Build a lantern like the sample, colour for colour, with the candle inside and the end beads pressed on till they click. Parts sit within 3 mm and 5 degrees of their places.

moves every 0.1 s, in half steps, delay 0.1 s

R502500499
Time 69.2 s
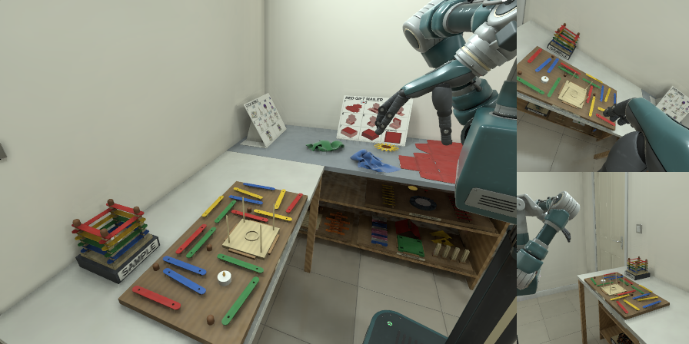C528 R576544371500600500419500559096t515488623i521606624m504606625r487607622l472604602e611494438

R502496499
R502486499e500486500
R501470497e500470500
R501458497e500458500
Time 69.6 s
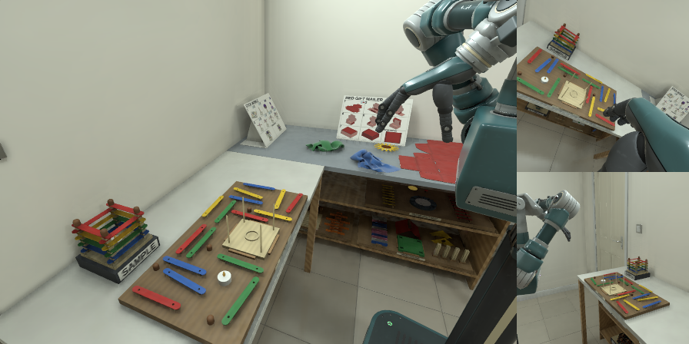C528 R576541371500600500419500559096t515488623i521606624m504606625r487607622l472604602e611493438

R504448499e502454499
R504448499e502454499
R502452499e500456500
R502456499e500458500
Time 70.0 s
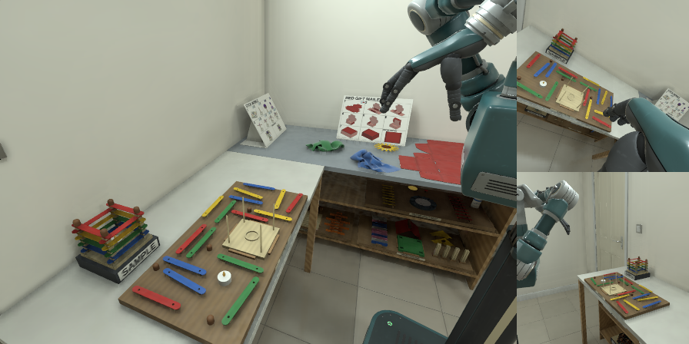C528 R577530371500600500419500559096t515488623i521606624m504606625r487607622l472604602e612481438

R502458499e500458500
R502460499e500458500
R501458497e500458500
R501458497e500460500
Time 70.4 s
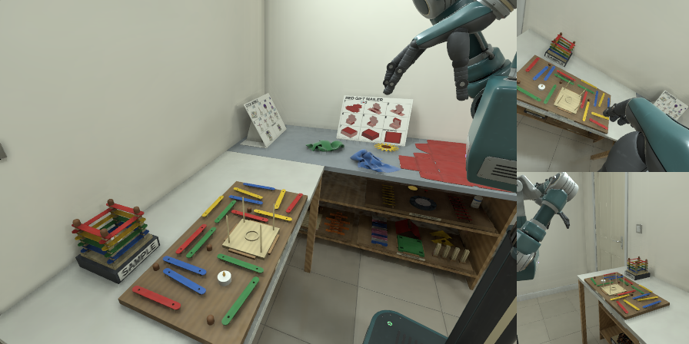C528 R576521371500600500419500559096t515488623i521606624m504606625r487607622l472604602e612472438

R504460499e498460501
R504460499e498458501
R502464499e498458501
R501476497e496466501
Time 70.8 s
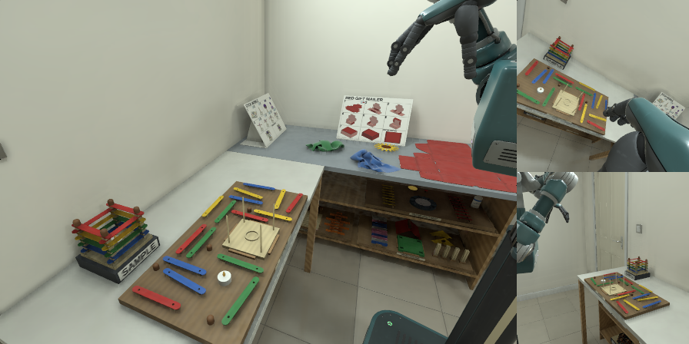C528 R577512371500600500419500559096t515488623i521606624m504606625r487607622l472604602e612463438

hold
hold
hold
hold
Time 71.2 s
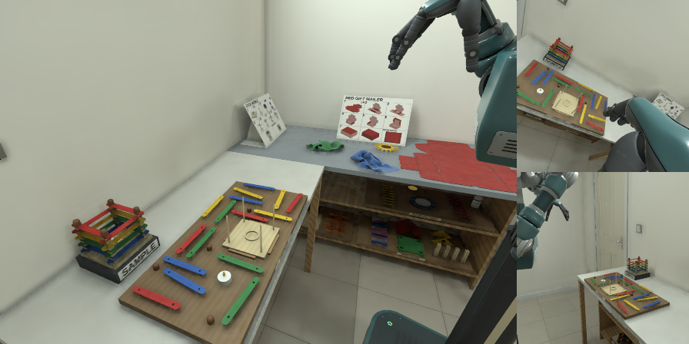C528 R576511371500600500419500559096t515488623i521606624m504606625r487607622l472604602e611461438

hold
R502498499
R502498499 B501504501
B504512504
B507520507
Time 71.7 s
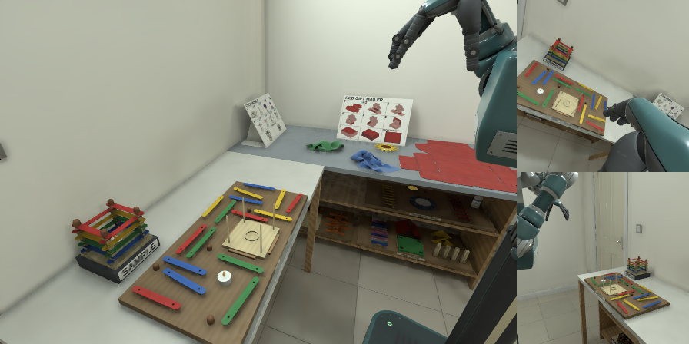C528 R576511370500600500419500559096t515488623i521606624m504606625r487607622l472604602e609461437

B510528509
B512535511
B513542513
B515547516
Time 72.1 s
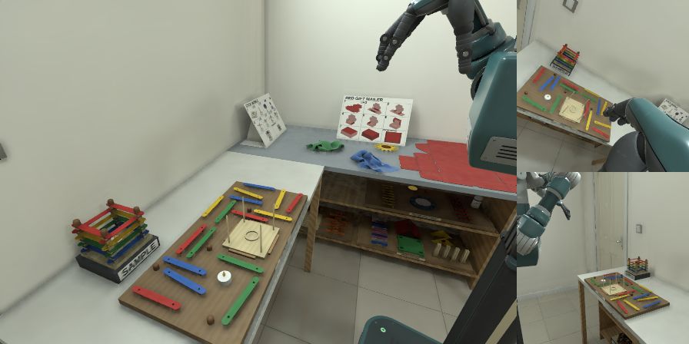C528 R563511359500600500417500556096t515488623i521606624m504606625r487607622l472604602e596461426

B516552517
B518556518
B519559519
B520561520
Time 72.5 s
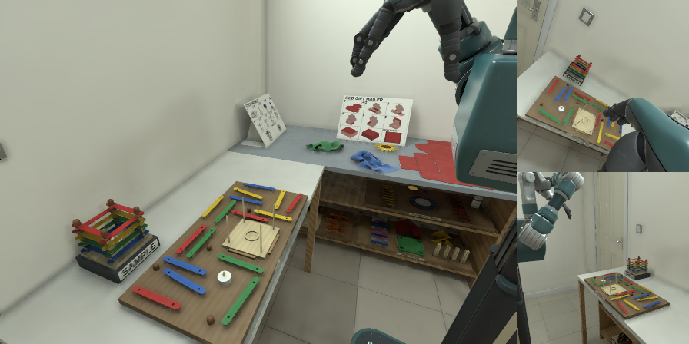C528 R545511339500600500414500552096t515488623i521606624m504606625r487607622l472604602e574461409

B520562520
B519562520
B519561520
B519559519
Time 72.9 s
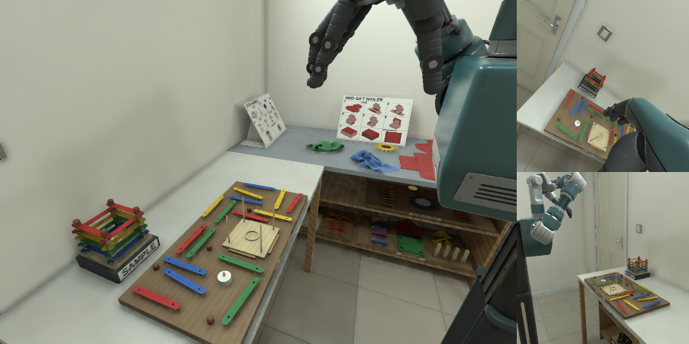C528 R526511316500600500411500546096t515488623i521606624m504606625r487607622l472604602e551461388

B518555518
B516551517
B515546515
B513541513
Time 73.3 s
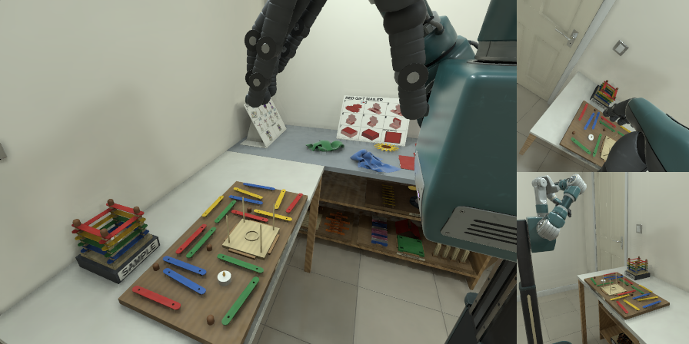C528 R512511298500600500409500542096t515488623i521606624m504606625r487607622l472604602e536461373

B511534511
B509527509
B507519506
B504511504
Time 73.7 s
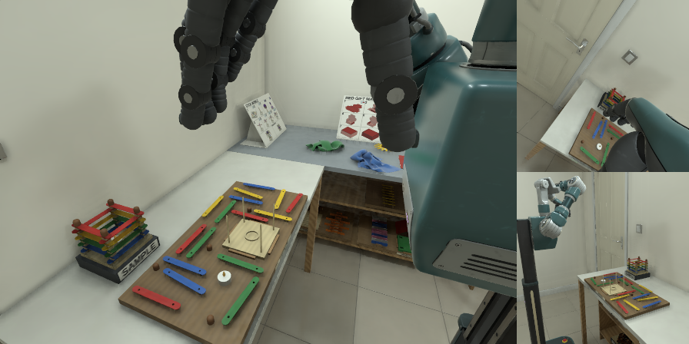C528 R503511284500600501408500540096t515488623i521606624m504606625r487607622l472604602e522461358

hold
hold
hold
hold
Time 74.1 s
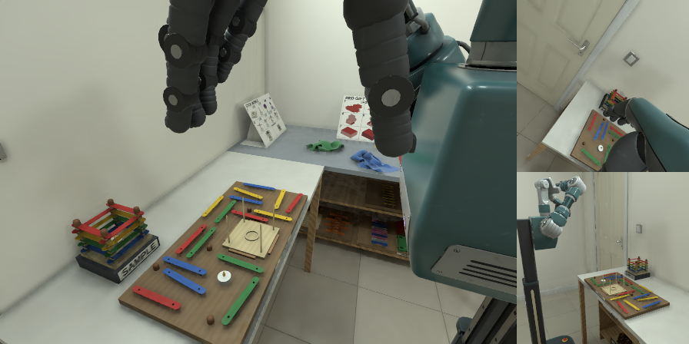C528 R503511284500600500408500539096t515488623i521606624m504606625r487607622l472604602e521461357

hold
hold
hold
hold
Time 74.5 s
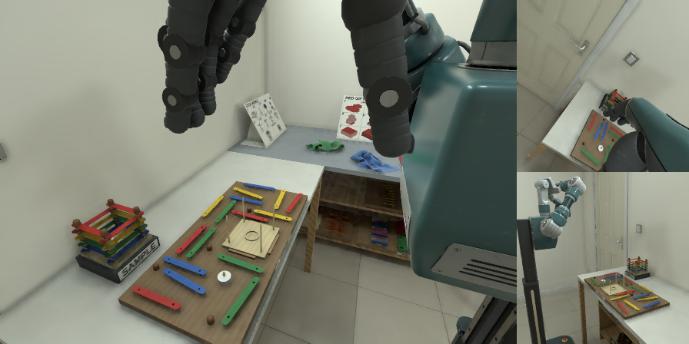C528 R503511284500600500408500539096t515488623i521606624m504606625r487607622l472604602e521461357

hold
Rm500497500
Ri498500500m500480498r500487501l500497502
Ri496500500m501453483r500460494l502476507
Ri495500500m502445459r502440468l506444494
Rm502463455r503451451l507440465
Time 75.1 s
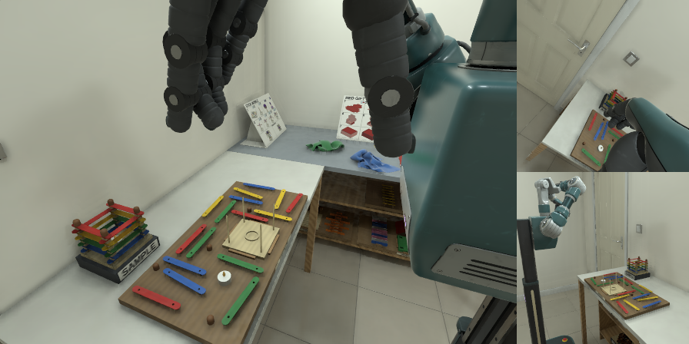C528 R503511284500600500408500539084t515488623i518605624m505568615r487576619l473587609e521461357

Ri498500500m501486469r503478455l504464454
Rl501493468
Rm500499496r500500492l500501487
Rr500500497l501501495
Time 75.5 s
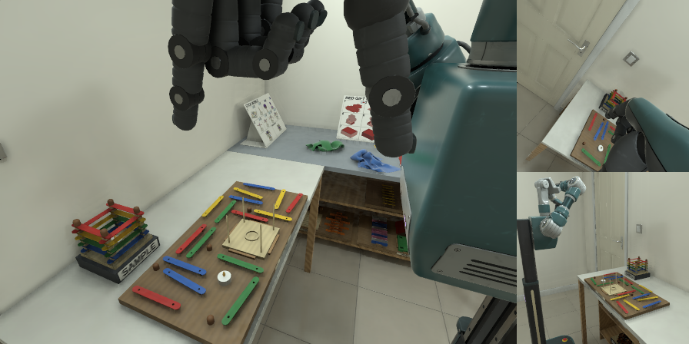C528 R503511284500600500408500539071t515488623i515605624m506543575r490540568l478539564e521461357

R500500500
R497500503499498498500
R488498508501498497500
R478498516501496496500
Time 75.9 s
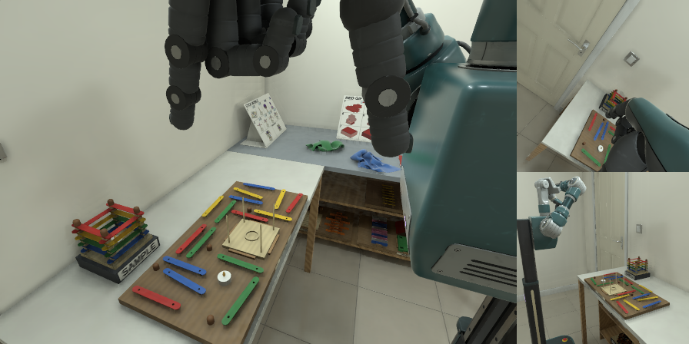C528 R502511284501600500408501539071t515488623i515606624m506543574r490540566l479539560e521462358

R468498523502494493500
R459500530501492491500e473528534
R449502538503490489500e469534540
R440508547504488486500e468540549
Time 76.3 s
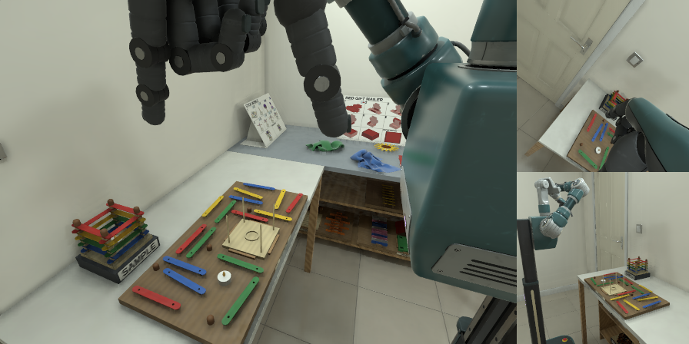C528 R494511290507600501406506534071t515488623i515606624m506543574r490540566l479539560e516467365

R433516558504488486500e468548555
R428526570505486484500e467558559
R422538583506486481500e468566563
R419554594508484479500e469576567
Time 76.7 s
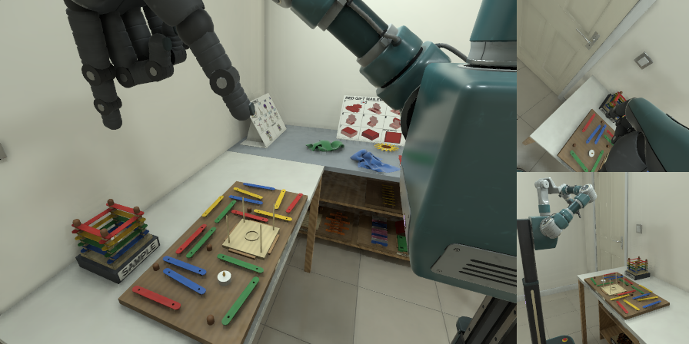C528 R479515303519598506405517525071t515488623i515606624m506543574r490540566l479539560e509479377

R420572604509482476500e473586570
R426590615510480473500e479594570
R434610625512480471500e486604572
R448630635510478467500e494610571
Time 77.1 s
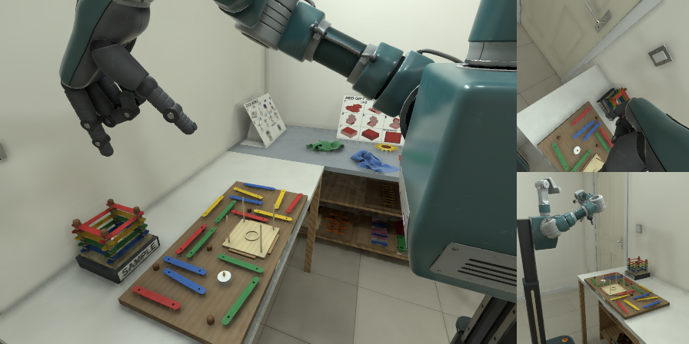C528 R463531327536592515407534514071t515488623i515606624m506543574r490540566l479539560e504498392

R465648642511476463500e504616568
R485662646512476460500e515624565
R503666649508478460500e527622563
R511650654502494468500e544620563
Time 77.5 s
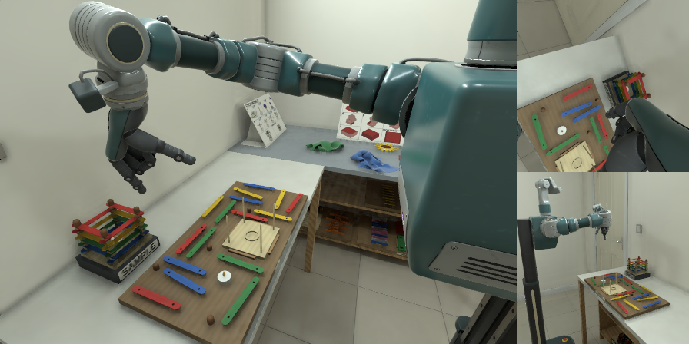C528 R457558354554580527417555504071t515488623i515606624m506543574r490540566l479539560e505517403

R508612664496524487500e559612565
R501568668496554506500e568596560
R494532662498574520500e567574550
R489506645502584531500e559554539
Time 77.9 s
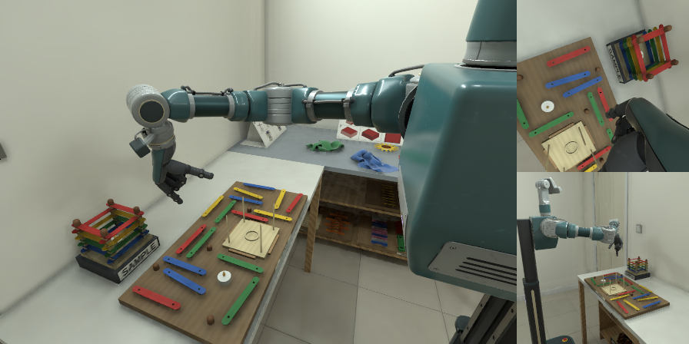C528 R459584393567574511426565518071t515488623i515606624m506543574r490540566l479539560e521544419

R480488631507590542500e552540531
R476476626509594547500e545536523
R481466628512594549500e542532518
R494462635512594549500e539528517
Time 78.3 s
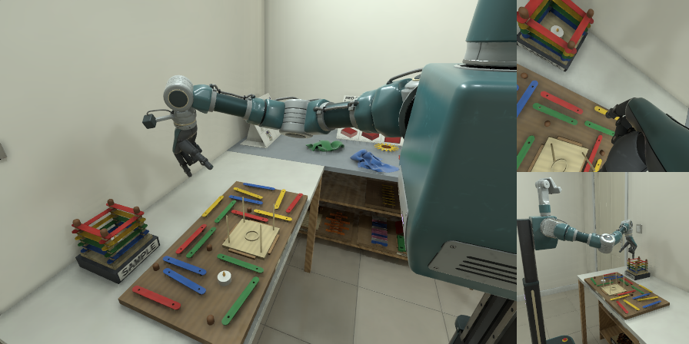C528 R455584417544588481435546561071t515488623i515606624m506543574r490540566l479539560e529551423

R509464642513592546500e543526515
R535478651515588539500e547528516
R569504658519580525500e556532515
R599534653522568510500e561536514
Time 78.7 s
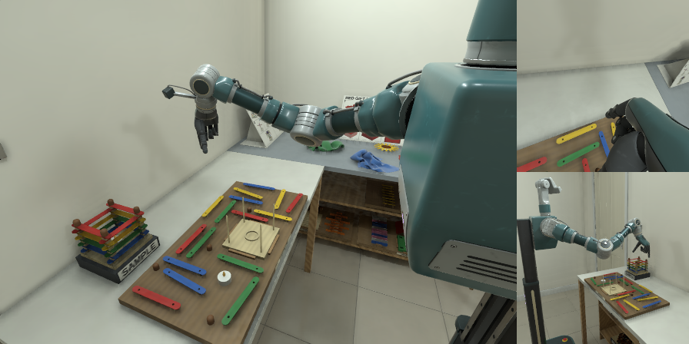C528 R457579452495597477484522596071t515488623i515606624m506543574r490540566l479539560e542559428

R613552631523554494500e563532511
R614554604521540487500e558526508
R605546581520530483500e550522505
R595536564518524484500e542516505
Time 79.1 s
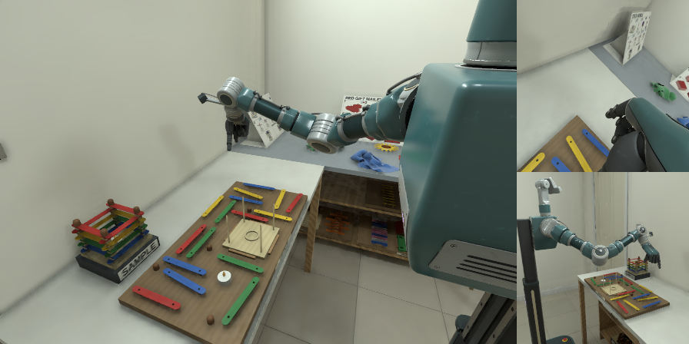C528 R481590479495600494520507598071t515488623i515606624m506543574r490540566l479539560e555565430

R579526550514520485500e533510504
R565518538513516487500e526508502
R549512526510510491500e517506501
R532506515506506494500
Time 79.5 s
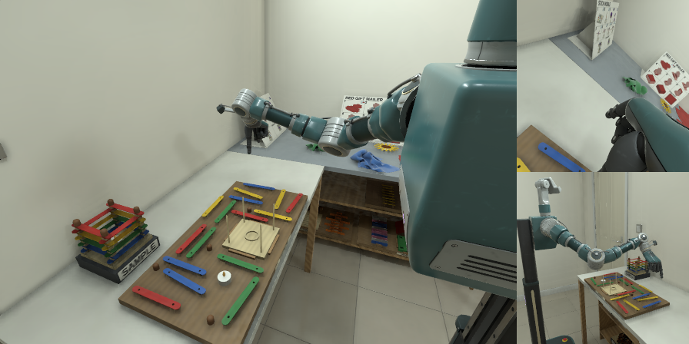C528 R497596490506600503533495594071t515488623i515606624m506543574r490540566l479539560e562567431

R516502505
hold
hold
hold
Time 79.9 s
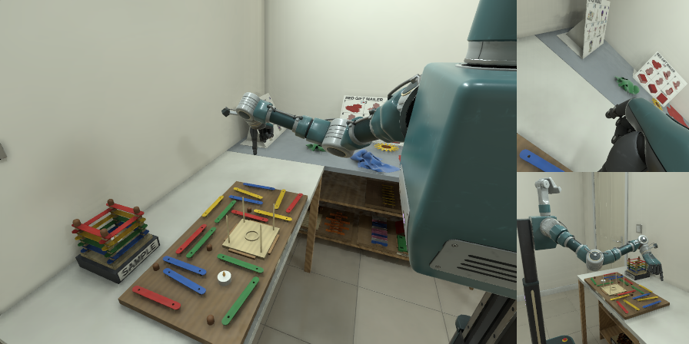C528 R500597492507600505535493594071t515488623i515606624m506543574r490540566l479539560e563567431

hold
R501496496
hold
R503496495
R503496495
hold
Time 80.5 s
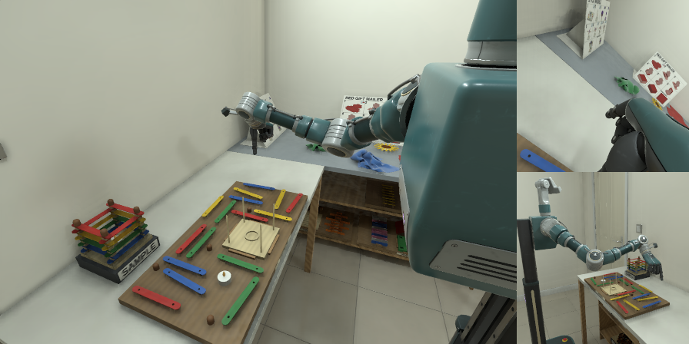C528 R500597492507600505535493594071t515488623i515606624m506543574r490540566l479539560e563567431

hold
R498528494
R496560493t500503501i500498501
R496584493t500508502i500492502
R496590495t500511501i500488501
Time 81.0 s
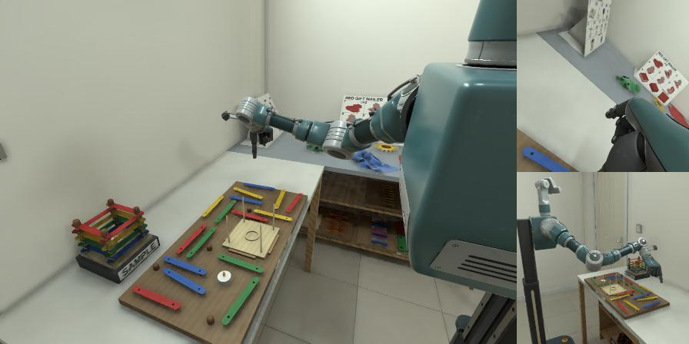C528 R500605491508600505535493594069t515489624i515604624m506543574r490540566l479539560e562571428

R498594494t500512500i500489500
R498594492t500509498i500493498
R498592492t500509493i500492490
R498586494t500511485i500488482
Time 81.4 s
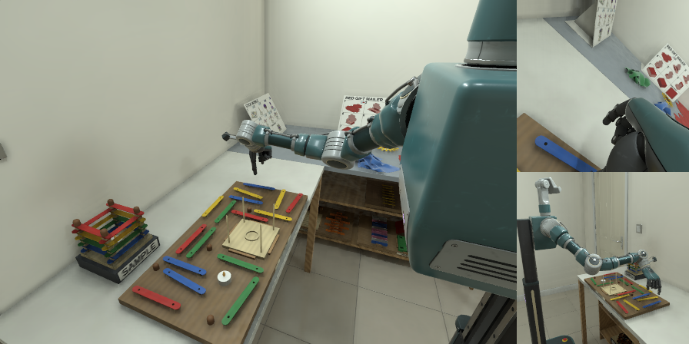C528 R499625490508600505535493594047t515504623i515589625m506543574r490540566l479539560e560577424

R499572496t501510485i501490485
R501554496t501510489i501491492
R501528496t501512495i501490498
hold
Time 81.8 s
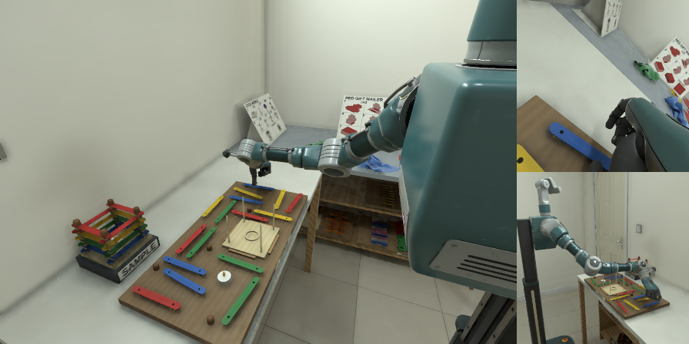C528 R498639490508600505535493594026t517518607i516574608m506543574r490540566l479539560e557579421

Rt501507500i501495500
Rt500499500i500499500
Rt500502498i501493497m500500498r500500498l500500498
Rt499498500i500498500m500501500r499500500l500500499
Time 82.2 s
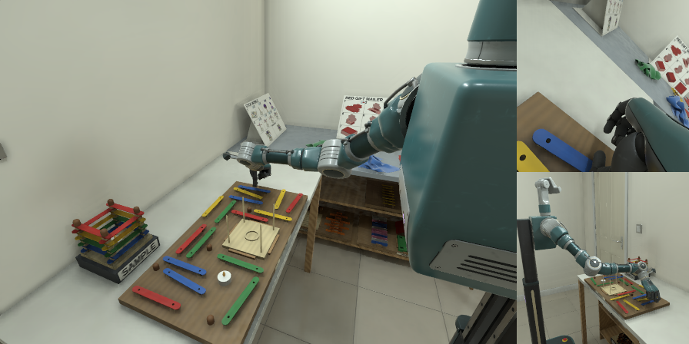C528 R498640490507600505535493594015t517526607i517568608m506543574r490540566l479539560e557579420

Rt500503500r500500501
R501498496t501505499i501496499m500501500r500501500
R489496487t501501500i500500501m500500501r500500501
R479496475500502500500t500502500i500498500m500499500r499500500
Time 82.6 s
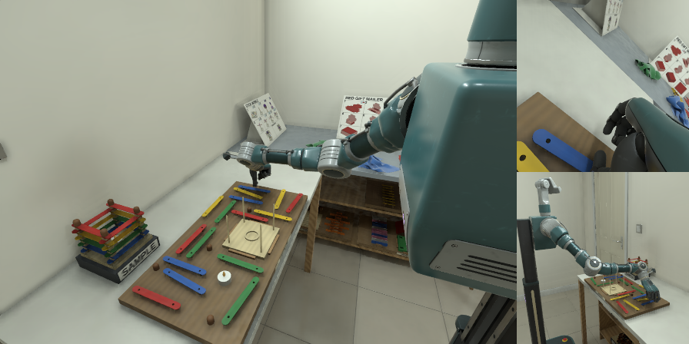C528 R498640490507600505535493594012t517528606i518565607m506544574r490540566l479539559e557579420

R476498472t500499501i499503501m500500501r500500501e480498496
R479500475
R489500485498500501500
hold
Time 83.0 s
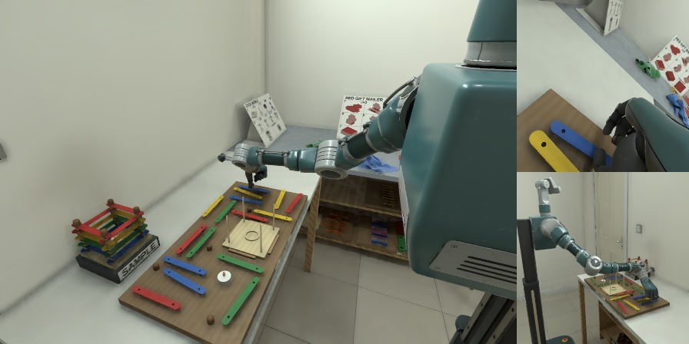C528 R493640485507600505535493593011t517528606i517566608m506544574r490540566l479539559e554580419

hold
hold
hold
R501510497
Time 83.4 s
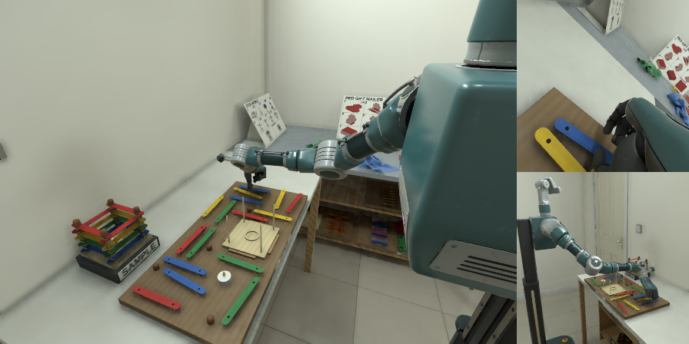C528 R493640485507600504535494593012t517528606i517566608m506544575r490541566l479539559e554580419

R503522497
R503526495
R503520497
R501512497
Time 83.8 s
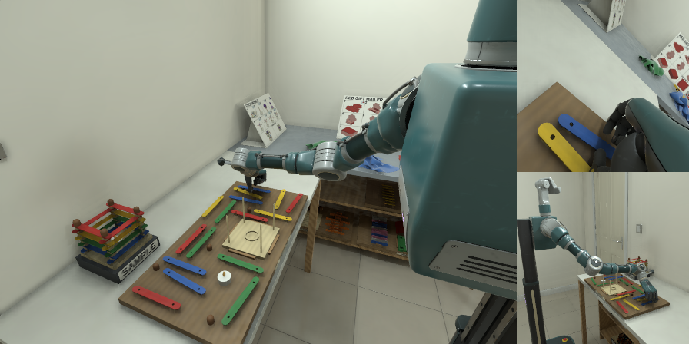C528 R493645485507600504535494593012t517528606i517566608m506544575r490541566l479539559e553581418

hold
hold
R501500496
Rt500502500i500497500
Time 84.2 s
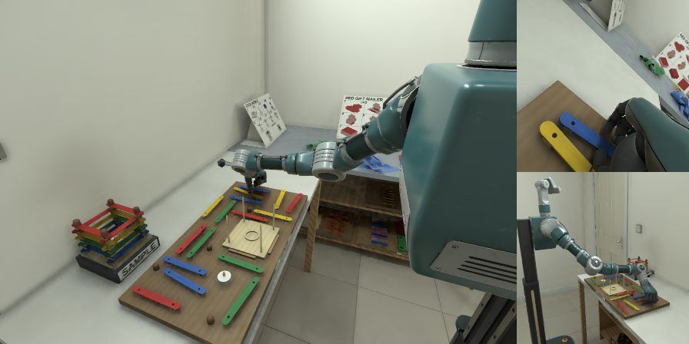C528 R493645485507600504535494593012t517528606i517566608m506544575r490541566l479539559e552581418

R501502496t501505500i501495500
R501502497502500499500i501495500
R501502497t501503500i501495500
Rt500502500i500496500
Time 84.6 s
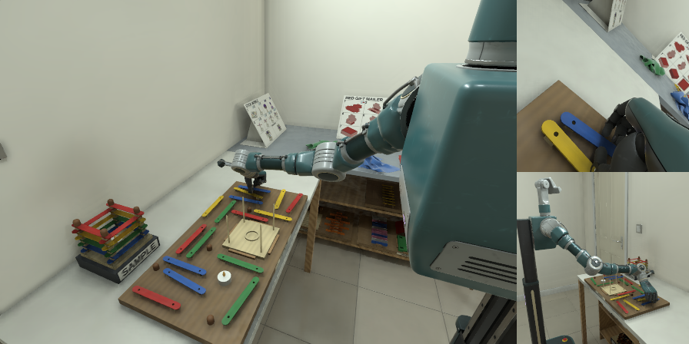C528 R493645485507600504535494593006t517532606i518561608m506544575r490541566l479539559e552581418

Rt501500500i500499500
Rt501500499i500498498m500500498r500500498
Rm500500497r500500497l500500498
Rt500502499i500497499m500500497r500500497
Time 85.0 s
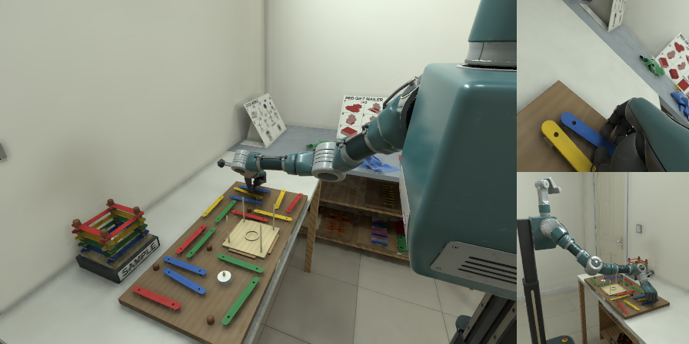C528 R493646485507600504535493593006t517531606i518560607m506544573r490541565l479539559e552581418

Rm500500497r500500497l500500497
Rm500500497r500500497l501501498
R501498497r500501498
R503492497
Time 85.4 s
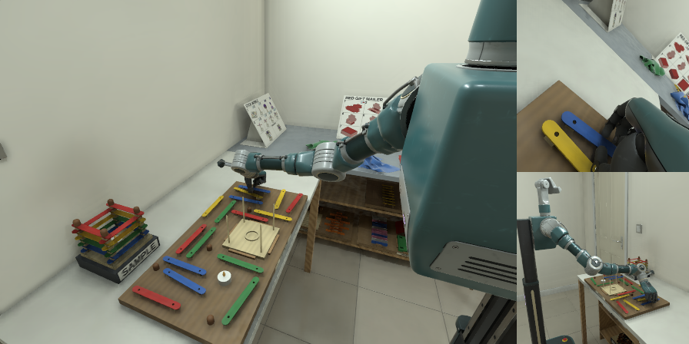C528 R493646485507600504535493593005t517532606i518560608m506544569r490541561l479540556e552581418

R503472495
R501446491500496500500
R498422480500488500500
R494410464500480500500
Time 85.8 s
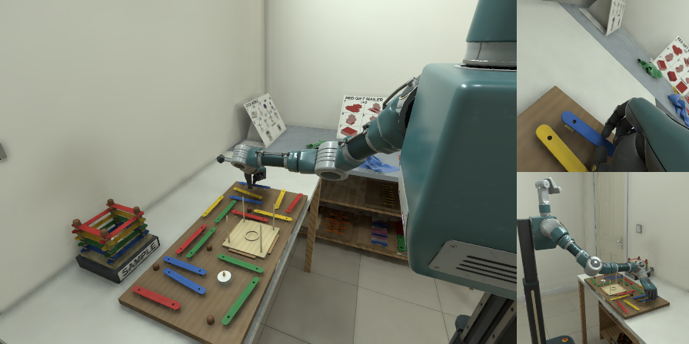C528 R493636483507600505532493595005t517532606i518560608m506544569r490541561l479540556e557580420

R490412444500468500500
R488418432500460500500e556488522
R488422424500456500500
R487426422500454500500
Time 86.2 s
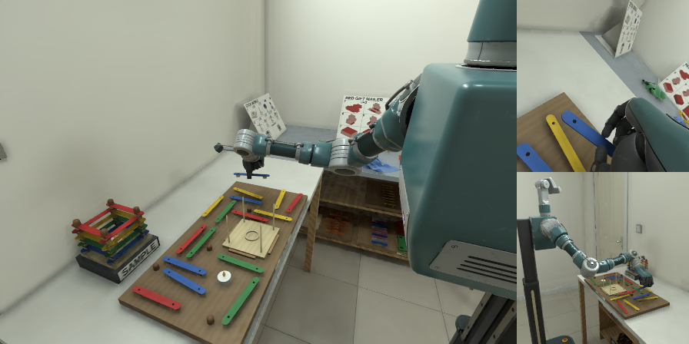C528 R490618471505600507506492600005t517532606i518560608m506544569r490541561l479540556e569578424

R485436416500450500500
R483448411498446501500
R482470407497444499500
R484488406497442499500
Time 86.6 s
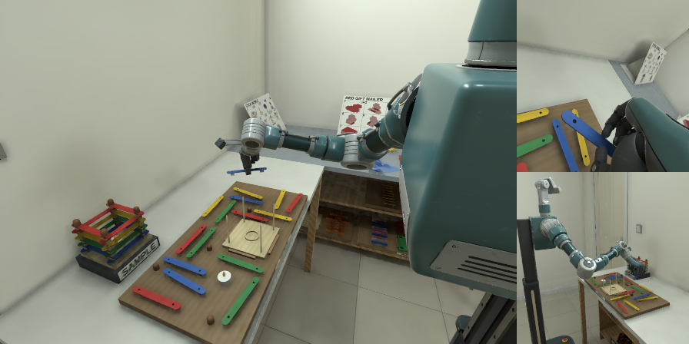C528 R487608453502600508469493595005t517532606i518560608m506544569r490541561l479540556e576576426

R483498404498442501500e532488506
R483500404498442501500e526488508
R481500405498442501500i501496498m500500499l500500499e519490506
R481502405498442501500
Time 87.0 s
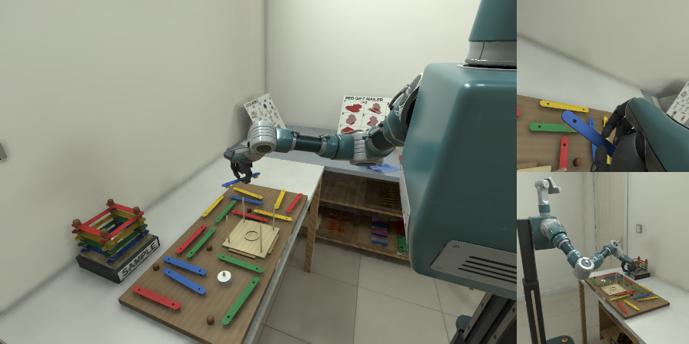C528 R483607433499600508432493573005t517532606i518560608m506544569r490541561l479540555e582574427

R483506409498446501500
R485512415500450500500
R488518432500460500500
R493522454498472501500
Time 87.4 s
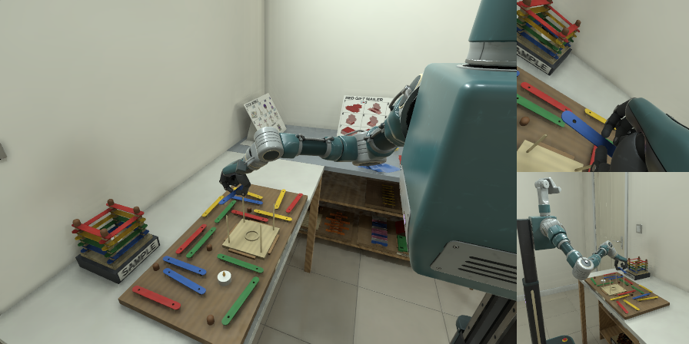C528 R480610416496600507411493545005t518532606i518560608m506544568r490541561l479540555e582575427

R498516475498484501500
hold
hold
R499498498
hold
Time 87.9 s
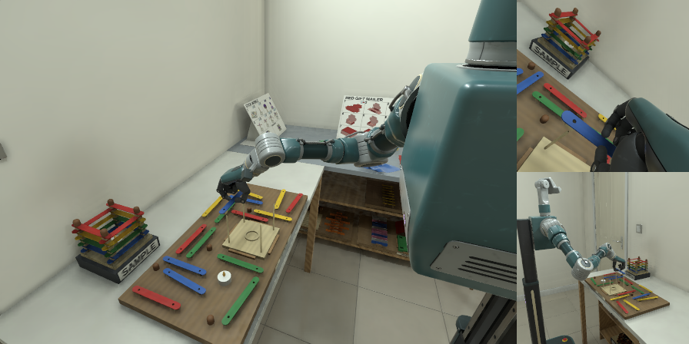C528 R479612414496600506408494539005t517532606i518560608m506544568r490541561l479540555e583575427

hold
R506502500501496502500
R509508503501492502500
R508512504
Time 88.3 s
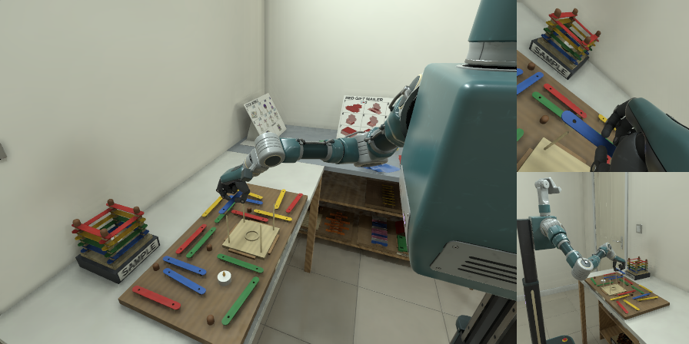C528 R480612414495600506407493537005t518532606i518560608m506544568r490541561l479540555e585574427

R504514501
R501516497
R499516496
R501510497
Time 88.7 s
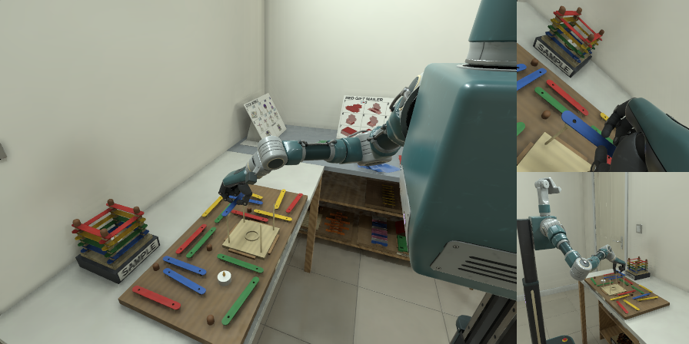C528 R480615415495600506407493535005t517532606i518560608m506544568r490541561l479540555e586574427

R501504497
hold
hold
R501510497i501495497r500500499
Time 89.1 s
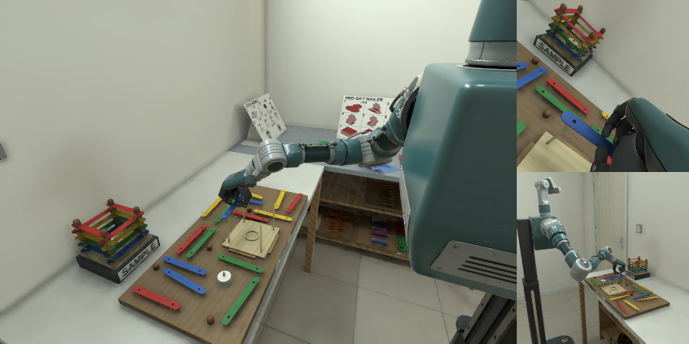C528 R480617415495600506407493536005t517532606i518560608m506544568r490541561l479540555e586575427

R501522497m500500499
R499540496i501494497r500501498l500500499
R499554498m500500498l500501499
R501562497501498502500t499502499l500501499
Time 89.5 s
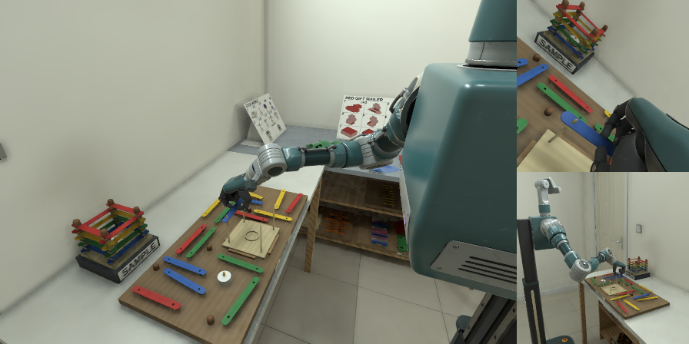C528 R480623414495600506407493536005t517532606i518560608m506544567r490542560l479540554e586578424

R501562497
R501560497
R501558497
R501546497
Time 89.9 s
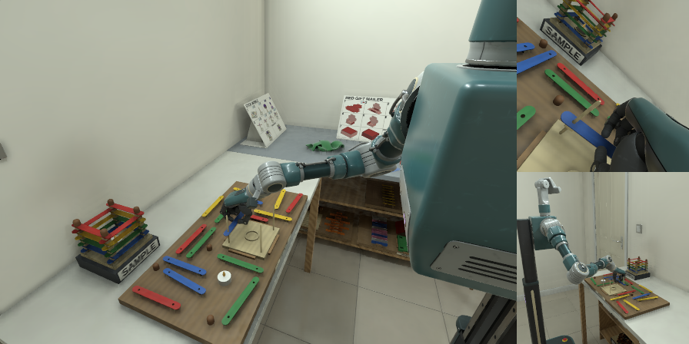C528 R480635414494600506407492535005t517532607i518560608m506544566r490542559l479541553e587581421

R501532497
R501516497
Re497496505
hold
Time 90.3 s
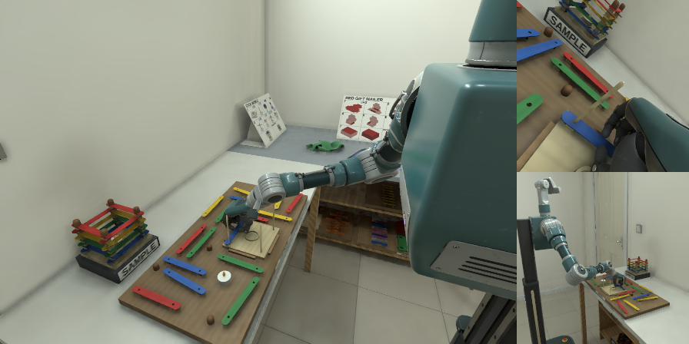C528 R480642414494600506407492535005t517532606i518560608m506544566r490542559l479541553e587584419

hold
R501500497
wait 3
Ri501495497r500500499
Rt500501500i500498499
Rt500499500i500501500r500500501
Rr500500501
Rt500497500i500502500
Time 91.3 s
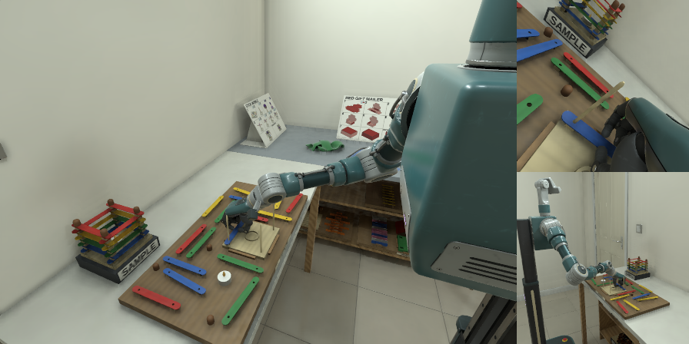C528 R480642414494600506407492535005t517532606i518560608m506544566r490542559l478541553e587583420

R499498498t500497501i500503500
Rt500496500i499505500m500500501l500500501
Rt500499500m500500504r500500502
R501496497m500500506l500499502
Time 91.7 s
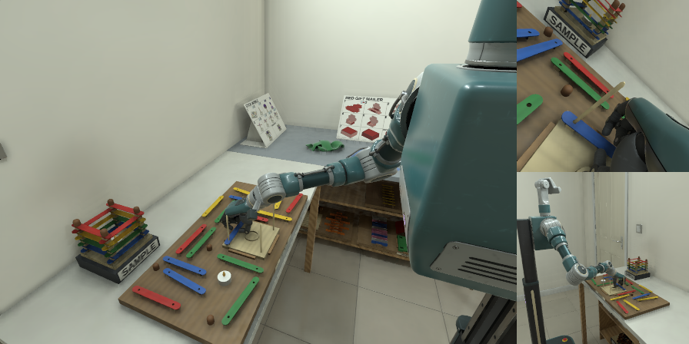C528 R480642414494600506407492535012t517528606i518565608m506544567r490542560l478541554e587583420

R501468497m500500506l501498503
R502432499m500500504r499500502l501498503
R502404499i500500499l501499503
R502392499500502500500m500500501r500500502l500500502
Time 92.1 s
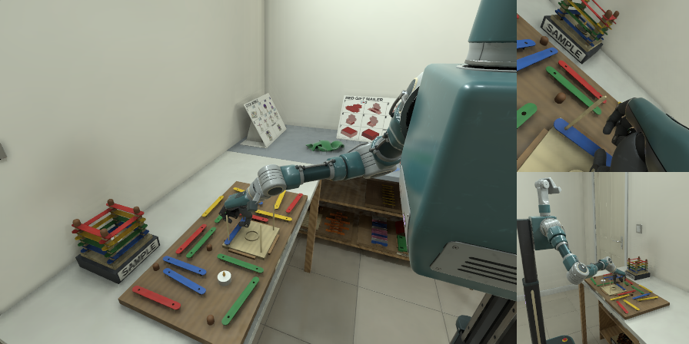C528 R480630415494600506407492535011t517528606i517566608m506544573r490542563l479539558e587579423

R502392512499514498500m500500501r500500502l500500502
R503400528499530498500
R504428545500546500500r500499501
R506462557500556500500r500499501
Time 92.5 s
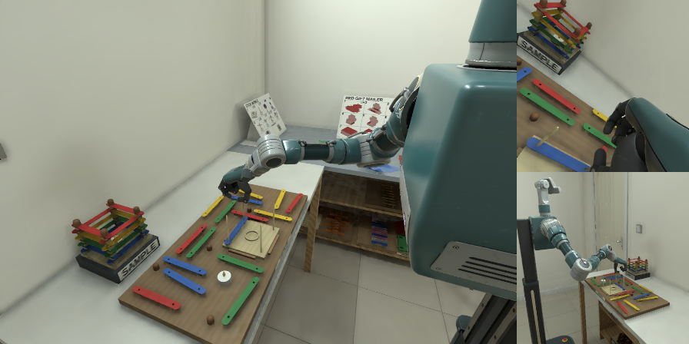C528 R481610421495600507415492552011t517528606i517566607m506543574r490542565l479539559e584575427

R508486563499560498500e470512493
R506496563501562497500r500499501e465514490
R506500563502562499500
R506504563502562499500
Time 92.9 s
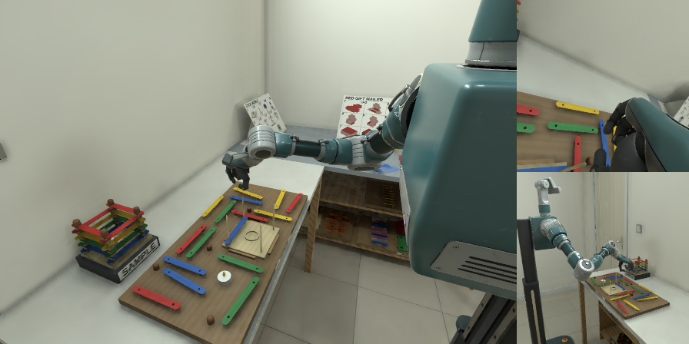C528 R482609434499600508446493584011t517528606i517566607m506543574r490540566l479539560e577578424

R507520565502562499500
R507540565500562500500
R506566563499562498500
R506582563501562497500
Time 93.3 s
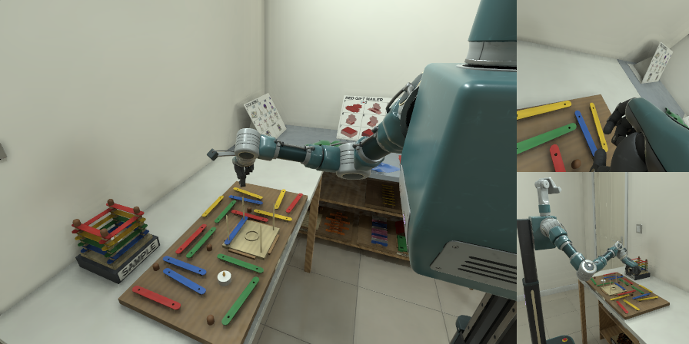C528 R483617448503600506488494599011t517528606i517566607m506543574r490540566l479539560e568583420

R505590561502560499500e446518471
R507588561502556499500
R508578550502548499500
R506564538502538499500
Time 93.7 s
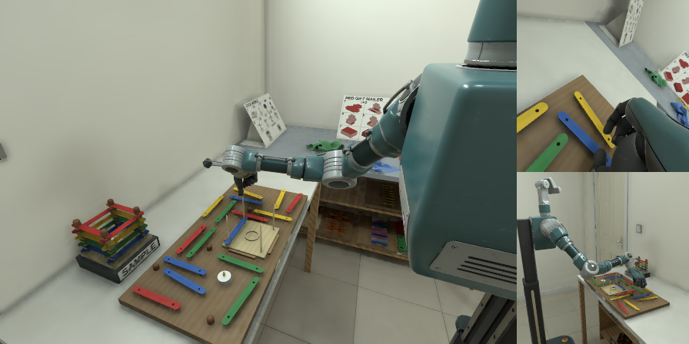C528 R485635461507600504528494596011t517528606i517566607m506543574r490540566l479539560e556586414

R502538520502522499500
R502514506
hold
hold
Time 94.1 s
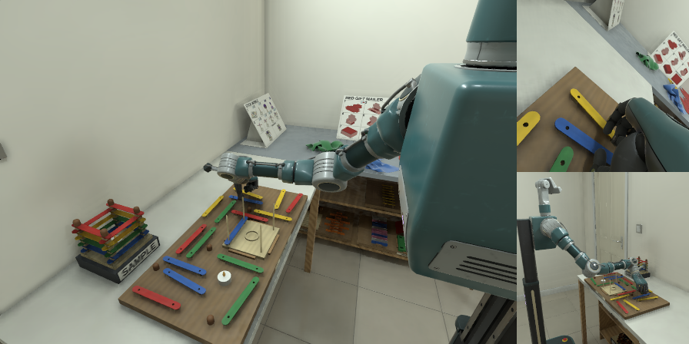C528 R485640464508600504537493593011t517528606i517566607m506543574r490540566l479539560e552586412

hold
hold
hold
R501510497
R501522497
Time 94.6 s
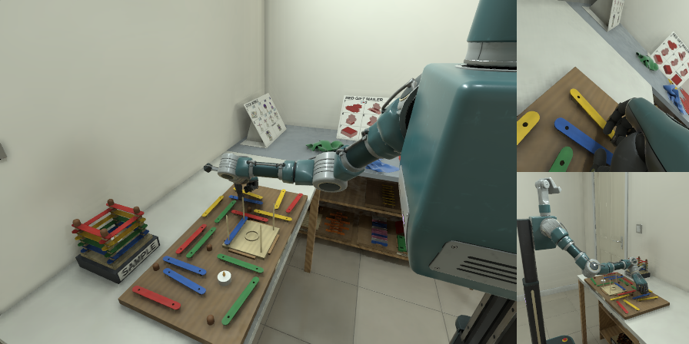C528 R485641464508600504537493593011t517528606i517566607m506543574r490540566l479539560e552586412

R501526497500502500500
R501522497
R501512497
hold
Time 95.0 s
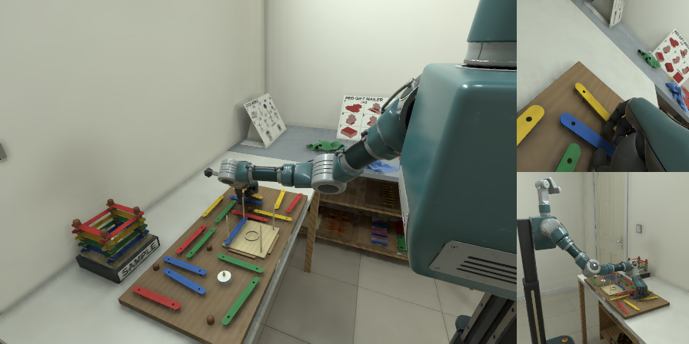C528 R485645464508600504537493592011t517528606i517566607m506543574r490540566l479539560e551587410

hold
R501498497t500503500i500498500
Rt500505500i500495500
R501500497
Ri500495500
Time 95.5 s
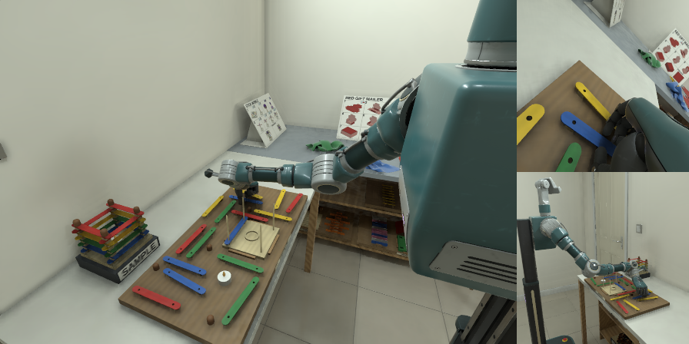C528 R485646464508600504537493592005t517532607i518563608m506543574r490540566l479539560e551587410

Ri500495500
Rt500498499i500499499
Ri500499499m500500497r500500498l500501498
Rt501502499i501497499r500500497l500500497
Rm500500497r500500497
Rm500500497r500500497l500501498
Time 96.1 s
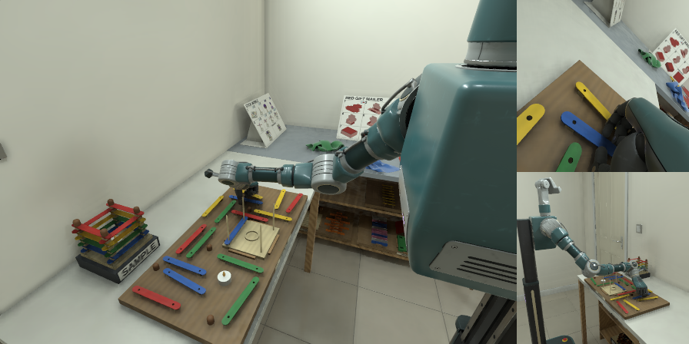C528 R485646464508600504537493592006t517531606i518561607m506544572r490540564l479539558e551587410

Rr500501498
Rm500500498r500501498l501501499
R501496497
R501490497
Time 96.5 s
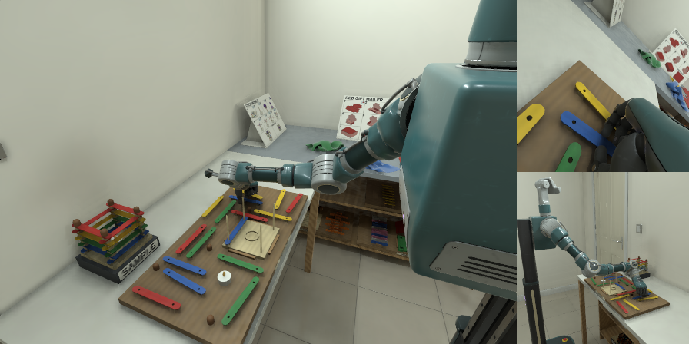C528 R485645464508600504537493592005t518532606i519561608m506544569r490541561l479540555e551587410

R501466497
R502440493500496500500
R507416477501484502500e538492525
R514404460503472501500e557492532
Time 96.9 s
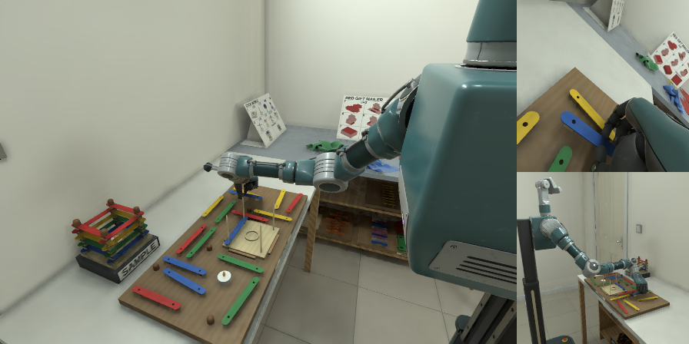C528 R485635462507600505533493594005t518532606i519560608m506544568r490541561l479540555e555586413

R521400443502460499500e568490533
R524406431499452498500e571486531
R526414424497446499500
R526424420500442500500
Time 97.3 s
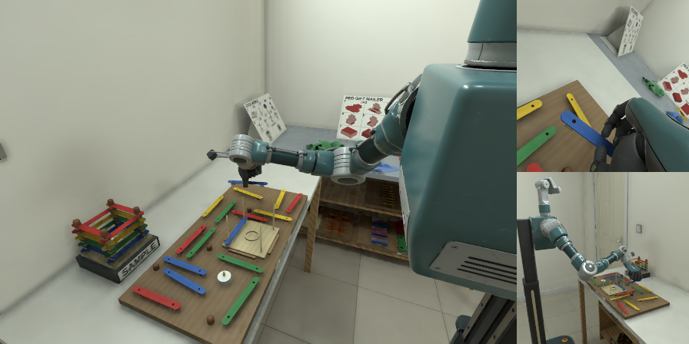C528 R490615449505600507501493600005t518532606i519560608m506544568r490541561l479540555e570583420

R527448415500440500500
R528472413497438499500
R530490412497436499500
R529496415498436501500e578460521
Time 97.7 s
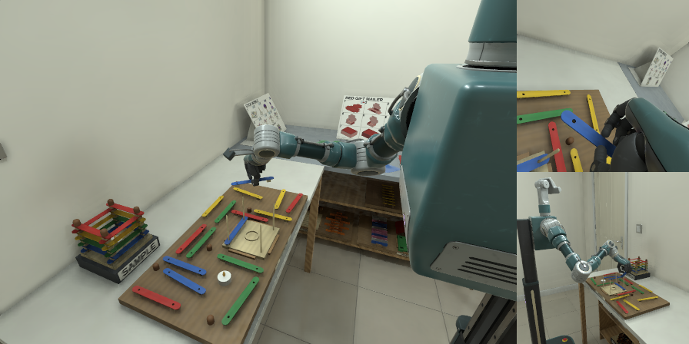C528 R496607432501600508458493590005t518532606i519560608m506544568r490541561l479540555e585579424

R528500413498438501500e573452522
R528500413497438499500e566448521
R528504413497436499500
R527508415498438501500
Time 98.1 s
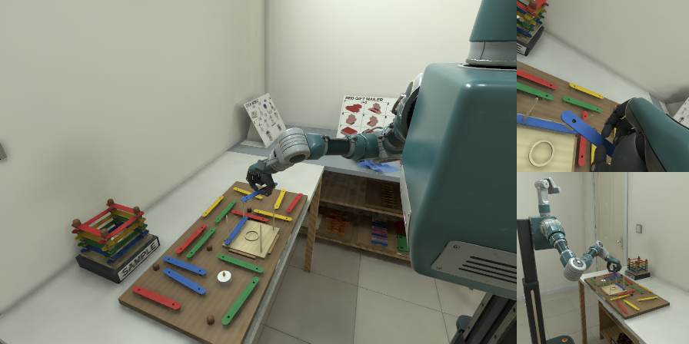C528 R501607417498600508426494567005t518532606i519560608m506544568r490541561l479540555e596572427

R523516429498450501500
R517522448498464501500
R508518472498480501500
hold
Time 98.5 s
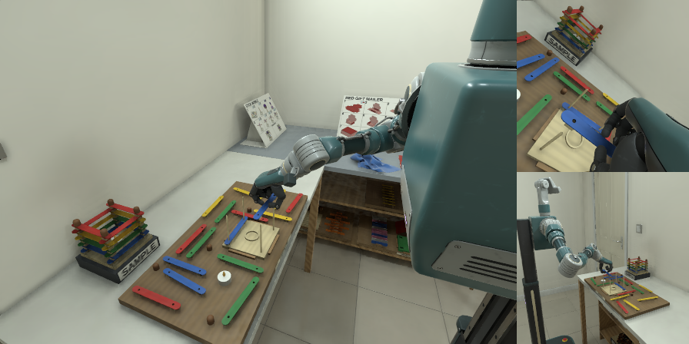C528 R505611404496600506408494539005t518532606i519560608m506544568r490541561l479540555e604563429

hold
hold
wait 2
Rt499501499i500497498
R499500498
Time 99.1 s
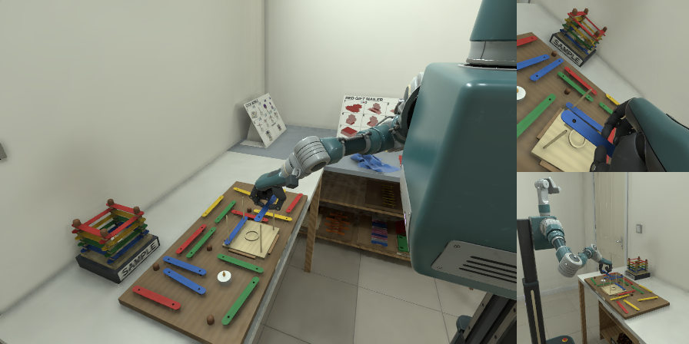C528 R505611404495600505408494539005t518532606i519560608m506544568r490541561l479540555e605563429

hold
hold
hold
R502504499498494492500
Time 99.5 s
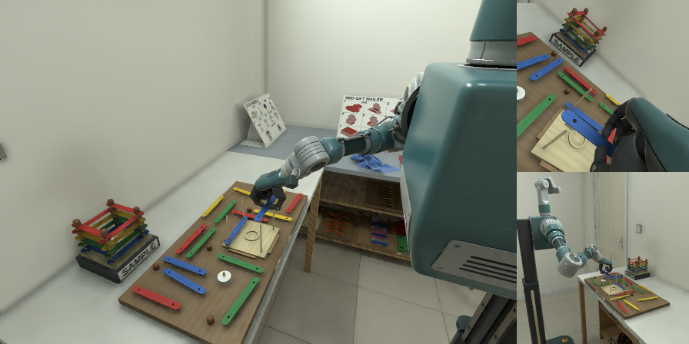C528 R505612404495600505408494539005t518532606i518560608m506544568r490541561l479540555e605563429

R504512501493488485500
R503514501
R502516499
R501518496
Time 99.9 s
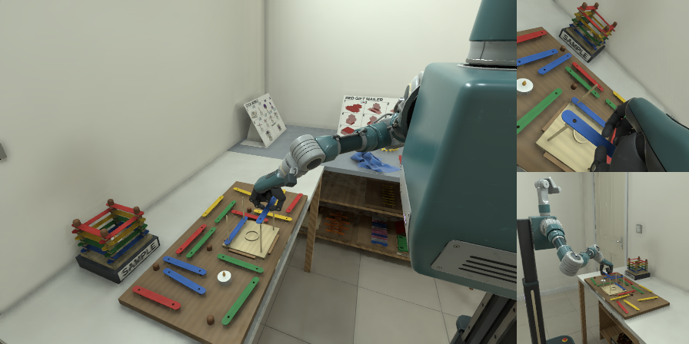C528 R506615404502600502406501534005t518532606i518560608m506544568r490541561l479540555e604562430

R501518496
hold
hold
R501500497
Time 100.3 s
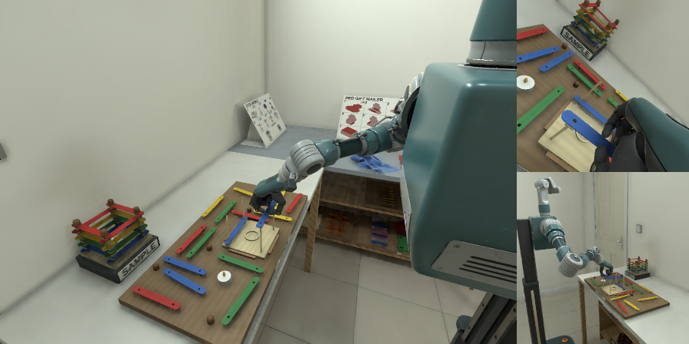C528 R506617404502600502406501534005t518532606i518560608m506544568r490541561l479540555e604563429

hold
R501500497
R501510497
R501522497501500497500
R499540496
R499554498502500499500
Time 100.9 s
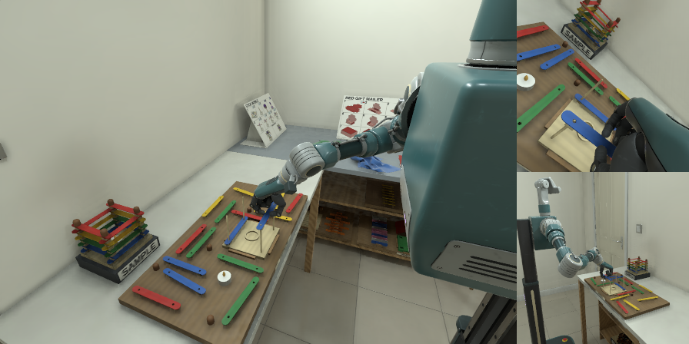C528 R506620404503600502406502534005t518532606i518560608m506544568r490541561l479540555e604566428

R501562497
R501560497503500501500
R501560497
R501556497502500499500
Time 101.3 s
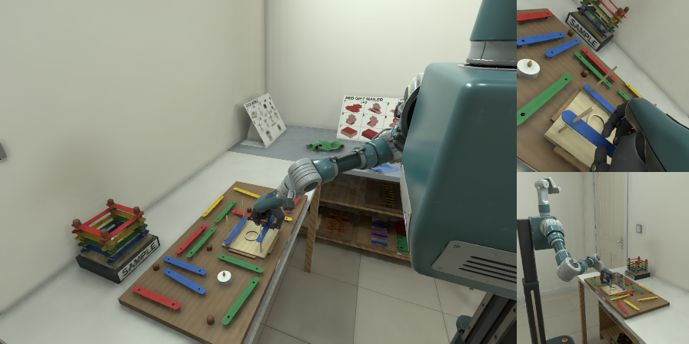C528 R506632404503600503406501534005t518532606i518560608m506544568r490541561l479540555e604571424

R501546497
R501532496
R501516497
hold
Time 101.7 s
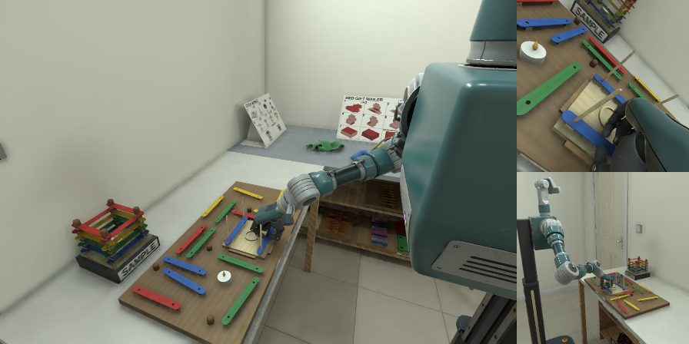C528 R505642404503600504406502534005t518532606i518560608m506544568r490541561l479540555e604576420

hold
Ri500499500
Rt499500500i500500501
Rt500499500i500501500
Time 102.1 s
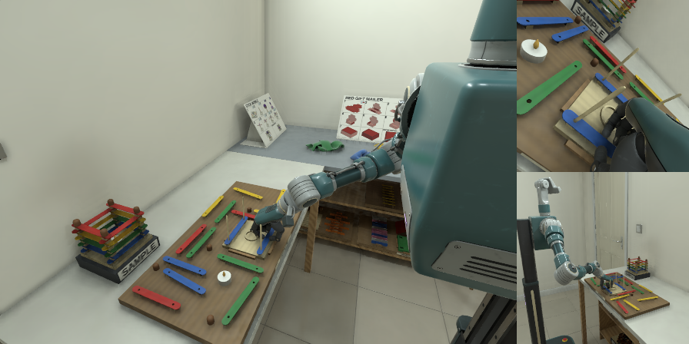C528 R506642404503600504406501534005t518532606i518560608m506544568r490541561l479540555e605576420

Rt500498500i500502500
Rt500497501i499503500
Rt500496500i499504500
Rt500498500m500500503r500500502l500500502
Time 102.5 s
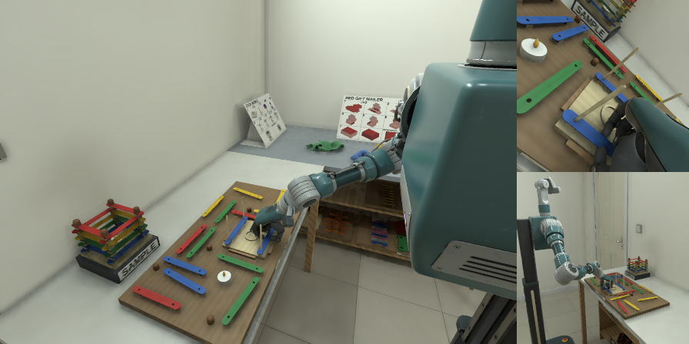C528 R506642404503600504406502534009t517529607i518563608m506544568r490541561l479540555e605576420

Rm500500504r500499503
R499480498t499496500i499505500m500500504
R499444498t499491500i499510500m500500503r500500502l500500502
R496414493500498500500t498490501i498512500r500500502e495458535
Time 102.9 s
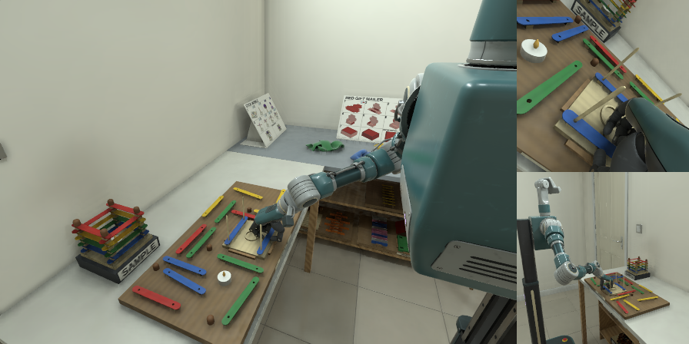C528 R506640404503600504406502534015t517526606i517568608m506543573r490540564l479540557e604574422

R491400486500494500500t498492501i499508500r500500502l500499501
R481400475498488501500t499496500l500499501
R469404462498484501500
R455420447498478501500t501499500
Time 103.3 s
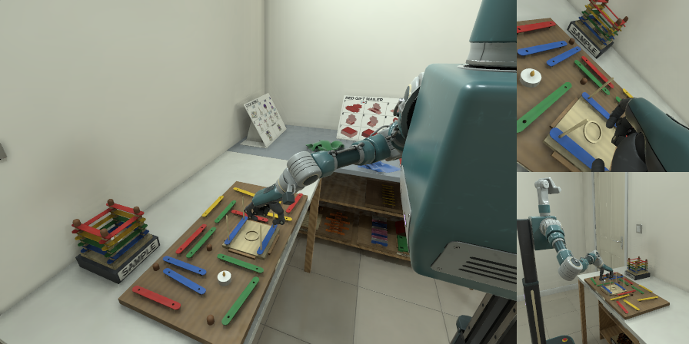C528 R503619401502600503404501528029t515516607i516578608m506543574r490540566l478539559e599569428

R445444434498472501500
R441482429496468501500
R442528433496468501500
R448560437498472501500
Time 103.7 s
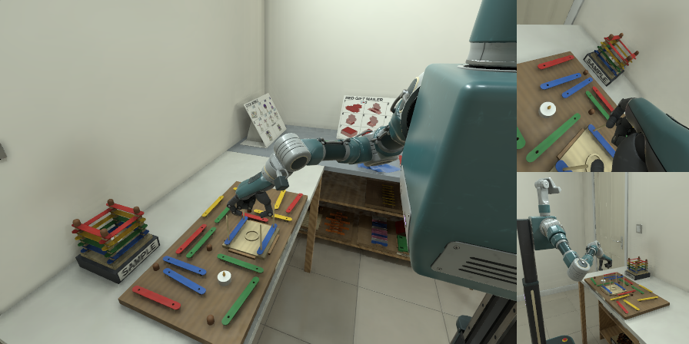C528 R491611388501600502400501508030t516515607i516578608m506543574r490540566l478539559e584578425

R452578442498474501500
R455582447498476501500
R458584450496478501500
R465576457497482503500
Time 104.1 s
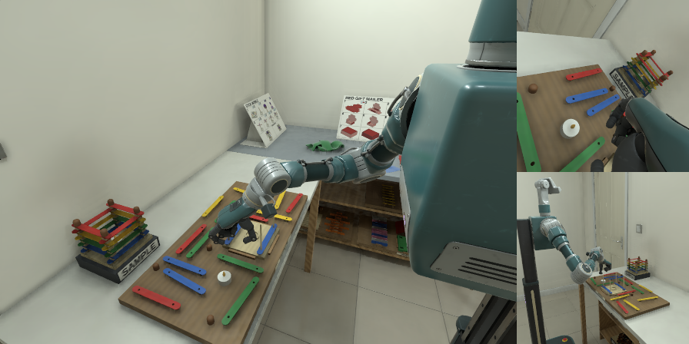C528 R480627376501600501401501489030t516515607i516578608m506543574r490540566l478539559e576587417

R472564465499486503500
R482542478501490502500
R494518489
R501504496
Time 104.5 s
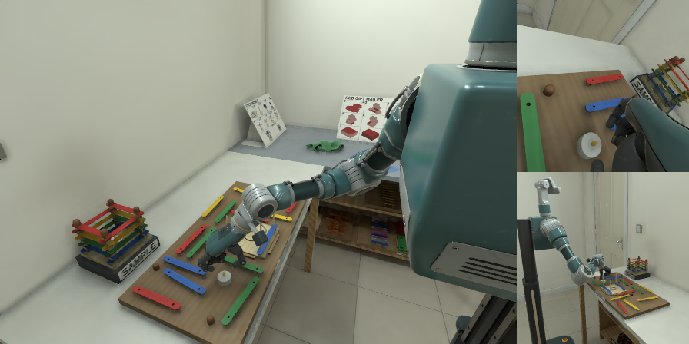C528 R475639370501600500402500479030t516515607i516578608m506543574r490540566l478539559e572590413

hold
hold
hold
R502508499
R504516499497502499500
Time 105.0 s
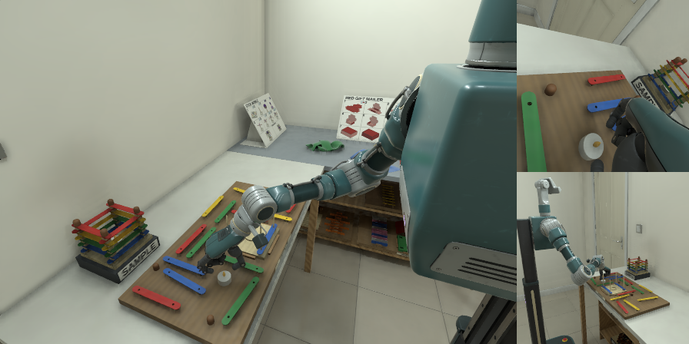C528 R475639370500600500402500479030t516515607i516578608m506543574r490540566l478539559e572591413

R504522499
R502524499500500500500
R501522497
R501516497
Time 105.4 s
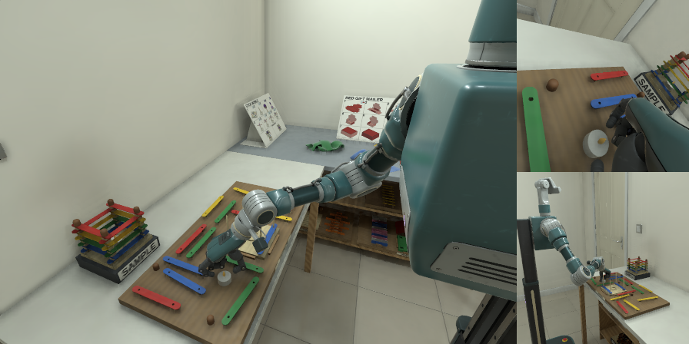C528 R475643370501600499402500480030t516515607i516578608m506543574r490540566l478539559e573591412

R501510497
hold
R501502497
Rt500502499i500498500
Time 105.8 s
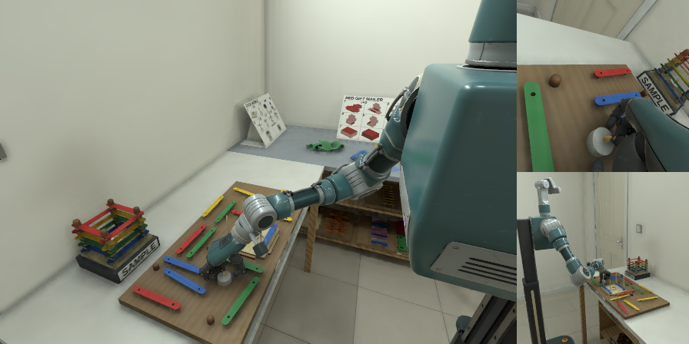C528 R475646370501600499402500480030t516515607i516578608m506543574r490540566l478539559e573592411

Rt501508499i501496500
Ri501495500
Rt500504500i500495500
Rt500501500i500495500
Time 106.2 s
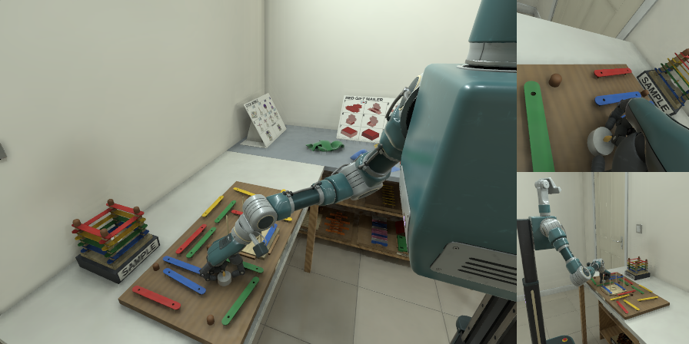C528 R475646370501600499402500480021t517522606i517574608m506543574r490540566l478539559e573592411

Ri500496500
Ri500499500
Rt500499500i501498499
Rt500501499i501497498m500500497r500500497l501500498
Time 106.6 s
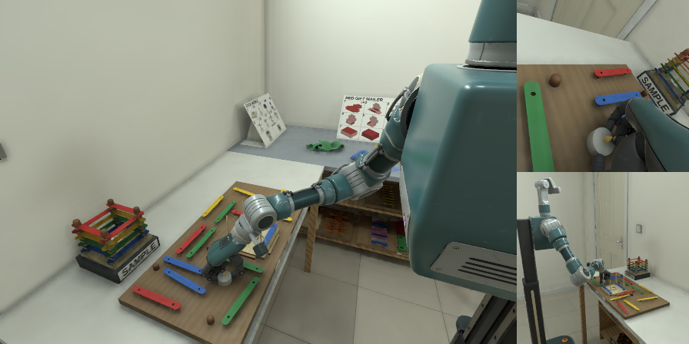C528 R475646370501600499402500480020t517522607i517571608m506543574r490540566l478539559e573592411

Rt500500499i500498499
Rt500503499i500497500m500500497r500500497l501500497
R501494497m500500497r500500497
R501470497m500500497l500500498
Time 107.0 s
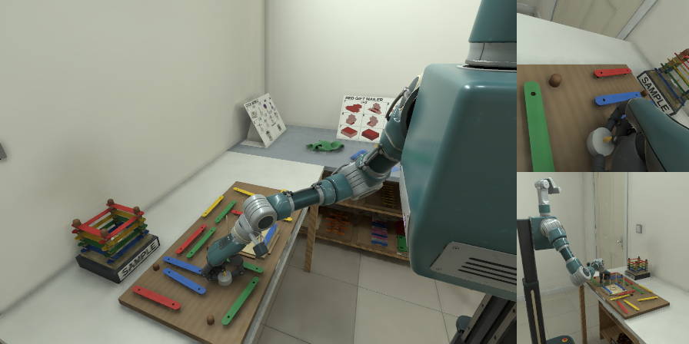C528 R475646370501600499402500480019t517522606i517569608m506543570r490540563l479539557e573592411

R501440502t500503500i500496499m500500497r500501498l500501498
R507416515500496500500r500501498
R514404531500490500500m500501498l500501498
R525406551500484500500
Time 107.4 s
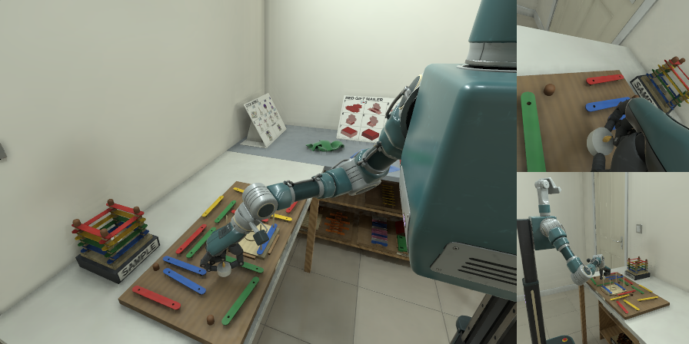C528 R476635371500600499402500479018t517523607i517569608m506544567r490541560l479540555e573589415

R532418565500478500500r499501499
R536436579500474500500i501495498m500500499r499501499
R539452588500472500500r500501499
R544474595500470500500m500500499r500501499l500501499
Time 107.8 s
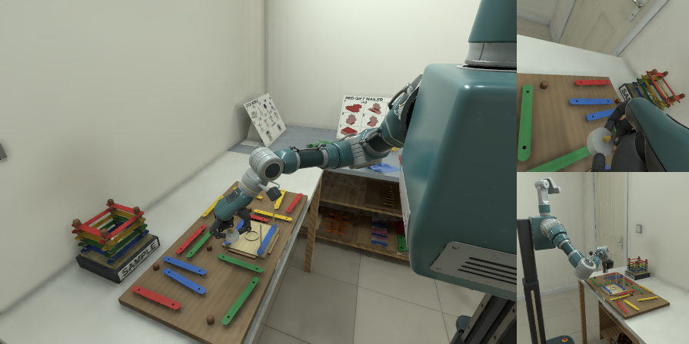C528 R483617387500600499408500462019t517523607i517569608m506544566r490542559l479541553e582569431

R544494597500470500500
R539526586500474500500
R531556570500478500500
R519582540499486498500
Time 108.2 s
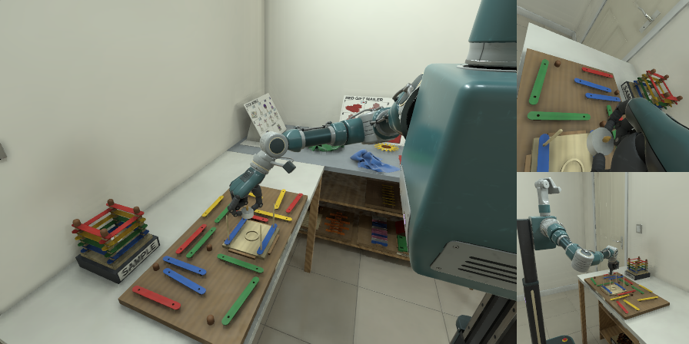C528 R492619406500600499417499444019t517523607i517569608m506544565r490543558l478542552e590559435

R509590516
R504580499i500496499l500499500
R501558497
R501532497
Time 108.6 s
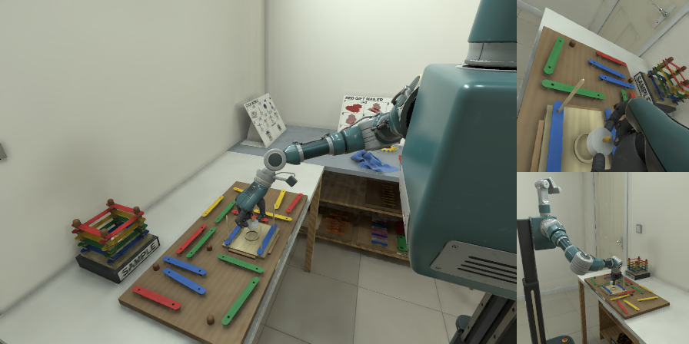C528 R493636410501600498420500440019t517523607i517569608m506544565r490543558l478541552e589566432

hold
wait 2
Rt500502499m500500501l501500501
Rr500499501
R497506497
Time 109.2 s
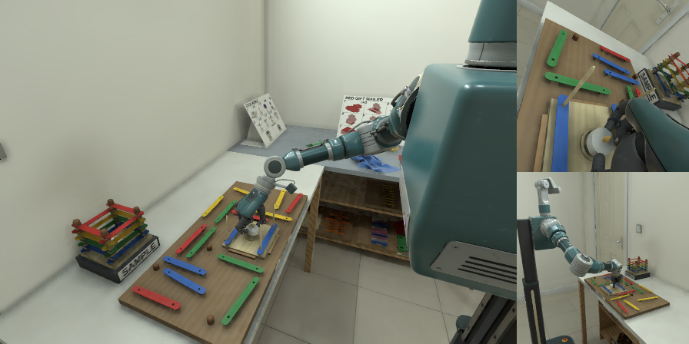C528 R493638410501600499420500441019t517523607i517569608m506544566r490542558l479541553e589567431

R494514496497500499500
R496516495
R499512496
R501510497
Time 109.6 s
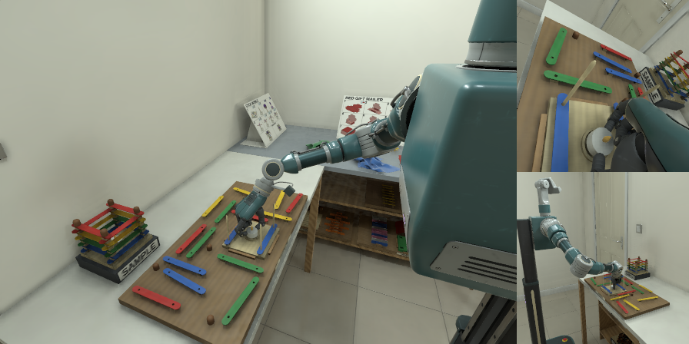C528 R492642410501600497420499441019t517523607i517569608m506544566r490542559l479541553e587569430

R501508497i500497499
Rt500501500i500499500
Rt500499500i500501500
Rt500498500i500501500
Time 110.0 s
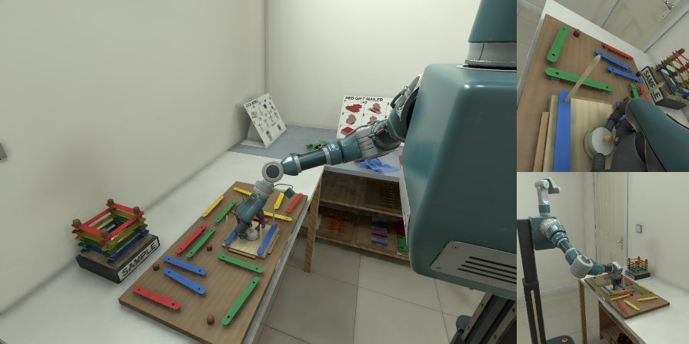C528 R492643410501600497420499441020t517523607i517570608m506544566r490542559l479541553e587570430

Rt500498500i500502500
Rt500497500i500502500
Rt499495500i499506499m500500501r500500501l500500501
Rt499495500i499506499m500499505r500498503
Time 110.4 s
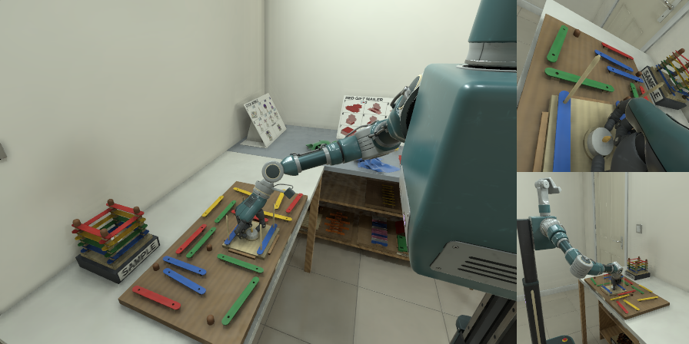C528 R492643410501600497420499441025t516519607i517574608m506544566r490542559l479541554e587570430

Rm500500506r500498503l500499502
Rm500500505r500498503
Rm500500504r500500502l500500502
Rr500500502l500500502
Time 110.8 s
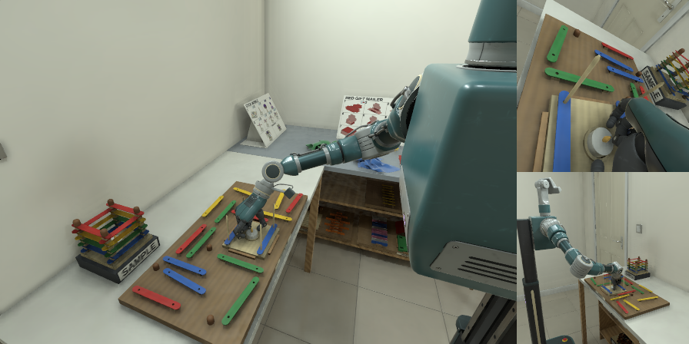C528 R492643410501600497420499441030t516515607i516578607m506544573r490539563l478540556e587570430

Rr500500502
Rr500500502l500500502
hold
R501494497t500503499i500497500r500501501l501499502
R501464496500498500500t501508499i501492500
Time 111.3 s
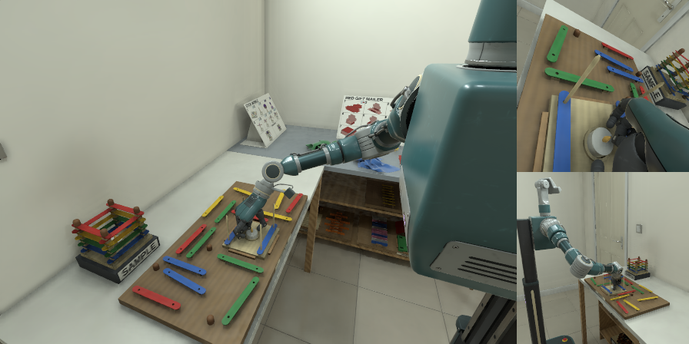C528 R492642410501600497420499441029t516516607i516577607m506544574r490540566l478540559e587569430

R499428492500496500500t501512499i501488500
R496406480501490502500t501511500i501489500
R493404465501484504500t501507500i501495500e494464519
R486414444500474506500t501501501i500499500
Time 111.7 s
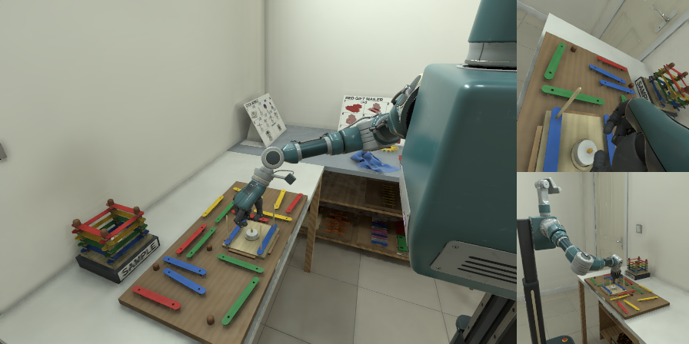C528 R491625406500600498424499435010t517529606i518565608m506544574r490540566l479539559e588563434

R480438427500464506500t500497499i501494498m500500499r500500499l500500499
R478494421498460507500t500496500i500499500m499500500r500500501l500500501
R479546425498462507500t500500499i500502501r500500501l500500501
R484578434498466507500t500502500i499504501m500500501
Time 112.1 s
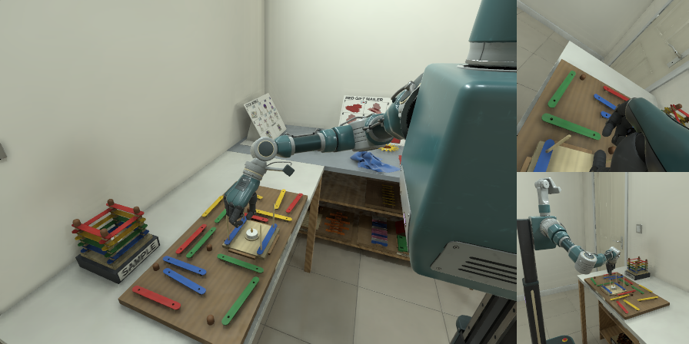C528 R487622391495600497444495417012t517526606i518564608m506544574r490540566l479539560e579568431

R486582444500472506500
R490574457499480504500
R494558468499486503500
R498532482499492503500
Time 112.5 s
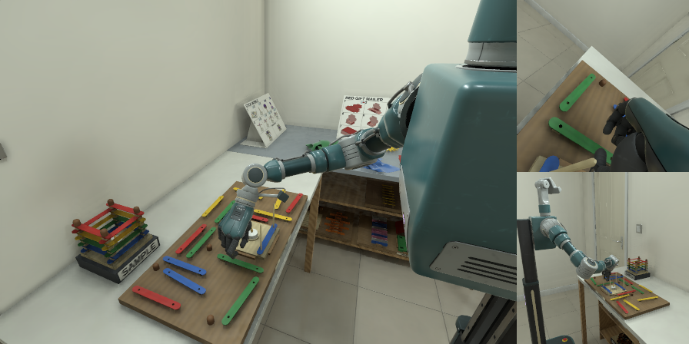C528 R484638382493600495458492409011t517529606i517566608m506544574r490540567l479539560e573578425

hold
hold
hold
hold
R499512498502500499500
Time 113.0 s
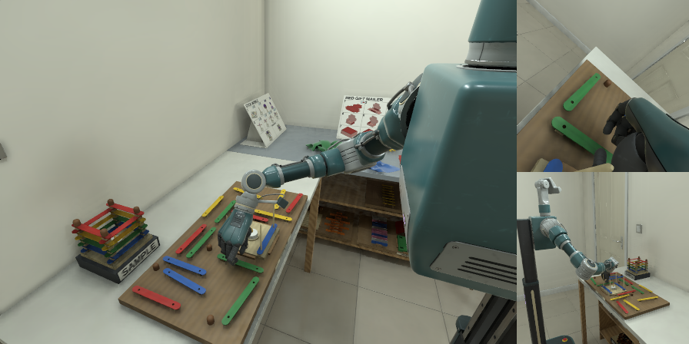C528 R484639381492600494460491409011t517529606i517566608m506544574r490540567l479539560e573578424

R500524500501500497500
R501528497
R501522497
R501512497
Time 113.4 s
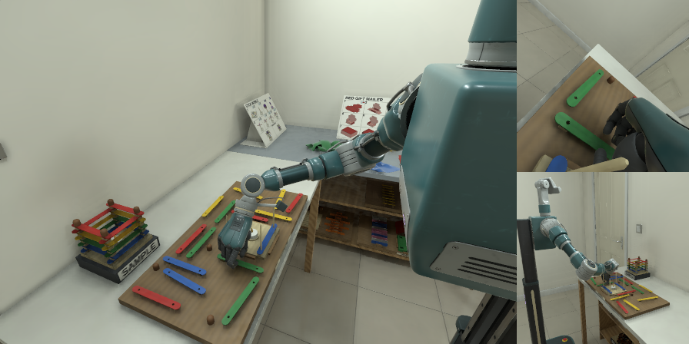C528 R484643381493600494460492409011t517529606i517566608m506544574r490540567l479539560e572580423

hold
hold
Rt500505500i500495500
hold
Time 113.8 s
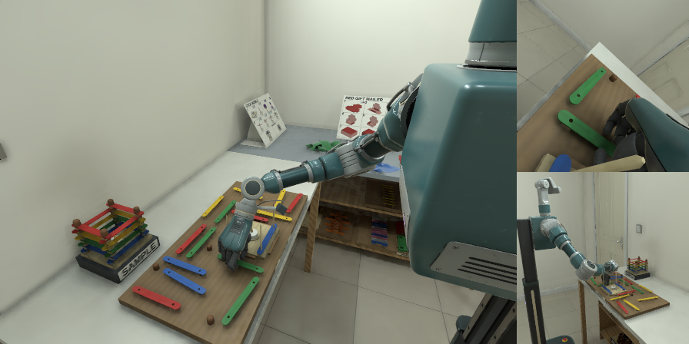C528 R484645381493600495460492409010t517529606i517565608m506544574r490540567l479539560e572580423

R501502497i501495500
Ri500495500
R501500497t500497500i500498499r500500499l500500499
Rt500499499i500498498m500500498r500500497l500500498
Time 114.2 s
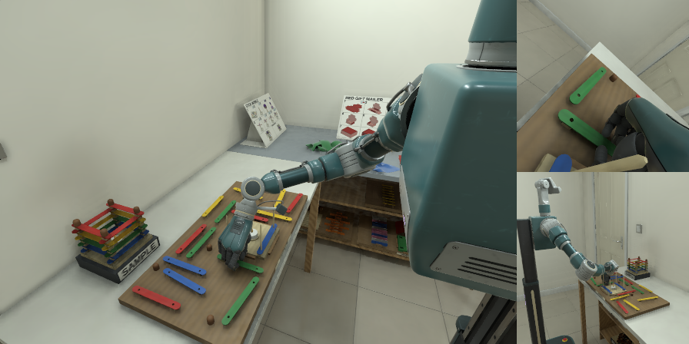C528 R484645381493600495460492409005t517532606i518561608m506544574r490540566l479539560e572581423

Rm500500497l501500497
Rt500502499i500497499m500500497r500500497
Rm500500497r500500497l500501498
Rm500500497l500501498
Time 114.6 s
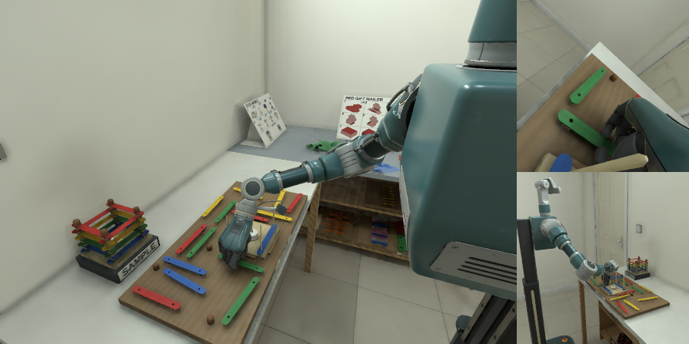C528 R484645381493600495460492409005t517532606i518560608m506544571r490540563l479539557e572581423

Rr500501498
R501498497
R501494497
R499480498
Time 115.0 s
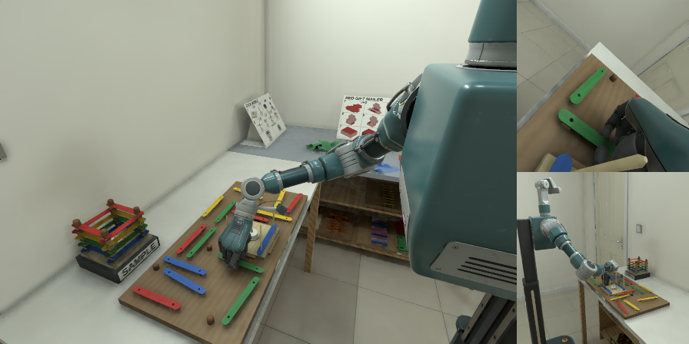C528 R484645381493600495460492409005t517532606i518560608m506544569r490541561l479540555e572580423

R494458496502500499500
R477452489503500497500
R453464478506500492500
R446490471506500487500
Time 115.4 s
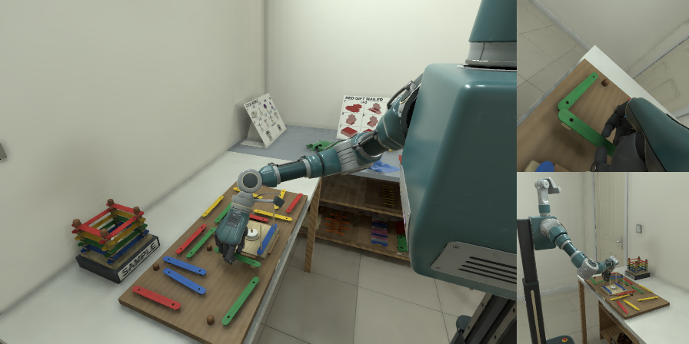C528 R479637380496600497460495409005t517532606i518560608m506544569r490541561l479540555e566579423

R459518478505500490500
R479526488504500494500
R494514494
hold
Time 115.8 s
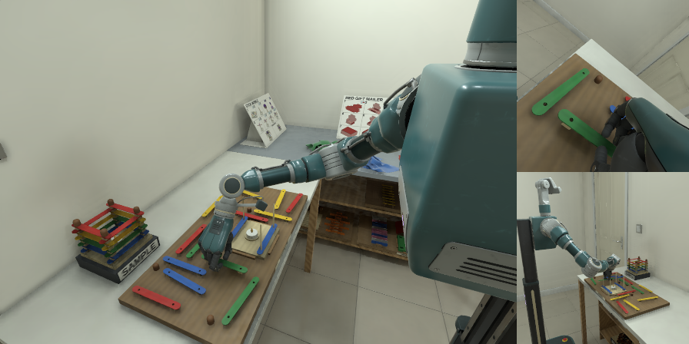C528 R473640377501600500460500409005t517532606i518560608m506544569r490541561l479540555e558581419

hold
hold
R502512499494496508500
R502524499489494516500
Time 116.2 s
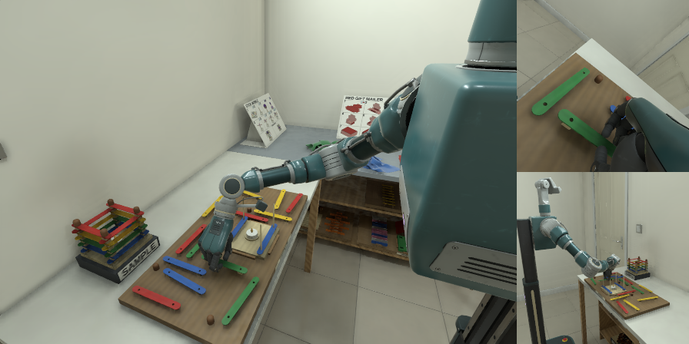C528 R473641377499600498461498408005t517532606i518560608m506544569r490541561l479540555e559582419

R504524499490496514500
R502516499t500501500i501498499
Rt500501500i500499500
Rt500499500i500501500
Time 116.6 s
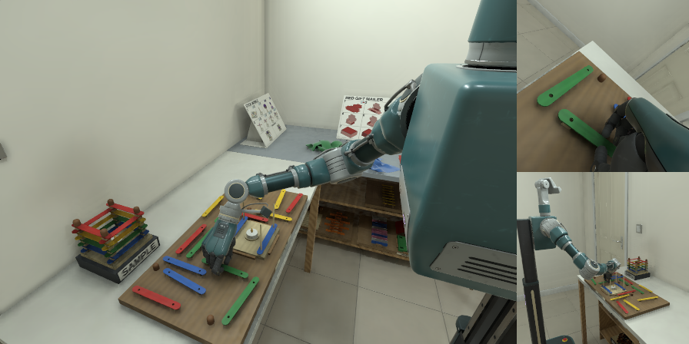C528 R473645377493600493462491408005t518532606i518560608m506544569r490541561l479540555e561584418

Rt500498500
Rt500497500i500502500
R501500497t499496500i499505500m500500502r500500502l500500501
Rt500498500m500500504l500500502
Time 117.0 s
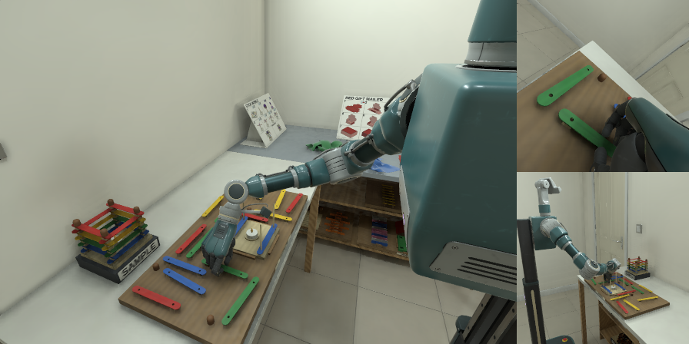C528 R473645377493600494462491408009t517529606i518563608m506544569r490541561l479540556e561584418

Rm500500504
Rm500500503r500500502l500500502
hold
Rm500500501r500500502
Rl500499501
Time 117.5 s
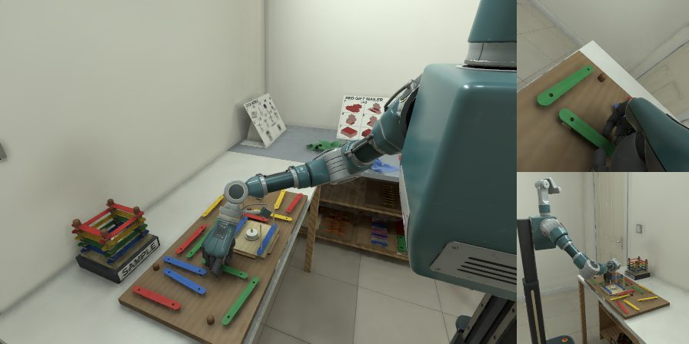C528 R473645377493600494462491408011t517528606i517566608m506543574r490541565l478540559e561584418

Rr500499502
R499494498
R493472498
R481452500
R450458502
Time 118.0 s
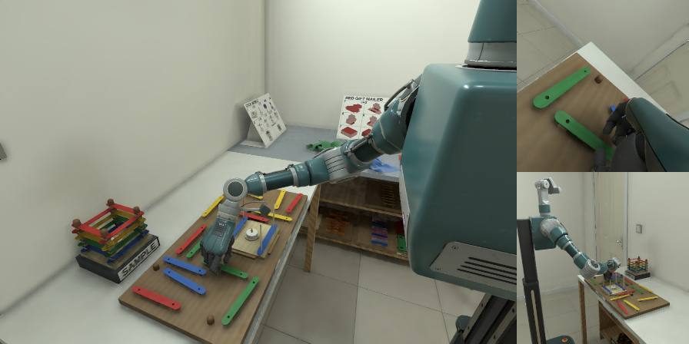C528 R471640377493600494462491408011t517528606i517566608m506543574r491540566l478539559e560582419

R422480505500502500500
R407494505
R411500506503502501500
R427504503
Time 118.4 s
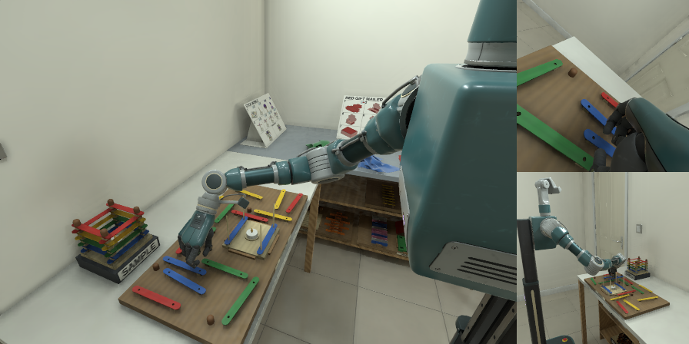C528 R453638378493600494462491408011t517528606i517566608m506543574r491540566l478539559e543581413

R448508502
R473506501
hold
hold
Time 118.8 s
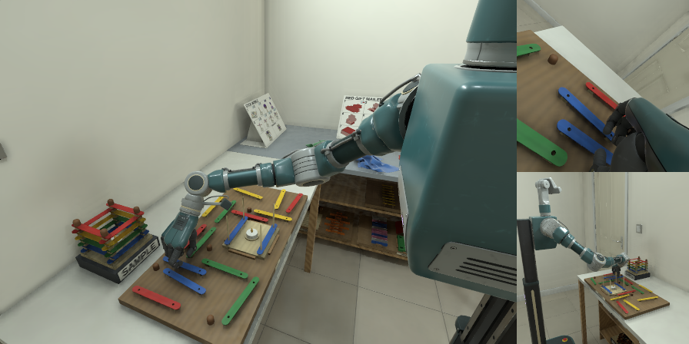C528 R446639379493600494461492408011t517528606i517566608m506543574r491540566l478539559e536580409

hold
hold
R499512498
R499526496e493502492
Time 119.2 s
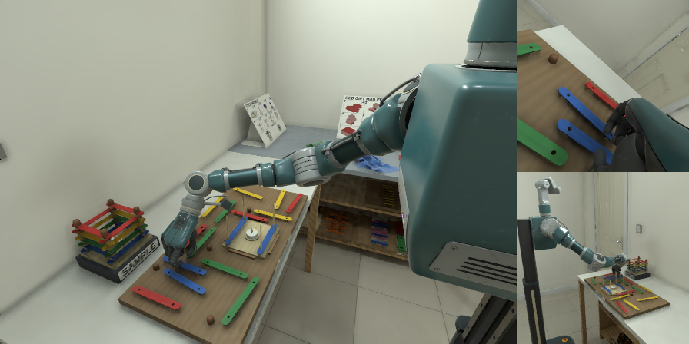C528 R446640379493600494461492408011t517528606i517566608m506543574r491540566l478539559e536580408

R499528496e493502492
R499522496e497502490
R501512497
hold
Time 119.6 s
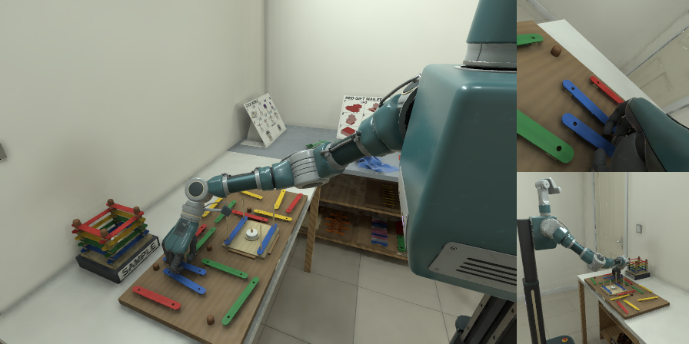C528 R446645379493600494461492408011t517528606i517566608m506543574r491540566l478539559e535581407

hold
R501500497t500503500i500497499
Rt500505500i501495499
R501500497i501495500
Ri501495500
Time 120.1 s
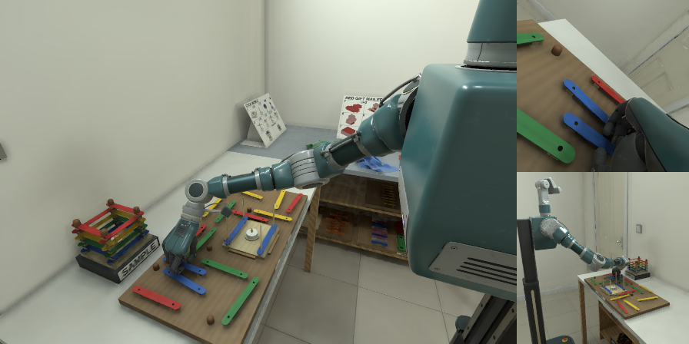C528 R446645379493600494461492408006t518531606i518563607m506543574r491540566l478539559e535581407

Ri500496500
Rt500498499i500499499r500500499
Rt500499499i500499499m500500498r500500498l501501498
Rt500502499i500497499m500500497r500500497
Rm500500497r500500497l501500497
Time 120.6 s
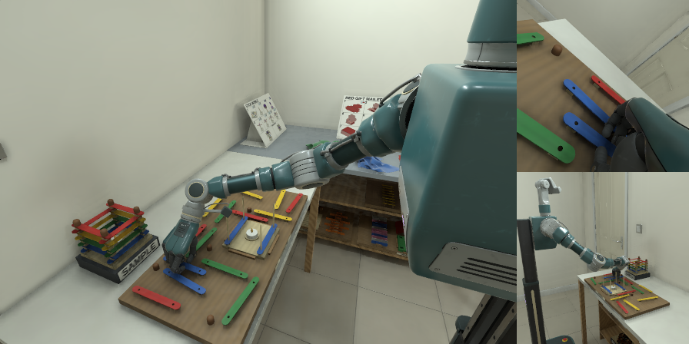C528 R446645379493600494461492408006t517531606i518560607m506543573r491540565l479540558e535581407

Rm500500497l500500498
Rr499501498
Rm500500498
R501498497r500501498
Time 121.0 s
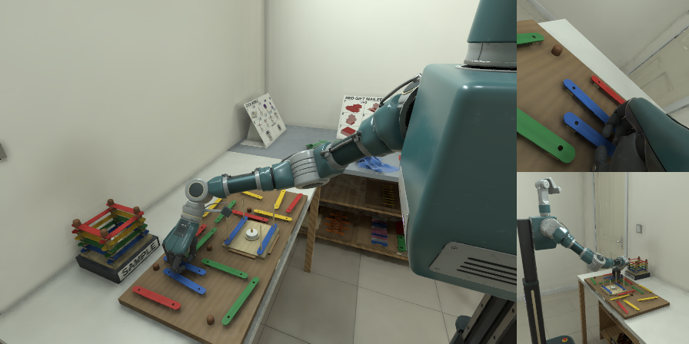C528 R446645379493600494461492408005t517532606i518560608m507543569r490540562l479540556e535581407

R501492497
R506472500
R516450503
R532432508
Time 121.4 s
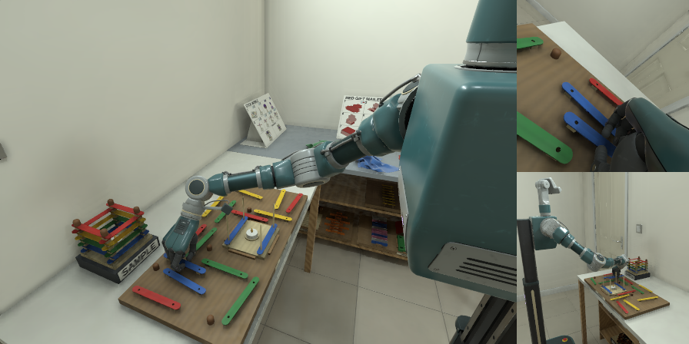C528 R447640379493600495461492408004t518532606i518561608m507543568r490541561l479540555e537580410

R549424515
R561422520
R568426522
R569428524499500498500
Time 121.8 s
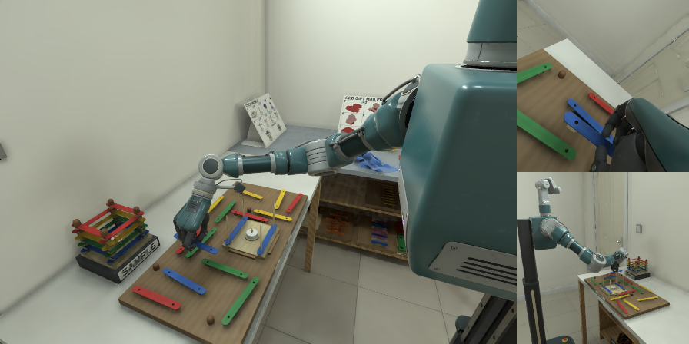C528 R459624384492600495461492408004t518532606i518561608m507543568r490541561l479540555e550576421

R569430524
R573438524e565462544
R580446526
R581466530499498498500
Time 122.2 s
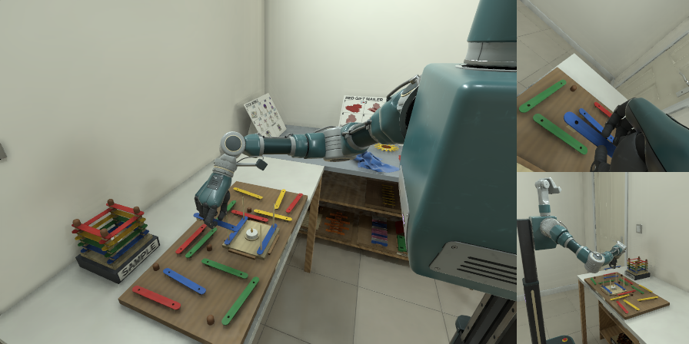C528 R474611390492600495461492408004t518532606i518561608m507543568r490541561l479540555e564569430

R579488529i501496498l500500499
R562506522
R544514513501500497500
R523512505
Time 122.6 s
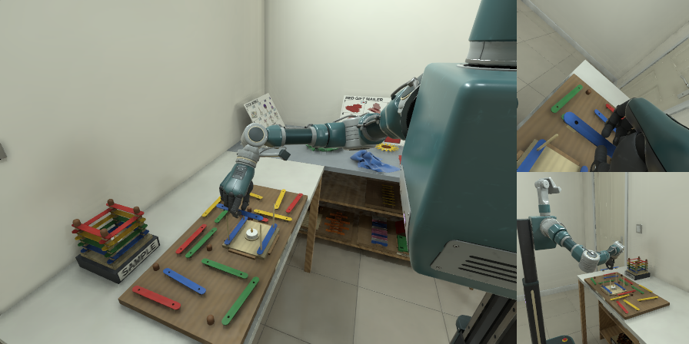C528 R488611395493600495461493408004t518532606i518560608m507543568r490541560l478540555e577564434

hold
hold
hold
R501506502498494501500
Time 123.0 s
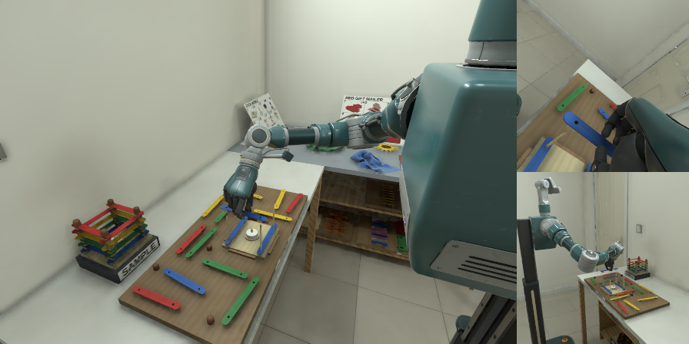C528 R489611395494600495462493408004t518532606i518560608m507543568r490541560l478540555e578564434

R501512504496488501500
R501516502
R501516497
R501518497
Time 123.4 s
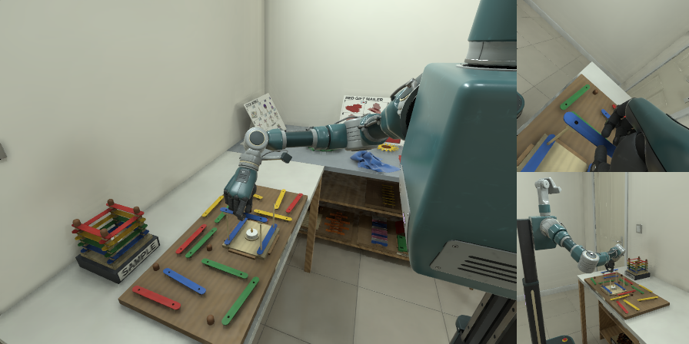C528 R489614396494600493467491406004t518532606i518560608m507543568r490541560l478540555e577565433

R501518497
hold
R501504497
hold
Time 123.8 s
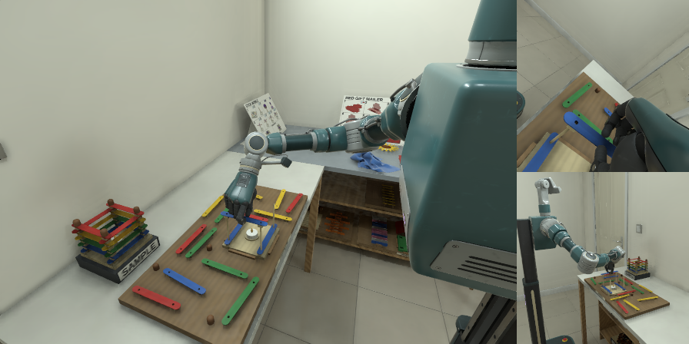C528 R489617396494600493466491406004t518532606i518560608m507543568r490541560l478540555e577566432

hold
R501508497i501496497
R501520497i501495497m500501499r499501499l500501499
R501536497m500501498
R501548497r500501499
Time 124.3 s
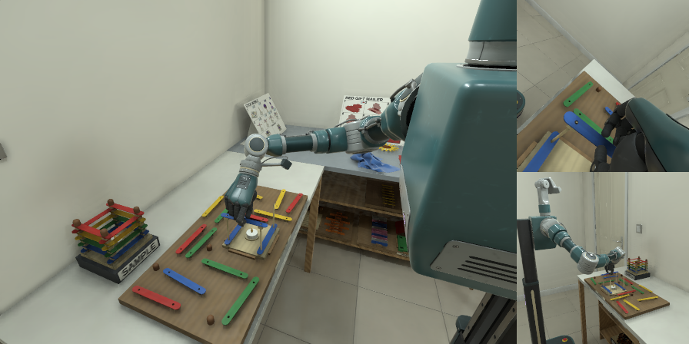C528 R489619396494600493466491406005t518532606i518560608m507544568r490541560l478540554e577567432

R501554497r500500499
R501554497
R501554497
R501550497
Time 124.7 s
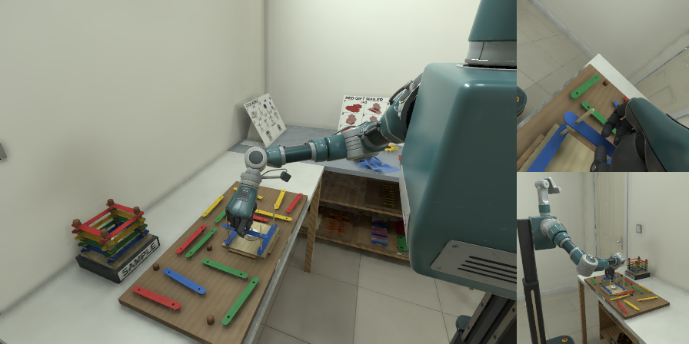C528 R489631396494600493466491406005t518532606i518560608m507544566r490542559l478541554e576572429

R501538497
R501526497
R501512497
R501504497
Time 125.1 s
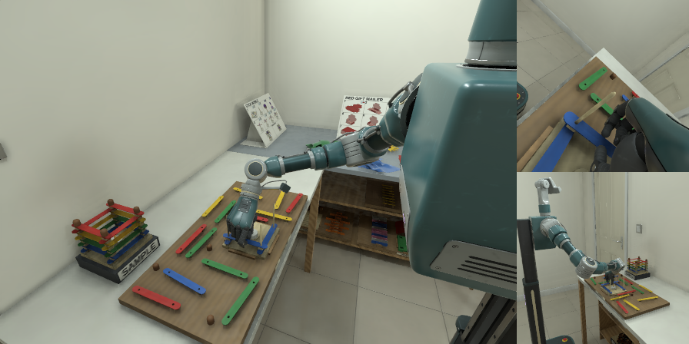C528 R489639396494600493466491406005t518532606i518560608m507544566r490542559l478541554e576575427

hold
hold
Ri500498499
Rt500500501i500499500
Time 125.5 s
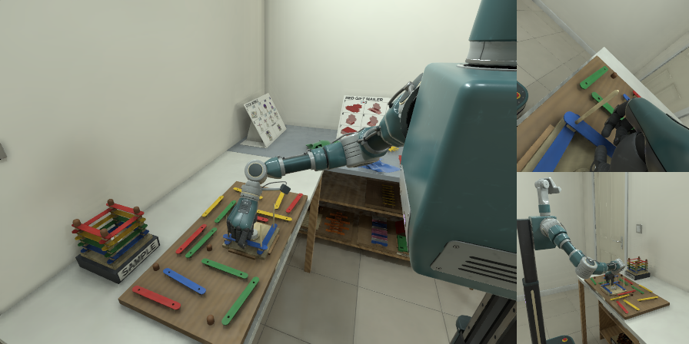C528 R489639396494600493466491406005t518532606i518561608m507544566r490542559l478541554e576575427

Rt500499500i500501500
Rt500498500i500502500
Rt500497500i500503500
Rt500496500i500503500
Rt500498500i500503500m500499503r500500502l500500502
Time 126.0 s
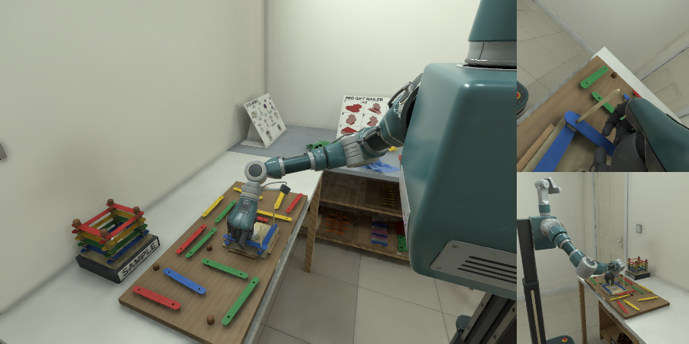C528 R489639396494600493466491406010t518529606i518564608m507544566r490542559l478541554e576575427

Rt500499500i499502500m500499505
R501480497m500500506
R501448497m500500504r500500502l500500502
R499418498m500500503
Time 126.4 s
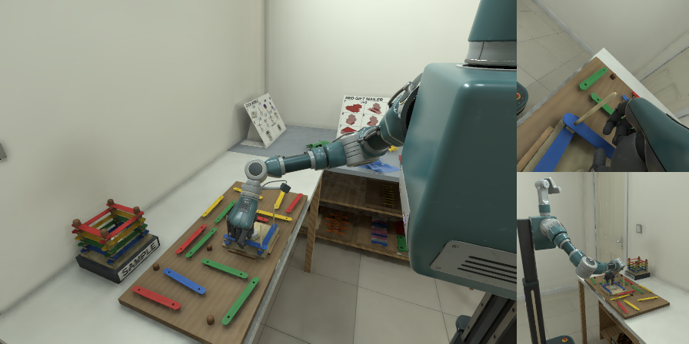C528 R489635396494600493466491406011t518528606i517566608m507544572r490542561l478541556e577573428

R496402495r500500502e500462525
R480410483500502500500r500500502l500500501
R455432464500506500500r500500502
R434462448500508500500r500500502l501500501
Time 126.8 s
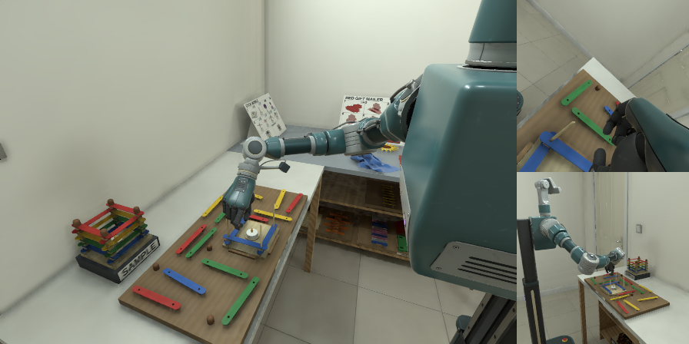C528 R484617393493600493465491407011t518528606i517566608m507543574r490542564l478541557e573568431

R423490439500508500500
R421514440500510500500r500499501l501499501
R426534442501510502500r500499501
R432550447501510502500
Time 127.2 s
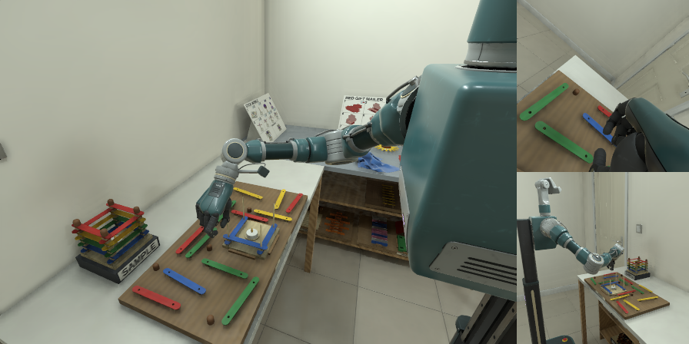C528 R470617382493600494459492409011t518528606i517566608m507543574r490541565l479540559e561573427

R435558450501508502500l500499501
R439562450503508501500
R442564452503508501500
R450560457501508502500
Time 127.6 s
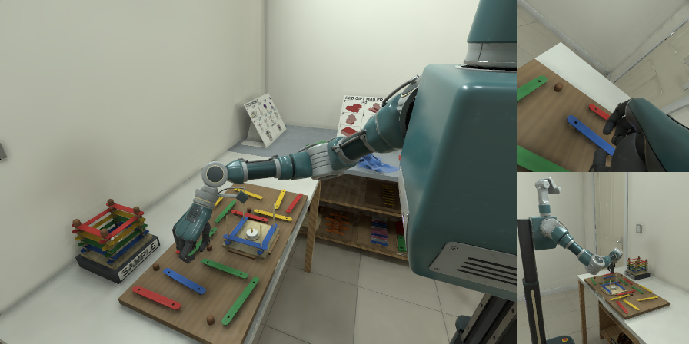C528 R454632370493600495453492412011t518528606i517566608m507543574r490540566l478539560e546581414

R460550469501506502500
R477534480
R491514490
R499502496
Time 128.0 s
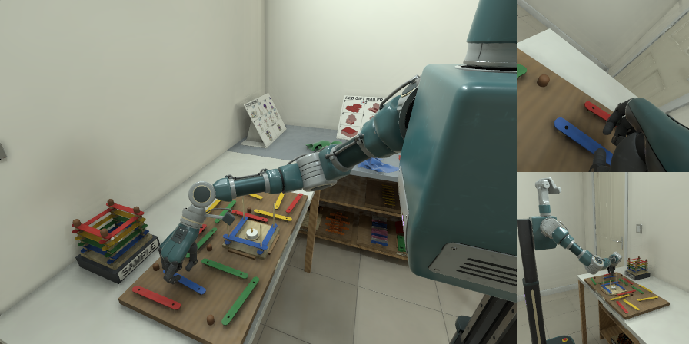C528 R448639366493600495451492413011t518528606i517566608m507543574r490540566l478539560e540584408

hold
hold
R501512497
R501524496501502502500
R501530496
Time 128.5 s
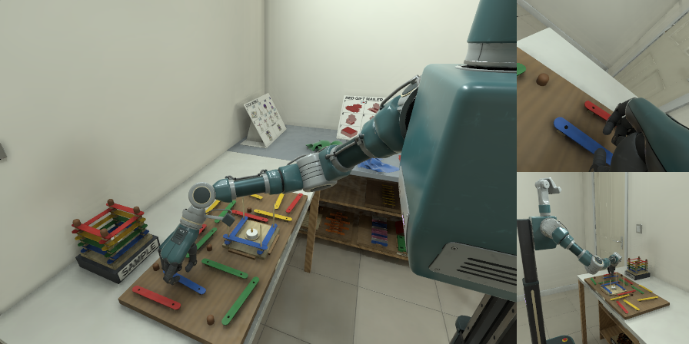C528 R448641366492600495451492413011t518528606i517566608m507543574r490540566l478539560e541585407

R501524497
R502514499
hold
hold
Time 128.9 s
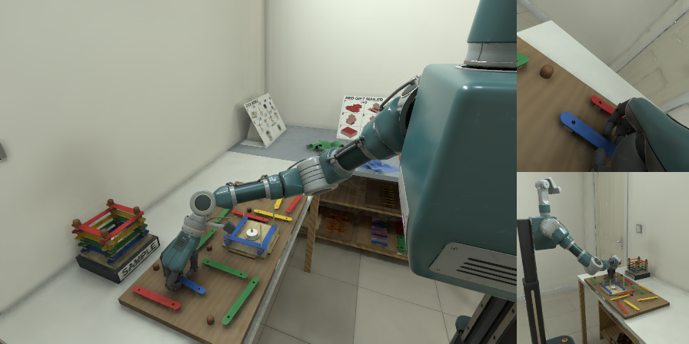C528 R448645366492600495450492414011t518528606i517566608m507543574r490540566l478539560e541586406

hold
Rt500505501i501495500
hold
Rt500504500i501495500
Ri500496500
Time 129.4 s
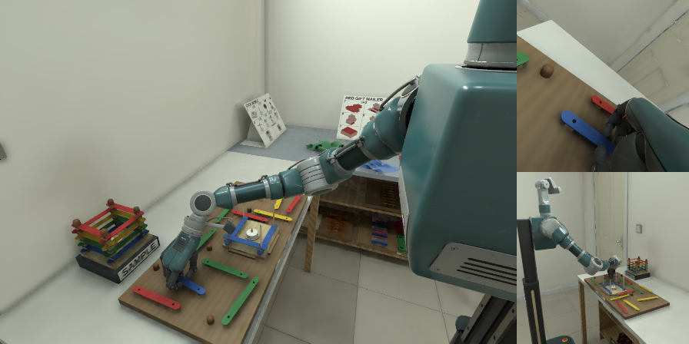C528 R448645366491600495450492414005t518532607i518561608m507543574r490540566l478539560e541586406

Rt500499499i500498499
Ri500498498m500500497r500500498l501501498
Rt500502499i501496498r500500497
Ri500497499m500500497l501500497
Rm500500497r500500497l500500498
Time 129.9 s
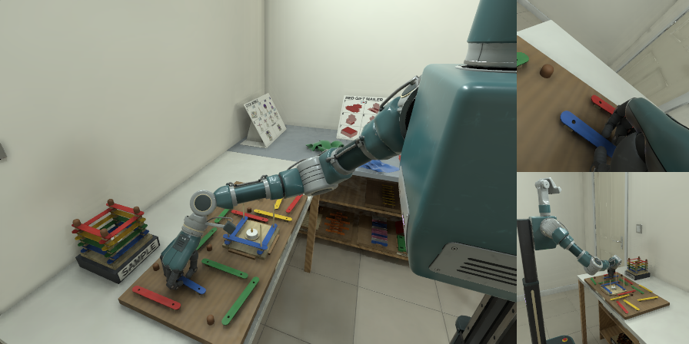C528 R448645366491600495450492414005t518532606i518560608m507543571r490541564l479540558e541586406

Rl500500498
Rr500501498
Rt500501499
hold
R501498497
R501496497
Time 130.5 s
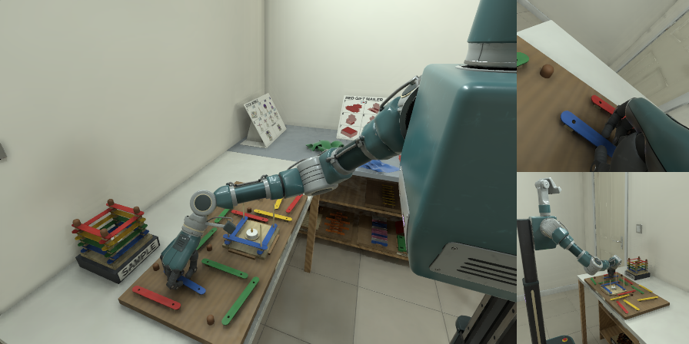C528 R448645366491600495450492414005t518532606i518560608m507543569r490541561l479540555e541586406

R504482501
R508458506e506482523
R521436518500498500500
R535424535500496500500
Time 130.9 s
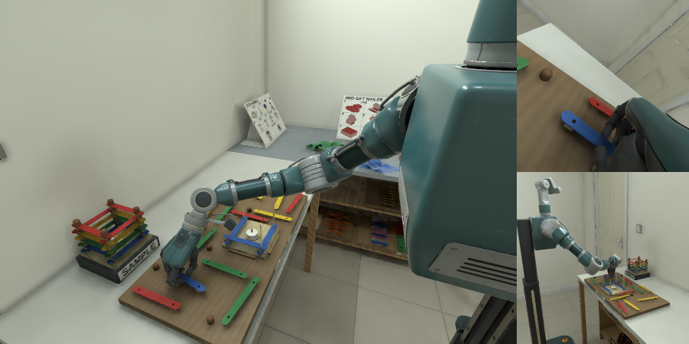C528 R449639367491600496450492414005t518532606i518560608m507543569r490541561l479540555e543583411

R547420548502496499500
R554420554499496498500
R557424557499494498500
R555426560
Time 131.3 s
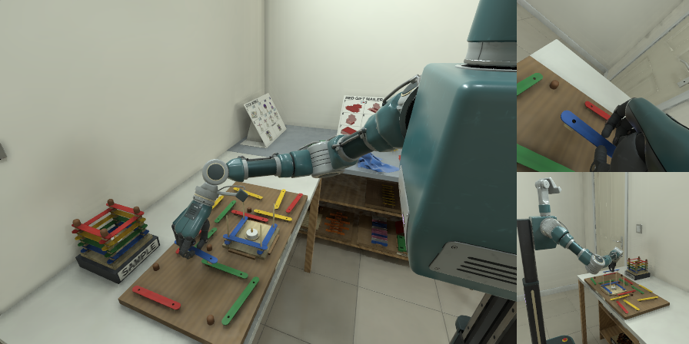C528 R459623378492600495453492412005t518532606i518560608m507543569r490541561l479540555e553576422

R556430562499496498500
R561438564499494498500
R567454569499494498500
R571474574501494497500
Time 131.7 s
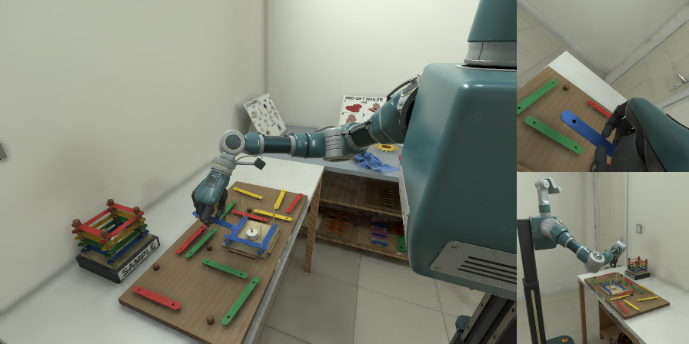C528 R472609392492600495456492410005t518532606i518560608m507543569r490541561l479540555e565568431

R574490577501494497500
R574496579
R574502577499496498500
R570508572499494498500e557462515
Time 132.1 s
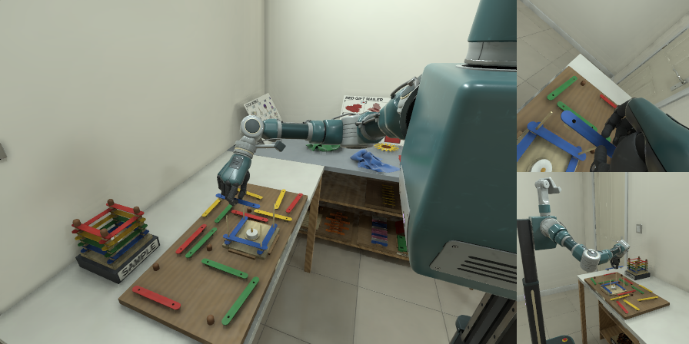C528 R487607409493600495459493409005t518532606i518560608m507543569r490541561l479540555e580561435

R557516559502494499500
R542522543
R525520525
R511510509
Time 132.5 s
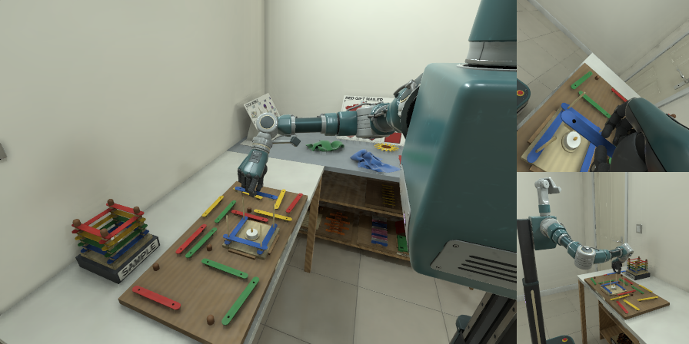C528 R497610420493600495462493408005t518532606i518560608m507543569r490541561l479540555e587556436

R504502499
hold
hold
hold
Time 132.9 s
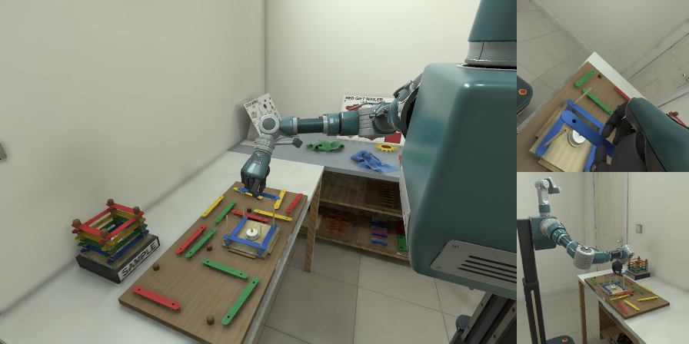C528 R499611421493600495462493408005t518532606i518560608m507543569r490541561l479540555e588556436

hold
R500506500496494501500
R498512501492490502500
R498516501
R499516498
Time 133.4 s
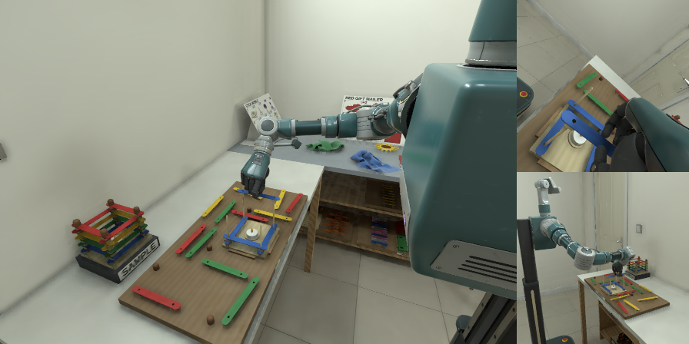C528 R498614422493599491466489407005t518532606i518560608m507543569r490541561l479540555e586558436

R501518497
R501516497
R501510497
hold
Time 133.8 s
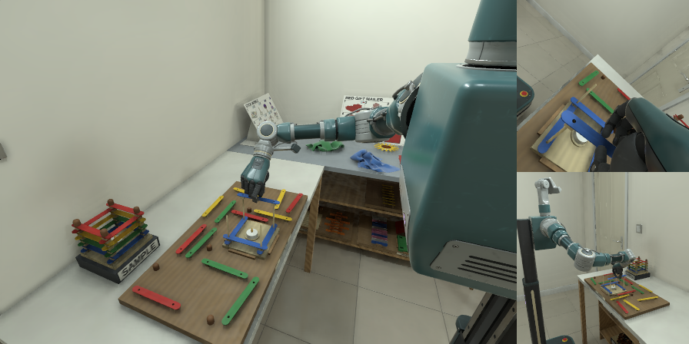C528 R498617422493599491466489407005t518532606i518560608m507543569r490541561l479540555e586560435

hold
hold
R501508497i501495498m500500499r500500499l500501499
R503520497i501495497m500501498
R503536497t499502499r500501498l500501498
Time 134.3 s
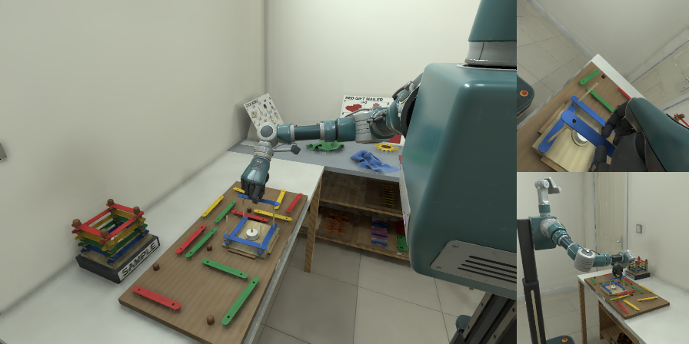C528 R498619422493599492466489407005t518532606i518560608m507544568r490541560l478540555e585561435

R501546497m500500498
R501554497
R501554497
R501554497
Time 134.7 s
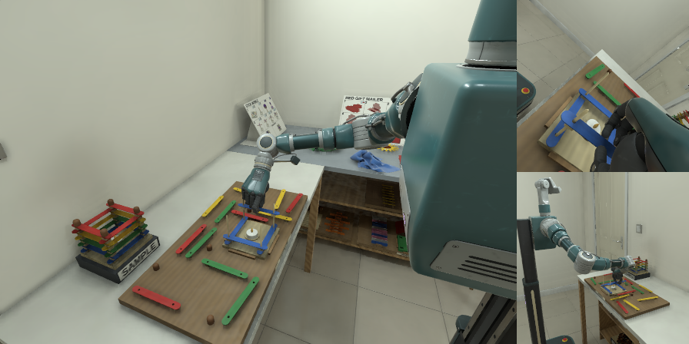C528 R499630421493599491466489407005t518532607i518560608m507544566r490542559l478541553e584565433

R501550497
R501540497
R501528497
hold
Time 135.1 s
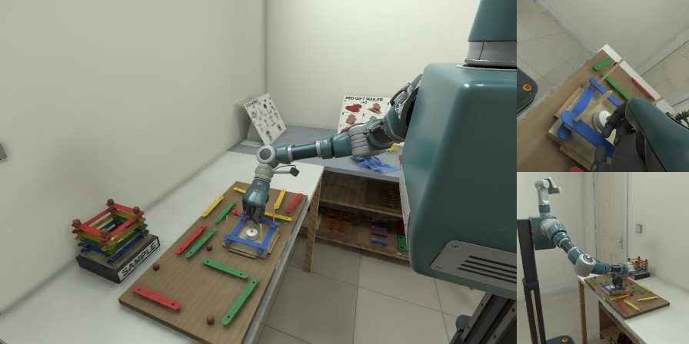C528 R499639421493599491466489407004t518532606i518560608m507544566r490542559l478541553e582570430

R501502497
hold
hold
Rt500501500i500498499
Rt500500501i500499500
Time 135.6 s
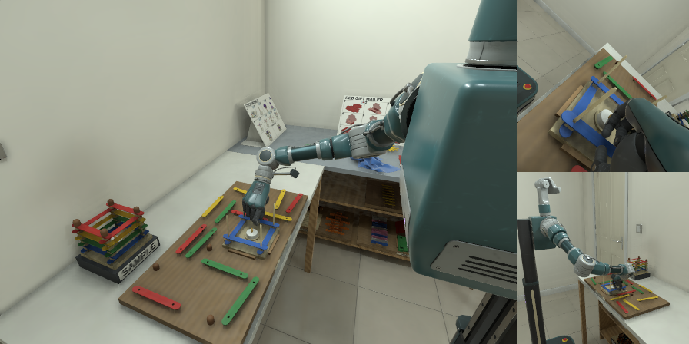C528 R499639421492599492466489407004t517533606i518560608m507544566r490542559l478541553e582570430

Rt500499500i500501500
Rt500498501i500502500
Rt500496501i500503500
R501500497t500496501i500503500
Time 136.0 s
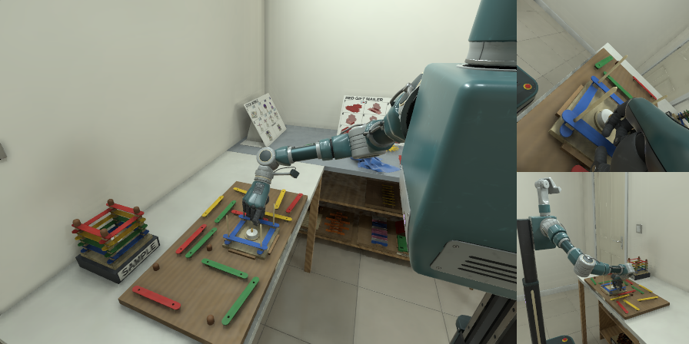C528 R499639421493599492466489407007t517530607i518562608m507544566r490542559l478541553e582570430

Rt500498500i499504500m500500502r500500502l500500501
Rt500499499m500500505r500498503l501498503
Rm500500506r500498504
Rm500500505r500498503l501499503
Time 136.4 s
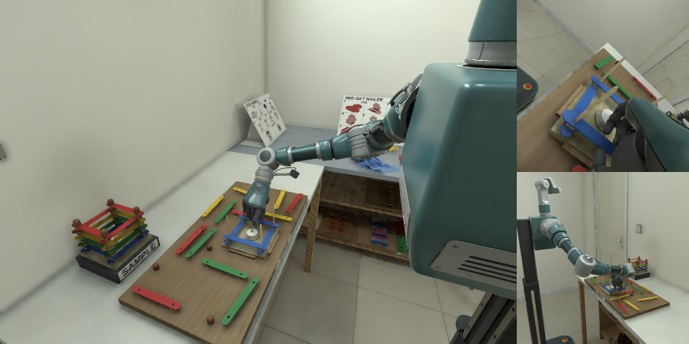C528 R499640421493599491466489407012t517528606i517566608m507544570r490540562l479539556e582570430

R501478497m500500503r500500502l500500502
R501444497r500500502l500500502e510470518
R500412500500502500500m499500501r500500502l500500502
R497396499500504500500r500500502
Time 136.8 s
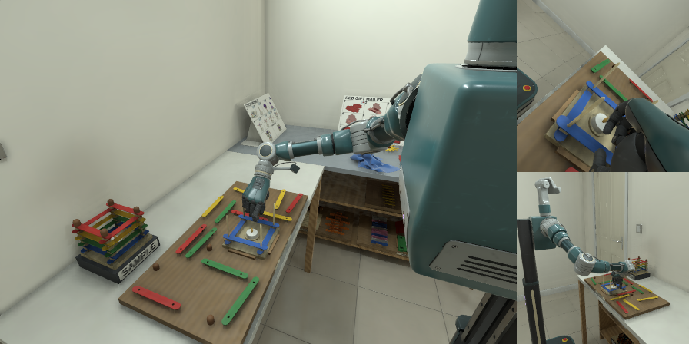C528 R499629422492599492466490407012t517528606i517566608m506543573r490540565l479539558e584564433

R490398503500514500500m500500501l500500501
R478406511500532500500
R469432521500546500500
R464464525500554500500
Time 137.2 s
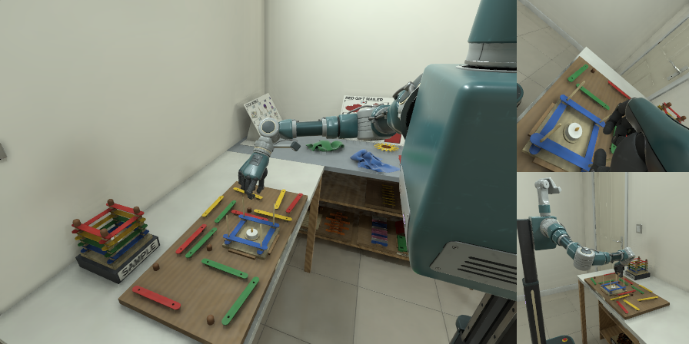C528 R494611425491599494447490416012t517528606i517566608m506543574r490540566l479539559e588556436

R462488525500558500500
R461496523500560500500
R461500523500560500500
R462502525500560500500
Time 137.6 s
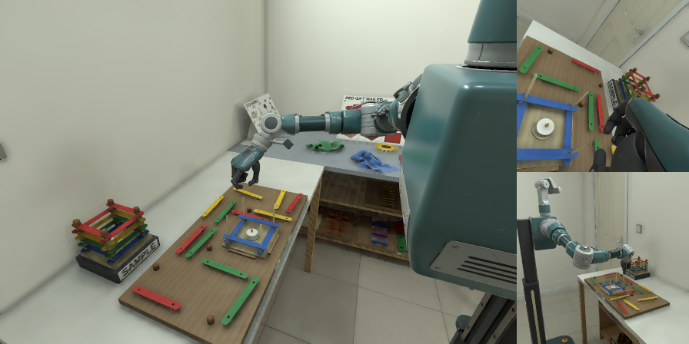C528 R486609431491600498417491446012t517528606i517566608m506543574r490540566l479539559e589555437

R460512526502560499500
R459530524503560501500
R459554524503560501500
R461574523502560499500
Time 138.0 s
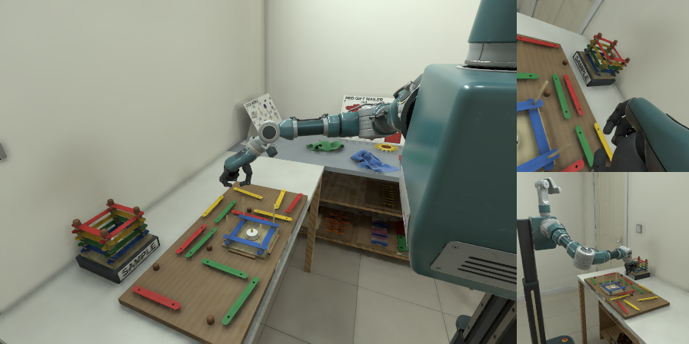C528 R477615437491600502401492486012t517528606i517566608m506543574r490540566l479539559e586559436

R461586523502560499500
R461590523502558499500
R466582519502550499500
R473570515502540499500
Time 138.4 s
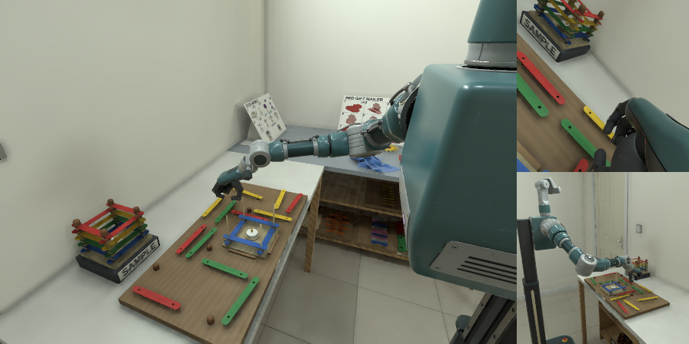C528 R469633442494600505404493527012t517528606i517566608m506543574r490540566l479539559e577573429

R484548509502528499500
R494524502
hold
hold
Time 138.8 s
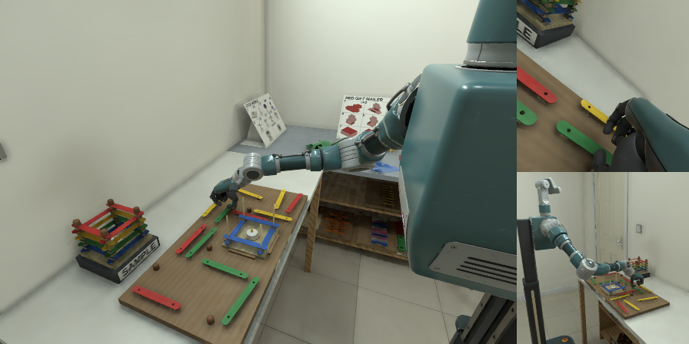C528 R467639444495600506408493538012t517528606i517566608m506543574r490540566l479539559e574578425

R503500497502500499500
R501500497
hold
R499506498
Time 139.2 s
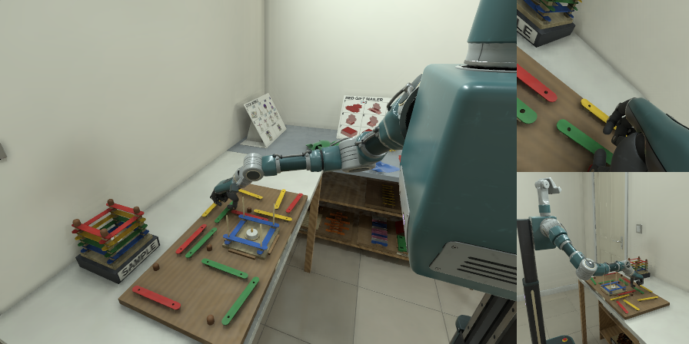C528 R467639444495600507408493538012t517528606i517566608m506543574r490540566l479539559e574578425

R499518498502502499500
R499526498
R501528497502500499500
R502520499
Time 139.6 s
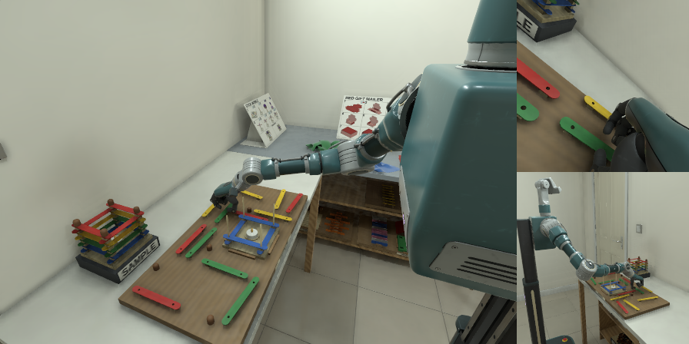C528 R466644444495600507408493539012t517528606i517566608m506543574r490540566l479539559e573580423

Re496496501
R501500497
hold
hold
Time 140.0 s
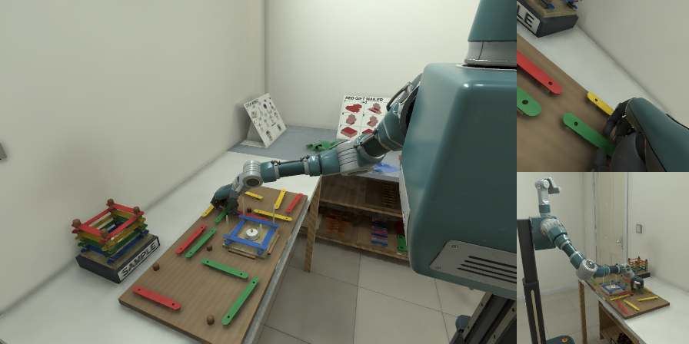C528 R467646444496600508408493539012t517528606i517566608m506543574r490540566l479539559e572580423

Rt500505501i501495500
hold
Rt500504500i501495500
Ri500495500
Rt500499500i500499500
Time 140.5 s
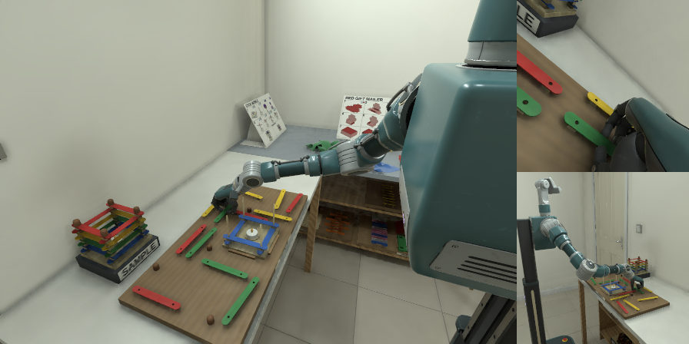C528 R467645444495600508408493539005t517532607i518561608m506543574r490540566l479539559e572580423

R501500497t500499499i500498498m500500499r500500499l500500499
Rm500500497r500500497l500501498
Rt500502499i500497499l501500497
Rm500500497r500500497l501501498
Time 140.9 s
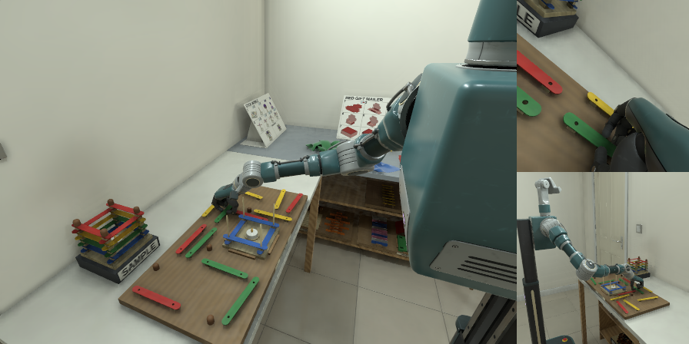C528 R467646444495600508408493539005t517531606i518560607m507543572r490540563l479539557e572580423

Rm500500497r500501498l500501498
hold
R501498497r500501499
R501496497m500500499
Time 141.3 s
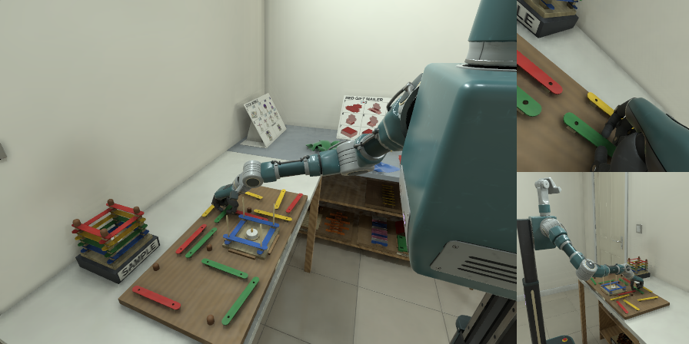C528 R467645444495600508408493539005t517532606i518560608m507543569r490541561l478540555e572580423

R501480497
R501456497
R502430493
R506410485
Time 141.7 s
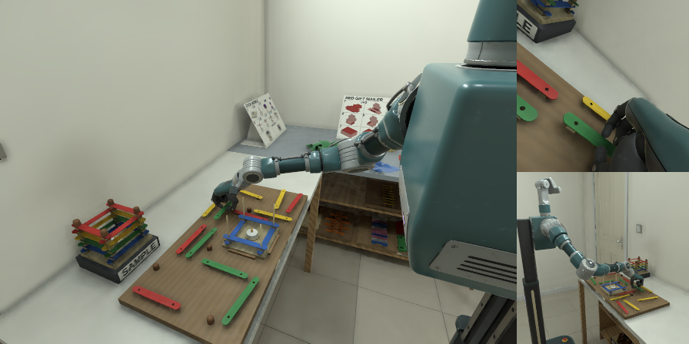C528 R467637444495600508408493539005t518532606i518560608m507544568r490541561l478540555e574577425

R513402468
R520406451
R527418434497500499500
R531428422
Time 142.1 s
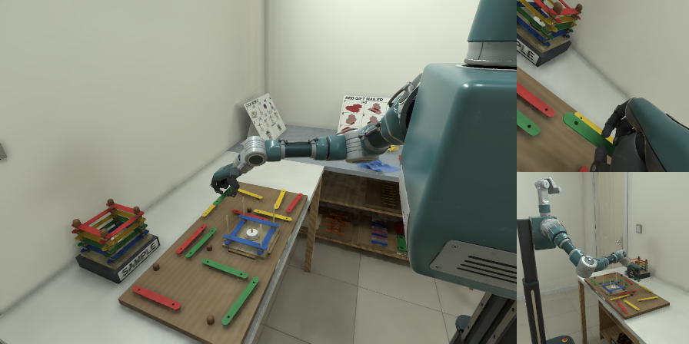C528 R470618435495600507408493539005t518532606i518560608m507544568r490541561l478540555e579572429

R535444415497500499500
R536464412497500499500
R534486424e513500500
R525506441
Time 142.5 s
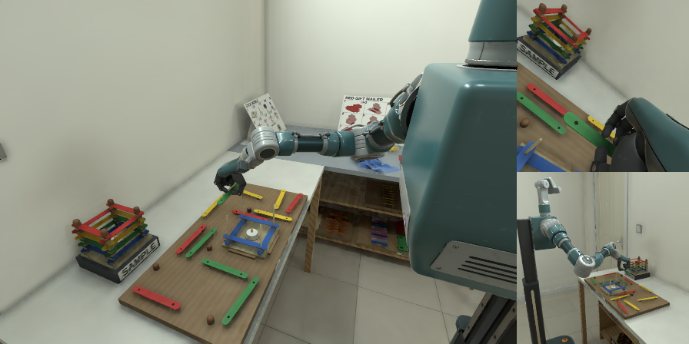C528 R477610420495600506408493539005t518532606i518560608m507544568r490541561l478540555e582571430

R515512463
hold
hold
hold
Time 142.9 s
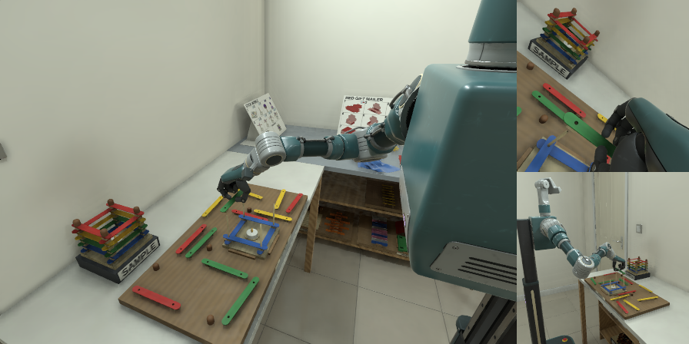C528 R480611414496600506408494539005t518532606i518560608m507544568r490541561l478540555e583572429

R501504497497496497500
R502510499496490495500i501496498
R502516499
R503518497
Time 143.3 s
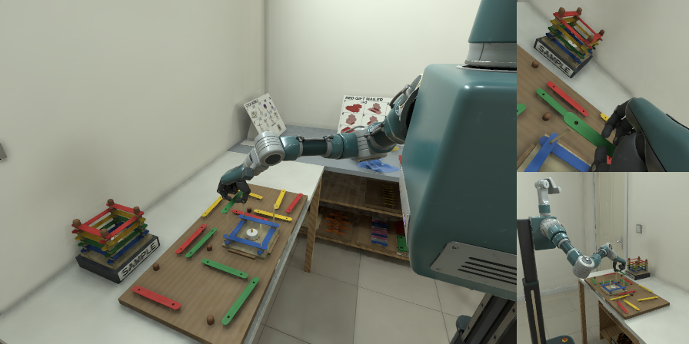C528 R480613414498600504406496535005t518532607i518560608m507544568r490541561l478540555e583571429

R503518495
R501516496
R501510497
R501504497
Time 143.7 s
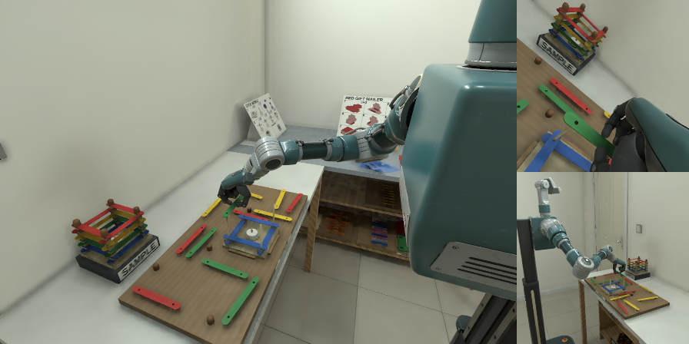C528 R480617414498600504406496535005t518532607i518560608m507544568r490541561l478540555e584573429

hold
hold
R501510497i501496498r499500499l500500499
R501526497i501495498m500501499r499501498
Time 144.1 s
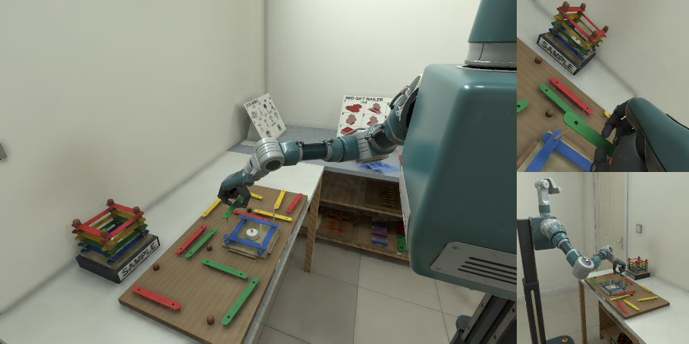C528 R480618414498600504406496535005t518532607i518560608m507544568r490541561l478540555e584573428

R502544499m500501498l500500498
R501554497t499502499r500501498
R501560497502500499500
R501558497
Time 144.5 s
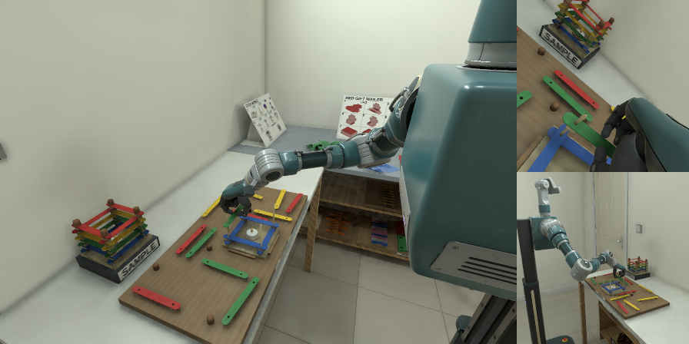C528 R480629414498600504406497535005t518532607i519560608m507545566r490542559l478540553e584577425

R501546497
R501532497500500500500
R501516497
hold
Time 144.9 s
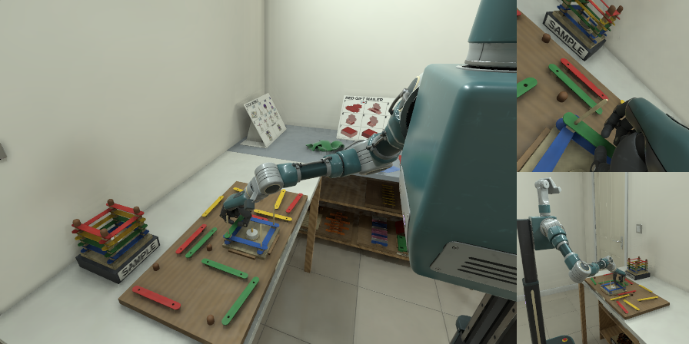C528 R480636414498600504406497535005t518532607i519560608m507544566r490542558l478540553e584580423

hold
Rt500501500i500498499
Rt500499500i500499500
Ri500501500
Rt500498500i500502500
Rt500497501i500503500
Rt500497500i500504500
Ri499505500m500500502r500500502l500500502
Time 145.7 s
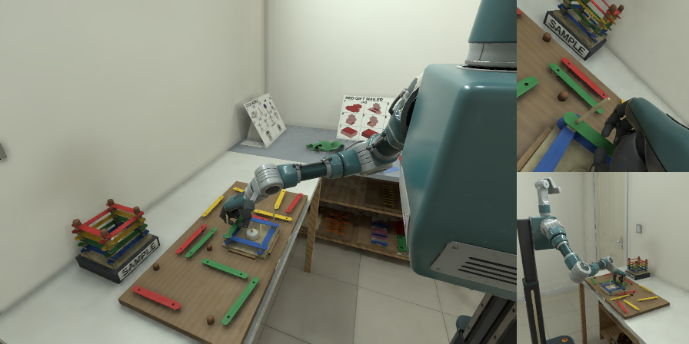C528 R480636414498600504406497535009t518529607i518562608m507544566r490542558l478540553e584580423

Ri499503500m500499505r500500503l501498503
Rm500500505r500501503l501498503
Rm500500505r500500502l501499503
R501478497r500500502
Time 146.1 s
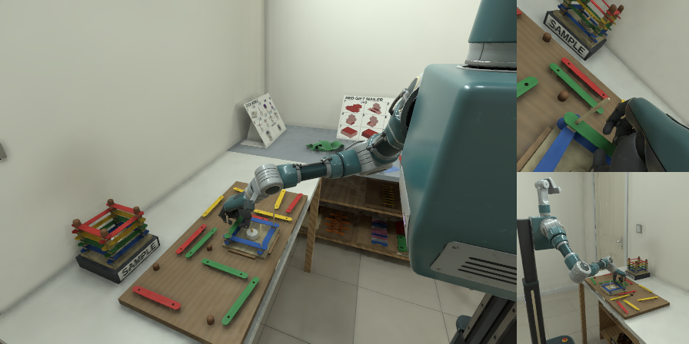C528 R480636414498600504406497535012t518528607i518566608m507544571r490543562l479539556e584580423

R501442497r500500502l500500502
R501410489m500500501r500500502e495468525
R505398471500502500500r500499501l500500501e490470522
R508410442500504500500r500499501l500500501e482490508
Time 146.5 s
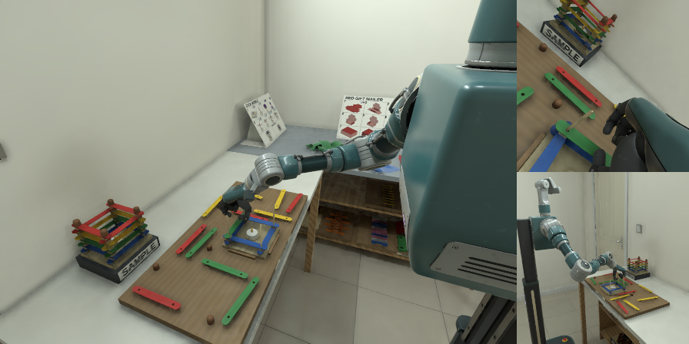C528 R480623413498600505407496535012t518528607i518566608m507544574r490542564l479539559e584575427

R510436415503508501500
R512468395503510501500r500499501
R515494386503510501500
R516520387500510500500r500499501
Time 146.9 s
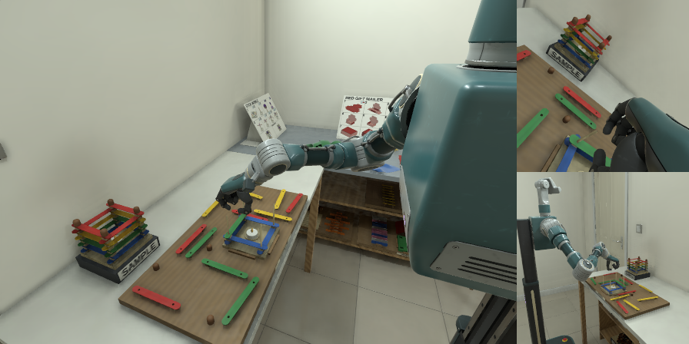C528 R482612395497600506409495541012t518528607i518566608m507544574r490541565l478538559e576582421

R514542394500510500500
R514560401502508499500e482554439
R514570407503508501500
R512572410503508501500
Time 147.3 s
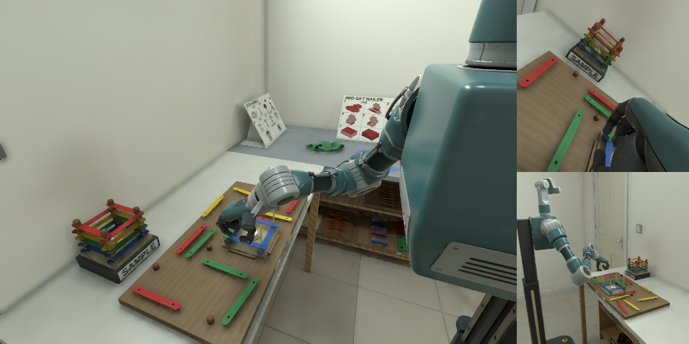C528 R485621373497600507412494547012t518528607i518566608m507544574r490540566l478539559e572594408

R511572412502506499500
R510566421502506499500
R509558438
R505538458501504502500e499514473
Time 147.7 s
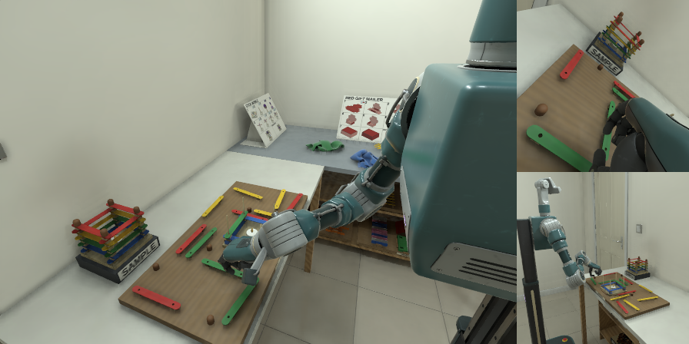C528 R487636356497600508414494551012t518528607i518566608m507544574r490540566l478539559e572603394

R504518480
hold
hold
hold
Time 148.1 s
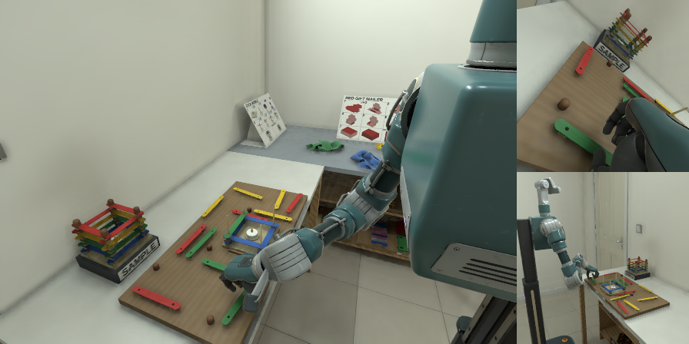C528 R488639353497600508415493552012t518528607i518566608m507544574r490540566l478539559e571603393

R502510499498500501500
R504522499
R504526499
R504522499
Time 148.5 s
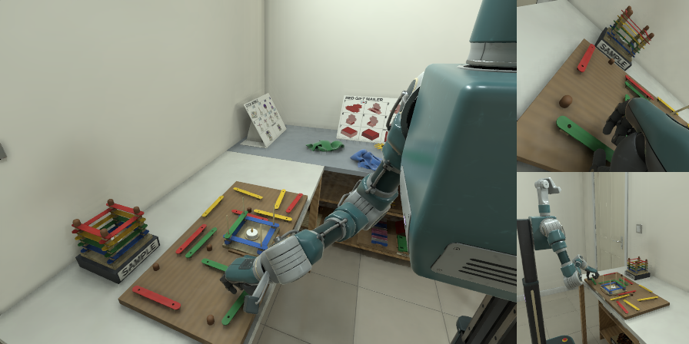C528 R488643353497600508415493552012t518528607i518566608m507544574r490540566l478539559e573603393

R502514499
R501506497
hold
hold
Rt500505500i501494500
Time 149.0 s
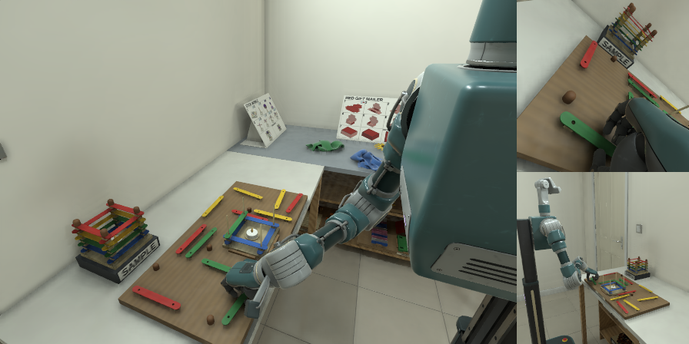C528 R488645353497600508415493552012t518528607i518566608m507544574r490540566l478539559e573603392

hold
R501500497i501494500
Rt500502500i500496500
Rt500498499i500498499
Rt500499499i500497498m500500498r500500498l501501498
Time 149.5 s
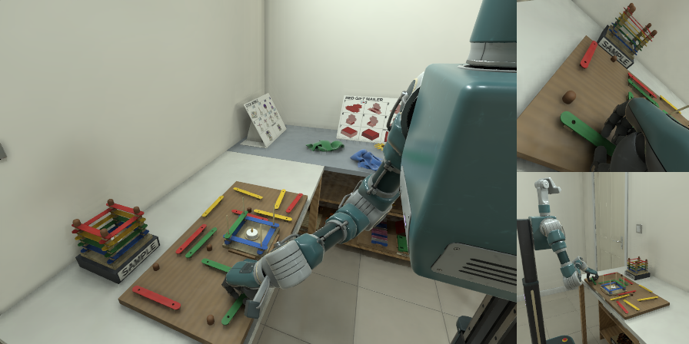C528 R488645353497600507415493552005t518532607i518560609m507544574r490540566l478539559e573603392

Rt500502499i500496498m500500497r500500497
Rt500503499m500500497r500500497l501500497
Rt500502499m500500497r500500497l500500498
Rm500500497r500501498l500501498
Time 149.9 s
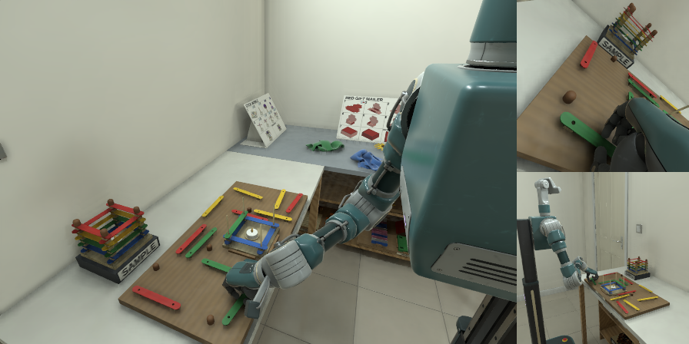C528 R488645353497600507415493552005t518532606i518560609m507544571r490540563l479539557e573603392

Ri501496498
Rr500501499
R500496500
R499482498
R499458498
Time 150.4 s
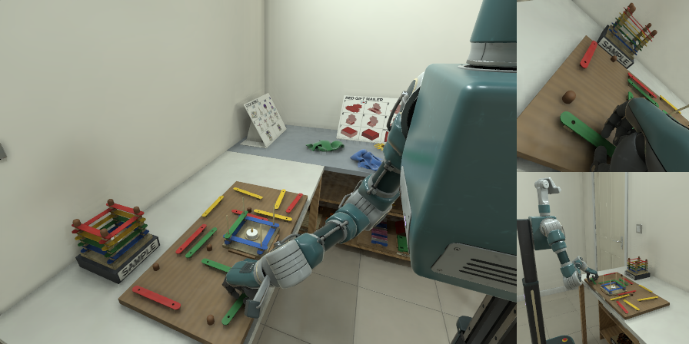C528 R488643353497600508415493552005t518532606i518560608m507544568r490541561l479540555e573603393

R503432501499498503500e487492513
R505412509e483488520
R511404526500498500500e487484530
R517408545500496500500
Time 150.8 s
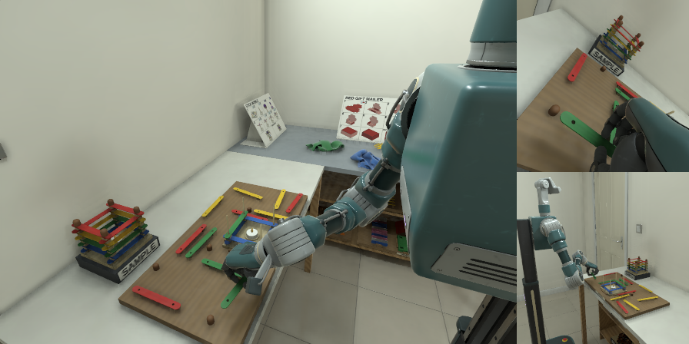C528 R489627356496600507415493552005t518532606i518560608m507544568r490541561l479540555e571601396

R523418562500494500500
R526426572499494498500
R528438579501492497500
R531456587502492499500e557434582
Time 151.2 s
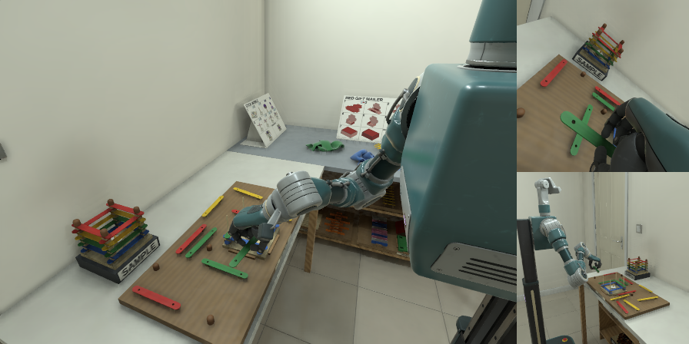C528 R494611371496600506412493547005t518532606i518560608m507544568r490541561l479540555e576593409

R535474594500492500500
R536488598497492499500
R536496596500492500500
R532500591500492500500
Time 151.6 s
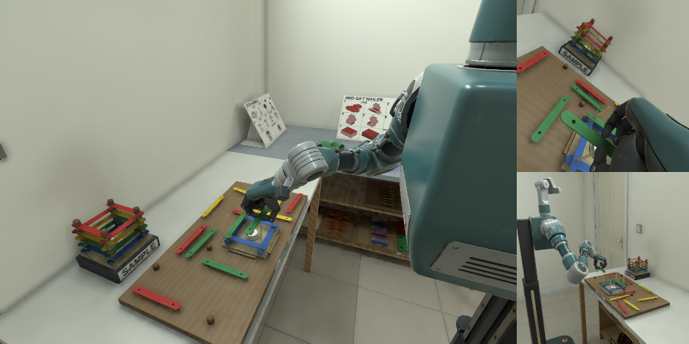C528 R502608392496600506409494542005t518532606i518560608m507544568r490541561l479540555e594574426

R526506573500494500500
R517516551500496500500
R509518527
R505510509
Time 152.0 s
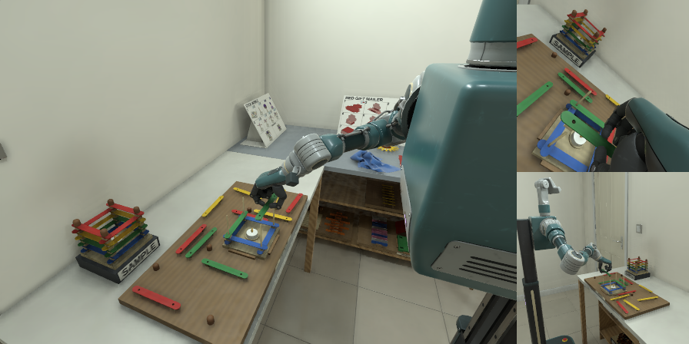C528 R506611404496600505408494539005t518532606i518560608m507544568r490541561l479540555e603558432

hold
hold
hold
R499506498502496506500
R499514498503494510500
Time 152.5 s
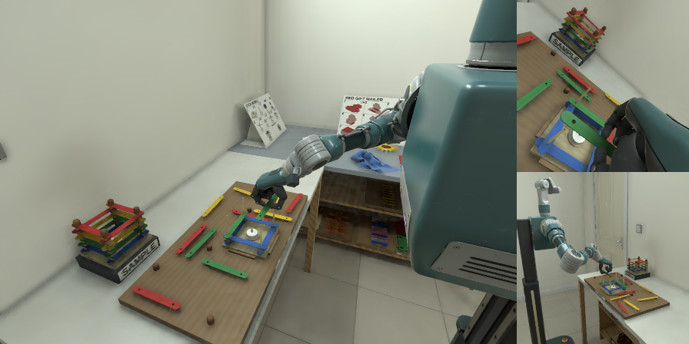C528 R506611404495600505408494539005t518532606i518560608m507544568r490541561l479540555e604557432

R501518497504496507500
R503516495
R501518496
R501518497
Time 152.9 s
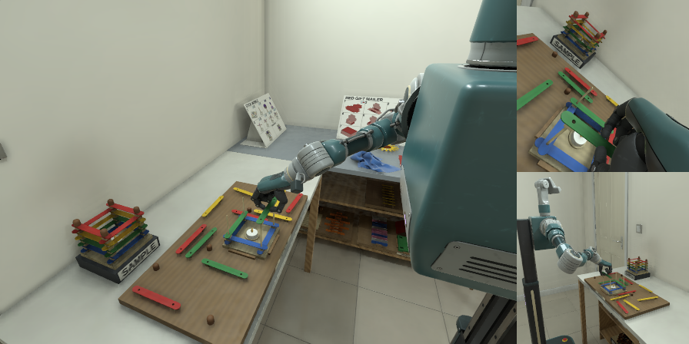C528 R506615404491599507407489536005t518532606i518560608m507544568r490541561l479540555e606559431

R501512497
hold
hold
hold
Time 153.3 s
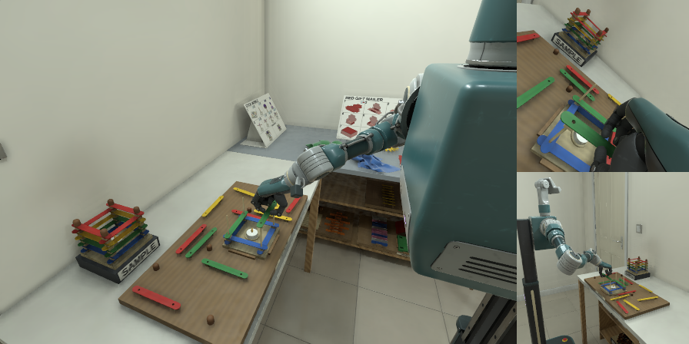C528 R506617404491599507407489536005t518532606i518560608m507544568r490541561l479540555e606559430

R499510498i501495497m500500499r500500499l500500499
R499524498t499502499
R499542498m500500498r500500498l500500499
R499556498l500501499
R501562497e504524486
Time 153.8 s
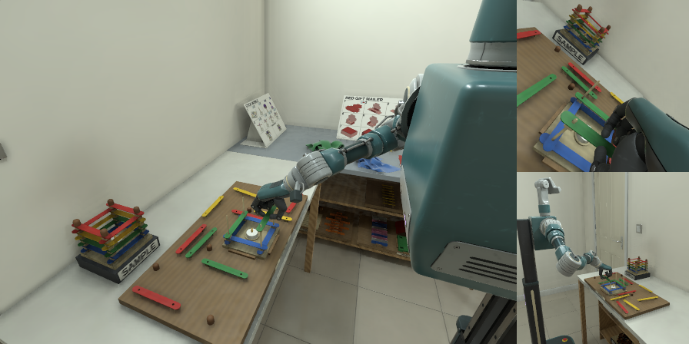C528 R505623405491599507407489536005t518532607i518560608m507544567r490541559l478540554e606564428

R501558497
R501546497
R501532497
R501516497
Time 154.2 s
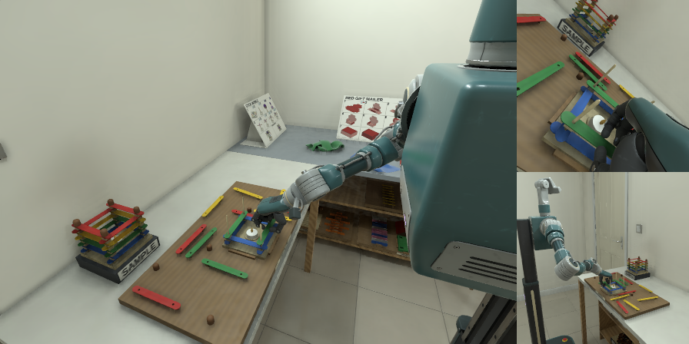C528 R505635404491599507407489536005t518532607i518560608m507544566r490541559l478541553e607569425

hold
hold
Rt500501500i500497499
Rt500499500i500499500
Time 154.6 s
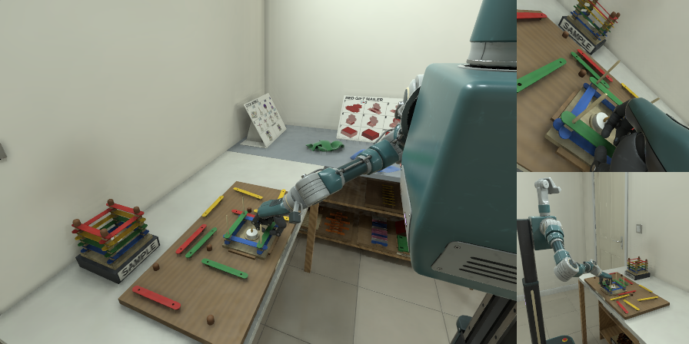C528 R505636404491599507407489536005t518532606i518560608m507544566r490541559l478541553e607569424

Ri500501500
Rt500498500i500502500
Rt500497501i500503500
Rt500496500i500505500m500500502r500500501l500499501
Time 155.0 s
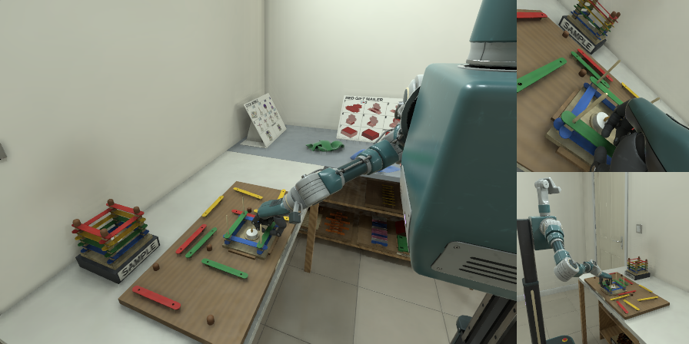C528 R506636404491599507407489536007t518530606i518561608m507544566r490541559l478541553e607570424

Rt500498500m500499505r500500502l501498503
Ri499503499m500500506
R497478497m500500505r500500502l501499503
R495444497r500500502l500499502
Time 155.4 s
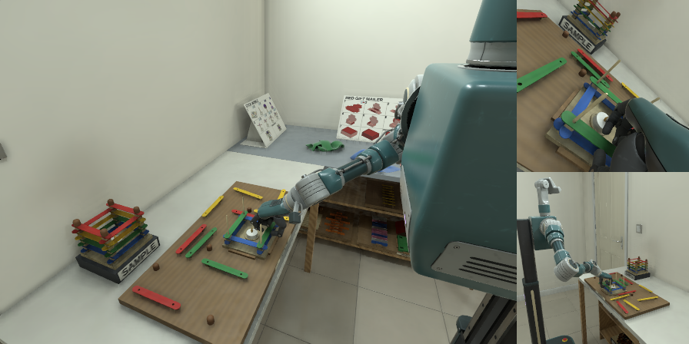C528 R506636404491599507407489536012t518528607i518566608m507543572r490541561l479539556e607569425

R480418496l500500502
R458410493500502500500m499500501r500500502l500500502
R434418490500504500500
R414434488499504498500r500500502
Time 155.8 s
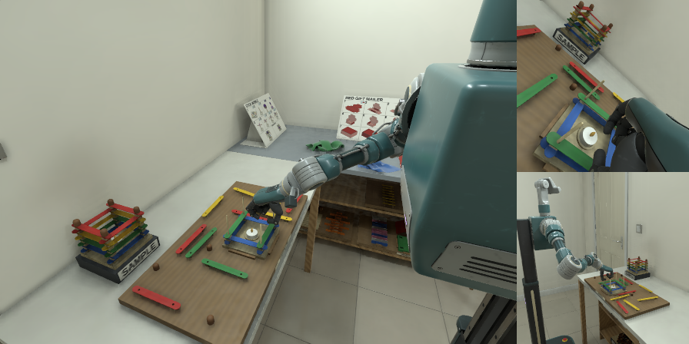C528 R499619404491599507408489537012t518528607i517566608m506543574r490541563l479539559e599569427

R403456486499504498500l500500501
R394478486499506498500
R394502484501506497500r500499501e388548467
R396522484501506497500e397538462
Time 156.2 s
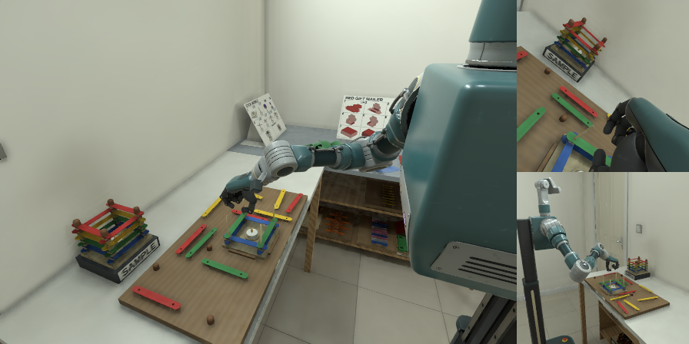C528 R478612401493600507409491541012t518528607i517566608m506543574r490541565l479539560e576582422

R403540486500506500500e413532459
R410558488500506500500
R421572490
R436582492500504500500
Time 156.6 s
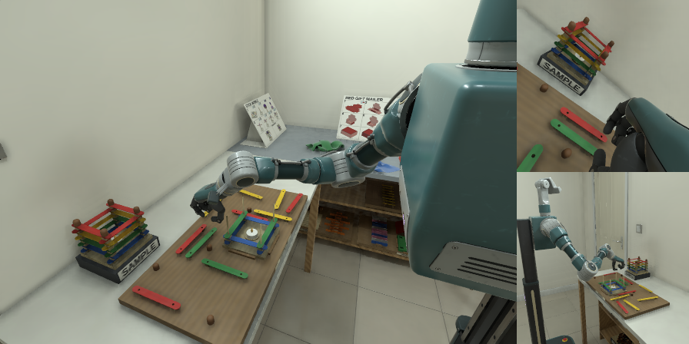C528 R457622399495600507410493544012t518528607i517566608m506543574r490540566l479539560e558588413

R458582495
R482574495
R497552499
R504526501
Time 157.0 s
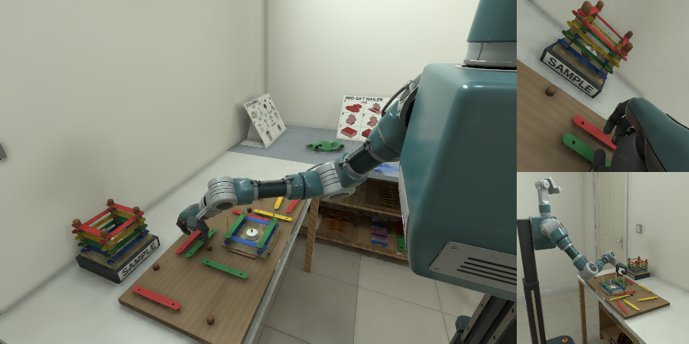C528 R449637398496600507411494545012t518528607i517566608m506543574r490540566l479539560e554592406

hold
hold
hold
R501512496502502499500
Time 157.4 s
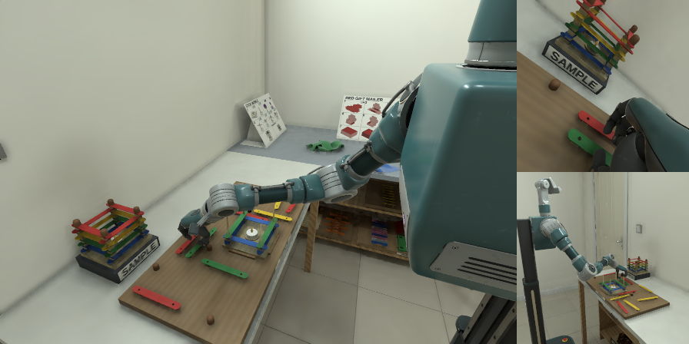C528 R450639398495600507411493545012t518528607i517566608m506543574r490540566l479539560e555592406

R503524495
R503528495502500499500
R503524497
R501514497
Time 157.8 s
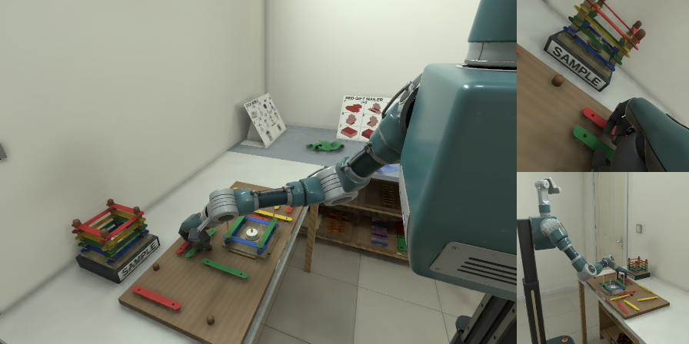C528 R450644398496600508411493546012t518528607i517566608m506543574r490540566l479539560e555593404

hold
hold
hold
Rt500505499i501495500
hold
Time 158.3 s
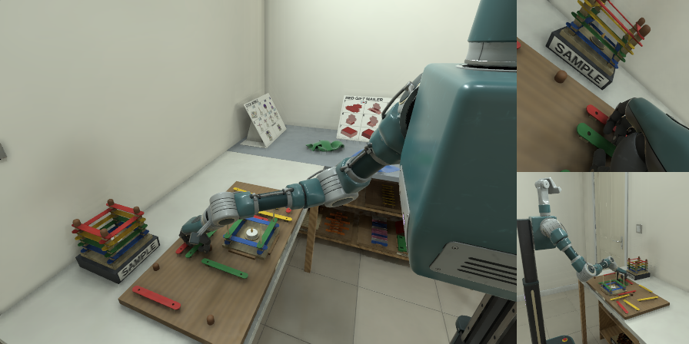C528 R450645398496600508411493546011t518529607i518565608m506543574r490540566l479539560e555594404

Rt500504500i501495500
Ri500495500
Rt500501500
Rt500499499i500498499
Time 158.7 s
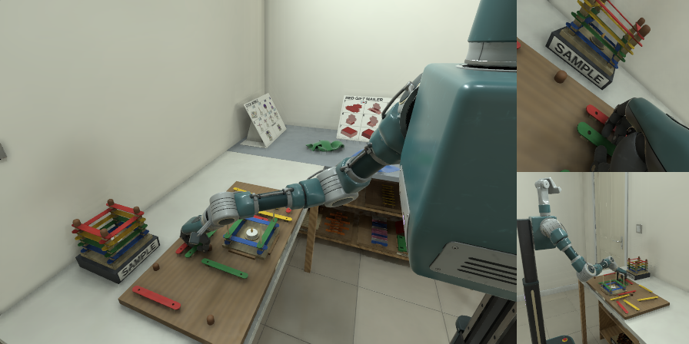C528 R450645398496600508411493546005t518532607i518560608m506543574r490540566l479539560e555593404

Rt500500499m500500498r500500498l500501498
Rt500502499i501497499m501500497r500500497l501500497
Rm501500497l501500497
Rm500500497r500500498l500500498
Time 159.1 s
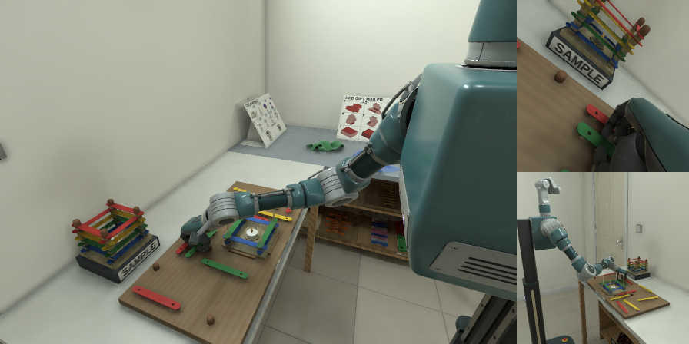C528 R450645398496600508411493546005t518532606i519560608m507543571r491540563l479539557e555593404

Rr499501498l500501498
Ri500497498m500500498
hold
hold
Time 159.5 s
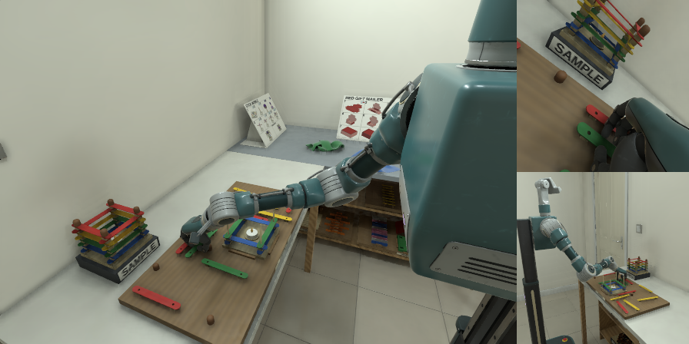C528 R450645398496600508411493546005t518532606i518560608m506543568r490541561l479540555e555593404

R502496499
R503480501e498492513
R504456505e498486520
R511448528499498498500e509478533
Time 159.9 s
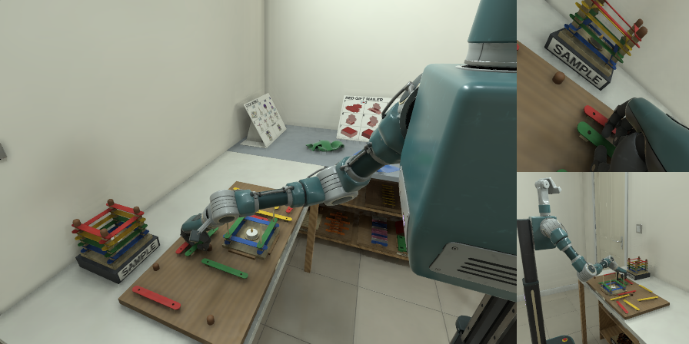C528 R450641398496600508411493546005t518532606i518560608m507543568r490541561l479540555e555592406

R524460566495496497500e526468548
R534478596495496497500e540462558
R539490607493494498500
R539500605492494496500
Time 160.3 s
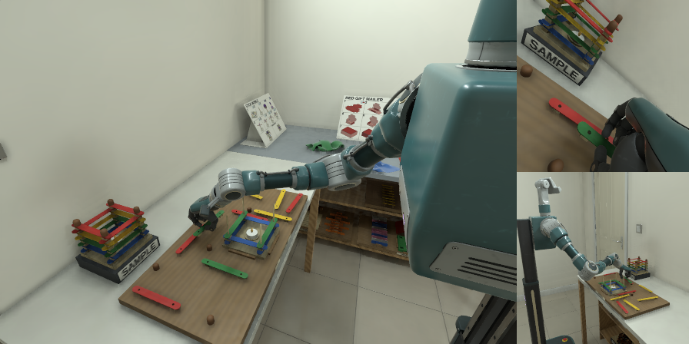C528 R456636416498600504410496543005t518532606i518560608m507543568r490541561l479540555e562585417

R535508600494494496500
R529516583497496497500
R522522560497496499500
R515520533
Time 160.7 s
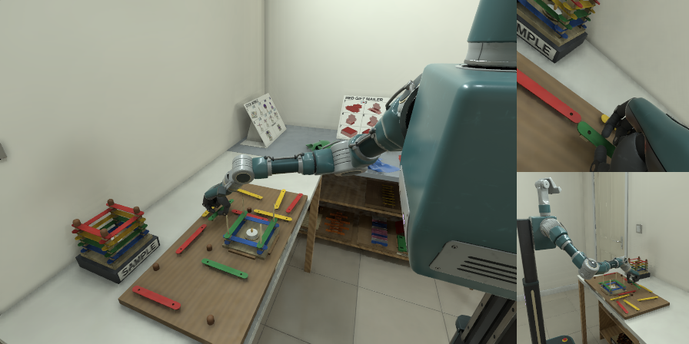C528 R462638433500600501408500540005t518532606i518560608m507543568r490541561l479540555e567580423

R508510512
hold
hold
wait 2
R499512496508494504500
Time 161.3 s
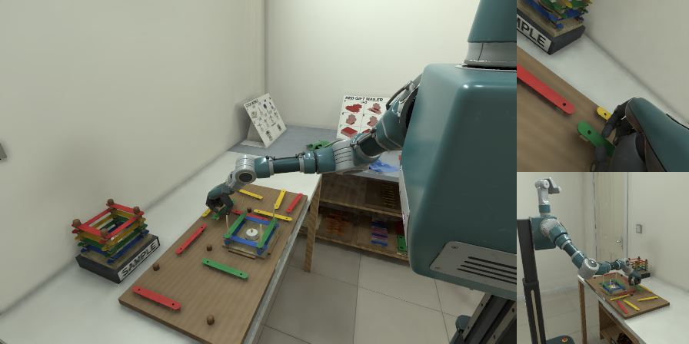C528 R463641436500600500408500539005t518532606i518560608m507543568r490541561l479540555e568579423

R498522494513488508500
R500522494511490507500
R501514497
R501508497t500501500i500499500
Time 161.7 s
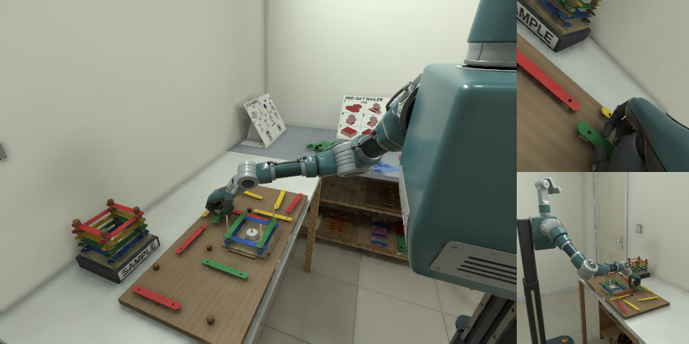C528 R463644436496600507406494534005t518532606i518560608m507543568r490541561l479540555e570581422

R501502497t500499500i500501500
Rt500498500i500502500
Rt500497500i500503500
Rt500496500i500505500m500500502r500500501l500500501
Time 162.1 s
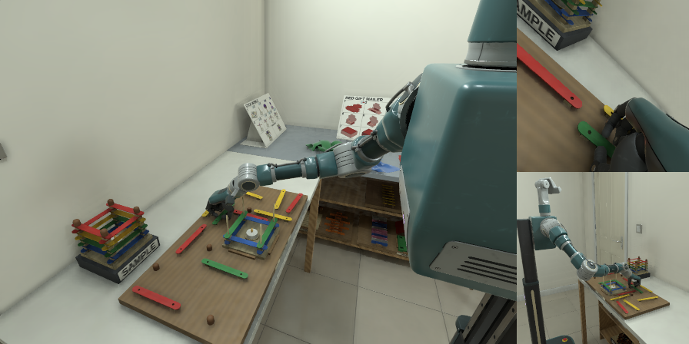C528 R463645436496600507406494534007t518531606i518562608m507543568r490541561l479540555e570581422

Rt499498500i499504500m500500504r500500502l500500502
Rm500500504
Rm500500503r500500502l500500502
Rm500500502r500500502
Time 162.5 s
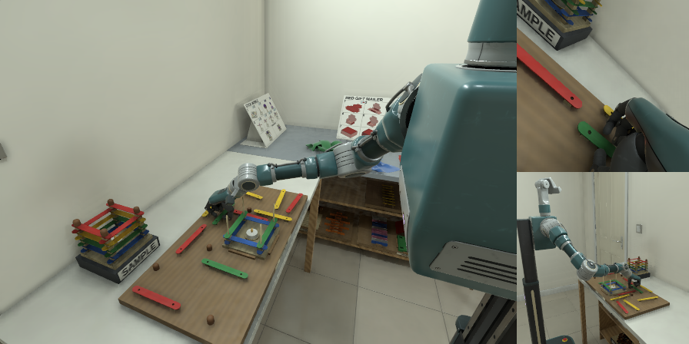C528 R463645436496600507406494534011t517528606i517566608m507543573r490541564l478540558e570581422

Rr500500502
Rl501500501
Rr500499501
R502494499l501499501
R507466508500504500500
R511444520500510500500
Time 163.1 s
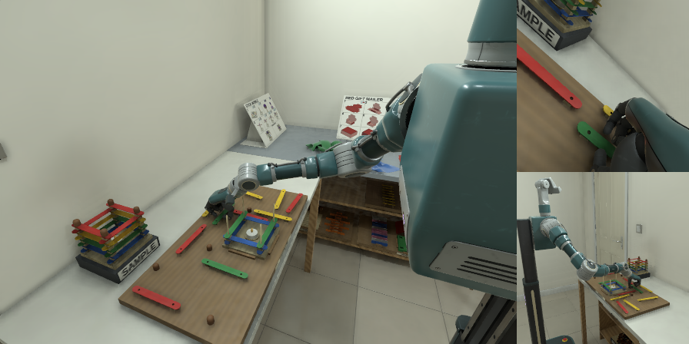C528 R463643436496600507406494535011t517528606i517566608m507543574r490540566l479539559e570580423

R518464534500516500500
R519500538500518500500
R514512525500512500500
R504504507
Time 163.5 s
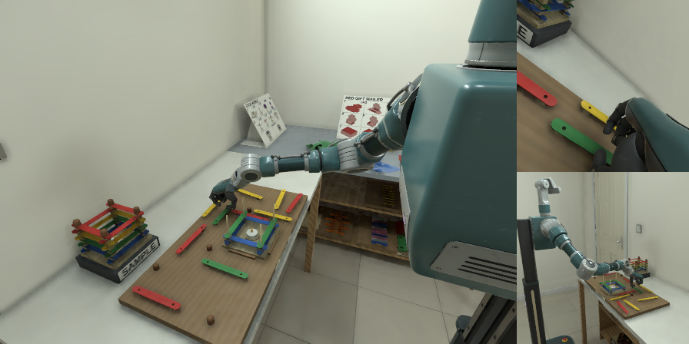C528 R467640443496600507411494544011t517528606i517566608m507543574r490540566l479539559e572579424

hold
hold
hold
R501510497503494501500
R501522497503490501500
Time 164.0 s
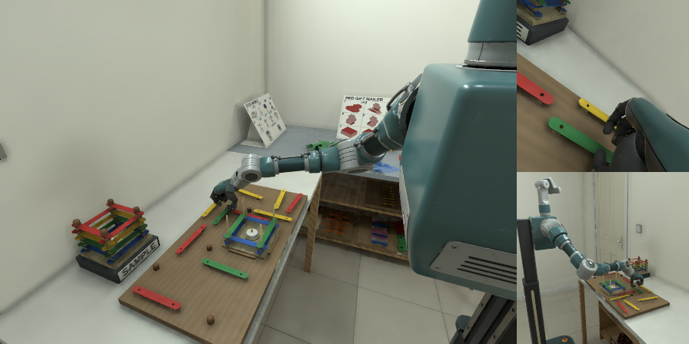C528 R467640444496600507410493543011t517528606i517566608m507543574r490540566l479539559e573579424

R501528497503492501500
R501524497
hold
R501502497
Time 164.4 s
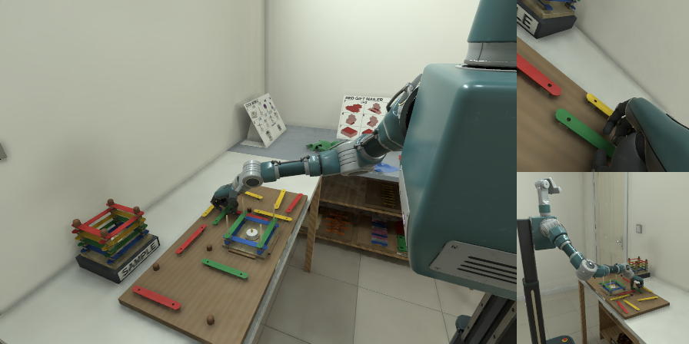C528 R467645444495600508409492540011t517528606i517566608m507543574r490540566l479539559e572580423

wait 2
Rt501505500i501494500
R501500497
Rt500504500i501494500
Ri501496500
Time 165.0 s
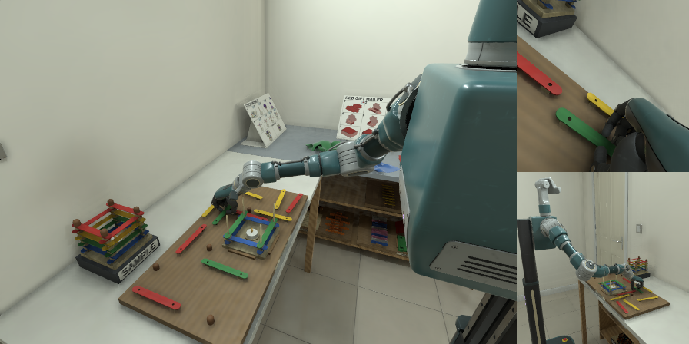C528 R467645444495600508409492540005t518532607i518561609m507543574r490540566l479539559e572580423

Rt500498499i500498498
Rt500499499i500497498m500500498r500501498l500500498
Rt500501499i500496498m500500497r500500497
Rt500503499m500500497r500500497l500500497
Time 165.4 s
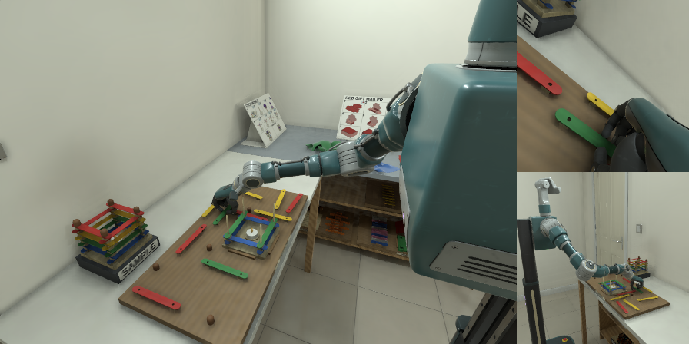C528 R467645444495600508409492540005t518531606i518560608m507543572r490540564l479539558e572580423

Rt500502499m500500497r500500497
Rr500501498l500501498
hold
R501498497r500501499
R501496497
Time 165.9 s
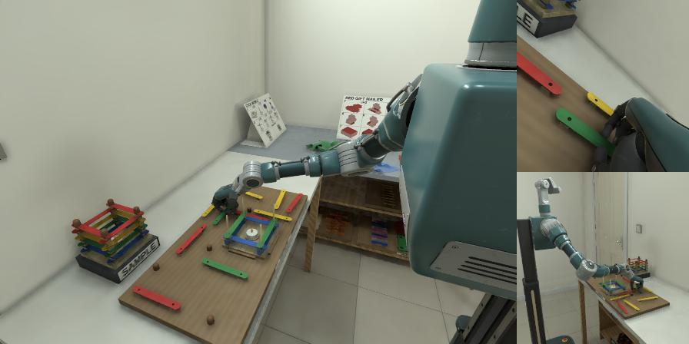C528 R467645444495600508409492540005t518532606i518560608m507543569r490541561l478540555e572580423

R501480497
R501456497
R504430494500492500500e514462529
R513410489500480500500
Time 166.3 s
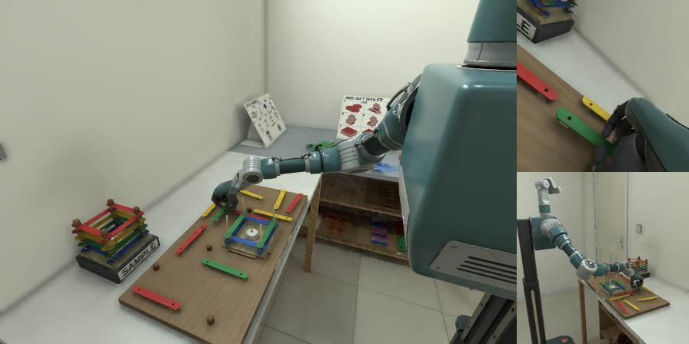C528 R467637443495600508408492538005t518532606i518560608m507543569r490541561l478540555e574577426

R524398484500466500500
R534396474497452499500
R539406470497444499500
R541420470497440499500
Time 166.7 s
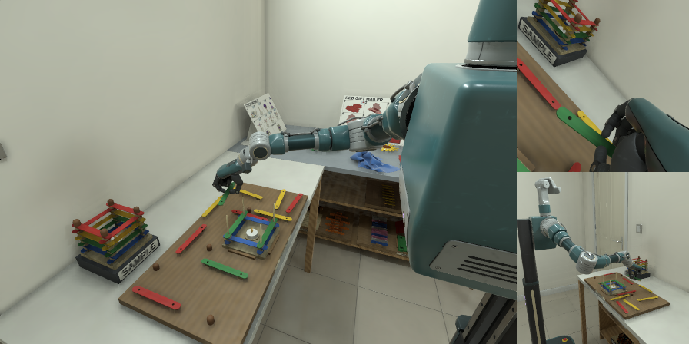C528 R473617439493600506401493508005t518532606i518560608m507543569r490541561l478540555e583561435

R541442470499440498500
R539468470499440498500
R539488470497438499500
R539496470498438501500
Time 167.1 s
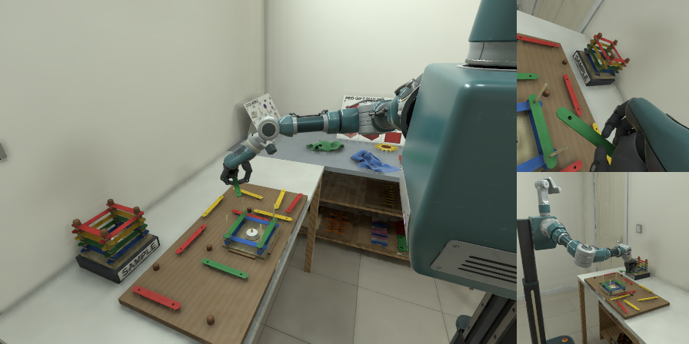C528 R481609433493600502407494465005t518532606i518560608m507543569r490541561l478540555e588553438

R539498470498440501500
R541498470497440499500
R540500468499440498500
R538500469499440498500
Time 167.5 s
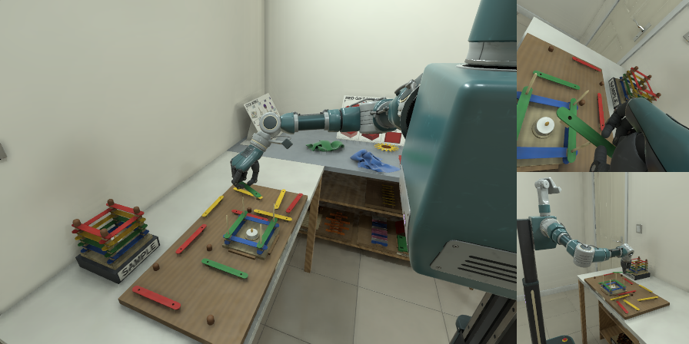C528 R490609427492600498430493429005t518532606i518560608m507543569r490541561l478540555e588553437

R537504471499442498500
R534512474499448498500
R525514479500462500500
R513508487500482500500
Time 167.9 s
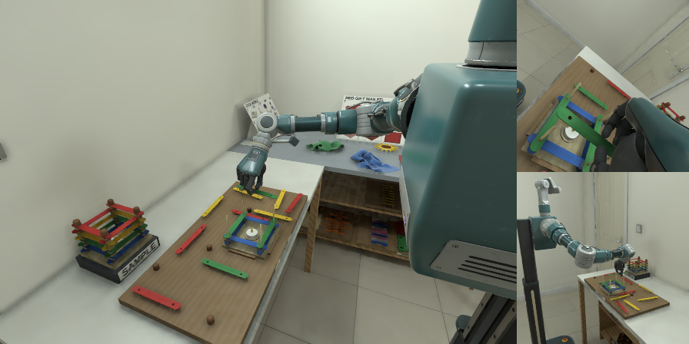C528 R496611422493600495460493408005t518532606i518560608m507543569r490541561l478540555e586556437

hold
R501498497
hold
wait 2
R500506500494496502500
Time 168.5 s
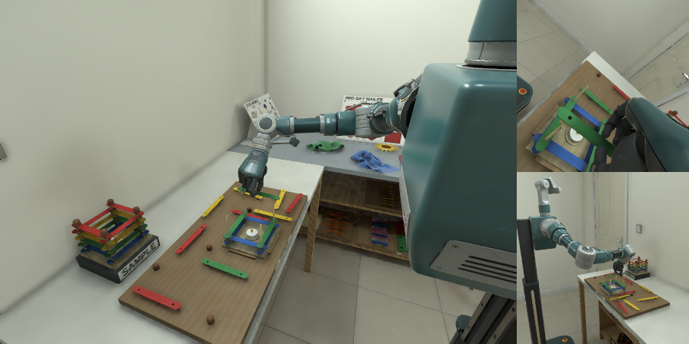C528 R497611422494600495462493408005t518532606i518560608m507543569r490541561l478540555e585556437

R500514500489492504500
R500518500490494503500
R501518497
R503518497
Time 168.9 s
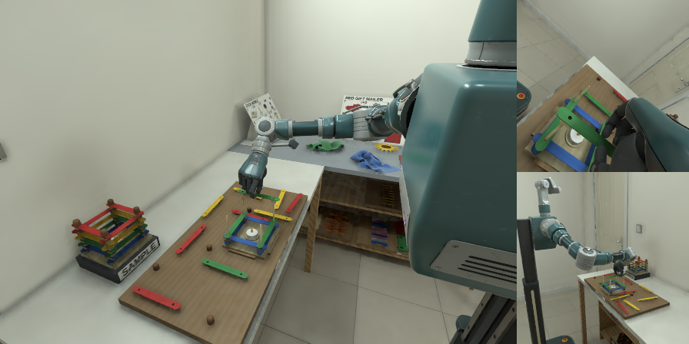C528 R496614422492599489466487407005t518532606i518560608m507543569r490541561l478540555e584559436

R503516497
R501510497
hold
hold
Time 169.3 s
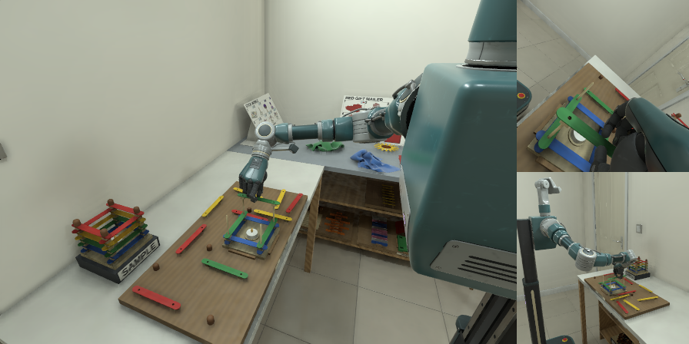C528 R497617422492599489466487407005t518532606i518560608m507543569r490541561l478540555e584560435

hold
R501508497t500501500i501495498m500501499r500500499l501500499
R501520497t500502500m500501498
R501536497i501495497m500500498r500501498l500501498
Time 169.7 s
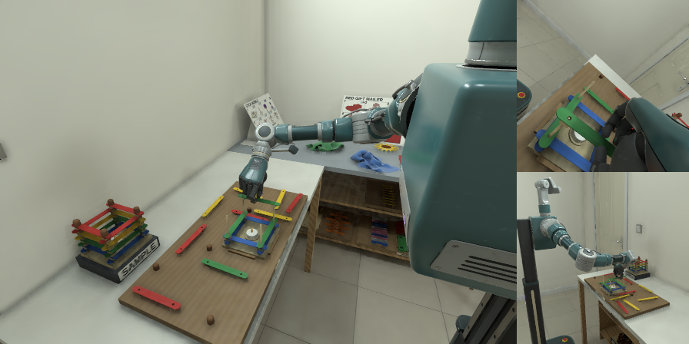C528 R497619422492599489466487407005t518532607i518560608m507544568r490541560l479540554e583561435

R501546497m500500498
R501552497
R501552497501500502500
R501540497
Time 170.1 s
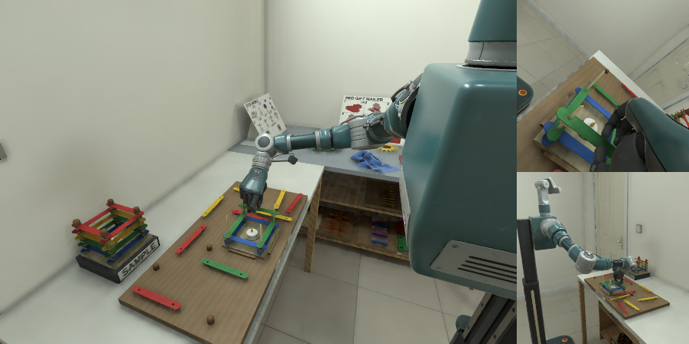C528 R497630422492599489466487407005t518532607i518560608m507544566r490542559l478541553e582565433

R501528497
R501514497
hold
hold
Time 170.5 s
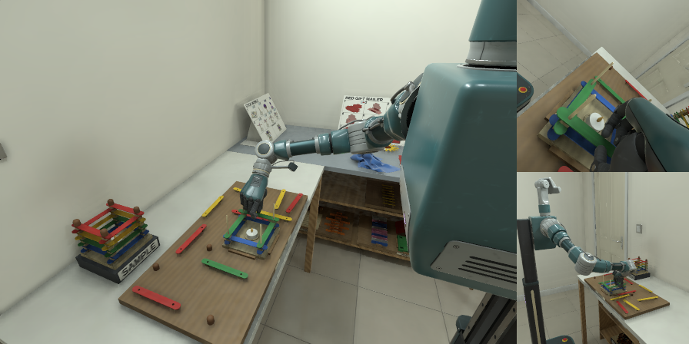C528 R497633422491599489466487407005t518532606i518560608m507544566r490542559l478541553e581567432

R501498497
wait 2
R501500497
R501498497
hold
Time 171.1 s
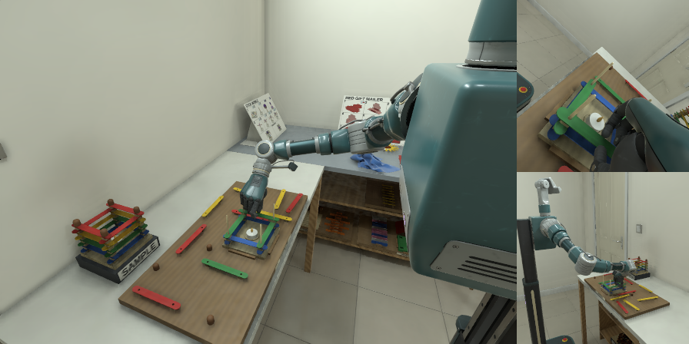C528 R497633422492599489466487407005t518532607i518560608m507544566r490542559l478541553e581567432

hold
hold
Ri501497499
Rt500501500i500499500
Rt500499500i500501500
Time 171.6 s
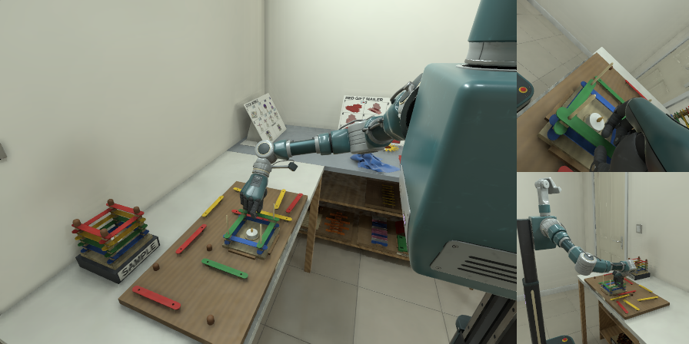C528 R497633422492599489466487407005t518532607i518560608m507544566r490542559l478541553e581567432

Rt500498500i500502500
Rt500497501i500503500
Rt499496500i499505500m500500503r500500502l500500502
Rt499498500m500499505r500498503
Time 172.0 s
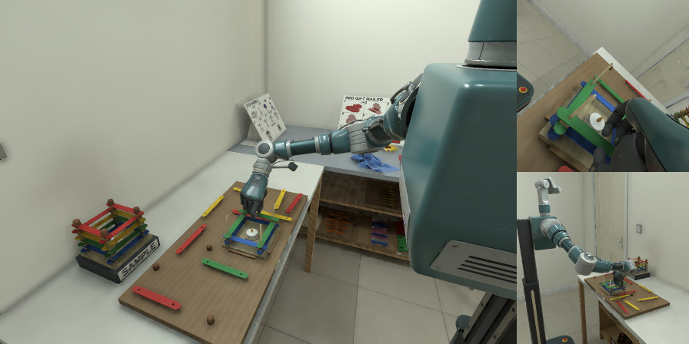C528 R497633422492599489466487407010t518529607i518563608m507544567r490542559l478541554e581567432

Rm500500506r500498504l501498503
R501492496m500500505r500498503l501498503
R498466492t500500499r500500502
R492442482r500500502l500500502
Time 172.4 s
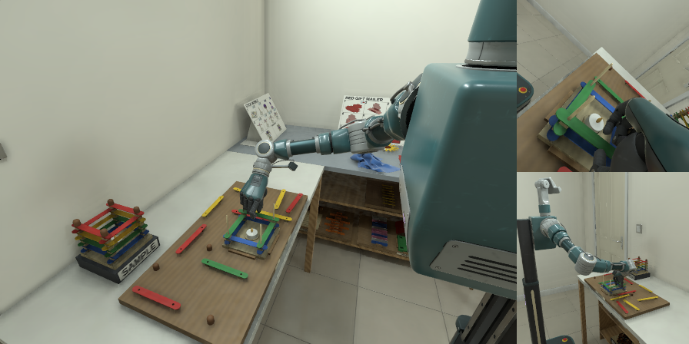C528 R496630422492599489466487407012t517528607i517566608m507544573r490540563l479539557e582566433

R479440454502502499500r500500502l500500502
R466454427r500500502
R456474411502504499500l500500501
R454490406502504499500
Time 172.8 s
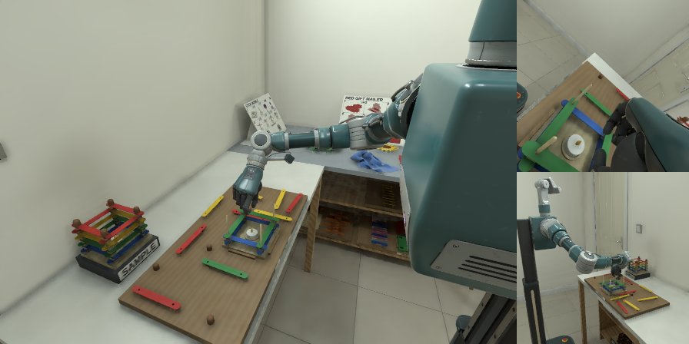C528 R490621409492599491464489407012t517528606i517566608m507544574r490540566l479539559e579566433

R454500406502504499500
R455508407503504501500
R458524411503504501500e455530479
R462540416503504501500
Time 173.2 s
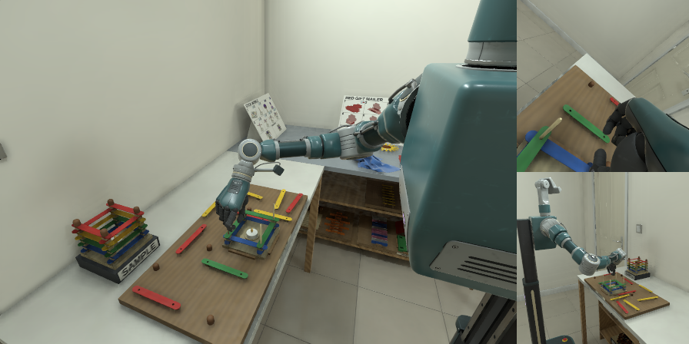C528 R480623390492599493462491408012t517528606i517566608m507544574r490540566l479539559e570572429

R466556427
R472564440502502499500
R482562459
R492550475503502501500
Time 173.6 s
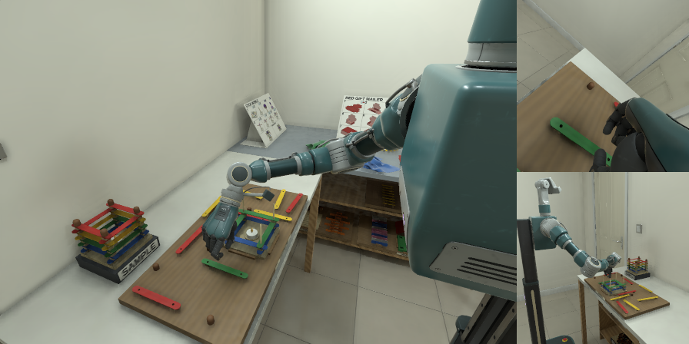C528 R474635378493600494460492409012t517528606i517566608m507544574r490540566l479539559e563580422

R499528490
R501508496
hold
hold
R502512499
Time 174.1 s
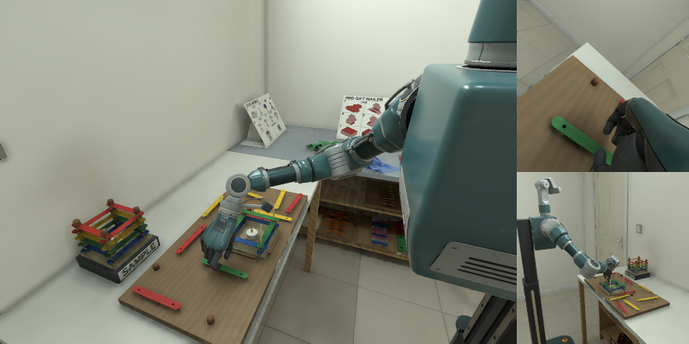C528 R473639377492600495460492409012t517528606i517566608m507544574r490540566l479539559e562581421

R502524499
R501528497497500499500
R501524497
R501514497500500500500
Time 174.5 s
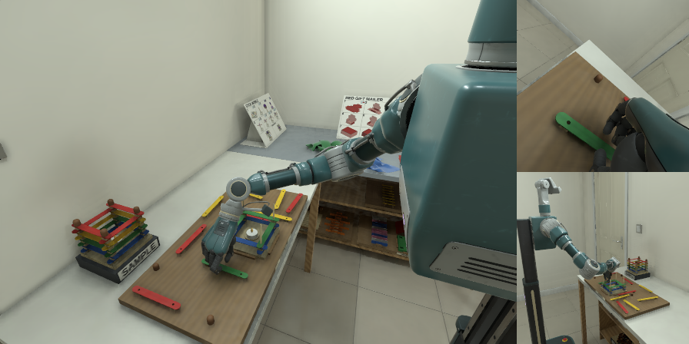C528 R473644377493600494459491409012t517528606i517566608m507544574r490540566l479539559e562583419

R501504497
hold
hold
Rt500505500i501494499
hold
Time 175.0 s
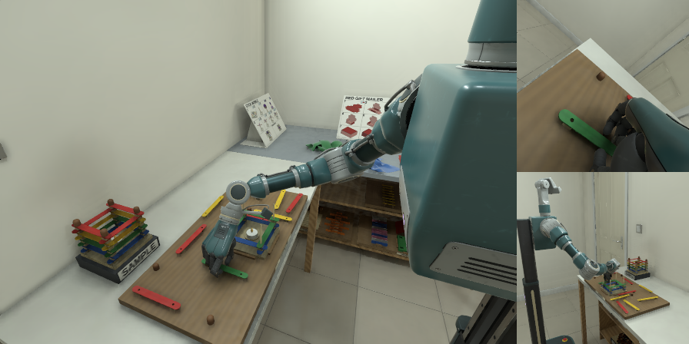C528 R473645377493600494459492409011t517528606i517566608m507544574r490540566l479539559e562583419

hold
Ri500496500
Rt500498500i500499500
Rt500499499i500498499m500500498r500501498l500500498
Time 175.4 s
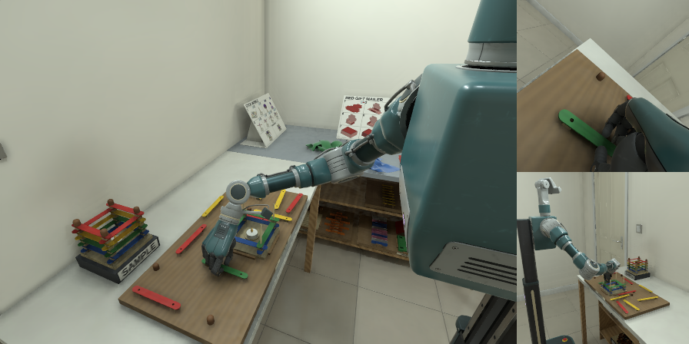C528 R473645377493600494459492409005t517532606i518561608m507544574r490540566l479539559e562583419

Rt501502499i501497499m500500497r500500497
Rm500500497r500500497l501500497
Rt500502500m500500497r500500497
Rl500501498
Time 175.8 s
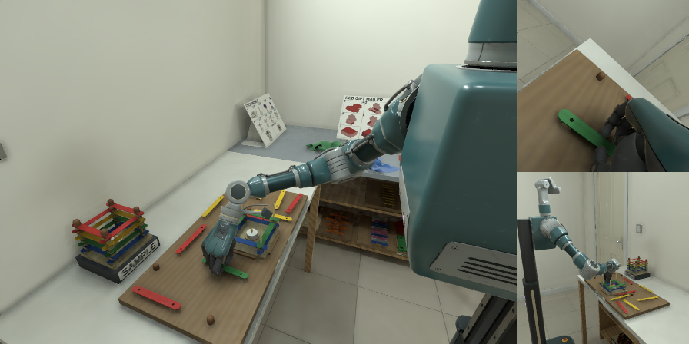C528 R473645377493600494459492409005t518532606i519560608m507544570r490540562l479539556e562583419

Rr500501498
Rm500500499
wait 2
R501496497
R502482499
R503458503
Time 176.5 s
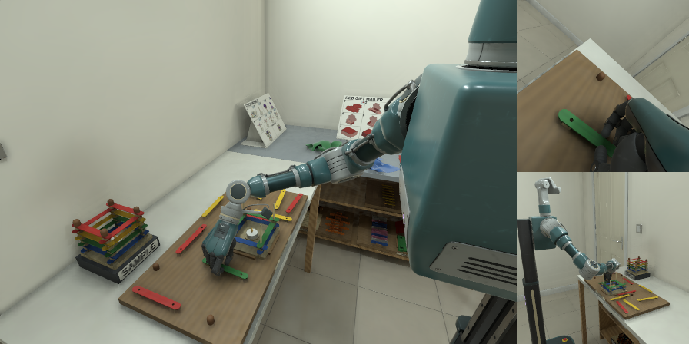C528 R474644377493600494459492409005t518532607i519560608m507544568r490541561l478540555e562583419

R510432511
R520412523500498500500
R526402534
R528402541499498498500
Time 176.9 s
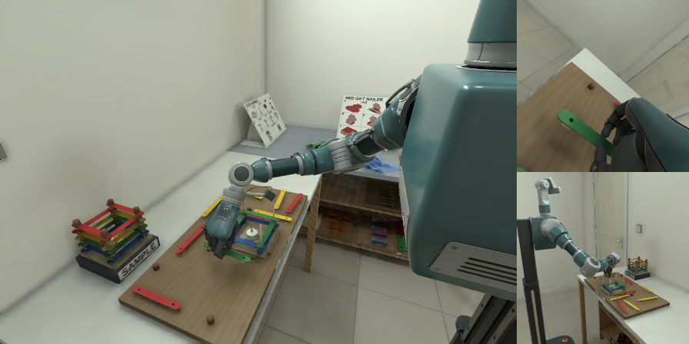C528 R477627382492600494460492409005t518532607i519560608m507544568r490541561l478540555e567576426

R533410544
R535422549501496497500e533448536
R537448549
R531482544
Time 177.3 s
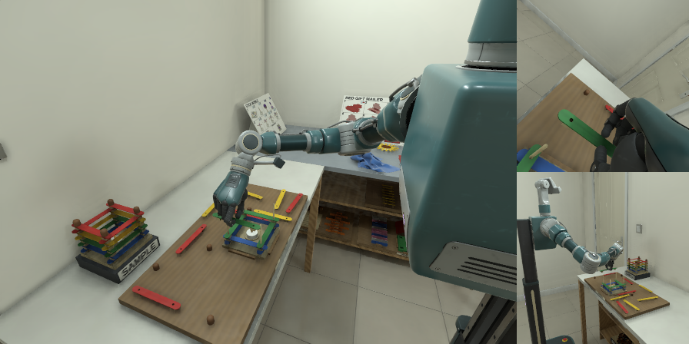C528 R484611393493600495462493408005t518532607i519560608m507544568r490541561l478540555e573566433

R522502529
R510504511
hold
hold
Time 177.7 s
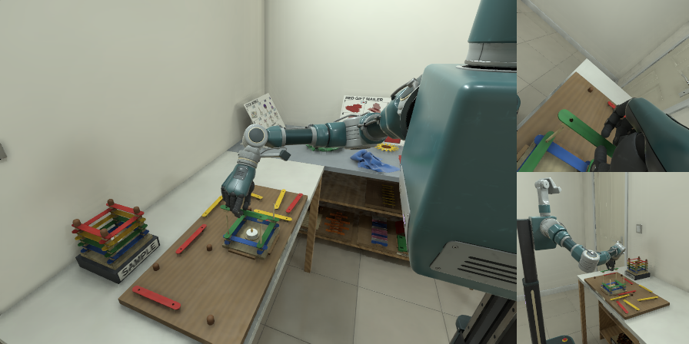C528 R487611397494600494462492408005t518532607i519560608m507544568r490541561l478540555e577564434

R501506497503496497500
R501512497503494497500
R501516497504496499500
R501516497
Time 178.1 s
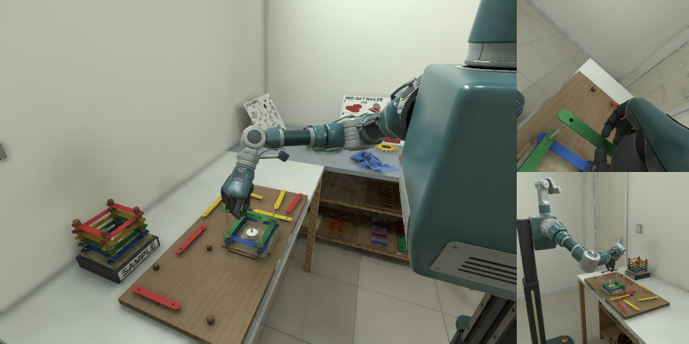C528 R487613397495600496464495407005t518532607i519560608m507544568r490541561l478540555e575565433

R501518497
R501518497
hold
R501502497
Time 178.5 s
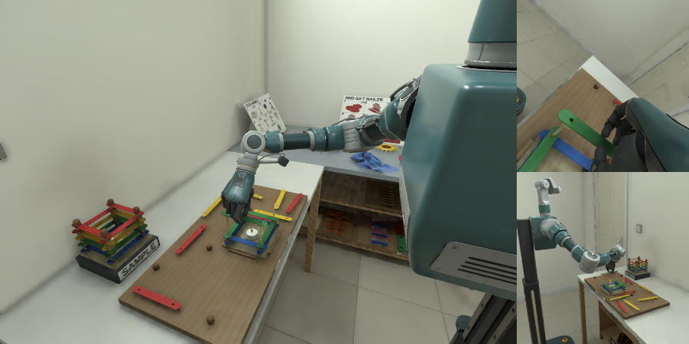C528 R487617397495600496464495407005t518532607i519560608m507544568r490541561l478540555e575566433

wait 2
R501510497i500496498m500500499l500500499
R501522497m500500498r499501499
R501536497t500503498i501494497r499501498l500500499
R501546497l501501499
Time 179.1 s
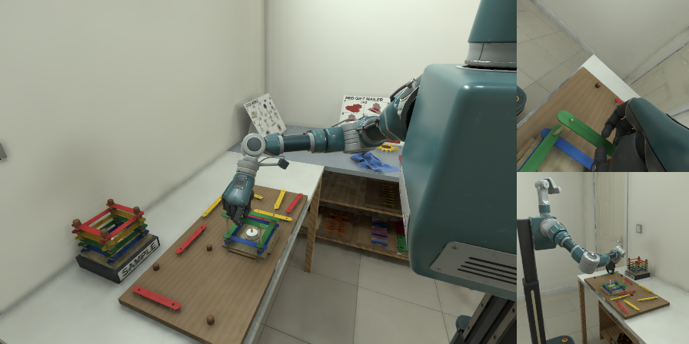C528 R487620397495600496464495407005t517532607i518560608m507544567r490542560l478540554e575568432

R501554497
R501550497
R501540497
R501526497
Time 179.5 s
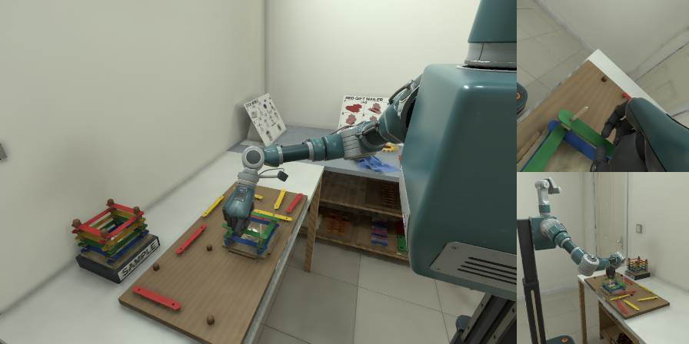C528 R487631397495600496464495407005t518532607i518560608m507544566r490542559l479541553e575572429

R501514497m500501499r500500499l500500499
hold
hold
R501500497
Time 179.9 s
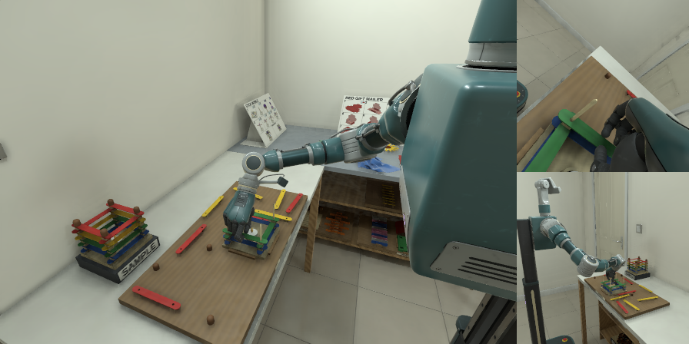C528 R487633397495600496464495407005t518532607i518560608m507545566r490542558l478541553e575572429

hold
hold
hold
R501498497
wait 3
Rt499502499i500496498
Rt500501500i500499500
Rt500499500i500501500
Rt500498500i500502500
Rt500497501i500503500
Rt500496500i500505500m500499502r500500502l500500502
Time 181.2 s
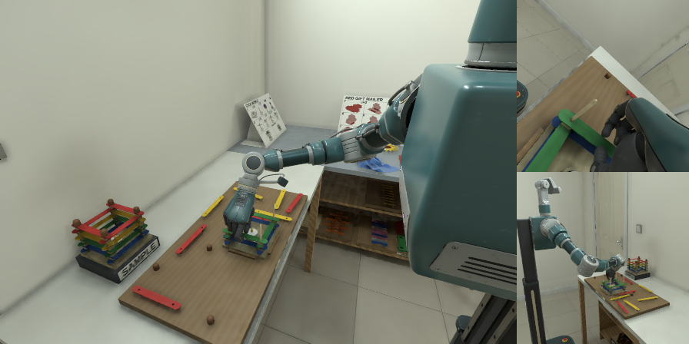C528 R487633397495600496464495407007t518531607i518561608m507545566r490542558l478541553e575572429

Rt500498500m500499505r500498503
Rt500499499i499502499m500500506r500497504l501497503
R501492497m499500505r500498504l501498503
R502460499m499500504r500500502l501499504
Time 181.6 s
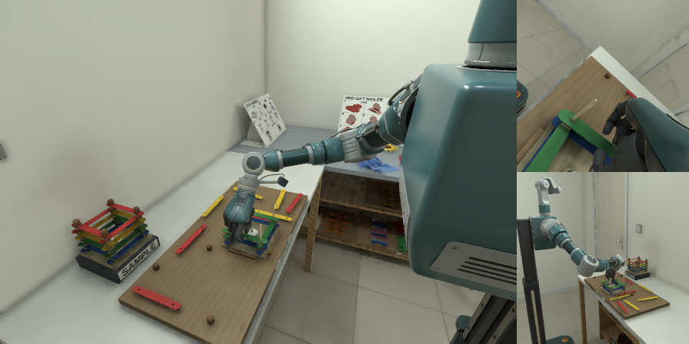C528 R487633397495600496464495407012t518528606i517565608m507544572r490539562l479539556e575572429

R504426507500504500500r500500502
R516414529500520500500r500500502
R528424554498536501500r500500502l500500501
R540450577498550501500l500500501
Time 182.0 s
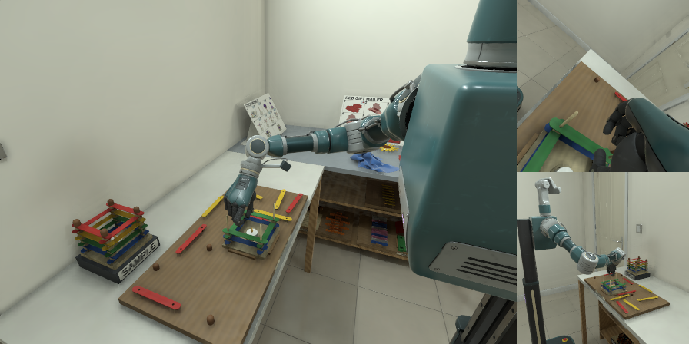C528 R490617403495600497452495412012t518528606i517566608m506544574r490539565l479539559e582563434

R547476592498558501500r500501501
R548492596500562500500
R548498596501562502500
R548500594501562502500
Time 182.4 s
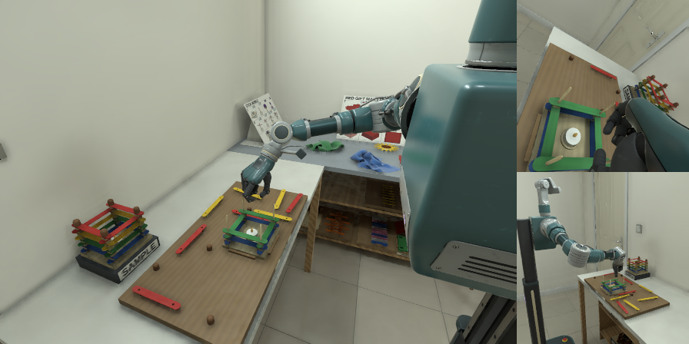C528 R500614423493600499419494442012t518528606i517566608m506544574r490540566l479539560e600547437

R548504594501562502500
R547518592503560501500
R546538590503558501500
R542556583503556501500
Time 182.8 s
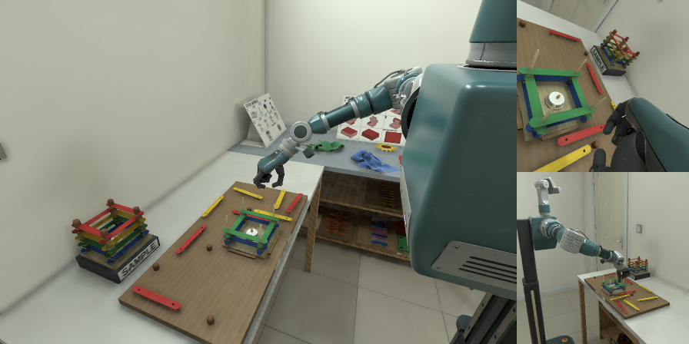C528 R509617441493600502403494477012t518528606i517566608m506544574r490540566l479539560e606532438

R540568575501552502500
R538572570501548502500
R534570565503544501500
R527560550502536499500
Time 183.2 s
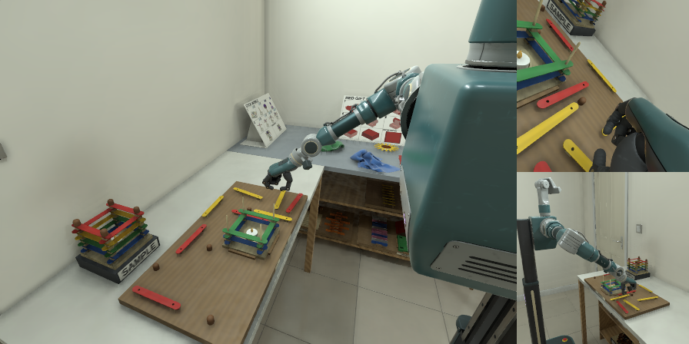C528 R518633460493600505402493518012t518528606i517566608m506544574r490540566l479539560e607535437

R521548537502528499500
R513528521502516499500
hold
hold
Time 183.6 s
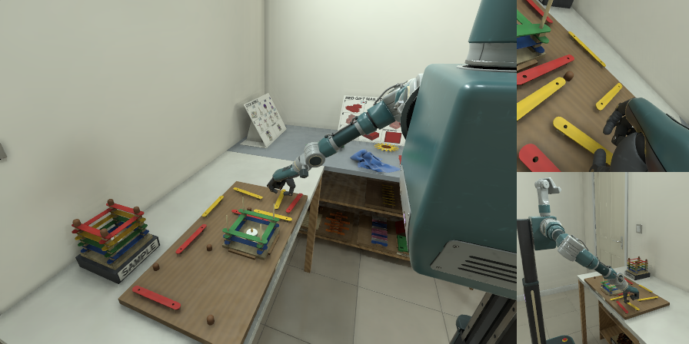C528 R521640466494600506405493530012t518528606i517566608m506544574r490540566l479539560e607541436

hold
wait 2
R500498494
R501496491
R501496491
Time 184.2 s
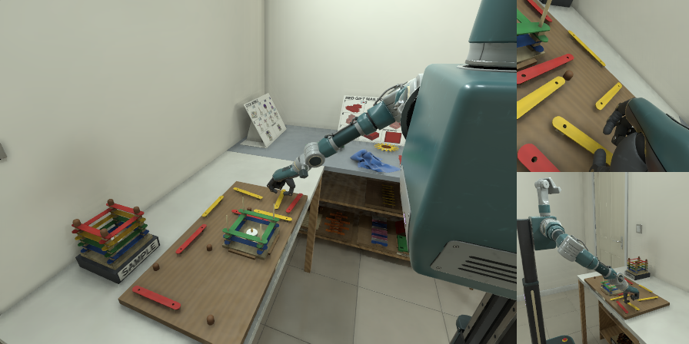C528 R521640465495600506405493530012t518528606i517566608m506544574r490540566l479539560e607541436

hold
hold
R501512497
R501526497501502502500
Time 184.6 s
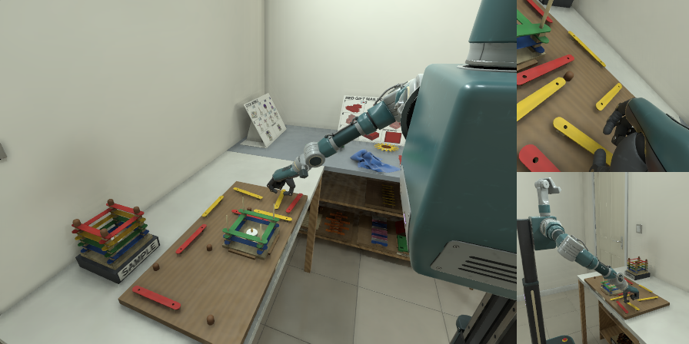C528 R521640465495600506405493530012t518528606i517566608m506544574r490540566l479539560e607542436

R501530497
R503526495
R501512496
hold
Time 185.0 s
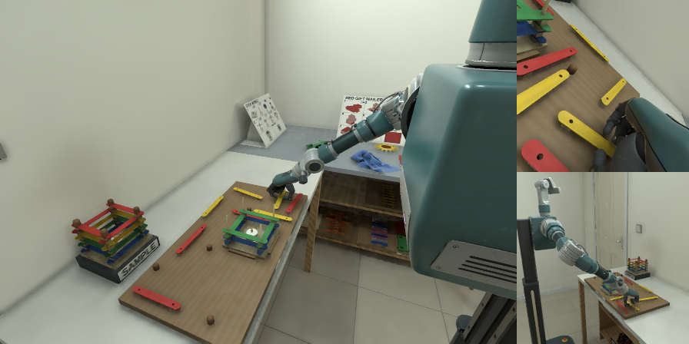C528 R520646465494600506405492531012t518528606i517566608m506544574r490540566l479539560e607546435

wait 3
Rt500503500i500497500
Rt500505500i501495500
hold
R503500495t500503500i501495500
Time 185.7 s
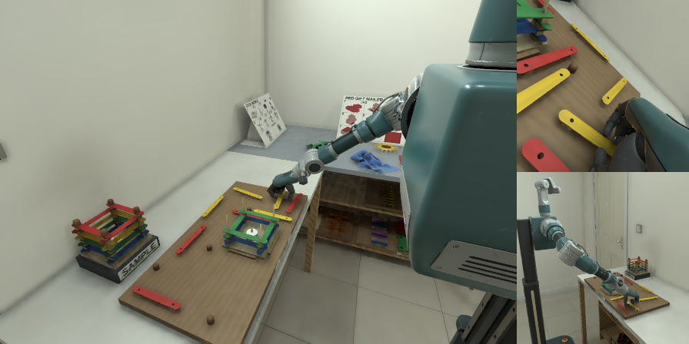C528 R520646466494600506405492531007t518531606i518563608m506544574r490540566l479539560e607547435

Ri500496500
Rt500498499i500499499
Rt500499499i500498499m500500498r500500498l500500498
Rm500500497r500500497
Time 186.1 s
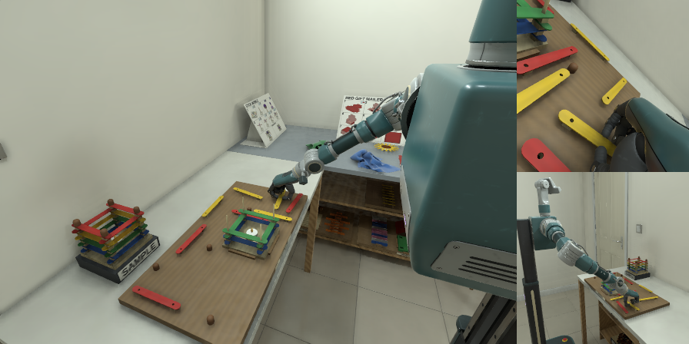C528 R521646466494600506405492531006t518531606i518561607m506544573r490540565l478539559e607547435

R500498494t500502500i500497500m500500497r500500497l501500497
Rm500500497r500500497
Ri500498499r500501498l501501498
Rm500500498
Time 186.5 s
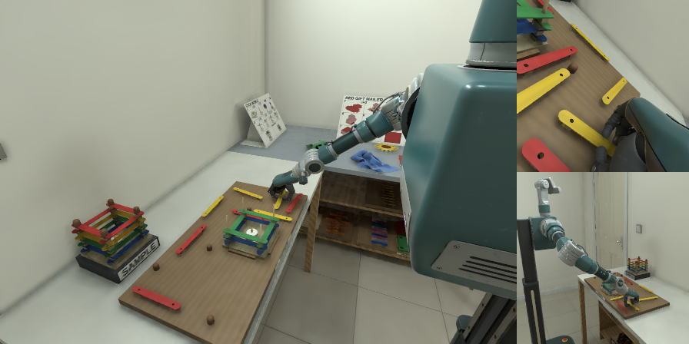C528 R521646466494600506405492531005t518532606i518560608m506544570r490540562l479539556e607547435

R501498496r500501499l500501499
R501490496
R500466494
R500442487
R497422472
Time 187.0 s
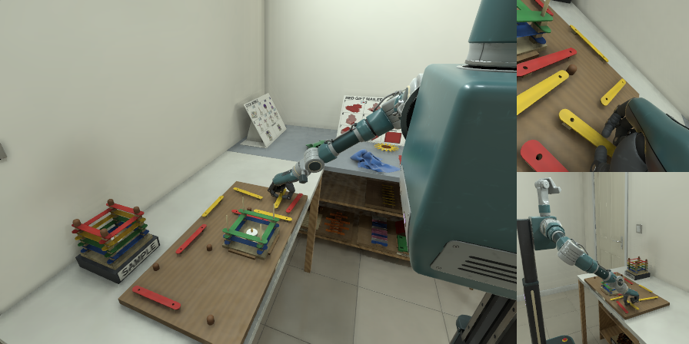C528 R520642466494600507405492531005t518532606i518560608m506544568r490541561l479540555e608541436

R493412452499502498500
R486412433
R483418422498502501500
R481422418498504501500e493430498
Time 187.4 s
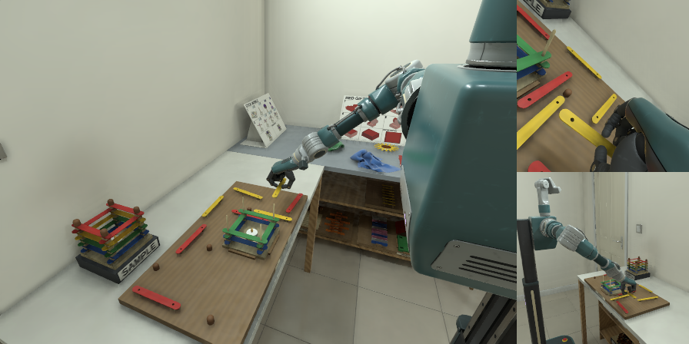C528 R518624456495600507406493532005t518532606i518560608m506544568r490541561l479540555e605521438

R483426415
R482440407497504499500
R480456399497504499500
R475476392498504501500
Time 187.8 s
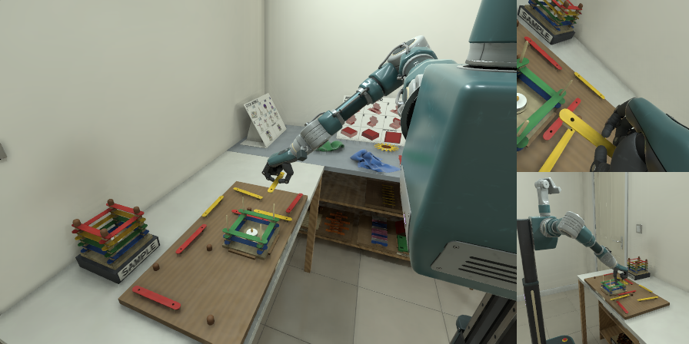C528 R514611440495600507406493534005t518532606i518560608m506544568r490541561l479541555e605514437

R474492389500504500500
R475502392500504500500
R477506398499504498500
R481514418500504500500
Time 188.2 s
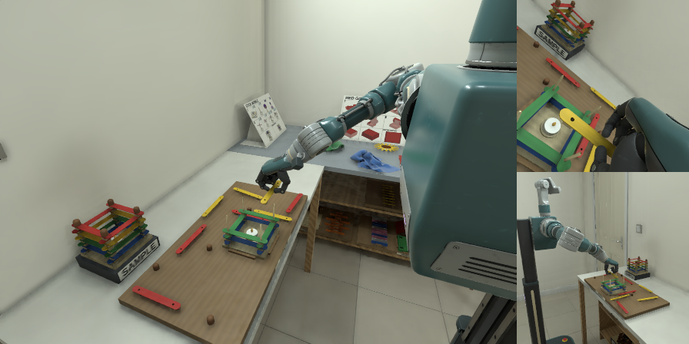C528 R508608415495600506408493538005t518532606i518560608m506544568r490541561l479541555e606543436

R486520439500502500500i501496499
R493516466
hold
R501502497
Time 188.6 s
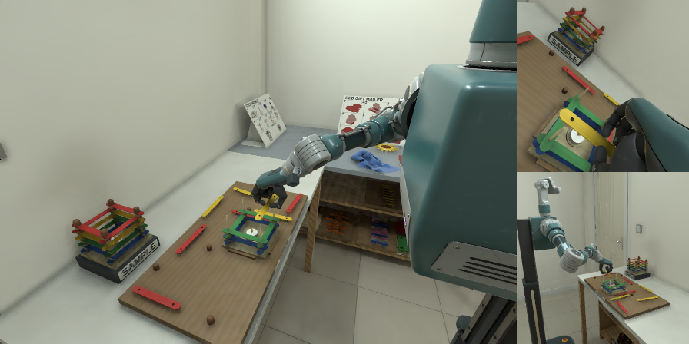C528 R506611405495600506408493539005t518532606i518560608m506544568r490541561l479541555e604557432

hold
hold
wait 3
R500500500
hold
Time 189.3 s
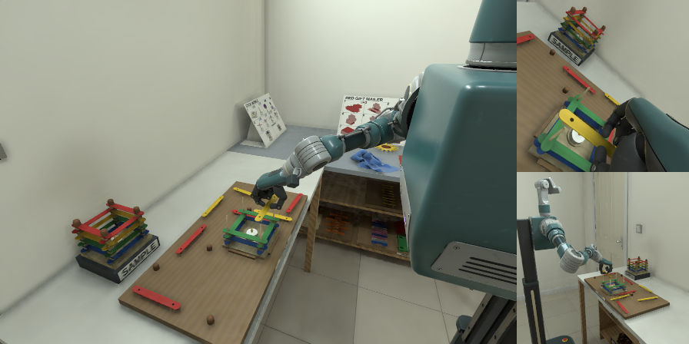C528 R506612405495600506408493539005t518532607i518560608m506544568r490541561l479541555e604557432

hold
hold
R503504497501496502500
R505508496501494504500
R503512497501494504500
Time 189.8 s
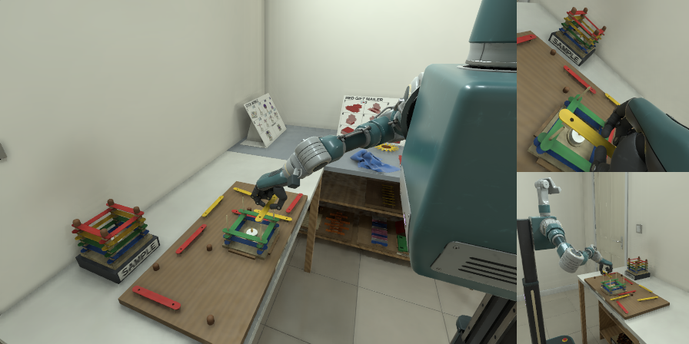C528 R506613405494600506407492537005t518532607i518560608m506544568r490541561l479541555e605556432

R501516497
R501518497
R501516497
R499510498
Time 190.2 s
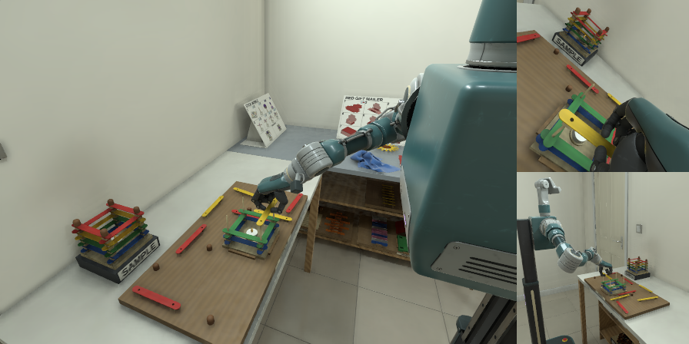C528 R506616405493600506407491536005t518532607i518560608m506544568r490541561l479541555e606557432

hold
hold
hold
R501512497
R501526497
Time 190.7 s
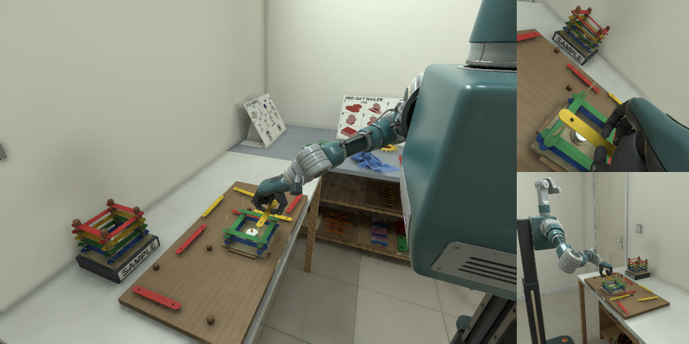C528 R506617405493600506407491536005t518532607i518560608m506544568r490541561l479541555e606558431

R501544497
R501554497
R501550497
R501536497
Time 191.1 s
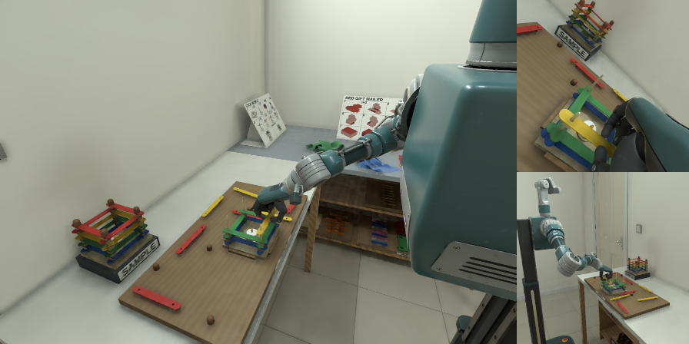C528 R506627405493600506407491536005t518532607i518560608m506544568r490541561l479541555e606564428

R501518497
hold
hold
Ri500498499
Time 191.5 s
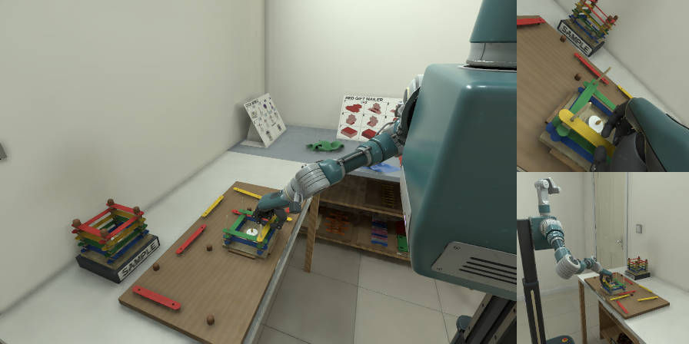C528 R506630405493600506407491536005t518532607i518560609m506544568r490541561l479541555e607565427

Rt500500501i500499500
Rt500499500i500501500
Rt500498500i500502500
Rt500497500i500503500
Rt500496500i500503500
Rt500498500i500504500m500500502r500500502l500500501
Ri499503499m500500504r500499503l500500502
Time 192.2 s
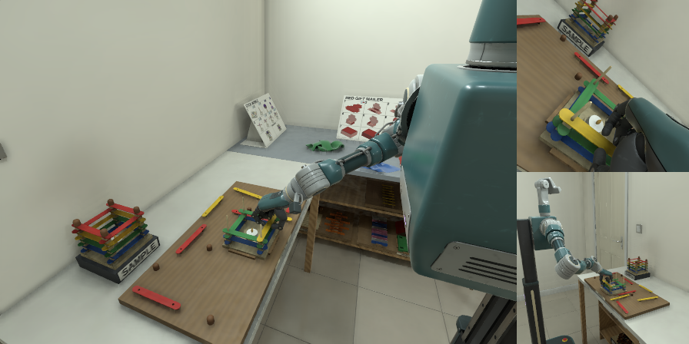C528 R506630405493600506407491536011t518528606i518564608m506544569r490541561l479541555e607565427

Rm500500504
Rm500500503r500500502l500500502
R499478498m500500502r500500502
R499442498500502500500r500500502e495462523
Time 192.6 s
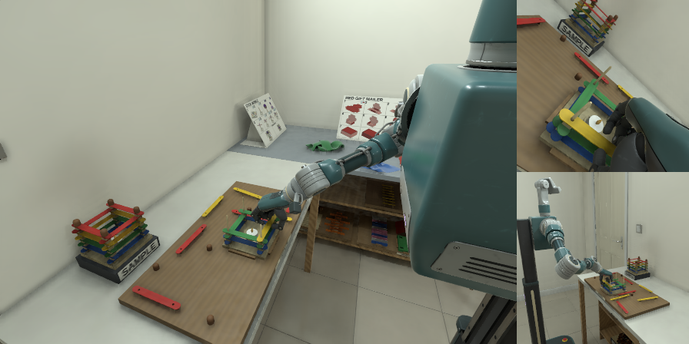C528 R506629405493600506407491536012t518528606i517566608m506543573r490540565l478540558e607565427

R496416512500512500500l500499501e490454527
R489412537502528499500e485468520
R483432558502544499500e480498509
R479462572500556500500l501499501
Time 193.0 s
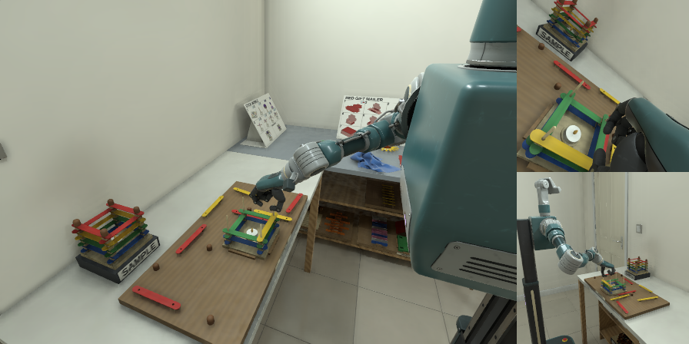C528 R504612413494600508415491552012t518528606i517566608m506543574r490540566l478540559e603559431

R478486579500562500500
R479496583502562499500
R479500583502562499500
R478500581502562499500
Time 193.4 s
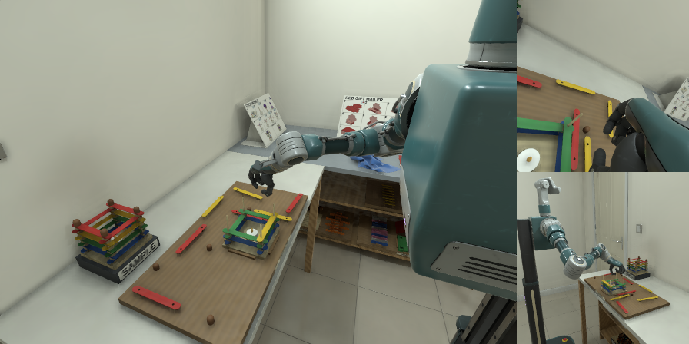C528 R500611430498600509446492584012t518528606i517566608m506543574r490540566l479539560e594571428

R478500581502564499500
R478502581502564499500e426530486
R477514583500562500500
R479532583499562498500
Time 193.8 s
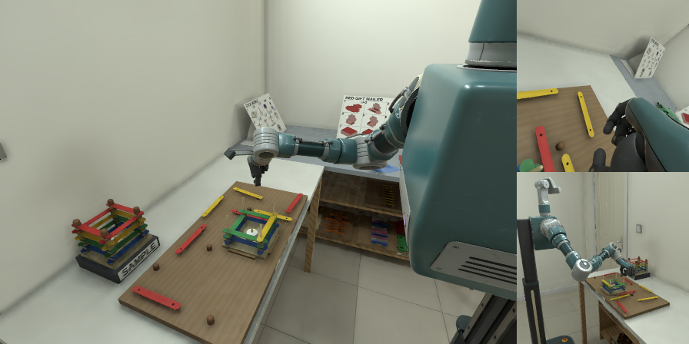C528 R495611446502600508483492598012t518528606i517566608m506543574r490540566l479539560e583577426

R480554580499560498500
R479570576502558499500
R482578573502554499500
R483580571502552499500
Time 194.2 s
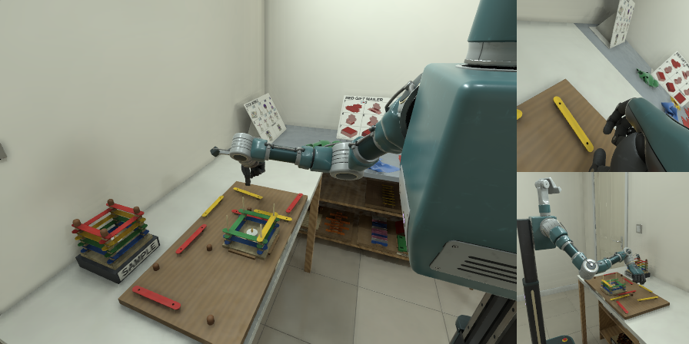C528 R490626464507600504531494595012t518528606i517566608m506543574r490540566l479539560e561582419

R487574563502546499500
R488562548502536499500
R494544532502524499500
R498520513503512501500
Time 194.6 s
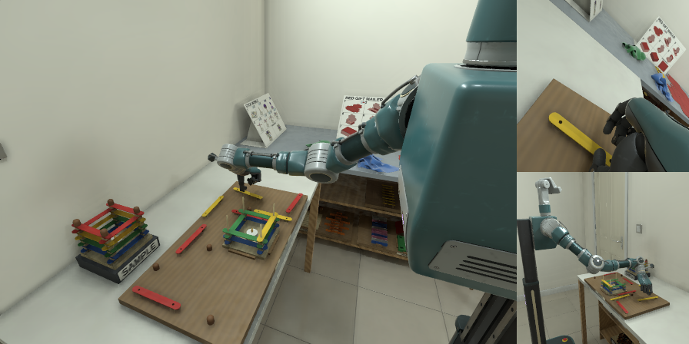C528 R488638475509600502554493584012t518528606i517566608m506543574r490540566l479539560e547580415

hold
R504500499
hold
hold
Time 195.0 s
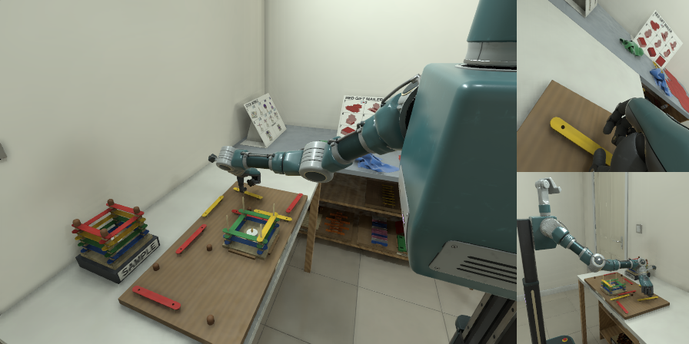C528 R488640476508600503557493582012t518528606i517566608m506543574r490540566l479539560e543579414

hold
R501510496
R501524496499500498500
R501528497
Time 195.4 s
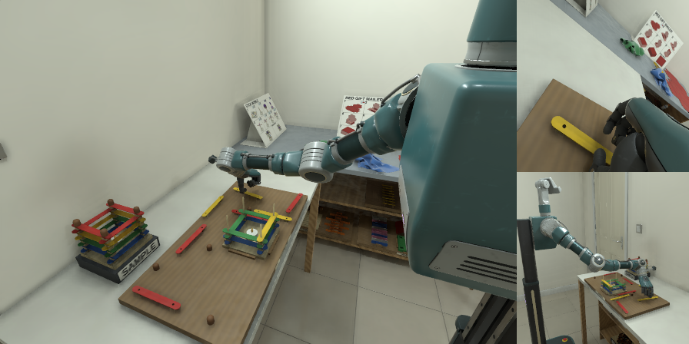C528 R488642476509600502557493582012t518528606i517566608m506543574r490540566l479539560e541579414

R499522498500500500500
R501512497
hold
hold
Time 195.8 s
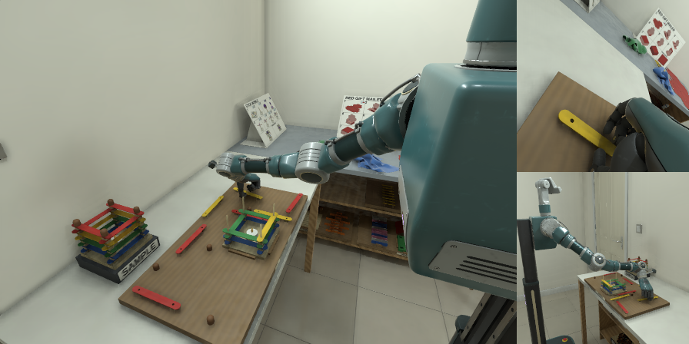C528 R488646476509600502556493582012t518528606i517566608m506543574r490540566l479539560e540579413

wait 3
Rt500505500i501495500
hold
R501498497i500495500
Ri500495500
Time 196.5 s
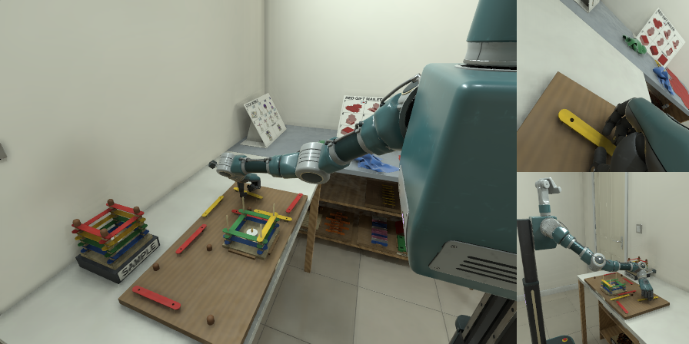C528 R488646476509600502557493582006t518532606i518562608m506543574r490540566l479539560e540579413

Rt500498499i500499499
Rt500499499i501498499m500500498r500500498l500501498
Rt500502499i501497499m500500497r500500497l500500497
Rm500500497
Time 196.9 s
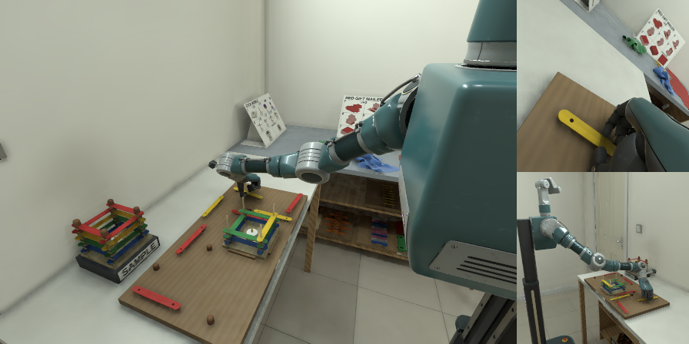C528 R488646476509600502557493582006t518531606i519560607m506543572r490540564l479539558e540579413

Rm500500497r500500497l500500498
Rr500501498l500501498
hold
Rm500500499r500501499
R503496497
R502480493500498500500
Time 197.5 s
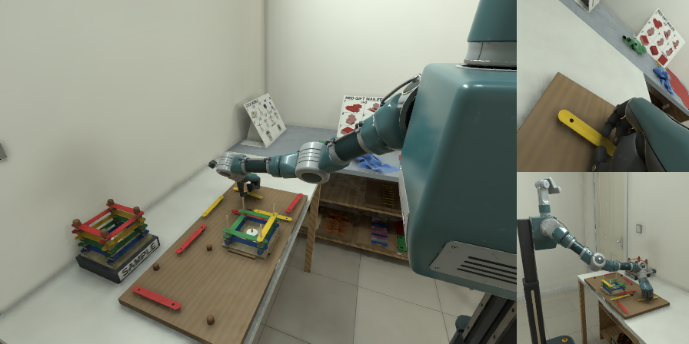C528 R487646476509600502557493582005t518532606i519561608m506543569r490541561l479540555e540579413

R501458489500494500500
R497434478501484502500i500496498e545506523
R498418461501470502500
R497410446500458500500
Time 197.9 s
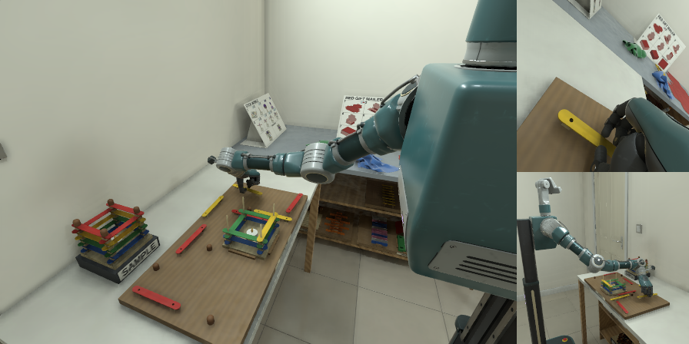C528 R487636473508600503550493587004t518532606i518560608m506543568r490541561l479540555e550581417

R494408437500450500500
R493410433500446500500
R492414431500446500500
R494428430500444500500e549482526
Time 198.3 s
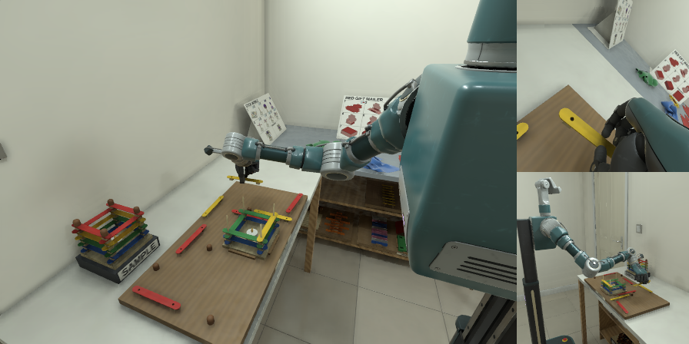C528 R486619462506600506521493598004t518532606i518560608m506543568r490541561l479540555e560581420

R493450429500442500500e548482524
R493472429500440500500
R491488429497440499500
R491496429497442499500
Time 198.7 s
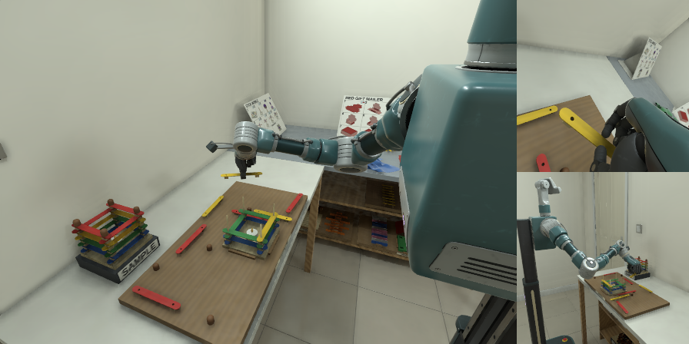C528 R484608448503600509479492598004t518532606i518560608m506543568r490541561l479540555e570578425

R493498429498442501500
R493498429498442501500
R493498429498442501500
R493500429498442501500
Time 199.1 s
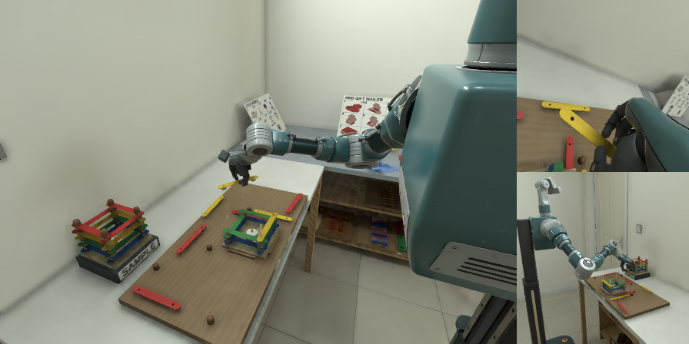C528 R482608432500600508437493577004t518532607i518560608m506543568r490541561l479540555e580575427

R494502430498442501500e528476514
R494510437498448501500
R494520449498458501500
R495520466498472501500
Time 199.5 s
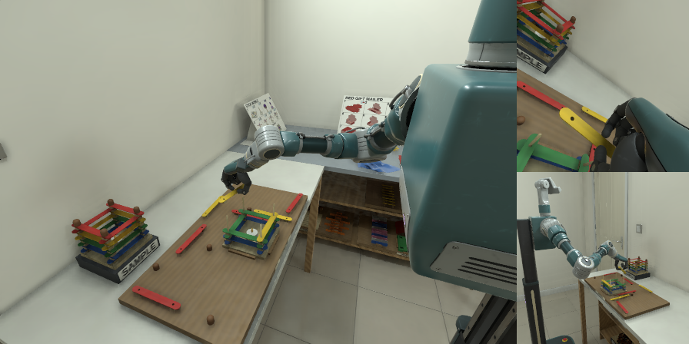C528 R481609420497600507414494550004t518532607i518560608m506543568r490541561l479540555e583572429

R499510485
hold
hold
hold
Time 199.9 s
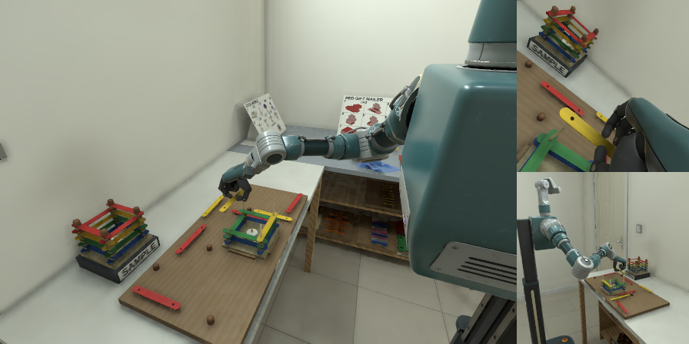C528 R480611416496600505408494539004t518532607i518560608m506543568r490541561l479540555e584572429

R501506497500492500500
R504512499501486502500
R504516499501490502500
R502516499
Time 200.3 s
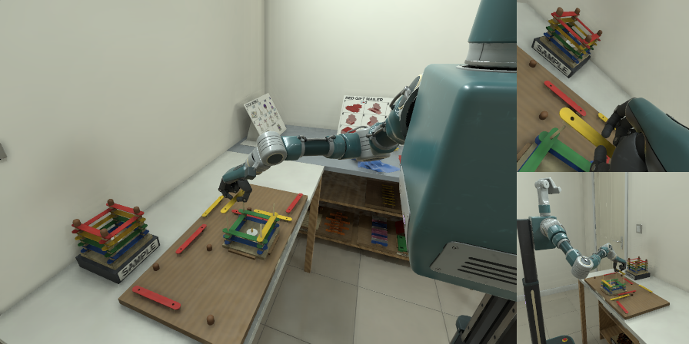C528 R481613416495600505406494534004t518532607i518560608m506543568r490541561l479540555e586571429

R499516498500498500500
R501516497
R501510497
hold
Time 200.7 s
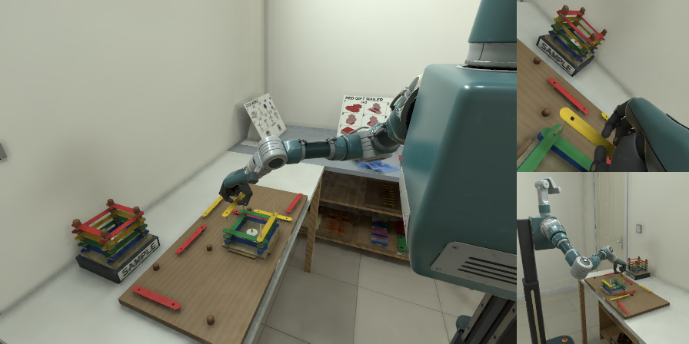C528 R481617416495600505406494532004t518532607i518560608m506543568r490541561l479540555e587572429

hold
R501512496
R501526496
R501546496
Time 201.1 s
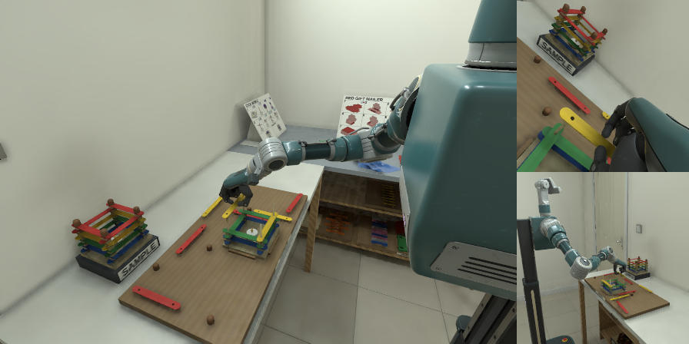C528 R481619416495600505406494532004t518532607i518560608m506543568r490541561l479540555e587573428

R501554497
R501550497
R501534497
R501518497
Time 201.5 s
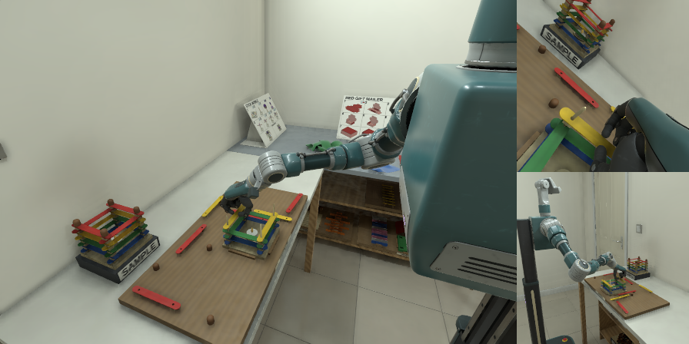C528 R480629416495600505406494532004t518532607i518560608m506543568r490541561l479540555e587577425

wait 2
Rt499501500i500498499
Rt500500501i500499500
Rt500499500i500501500
Rt500498500i500502500
Rt500497501i500503500
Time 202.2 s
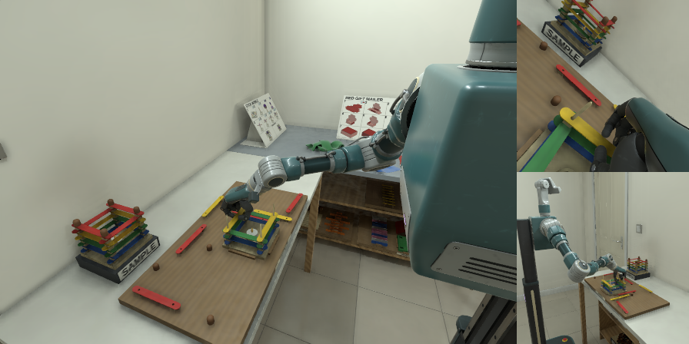C528 R481630416495600505406494532006t518531606i518561608m506543568r490541561l479540555e587577425

Rt500496501i499503500
Rt500497500i499504500m500500501r500500501l500500501
Rm500500503r500500502l500500502
Rm500500504
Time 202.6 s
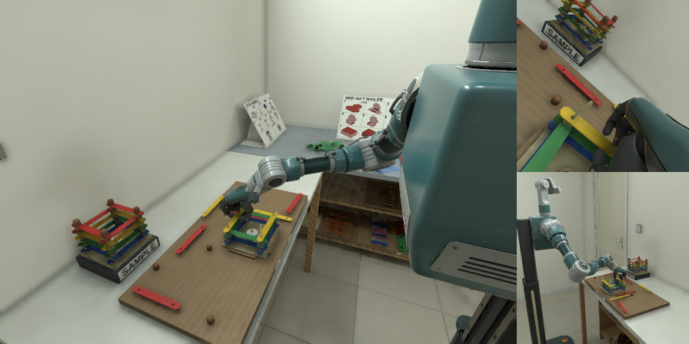C528 R481631416495600505406494532012t518528607i517566608m506543569r490541562l478540556e587577425

Rt499501500m500500504r500500502l500500502
R499480498r499500502
R498448501m500500502
R490424514r500500502l500500501
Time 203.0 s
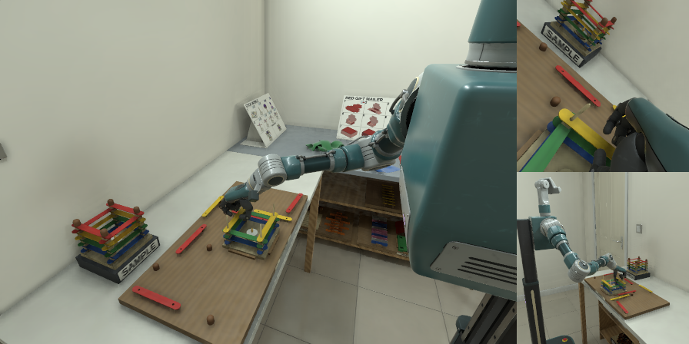C528 R480628416495600505406494532011t517528607i517566608m506543573r490541564l478540558e587577425

R477420533502502499500
R462440552r500499501
R452470571500502500500l501499501
R447506576500504500500
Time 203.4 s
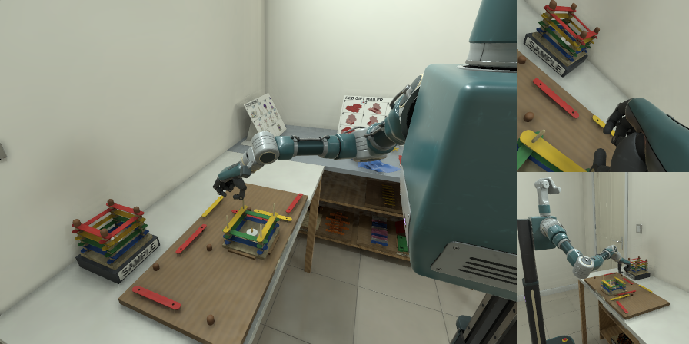C528 R473614427495600506406494533011t517528607i517566608m506543574r490540566l478540559e581572429

R450536573503504501500
R455556567
R458564564503502501500
R459568560
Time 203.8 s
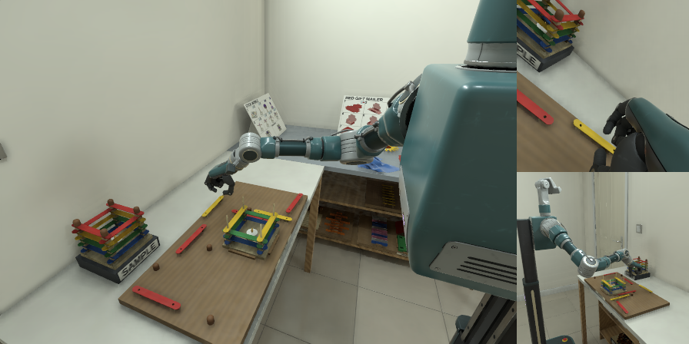C528 R463624442496600506407494535011t517529607i517567608m506543574r490540566l479539560e571575427

R460570557503504501500
R466564551
R475552538
R485534524
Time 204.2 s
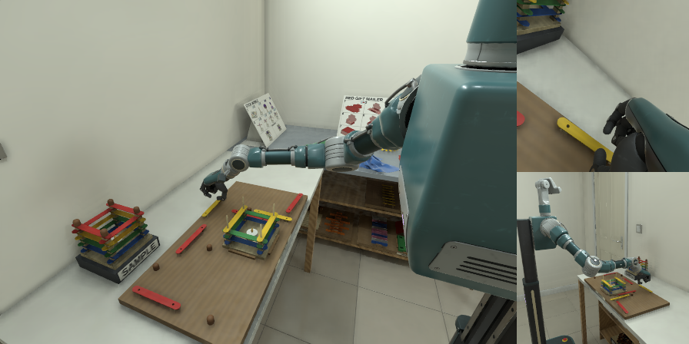C528 R455637453496600507407494537011t517529607i517567608m506543574r490540566l479539560e560578423

R494516508
hold
hold
R501512496
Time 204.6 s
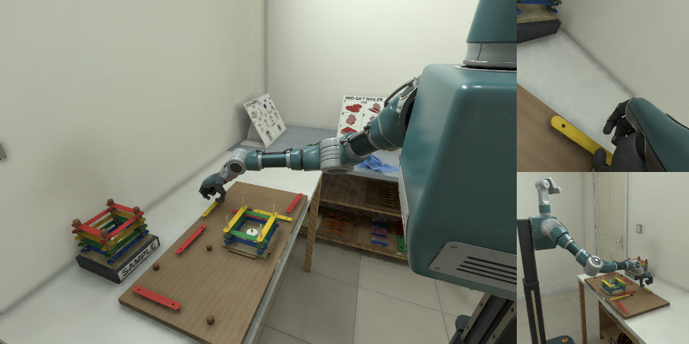C528 R454640455495600507407493537011t517529607i517567608m506543574r490540566l479539560e558578422

R499526496500502500500
R500530494
R501524496
R503512497502500499500
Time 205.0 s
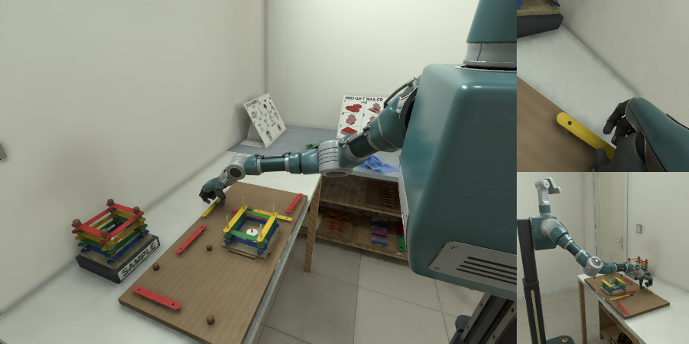C528 R454645454496600507407493537011t517529607i517567608m506543574r490540566l479539560e557580420

R501502497
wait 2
Rt500502500i500497500
Rt500504500i501494500
Rt500504500
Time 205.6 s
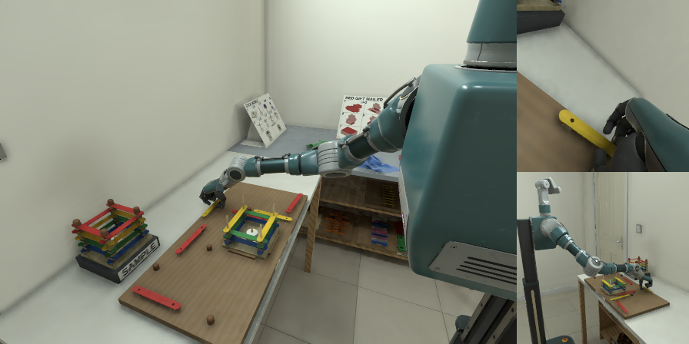C528 R454646454496600508407493537009t517529607i517565608m506543574r490540566l479539560e556580420

Ri501494500
Rt500501500i500498500
R501500497t500499499i500497498m500500499r500500499l500500499
Rm500500497r500500497l500500498
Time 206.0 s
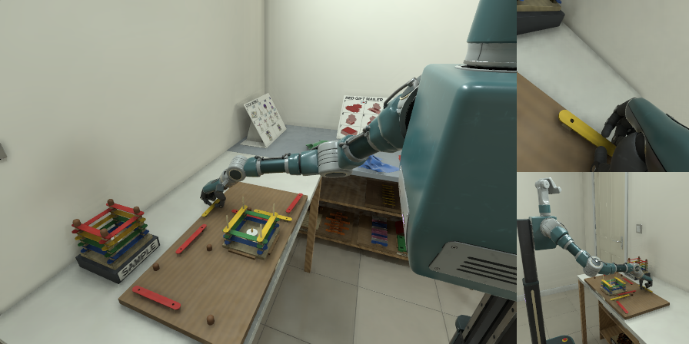C528 R454646454496600508407493537005t517531607i518560608m506543574r490540566l479539559e556580420

Rt501502498i501496498l500500497
Rt501503499m500500497r500500497
Rt500502500m500500497r500501498l501501498
Rr500501498
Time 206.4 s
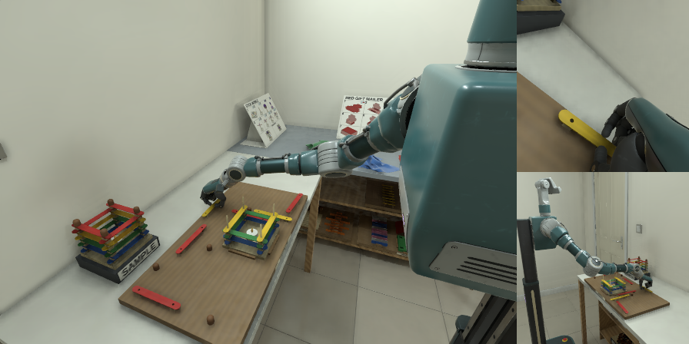C528 R454646454496600508407493537005t518532606i518560608m506543570r490540562l479539556e556580420

hold
R501496497
R503490497
R506470492500496500500e512486517
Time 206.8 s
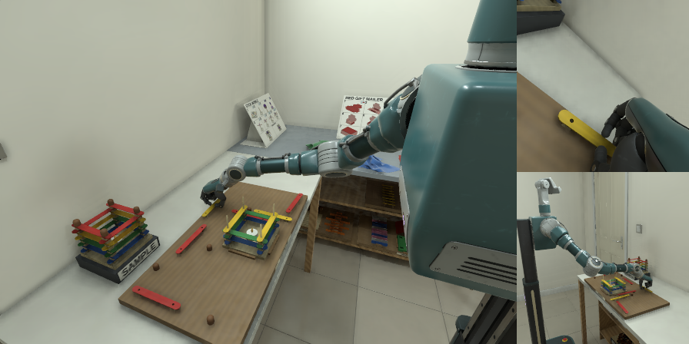C528 R454645454496600508407494537004t518532607i518560608m506543569r490541561l479540555e557580420

R509446482501488502500
R519422468501476502500
R530414450498464501500
R535410440497456499500
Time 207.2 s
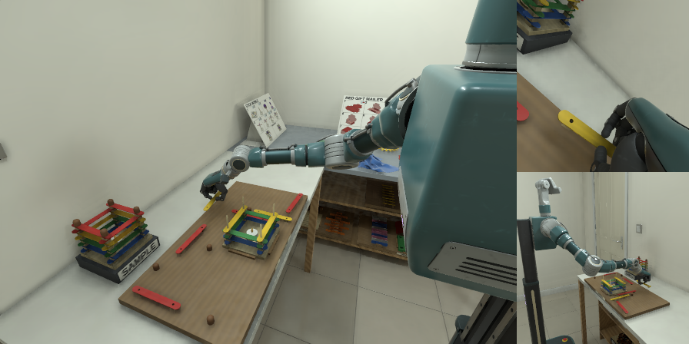C528 R457631448494600507403492522004t518532607i518560608m506543569r490541561l479540555e565574427

R537414433499450498500
R536416431499448498500
R538420431497446499500
R541436426497444499500
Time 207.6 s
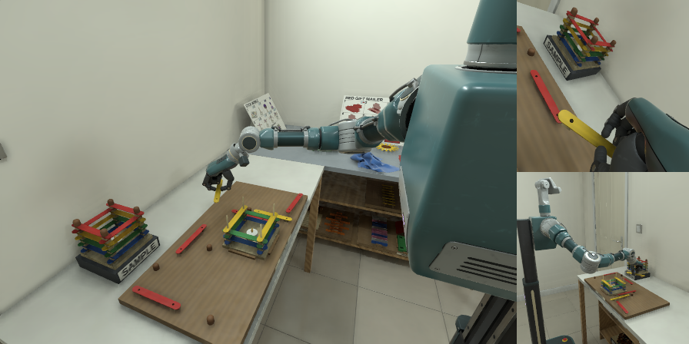C528 R465614435493600504401493486004t518532607i518560608m506543569r490541561l479540555e574565433

R543454420497440499500
R545476418497438499500
R545490420497438499500
R545498418497438499500
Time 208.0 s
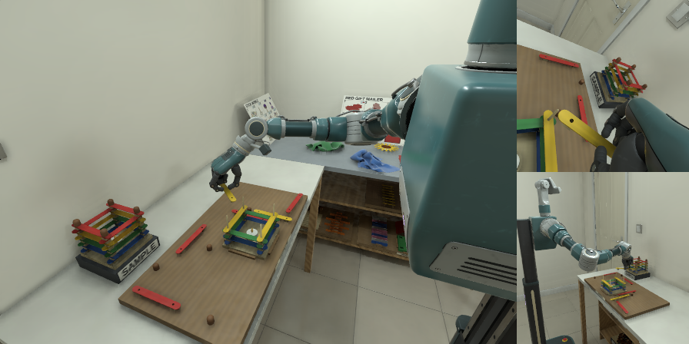C528 R475608418492600500417494445004t518532607i518560608m506543569r490541561l479540555e579561435

R545498418497438499500
R543502419499438498500
R542508423499442498500
R534516436499452498500
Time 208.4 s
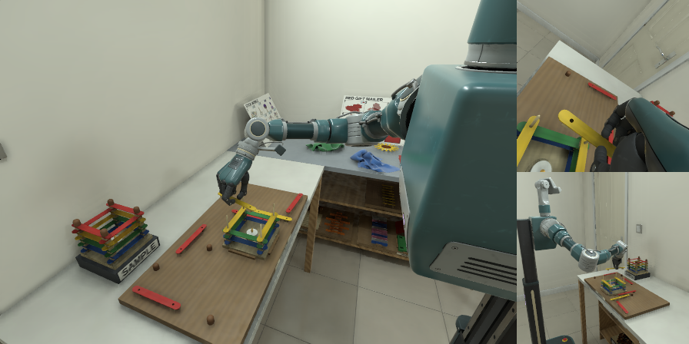C528 R484608402494600497448494415004t518532607i518560608m506543569r490541561l479540555e577563434

R525522454500466500500
R513516475498482501500
hold
hold
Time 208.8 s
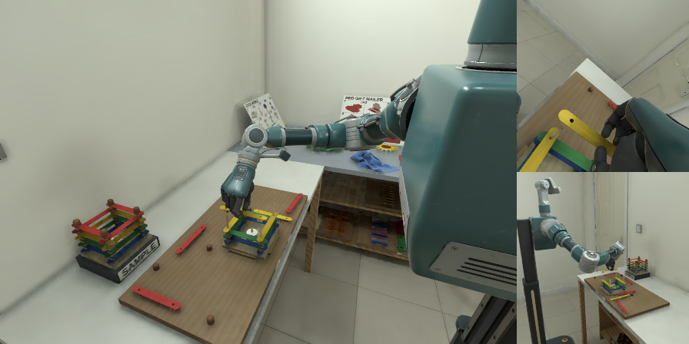C528 R487611396494600495462493408004t518532607i518560608m506543569r490541561l479540555e576565433

hold
hold
R501506497502498499500
R502512499504496499500
R502516499
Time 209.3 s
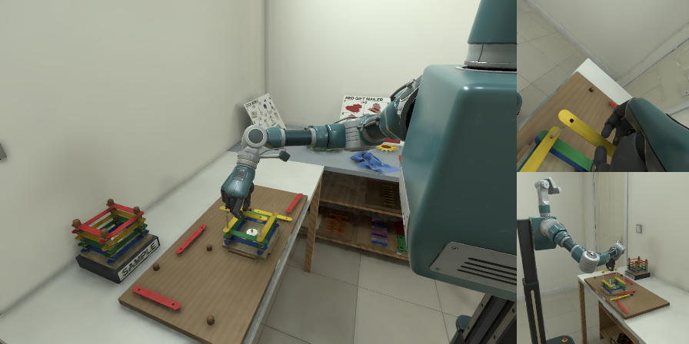C528 R487613396495600496463494407004t518532607i518560608m506543569r490541561l479540555e576566433

R502516499
R501518497
R501516497
R501510496
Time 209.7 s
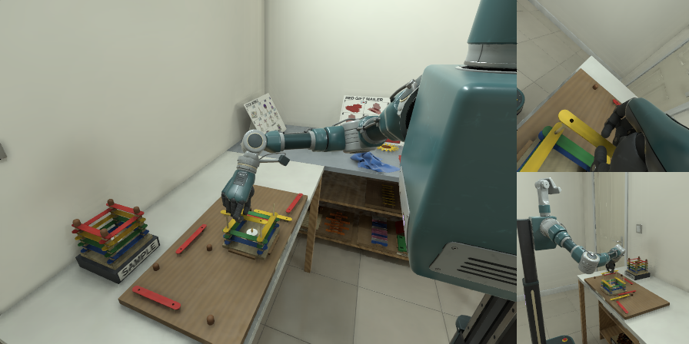C528 R487616397495600496463495407004t518532607i518560608m506543569r490541561l479540555e576567432

hold
hold
hold
R501508497t500502498m500501499r500501499l500500499
R501520497t500503498m500501498r500501498
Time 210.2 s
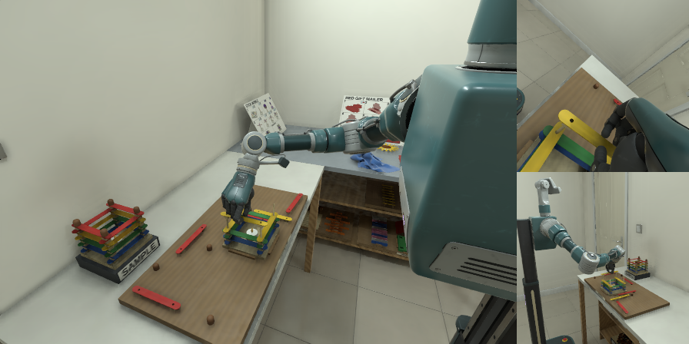C528 R487617396495600496464495407004t518532607i518560608m506543569r490541561l479540555e576567432

R501534497r500501498l500501498
R502542499i500496498m500500498
R501540497
R501528497
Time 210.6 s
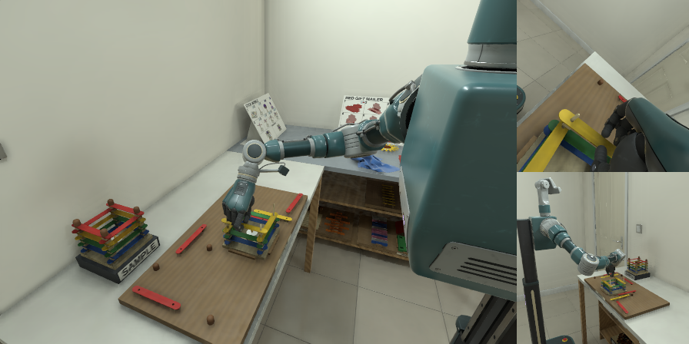C528 R487626396495600496464494407005t518532606i518560608m506544566r490542559l479541553e576570430

R501514497
hold
hold
R501498497
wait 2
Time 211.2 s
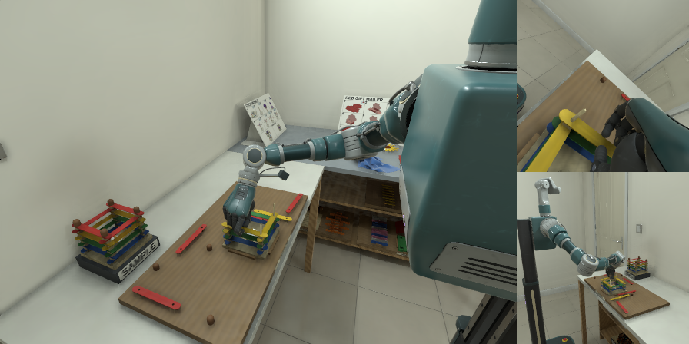C528 R487627396495600496464495407004t518532606i518560608m506544566r490542559l479541553e576571430

hold
Rt500501499i501497499r500500499
Rt500501500i500499500r500500499
Rt500499500i500501500r500500501
Rt500498500i500502500r500500501
Rt500497501i500503500
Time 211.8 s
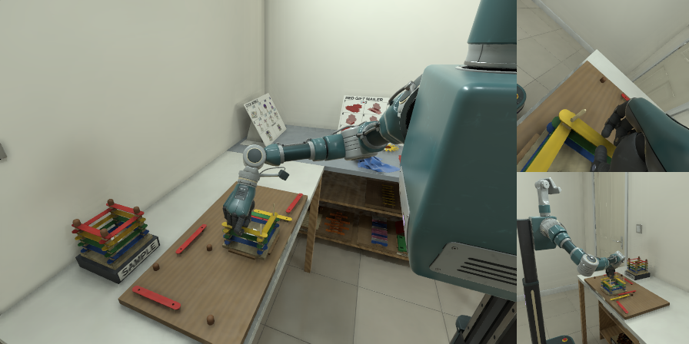C528 R487627396495600496464495407005t518532606i518561608m506544566r490542559l479541553e576571430

Rt500496500i499505500m500500501l500500501
Rm500500504r500499503
Rm500500506r500498503l500500503
R503490501m500500506r500498503l501497503
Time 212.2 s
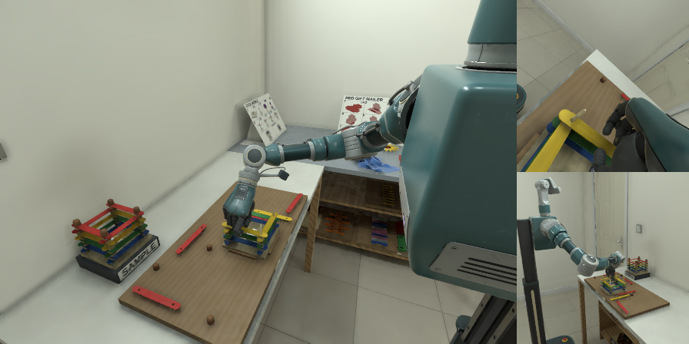C528 R487627396495600496464495407012t518528606i517566608m506544568r490541561l478541554e576571430

R508464512i500500499m500500504r500499503l501498503
R519448534500502500500l500499503
R538462563m500500501r500500502l500500502
R551484584498502501500m500500501
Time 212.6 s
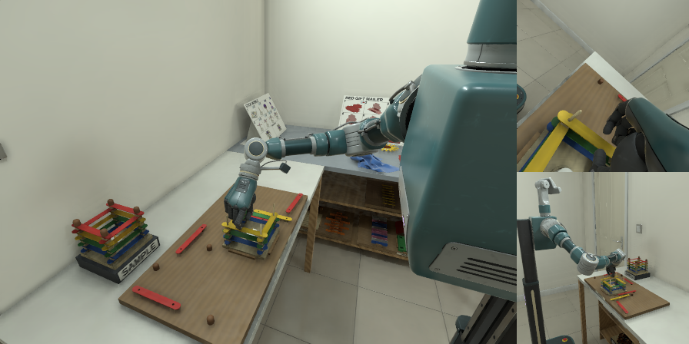C528 R490620402495600496463495407012t518528606i517566608m506544573r490540565l479539558e581565433

R556498593r500501501l500500501
R556510593498502501500
R554528588499502503500
R550548581
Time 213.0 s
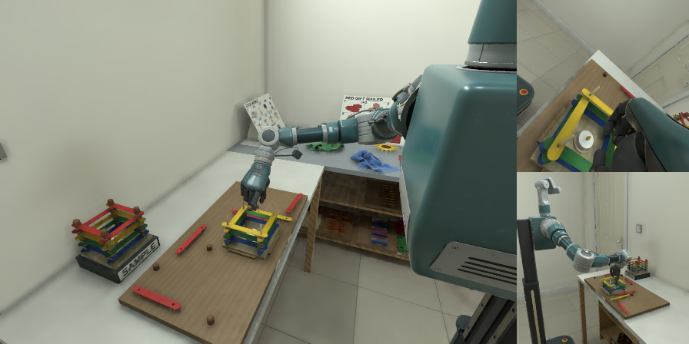C528 R501621422494600495461493408012t518528606i517566607m506544574r490540566l479539560e590559435

R545564572500502500500
R536570558
R523566537
R514550517
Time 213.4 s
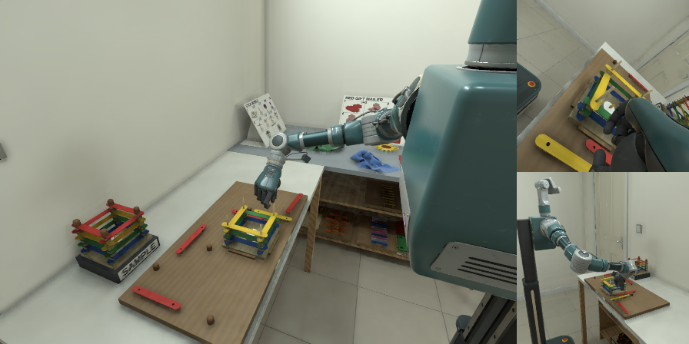C528 R510634436493600494460491409012t518528606i517566607m506544574r490540566l479539560e590563433

R506526504
hold
R501498497
hold
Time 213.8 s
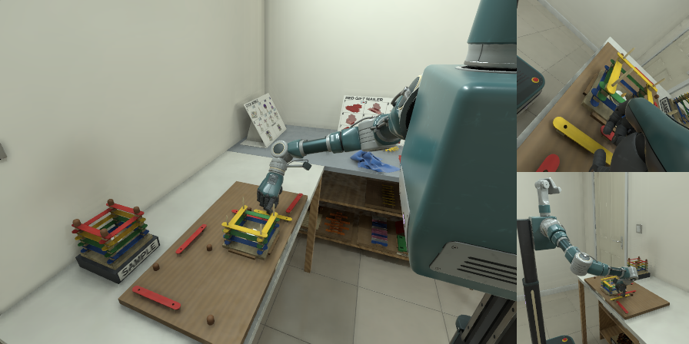C528 R511639437493600494461492408012t518528606i517566607m506544574r490540566l479539560e589565432

hold
hold
R499510498501502502500e494502500
R497522499e489510497
R497528499e487516494
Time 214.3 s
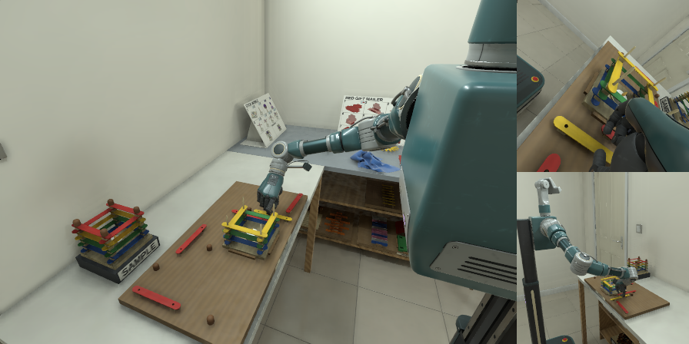C528 R511642438492600494460492409012t518528606i517566607m506544574r490540566l479539560e589565432

R499524498
R501512497
R501502497500500500500
hold
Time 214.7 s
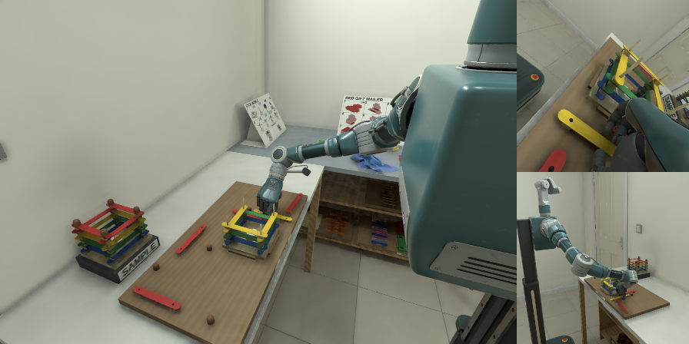C528 R510645438492600494460491409012t518528606i517566607m506544574r490540566l479539560e587567432

hold
R501500497t500503500i500498500
Rt500505500i501495500
R501500497
Rt500503500i501495500
Ri500496500
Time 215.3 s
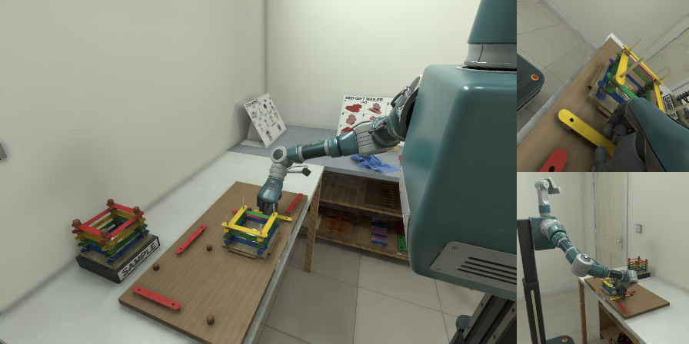C528 R510645438492600494460491409005t518532607i518561608m506544574r490540566l479539560e587567431

Rt500497500i500499500
Rt500499499i500498499m500500499r500500499l500500499
Rt500500499m500500497r500500497l501500497
Rt500502499i500497499
Rm500500497r500500497
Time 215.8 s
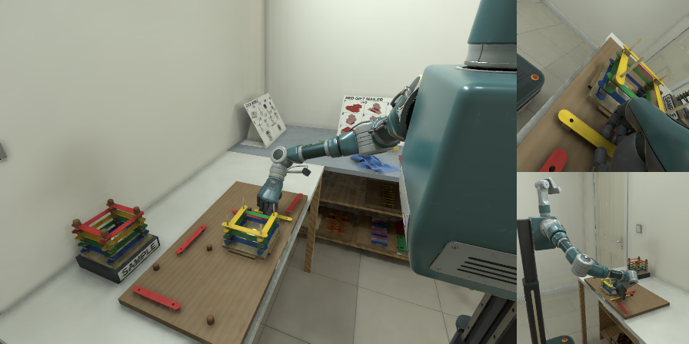C528 R510645438492600494460491409005t518531606i518560608m506544571r490540563l479539557e587567431

Rm500500497l500501498
Rr499501498
hold
hold
R501496497
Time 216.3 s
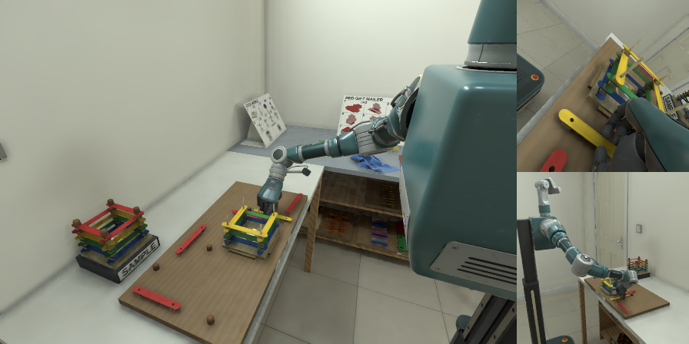C528 R510645438492600494460491409005t518532606i518560608m506544569r490541561l479540555e587567431

R501490497
R501470497
R498446494
R494420487
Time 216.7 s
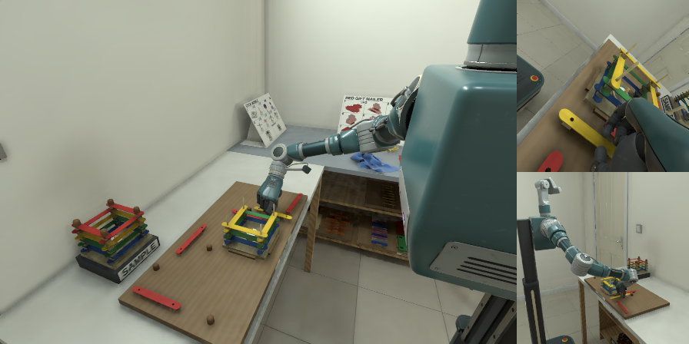C528 R510640438492600494460491409005t518532606i518560608m506544569r490541561l479540555e589564433

R487404479
R477398470499498498500
R470404459
R464416453
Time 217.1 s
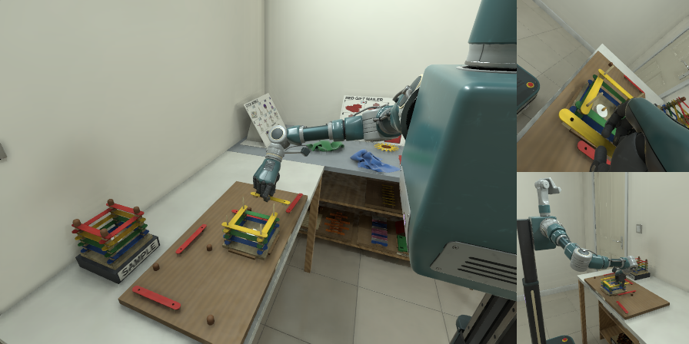C528 R507622433493600494461492408005t518532606i518560608m506544569r490541561l479540555e592558435

R462432449500498500500e482488508
R465464452499498498500
R472492461
R484504476500500500500
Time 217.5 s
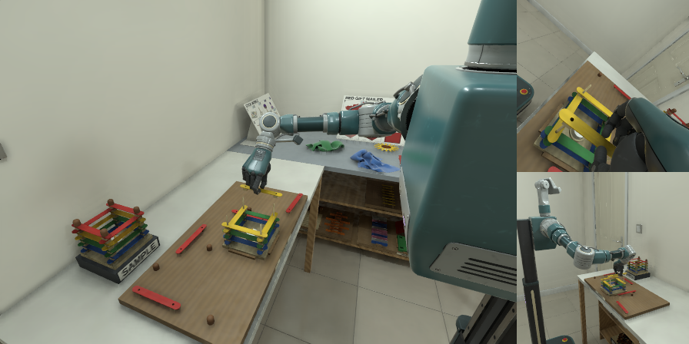C528 R499611424494600494461493408005t518532606i518560608m506544569r490541561l479540555e588556437

R494502489
hold
R503498497
hold
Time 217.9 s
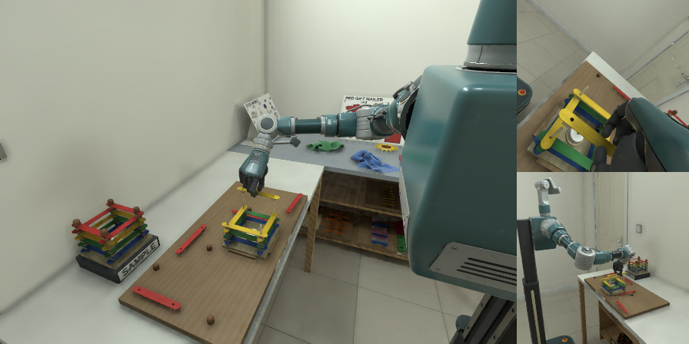C528 R497611422494600495461493408005t518532606i518560608m506544569r490541561l479540555e586557436

hold
R501508497494494502500
R501516497490490503500
R501518497494492502500
R501516497
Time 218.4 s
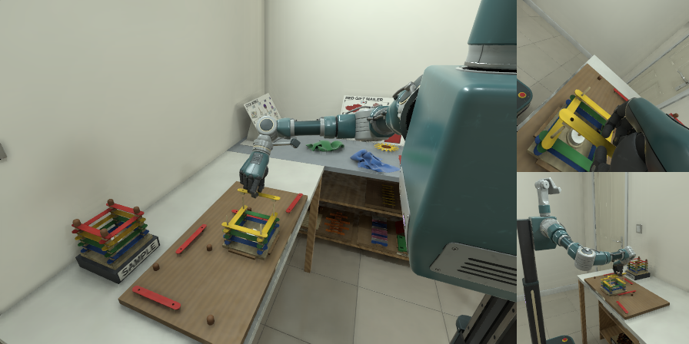C528 R498613422493599490466488407005t518532606i518560608m506544569r490541561l479540555e585560436

R503518497
R503518497
R501510497
hold
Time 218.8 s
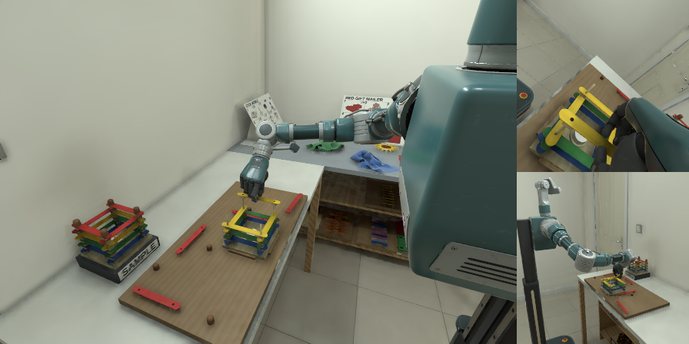C528 R498617422493599490466488407005t518532606i518560608m506544569r490541561l479540555e585561435

hold
hold
R501508496t499502500i501496498m500500499r500500499l500500499
R501520496m500500498r500501498
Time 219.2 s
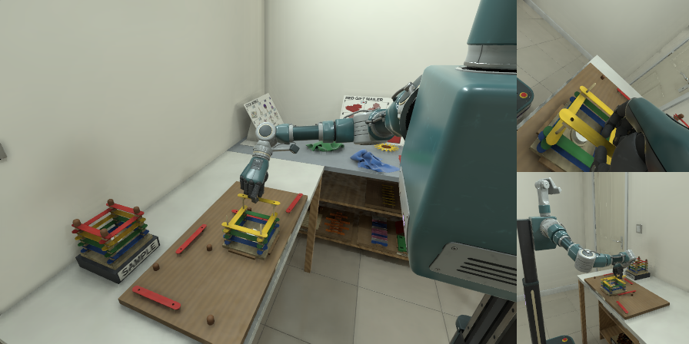C528 R498618422493599490466488407005t518532606i518560608m506544568r490541561l479540555e585561435

R501534496t499503499i501495497l500501498
R499542498501500502500m500501498r500501498
R501538497
R501528497
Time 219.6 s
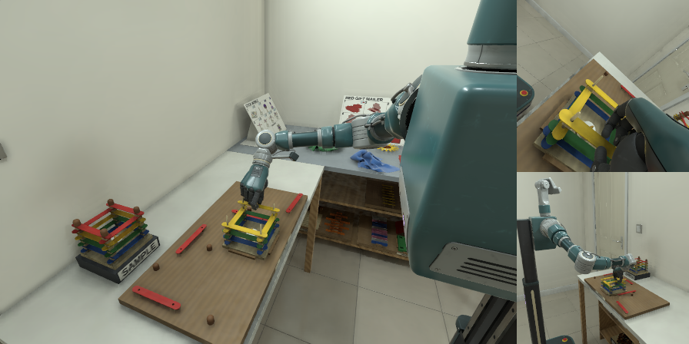C528 R498625422493599490466488407005t517532607i518560608m506544566r490542559l478541553e584564434

R501512497
hold
R501502497
hold
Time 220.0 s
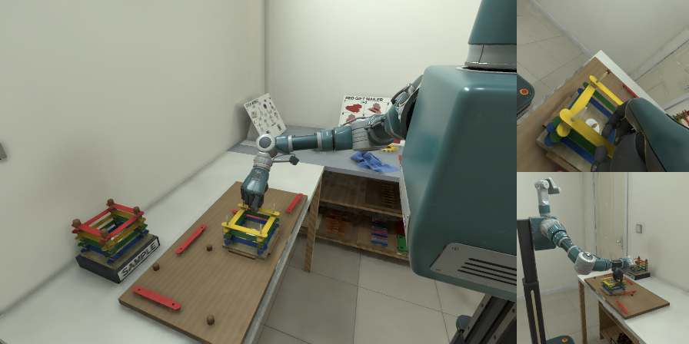C528 R498627422492599490466488407005t517532606i518560608m506545566r490542558l478541553e583565433

R501498497
hold
hold
hold
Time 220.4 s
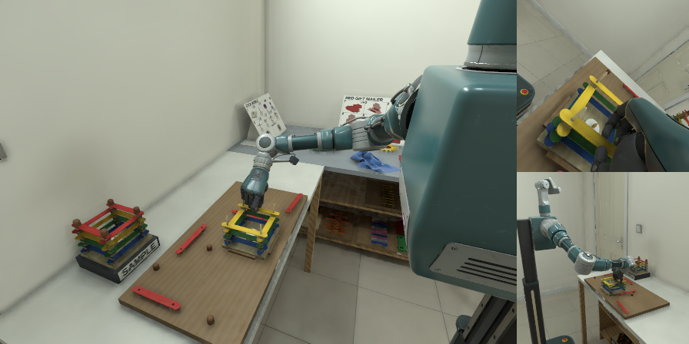C528 R498627422492599490466488407005t517532606i518560608m506545566r490542558l478541553e583565433

Rt500502499i501496498
Rt500501499i500498499
Rt500499500i500501500
hold
Rt500497501i500502500
Rt500497500i500504500
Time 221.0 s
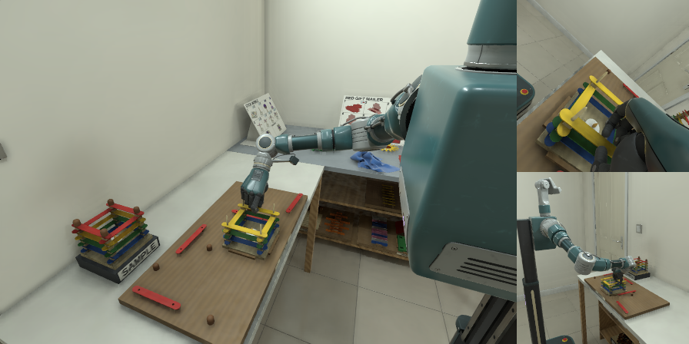C528 R498627422492599490466488407006t517531606i518561608m506545566r490542558l478541553e583565433

Rt500497500i499504500m500499504r500498503l500500502
Rm500500506r500499505
Rm500500506r500500504l501498503
R497472497500504500500m500500504r500501503l501498504
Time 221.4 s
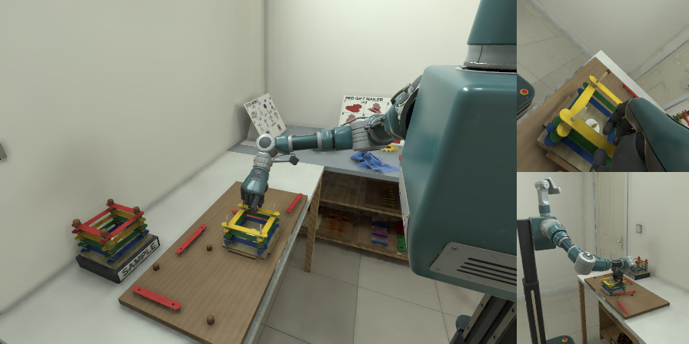C528 R498627422492599490466488407011t517528606i517565608m506544570r490541562l478541555e583565433

R492440494500508500500m500499503r500500502
R472432490500524500500r500500502
R451448485500544500500l500500502
R437470483500556500500r500499501l500500501
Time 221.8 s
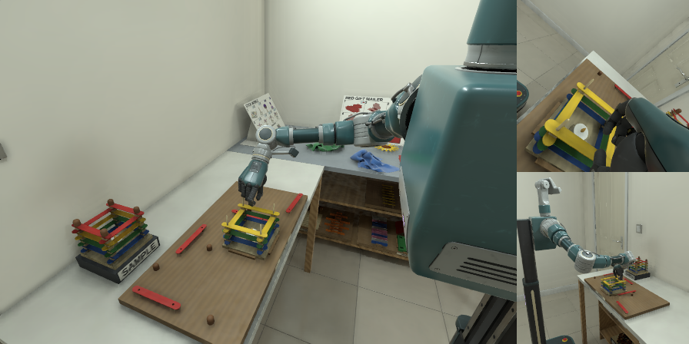C528 R493617421492599491455488412011t517528606i517566608m506543574r490541565l479539559e585562435

R433488482502560499500r500499501
R432498480502560499500
R434498478500560500500
R434500478500562500500
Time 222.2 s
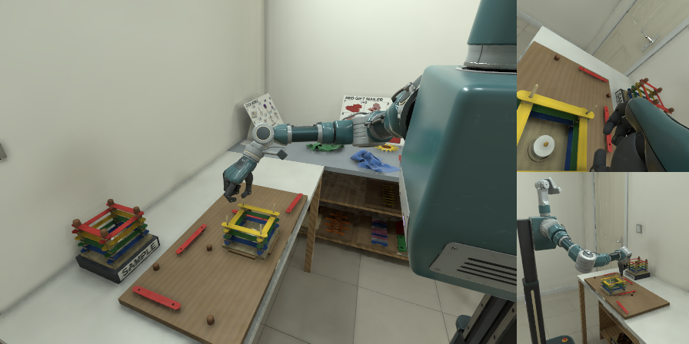C528 R479614418490599496422490439011t517528606i517566608m506543574r490540566l478539559e582564434

R434500479502562499500
R432506478503560501500
R432518478503560501500
R432542478502560499500
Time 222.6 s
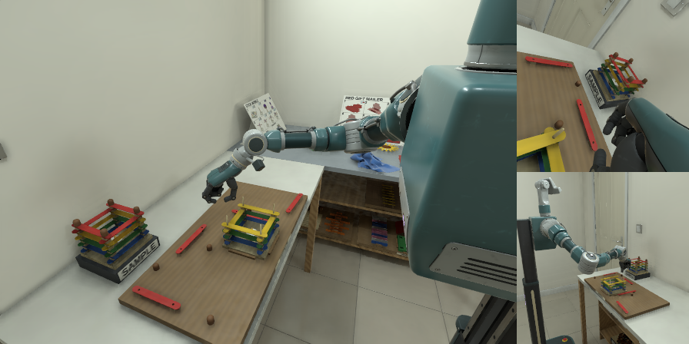C528 R465615414490600501403491478011t517528606i517566608m506543574r490540566l478539559e572571430

R434564479502560499500
R436580479501558497500
R439584482503556497500
R450576483504546499500
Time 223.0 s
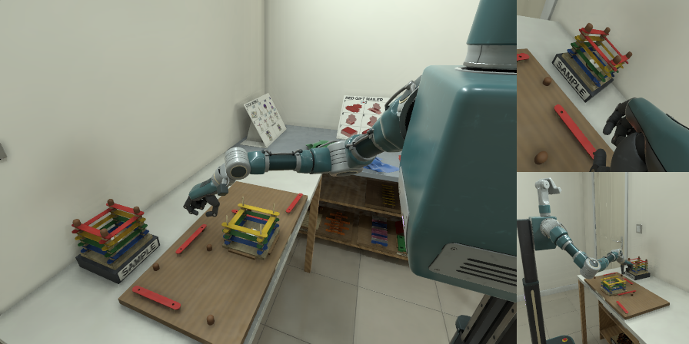C528 R451628411493600504402493520011t517528606i517566608m506543574r490540566l478539559e558585416

R464562487504536499500
R480538492502522499500
hold
hold
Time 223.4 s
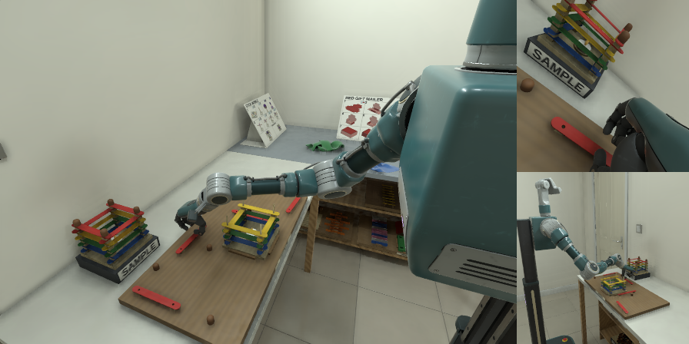C528 R444639409495600506409493541011t517528606i517566608m506543574r490540566l478539559e551590407

hold
R501500497502500499500
hold
hold
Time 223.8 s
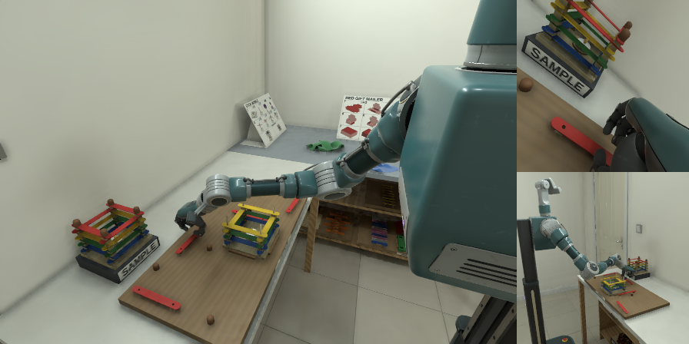C528 R444639409495600507409493541011t517528606i517566608m506543574r490540566l478539559e551590407

R501510497
R501522497499500498500
R501528497
R501524497501502497500
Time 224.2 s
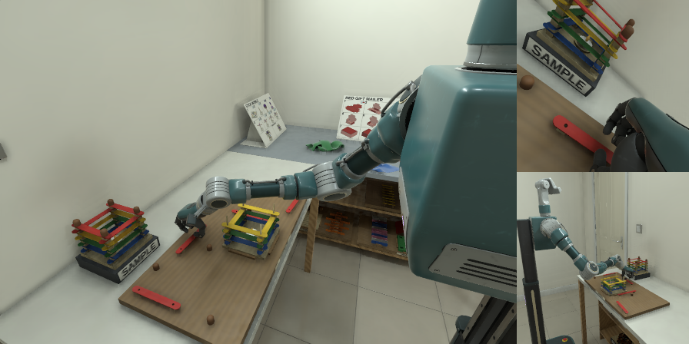C528 R444642409496600507409494541011t517528606i517566608m506543574r490540566l478539559e551591406

R503516497
R503506497500500500500
R501500497
hold
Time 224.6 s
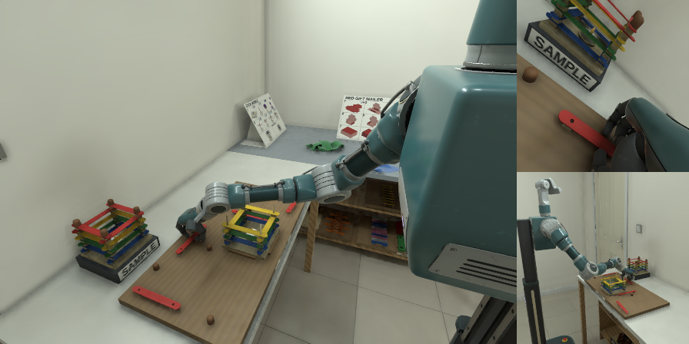C528 R444645409497600507409494542011t517528606i517566608m506543574r490540566l478539559e551592405

Rt500502500i500498500
Rt501505500i501495500
Ri501495500
Rt500503500i501495500
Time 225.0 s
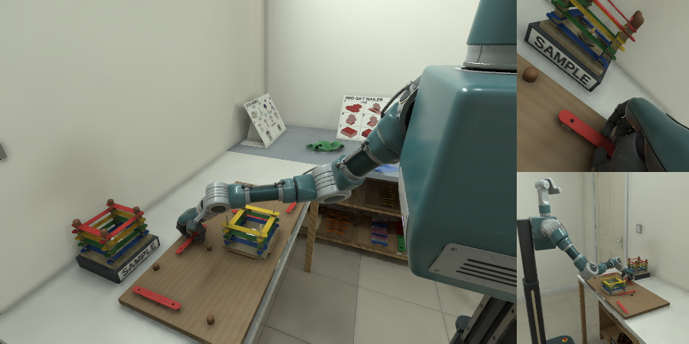C528 R444645409497600507409494542005t518532607i518562608m506543574r490540566l478539559e551592405

Ri500498500
Rt500499499i500498499m500500499r500500499
Ri500498498m500500497r500500497l501501498
Rt500502499i500496499
Rm500500497r500500497l501500497
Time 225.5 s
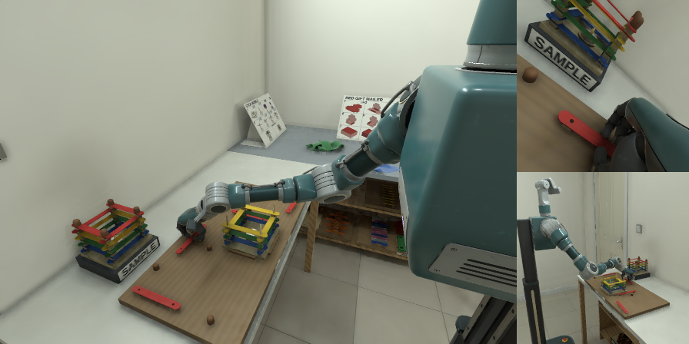C528 R444645409497600507409494542005t518531606i518560608m507543572r490540564l479540558e551592405

Rm500500497r500501498l500500498
Rr500501498l500500498
hold
Rt500501499m500501499
hold
R501498497
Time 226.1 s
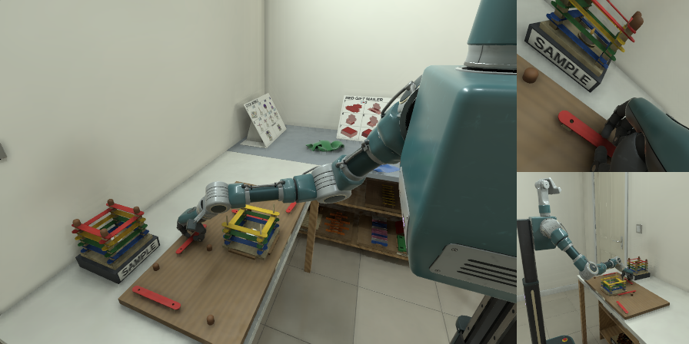C528 R444645409497600507409494542005t518532606i518560609m507544568r490541561l479540555e551592405

R501494497
R506474498
R511452501
R528430503e524482534
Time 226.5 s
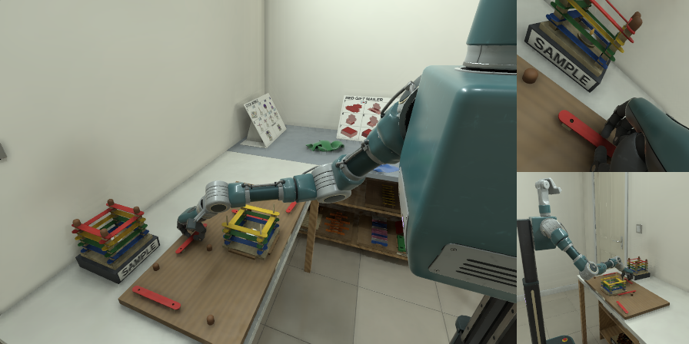C528 R445642409497600507409494542005t518532606i518560609m507544568r490541561l479540555e552591407

R546418506500498500500e538476544
R559412508e549474547
R566414510498498501500
R571418510
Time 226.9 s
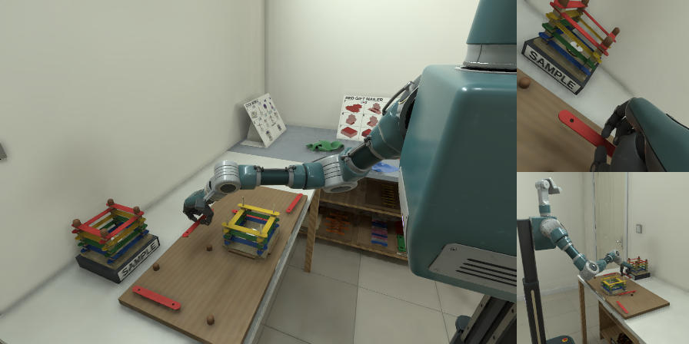C528 R455625411496600507409494541005t518532606i518560609m507544568r490541561l479540555e562586416

R573422510500498500500
R577438510499498498500
R584462512499498498500
R573488512497498499500
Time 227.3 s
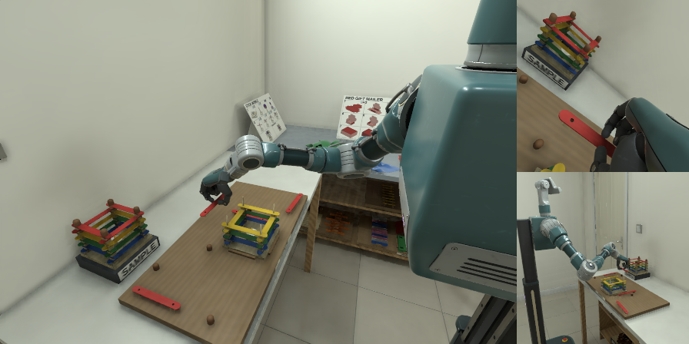C528 R470611413496600506409494540005t518532606i518560609m507544568r490541561l479540555e576579424

R555506507i501497497
R530510503499498498500
hold
hold
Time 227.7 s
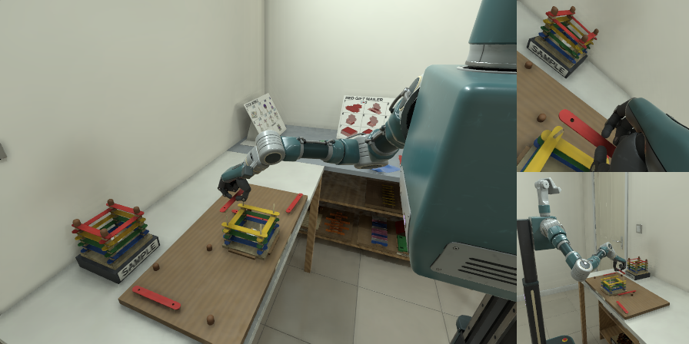C528 R480611415496600505408494539005t518532606i518560608m507544568r490541561l479540555e584576426

hold
R503498497
hold
hold
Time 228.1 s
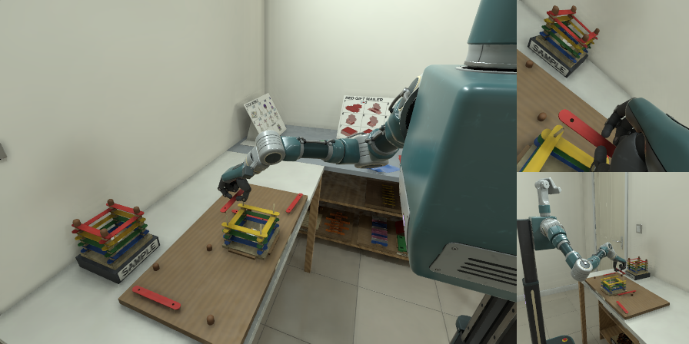C528 R480611415497600505408495539005t518532606i518560608m507544568r490541561l479540555e584576426

R501504497501498502500
R502510499501496502500
R504514499501496502500
R504516499
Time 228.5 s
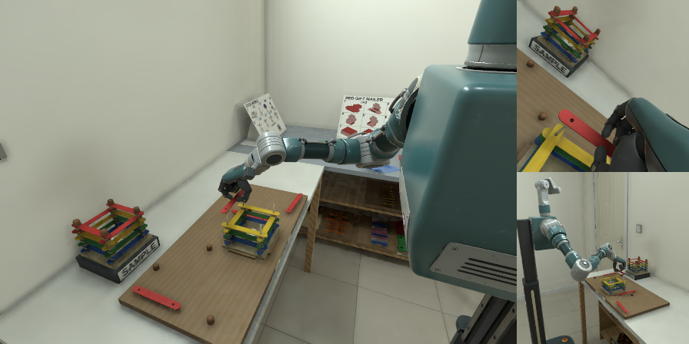C528 R480613415496600505407494537005t518532606i518560608m507544568r490541561l479540555e585576426

R501518497
R499518498
R501512497
R501504497
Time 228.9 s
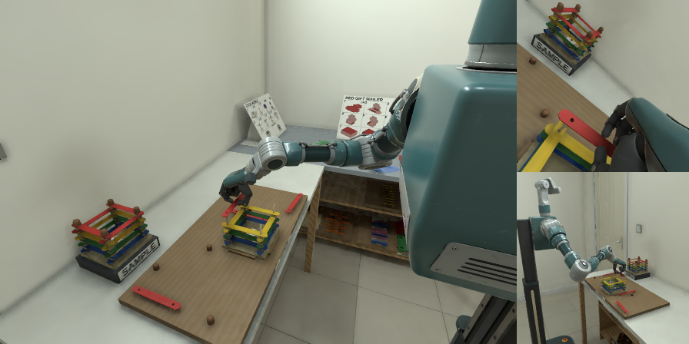C528 R481617416495600505407494537005t518532606i518560608m507544568r490541561l479540555e586577425

hold
hold
R501506496t500502499r500500499
R501514496i501496498m500500499l500501499
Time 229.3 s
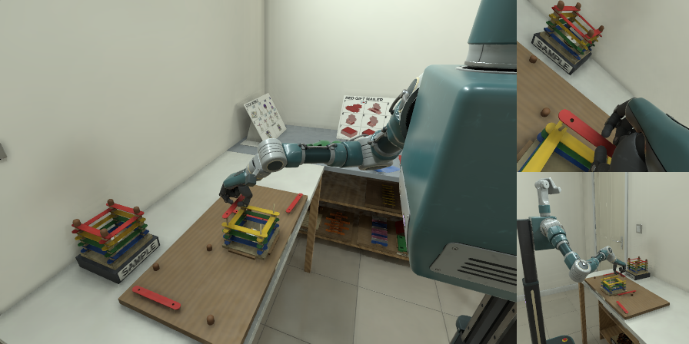C528 R481617415495600506407494537005t518532606i518560608m507544568r490541561l479540555e586577425

R501524496r500501498l500501498
R501530497m500500498
R501528497
R501520497
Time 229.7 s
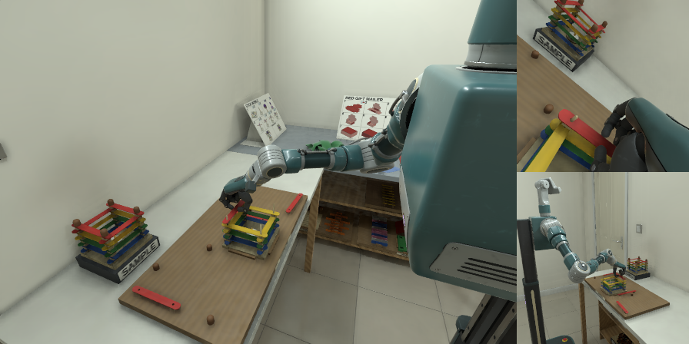C528 R480623415495600505407494537005t518532607i519560608m507544566r490542559l478541553e587579424

R501510497
hold
hold
R501502497i500498499
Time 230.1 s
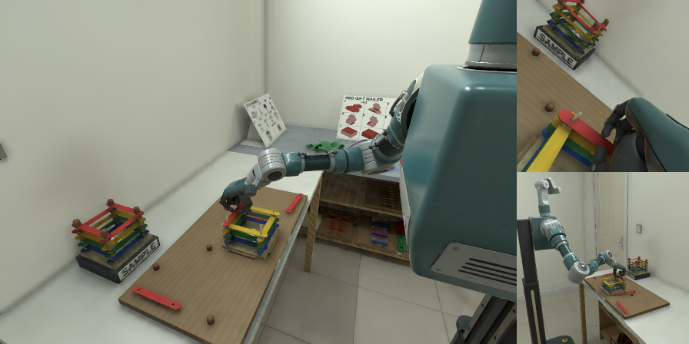C528 R481624415495600505407493537005t518532606i519560608m507544566r490542559l478541553e587580423

Rt500500501i500499500
Rt500499500i500501500
Rt500497501i500502500
Rt500497500i500503500
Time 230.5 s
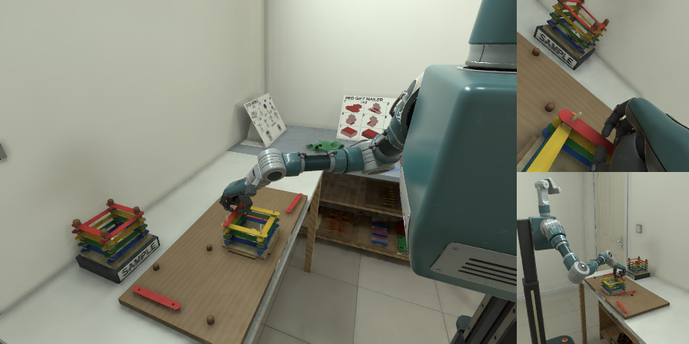C528 R481624415495600505407493537006t518532606i519561608m507544566r490542559l478541553e587580423

Rt500496500i500503500
Rt500498500i500503500m500500503r500500502l500500502
Ri499502500m500499505r500498503l500499504
R504480501t499500500m500500506r500498504
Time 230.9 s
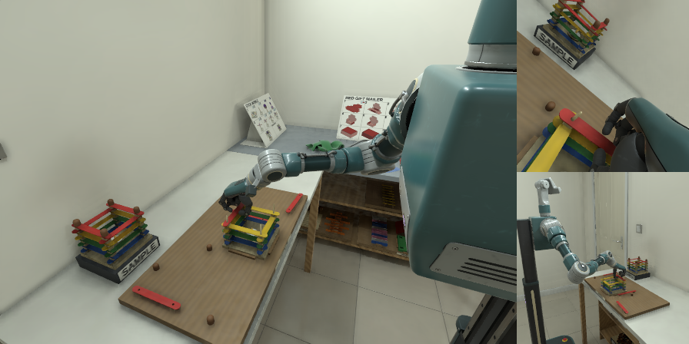C528 R481625415495600505407494537011t518528606i518565608m507544569r490541561l478540555e587580423

R510446505m500500505r500498503l501499503e506468525
R530428522502502499500r500500502l501499502
R556436543502504499500r500500502l500500502
R576460559500506500500
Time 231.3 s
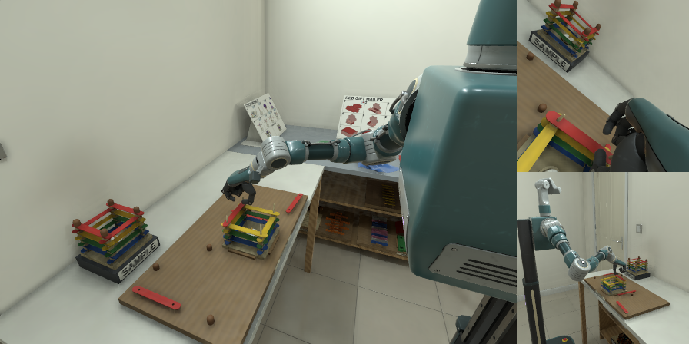C528 R487613420495600506408493538011t517528606i518566608m507544573r490540564l479539559e593570429

R587480566500506500500m500500501r500500502l500500501
R584496563500506500500
R573508556500504500500
R566518552500504500500
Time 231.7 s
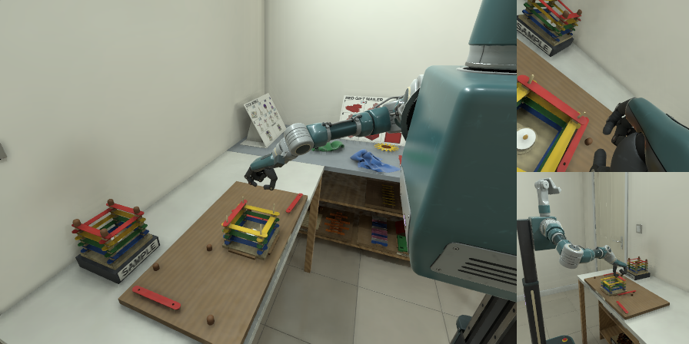C528 R503611433495600506409493542011t517528606i518566608m507544574r490540566l479539560e606551434

R566534552500504500500
R569554551500504500500e473394509
R574566553499506498500
R573570554500506500500
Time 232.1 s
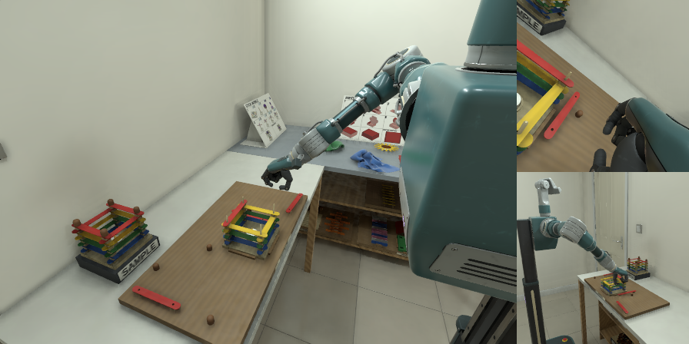C528 R518622446495600507411493545011t517528606i518566608m507544574r490540566l479539560e604520438

R572570552501506497500
R566568546
R552558538500504500500
R538546527
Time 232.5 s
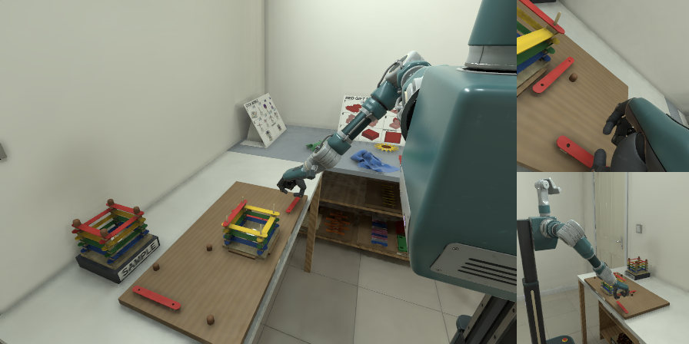C528 R532636456496600507412493548011t517528606i518566608m507544574r490540566l479539560e607525437

R521526514
hold
hold
R501498497
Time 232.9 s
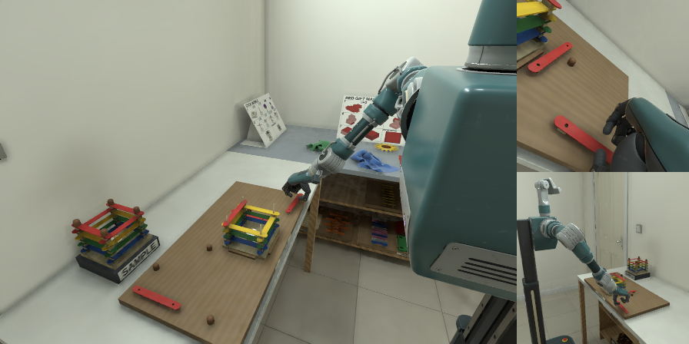C528 R535640458496600507413493548011t517528606i518566608m507544574r490540566l479539560e607527437

hold
hold
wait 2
R497498499
hold
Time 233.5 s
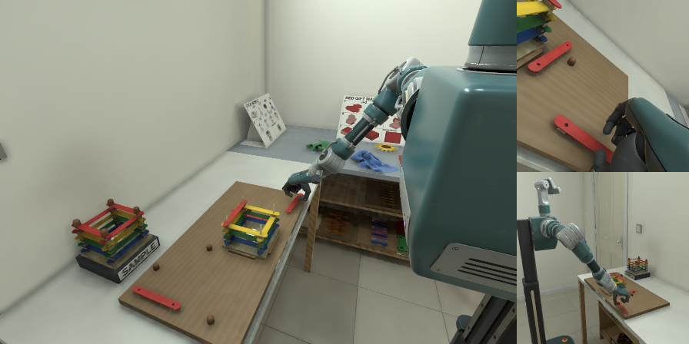C528 R535640458496600507413493548011t517528606i518566608m507544574r490540566l479539560e607527437

hold
hold
R499510498502502499500
R498522501
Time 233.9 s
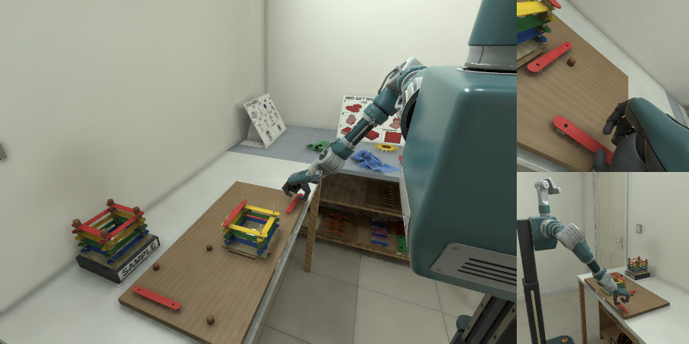C528 R535640459496600507413493548011t517528606i518566608m507544574r490540566l479539560e607528437

R500528500501502502500
R500522500
R501514496
hold
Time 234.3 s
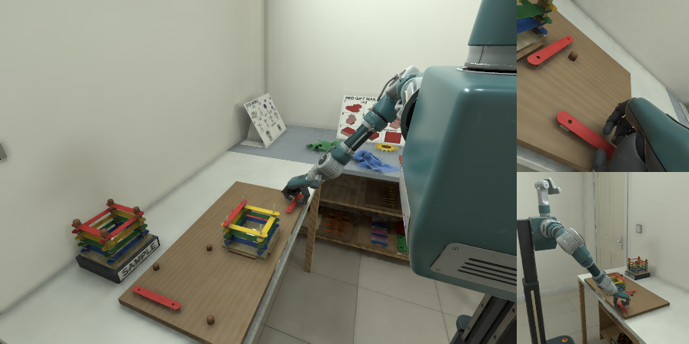C528 R534645459495600507413492549011t517528606i518566608m507544574r490540566l479539560e608533437

hold
R499498498
Rt500503500i500497500
Rt500505500i500495500
Ri500495500
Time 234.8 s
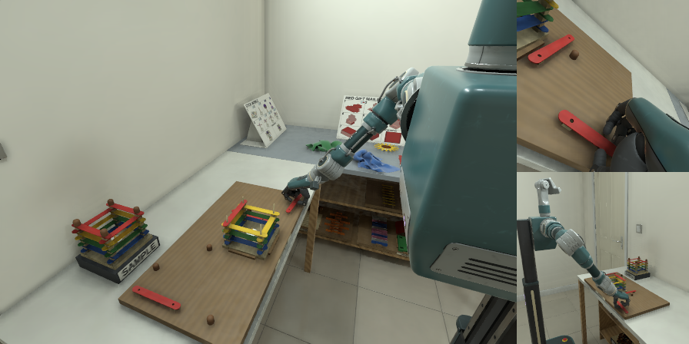C528 R534646459495600508413492549009t517529606i518564608m507544574r490540566l479539560e608534437

Ri500495500
Rt500502500i500499500
Rt500499499i500498498m500500499r500501499l500500499
Rm500500497r500500498l500500498
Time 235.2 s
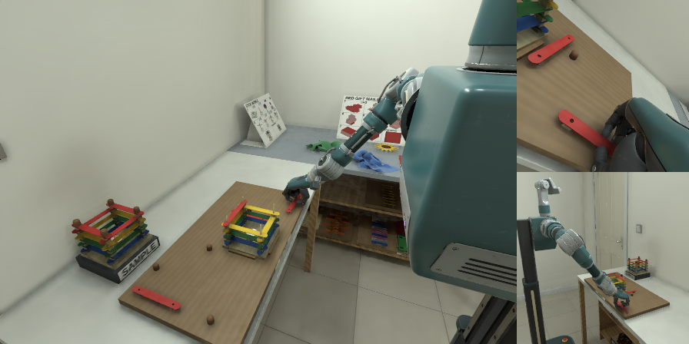C528 R534645459495600508413492549005t517532607i518561609m507544574r490540566l479539560e608533437

Rt501501499i501496499r500500497l501500497
Rm500500497r500500497
Rm500500497l500501498
Rr500501498
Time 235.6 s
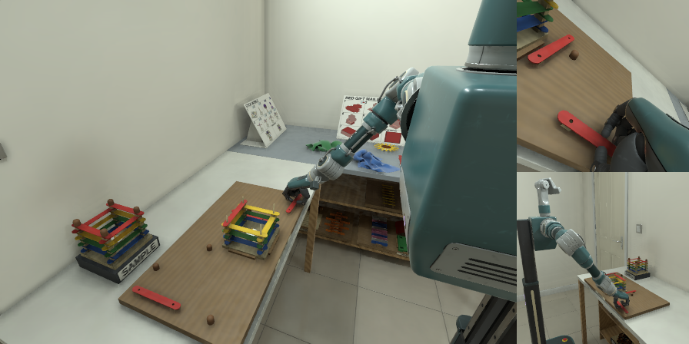C528 R534645459495600508413492549005t518532606i518560608m507544570r490540563l479539556e608533437

Rl500501499
Rm500500499
hold
R499496498
R499480498
R499456496
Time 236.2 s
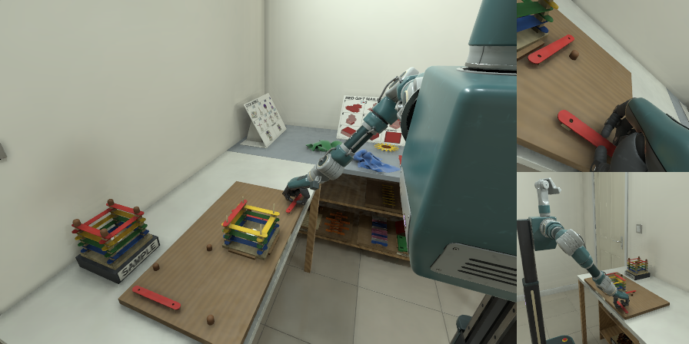C528 R534645459495600507413492549005t518532606i518560609m507544568r491541561l479540555e608532437

R493430485
R483412468502498499500
R473408450500496500500
R466414435499496498500
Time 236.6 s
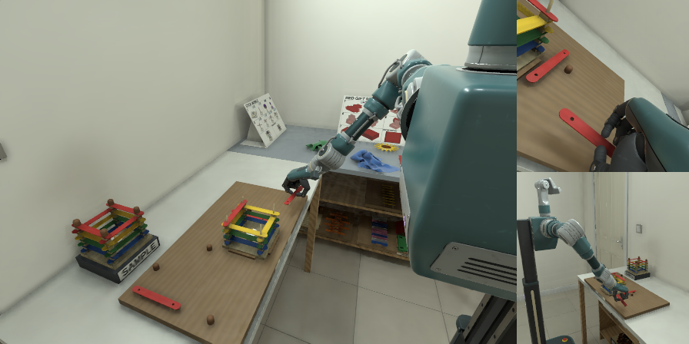C528 R532630455495600508413492549005t518532606i518560609m507544568r491541561l479540555e605515437

R463420426499496498500e469430495
R462426422500496500500e469436495
R456436418498494501500e472454497
R452450413498494501500e471482501
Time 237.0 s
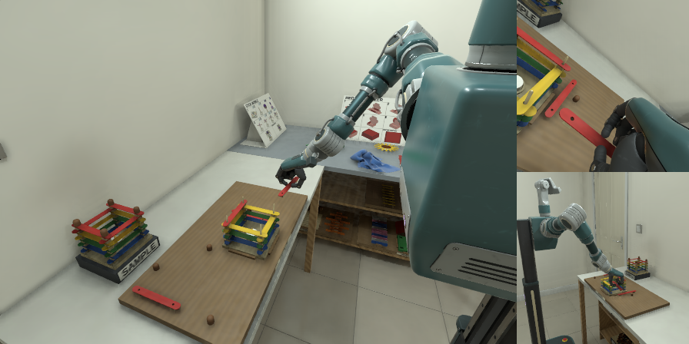C528 R524613440496600508412493546005t518532606i518560609m507544568r491541561l479540555e599502436

R454468410498494501500e473508509
R457486415500494500500e484542516
R459496421500494500500
R464500428498496501500e463544516
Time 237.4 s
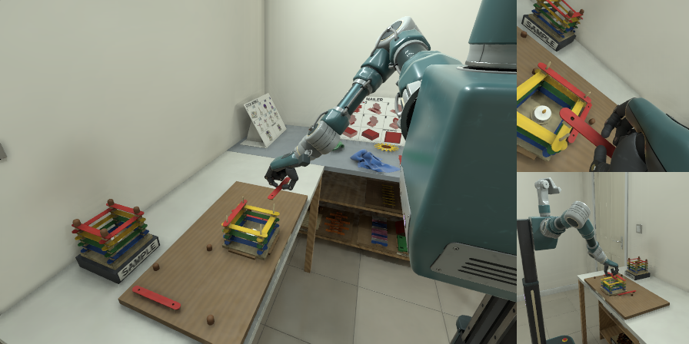C528 R514608422496600507410493542005t518532606i518560609m507544568r491541561l479540555e594509439

R465498433498496501500e423500510
R465502433e399482506
R471514444500496500500e413496503
R481524460498496501500e439516501
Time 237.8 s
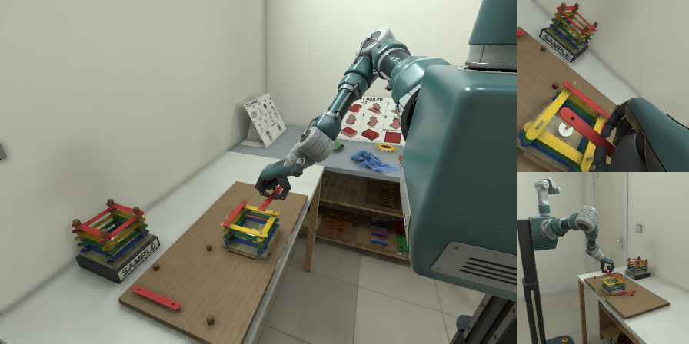C528 R507608409496600506409494540005t518532606i518560609m507544568r491541561l479540555e575509441

R493518479t498500500i500497498r499500499l500500499e470516499
R499506492e494508500
Re506506500
hold
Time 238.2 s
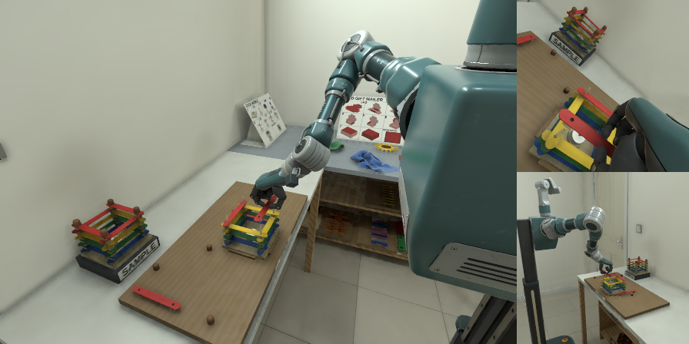C528 R505611405496600506408494539005t517531607i518560608m507544568r490541561l478540555e571511441

hold
hold
R502504499499500498500
R504510501499500496500
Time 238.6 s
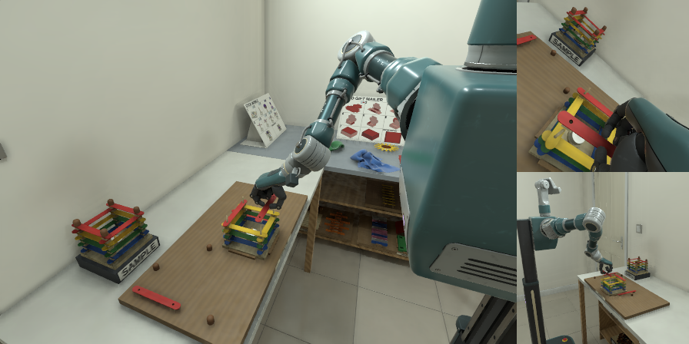C528 R506612405496600505408494539005t517531607i518560608m507544568r490541560l478540555e571511441

R504514499e492498501
R503516497e485500499
R501518496e479500499
R501518497e483504499
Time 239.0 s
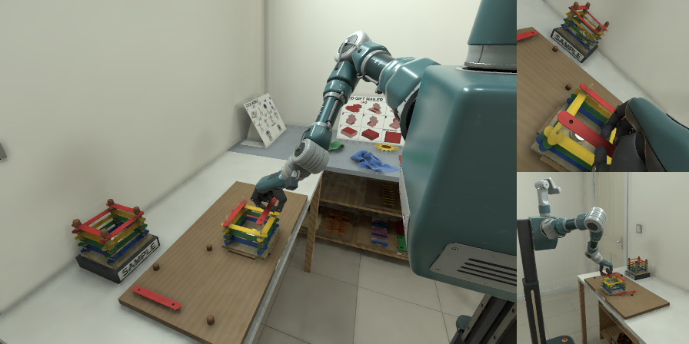C528 R506615406497600505408496539005t517531607i518560608m507544568r490541560l478540555e567511441

R499512498e489504499
hold
hold
Rt500501499
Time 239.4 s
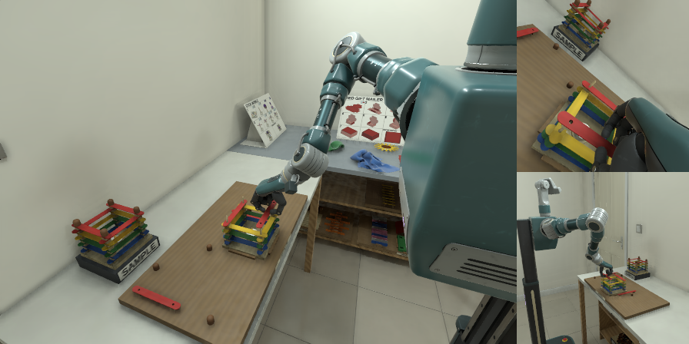C528 R506617406497600505408496539005t517531607i518560608m507544568r490541560l478540555e565511441

hold
hold
R501514497t501502498i501496498m500500499e482500497
R501528497t501503498r500501499l500500499e451492491
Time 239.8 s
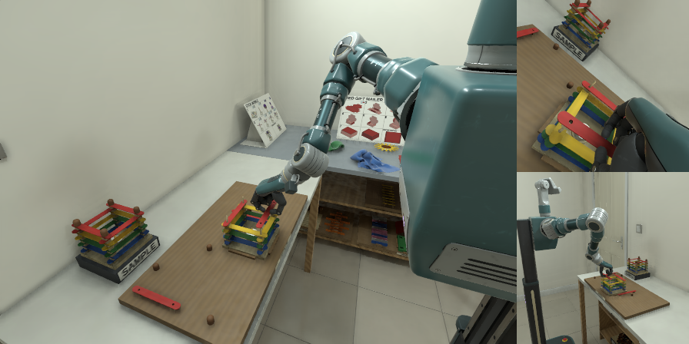C528 R506617406497600505408496539005t517531607i518560608m507544568r490541560l478540555e565511441

R501534496m500500498r500501498e410476475
R501530496e364456446
R501518497e383460444
R499506498500500500500e446478471
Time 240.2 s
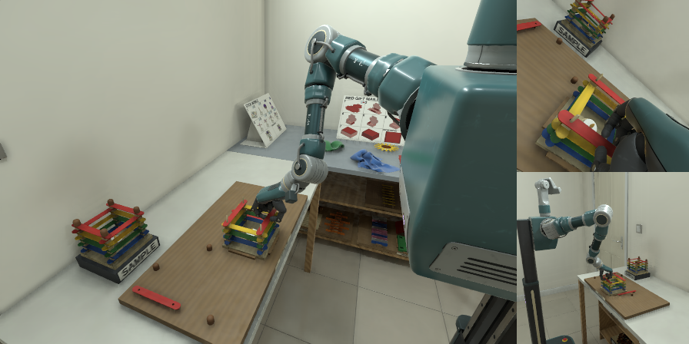C528 R506624406497600505408496539005t517532607i518560608m507544566r490542559l478540554e541505431

Re492494496
hold
hold
hold
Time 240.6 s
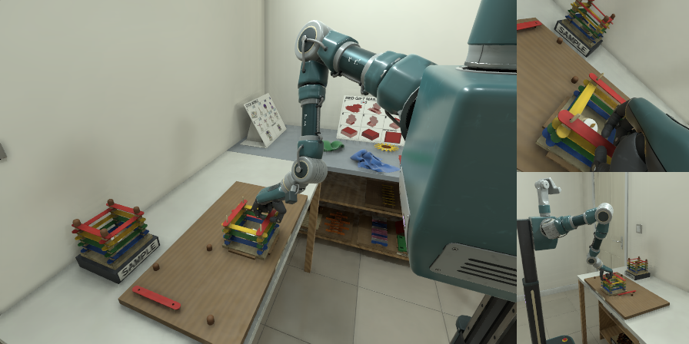C528 R506624406497600504408496539005t518532607i518560608m507544566r490542559l478540554e539504431

R501500497
Rt500501499i500497499
Rt500501500i500499500
Rt500499500i500501500
Rt500498500i500502500
Rt500497501i500503500
Rt500496500i500505500m500500502r500500501l500500501
Rt500498500i499504500m500500505r500498503l501499503
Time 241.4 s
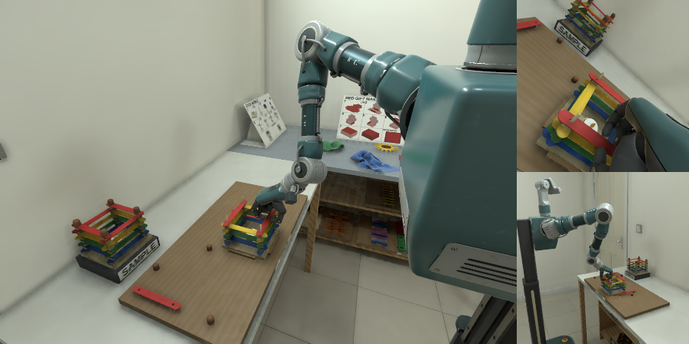C528 R506624406497600504408496539010t518529607i518563608m507544567r490542559l478540554e539504431

Rm500500506r500498504
R501490497m500500505l501499503
R497464499r500500502l500499502e537474509
R494438500r500500502l500500502e569456517
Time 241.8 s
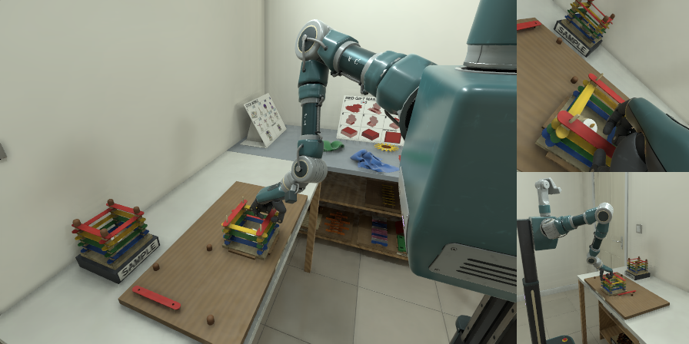C528 R506621406497600504408496539012t518528607i517566608m507543573r490540563l479539558e542502431

R488420502m499500501r500500502e585450516
R482414504r500500502l501500502e587448509
R478412505e575444497
R472420505e555448488
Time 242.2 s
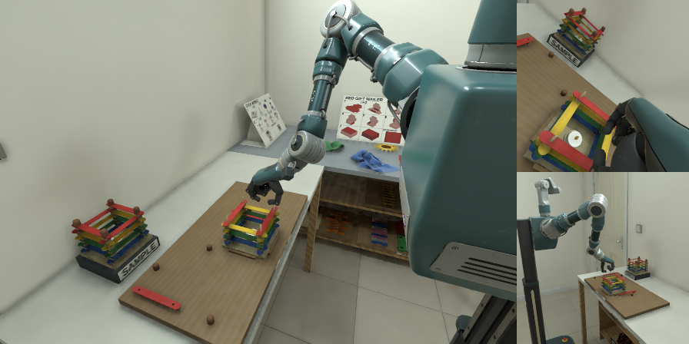C528 R502604407497600504408496539012t518528607i517566608m506543574r490540566l479539560e559491433

R465442507e527460485
R463466510e507478489
R477484506e503492497
hold
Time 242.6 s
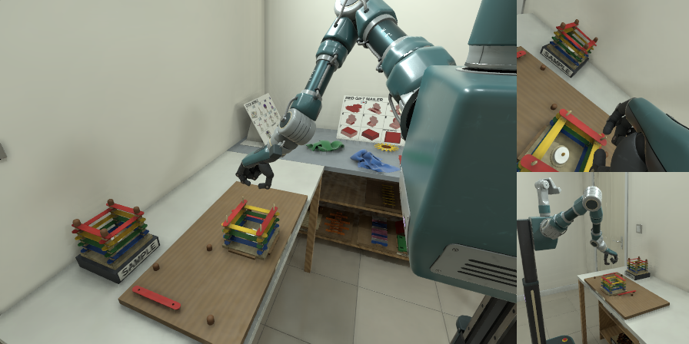C528 R496595409497600504408496539012t518528607i517566608m506543574r490540566l479539560e562485430

R503498497
hold
R501498497
R499496503503500501500
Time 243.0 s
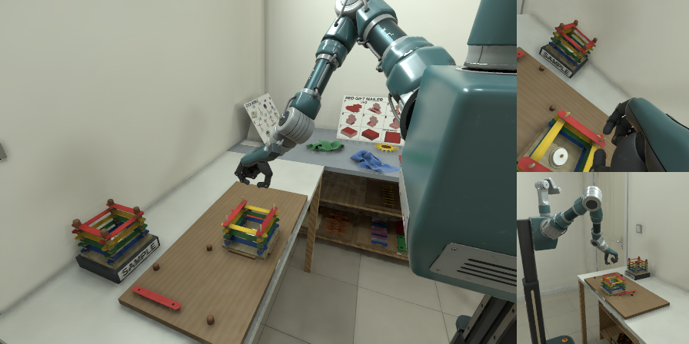C528 R496595409497600504408496539012t518528607i517566608m506543574r490540566l479539560e562485430

R495492516505502503500e515504506
R494484533509504503500e528508510
R492476551512506504500e540510512
R493468568516508505500e551512513
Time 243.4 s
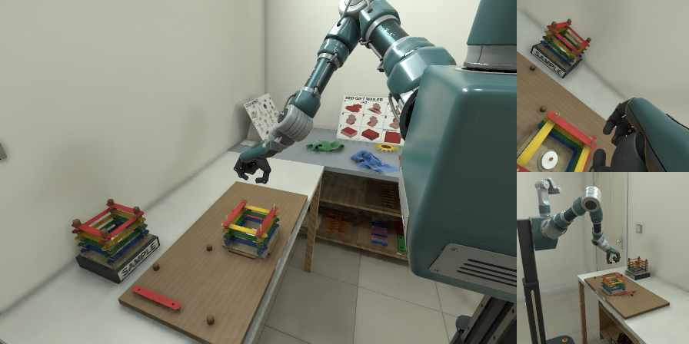C528 R494592416495599510409492541012t518528607i517566608m506543574r490540566l479539560e567486432

R495462580518510505500e562520515
R500458590521512501500e569528517
R506456601521512501500e575536515
R515458604521514499500e579546516
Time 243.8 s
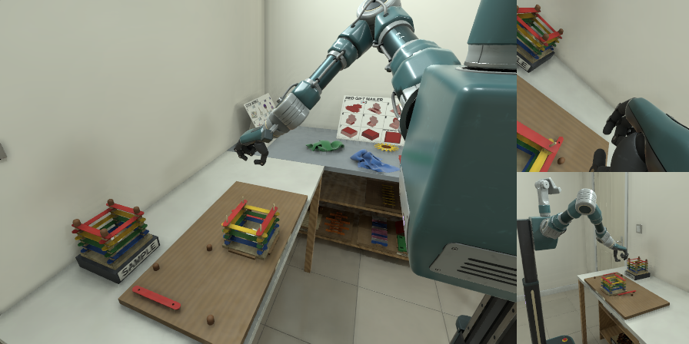C528 R494584436495597524413484546012t518528607i517566608m506543574r490540566l479539560e581491435

R525462603517514494500e578558514
R533470601512514492500e576570513
R539480593507512489500e571582510
R543492581502508487500e561592507
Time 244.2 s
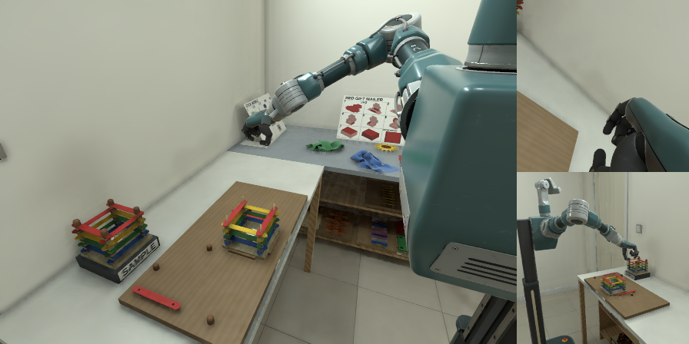C528 R501578458503595532417484553012t518528607i517566608m506543574r490540566l479539560e597505438

R541506567497504484500e550600505
R533518550491498484500e537608503
R525528532487490485500e524610496
R514536517483482487500
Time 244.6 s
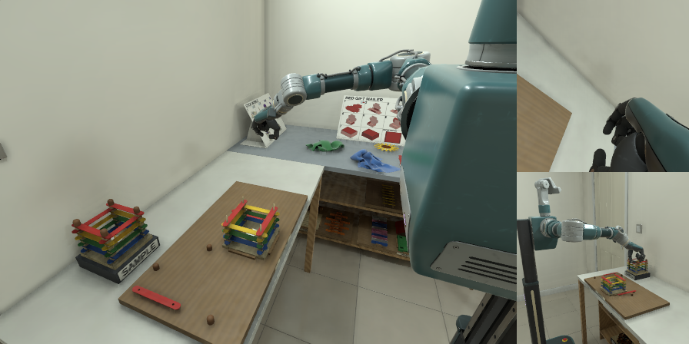C528 R509582470513596526415497552012t518528607i517566608m506543574r490540566l479539560e606526438

R498538501480476490500
R483534487479470494500
R470536474479466499500
R464532468480462502500
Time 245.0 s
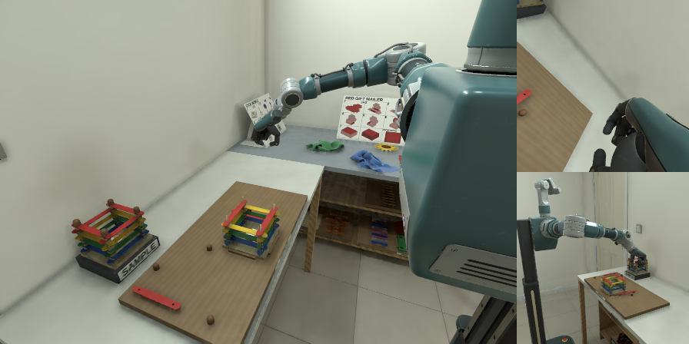C528 R506590467514598513406509533012t518528607i517566608m506543574r490540566l479539560e599514439

R458524461483460506500
R452518457484462508500
R451512455486464509500
R455506458489466510500
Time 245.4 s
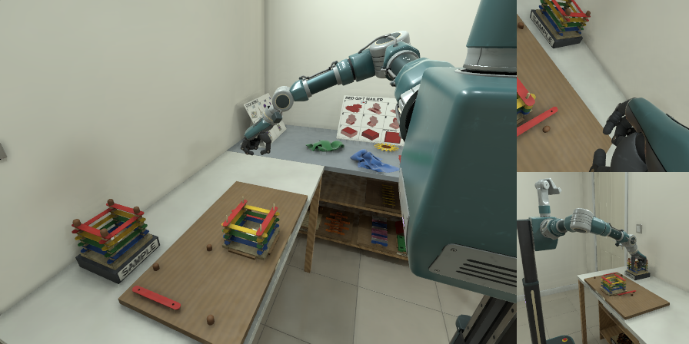C528 R496595459508600504400508505012t518528607i517566608m506543574r490540566l479539560e589510440

R463502464491470511500
R471500470495478510500
R481498475496484508500
R489496485
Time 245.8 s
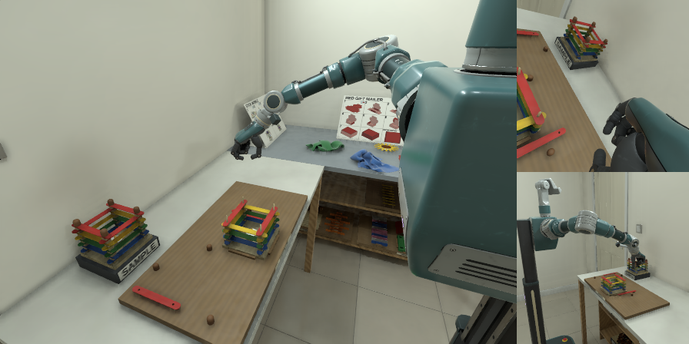C528 R489595454501600500401501487012t518528607i517566608m506543574r490540566l479539560e585513441

R498498492499496503500
hold
R503498495500500500500
hold
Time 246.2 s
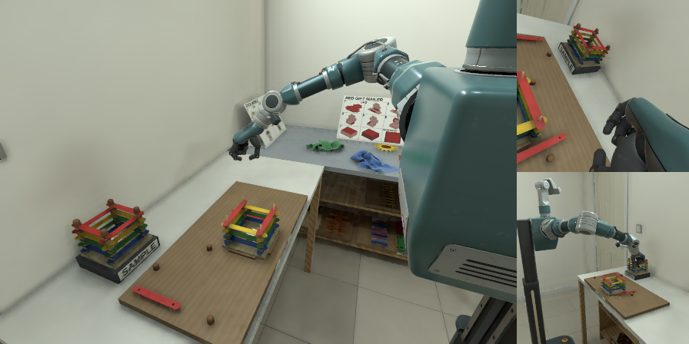C528 R488595453500600500401500486012t518528607i517566608m506543574r490540566l479539560e585513441

R501498496
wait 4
R501498496
R499498492
R499498490
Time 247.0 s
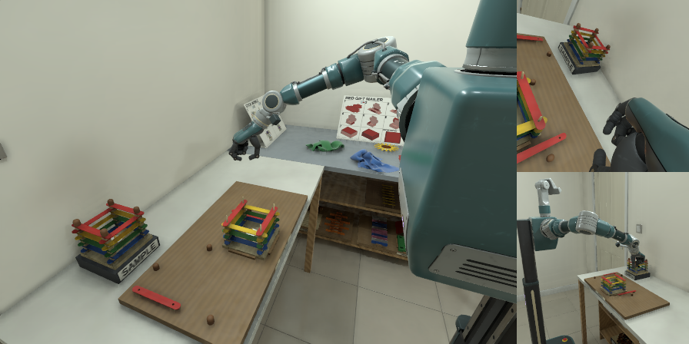C528 R488595453500600500401500486012t518528607i517566608m506543574r490540566l479539560e584513441

hold
hold
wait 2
R505496503
R512494511502500499500
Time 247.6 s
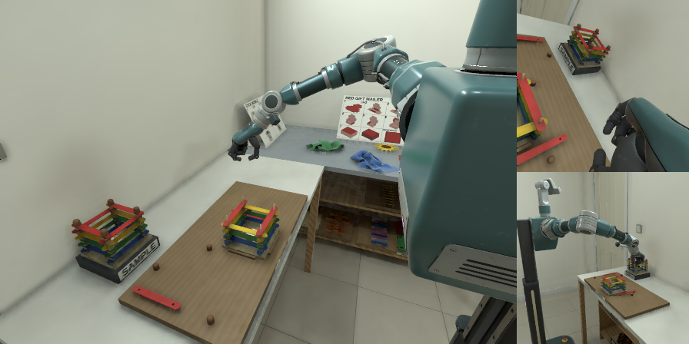C528 R488595452500600500401500486012t518528607i517566608m506543574r490540566l479539560e584513441

R520490521504502501500
R526486529506502500500
R533484537508502498500e527506498
R540484544508502498500e528506497
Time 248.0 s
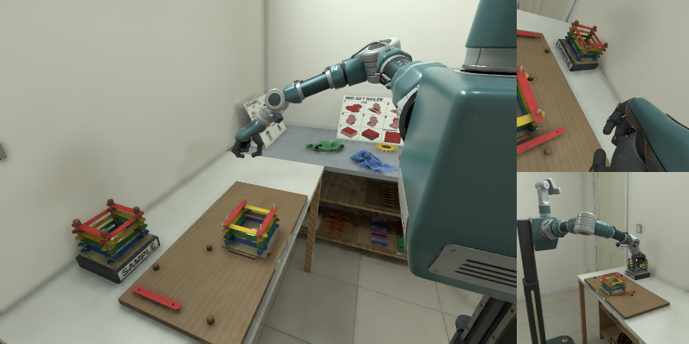C528 R492593458500600503401501487012t518528607i517566608m506543574r490540566l479539560e589514441

R545484548508502498500e534508495
R554486550508502498500e540520495
R559490550506502498500e540528495
R564496546505500496500e538532494
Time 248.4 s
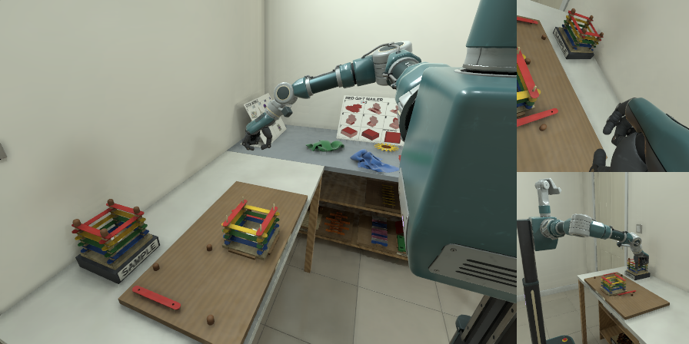C528 R502591469502600508401503488012t518528607i517566608m506543574r490540566l479539560e598518440

R564502542e537538490
R562508534503498497500e533546491
R557518527501496496500e530548490
R552526517496494495500
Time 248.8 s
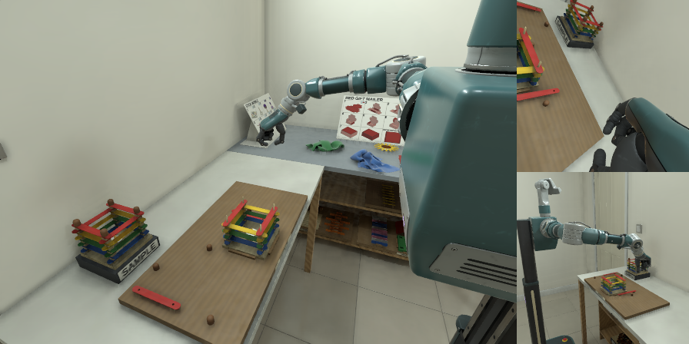C528 R515592478503599510401505487012t518528607i517566608m506543574r490540566l479539560e606528438

R542534505495492497500
R528538495495488497500e505578490
R516544484493484498500e494600489
R494550470489476499500e475608489
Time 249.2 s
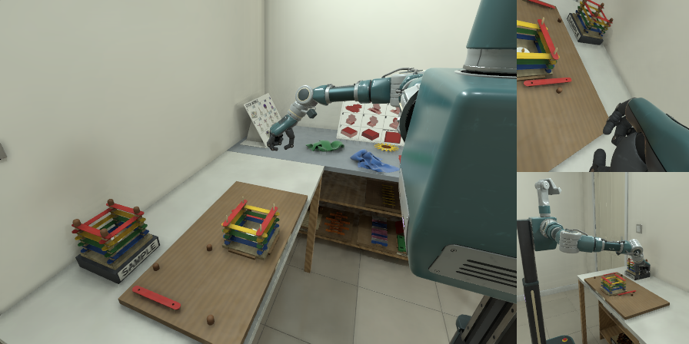C528 R523598480505600507402506481012t518528607i517566608m506543574r490540566l479539560e608540436

R478554459489472499500e460594492
R465540457489472499500e450572495
R455532454492470501500e442564496
R446524450492468502500e435560494
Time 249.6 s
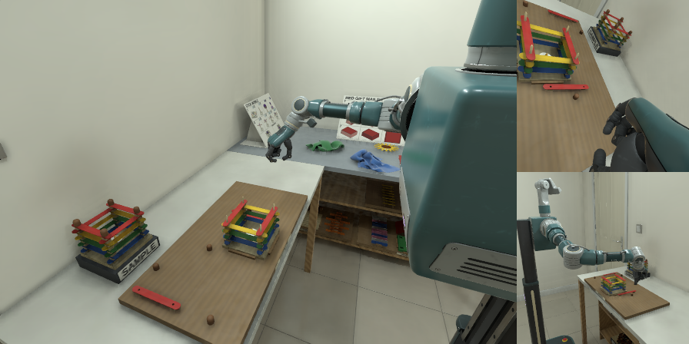C528 R517609472504600499408504461012t518528607i517566608m506543574r490540566l479539560e599556435

R438516447492466502500
R434506446495464504500
R431498445497464503500
R432490447499466503500
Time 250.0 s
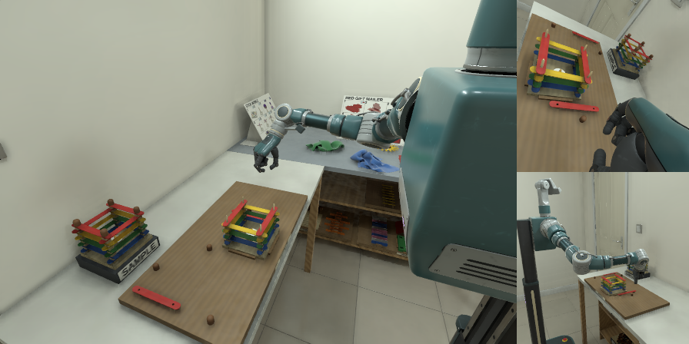C528 R503612461502600496421499439012t518528607i517566608m506543574r490540566l479539560e583565434

R433484450501466504500
R438480453501468504500
R443476455503470503500
R451474461503474503500
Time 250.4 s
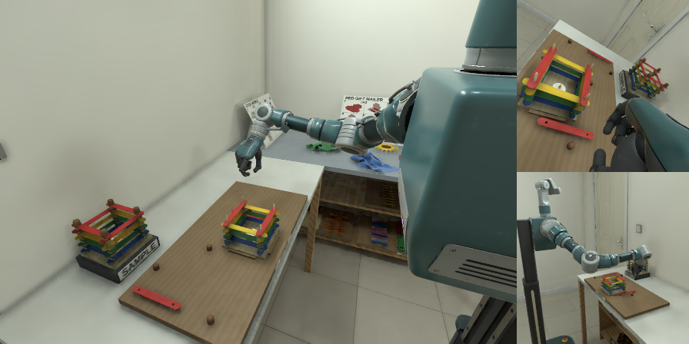C528 R489609451501600496438498422012t518528607i517566608m506543574r490540566l479539560e568567433

R460474467503478501500
R468476473503480501500
R474480477503484501500
R480484483503488501500
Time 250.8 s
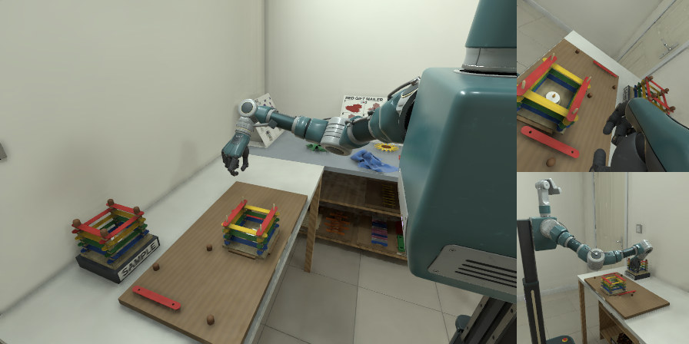C528 R480604445500600499452499412012t518528607i517566608m506543574r490540566l479539560e559565431

R490490489
R496494493
hold
hold
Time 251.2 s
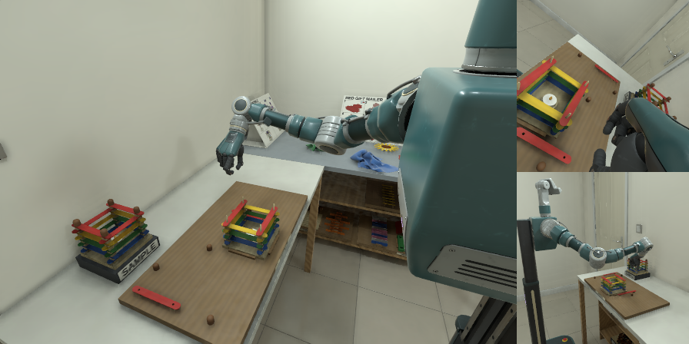C528 R478602444500600499455500411012t518528607i517566608m506543574r490540566l479539560e557565431

hold
hold
R503498497
R506498500
R507498502
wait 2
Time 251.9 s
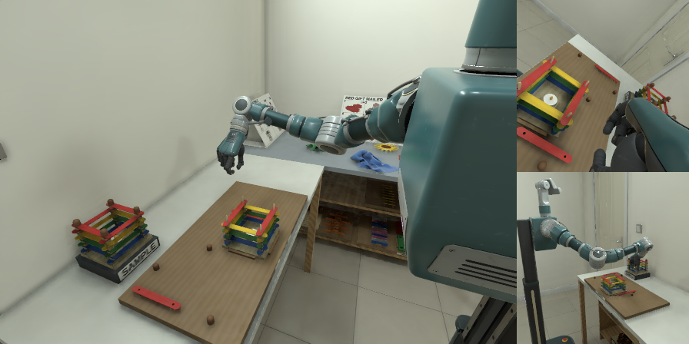C528 R479602444500600499455500411012t518528607i517566608m506543574r490540566l479539560e558565431

R501504497
R504532494499498503500
R507566489497498505500
R507592489496498508500
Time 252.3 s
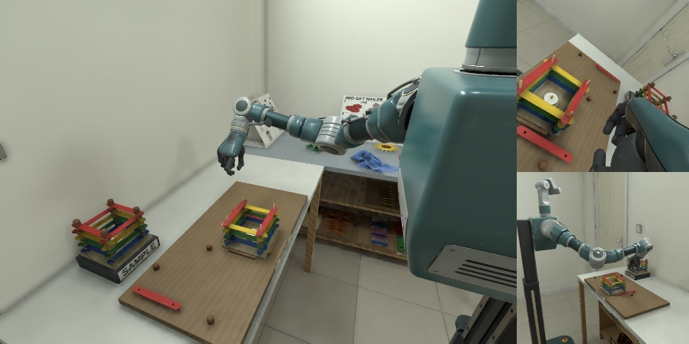C528 R479607444499600499456498410012t518528607i517566608m506543574r490540566l479539560e559568430

R508602491498498507500
R506604492497498505500
R506598492497500505500
R506584492499500504500
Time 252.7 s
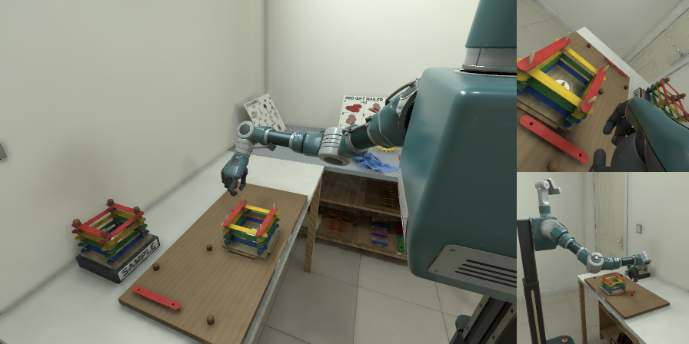C528 R480628442495600496457494410012t518528607i517566608m506543574r490540566l479539560e558575425

R505562496499500504500
R503534497
hold
hold
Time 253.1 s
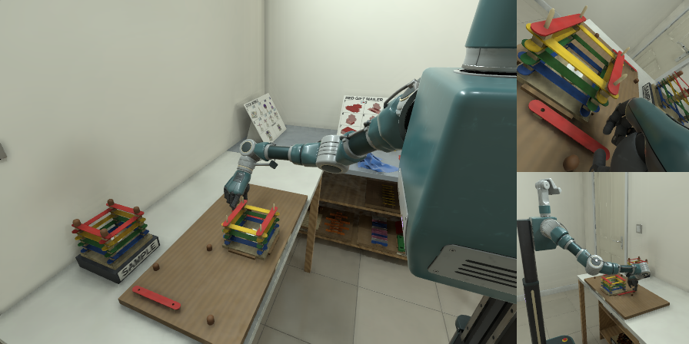C528 R480640442492600495457492410012t518528607i517566608m506543574r490540566l479539560e557577423

hold
hold
R503510495
R502522493
R502526493
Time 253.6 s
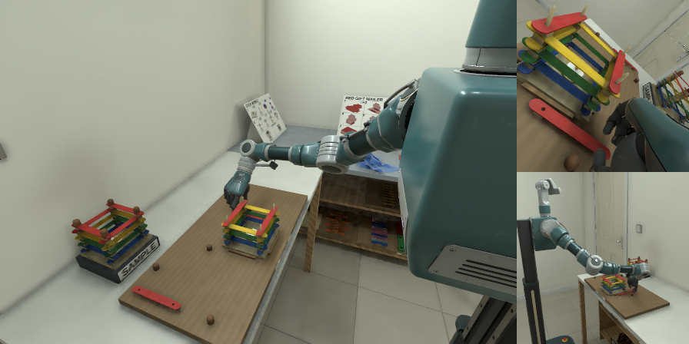C528 R481641442492600495457492410012t518528607i517566608m506543574r490540566l479539560e556578423

R501520496
R501512497500500500500
hold
hold
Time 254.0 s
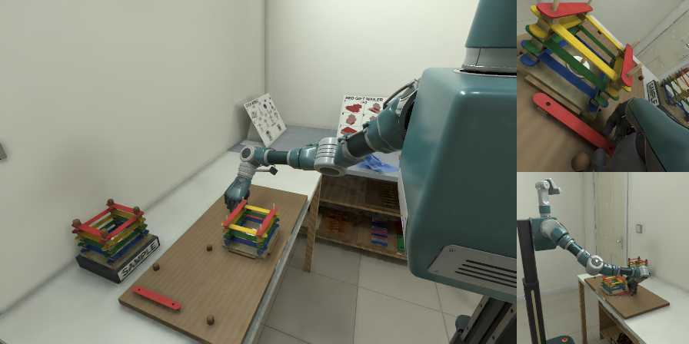C528 R481645441493600494457492410012t518528607i517566608m506543574r490540566l479539560e555578422

hold
Rt500505500i501494500
hold
Ri501494500
Ri500496499
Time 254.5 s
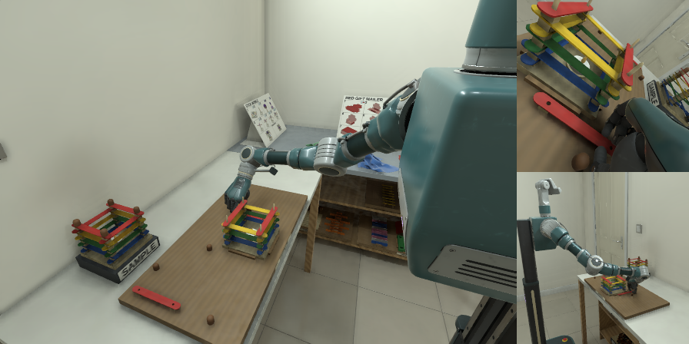C528 R481645441493600494457492410005t518532607i518561609m506543574r490540566l479539560e555578422

Rt500499499i500498499l500500499
R501500497i500497498m500500498r500501498l500500498
Rt500502498i500496498m500500497r500500497l500500497
Rm500500497r500500497
Rt500502499m500500497r500501498l500501498
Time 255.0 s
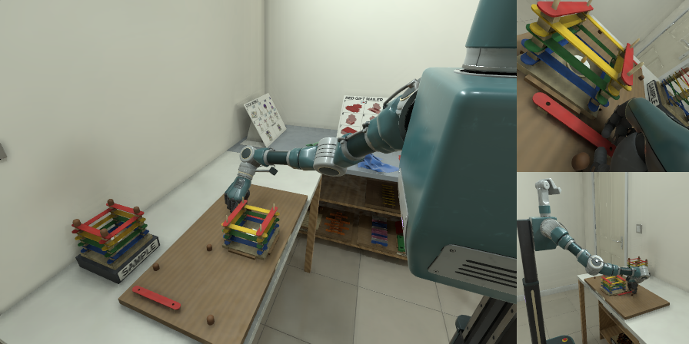C528 R481646441493600494457492410005t518531606i518560608m506543571r490540563l479539557e554578422

Rt500501500i501497499r500501498
Rm500500498l500501498
R501498496
R501496496
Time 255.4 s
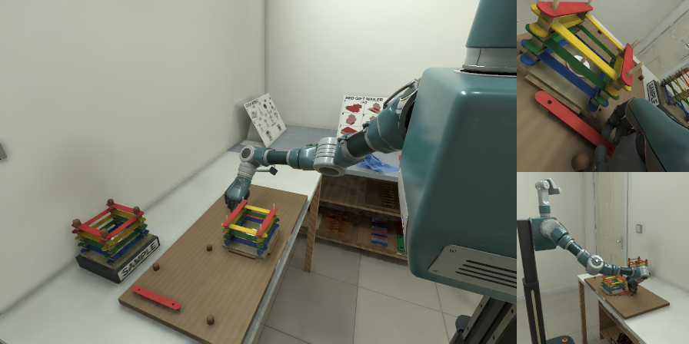C528 R480645441493600495457492410004t518532606i519560608m506543568r490541561l478540555e554578422

R503482497
R503460497
R501434497
R501412497
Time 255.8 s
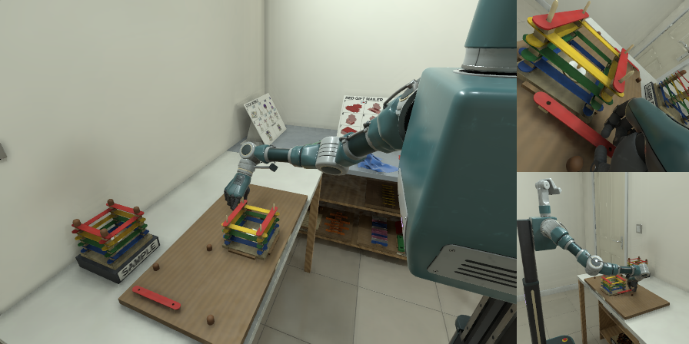C528 R481638441493600495457492410004t518532606i519560608m506543568r490541561l478540555e558577424

R510402497e528472529
R525408498501500497500
R551432502502500493500
R580468505503500491500
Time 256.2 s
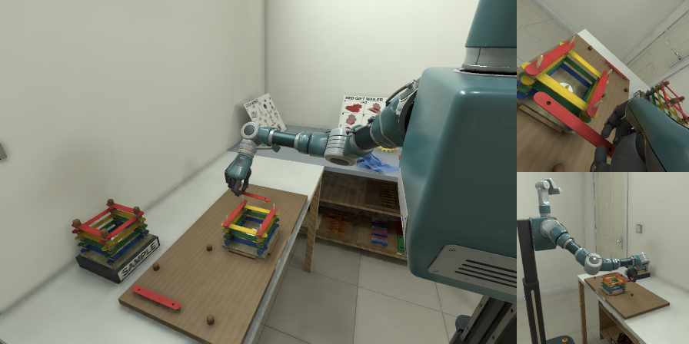C528 R484621442494600496457494410004t518532606i519560608m506543568r490541561l478540555e564573428

R589508507503500491500
R575544505504498492500
R549570503503498495500
R521582499
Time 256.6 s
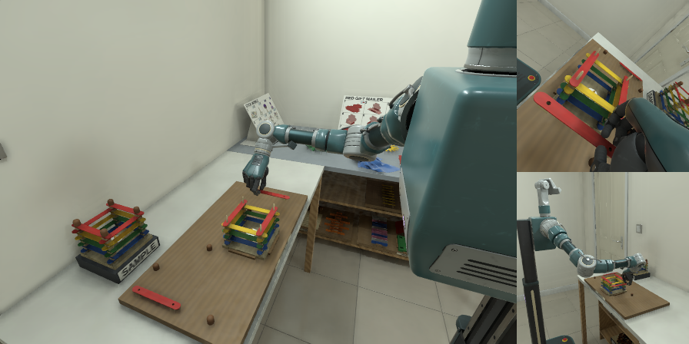C528 R501627444500600499457499410004t518532606i519560608m506543568r490541561l478540555e579572430

R506578498
R501562497
R501538497
R501516497502500499500
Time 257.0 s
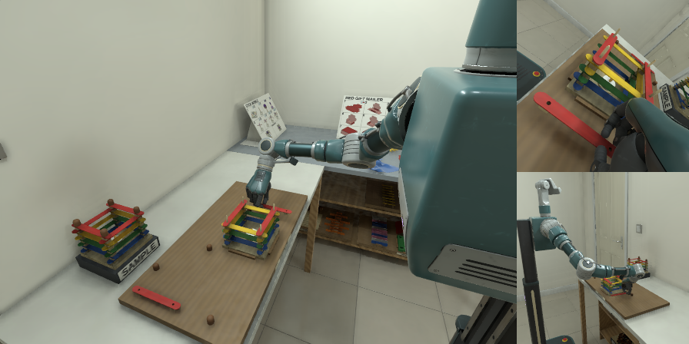C528 R502641443500600498457499410004t518532606i519560608m506543568r490541561l478540555e576577427

hold
hold
hold
hold
R501506497494498508500
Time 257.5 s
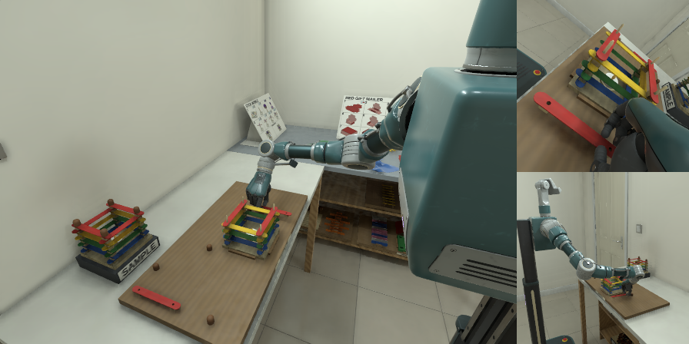C528 R502641444501600499457499410004t518532606i519560608m506543568r490541561l478540555e576577427

R503516497490496516500
R503518497492498513500
R501514497i500498499
Ri500499500
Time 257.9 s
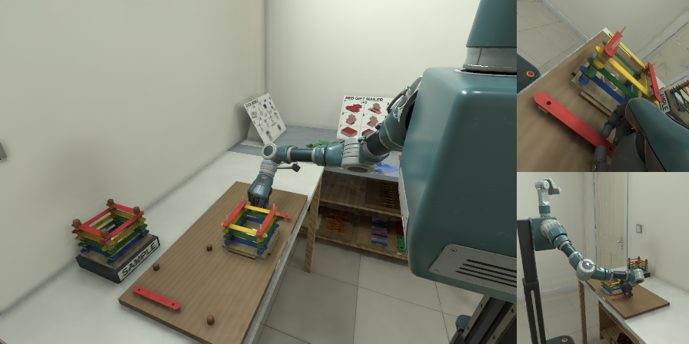C528 R502645443493600493459491409004t518532606i519560608m506543568r490541561l478540555e576579425

Rt500499500i500501500
R501498497t500498500i500502500
Rt500497501i500503500
Rt500497500i500503500
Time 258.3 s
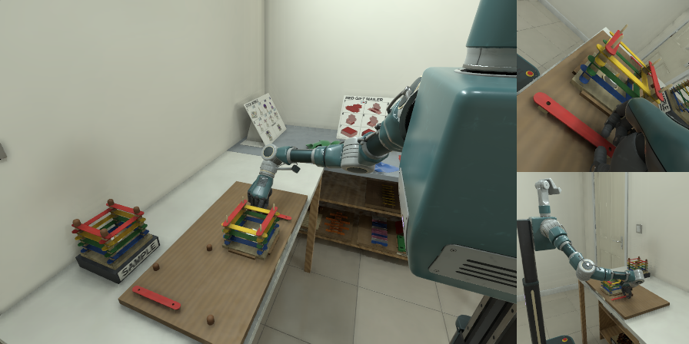C528 R502645443493600494459491409007t518530607i518561608m506543568r490541561l478540555e576579425

Rt500497500i500505500m500500502r500500502l500500502
Rt500499500i499504500m500500504l501499502
Rm500500504r500499503l501499503
Rm500500503r500500502
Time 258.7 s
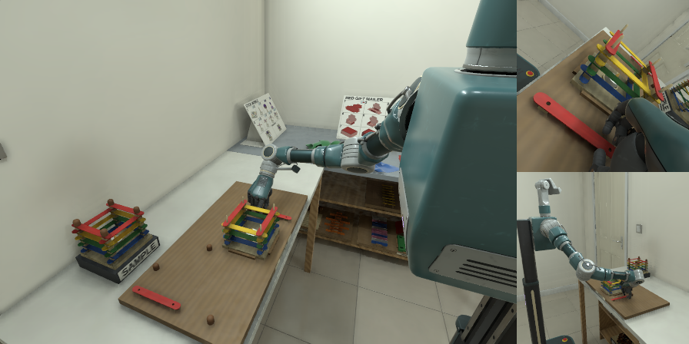C528 R502645443493600494459491409011t518528607i518566608m506543572r490540563l479539557e576579425

Ri500500499m500500502r500500502l500500502
Rr500500502
Rl500500501
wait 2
R514474491500502500500
R527454485500504500500
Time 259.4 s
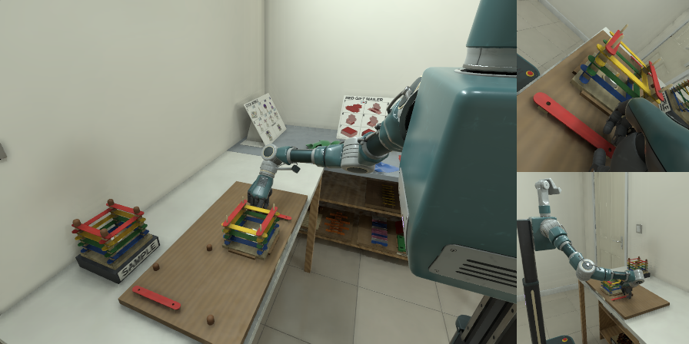C528 R502645443493600494459491409011t518528607i518566607m506543574r490540566l479539559e578578425

R542464482503506501500
R546488479501508502500
R530500484500506500500
R512500492
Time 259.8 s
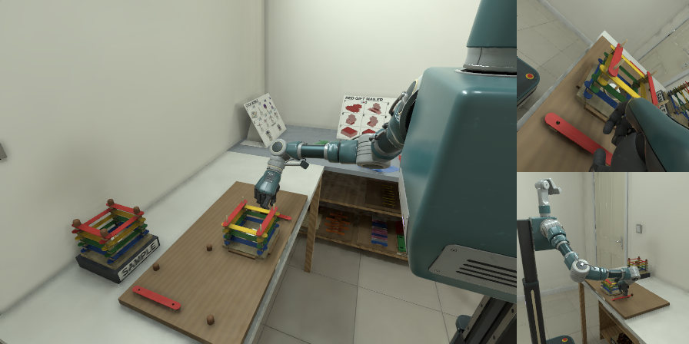C528 R509639440492600495455492411011t518528607i518566607m506543574r490540566l479539559e589576426

hold
hold
hold
R501498497
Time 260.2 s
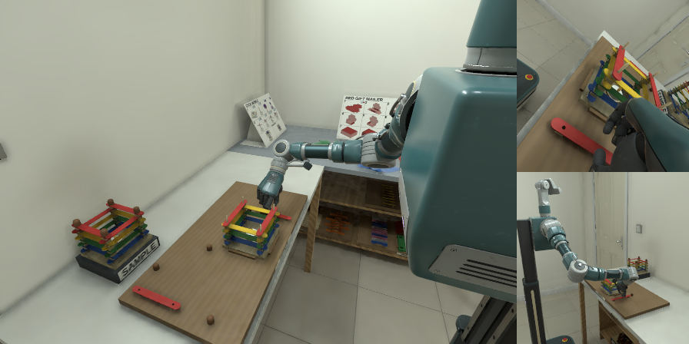C528 R511639440492600495454492411011t518528607i518566607m506543574r490540566l479539559e591576426

R501500497
R501512497500496500500
R501524497500494500500
R499528498
R500522500
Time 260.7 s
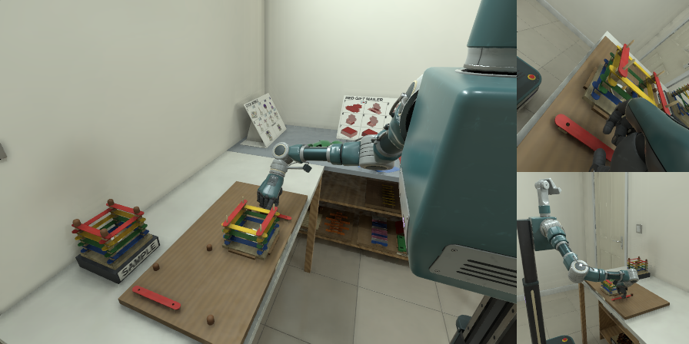C528 R511643440493600494457492410011t518528607i518566607m506543574r490540566l479539559e588578425

R501512497
R501504497
hold
hold
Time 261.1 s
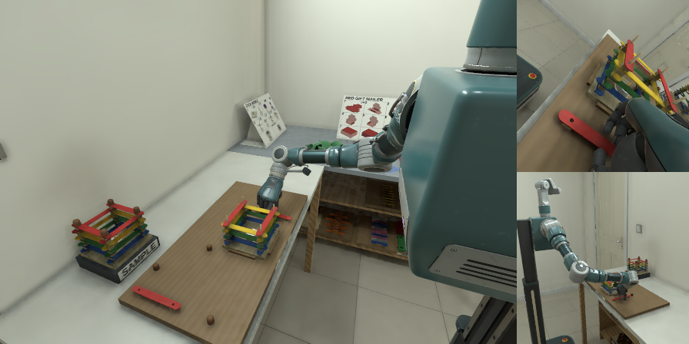C528 R510645440492600494457492410011t518528607i518566607m506543574r490540566l479539559e587578425

Rt500503499i500498500
Rt500505499i500495500
Rt500504500
Ri501495500
Rt500501500i501495500
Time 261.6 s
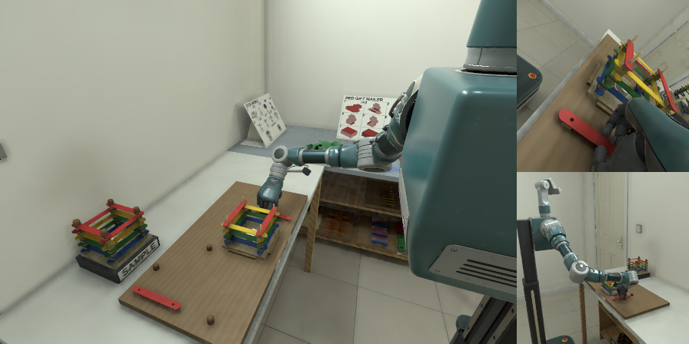C528 R510645440492600494457492410005t518532606i518562608m506543574r490540566l479539559e587578425

Rt500498500i500499500
Rt500500499i500498499m500500499r500500499l500500499
Rm500500497r500500497l500500498
R501500497t500502499i500497499l501500497
Rm500500497r500500497
Rr500501498l500501498
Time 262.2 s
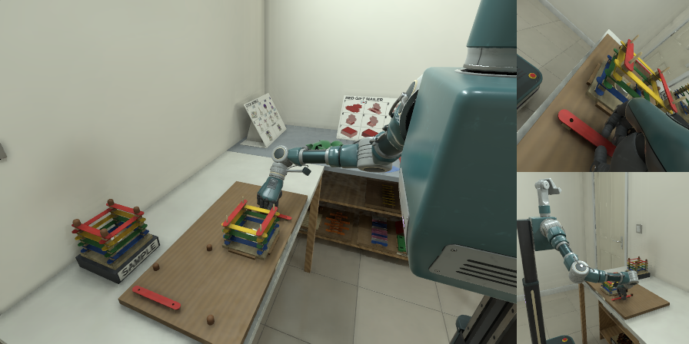C528 R511645440492600494457492410005t518532606i518560608m506543571r490540563l479539557e587578425

Rm500501498r500501498
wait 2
R501496497
R501490497
R501468497
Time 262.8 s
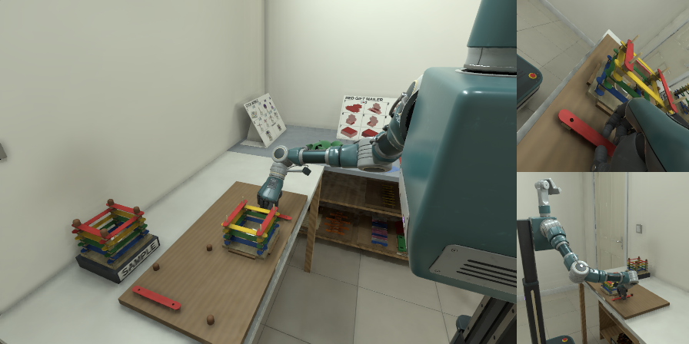C528 R511645440493600494457492410005t518532606i518561608m506544568r490541561l478540555e588578425

R500444494e514476517
R493418485500498500500e515466520
R485404473
R477398461500496500500
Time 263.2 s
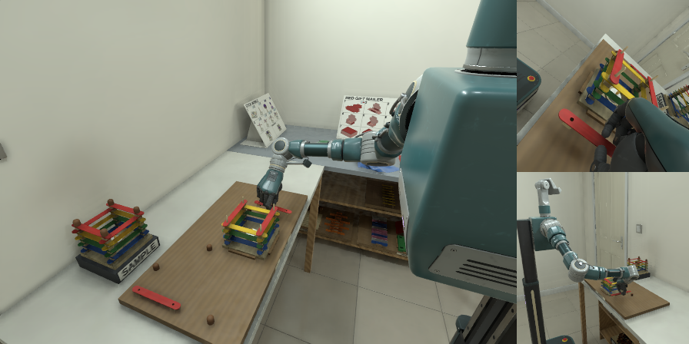C528 R510632438493600495457492410005t518532606i518561608m506544568r490541561l478540555e591572428

R470404453499496498500
R464418447499494498500
R462436443499494498500
R466466448
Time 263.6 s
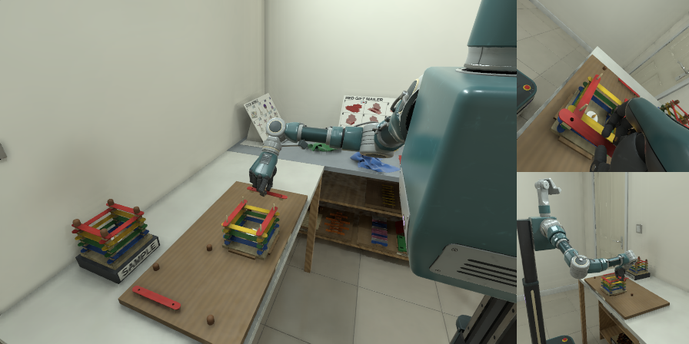C528 R504615430494600495460493409005t518532606i518561608m506544568r490541561l478540555e589569430

R473492456500496500500
R485504473
R496502489
hold
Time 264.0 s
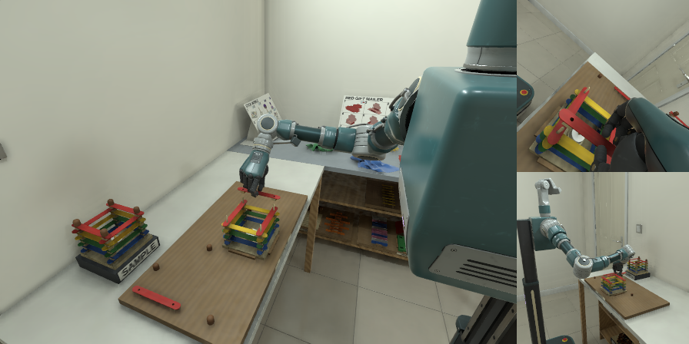C528 R498611422494600495462493408005t518532606i518561608m506544568r490541561l478540555e585571430

hold
hold
R500506500496498501500
R501514502492496502500
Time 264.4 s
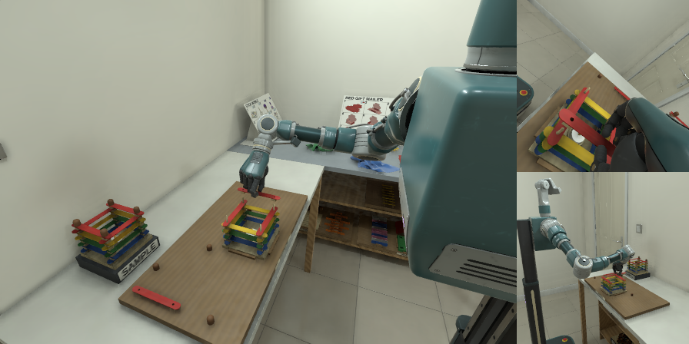C528 R498611422494600495462493408005t518532606i518561608m506544568r490541561l478540555e585571430

R500518500494496502500
R502516499
R501516497
R501516497t499501500i501496498
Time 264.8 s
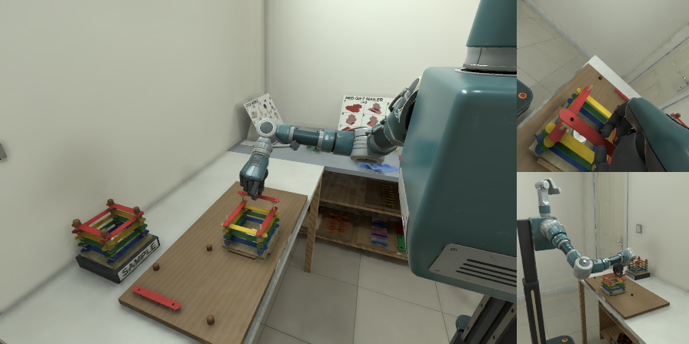C528 R498615422493599491465489407005t518532606i518561608m506544568r490541561l478540555e584573429

R501510497
hold
hold
hold
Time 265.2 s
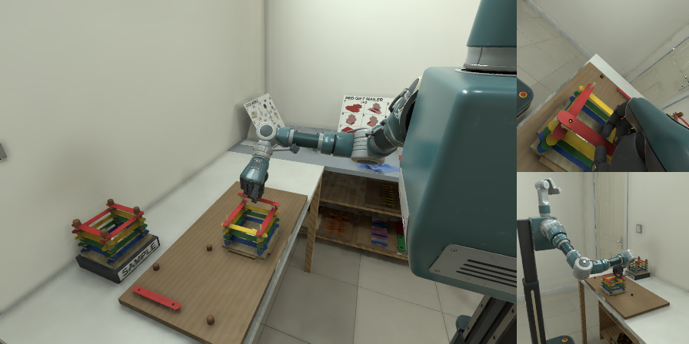C528 R498617422493599491465489407005t518532607i518560608m506544568r490541561l478540555e584574428

hold
R499498498499500498500
R499496498498500494500
R499494498498500492500
R501494497498500494500
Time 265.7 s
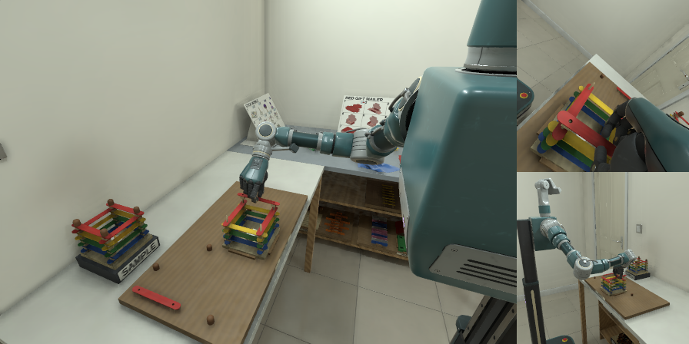C528 R498617422496599490464489407005t518532607i518560608m506544568r490541561l478540555e582573429

R501492497499500496500
R501488497
R501484497
R501482496
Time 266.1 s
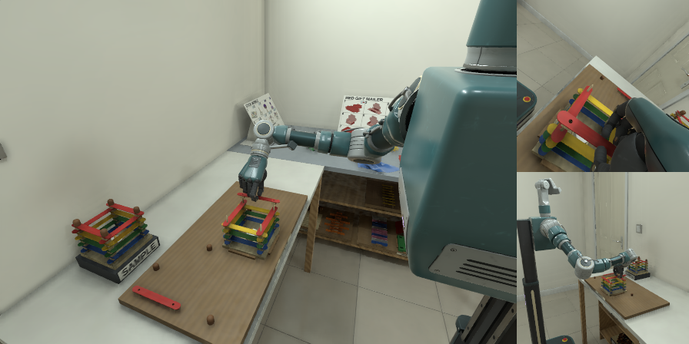C528 R498615422498599489464489407005t518532607i518560608m506544568r490541561l478540555e581573429

R501488496
R501494497
hold
hold
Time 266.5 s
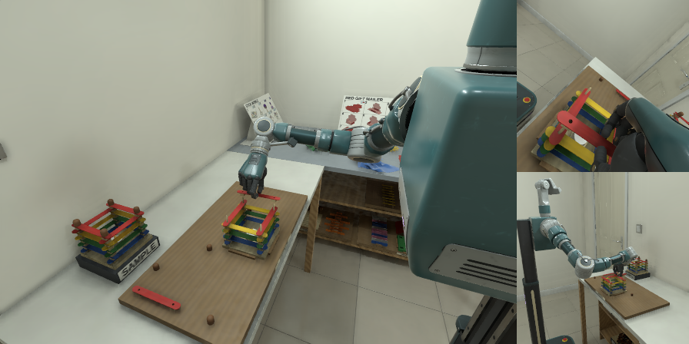C528 R498613422498599489464489407005t518532607i518560608m506544568r490541561l478540555e581572429

hold
R499500496506500500500
R498502494512502498500
R500506494510502499500
R501510497504500499500
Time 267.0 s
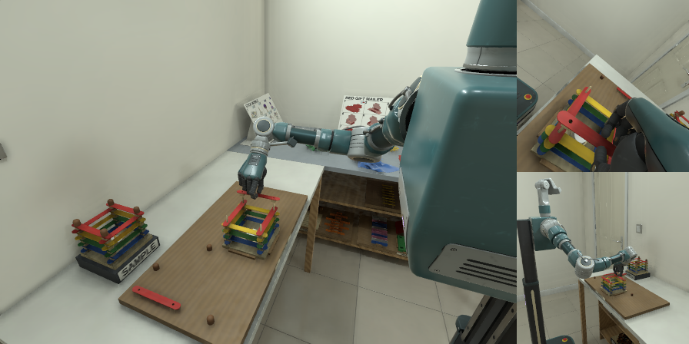C528 R497613422499600493463493407005t518532607i518560608m506544568r490541561l478540555e581572430

R502514499
R501516497
hold
R501504496
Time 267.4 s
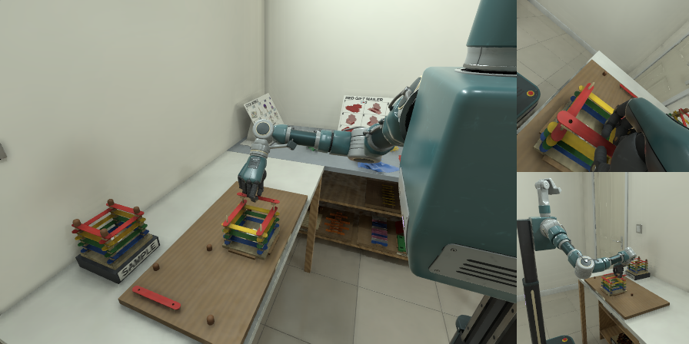C528 R498617422500600495463495407005t518532607i518560608m506544568r490541561l478540555e581573429

hold
hold
R502506499t500503498
R502516499m500500499r500501499l500500499
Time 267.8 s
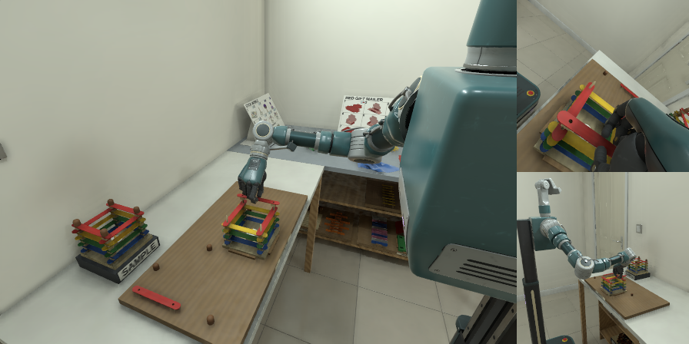C528 R497617422500600495463495407005t518532607i518560608m506544568r490541561l478540555e581573429

R502522499m500500498r500501498l500501498
R501520497m500500498
R501512497m500500498r499500498
hold
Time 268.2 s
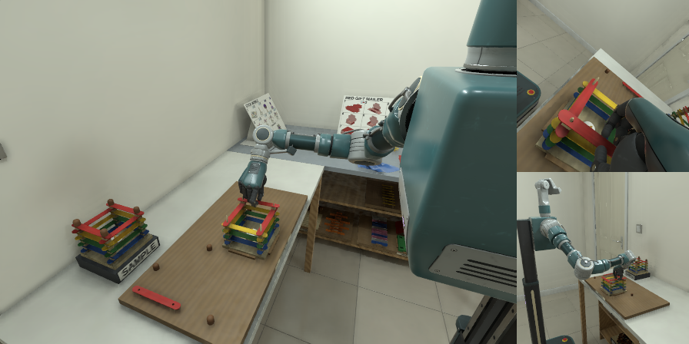C528 R498621422500600494463495407005t518532606i518560608m506544566r490542559l478541554e581574428

hold
Rt500501499i500498499
Rt500500501i500499500m500500501r501500500
Rt500499500i500501500
Rt500498500i500502500
Rt500497501i500503500
Rt500496500i500503500
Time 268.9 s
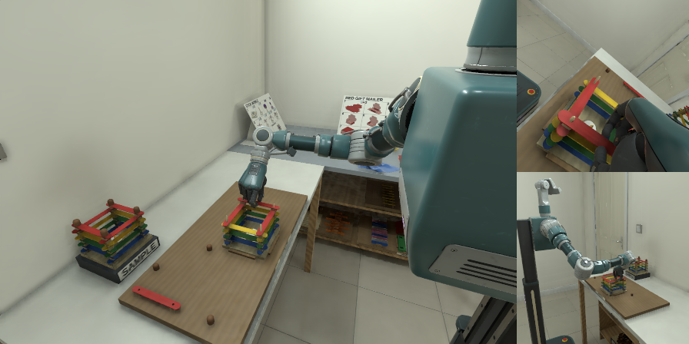C528 R498622422500600495463495407008t518530607i518562608m506544566r491542558l478541553e581575428

Rt500498500i500504500m500500502r500500502l500500502
Ri499503500m500499505r499500503l500500503
R498480494i499501500m500500505r499500504
R492450488m500500505l501498503
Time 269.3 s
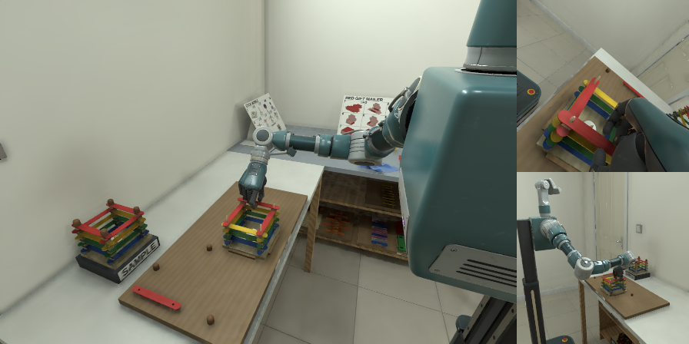C528 R498621422500600495463495407011t518528607i518566608m506543570r490542561l478541556e581575428

R473440469r500500502l501499503
R449458441501500502500r500500502l501499503
R430482420m500500501r500500502
R423494414499500503500
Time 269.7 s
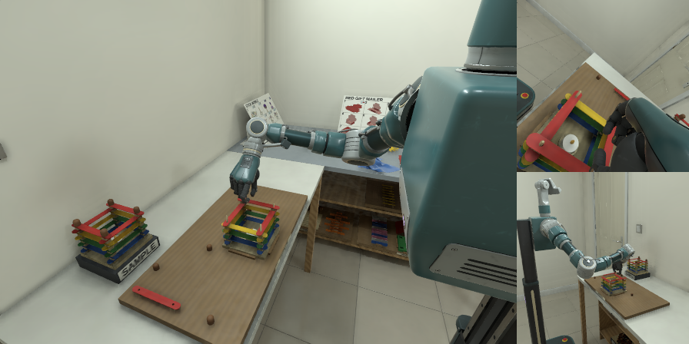C528 R488612412499600495463495407011t518528607i517566608m506544574r490541565l479539559e573576427

R424498416r500499501
R426498417499502504500
R428498416r500499501
R426500415501500504500
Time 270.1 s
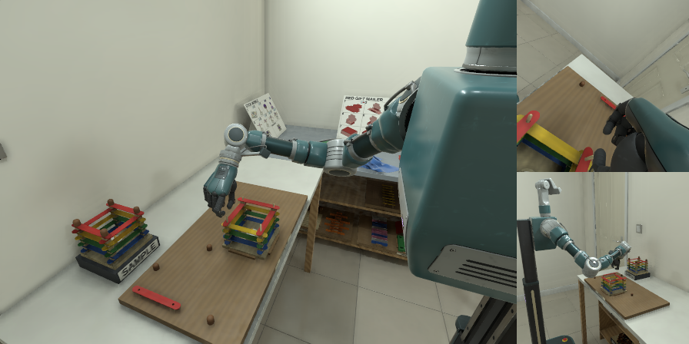C528 R471612394497600494463494407011t518528607i517566608m506543574r490541566l479539560e558581421

R426504415501500504500
R426508417
R430524420
R433544425499500504500
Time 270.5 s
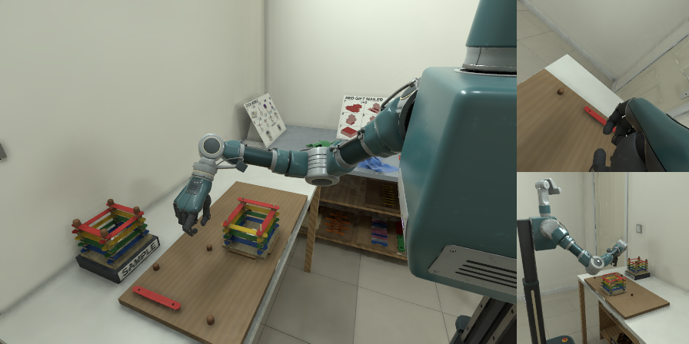C528 R455614377496600495463494407011t518528607i517566608m506543574r490540566l479539560e542583411

R439560430
R443566435499502504500
R444570438
R445572440501502504500
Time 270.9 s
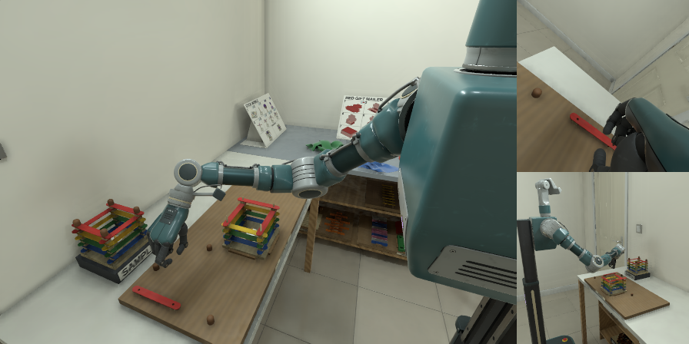C528 R442628363494600494463493407011t518528607i517566608m506543574r490540566l479539560e532586399

R453566446
R462554456
R476536472
R492516488
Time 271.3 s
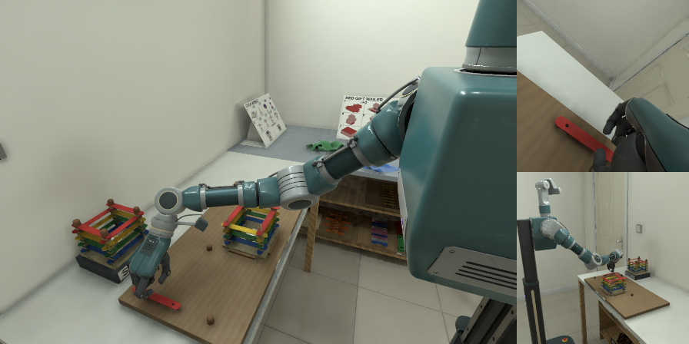C528 R434638354494600495463493408011t518528607i517566608m506543574r490540566l479539560e525585390

R499504498
hold
hold
hold
R501510496
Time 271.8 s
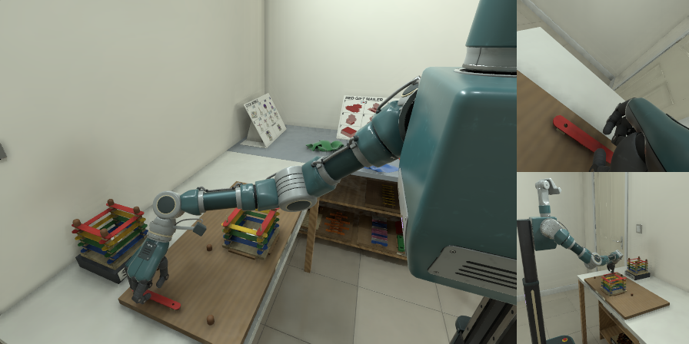C528 R433640354493600495462492408011t518528607i517566608m506543574r490540566l479539560e523585388

R498522494500498500500
R501526496
R501520497
R502512499
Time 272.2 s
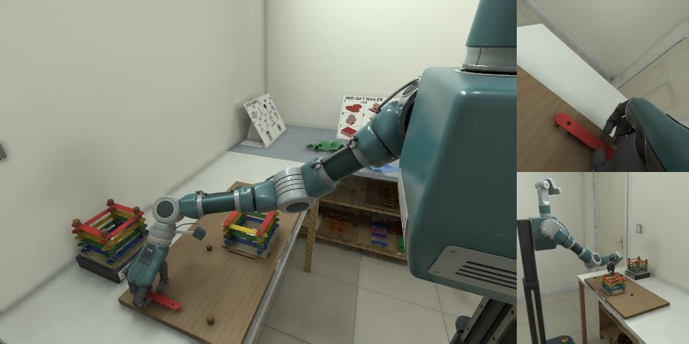C528 R433644354493600494463492407011t518528607i517566608m506543574r490540566l479539560e522585386

hold
hold
hold
Rt500505500i501495500
R501500497
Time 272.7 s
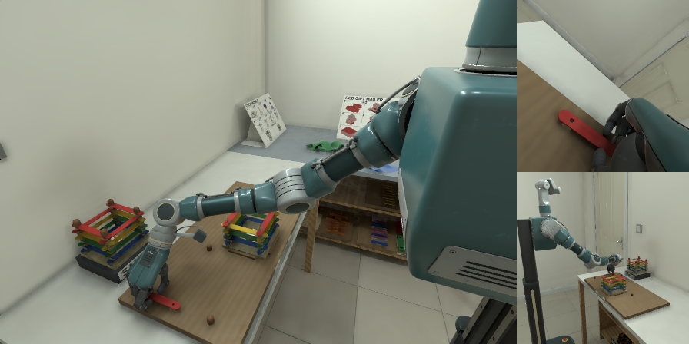C528 R433645354493600494463492407010t518529607i518565608m506543574r490540566l479539560e522585386

Ri501495500
Ri500495500
Rt500499499i500498499m500500499r500500499l500500499
Ri500498498m500500497r500500497l500500498
Rt500502498i500497498l500500497
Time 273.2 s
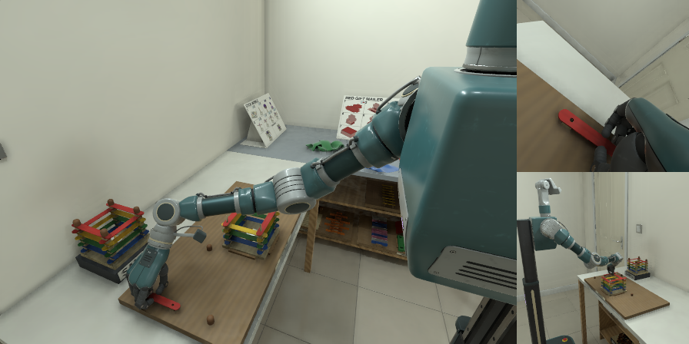C528 R433645354493600494463492407006t518531607i518560608m506543573r490540565l479539559e522585386

Rt500503499m500500497r500500497
Rm500500497r500501498l500501498
Rr500501498l500501498
hold
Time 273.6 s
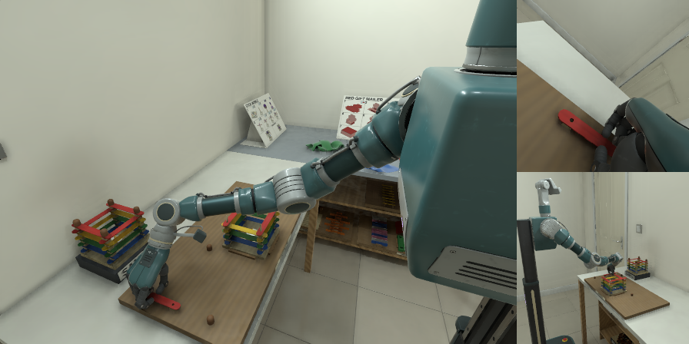C528 R433645354493600494463492407005t518532606i518561608m506544569r490541562l478540556e522585386

hold
R501496497
R504482499
R509462503
R521442512
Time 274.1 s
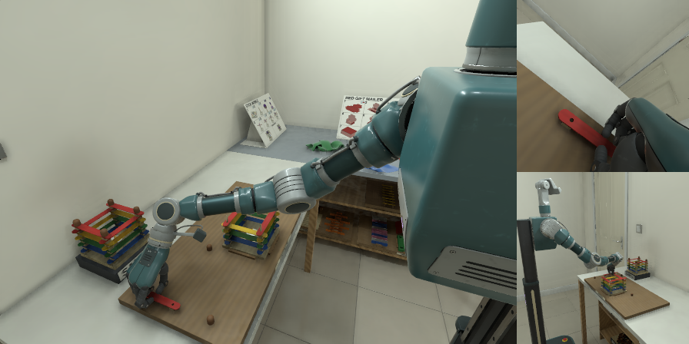C528 R433643354493600494463492407004t518532606i518560608m506543569r490541561l478540555e523586388

R538428525e533500555
R550422536
R558424542
R561428543499500498500
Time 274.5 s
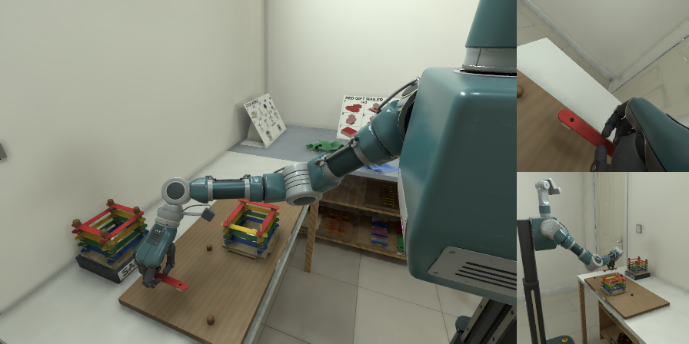C528 R441628360492600495463492407004t518532606i518560608m506543569r490541561l478540555e533586400

R561430545
R562432547
R564436548
R569446551
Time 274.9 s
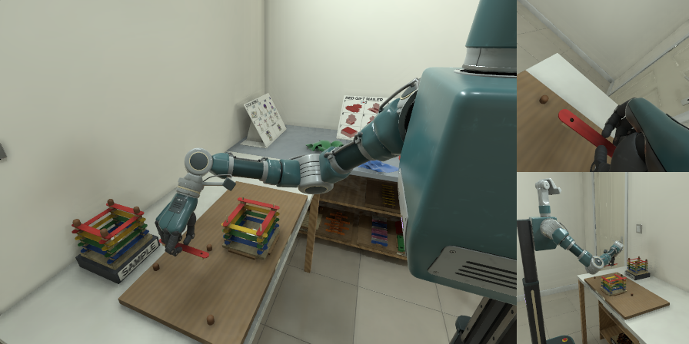C528 R454613371493600495463493407004t518532606i518560608m506543569r490541561l478540555e543584411

R576464557
R579480560
R581492562
R579500560499500498500
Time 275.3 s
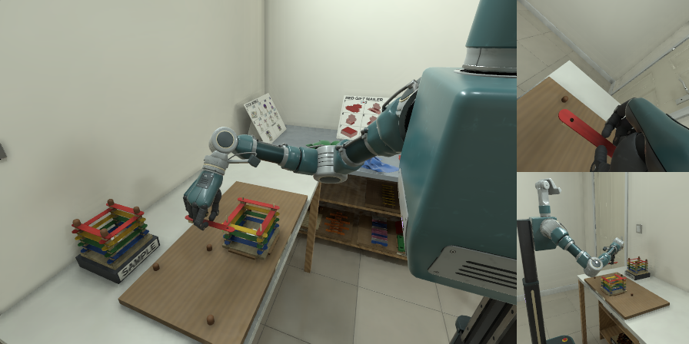C528 R470607383493600495463493407004t518532606i518560608m506543569r490541561l478540555e559582420

R575508555
R561516545501500497500
R544520532
R525518519
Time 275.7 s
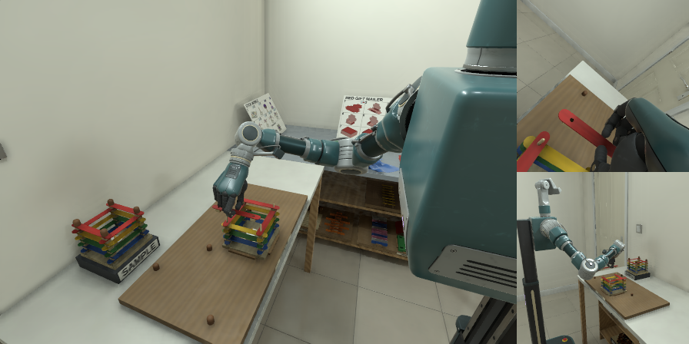C528 R484609394493600495462493408004t518532606i518560608m506543569r490541561l478540555e571579425

R513508506
hold
hold
hold
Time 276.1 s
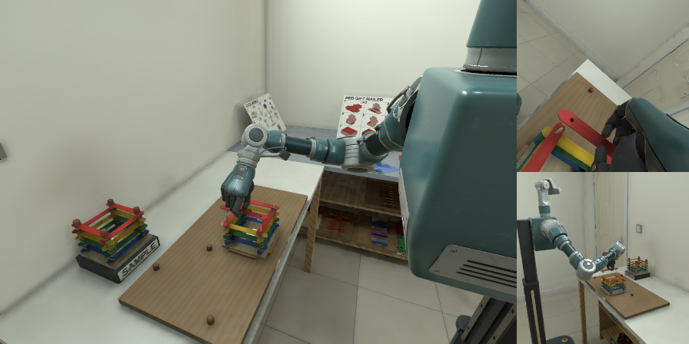C528 R487611396494600495463493408004t518532606i518560608m506543569r490541561l478540555e575579425

R502508499
R502518499502498499500
R502520499
R499518498
R501518497
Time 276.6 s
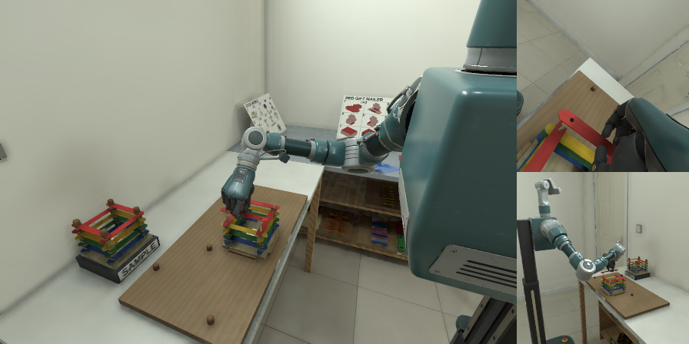C528 R487614397494600496463494407004t518532606i518560608m506543569r490541561l478540555e575579425

R501516497
R501510497
R501504497500500500500
hold
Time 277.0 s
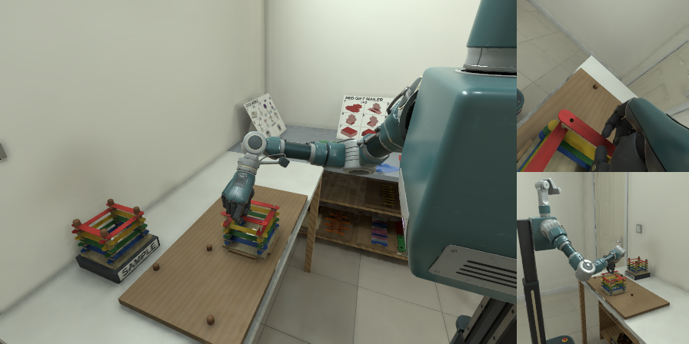C528 R487617397494600496463494407004t518532606i518560608m506543569r490541561l478540555e576580424

hold
R499506498
R499516498
R501520497
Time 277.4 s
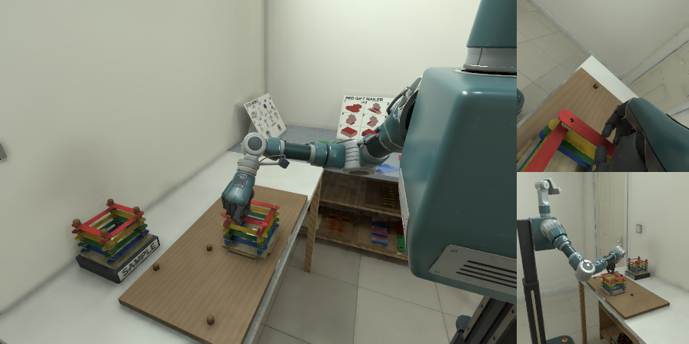C528 R487619397495600495463494407004t518532606i518560608m506543569r490541561l478540555e576581424

R501518497
R501512497
hold
hold
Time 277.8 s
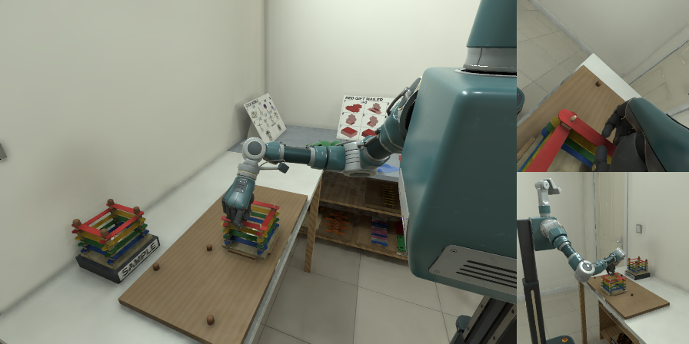C528 R487621397494600495463494407004t518533606i518561608m506543569r490541561l478540555e576581423

Rt500501500i500498499
Rt501500500i500499500
Rt500499500i500501500
Rt500498500i500502500
Rt500497501i500503500
Rt500496501i500503500
Ri500503500m500500501r500500501l500500501
Rm500500503r500500502l500500502
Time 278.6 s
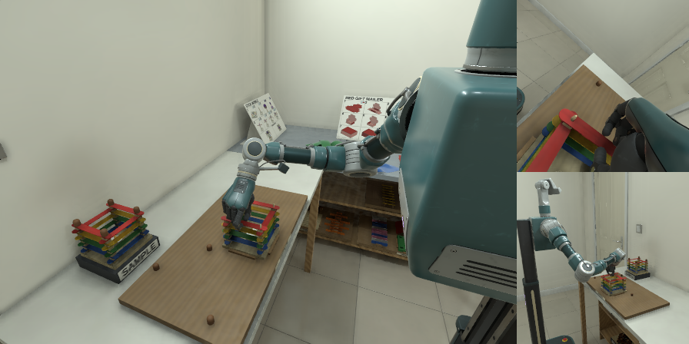C528 R487622397495600495463494407009t518529606i518563608m506543569r490541561l478540555e576582423

R500482506500506500500t499498500i499503500m500500504
R501456521500514500500m500500504r500500502l500500502
R502448546501528497500r500500502
R505464574501546497500r500500502
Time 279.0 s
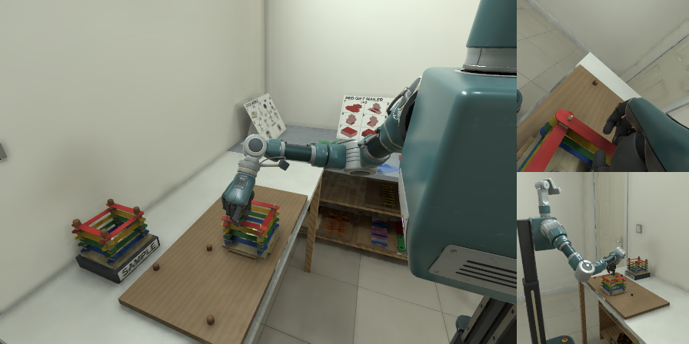C528 R487616400494600496457494410014t517526607i517567608m506543573r490541563l478540558e578578425

R505484591501556496500m500500501r500500502
R505494597501560496500l501499501
R502498596501560496500r500499501
R504498596501560497500
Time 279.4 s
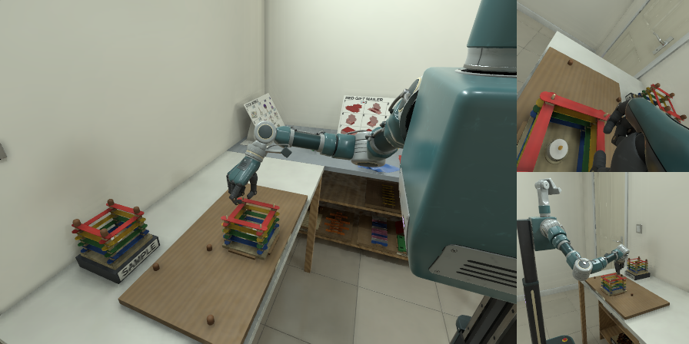C528 R488613420497600498424496435014t517526607i517567608m506543574r490541566l478540559e586574428

R504500596501558497500
R504502596501558496500l500500501
R503522585501552496500
R502554565501542497500
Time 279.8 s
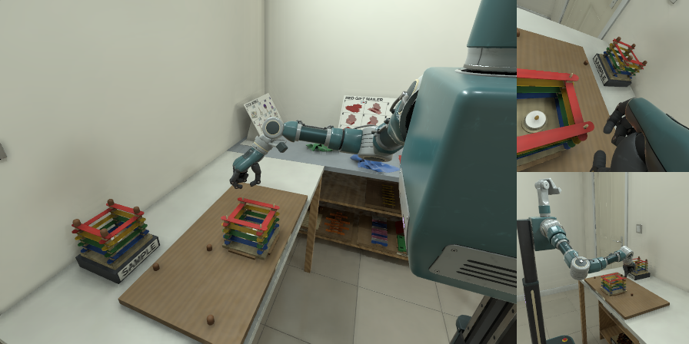C528 R488614441499600498404499472014t517526607i517567608m506543574r490540566l479539559e590571429

R504584539502526499500
R502598514
R502594499502502499500
R501578496
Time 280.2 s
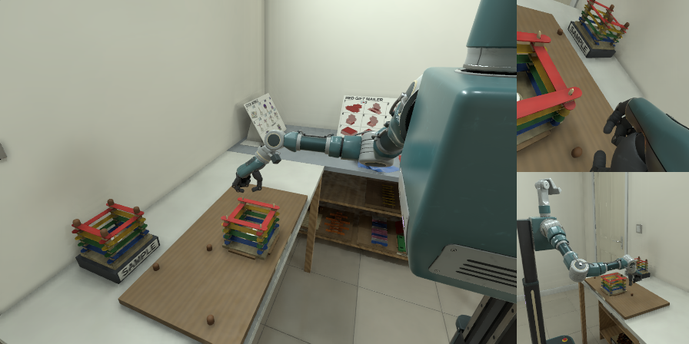C528 R489629448500600498401500488014t517526607i517567608m506543574r490540566l479539560e589576426

R501550496
R501522496
hold
hold
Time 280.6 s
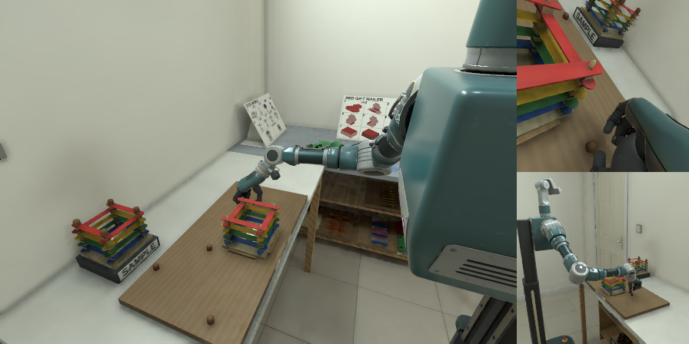C528 R489641448500600499401500488014t517526607i517567608m506543574r490540566l479539560e587581423

hold
R502512499
R504526499
R503530497
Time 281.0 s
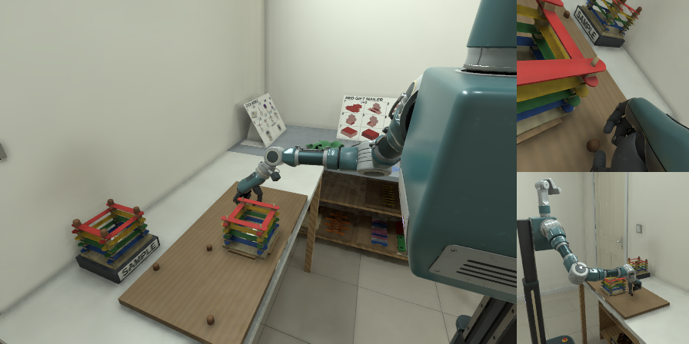C528 R489643448500600499401500488014t517526607i517567608m506543574r490540566l479539560e587581423

R501524496
R501516496
hold
R502500499
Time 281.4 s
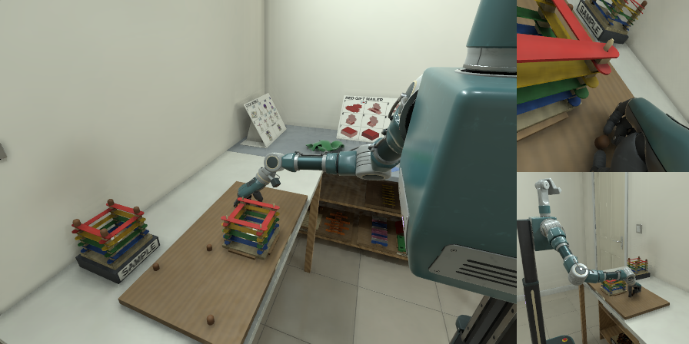C528 R489647448500600499401500488014t517526607i517567608m506543574r490540566l479539560e586583421

Rt501503500i501497500
Rt501505500i501495500
Ri501495500
Rt500503500i500495500
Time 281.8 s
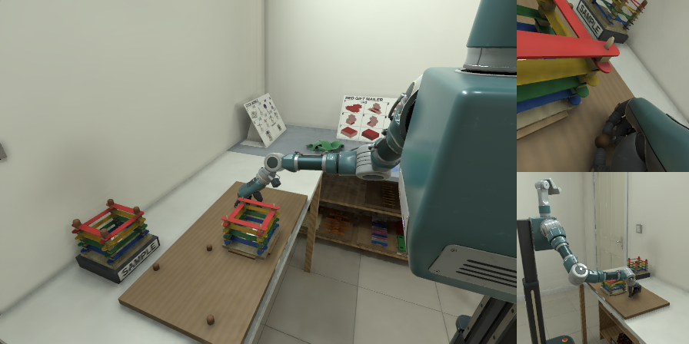C528 R489647448500600499401500488008t518530607i518563608m506543574r490540566l479539560e586583421

Ri500495500
Rt500502500
Rt500499499i500498499
Rt501502497i501497497m500500498r500501498l500500498
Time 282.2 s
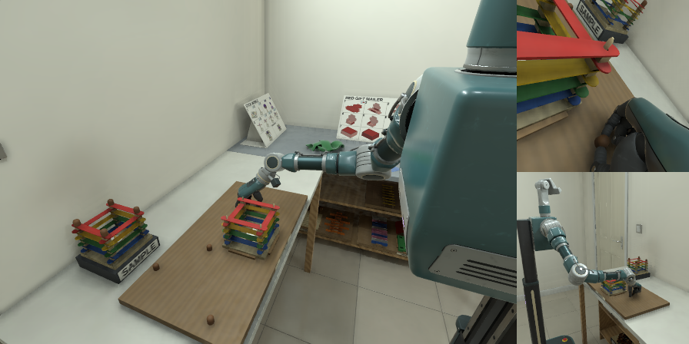C528 R489647448500600499401500488006t517531607i518560609m506543574r490540566l479539560e586583421

Rt500505497i501494496m500500497r500500497l501500497
Rm500500497r500500497
Rt500506499i501493498m500500497r500500497l501501497
Rt500506498m500500497r500500497
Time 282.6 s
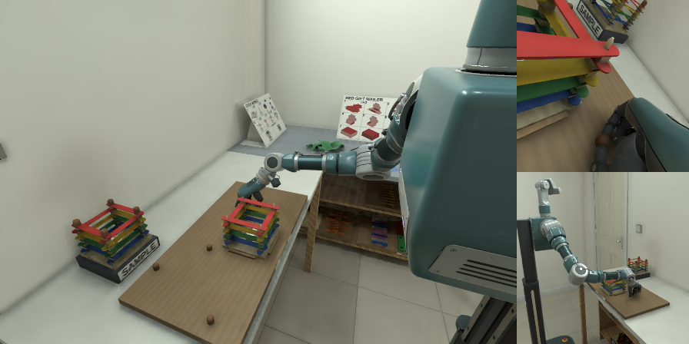C528 R489647448500600499401500488004t518532606i518559607m506543571r490540563l479540557e586583421

Rm500500497r500500497l500500498
Rt501506497m500500497r500500497l500500498
Rt500505498m500500497l500500498
R501494497t500501499i501496498m500500497r500501497l500501498
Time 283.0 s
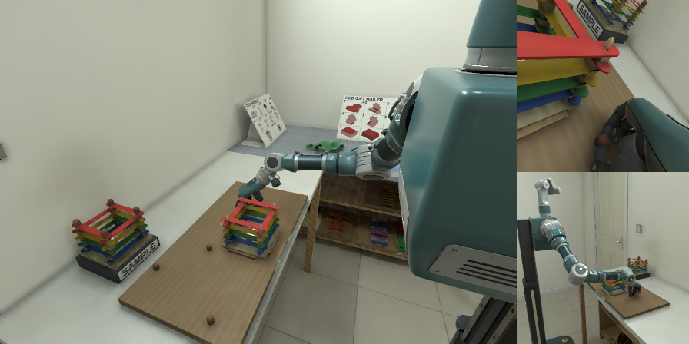C528 R489647448500600499401500488003t518533606i518559608m506543567r490540559l479540554e586583421

R501474496m500501498r500501499
R499448492502502499500r499502499
R498426480500506500500m500501500r499501500
R495414466500512500500
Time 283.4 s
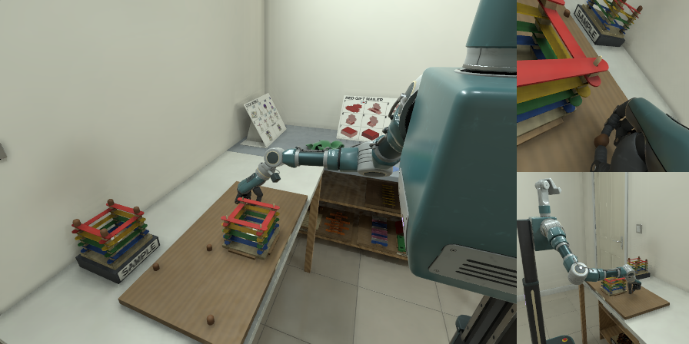C528 R489640447500600499401500489004t518532606i518559608m506544565r490542558l479541552e587581423

R493410454500516500500t500502499m500500501r500500501l500500501
R491412448500518500500i501495497r500501500
R492424444500520500500t501504498m500500499r500501499l500500499
R489438442500522500500i501494497r500501498
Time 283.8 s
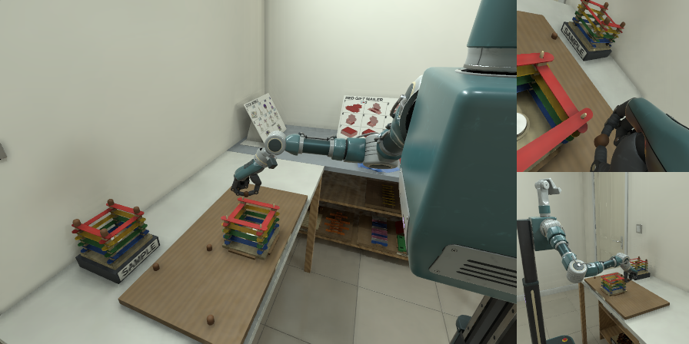C528 R487622438500600500400500501004t518532606i518559608m506544565r490542558l478541553e592576426

R492464450498518501500t501505498i501493497m500501498
R493488460498514501500t500506497i501493496l500501499
R496500476500508500500
Rt500503498i501495497m500500499r500501499
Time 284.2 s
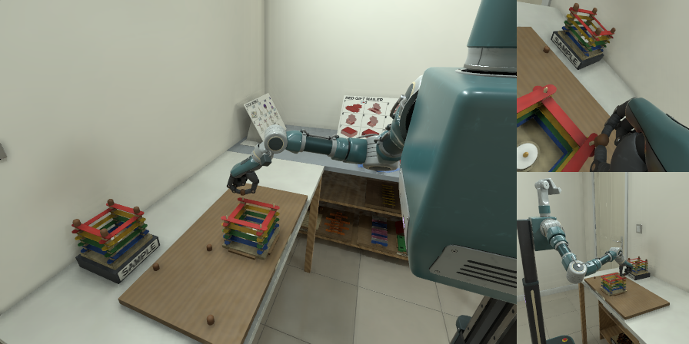C528 R486616429500600499401500513004t518533606i518559608m506545563r490543556l478542551e592577425

R501498497500500500500t500501499i501496498m500499500
Rm500499501r500500501l501499501
Rm500499502r500499502
Rm500500502l501499502
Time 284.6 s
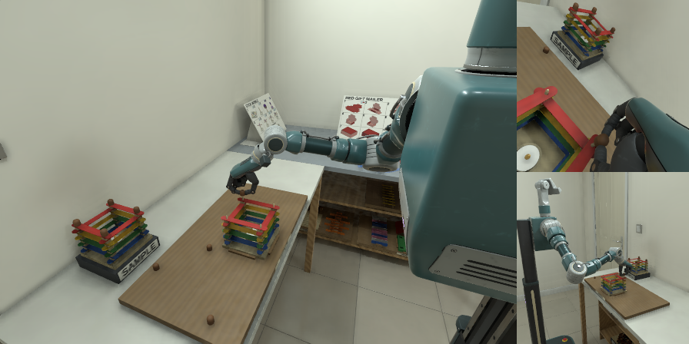C528 R486616429500600499401500514004t518533606i518559608m506544564r490543557l478541552e591578424

hold
hold
R501502497501500502500
R501506497497500505500
R503510497497500505500
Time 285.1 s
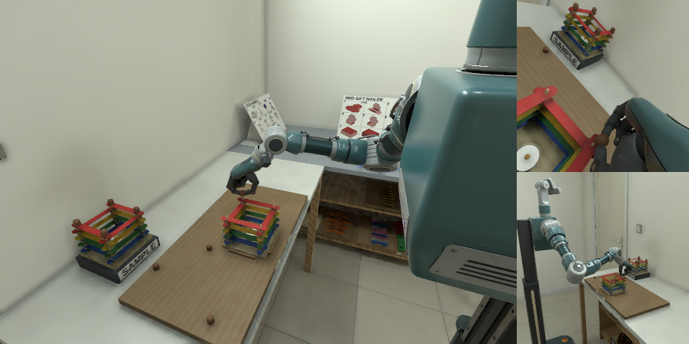C528 R486617429498600499401499514004t518533606i518559608m506545565r490542558l478541553e592578424

R503510497
R501510496
R499510496
R499510498
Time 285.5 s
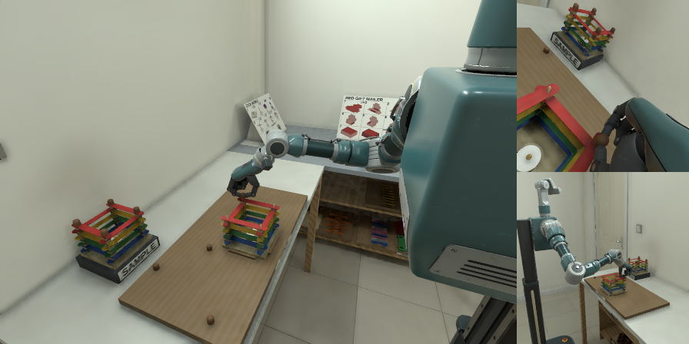C528 R486619429497600498401498514004t518533606i518559608m506545565r490542558l478541553e593579423

R501510497
R501510497
R501508497
R501510497t500502499
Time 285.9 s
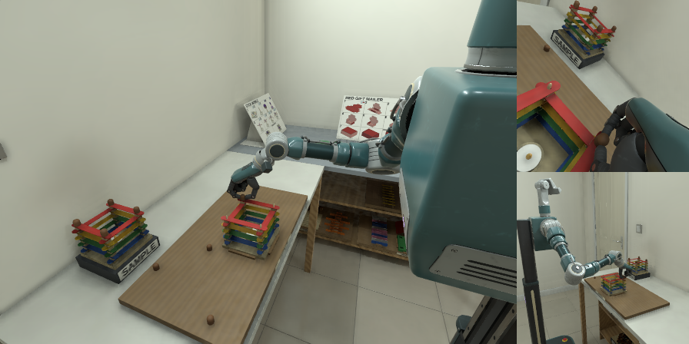C528 R486621429497600498401497514004t518533606i519559608m506545565r490542558l478541553e593579423

Rt500503498i501495498l500500499
R501498497t500503499m500500499r500500499
R501498496t500503499i500495498m500500498l500501498
Rr500501498
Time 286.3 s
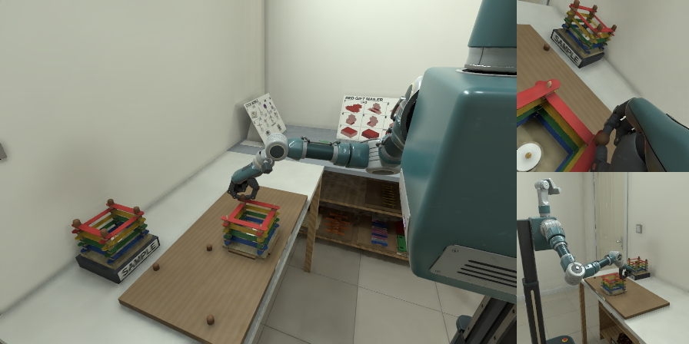C528 R486621429497600498401498514002t518534606i519558607m506545564r490542557l478541552e593580423

Rt500504498i501494498
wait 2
Ri501495498
Rt500502499i500498499
Rt500499500i500501500
hold
Rt500498500i500501500
Rt500497500i500502500
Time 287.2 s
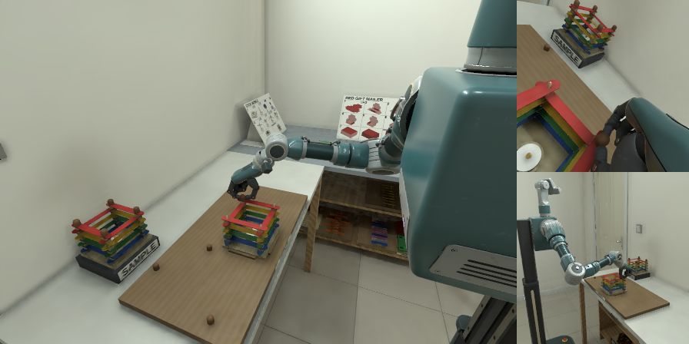C528 R486621429497600498401498514004t517533606i518559608m506545563r490543556l478542551e593580423

Rt500496501i499504500
Rt500492502i499509500m500499505r500498503l501498502
Rt500492502i499509500m500499507r500497504l501497503
Rt500493501i500504500m500499507r500498506l500499504
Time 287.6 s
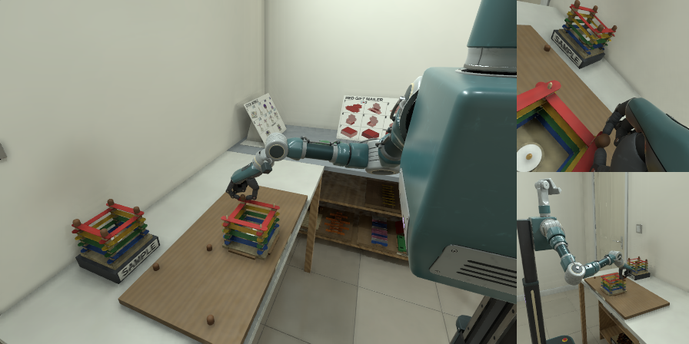C528 R485621429497600498401498514014t517526607i517567607m506543568r490541559l479540553e593580423

Rt500495500m500500506l500499503
R503476497i500499500
R501442496500498500500r500500502l500500502
R486432483501482502500t500502500r500500502l501500502
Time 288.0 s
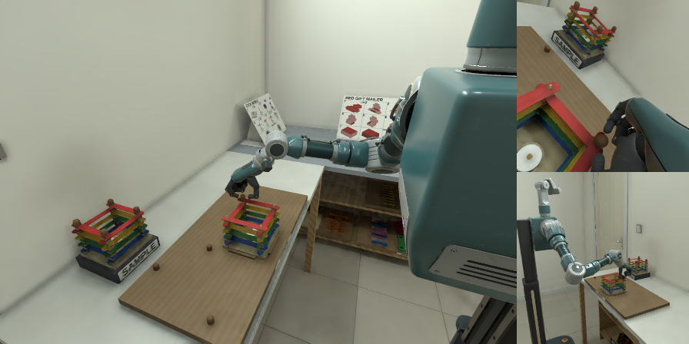C528 R486616429497600498401498513019t517522607i517568607m506543574r490540563l478539556e593578424

R472450465500460500500t500504500r500500502
R462474454499446498500t500504500r500500502l500500502
R458488449500442500500t500503500r500500502l500500502
R460496448500442500500m500500501
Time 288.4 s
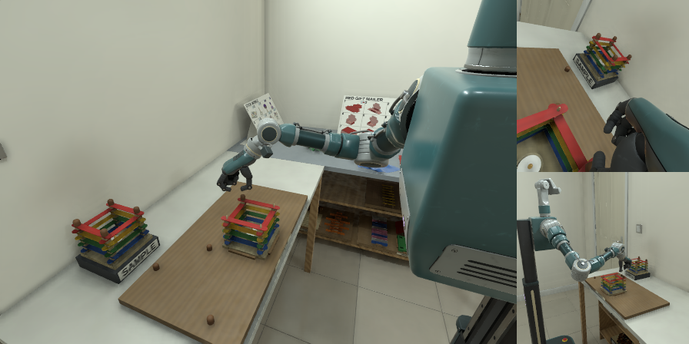C528 R478609420499600497402498479015t517526607i517568607m506543574r490540566l478539559e582576427

R460498450500442500500
R460498450500442500500
R460502448500442500500
R460516448501442502500
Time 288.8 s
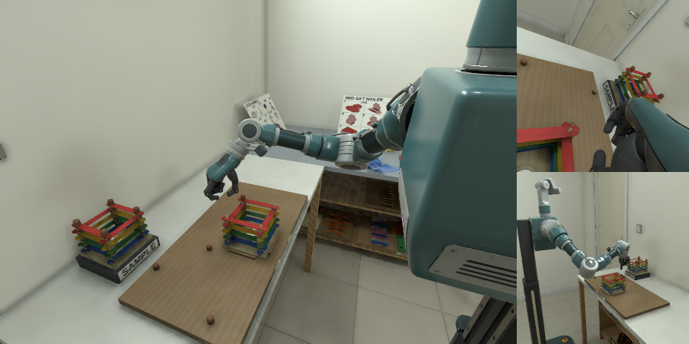C528 R471609411500600497417498444014t517527607i517568607m506543575r490540566l479539559e571577426

R460536448501442502500
R462558449503444501500
R464576453503448501500
R474590464503462501500
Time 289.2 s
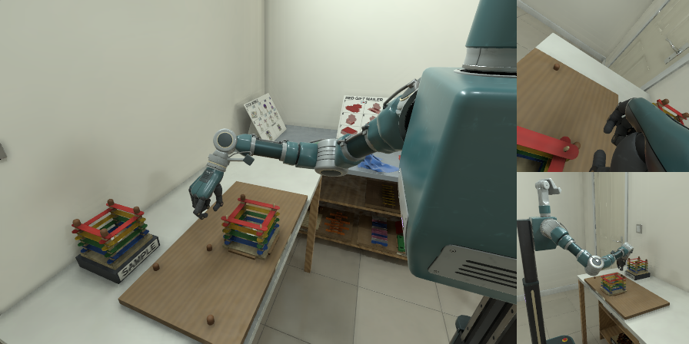C528 R461620400500600498451498413014t517527607i517568607m506543575r490540566l479539559e551580419

R484594478500476500500
R496584489500488500500
R501568496
R502542499
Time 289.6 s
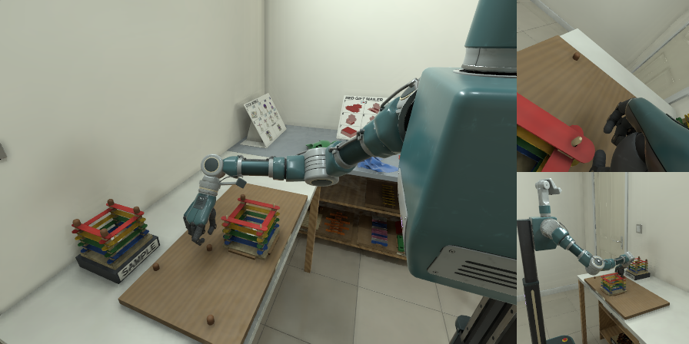C528 R459638397501600497461498408014t517527607i517568607m506543575r490540566l479539559e545583413

R501518497
hold
R501498497
hold
hold
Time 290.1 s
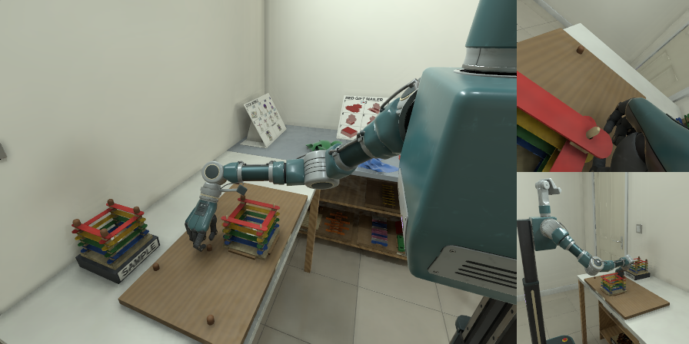C528 R459641397500600498461498408014t517527607i517568607m506543575r490540566l479539559e545584412

R500512500503500501500
R501524502504500501500
R502530499
R502524499
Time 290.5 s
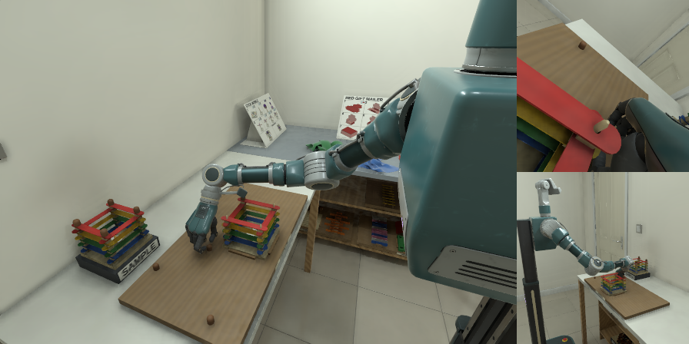C528 R459645398500600499461499408014t517527607i517568607m506543575r490540566l479539559e544585411

R501514497
R501506497
hold
hold
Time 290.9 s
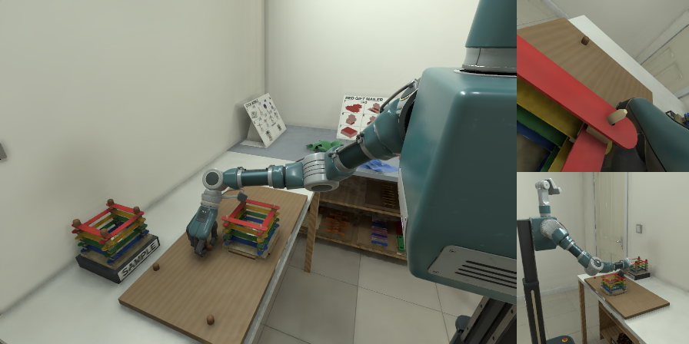C528 R459647398500600499461499408014t517527607i517568607m506543575r490540566l479539559e544585410

Rt500502500i500498500
Rt500507500i501492501
Rt500504500i500499500
Rt500503499i500497499m500500498r500500498l500500499
Ri500496500m499500500r499500500l501500500
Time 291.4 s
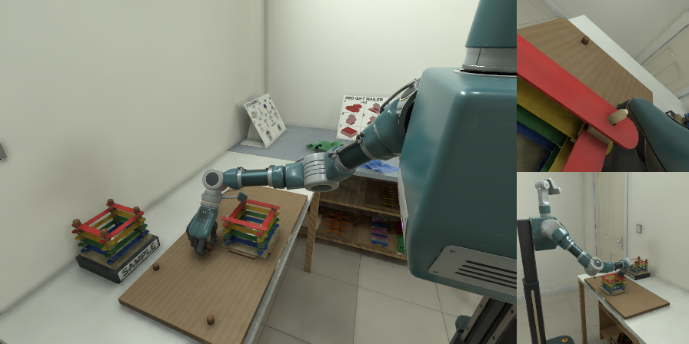C528 R459647398500600499461499408007t517532606i518564607m506543574r490540566l479539559e544585410

Rt500501500r500500501
Rt500502500i500495500m500500501r500500501l500500501
Rt500500499i500499499
Rt501503498i501497497m500500498r500500497l500501498
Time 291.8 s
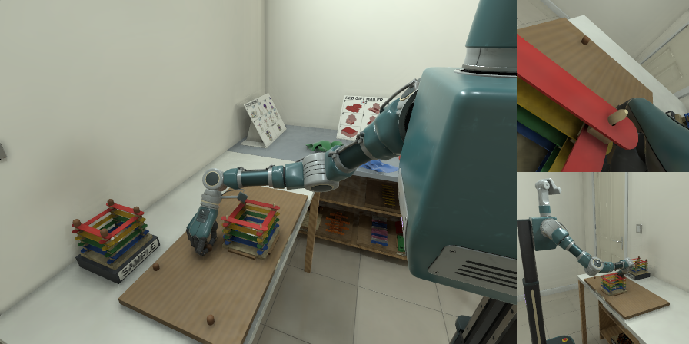C528 R459647398500600499461499408005t517532606i518560608m506543574r490540566l479539560e544585410

Rt501506497i501494496m500500497l501500497
Ri501495497m500500497r500500497l501500497
Rt500506498i501494498m500500497r500500497l501500497
Rm500500497r500500497
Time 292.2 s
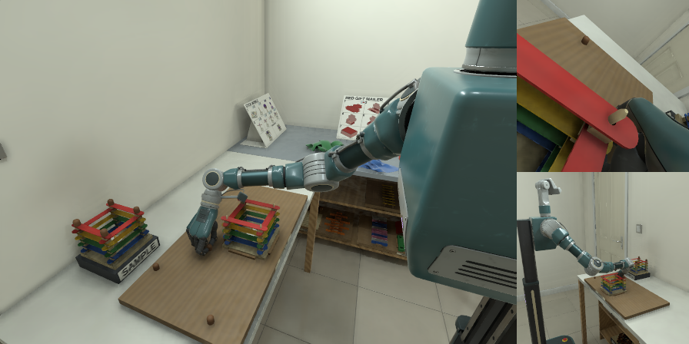C528 R459647398500600499461499408003t518533605i518560607m506543571r490540563l479539557e544585410

Ri501493497m500500497r500500497l500500498
Rm500500497r500500497l500500498
R501494497
R501468497m500500497r500501497l500501498
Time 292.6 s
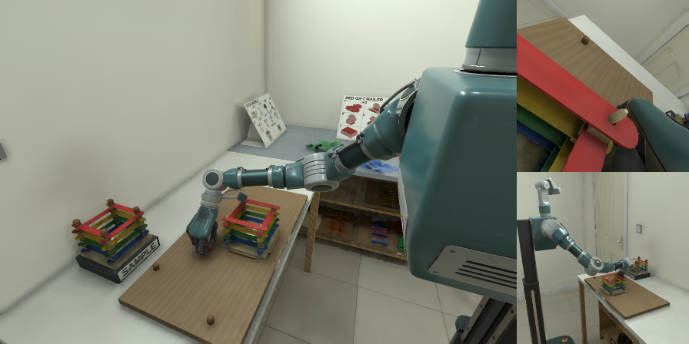C528 R459647398500600499461499408003t518534605i518560608m506543567r490540559l479539553e544585410

R501438497
R501410497
R504394501500504500500m500501498r499501499l500501499
R516390503499516498500
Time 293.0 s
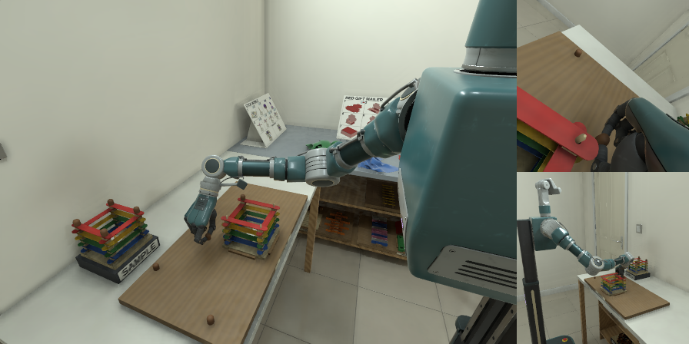C528 R459630398500600500460500408003t518534605i518560608m506544564r490541557l478541552e547582415

R534400508499530498500
R551434513500546500500m500501499r500502499l500501499
R557466515500556500500
R555492514497554499500
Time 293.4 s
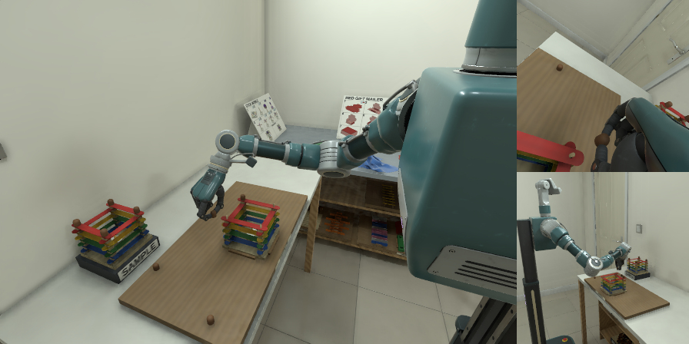C528 R468615401500600500434500425004t518534605i518560608m506545563r490543556l478542551e562580422

R544504511498542501500
R525506505500524500500
hold
hold
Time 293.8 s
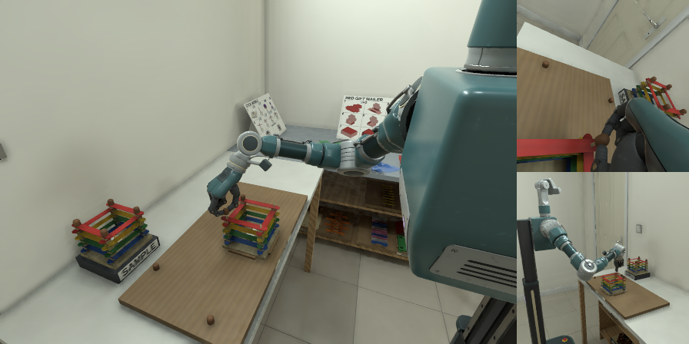C528 R474615403500600499420500440004t518534605i518560608m506545562r490543556l478542551e572581424

hold
hold
R504500499500500500500
R504502499
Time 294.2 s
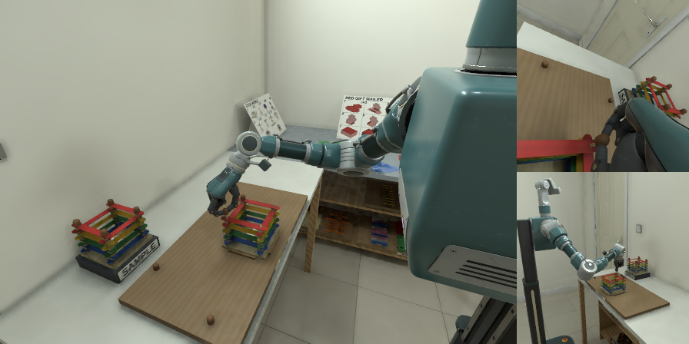C528 R474616403500600499420500439004t518534605i518560608m506545562r490543556l478542551e572581424

R504506499498500501500
R502508499496500501500
R502508499496500501500
R501508497
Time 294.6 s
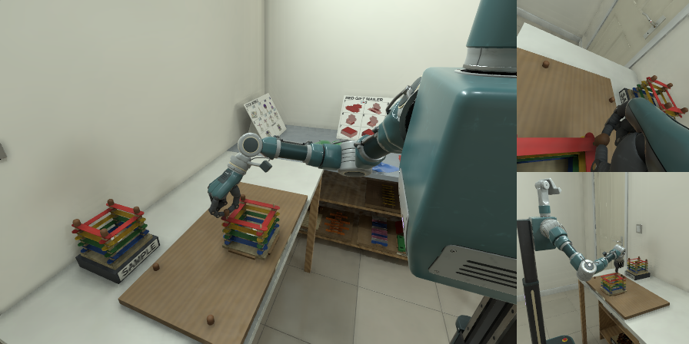C528 R474617403500600497420498439004t518534605i518560608m506545562r490543556l478542551e572581423

R501508497
R501510497
R501510497
R501510497
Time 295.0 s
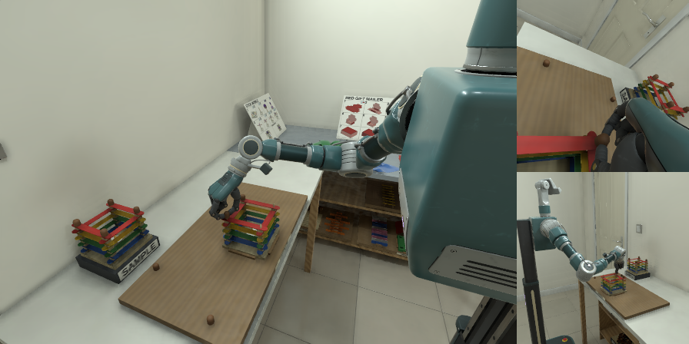C528 R474619403500600497421498439004t518534605i518560608m506545562r490543556l478542551e573582423

R501510497
R501510497
R501510497
R503508497500500500500
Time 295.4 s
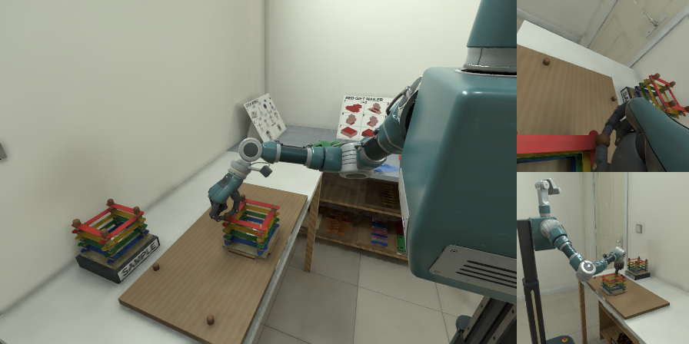C528 R474621403499600497420498439003t517534605i518559607m506545562r490543556l478542551e573582422

R501498497
hold
hold
hold
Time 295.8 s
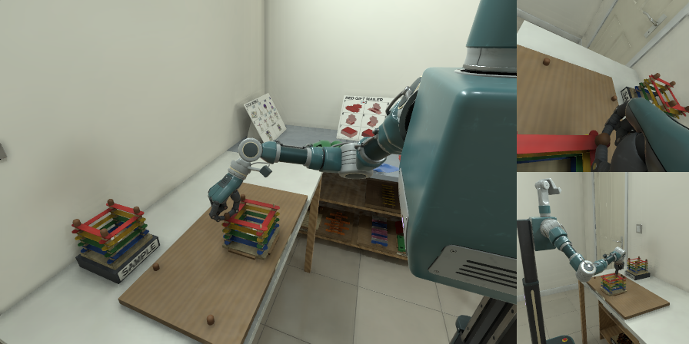C528 R474621403499600497420497439003t517534606i518559607m506545562r490543556l478542551e573582422

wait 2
R504498499t501503499i501496499
Rt500501500i500499500
Rt500499500i500501500
Rt500498500i500501499
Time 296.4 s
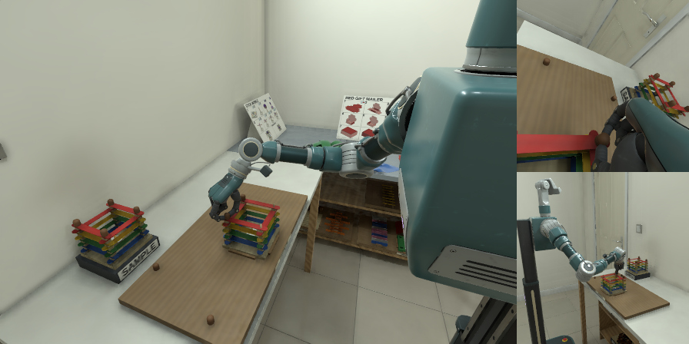C528 R474621403499600497420497439004t517533606i518560608m506545562r490543556l478542551e573582422

Rt500497500i500502500
Rt500497500i500502500
Rt500495501i499506500m500499504r500499502l500499501
Rt500496500m500499506r500498506l501498505
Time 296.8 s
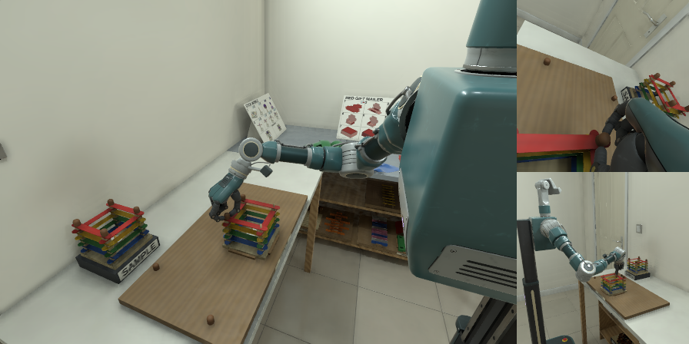C528 R475621403499600497420498439009t517530606i518563607m506545563r490543556l478542551e573582422

Rm500500506r500499504l500498504
Rm500500506r500497504l501498504
R501482496m500500505r500498504l501498503
R500450494m500499504l501499503
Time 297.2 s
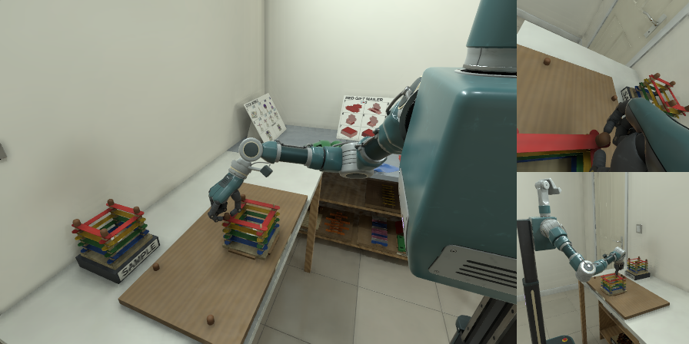C528 R475620403499600497420498439014t517527606i517567607m506544572r490540562l479539556e573582423

R499430479500508500500
R499436446500520500500r500500502l500500501
R498462412502530499500m500500501l500500501
R497490394502536499500r500501501
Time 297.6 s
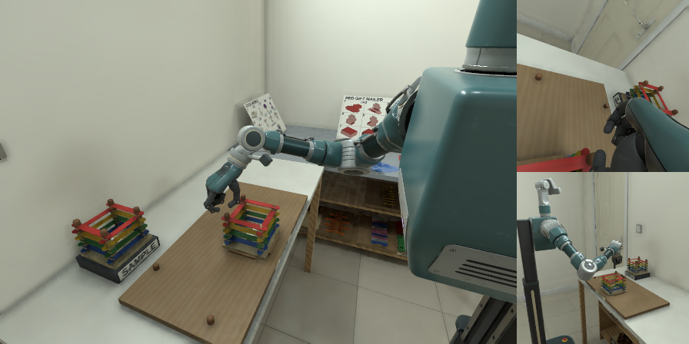C528 R474608393499600498413498450013t517527606i517567607m506543574r490539565l479538558e571581423

R494514392502538499500r500501501l500501501
R494536399502538499500
R497554406502536499500
R498564410500532500500
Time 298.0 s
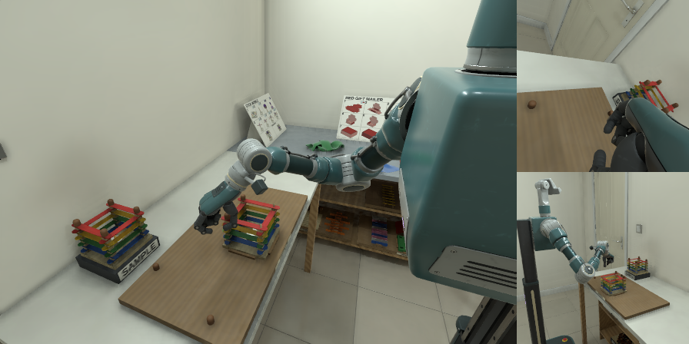C528 R473614372500600499403499475014t517527606i517567607m506543574r490540566l478539559e567592412

R498566412500530500500
R497568413502532499500
R497568415502532499500
R496568417502530499500
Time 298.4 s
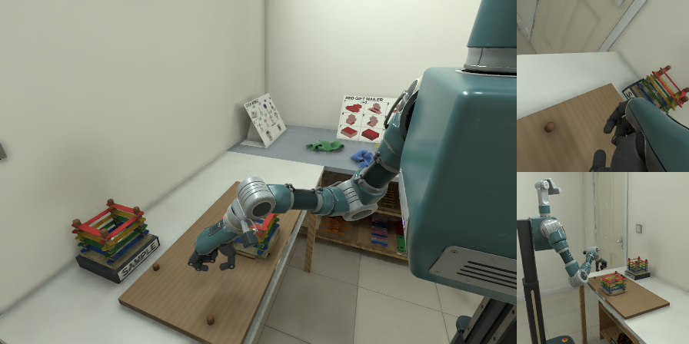C528 R472627356500600499400500496014t517527606i517567607m506543574r490540566l478539559e567601398

R497564427502526499500
R498554442502520499500
R500538460500514500500
R499518479
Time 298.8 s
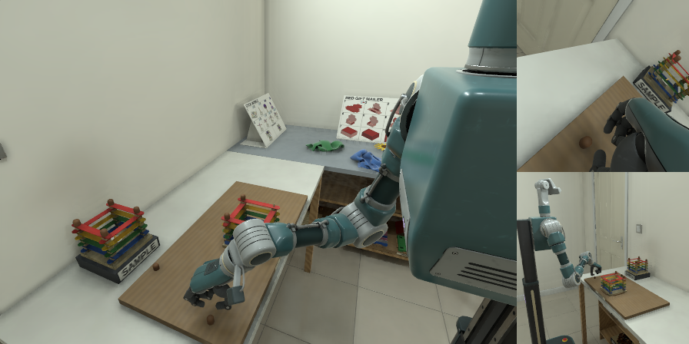C528 R471640342501600499401501514014t517527606i517567607m506543574r490540566l478539559e566609379

hold
hold
hold
hold
R503510495503500503500
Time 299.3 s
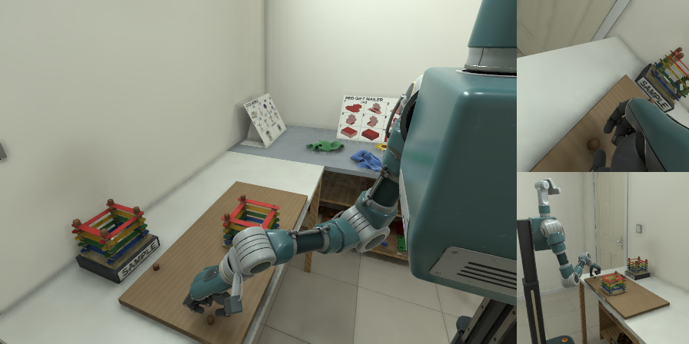C528 R471640341501600499401501515014t517527606i517567607m506543574r490540566l478539559e566609378

R502522493
R503526495
R501520496501500502500
R501512497
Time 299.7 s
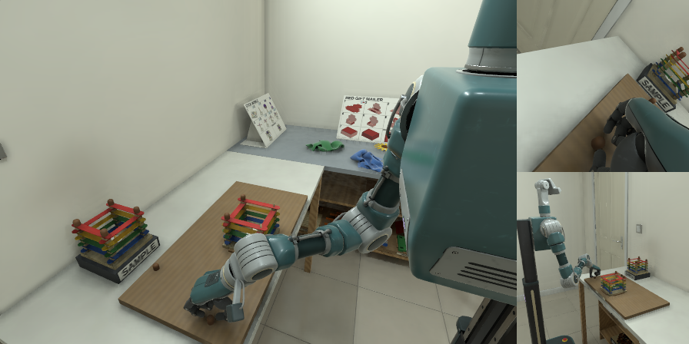C528 R471644341499600500401499515014t517527606i517567607m506543574r490540566l478539559e568609378

R501506497
hold
hold
Rt500502500i500498500
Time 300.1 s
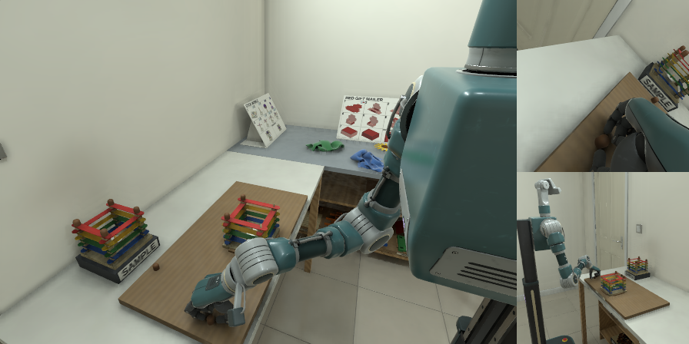C528 R471646341499600501401499515014t517527606i517567607m506543574r490540566l478539559e568609377

Rt500505500i501492500
hold
Ri500495500
Ri500496500
Rt500497500i500499500
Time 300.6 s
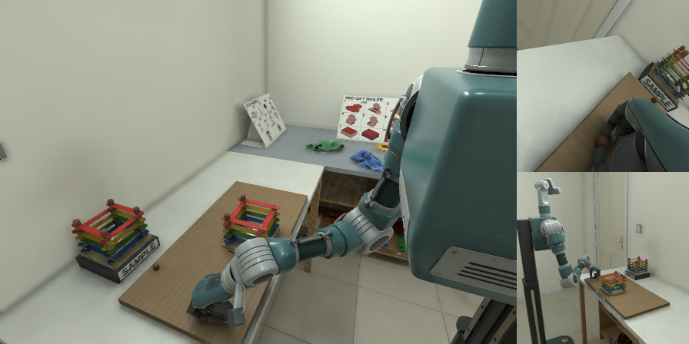C528 R471646341499600501401499515006t517531606i518561608m506543574r490540566l478539559e568609377

Rt500500499i500497498m500500499r500500499l501500499
Rt500504498i501495497m500500497r500500497l501500497
Rt501507498i501493497
Rm500500497r500500497l501500497
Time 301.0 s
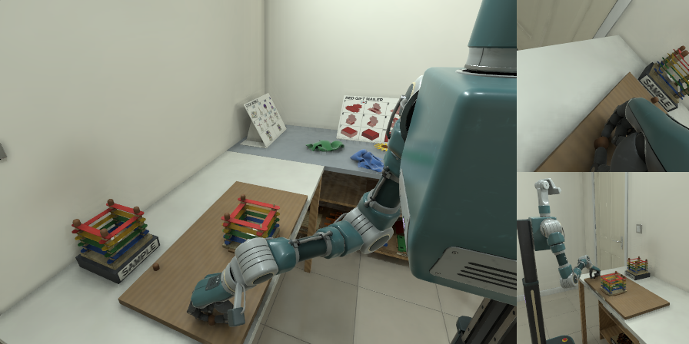C528 R471646341499600501401499515005t517531606i518559607m506543572r490540564l479539557e568609377

Rt501506498i502492497m500500497r500500497
Rm500500497r500500497l500500498
Ri501492496m500500497r500500497l500500498
R501496497
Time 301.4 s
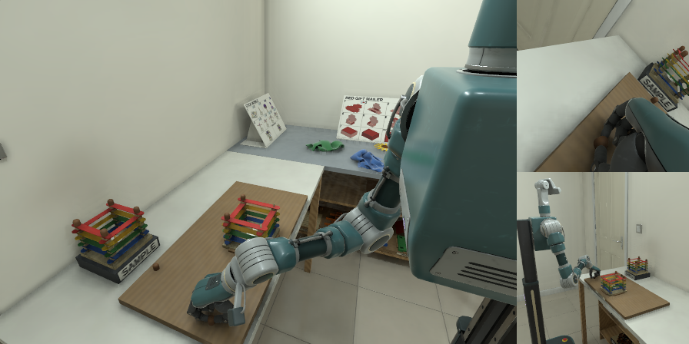C528 R471646341499600501401499515004t518532607i519559608m506543568r490540561l479539555e568609378

R503474501m500500497r500501497l500501498
R507448508
R517426526m500500497l500501498
R527418544m500501498r500501498
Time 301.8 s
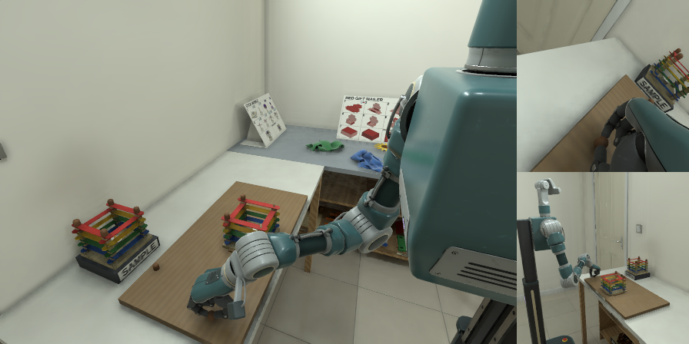C528 R472638342499600501401498515004t518532607i518559608m506543565r490541558l479540552e568609380

R534420558
R538426563
R539430567499500498500m500501499r499501499l500501500
R542434570
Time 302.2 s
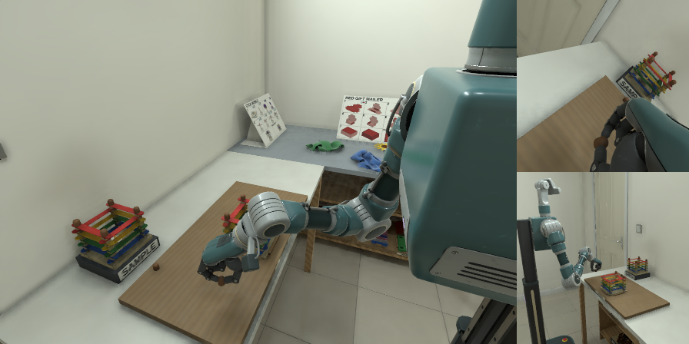C528 R478624353498600500401498515004t518532607i518559608m506544564r490542556l479541551e571607387

R544444576
R548460581e550464570
R551478586
R553492590
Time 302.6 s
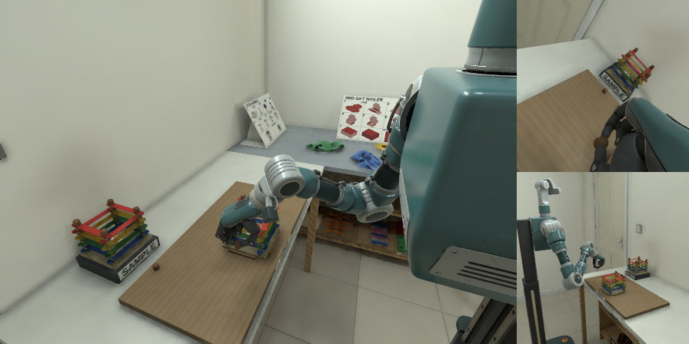C528 R489612372499600500401499515005t518532607i518559608m506545563r490542556l478542551e583598404

R551500586
R546504575
R533514555
R519522534
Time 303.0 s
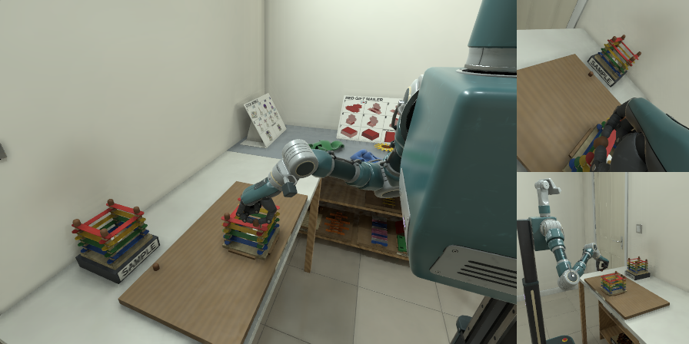C528 R499612390499600500401499515005t518532607i518559608m506545563r490542556l478542551e600588413

R509518514
R503506503
hold
hold
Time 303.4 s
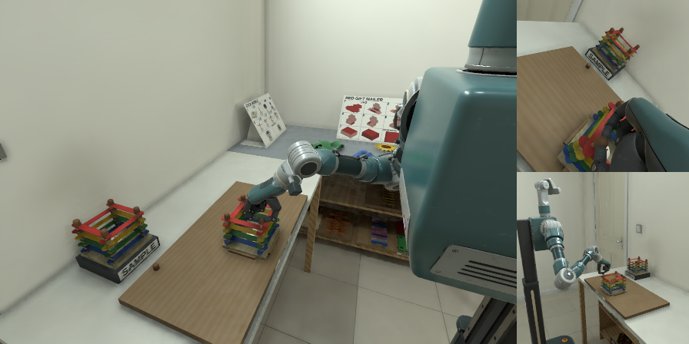C528 R501615393499600500401499515005t518532607i518559608m506545563r490542556l478542551e602587413

hold
R501500496
R500502494
R500506494501500502500
R501508496
R501510497
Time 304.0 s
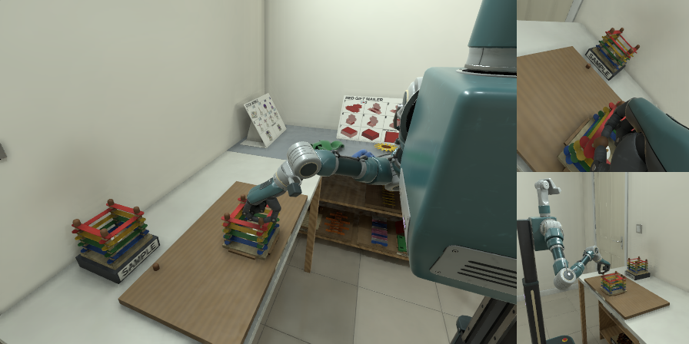C528 R501616393498600500401498515005t518532607i518559608m506545563r490542556l478542551e603587412

R501512497
R501512497
R501510497t499505496r500501500
R501508497
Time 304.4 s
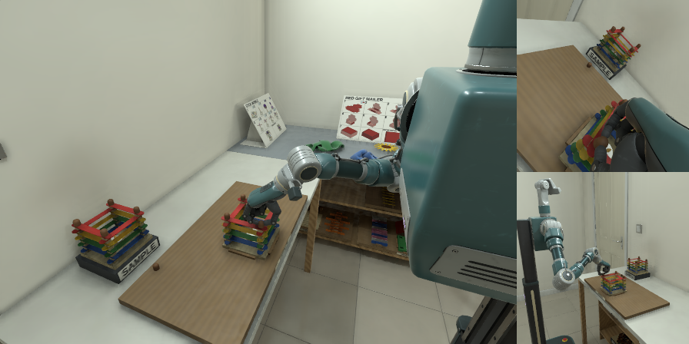C528 R501618393498600500401498515005t518532607i518559608m506545563r490542556l478542551e603587411

R501510497
R501510497
R501498497
hold
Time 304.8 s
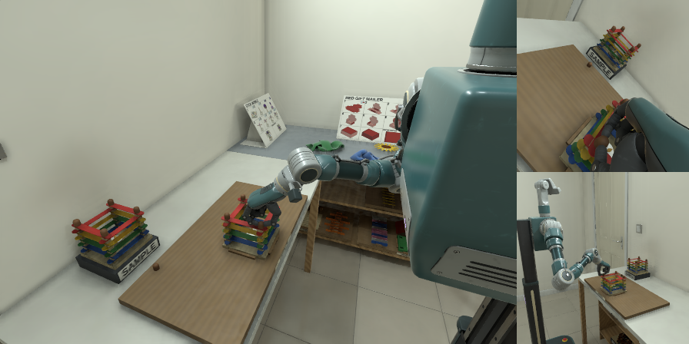C528 R501619392498600500401498515004t518533606i518560608m506545563r490543556l478542551e604588411

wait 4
Rt500502499i501495498
Rt500501500i500499500
Rt500499500i500501500
R501500497t500498500i500502500
Rt500497501i500502500
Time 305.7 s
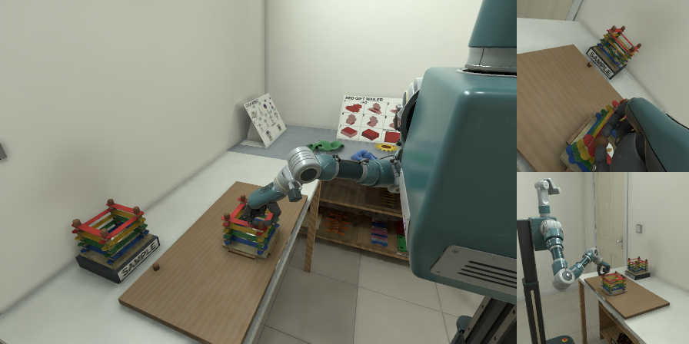C528 R501619392498600500401498515006t518532606i518561608m506545563r490543556l478542551e603587411

Rt500496501i500503500
Rt500495500i499506500m500499504r500499502l500499502
Rt500497499m500499506r500498506l500499503
Rm500500506r500499504l501497504
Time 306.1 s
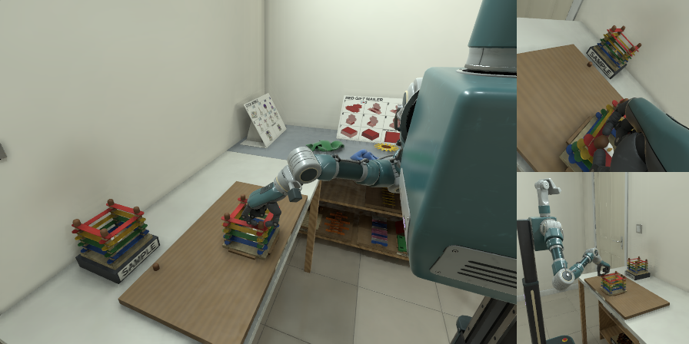C528 R501619392498600500401498515014t518526607i517567608m506544566r490542559l478541553e604587411

Rm500500506r500497504l501499505
R499482496m500499505r500498504
R495448497m500499504l500501503
R475428494l500500502
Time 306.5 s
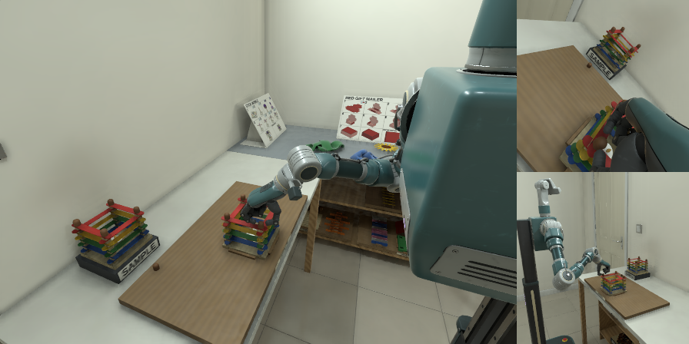C528 R500614392498600500401498515014t518526606i517568608m506543573r490539564l479540558e602587413

R441436488i500500499r500501501
R410458481r500501501
R393478481499498498500r500501501
R388494480
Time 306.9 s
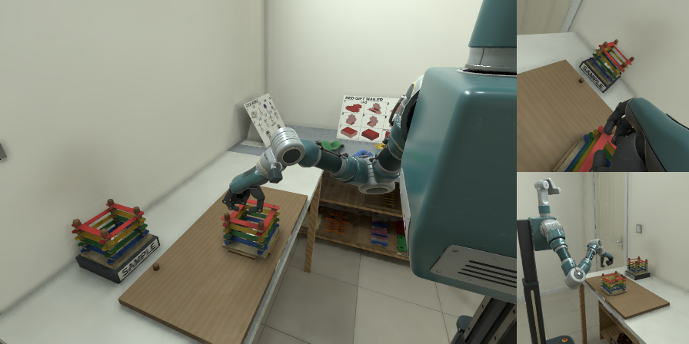C528 R483605390499600500401499514014t518526606i517567607m506543574r490540565l478539559e578592413

R390508479499500498500
R396524477
R403544479
R410560483
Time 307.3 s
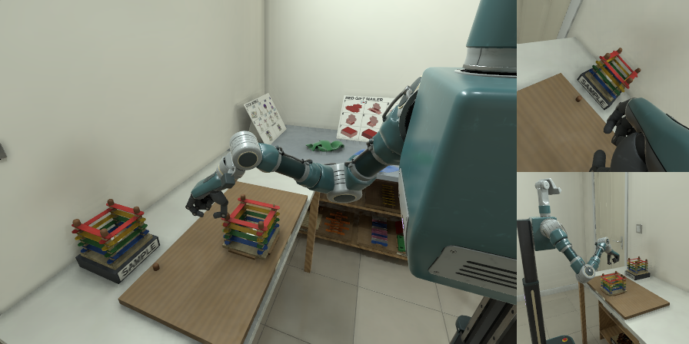C528 R461609386501600500401501514014t518526606i517568607m506543574r490540566l478539559e557594406

R415570484
R417572483500500500500
R415574484
R417574483
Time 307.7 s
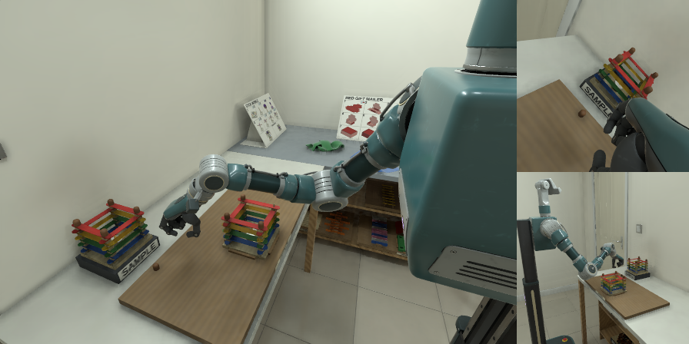C528 R442624382502600499401502513014t518526606i517568607m506543574r490540566l478539559e544594398

R419574484501500502500
R428568486
R442556490501500502500
R464540493
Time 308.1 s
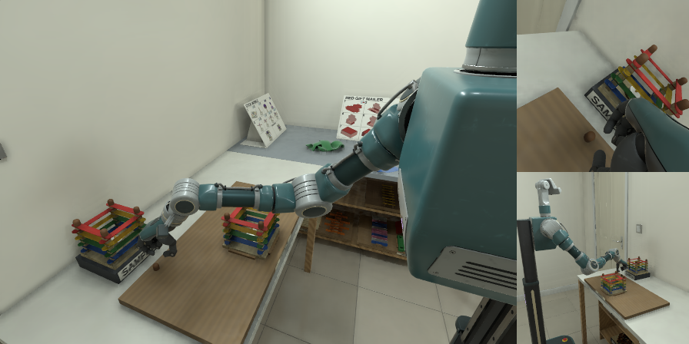C528 R426638380502600499401502513014t518526606i517568607m506543574r490540566l478539559e532592389

R486522496
R499508498
hold
hold
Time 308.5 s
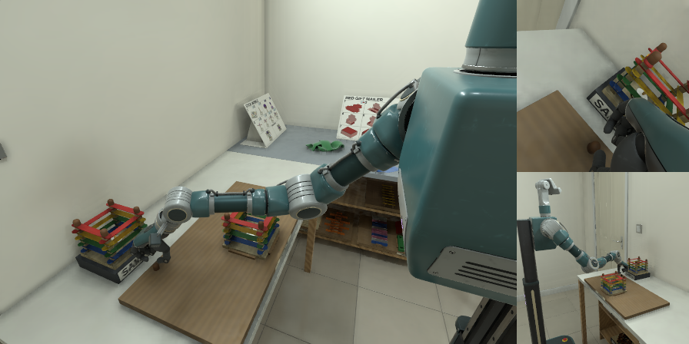C528 R424640379502600500401502513014t518526606i517568607m506543574r490540566l478539559e530591388

hold
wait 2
R504514501
R505526503498502501500
R504530501
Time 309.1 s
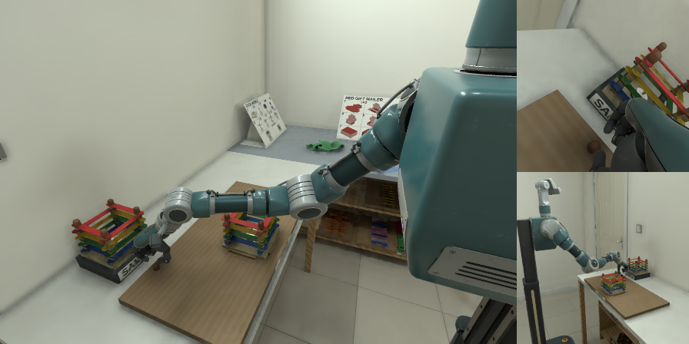C528 R425642380501600499401502513014t518526606i517568607m506543574r490540566l478539559e531592387

R501522497
R501514497
R501506497
hold
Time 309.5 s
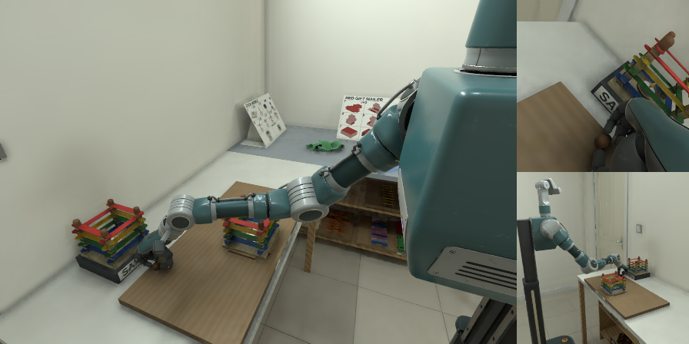C528 R425647380501600498401501514014t518526606i517568607m506543574r490540566l478539559e531592387

hold
Rt500503500i500498500
Rt500505500i501492500
hold
hold
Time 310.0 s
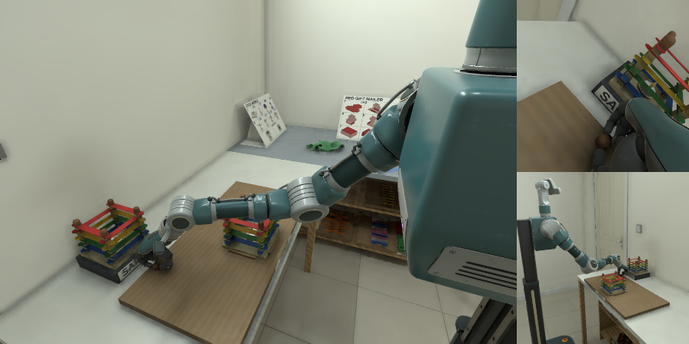C528 R425647380501600498401501514008t518530606i518563608m506543574r490540566l478539559e531592387

Ri500496500
Rt500498499i500499499
Rt500501498i501497498m500500498r500500498l501500499
R502500499t500504498i501495497m500500497r500500497l501500497
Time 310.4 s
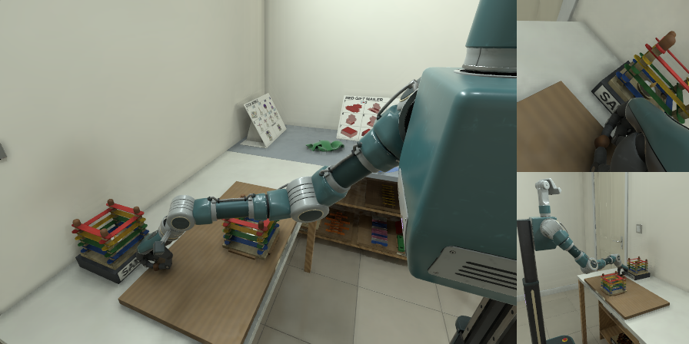C528 R425647380501600498401501514007t517530606i518560607m506543574r490540566l478539559e531592387

Ri501496498m500500497r500500497
Rt501505499i501494499m500500497r500500497l501500497
Rt501505498i501493498m500500497r500500497
Rm500500497l500500498
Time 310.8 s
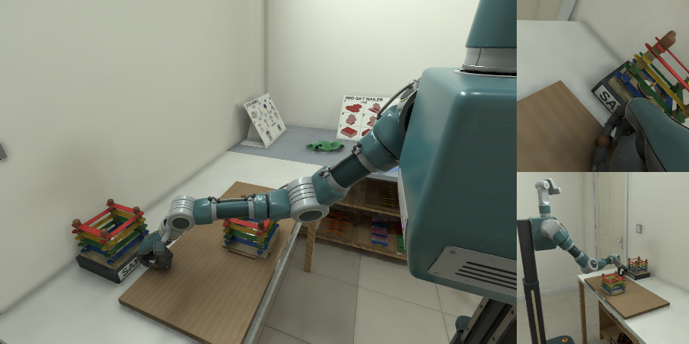C528 R425647380501600498401501514004t518532606i519559607m507543570r490540562l479539556e531592387

Ri501492496m500500497r500500497l500500498
R501496497t500505498m500500497l500500498
R504472499m500500497r500501497l500501498
R511444503m500500497l500501498
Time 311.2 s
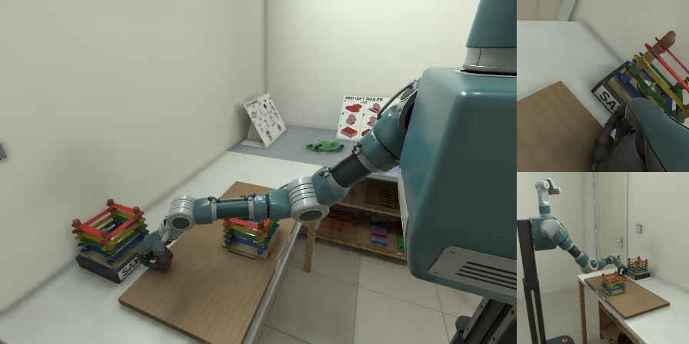C528 R425646380501600499401502514004t518533606i518559608m507543566r490540559l479540553e531592387

R531422511
R552414519m500501499r500501499l500501499
R568416526
R573422529
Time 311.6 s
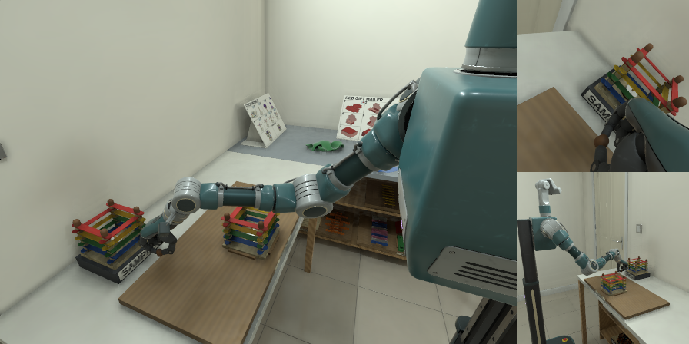C528 R433630383501600499401501514004t518533606i518559608m507544563r490541557l478541551e539593395

R575426530m500501499r499501499e552494555
R576428532
R581434534
R588446536500500500500
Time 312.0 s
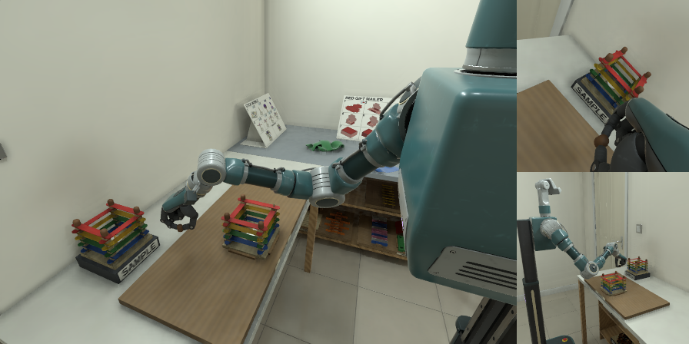C528 R448615391500600499401500514004t518533606i518559608m507545562r490542556l478541551e551592406

R595466540
R600484541
R602494542
R602498542
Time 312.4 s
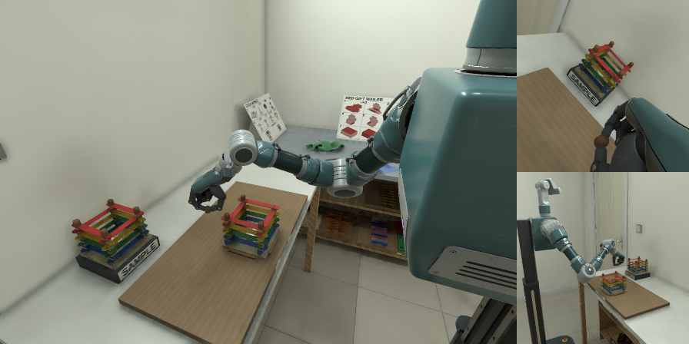C528 R468609399500600499401500514004t518533606i518559608m507545562r490542556l478541551e571590415

R603500544
R601500545
R600500543
R600500541
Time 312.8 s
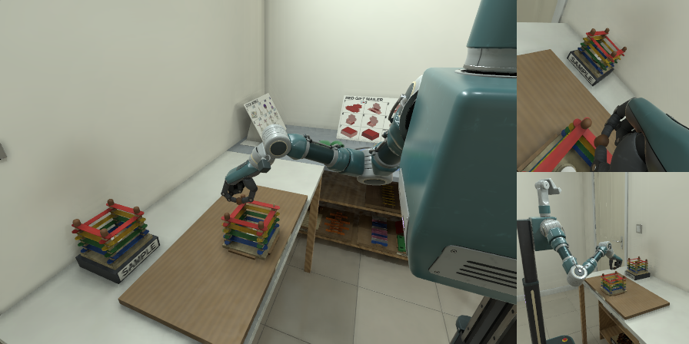C528 R490609409500600499401500514004t518533606i518559608m507545562r490542556l478541551e596581421

R595508538e614442500
R583516534e598456485
R557530521e569478479
R531536511
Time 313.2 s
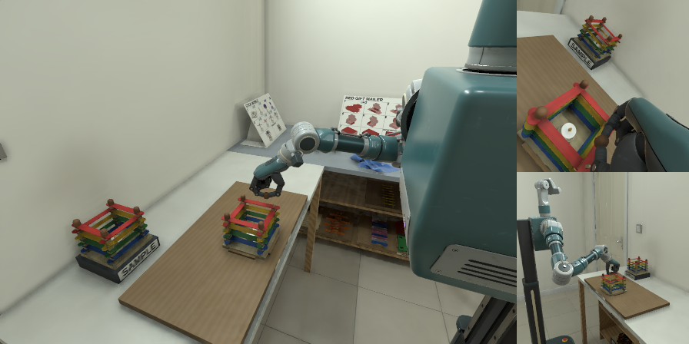C528 R509611418500600499401500515004t518533606i518559608m507545562r490542556l478541551e615572419

R512528504
hold
hold
hold
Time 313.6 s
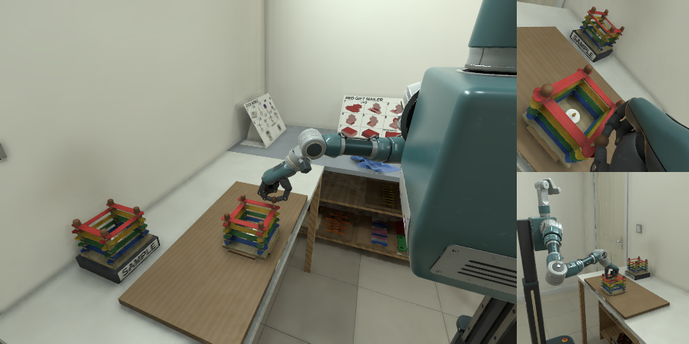C528 R511616419500600499401500515004t518533606i518559608m507545562r490542556l478541551e617573417

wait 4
R497498497
hold
R499500498
hold
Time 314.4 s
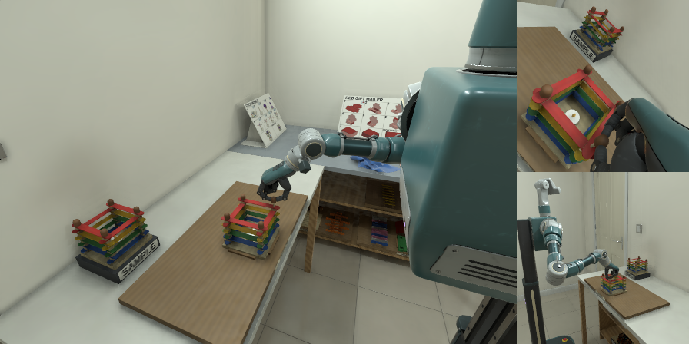C528 R511616419500600499401501515004t518533606i518559608m507545562r490542556l478541551e617573417

R501500497501500502500
R503502495
R504504494499500504500
R504508494
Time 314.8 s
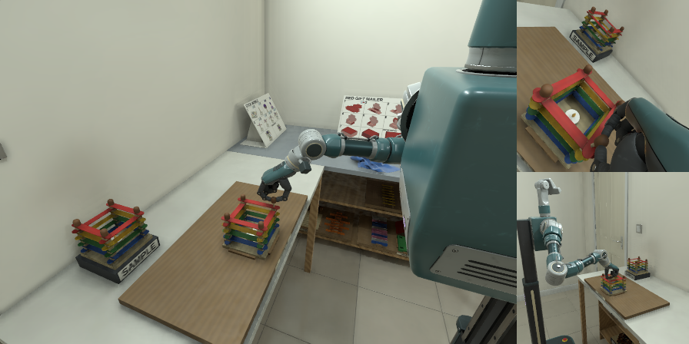C528 R511616419499600499401500515004t518533606i518559608m507545562r490542556l478541551e618573416

R503512497
R499512498
R499510498
R501510497
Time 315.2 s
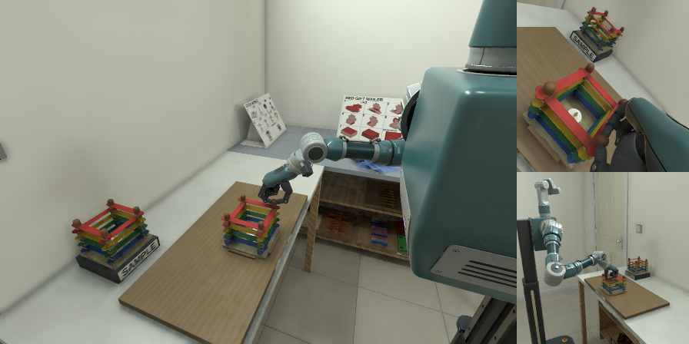C528 R512618418498600498401498515004t518533606i518559608m507545562r490542556l478541551e619574415

R501510497
R501510497
R501510497
R499500498500500500500
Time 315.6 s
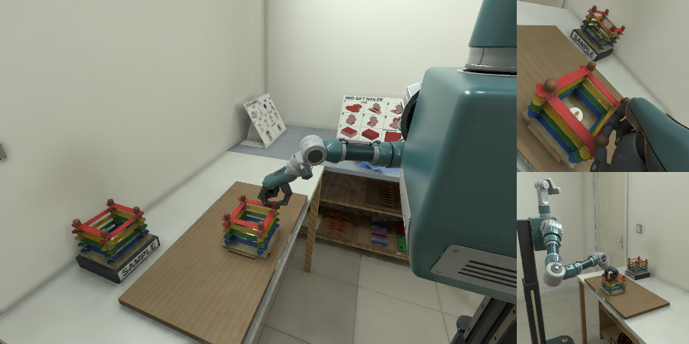C528 R511620418498600498401498515004t518533606i518559608m507545562r490542556l478541551e619575415

R501498497
hold
hold
hold
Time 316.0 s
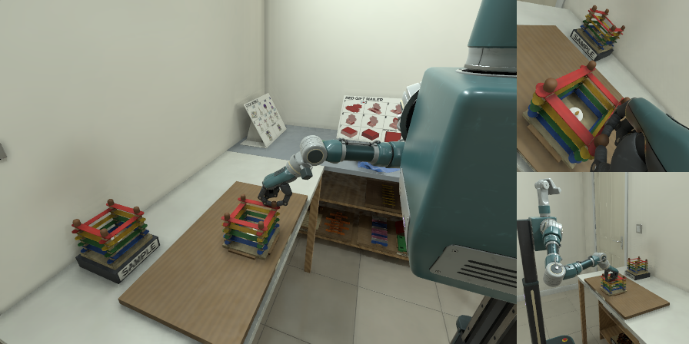C528 R512620418498600498401498515004t518533606i518559608m507545562r490543556l478541551e619575415

hold
Rt500504499r500501500
Rt500502499i501496498
Rt500499500i500501500r500499500
Rr500499500
Rt500498500i500502500
Rt500497500i500502500
Rt500496501i499504500
Rt500496500i499506499m500499505r500500503l500499501
Rm500498507r500499504l501498505
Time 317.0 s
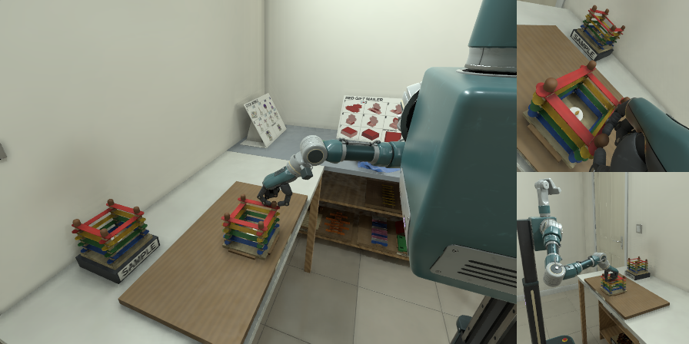C528 R512620418498600498401498515012t518528607i517565608m507545563r490542557l478541552e619575415

Rm500499508r500499507l500499504
Rm500500506
R501478497m500500505r500500504l500500502
R501448497
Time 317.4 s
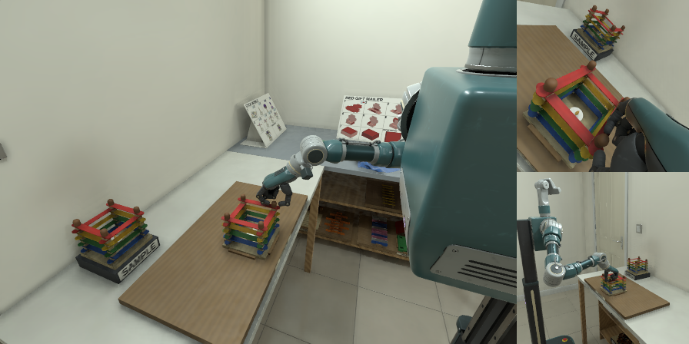C528 R512620418498600498401498515014t518526606i517568607m507544572r490541563l478540556e619575415

R510422499r500500502
R525412500l501500502
R549418503
R570432507
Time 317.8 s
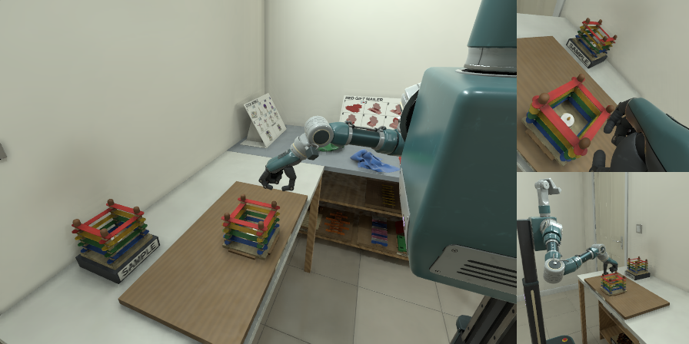C528 R517602419497600499401498515014t518526606i517568607m507543574r490541566l479540558e623567417

R585456510l500500501
R594478511499498498500l500499501
R588498511
R575510509
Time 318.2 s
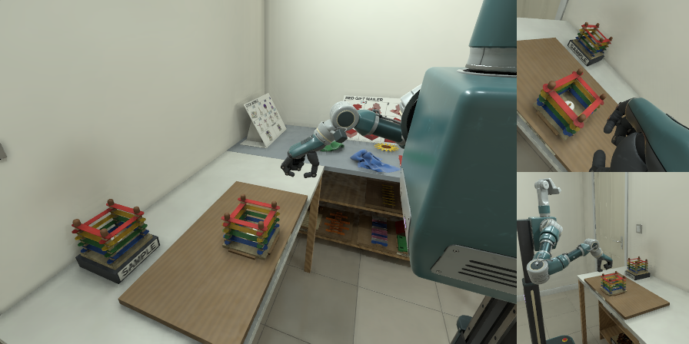C528 R536596422498600498401498514014t518526606i517568607m507543574r490541566l479539559e637569402

R546512506
hold
R500502500
hold
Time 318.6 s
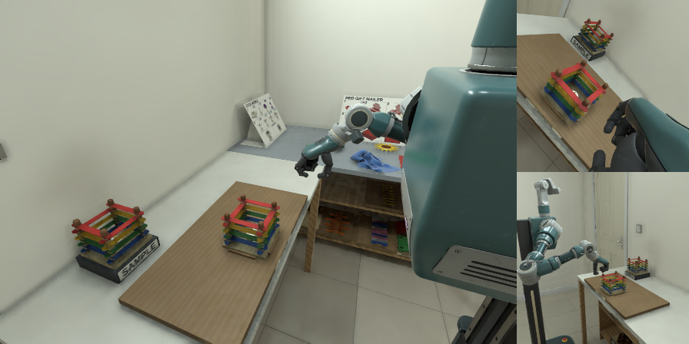C528 R542597423498600498401498514014t518526606i517568607m507543574r490541566l479539560e641569395

hold
hold
hold
R499500498
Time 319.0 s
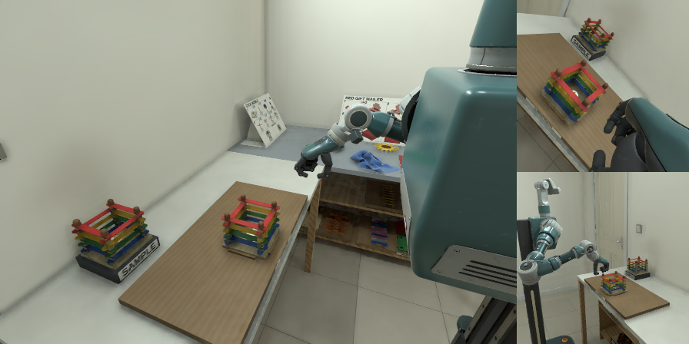C528 R542597423498600498401499514014t518526606i517568607m507543574r490541566l479539560e640569396

hold
hold
hold
hold
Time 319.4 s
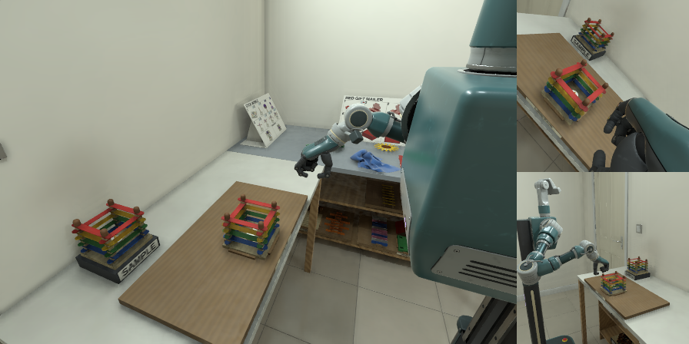C528 R542597423498600498401499514014t518526606i517568607m507543574r490541566l479539560e640569396

done
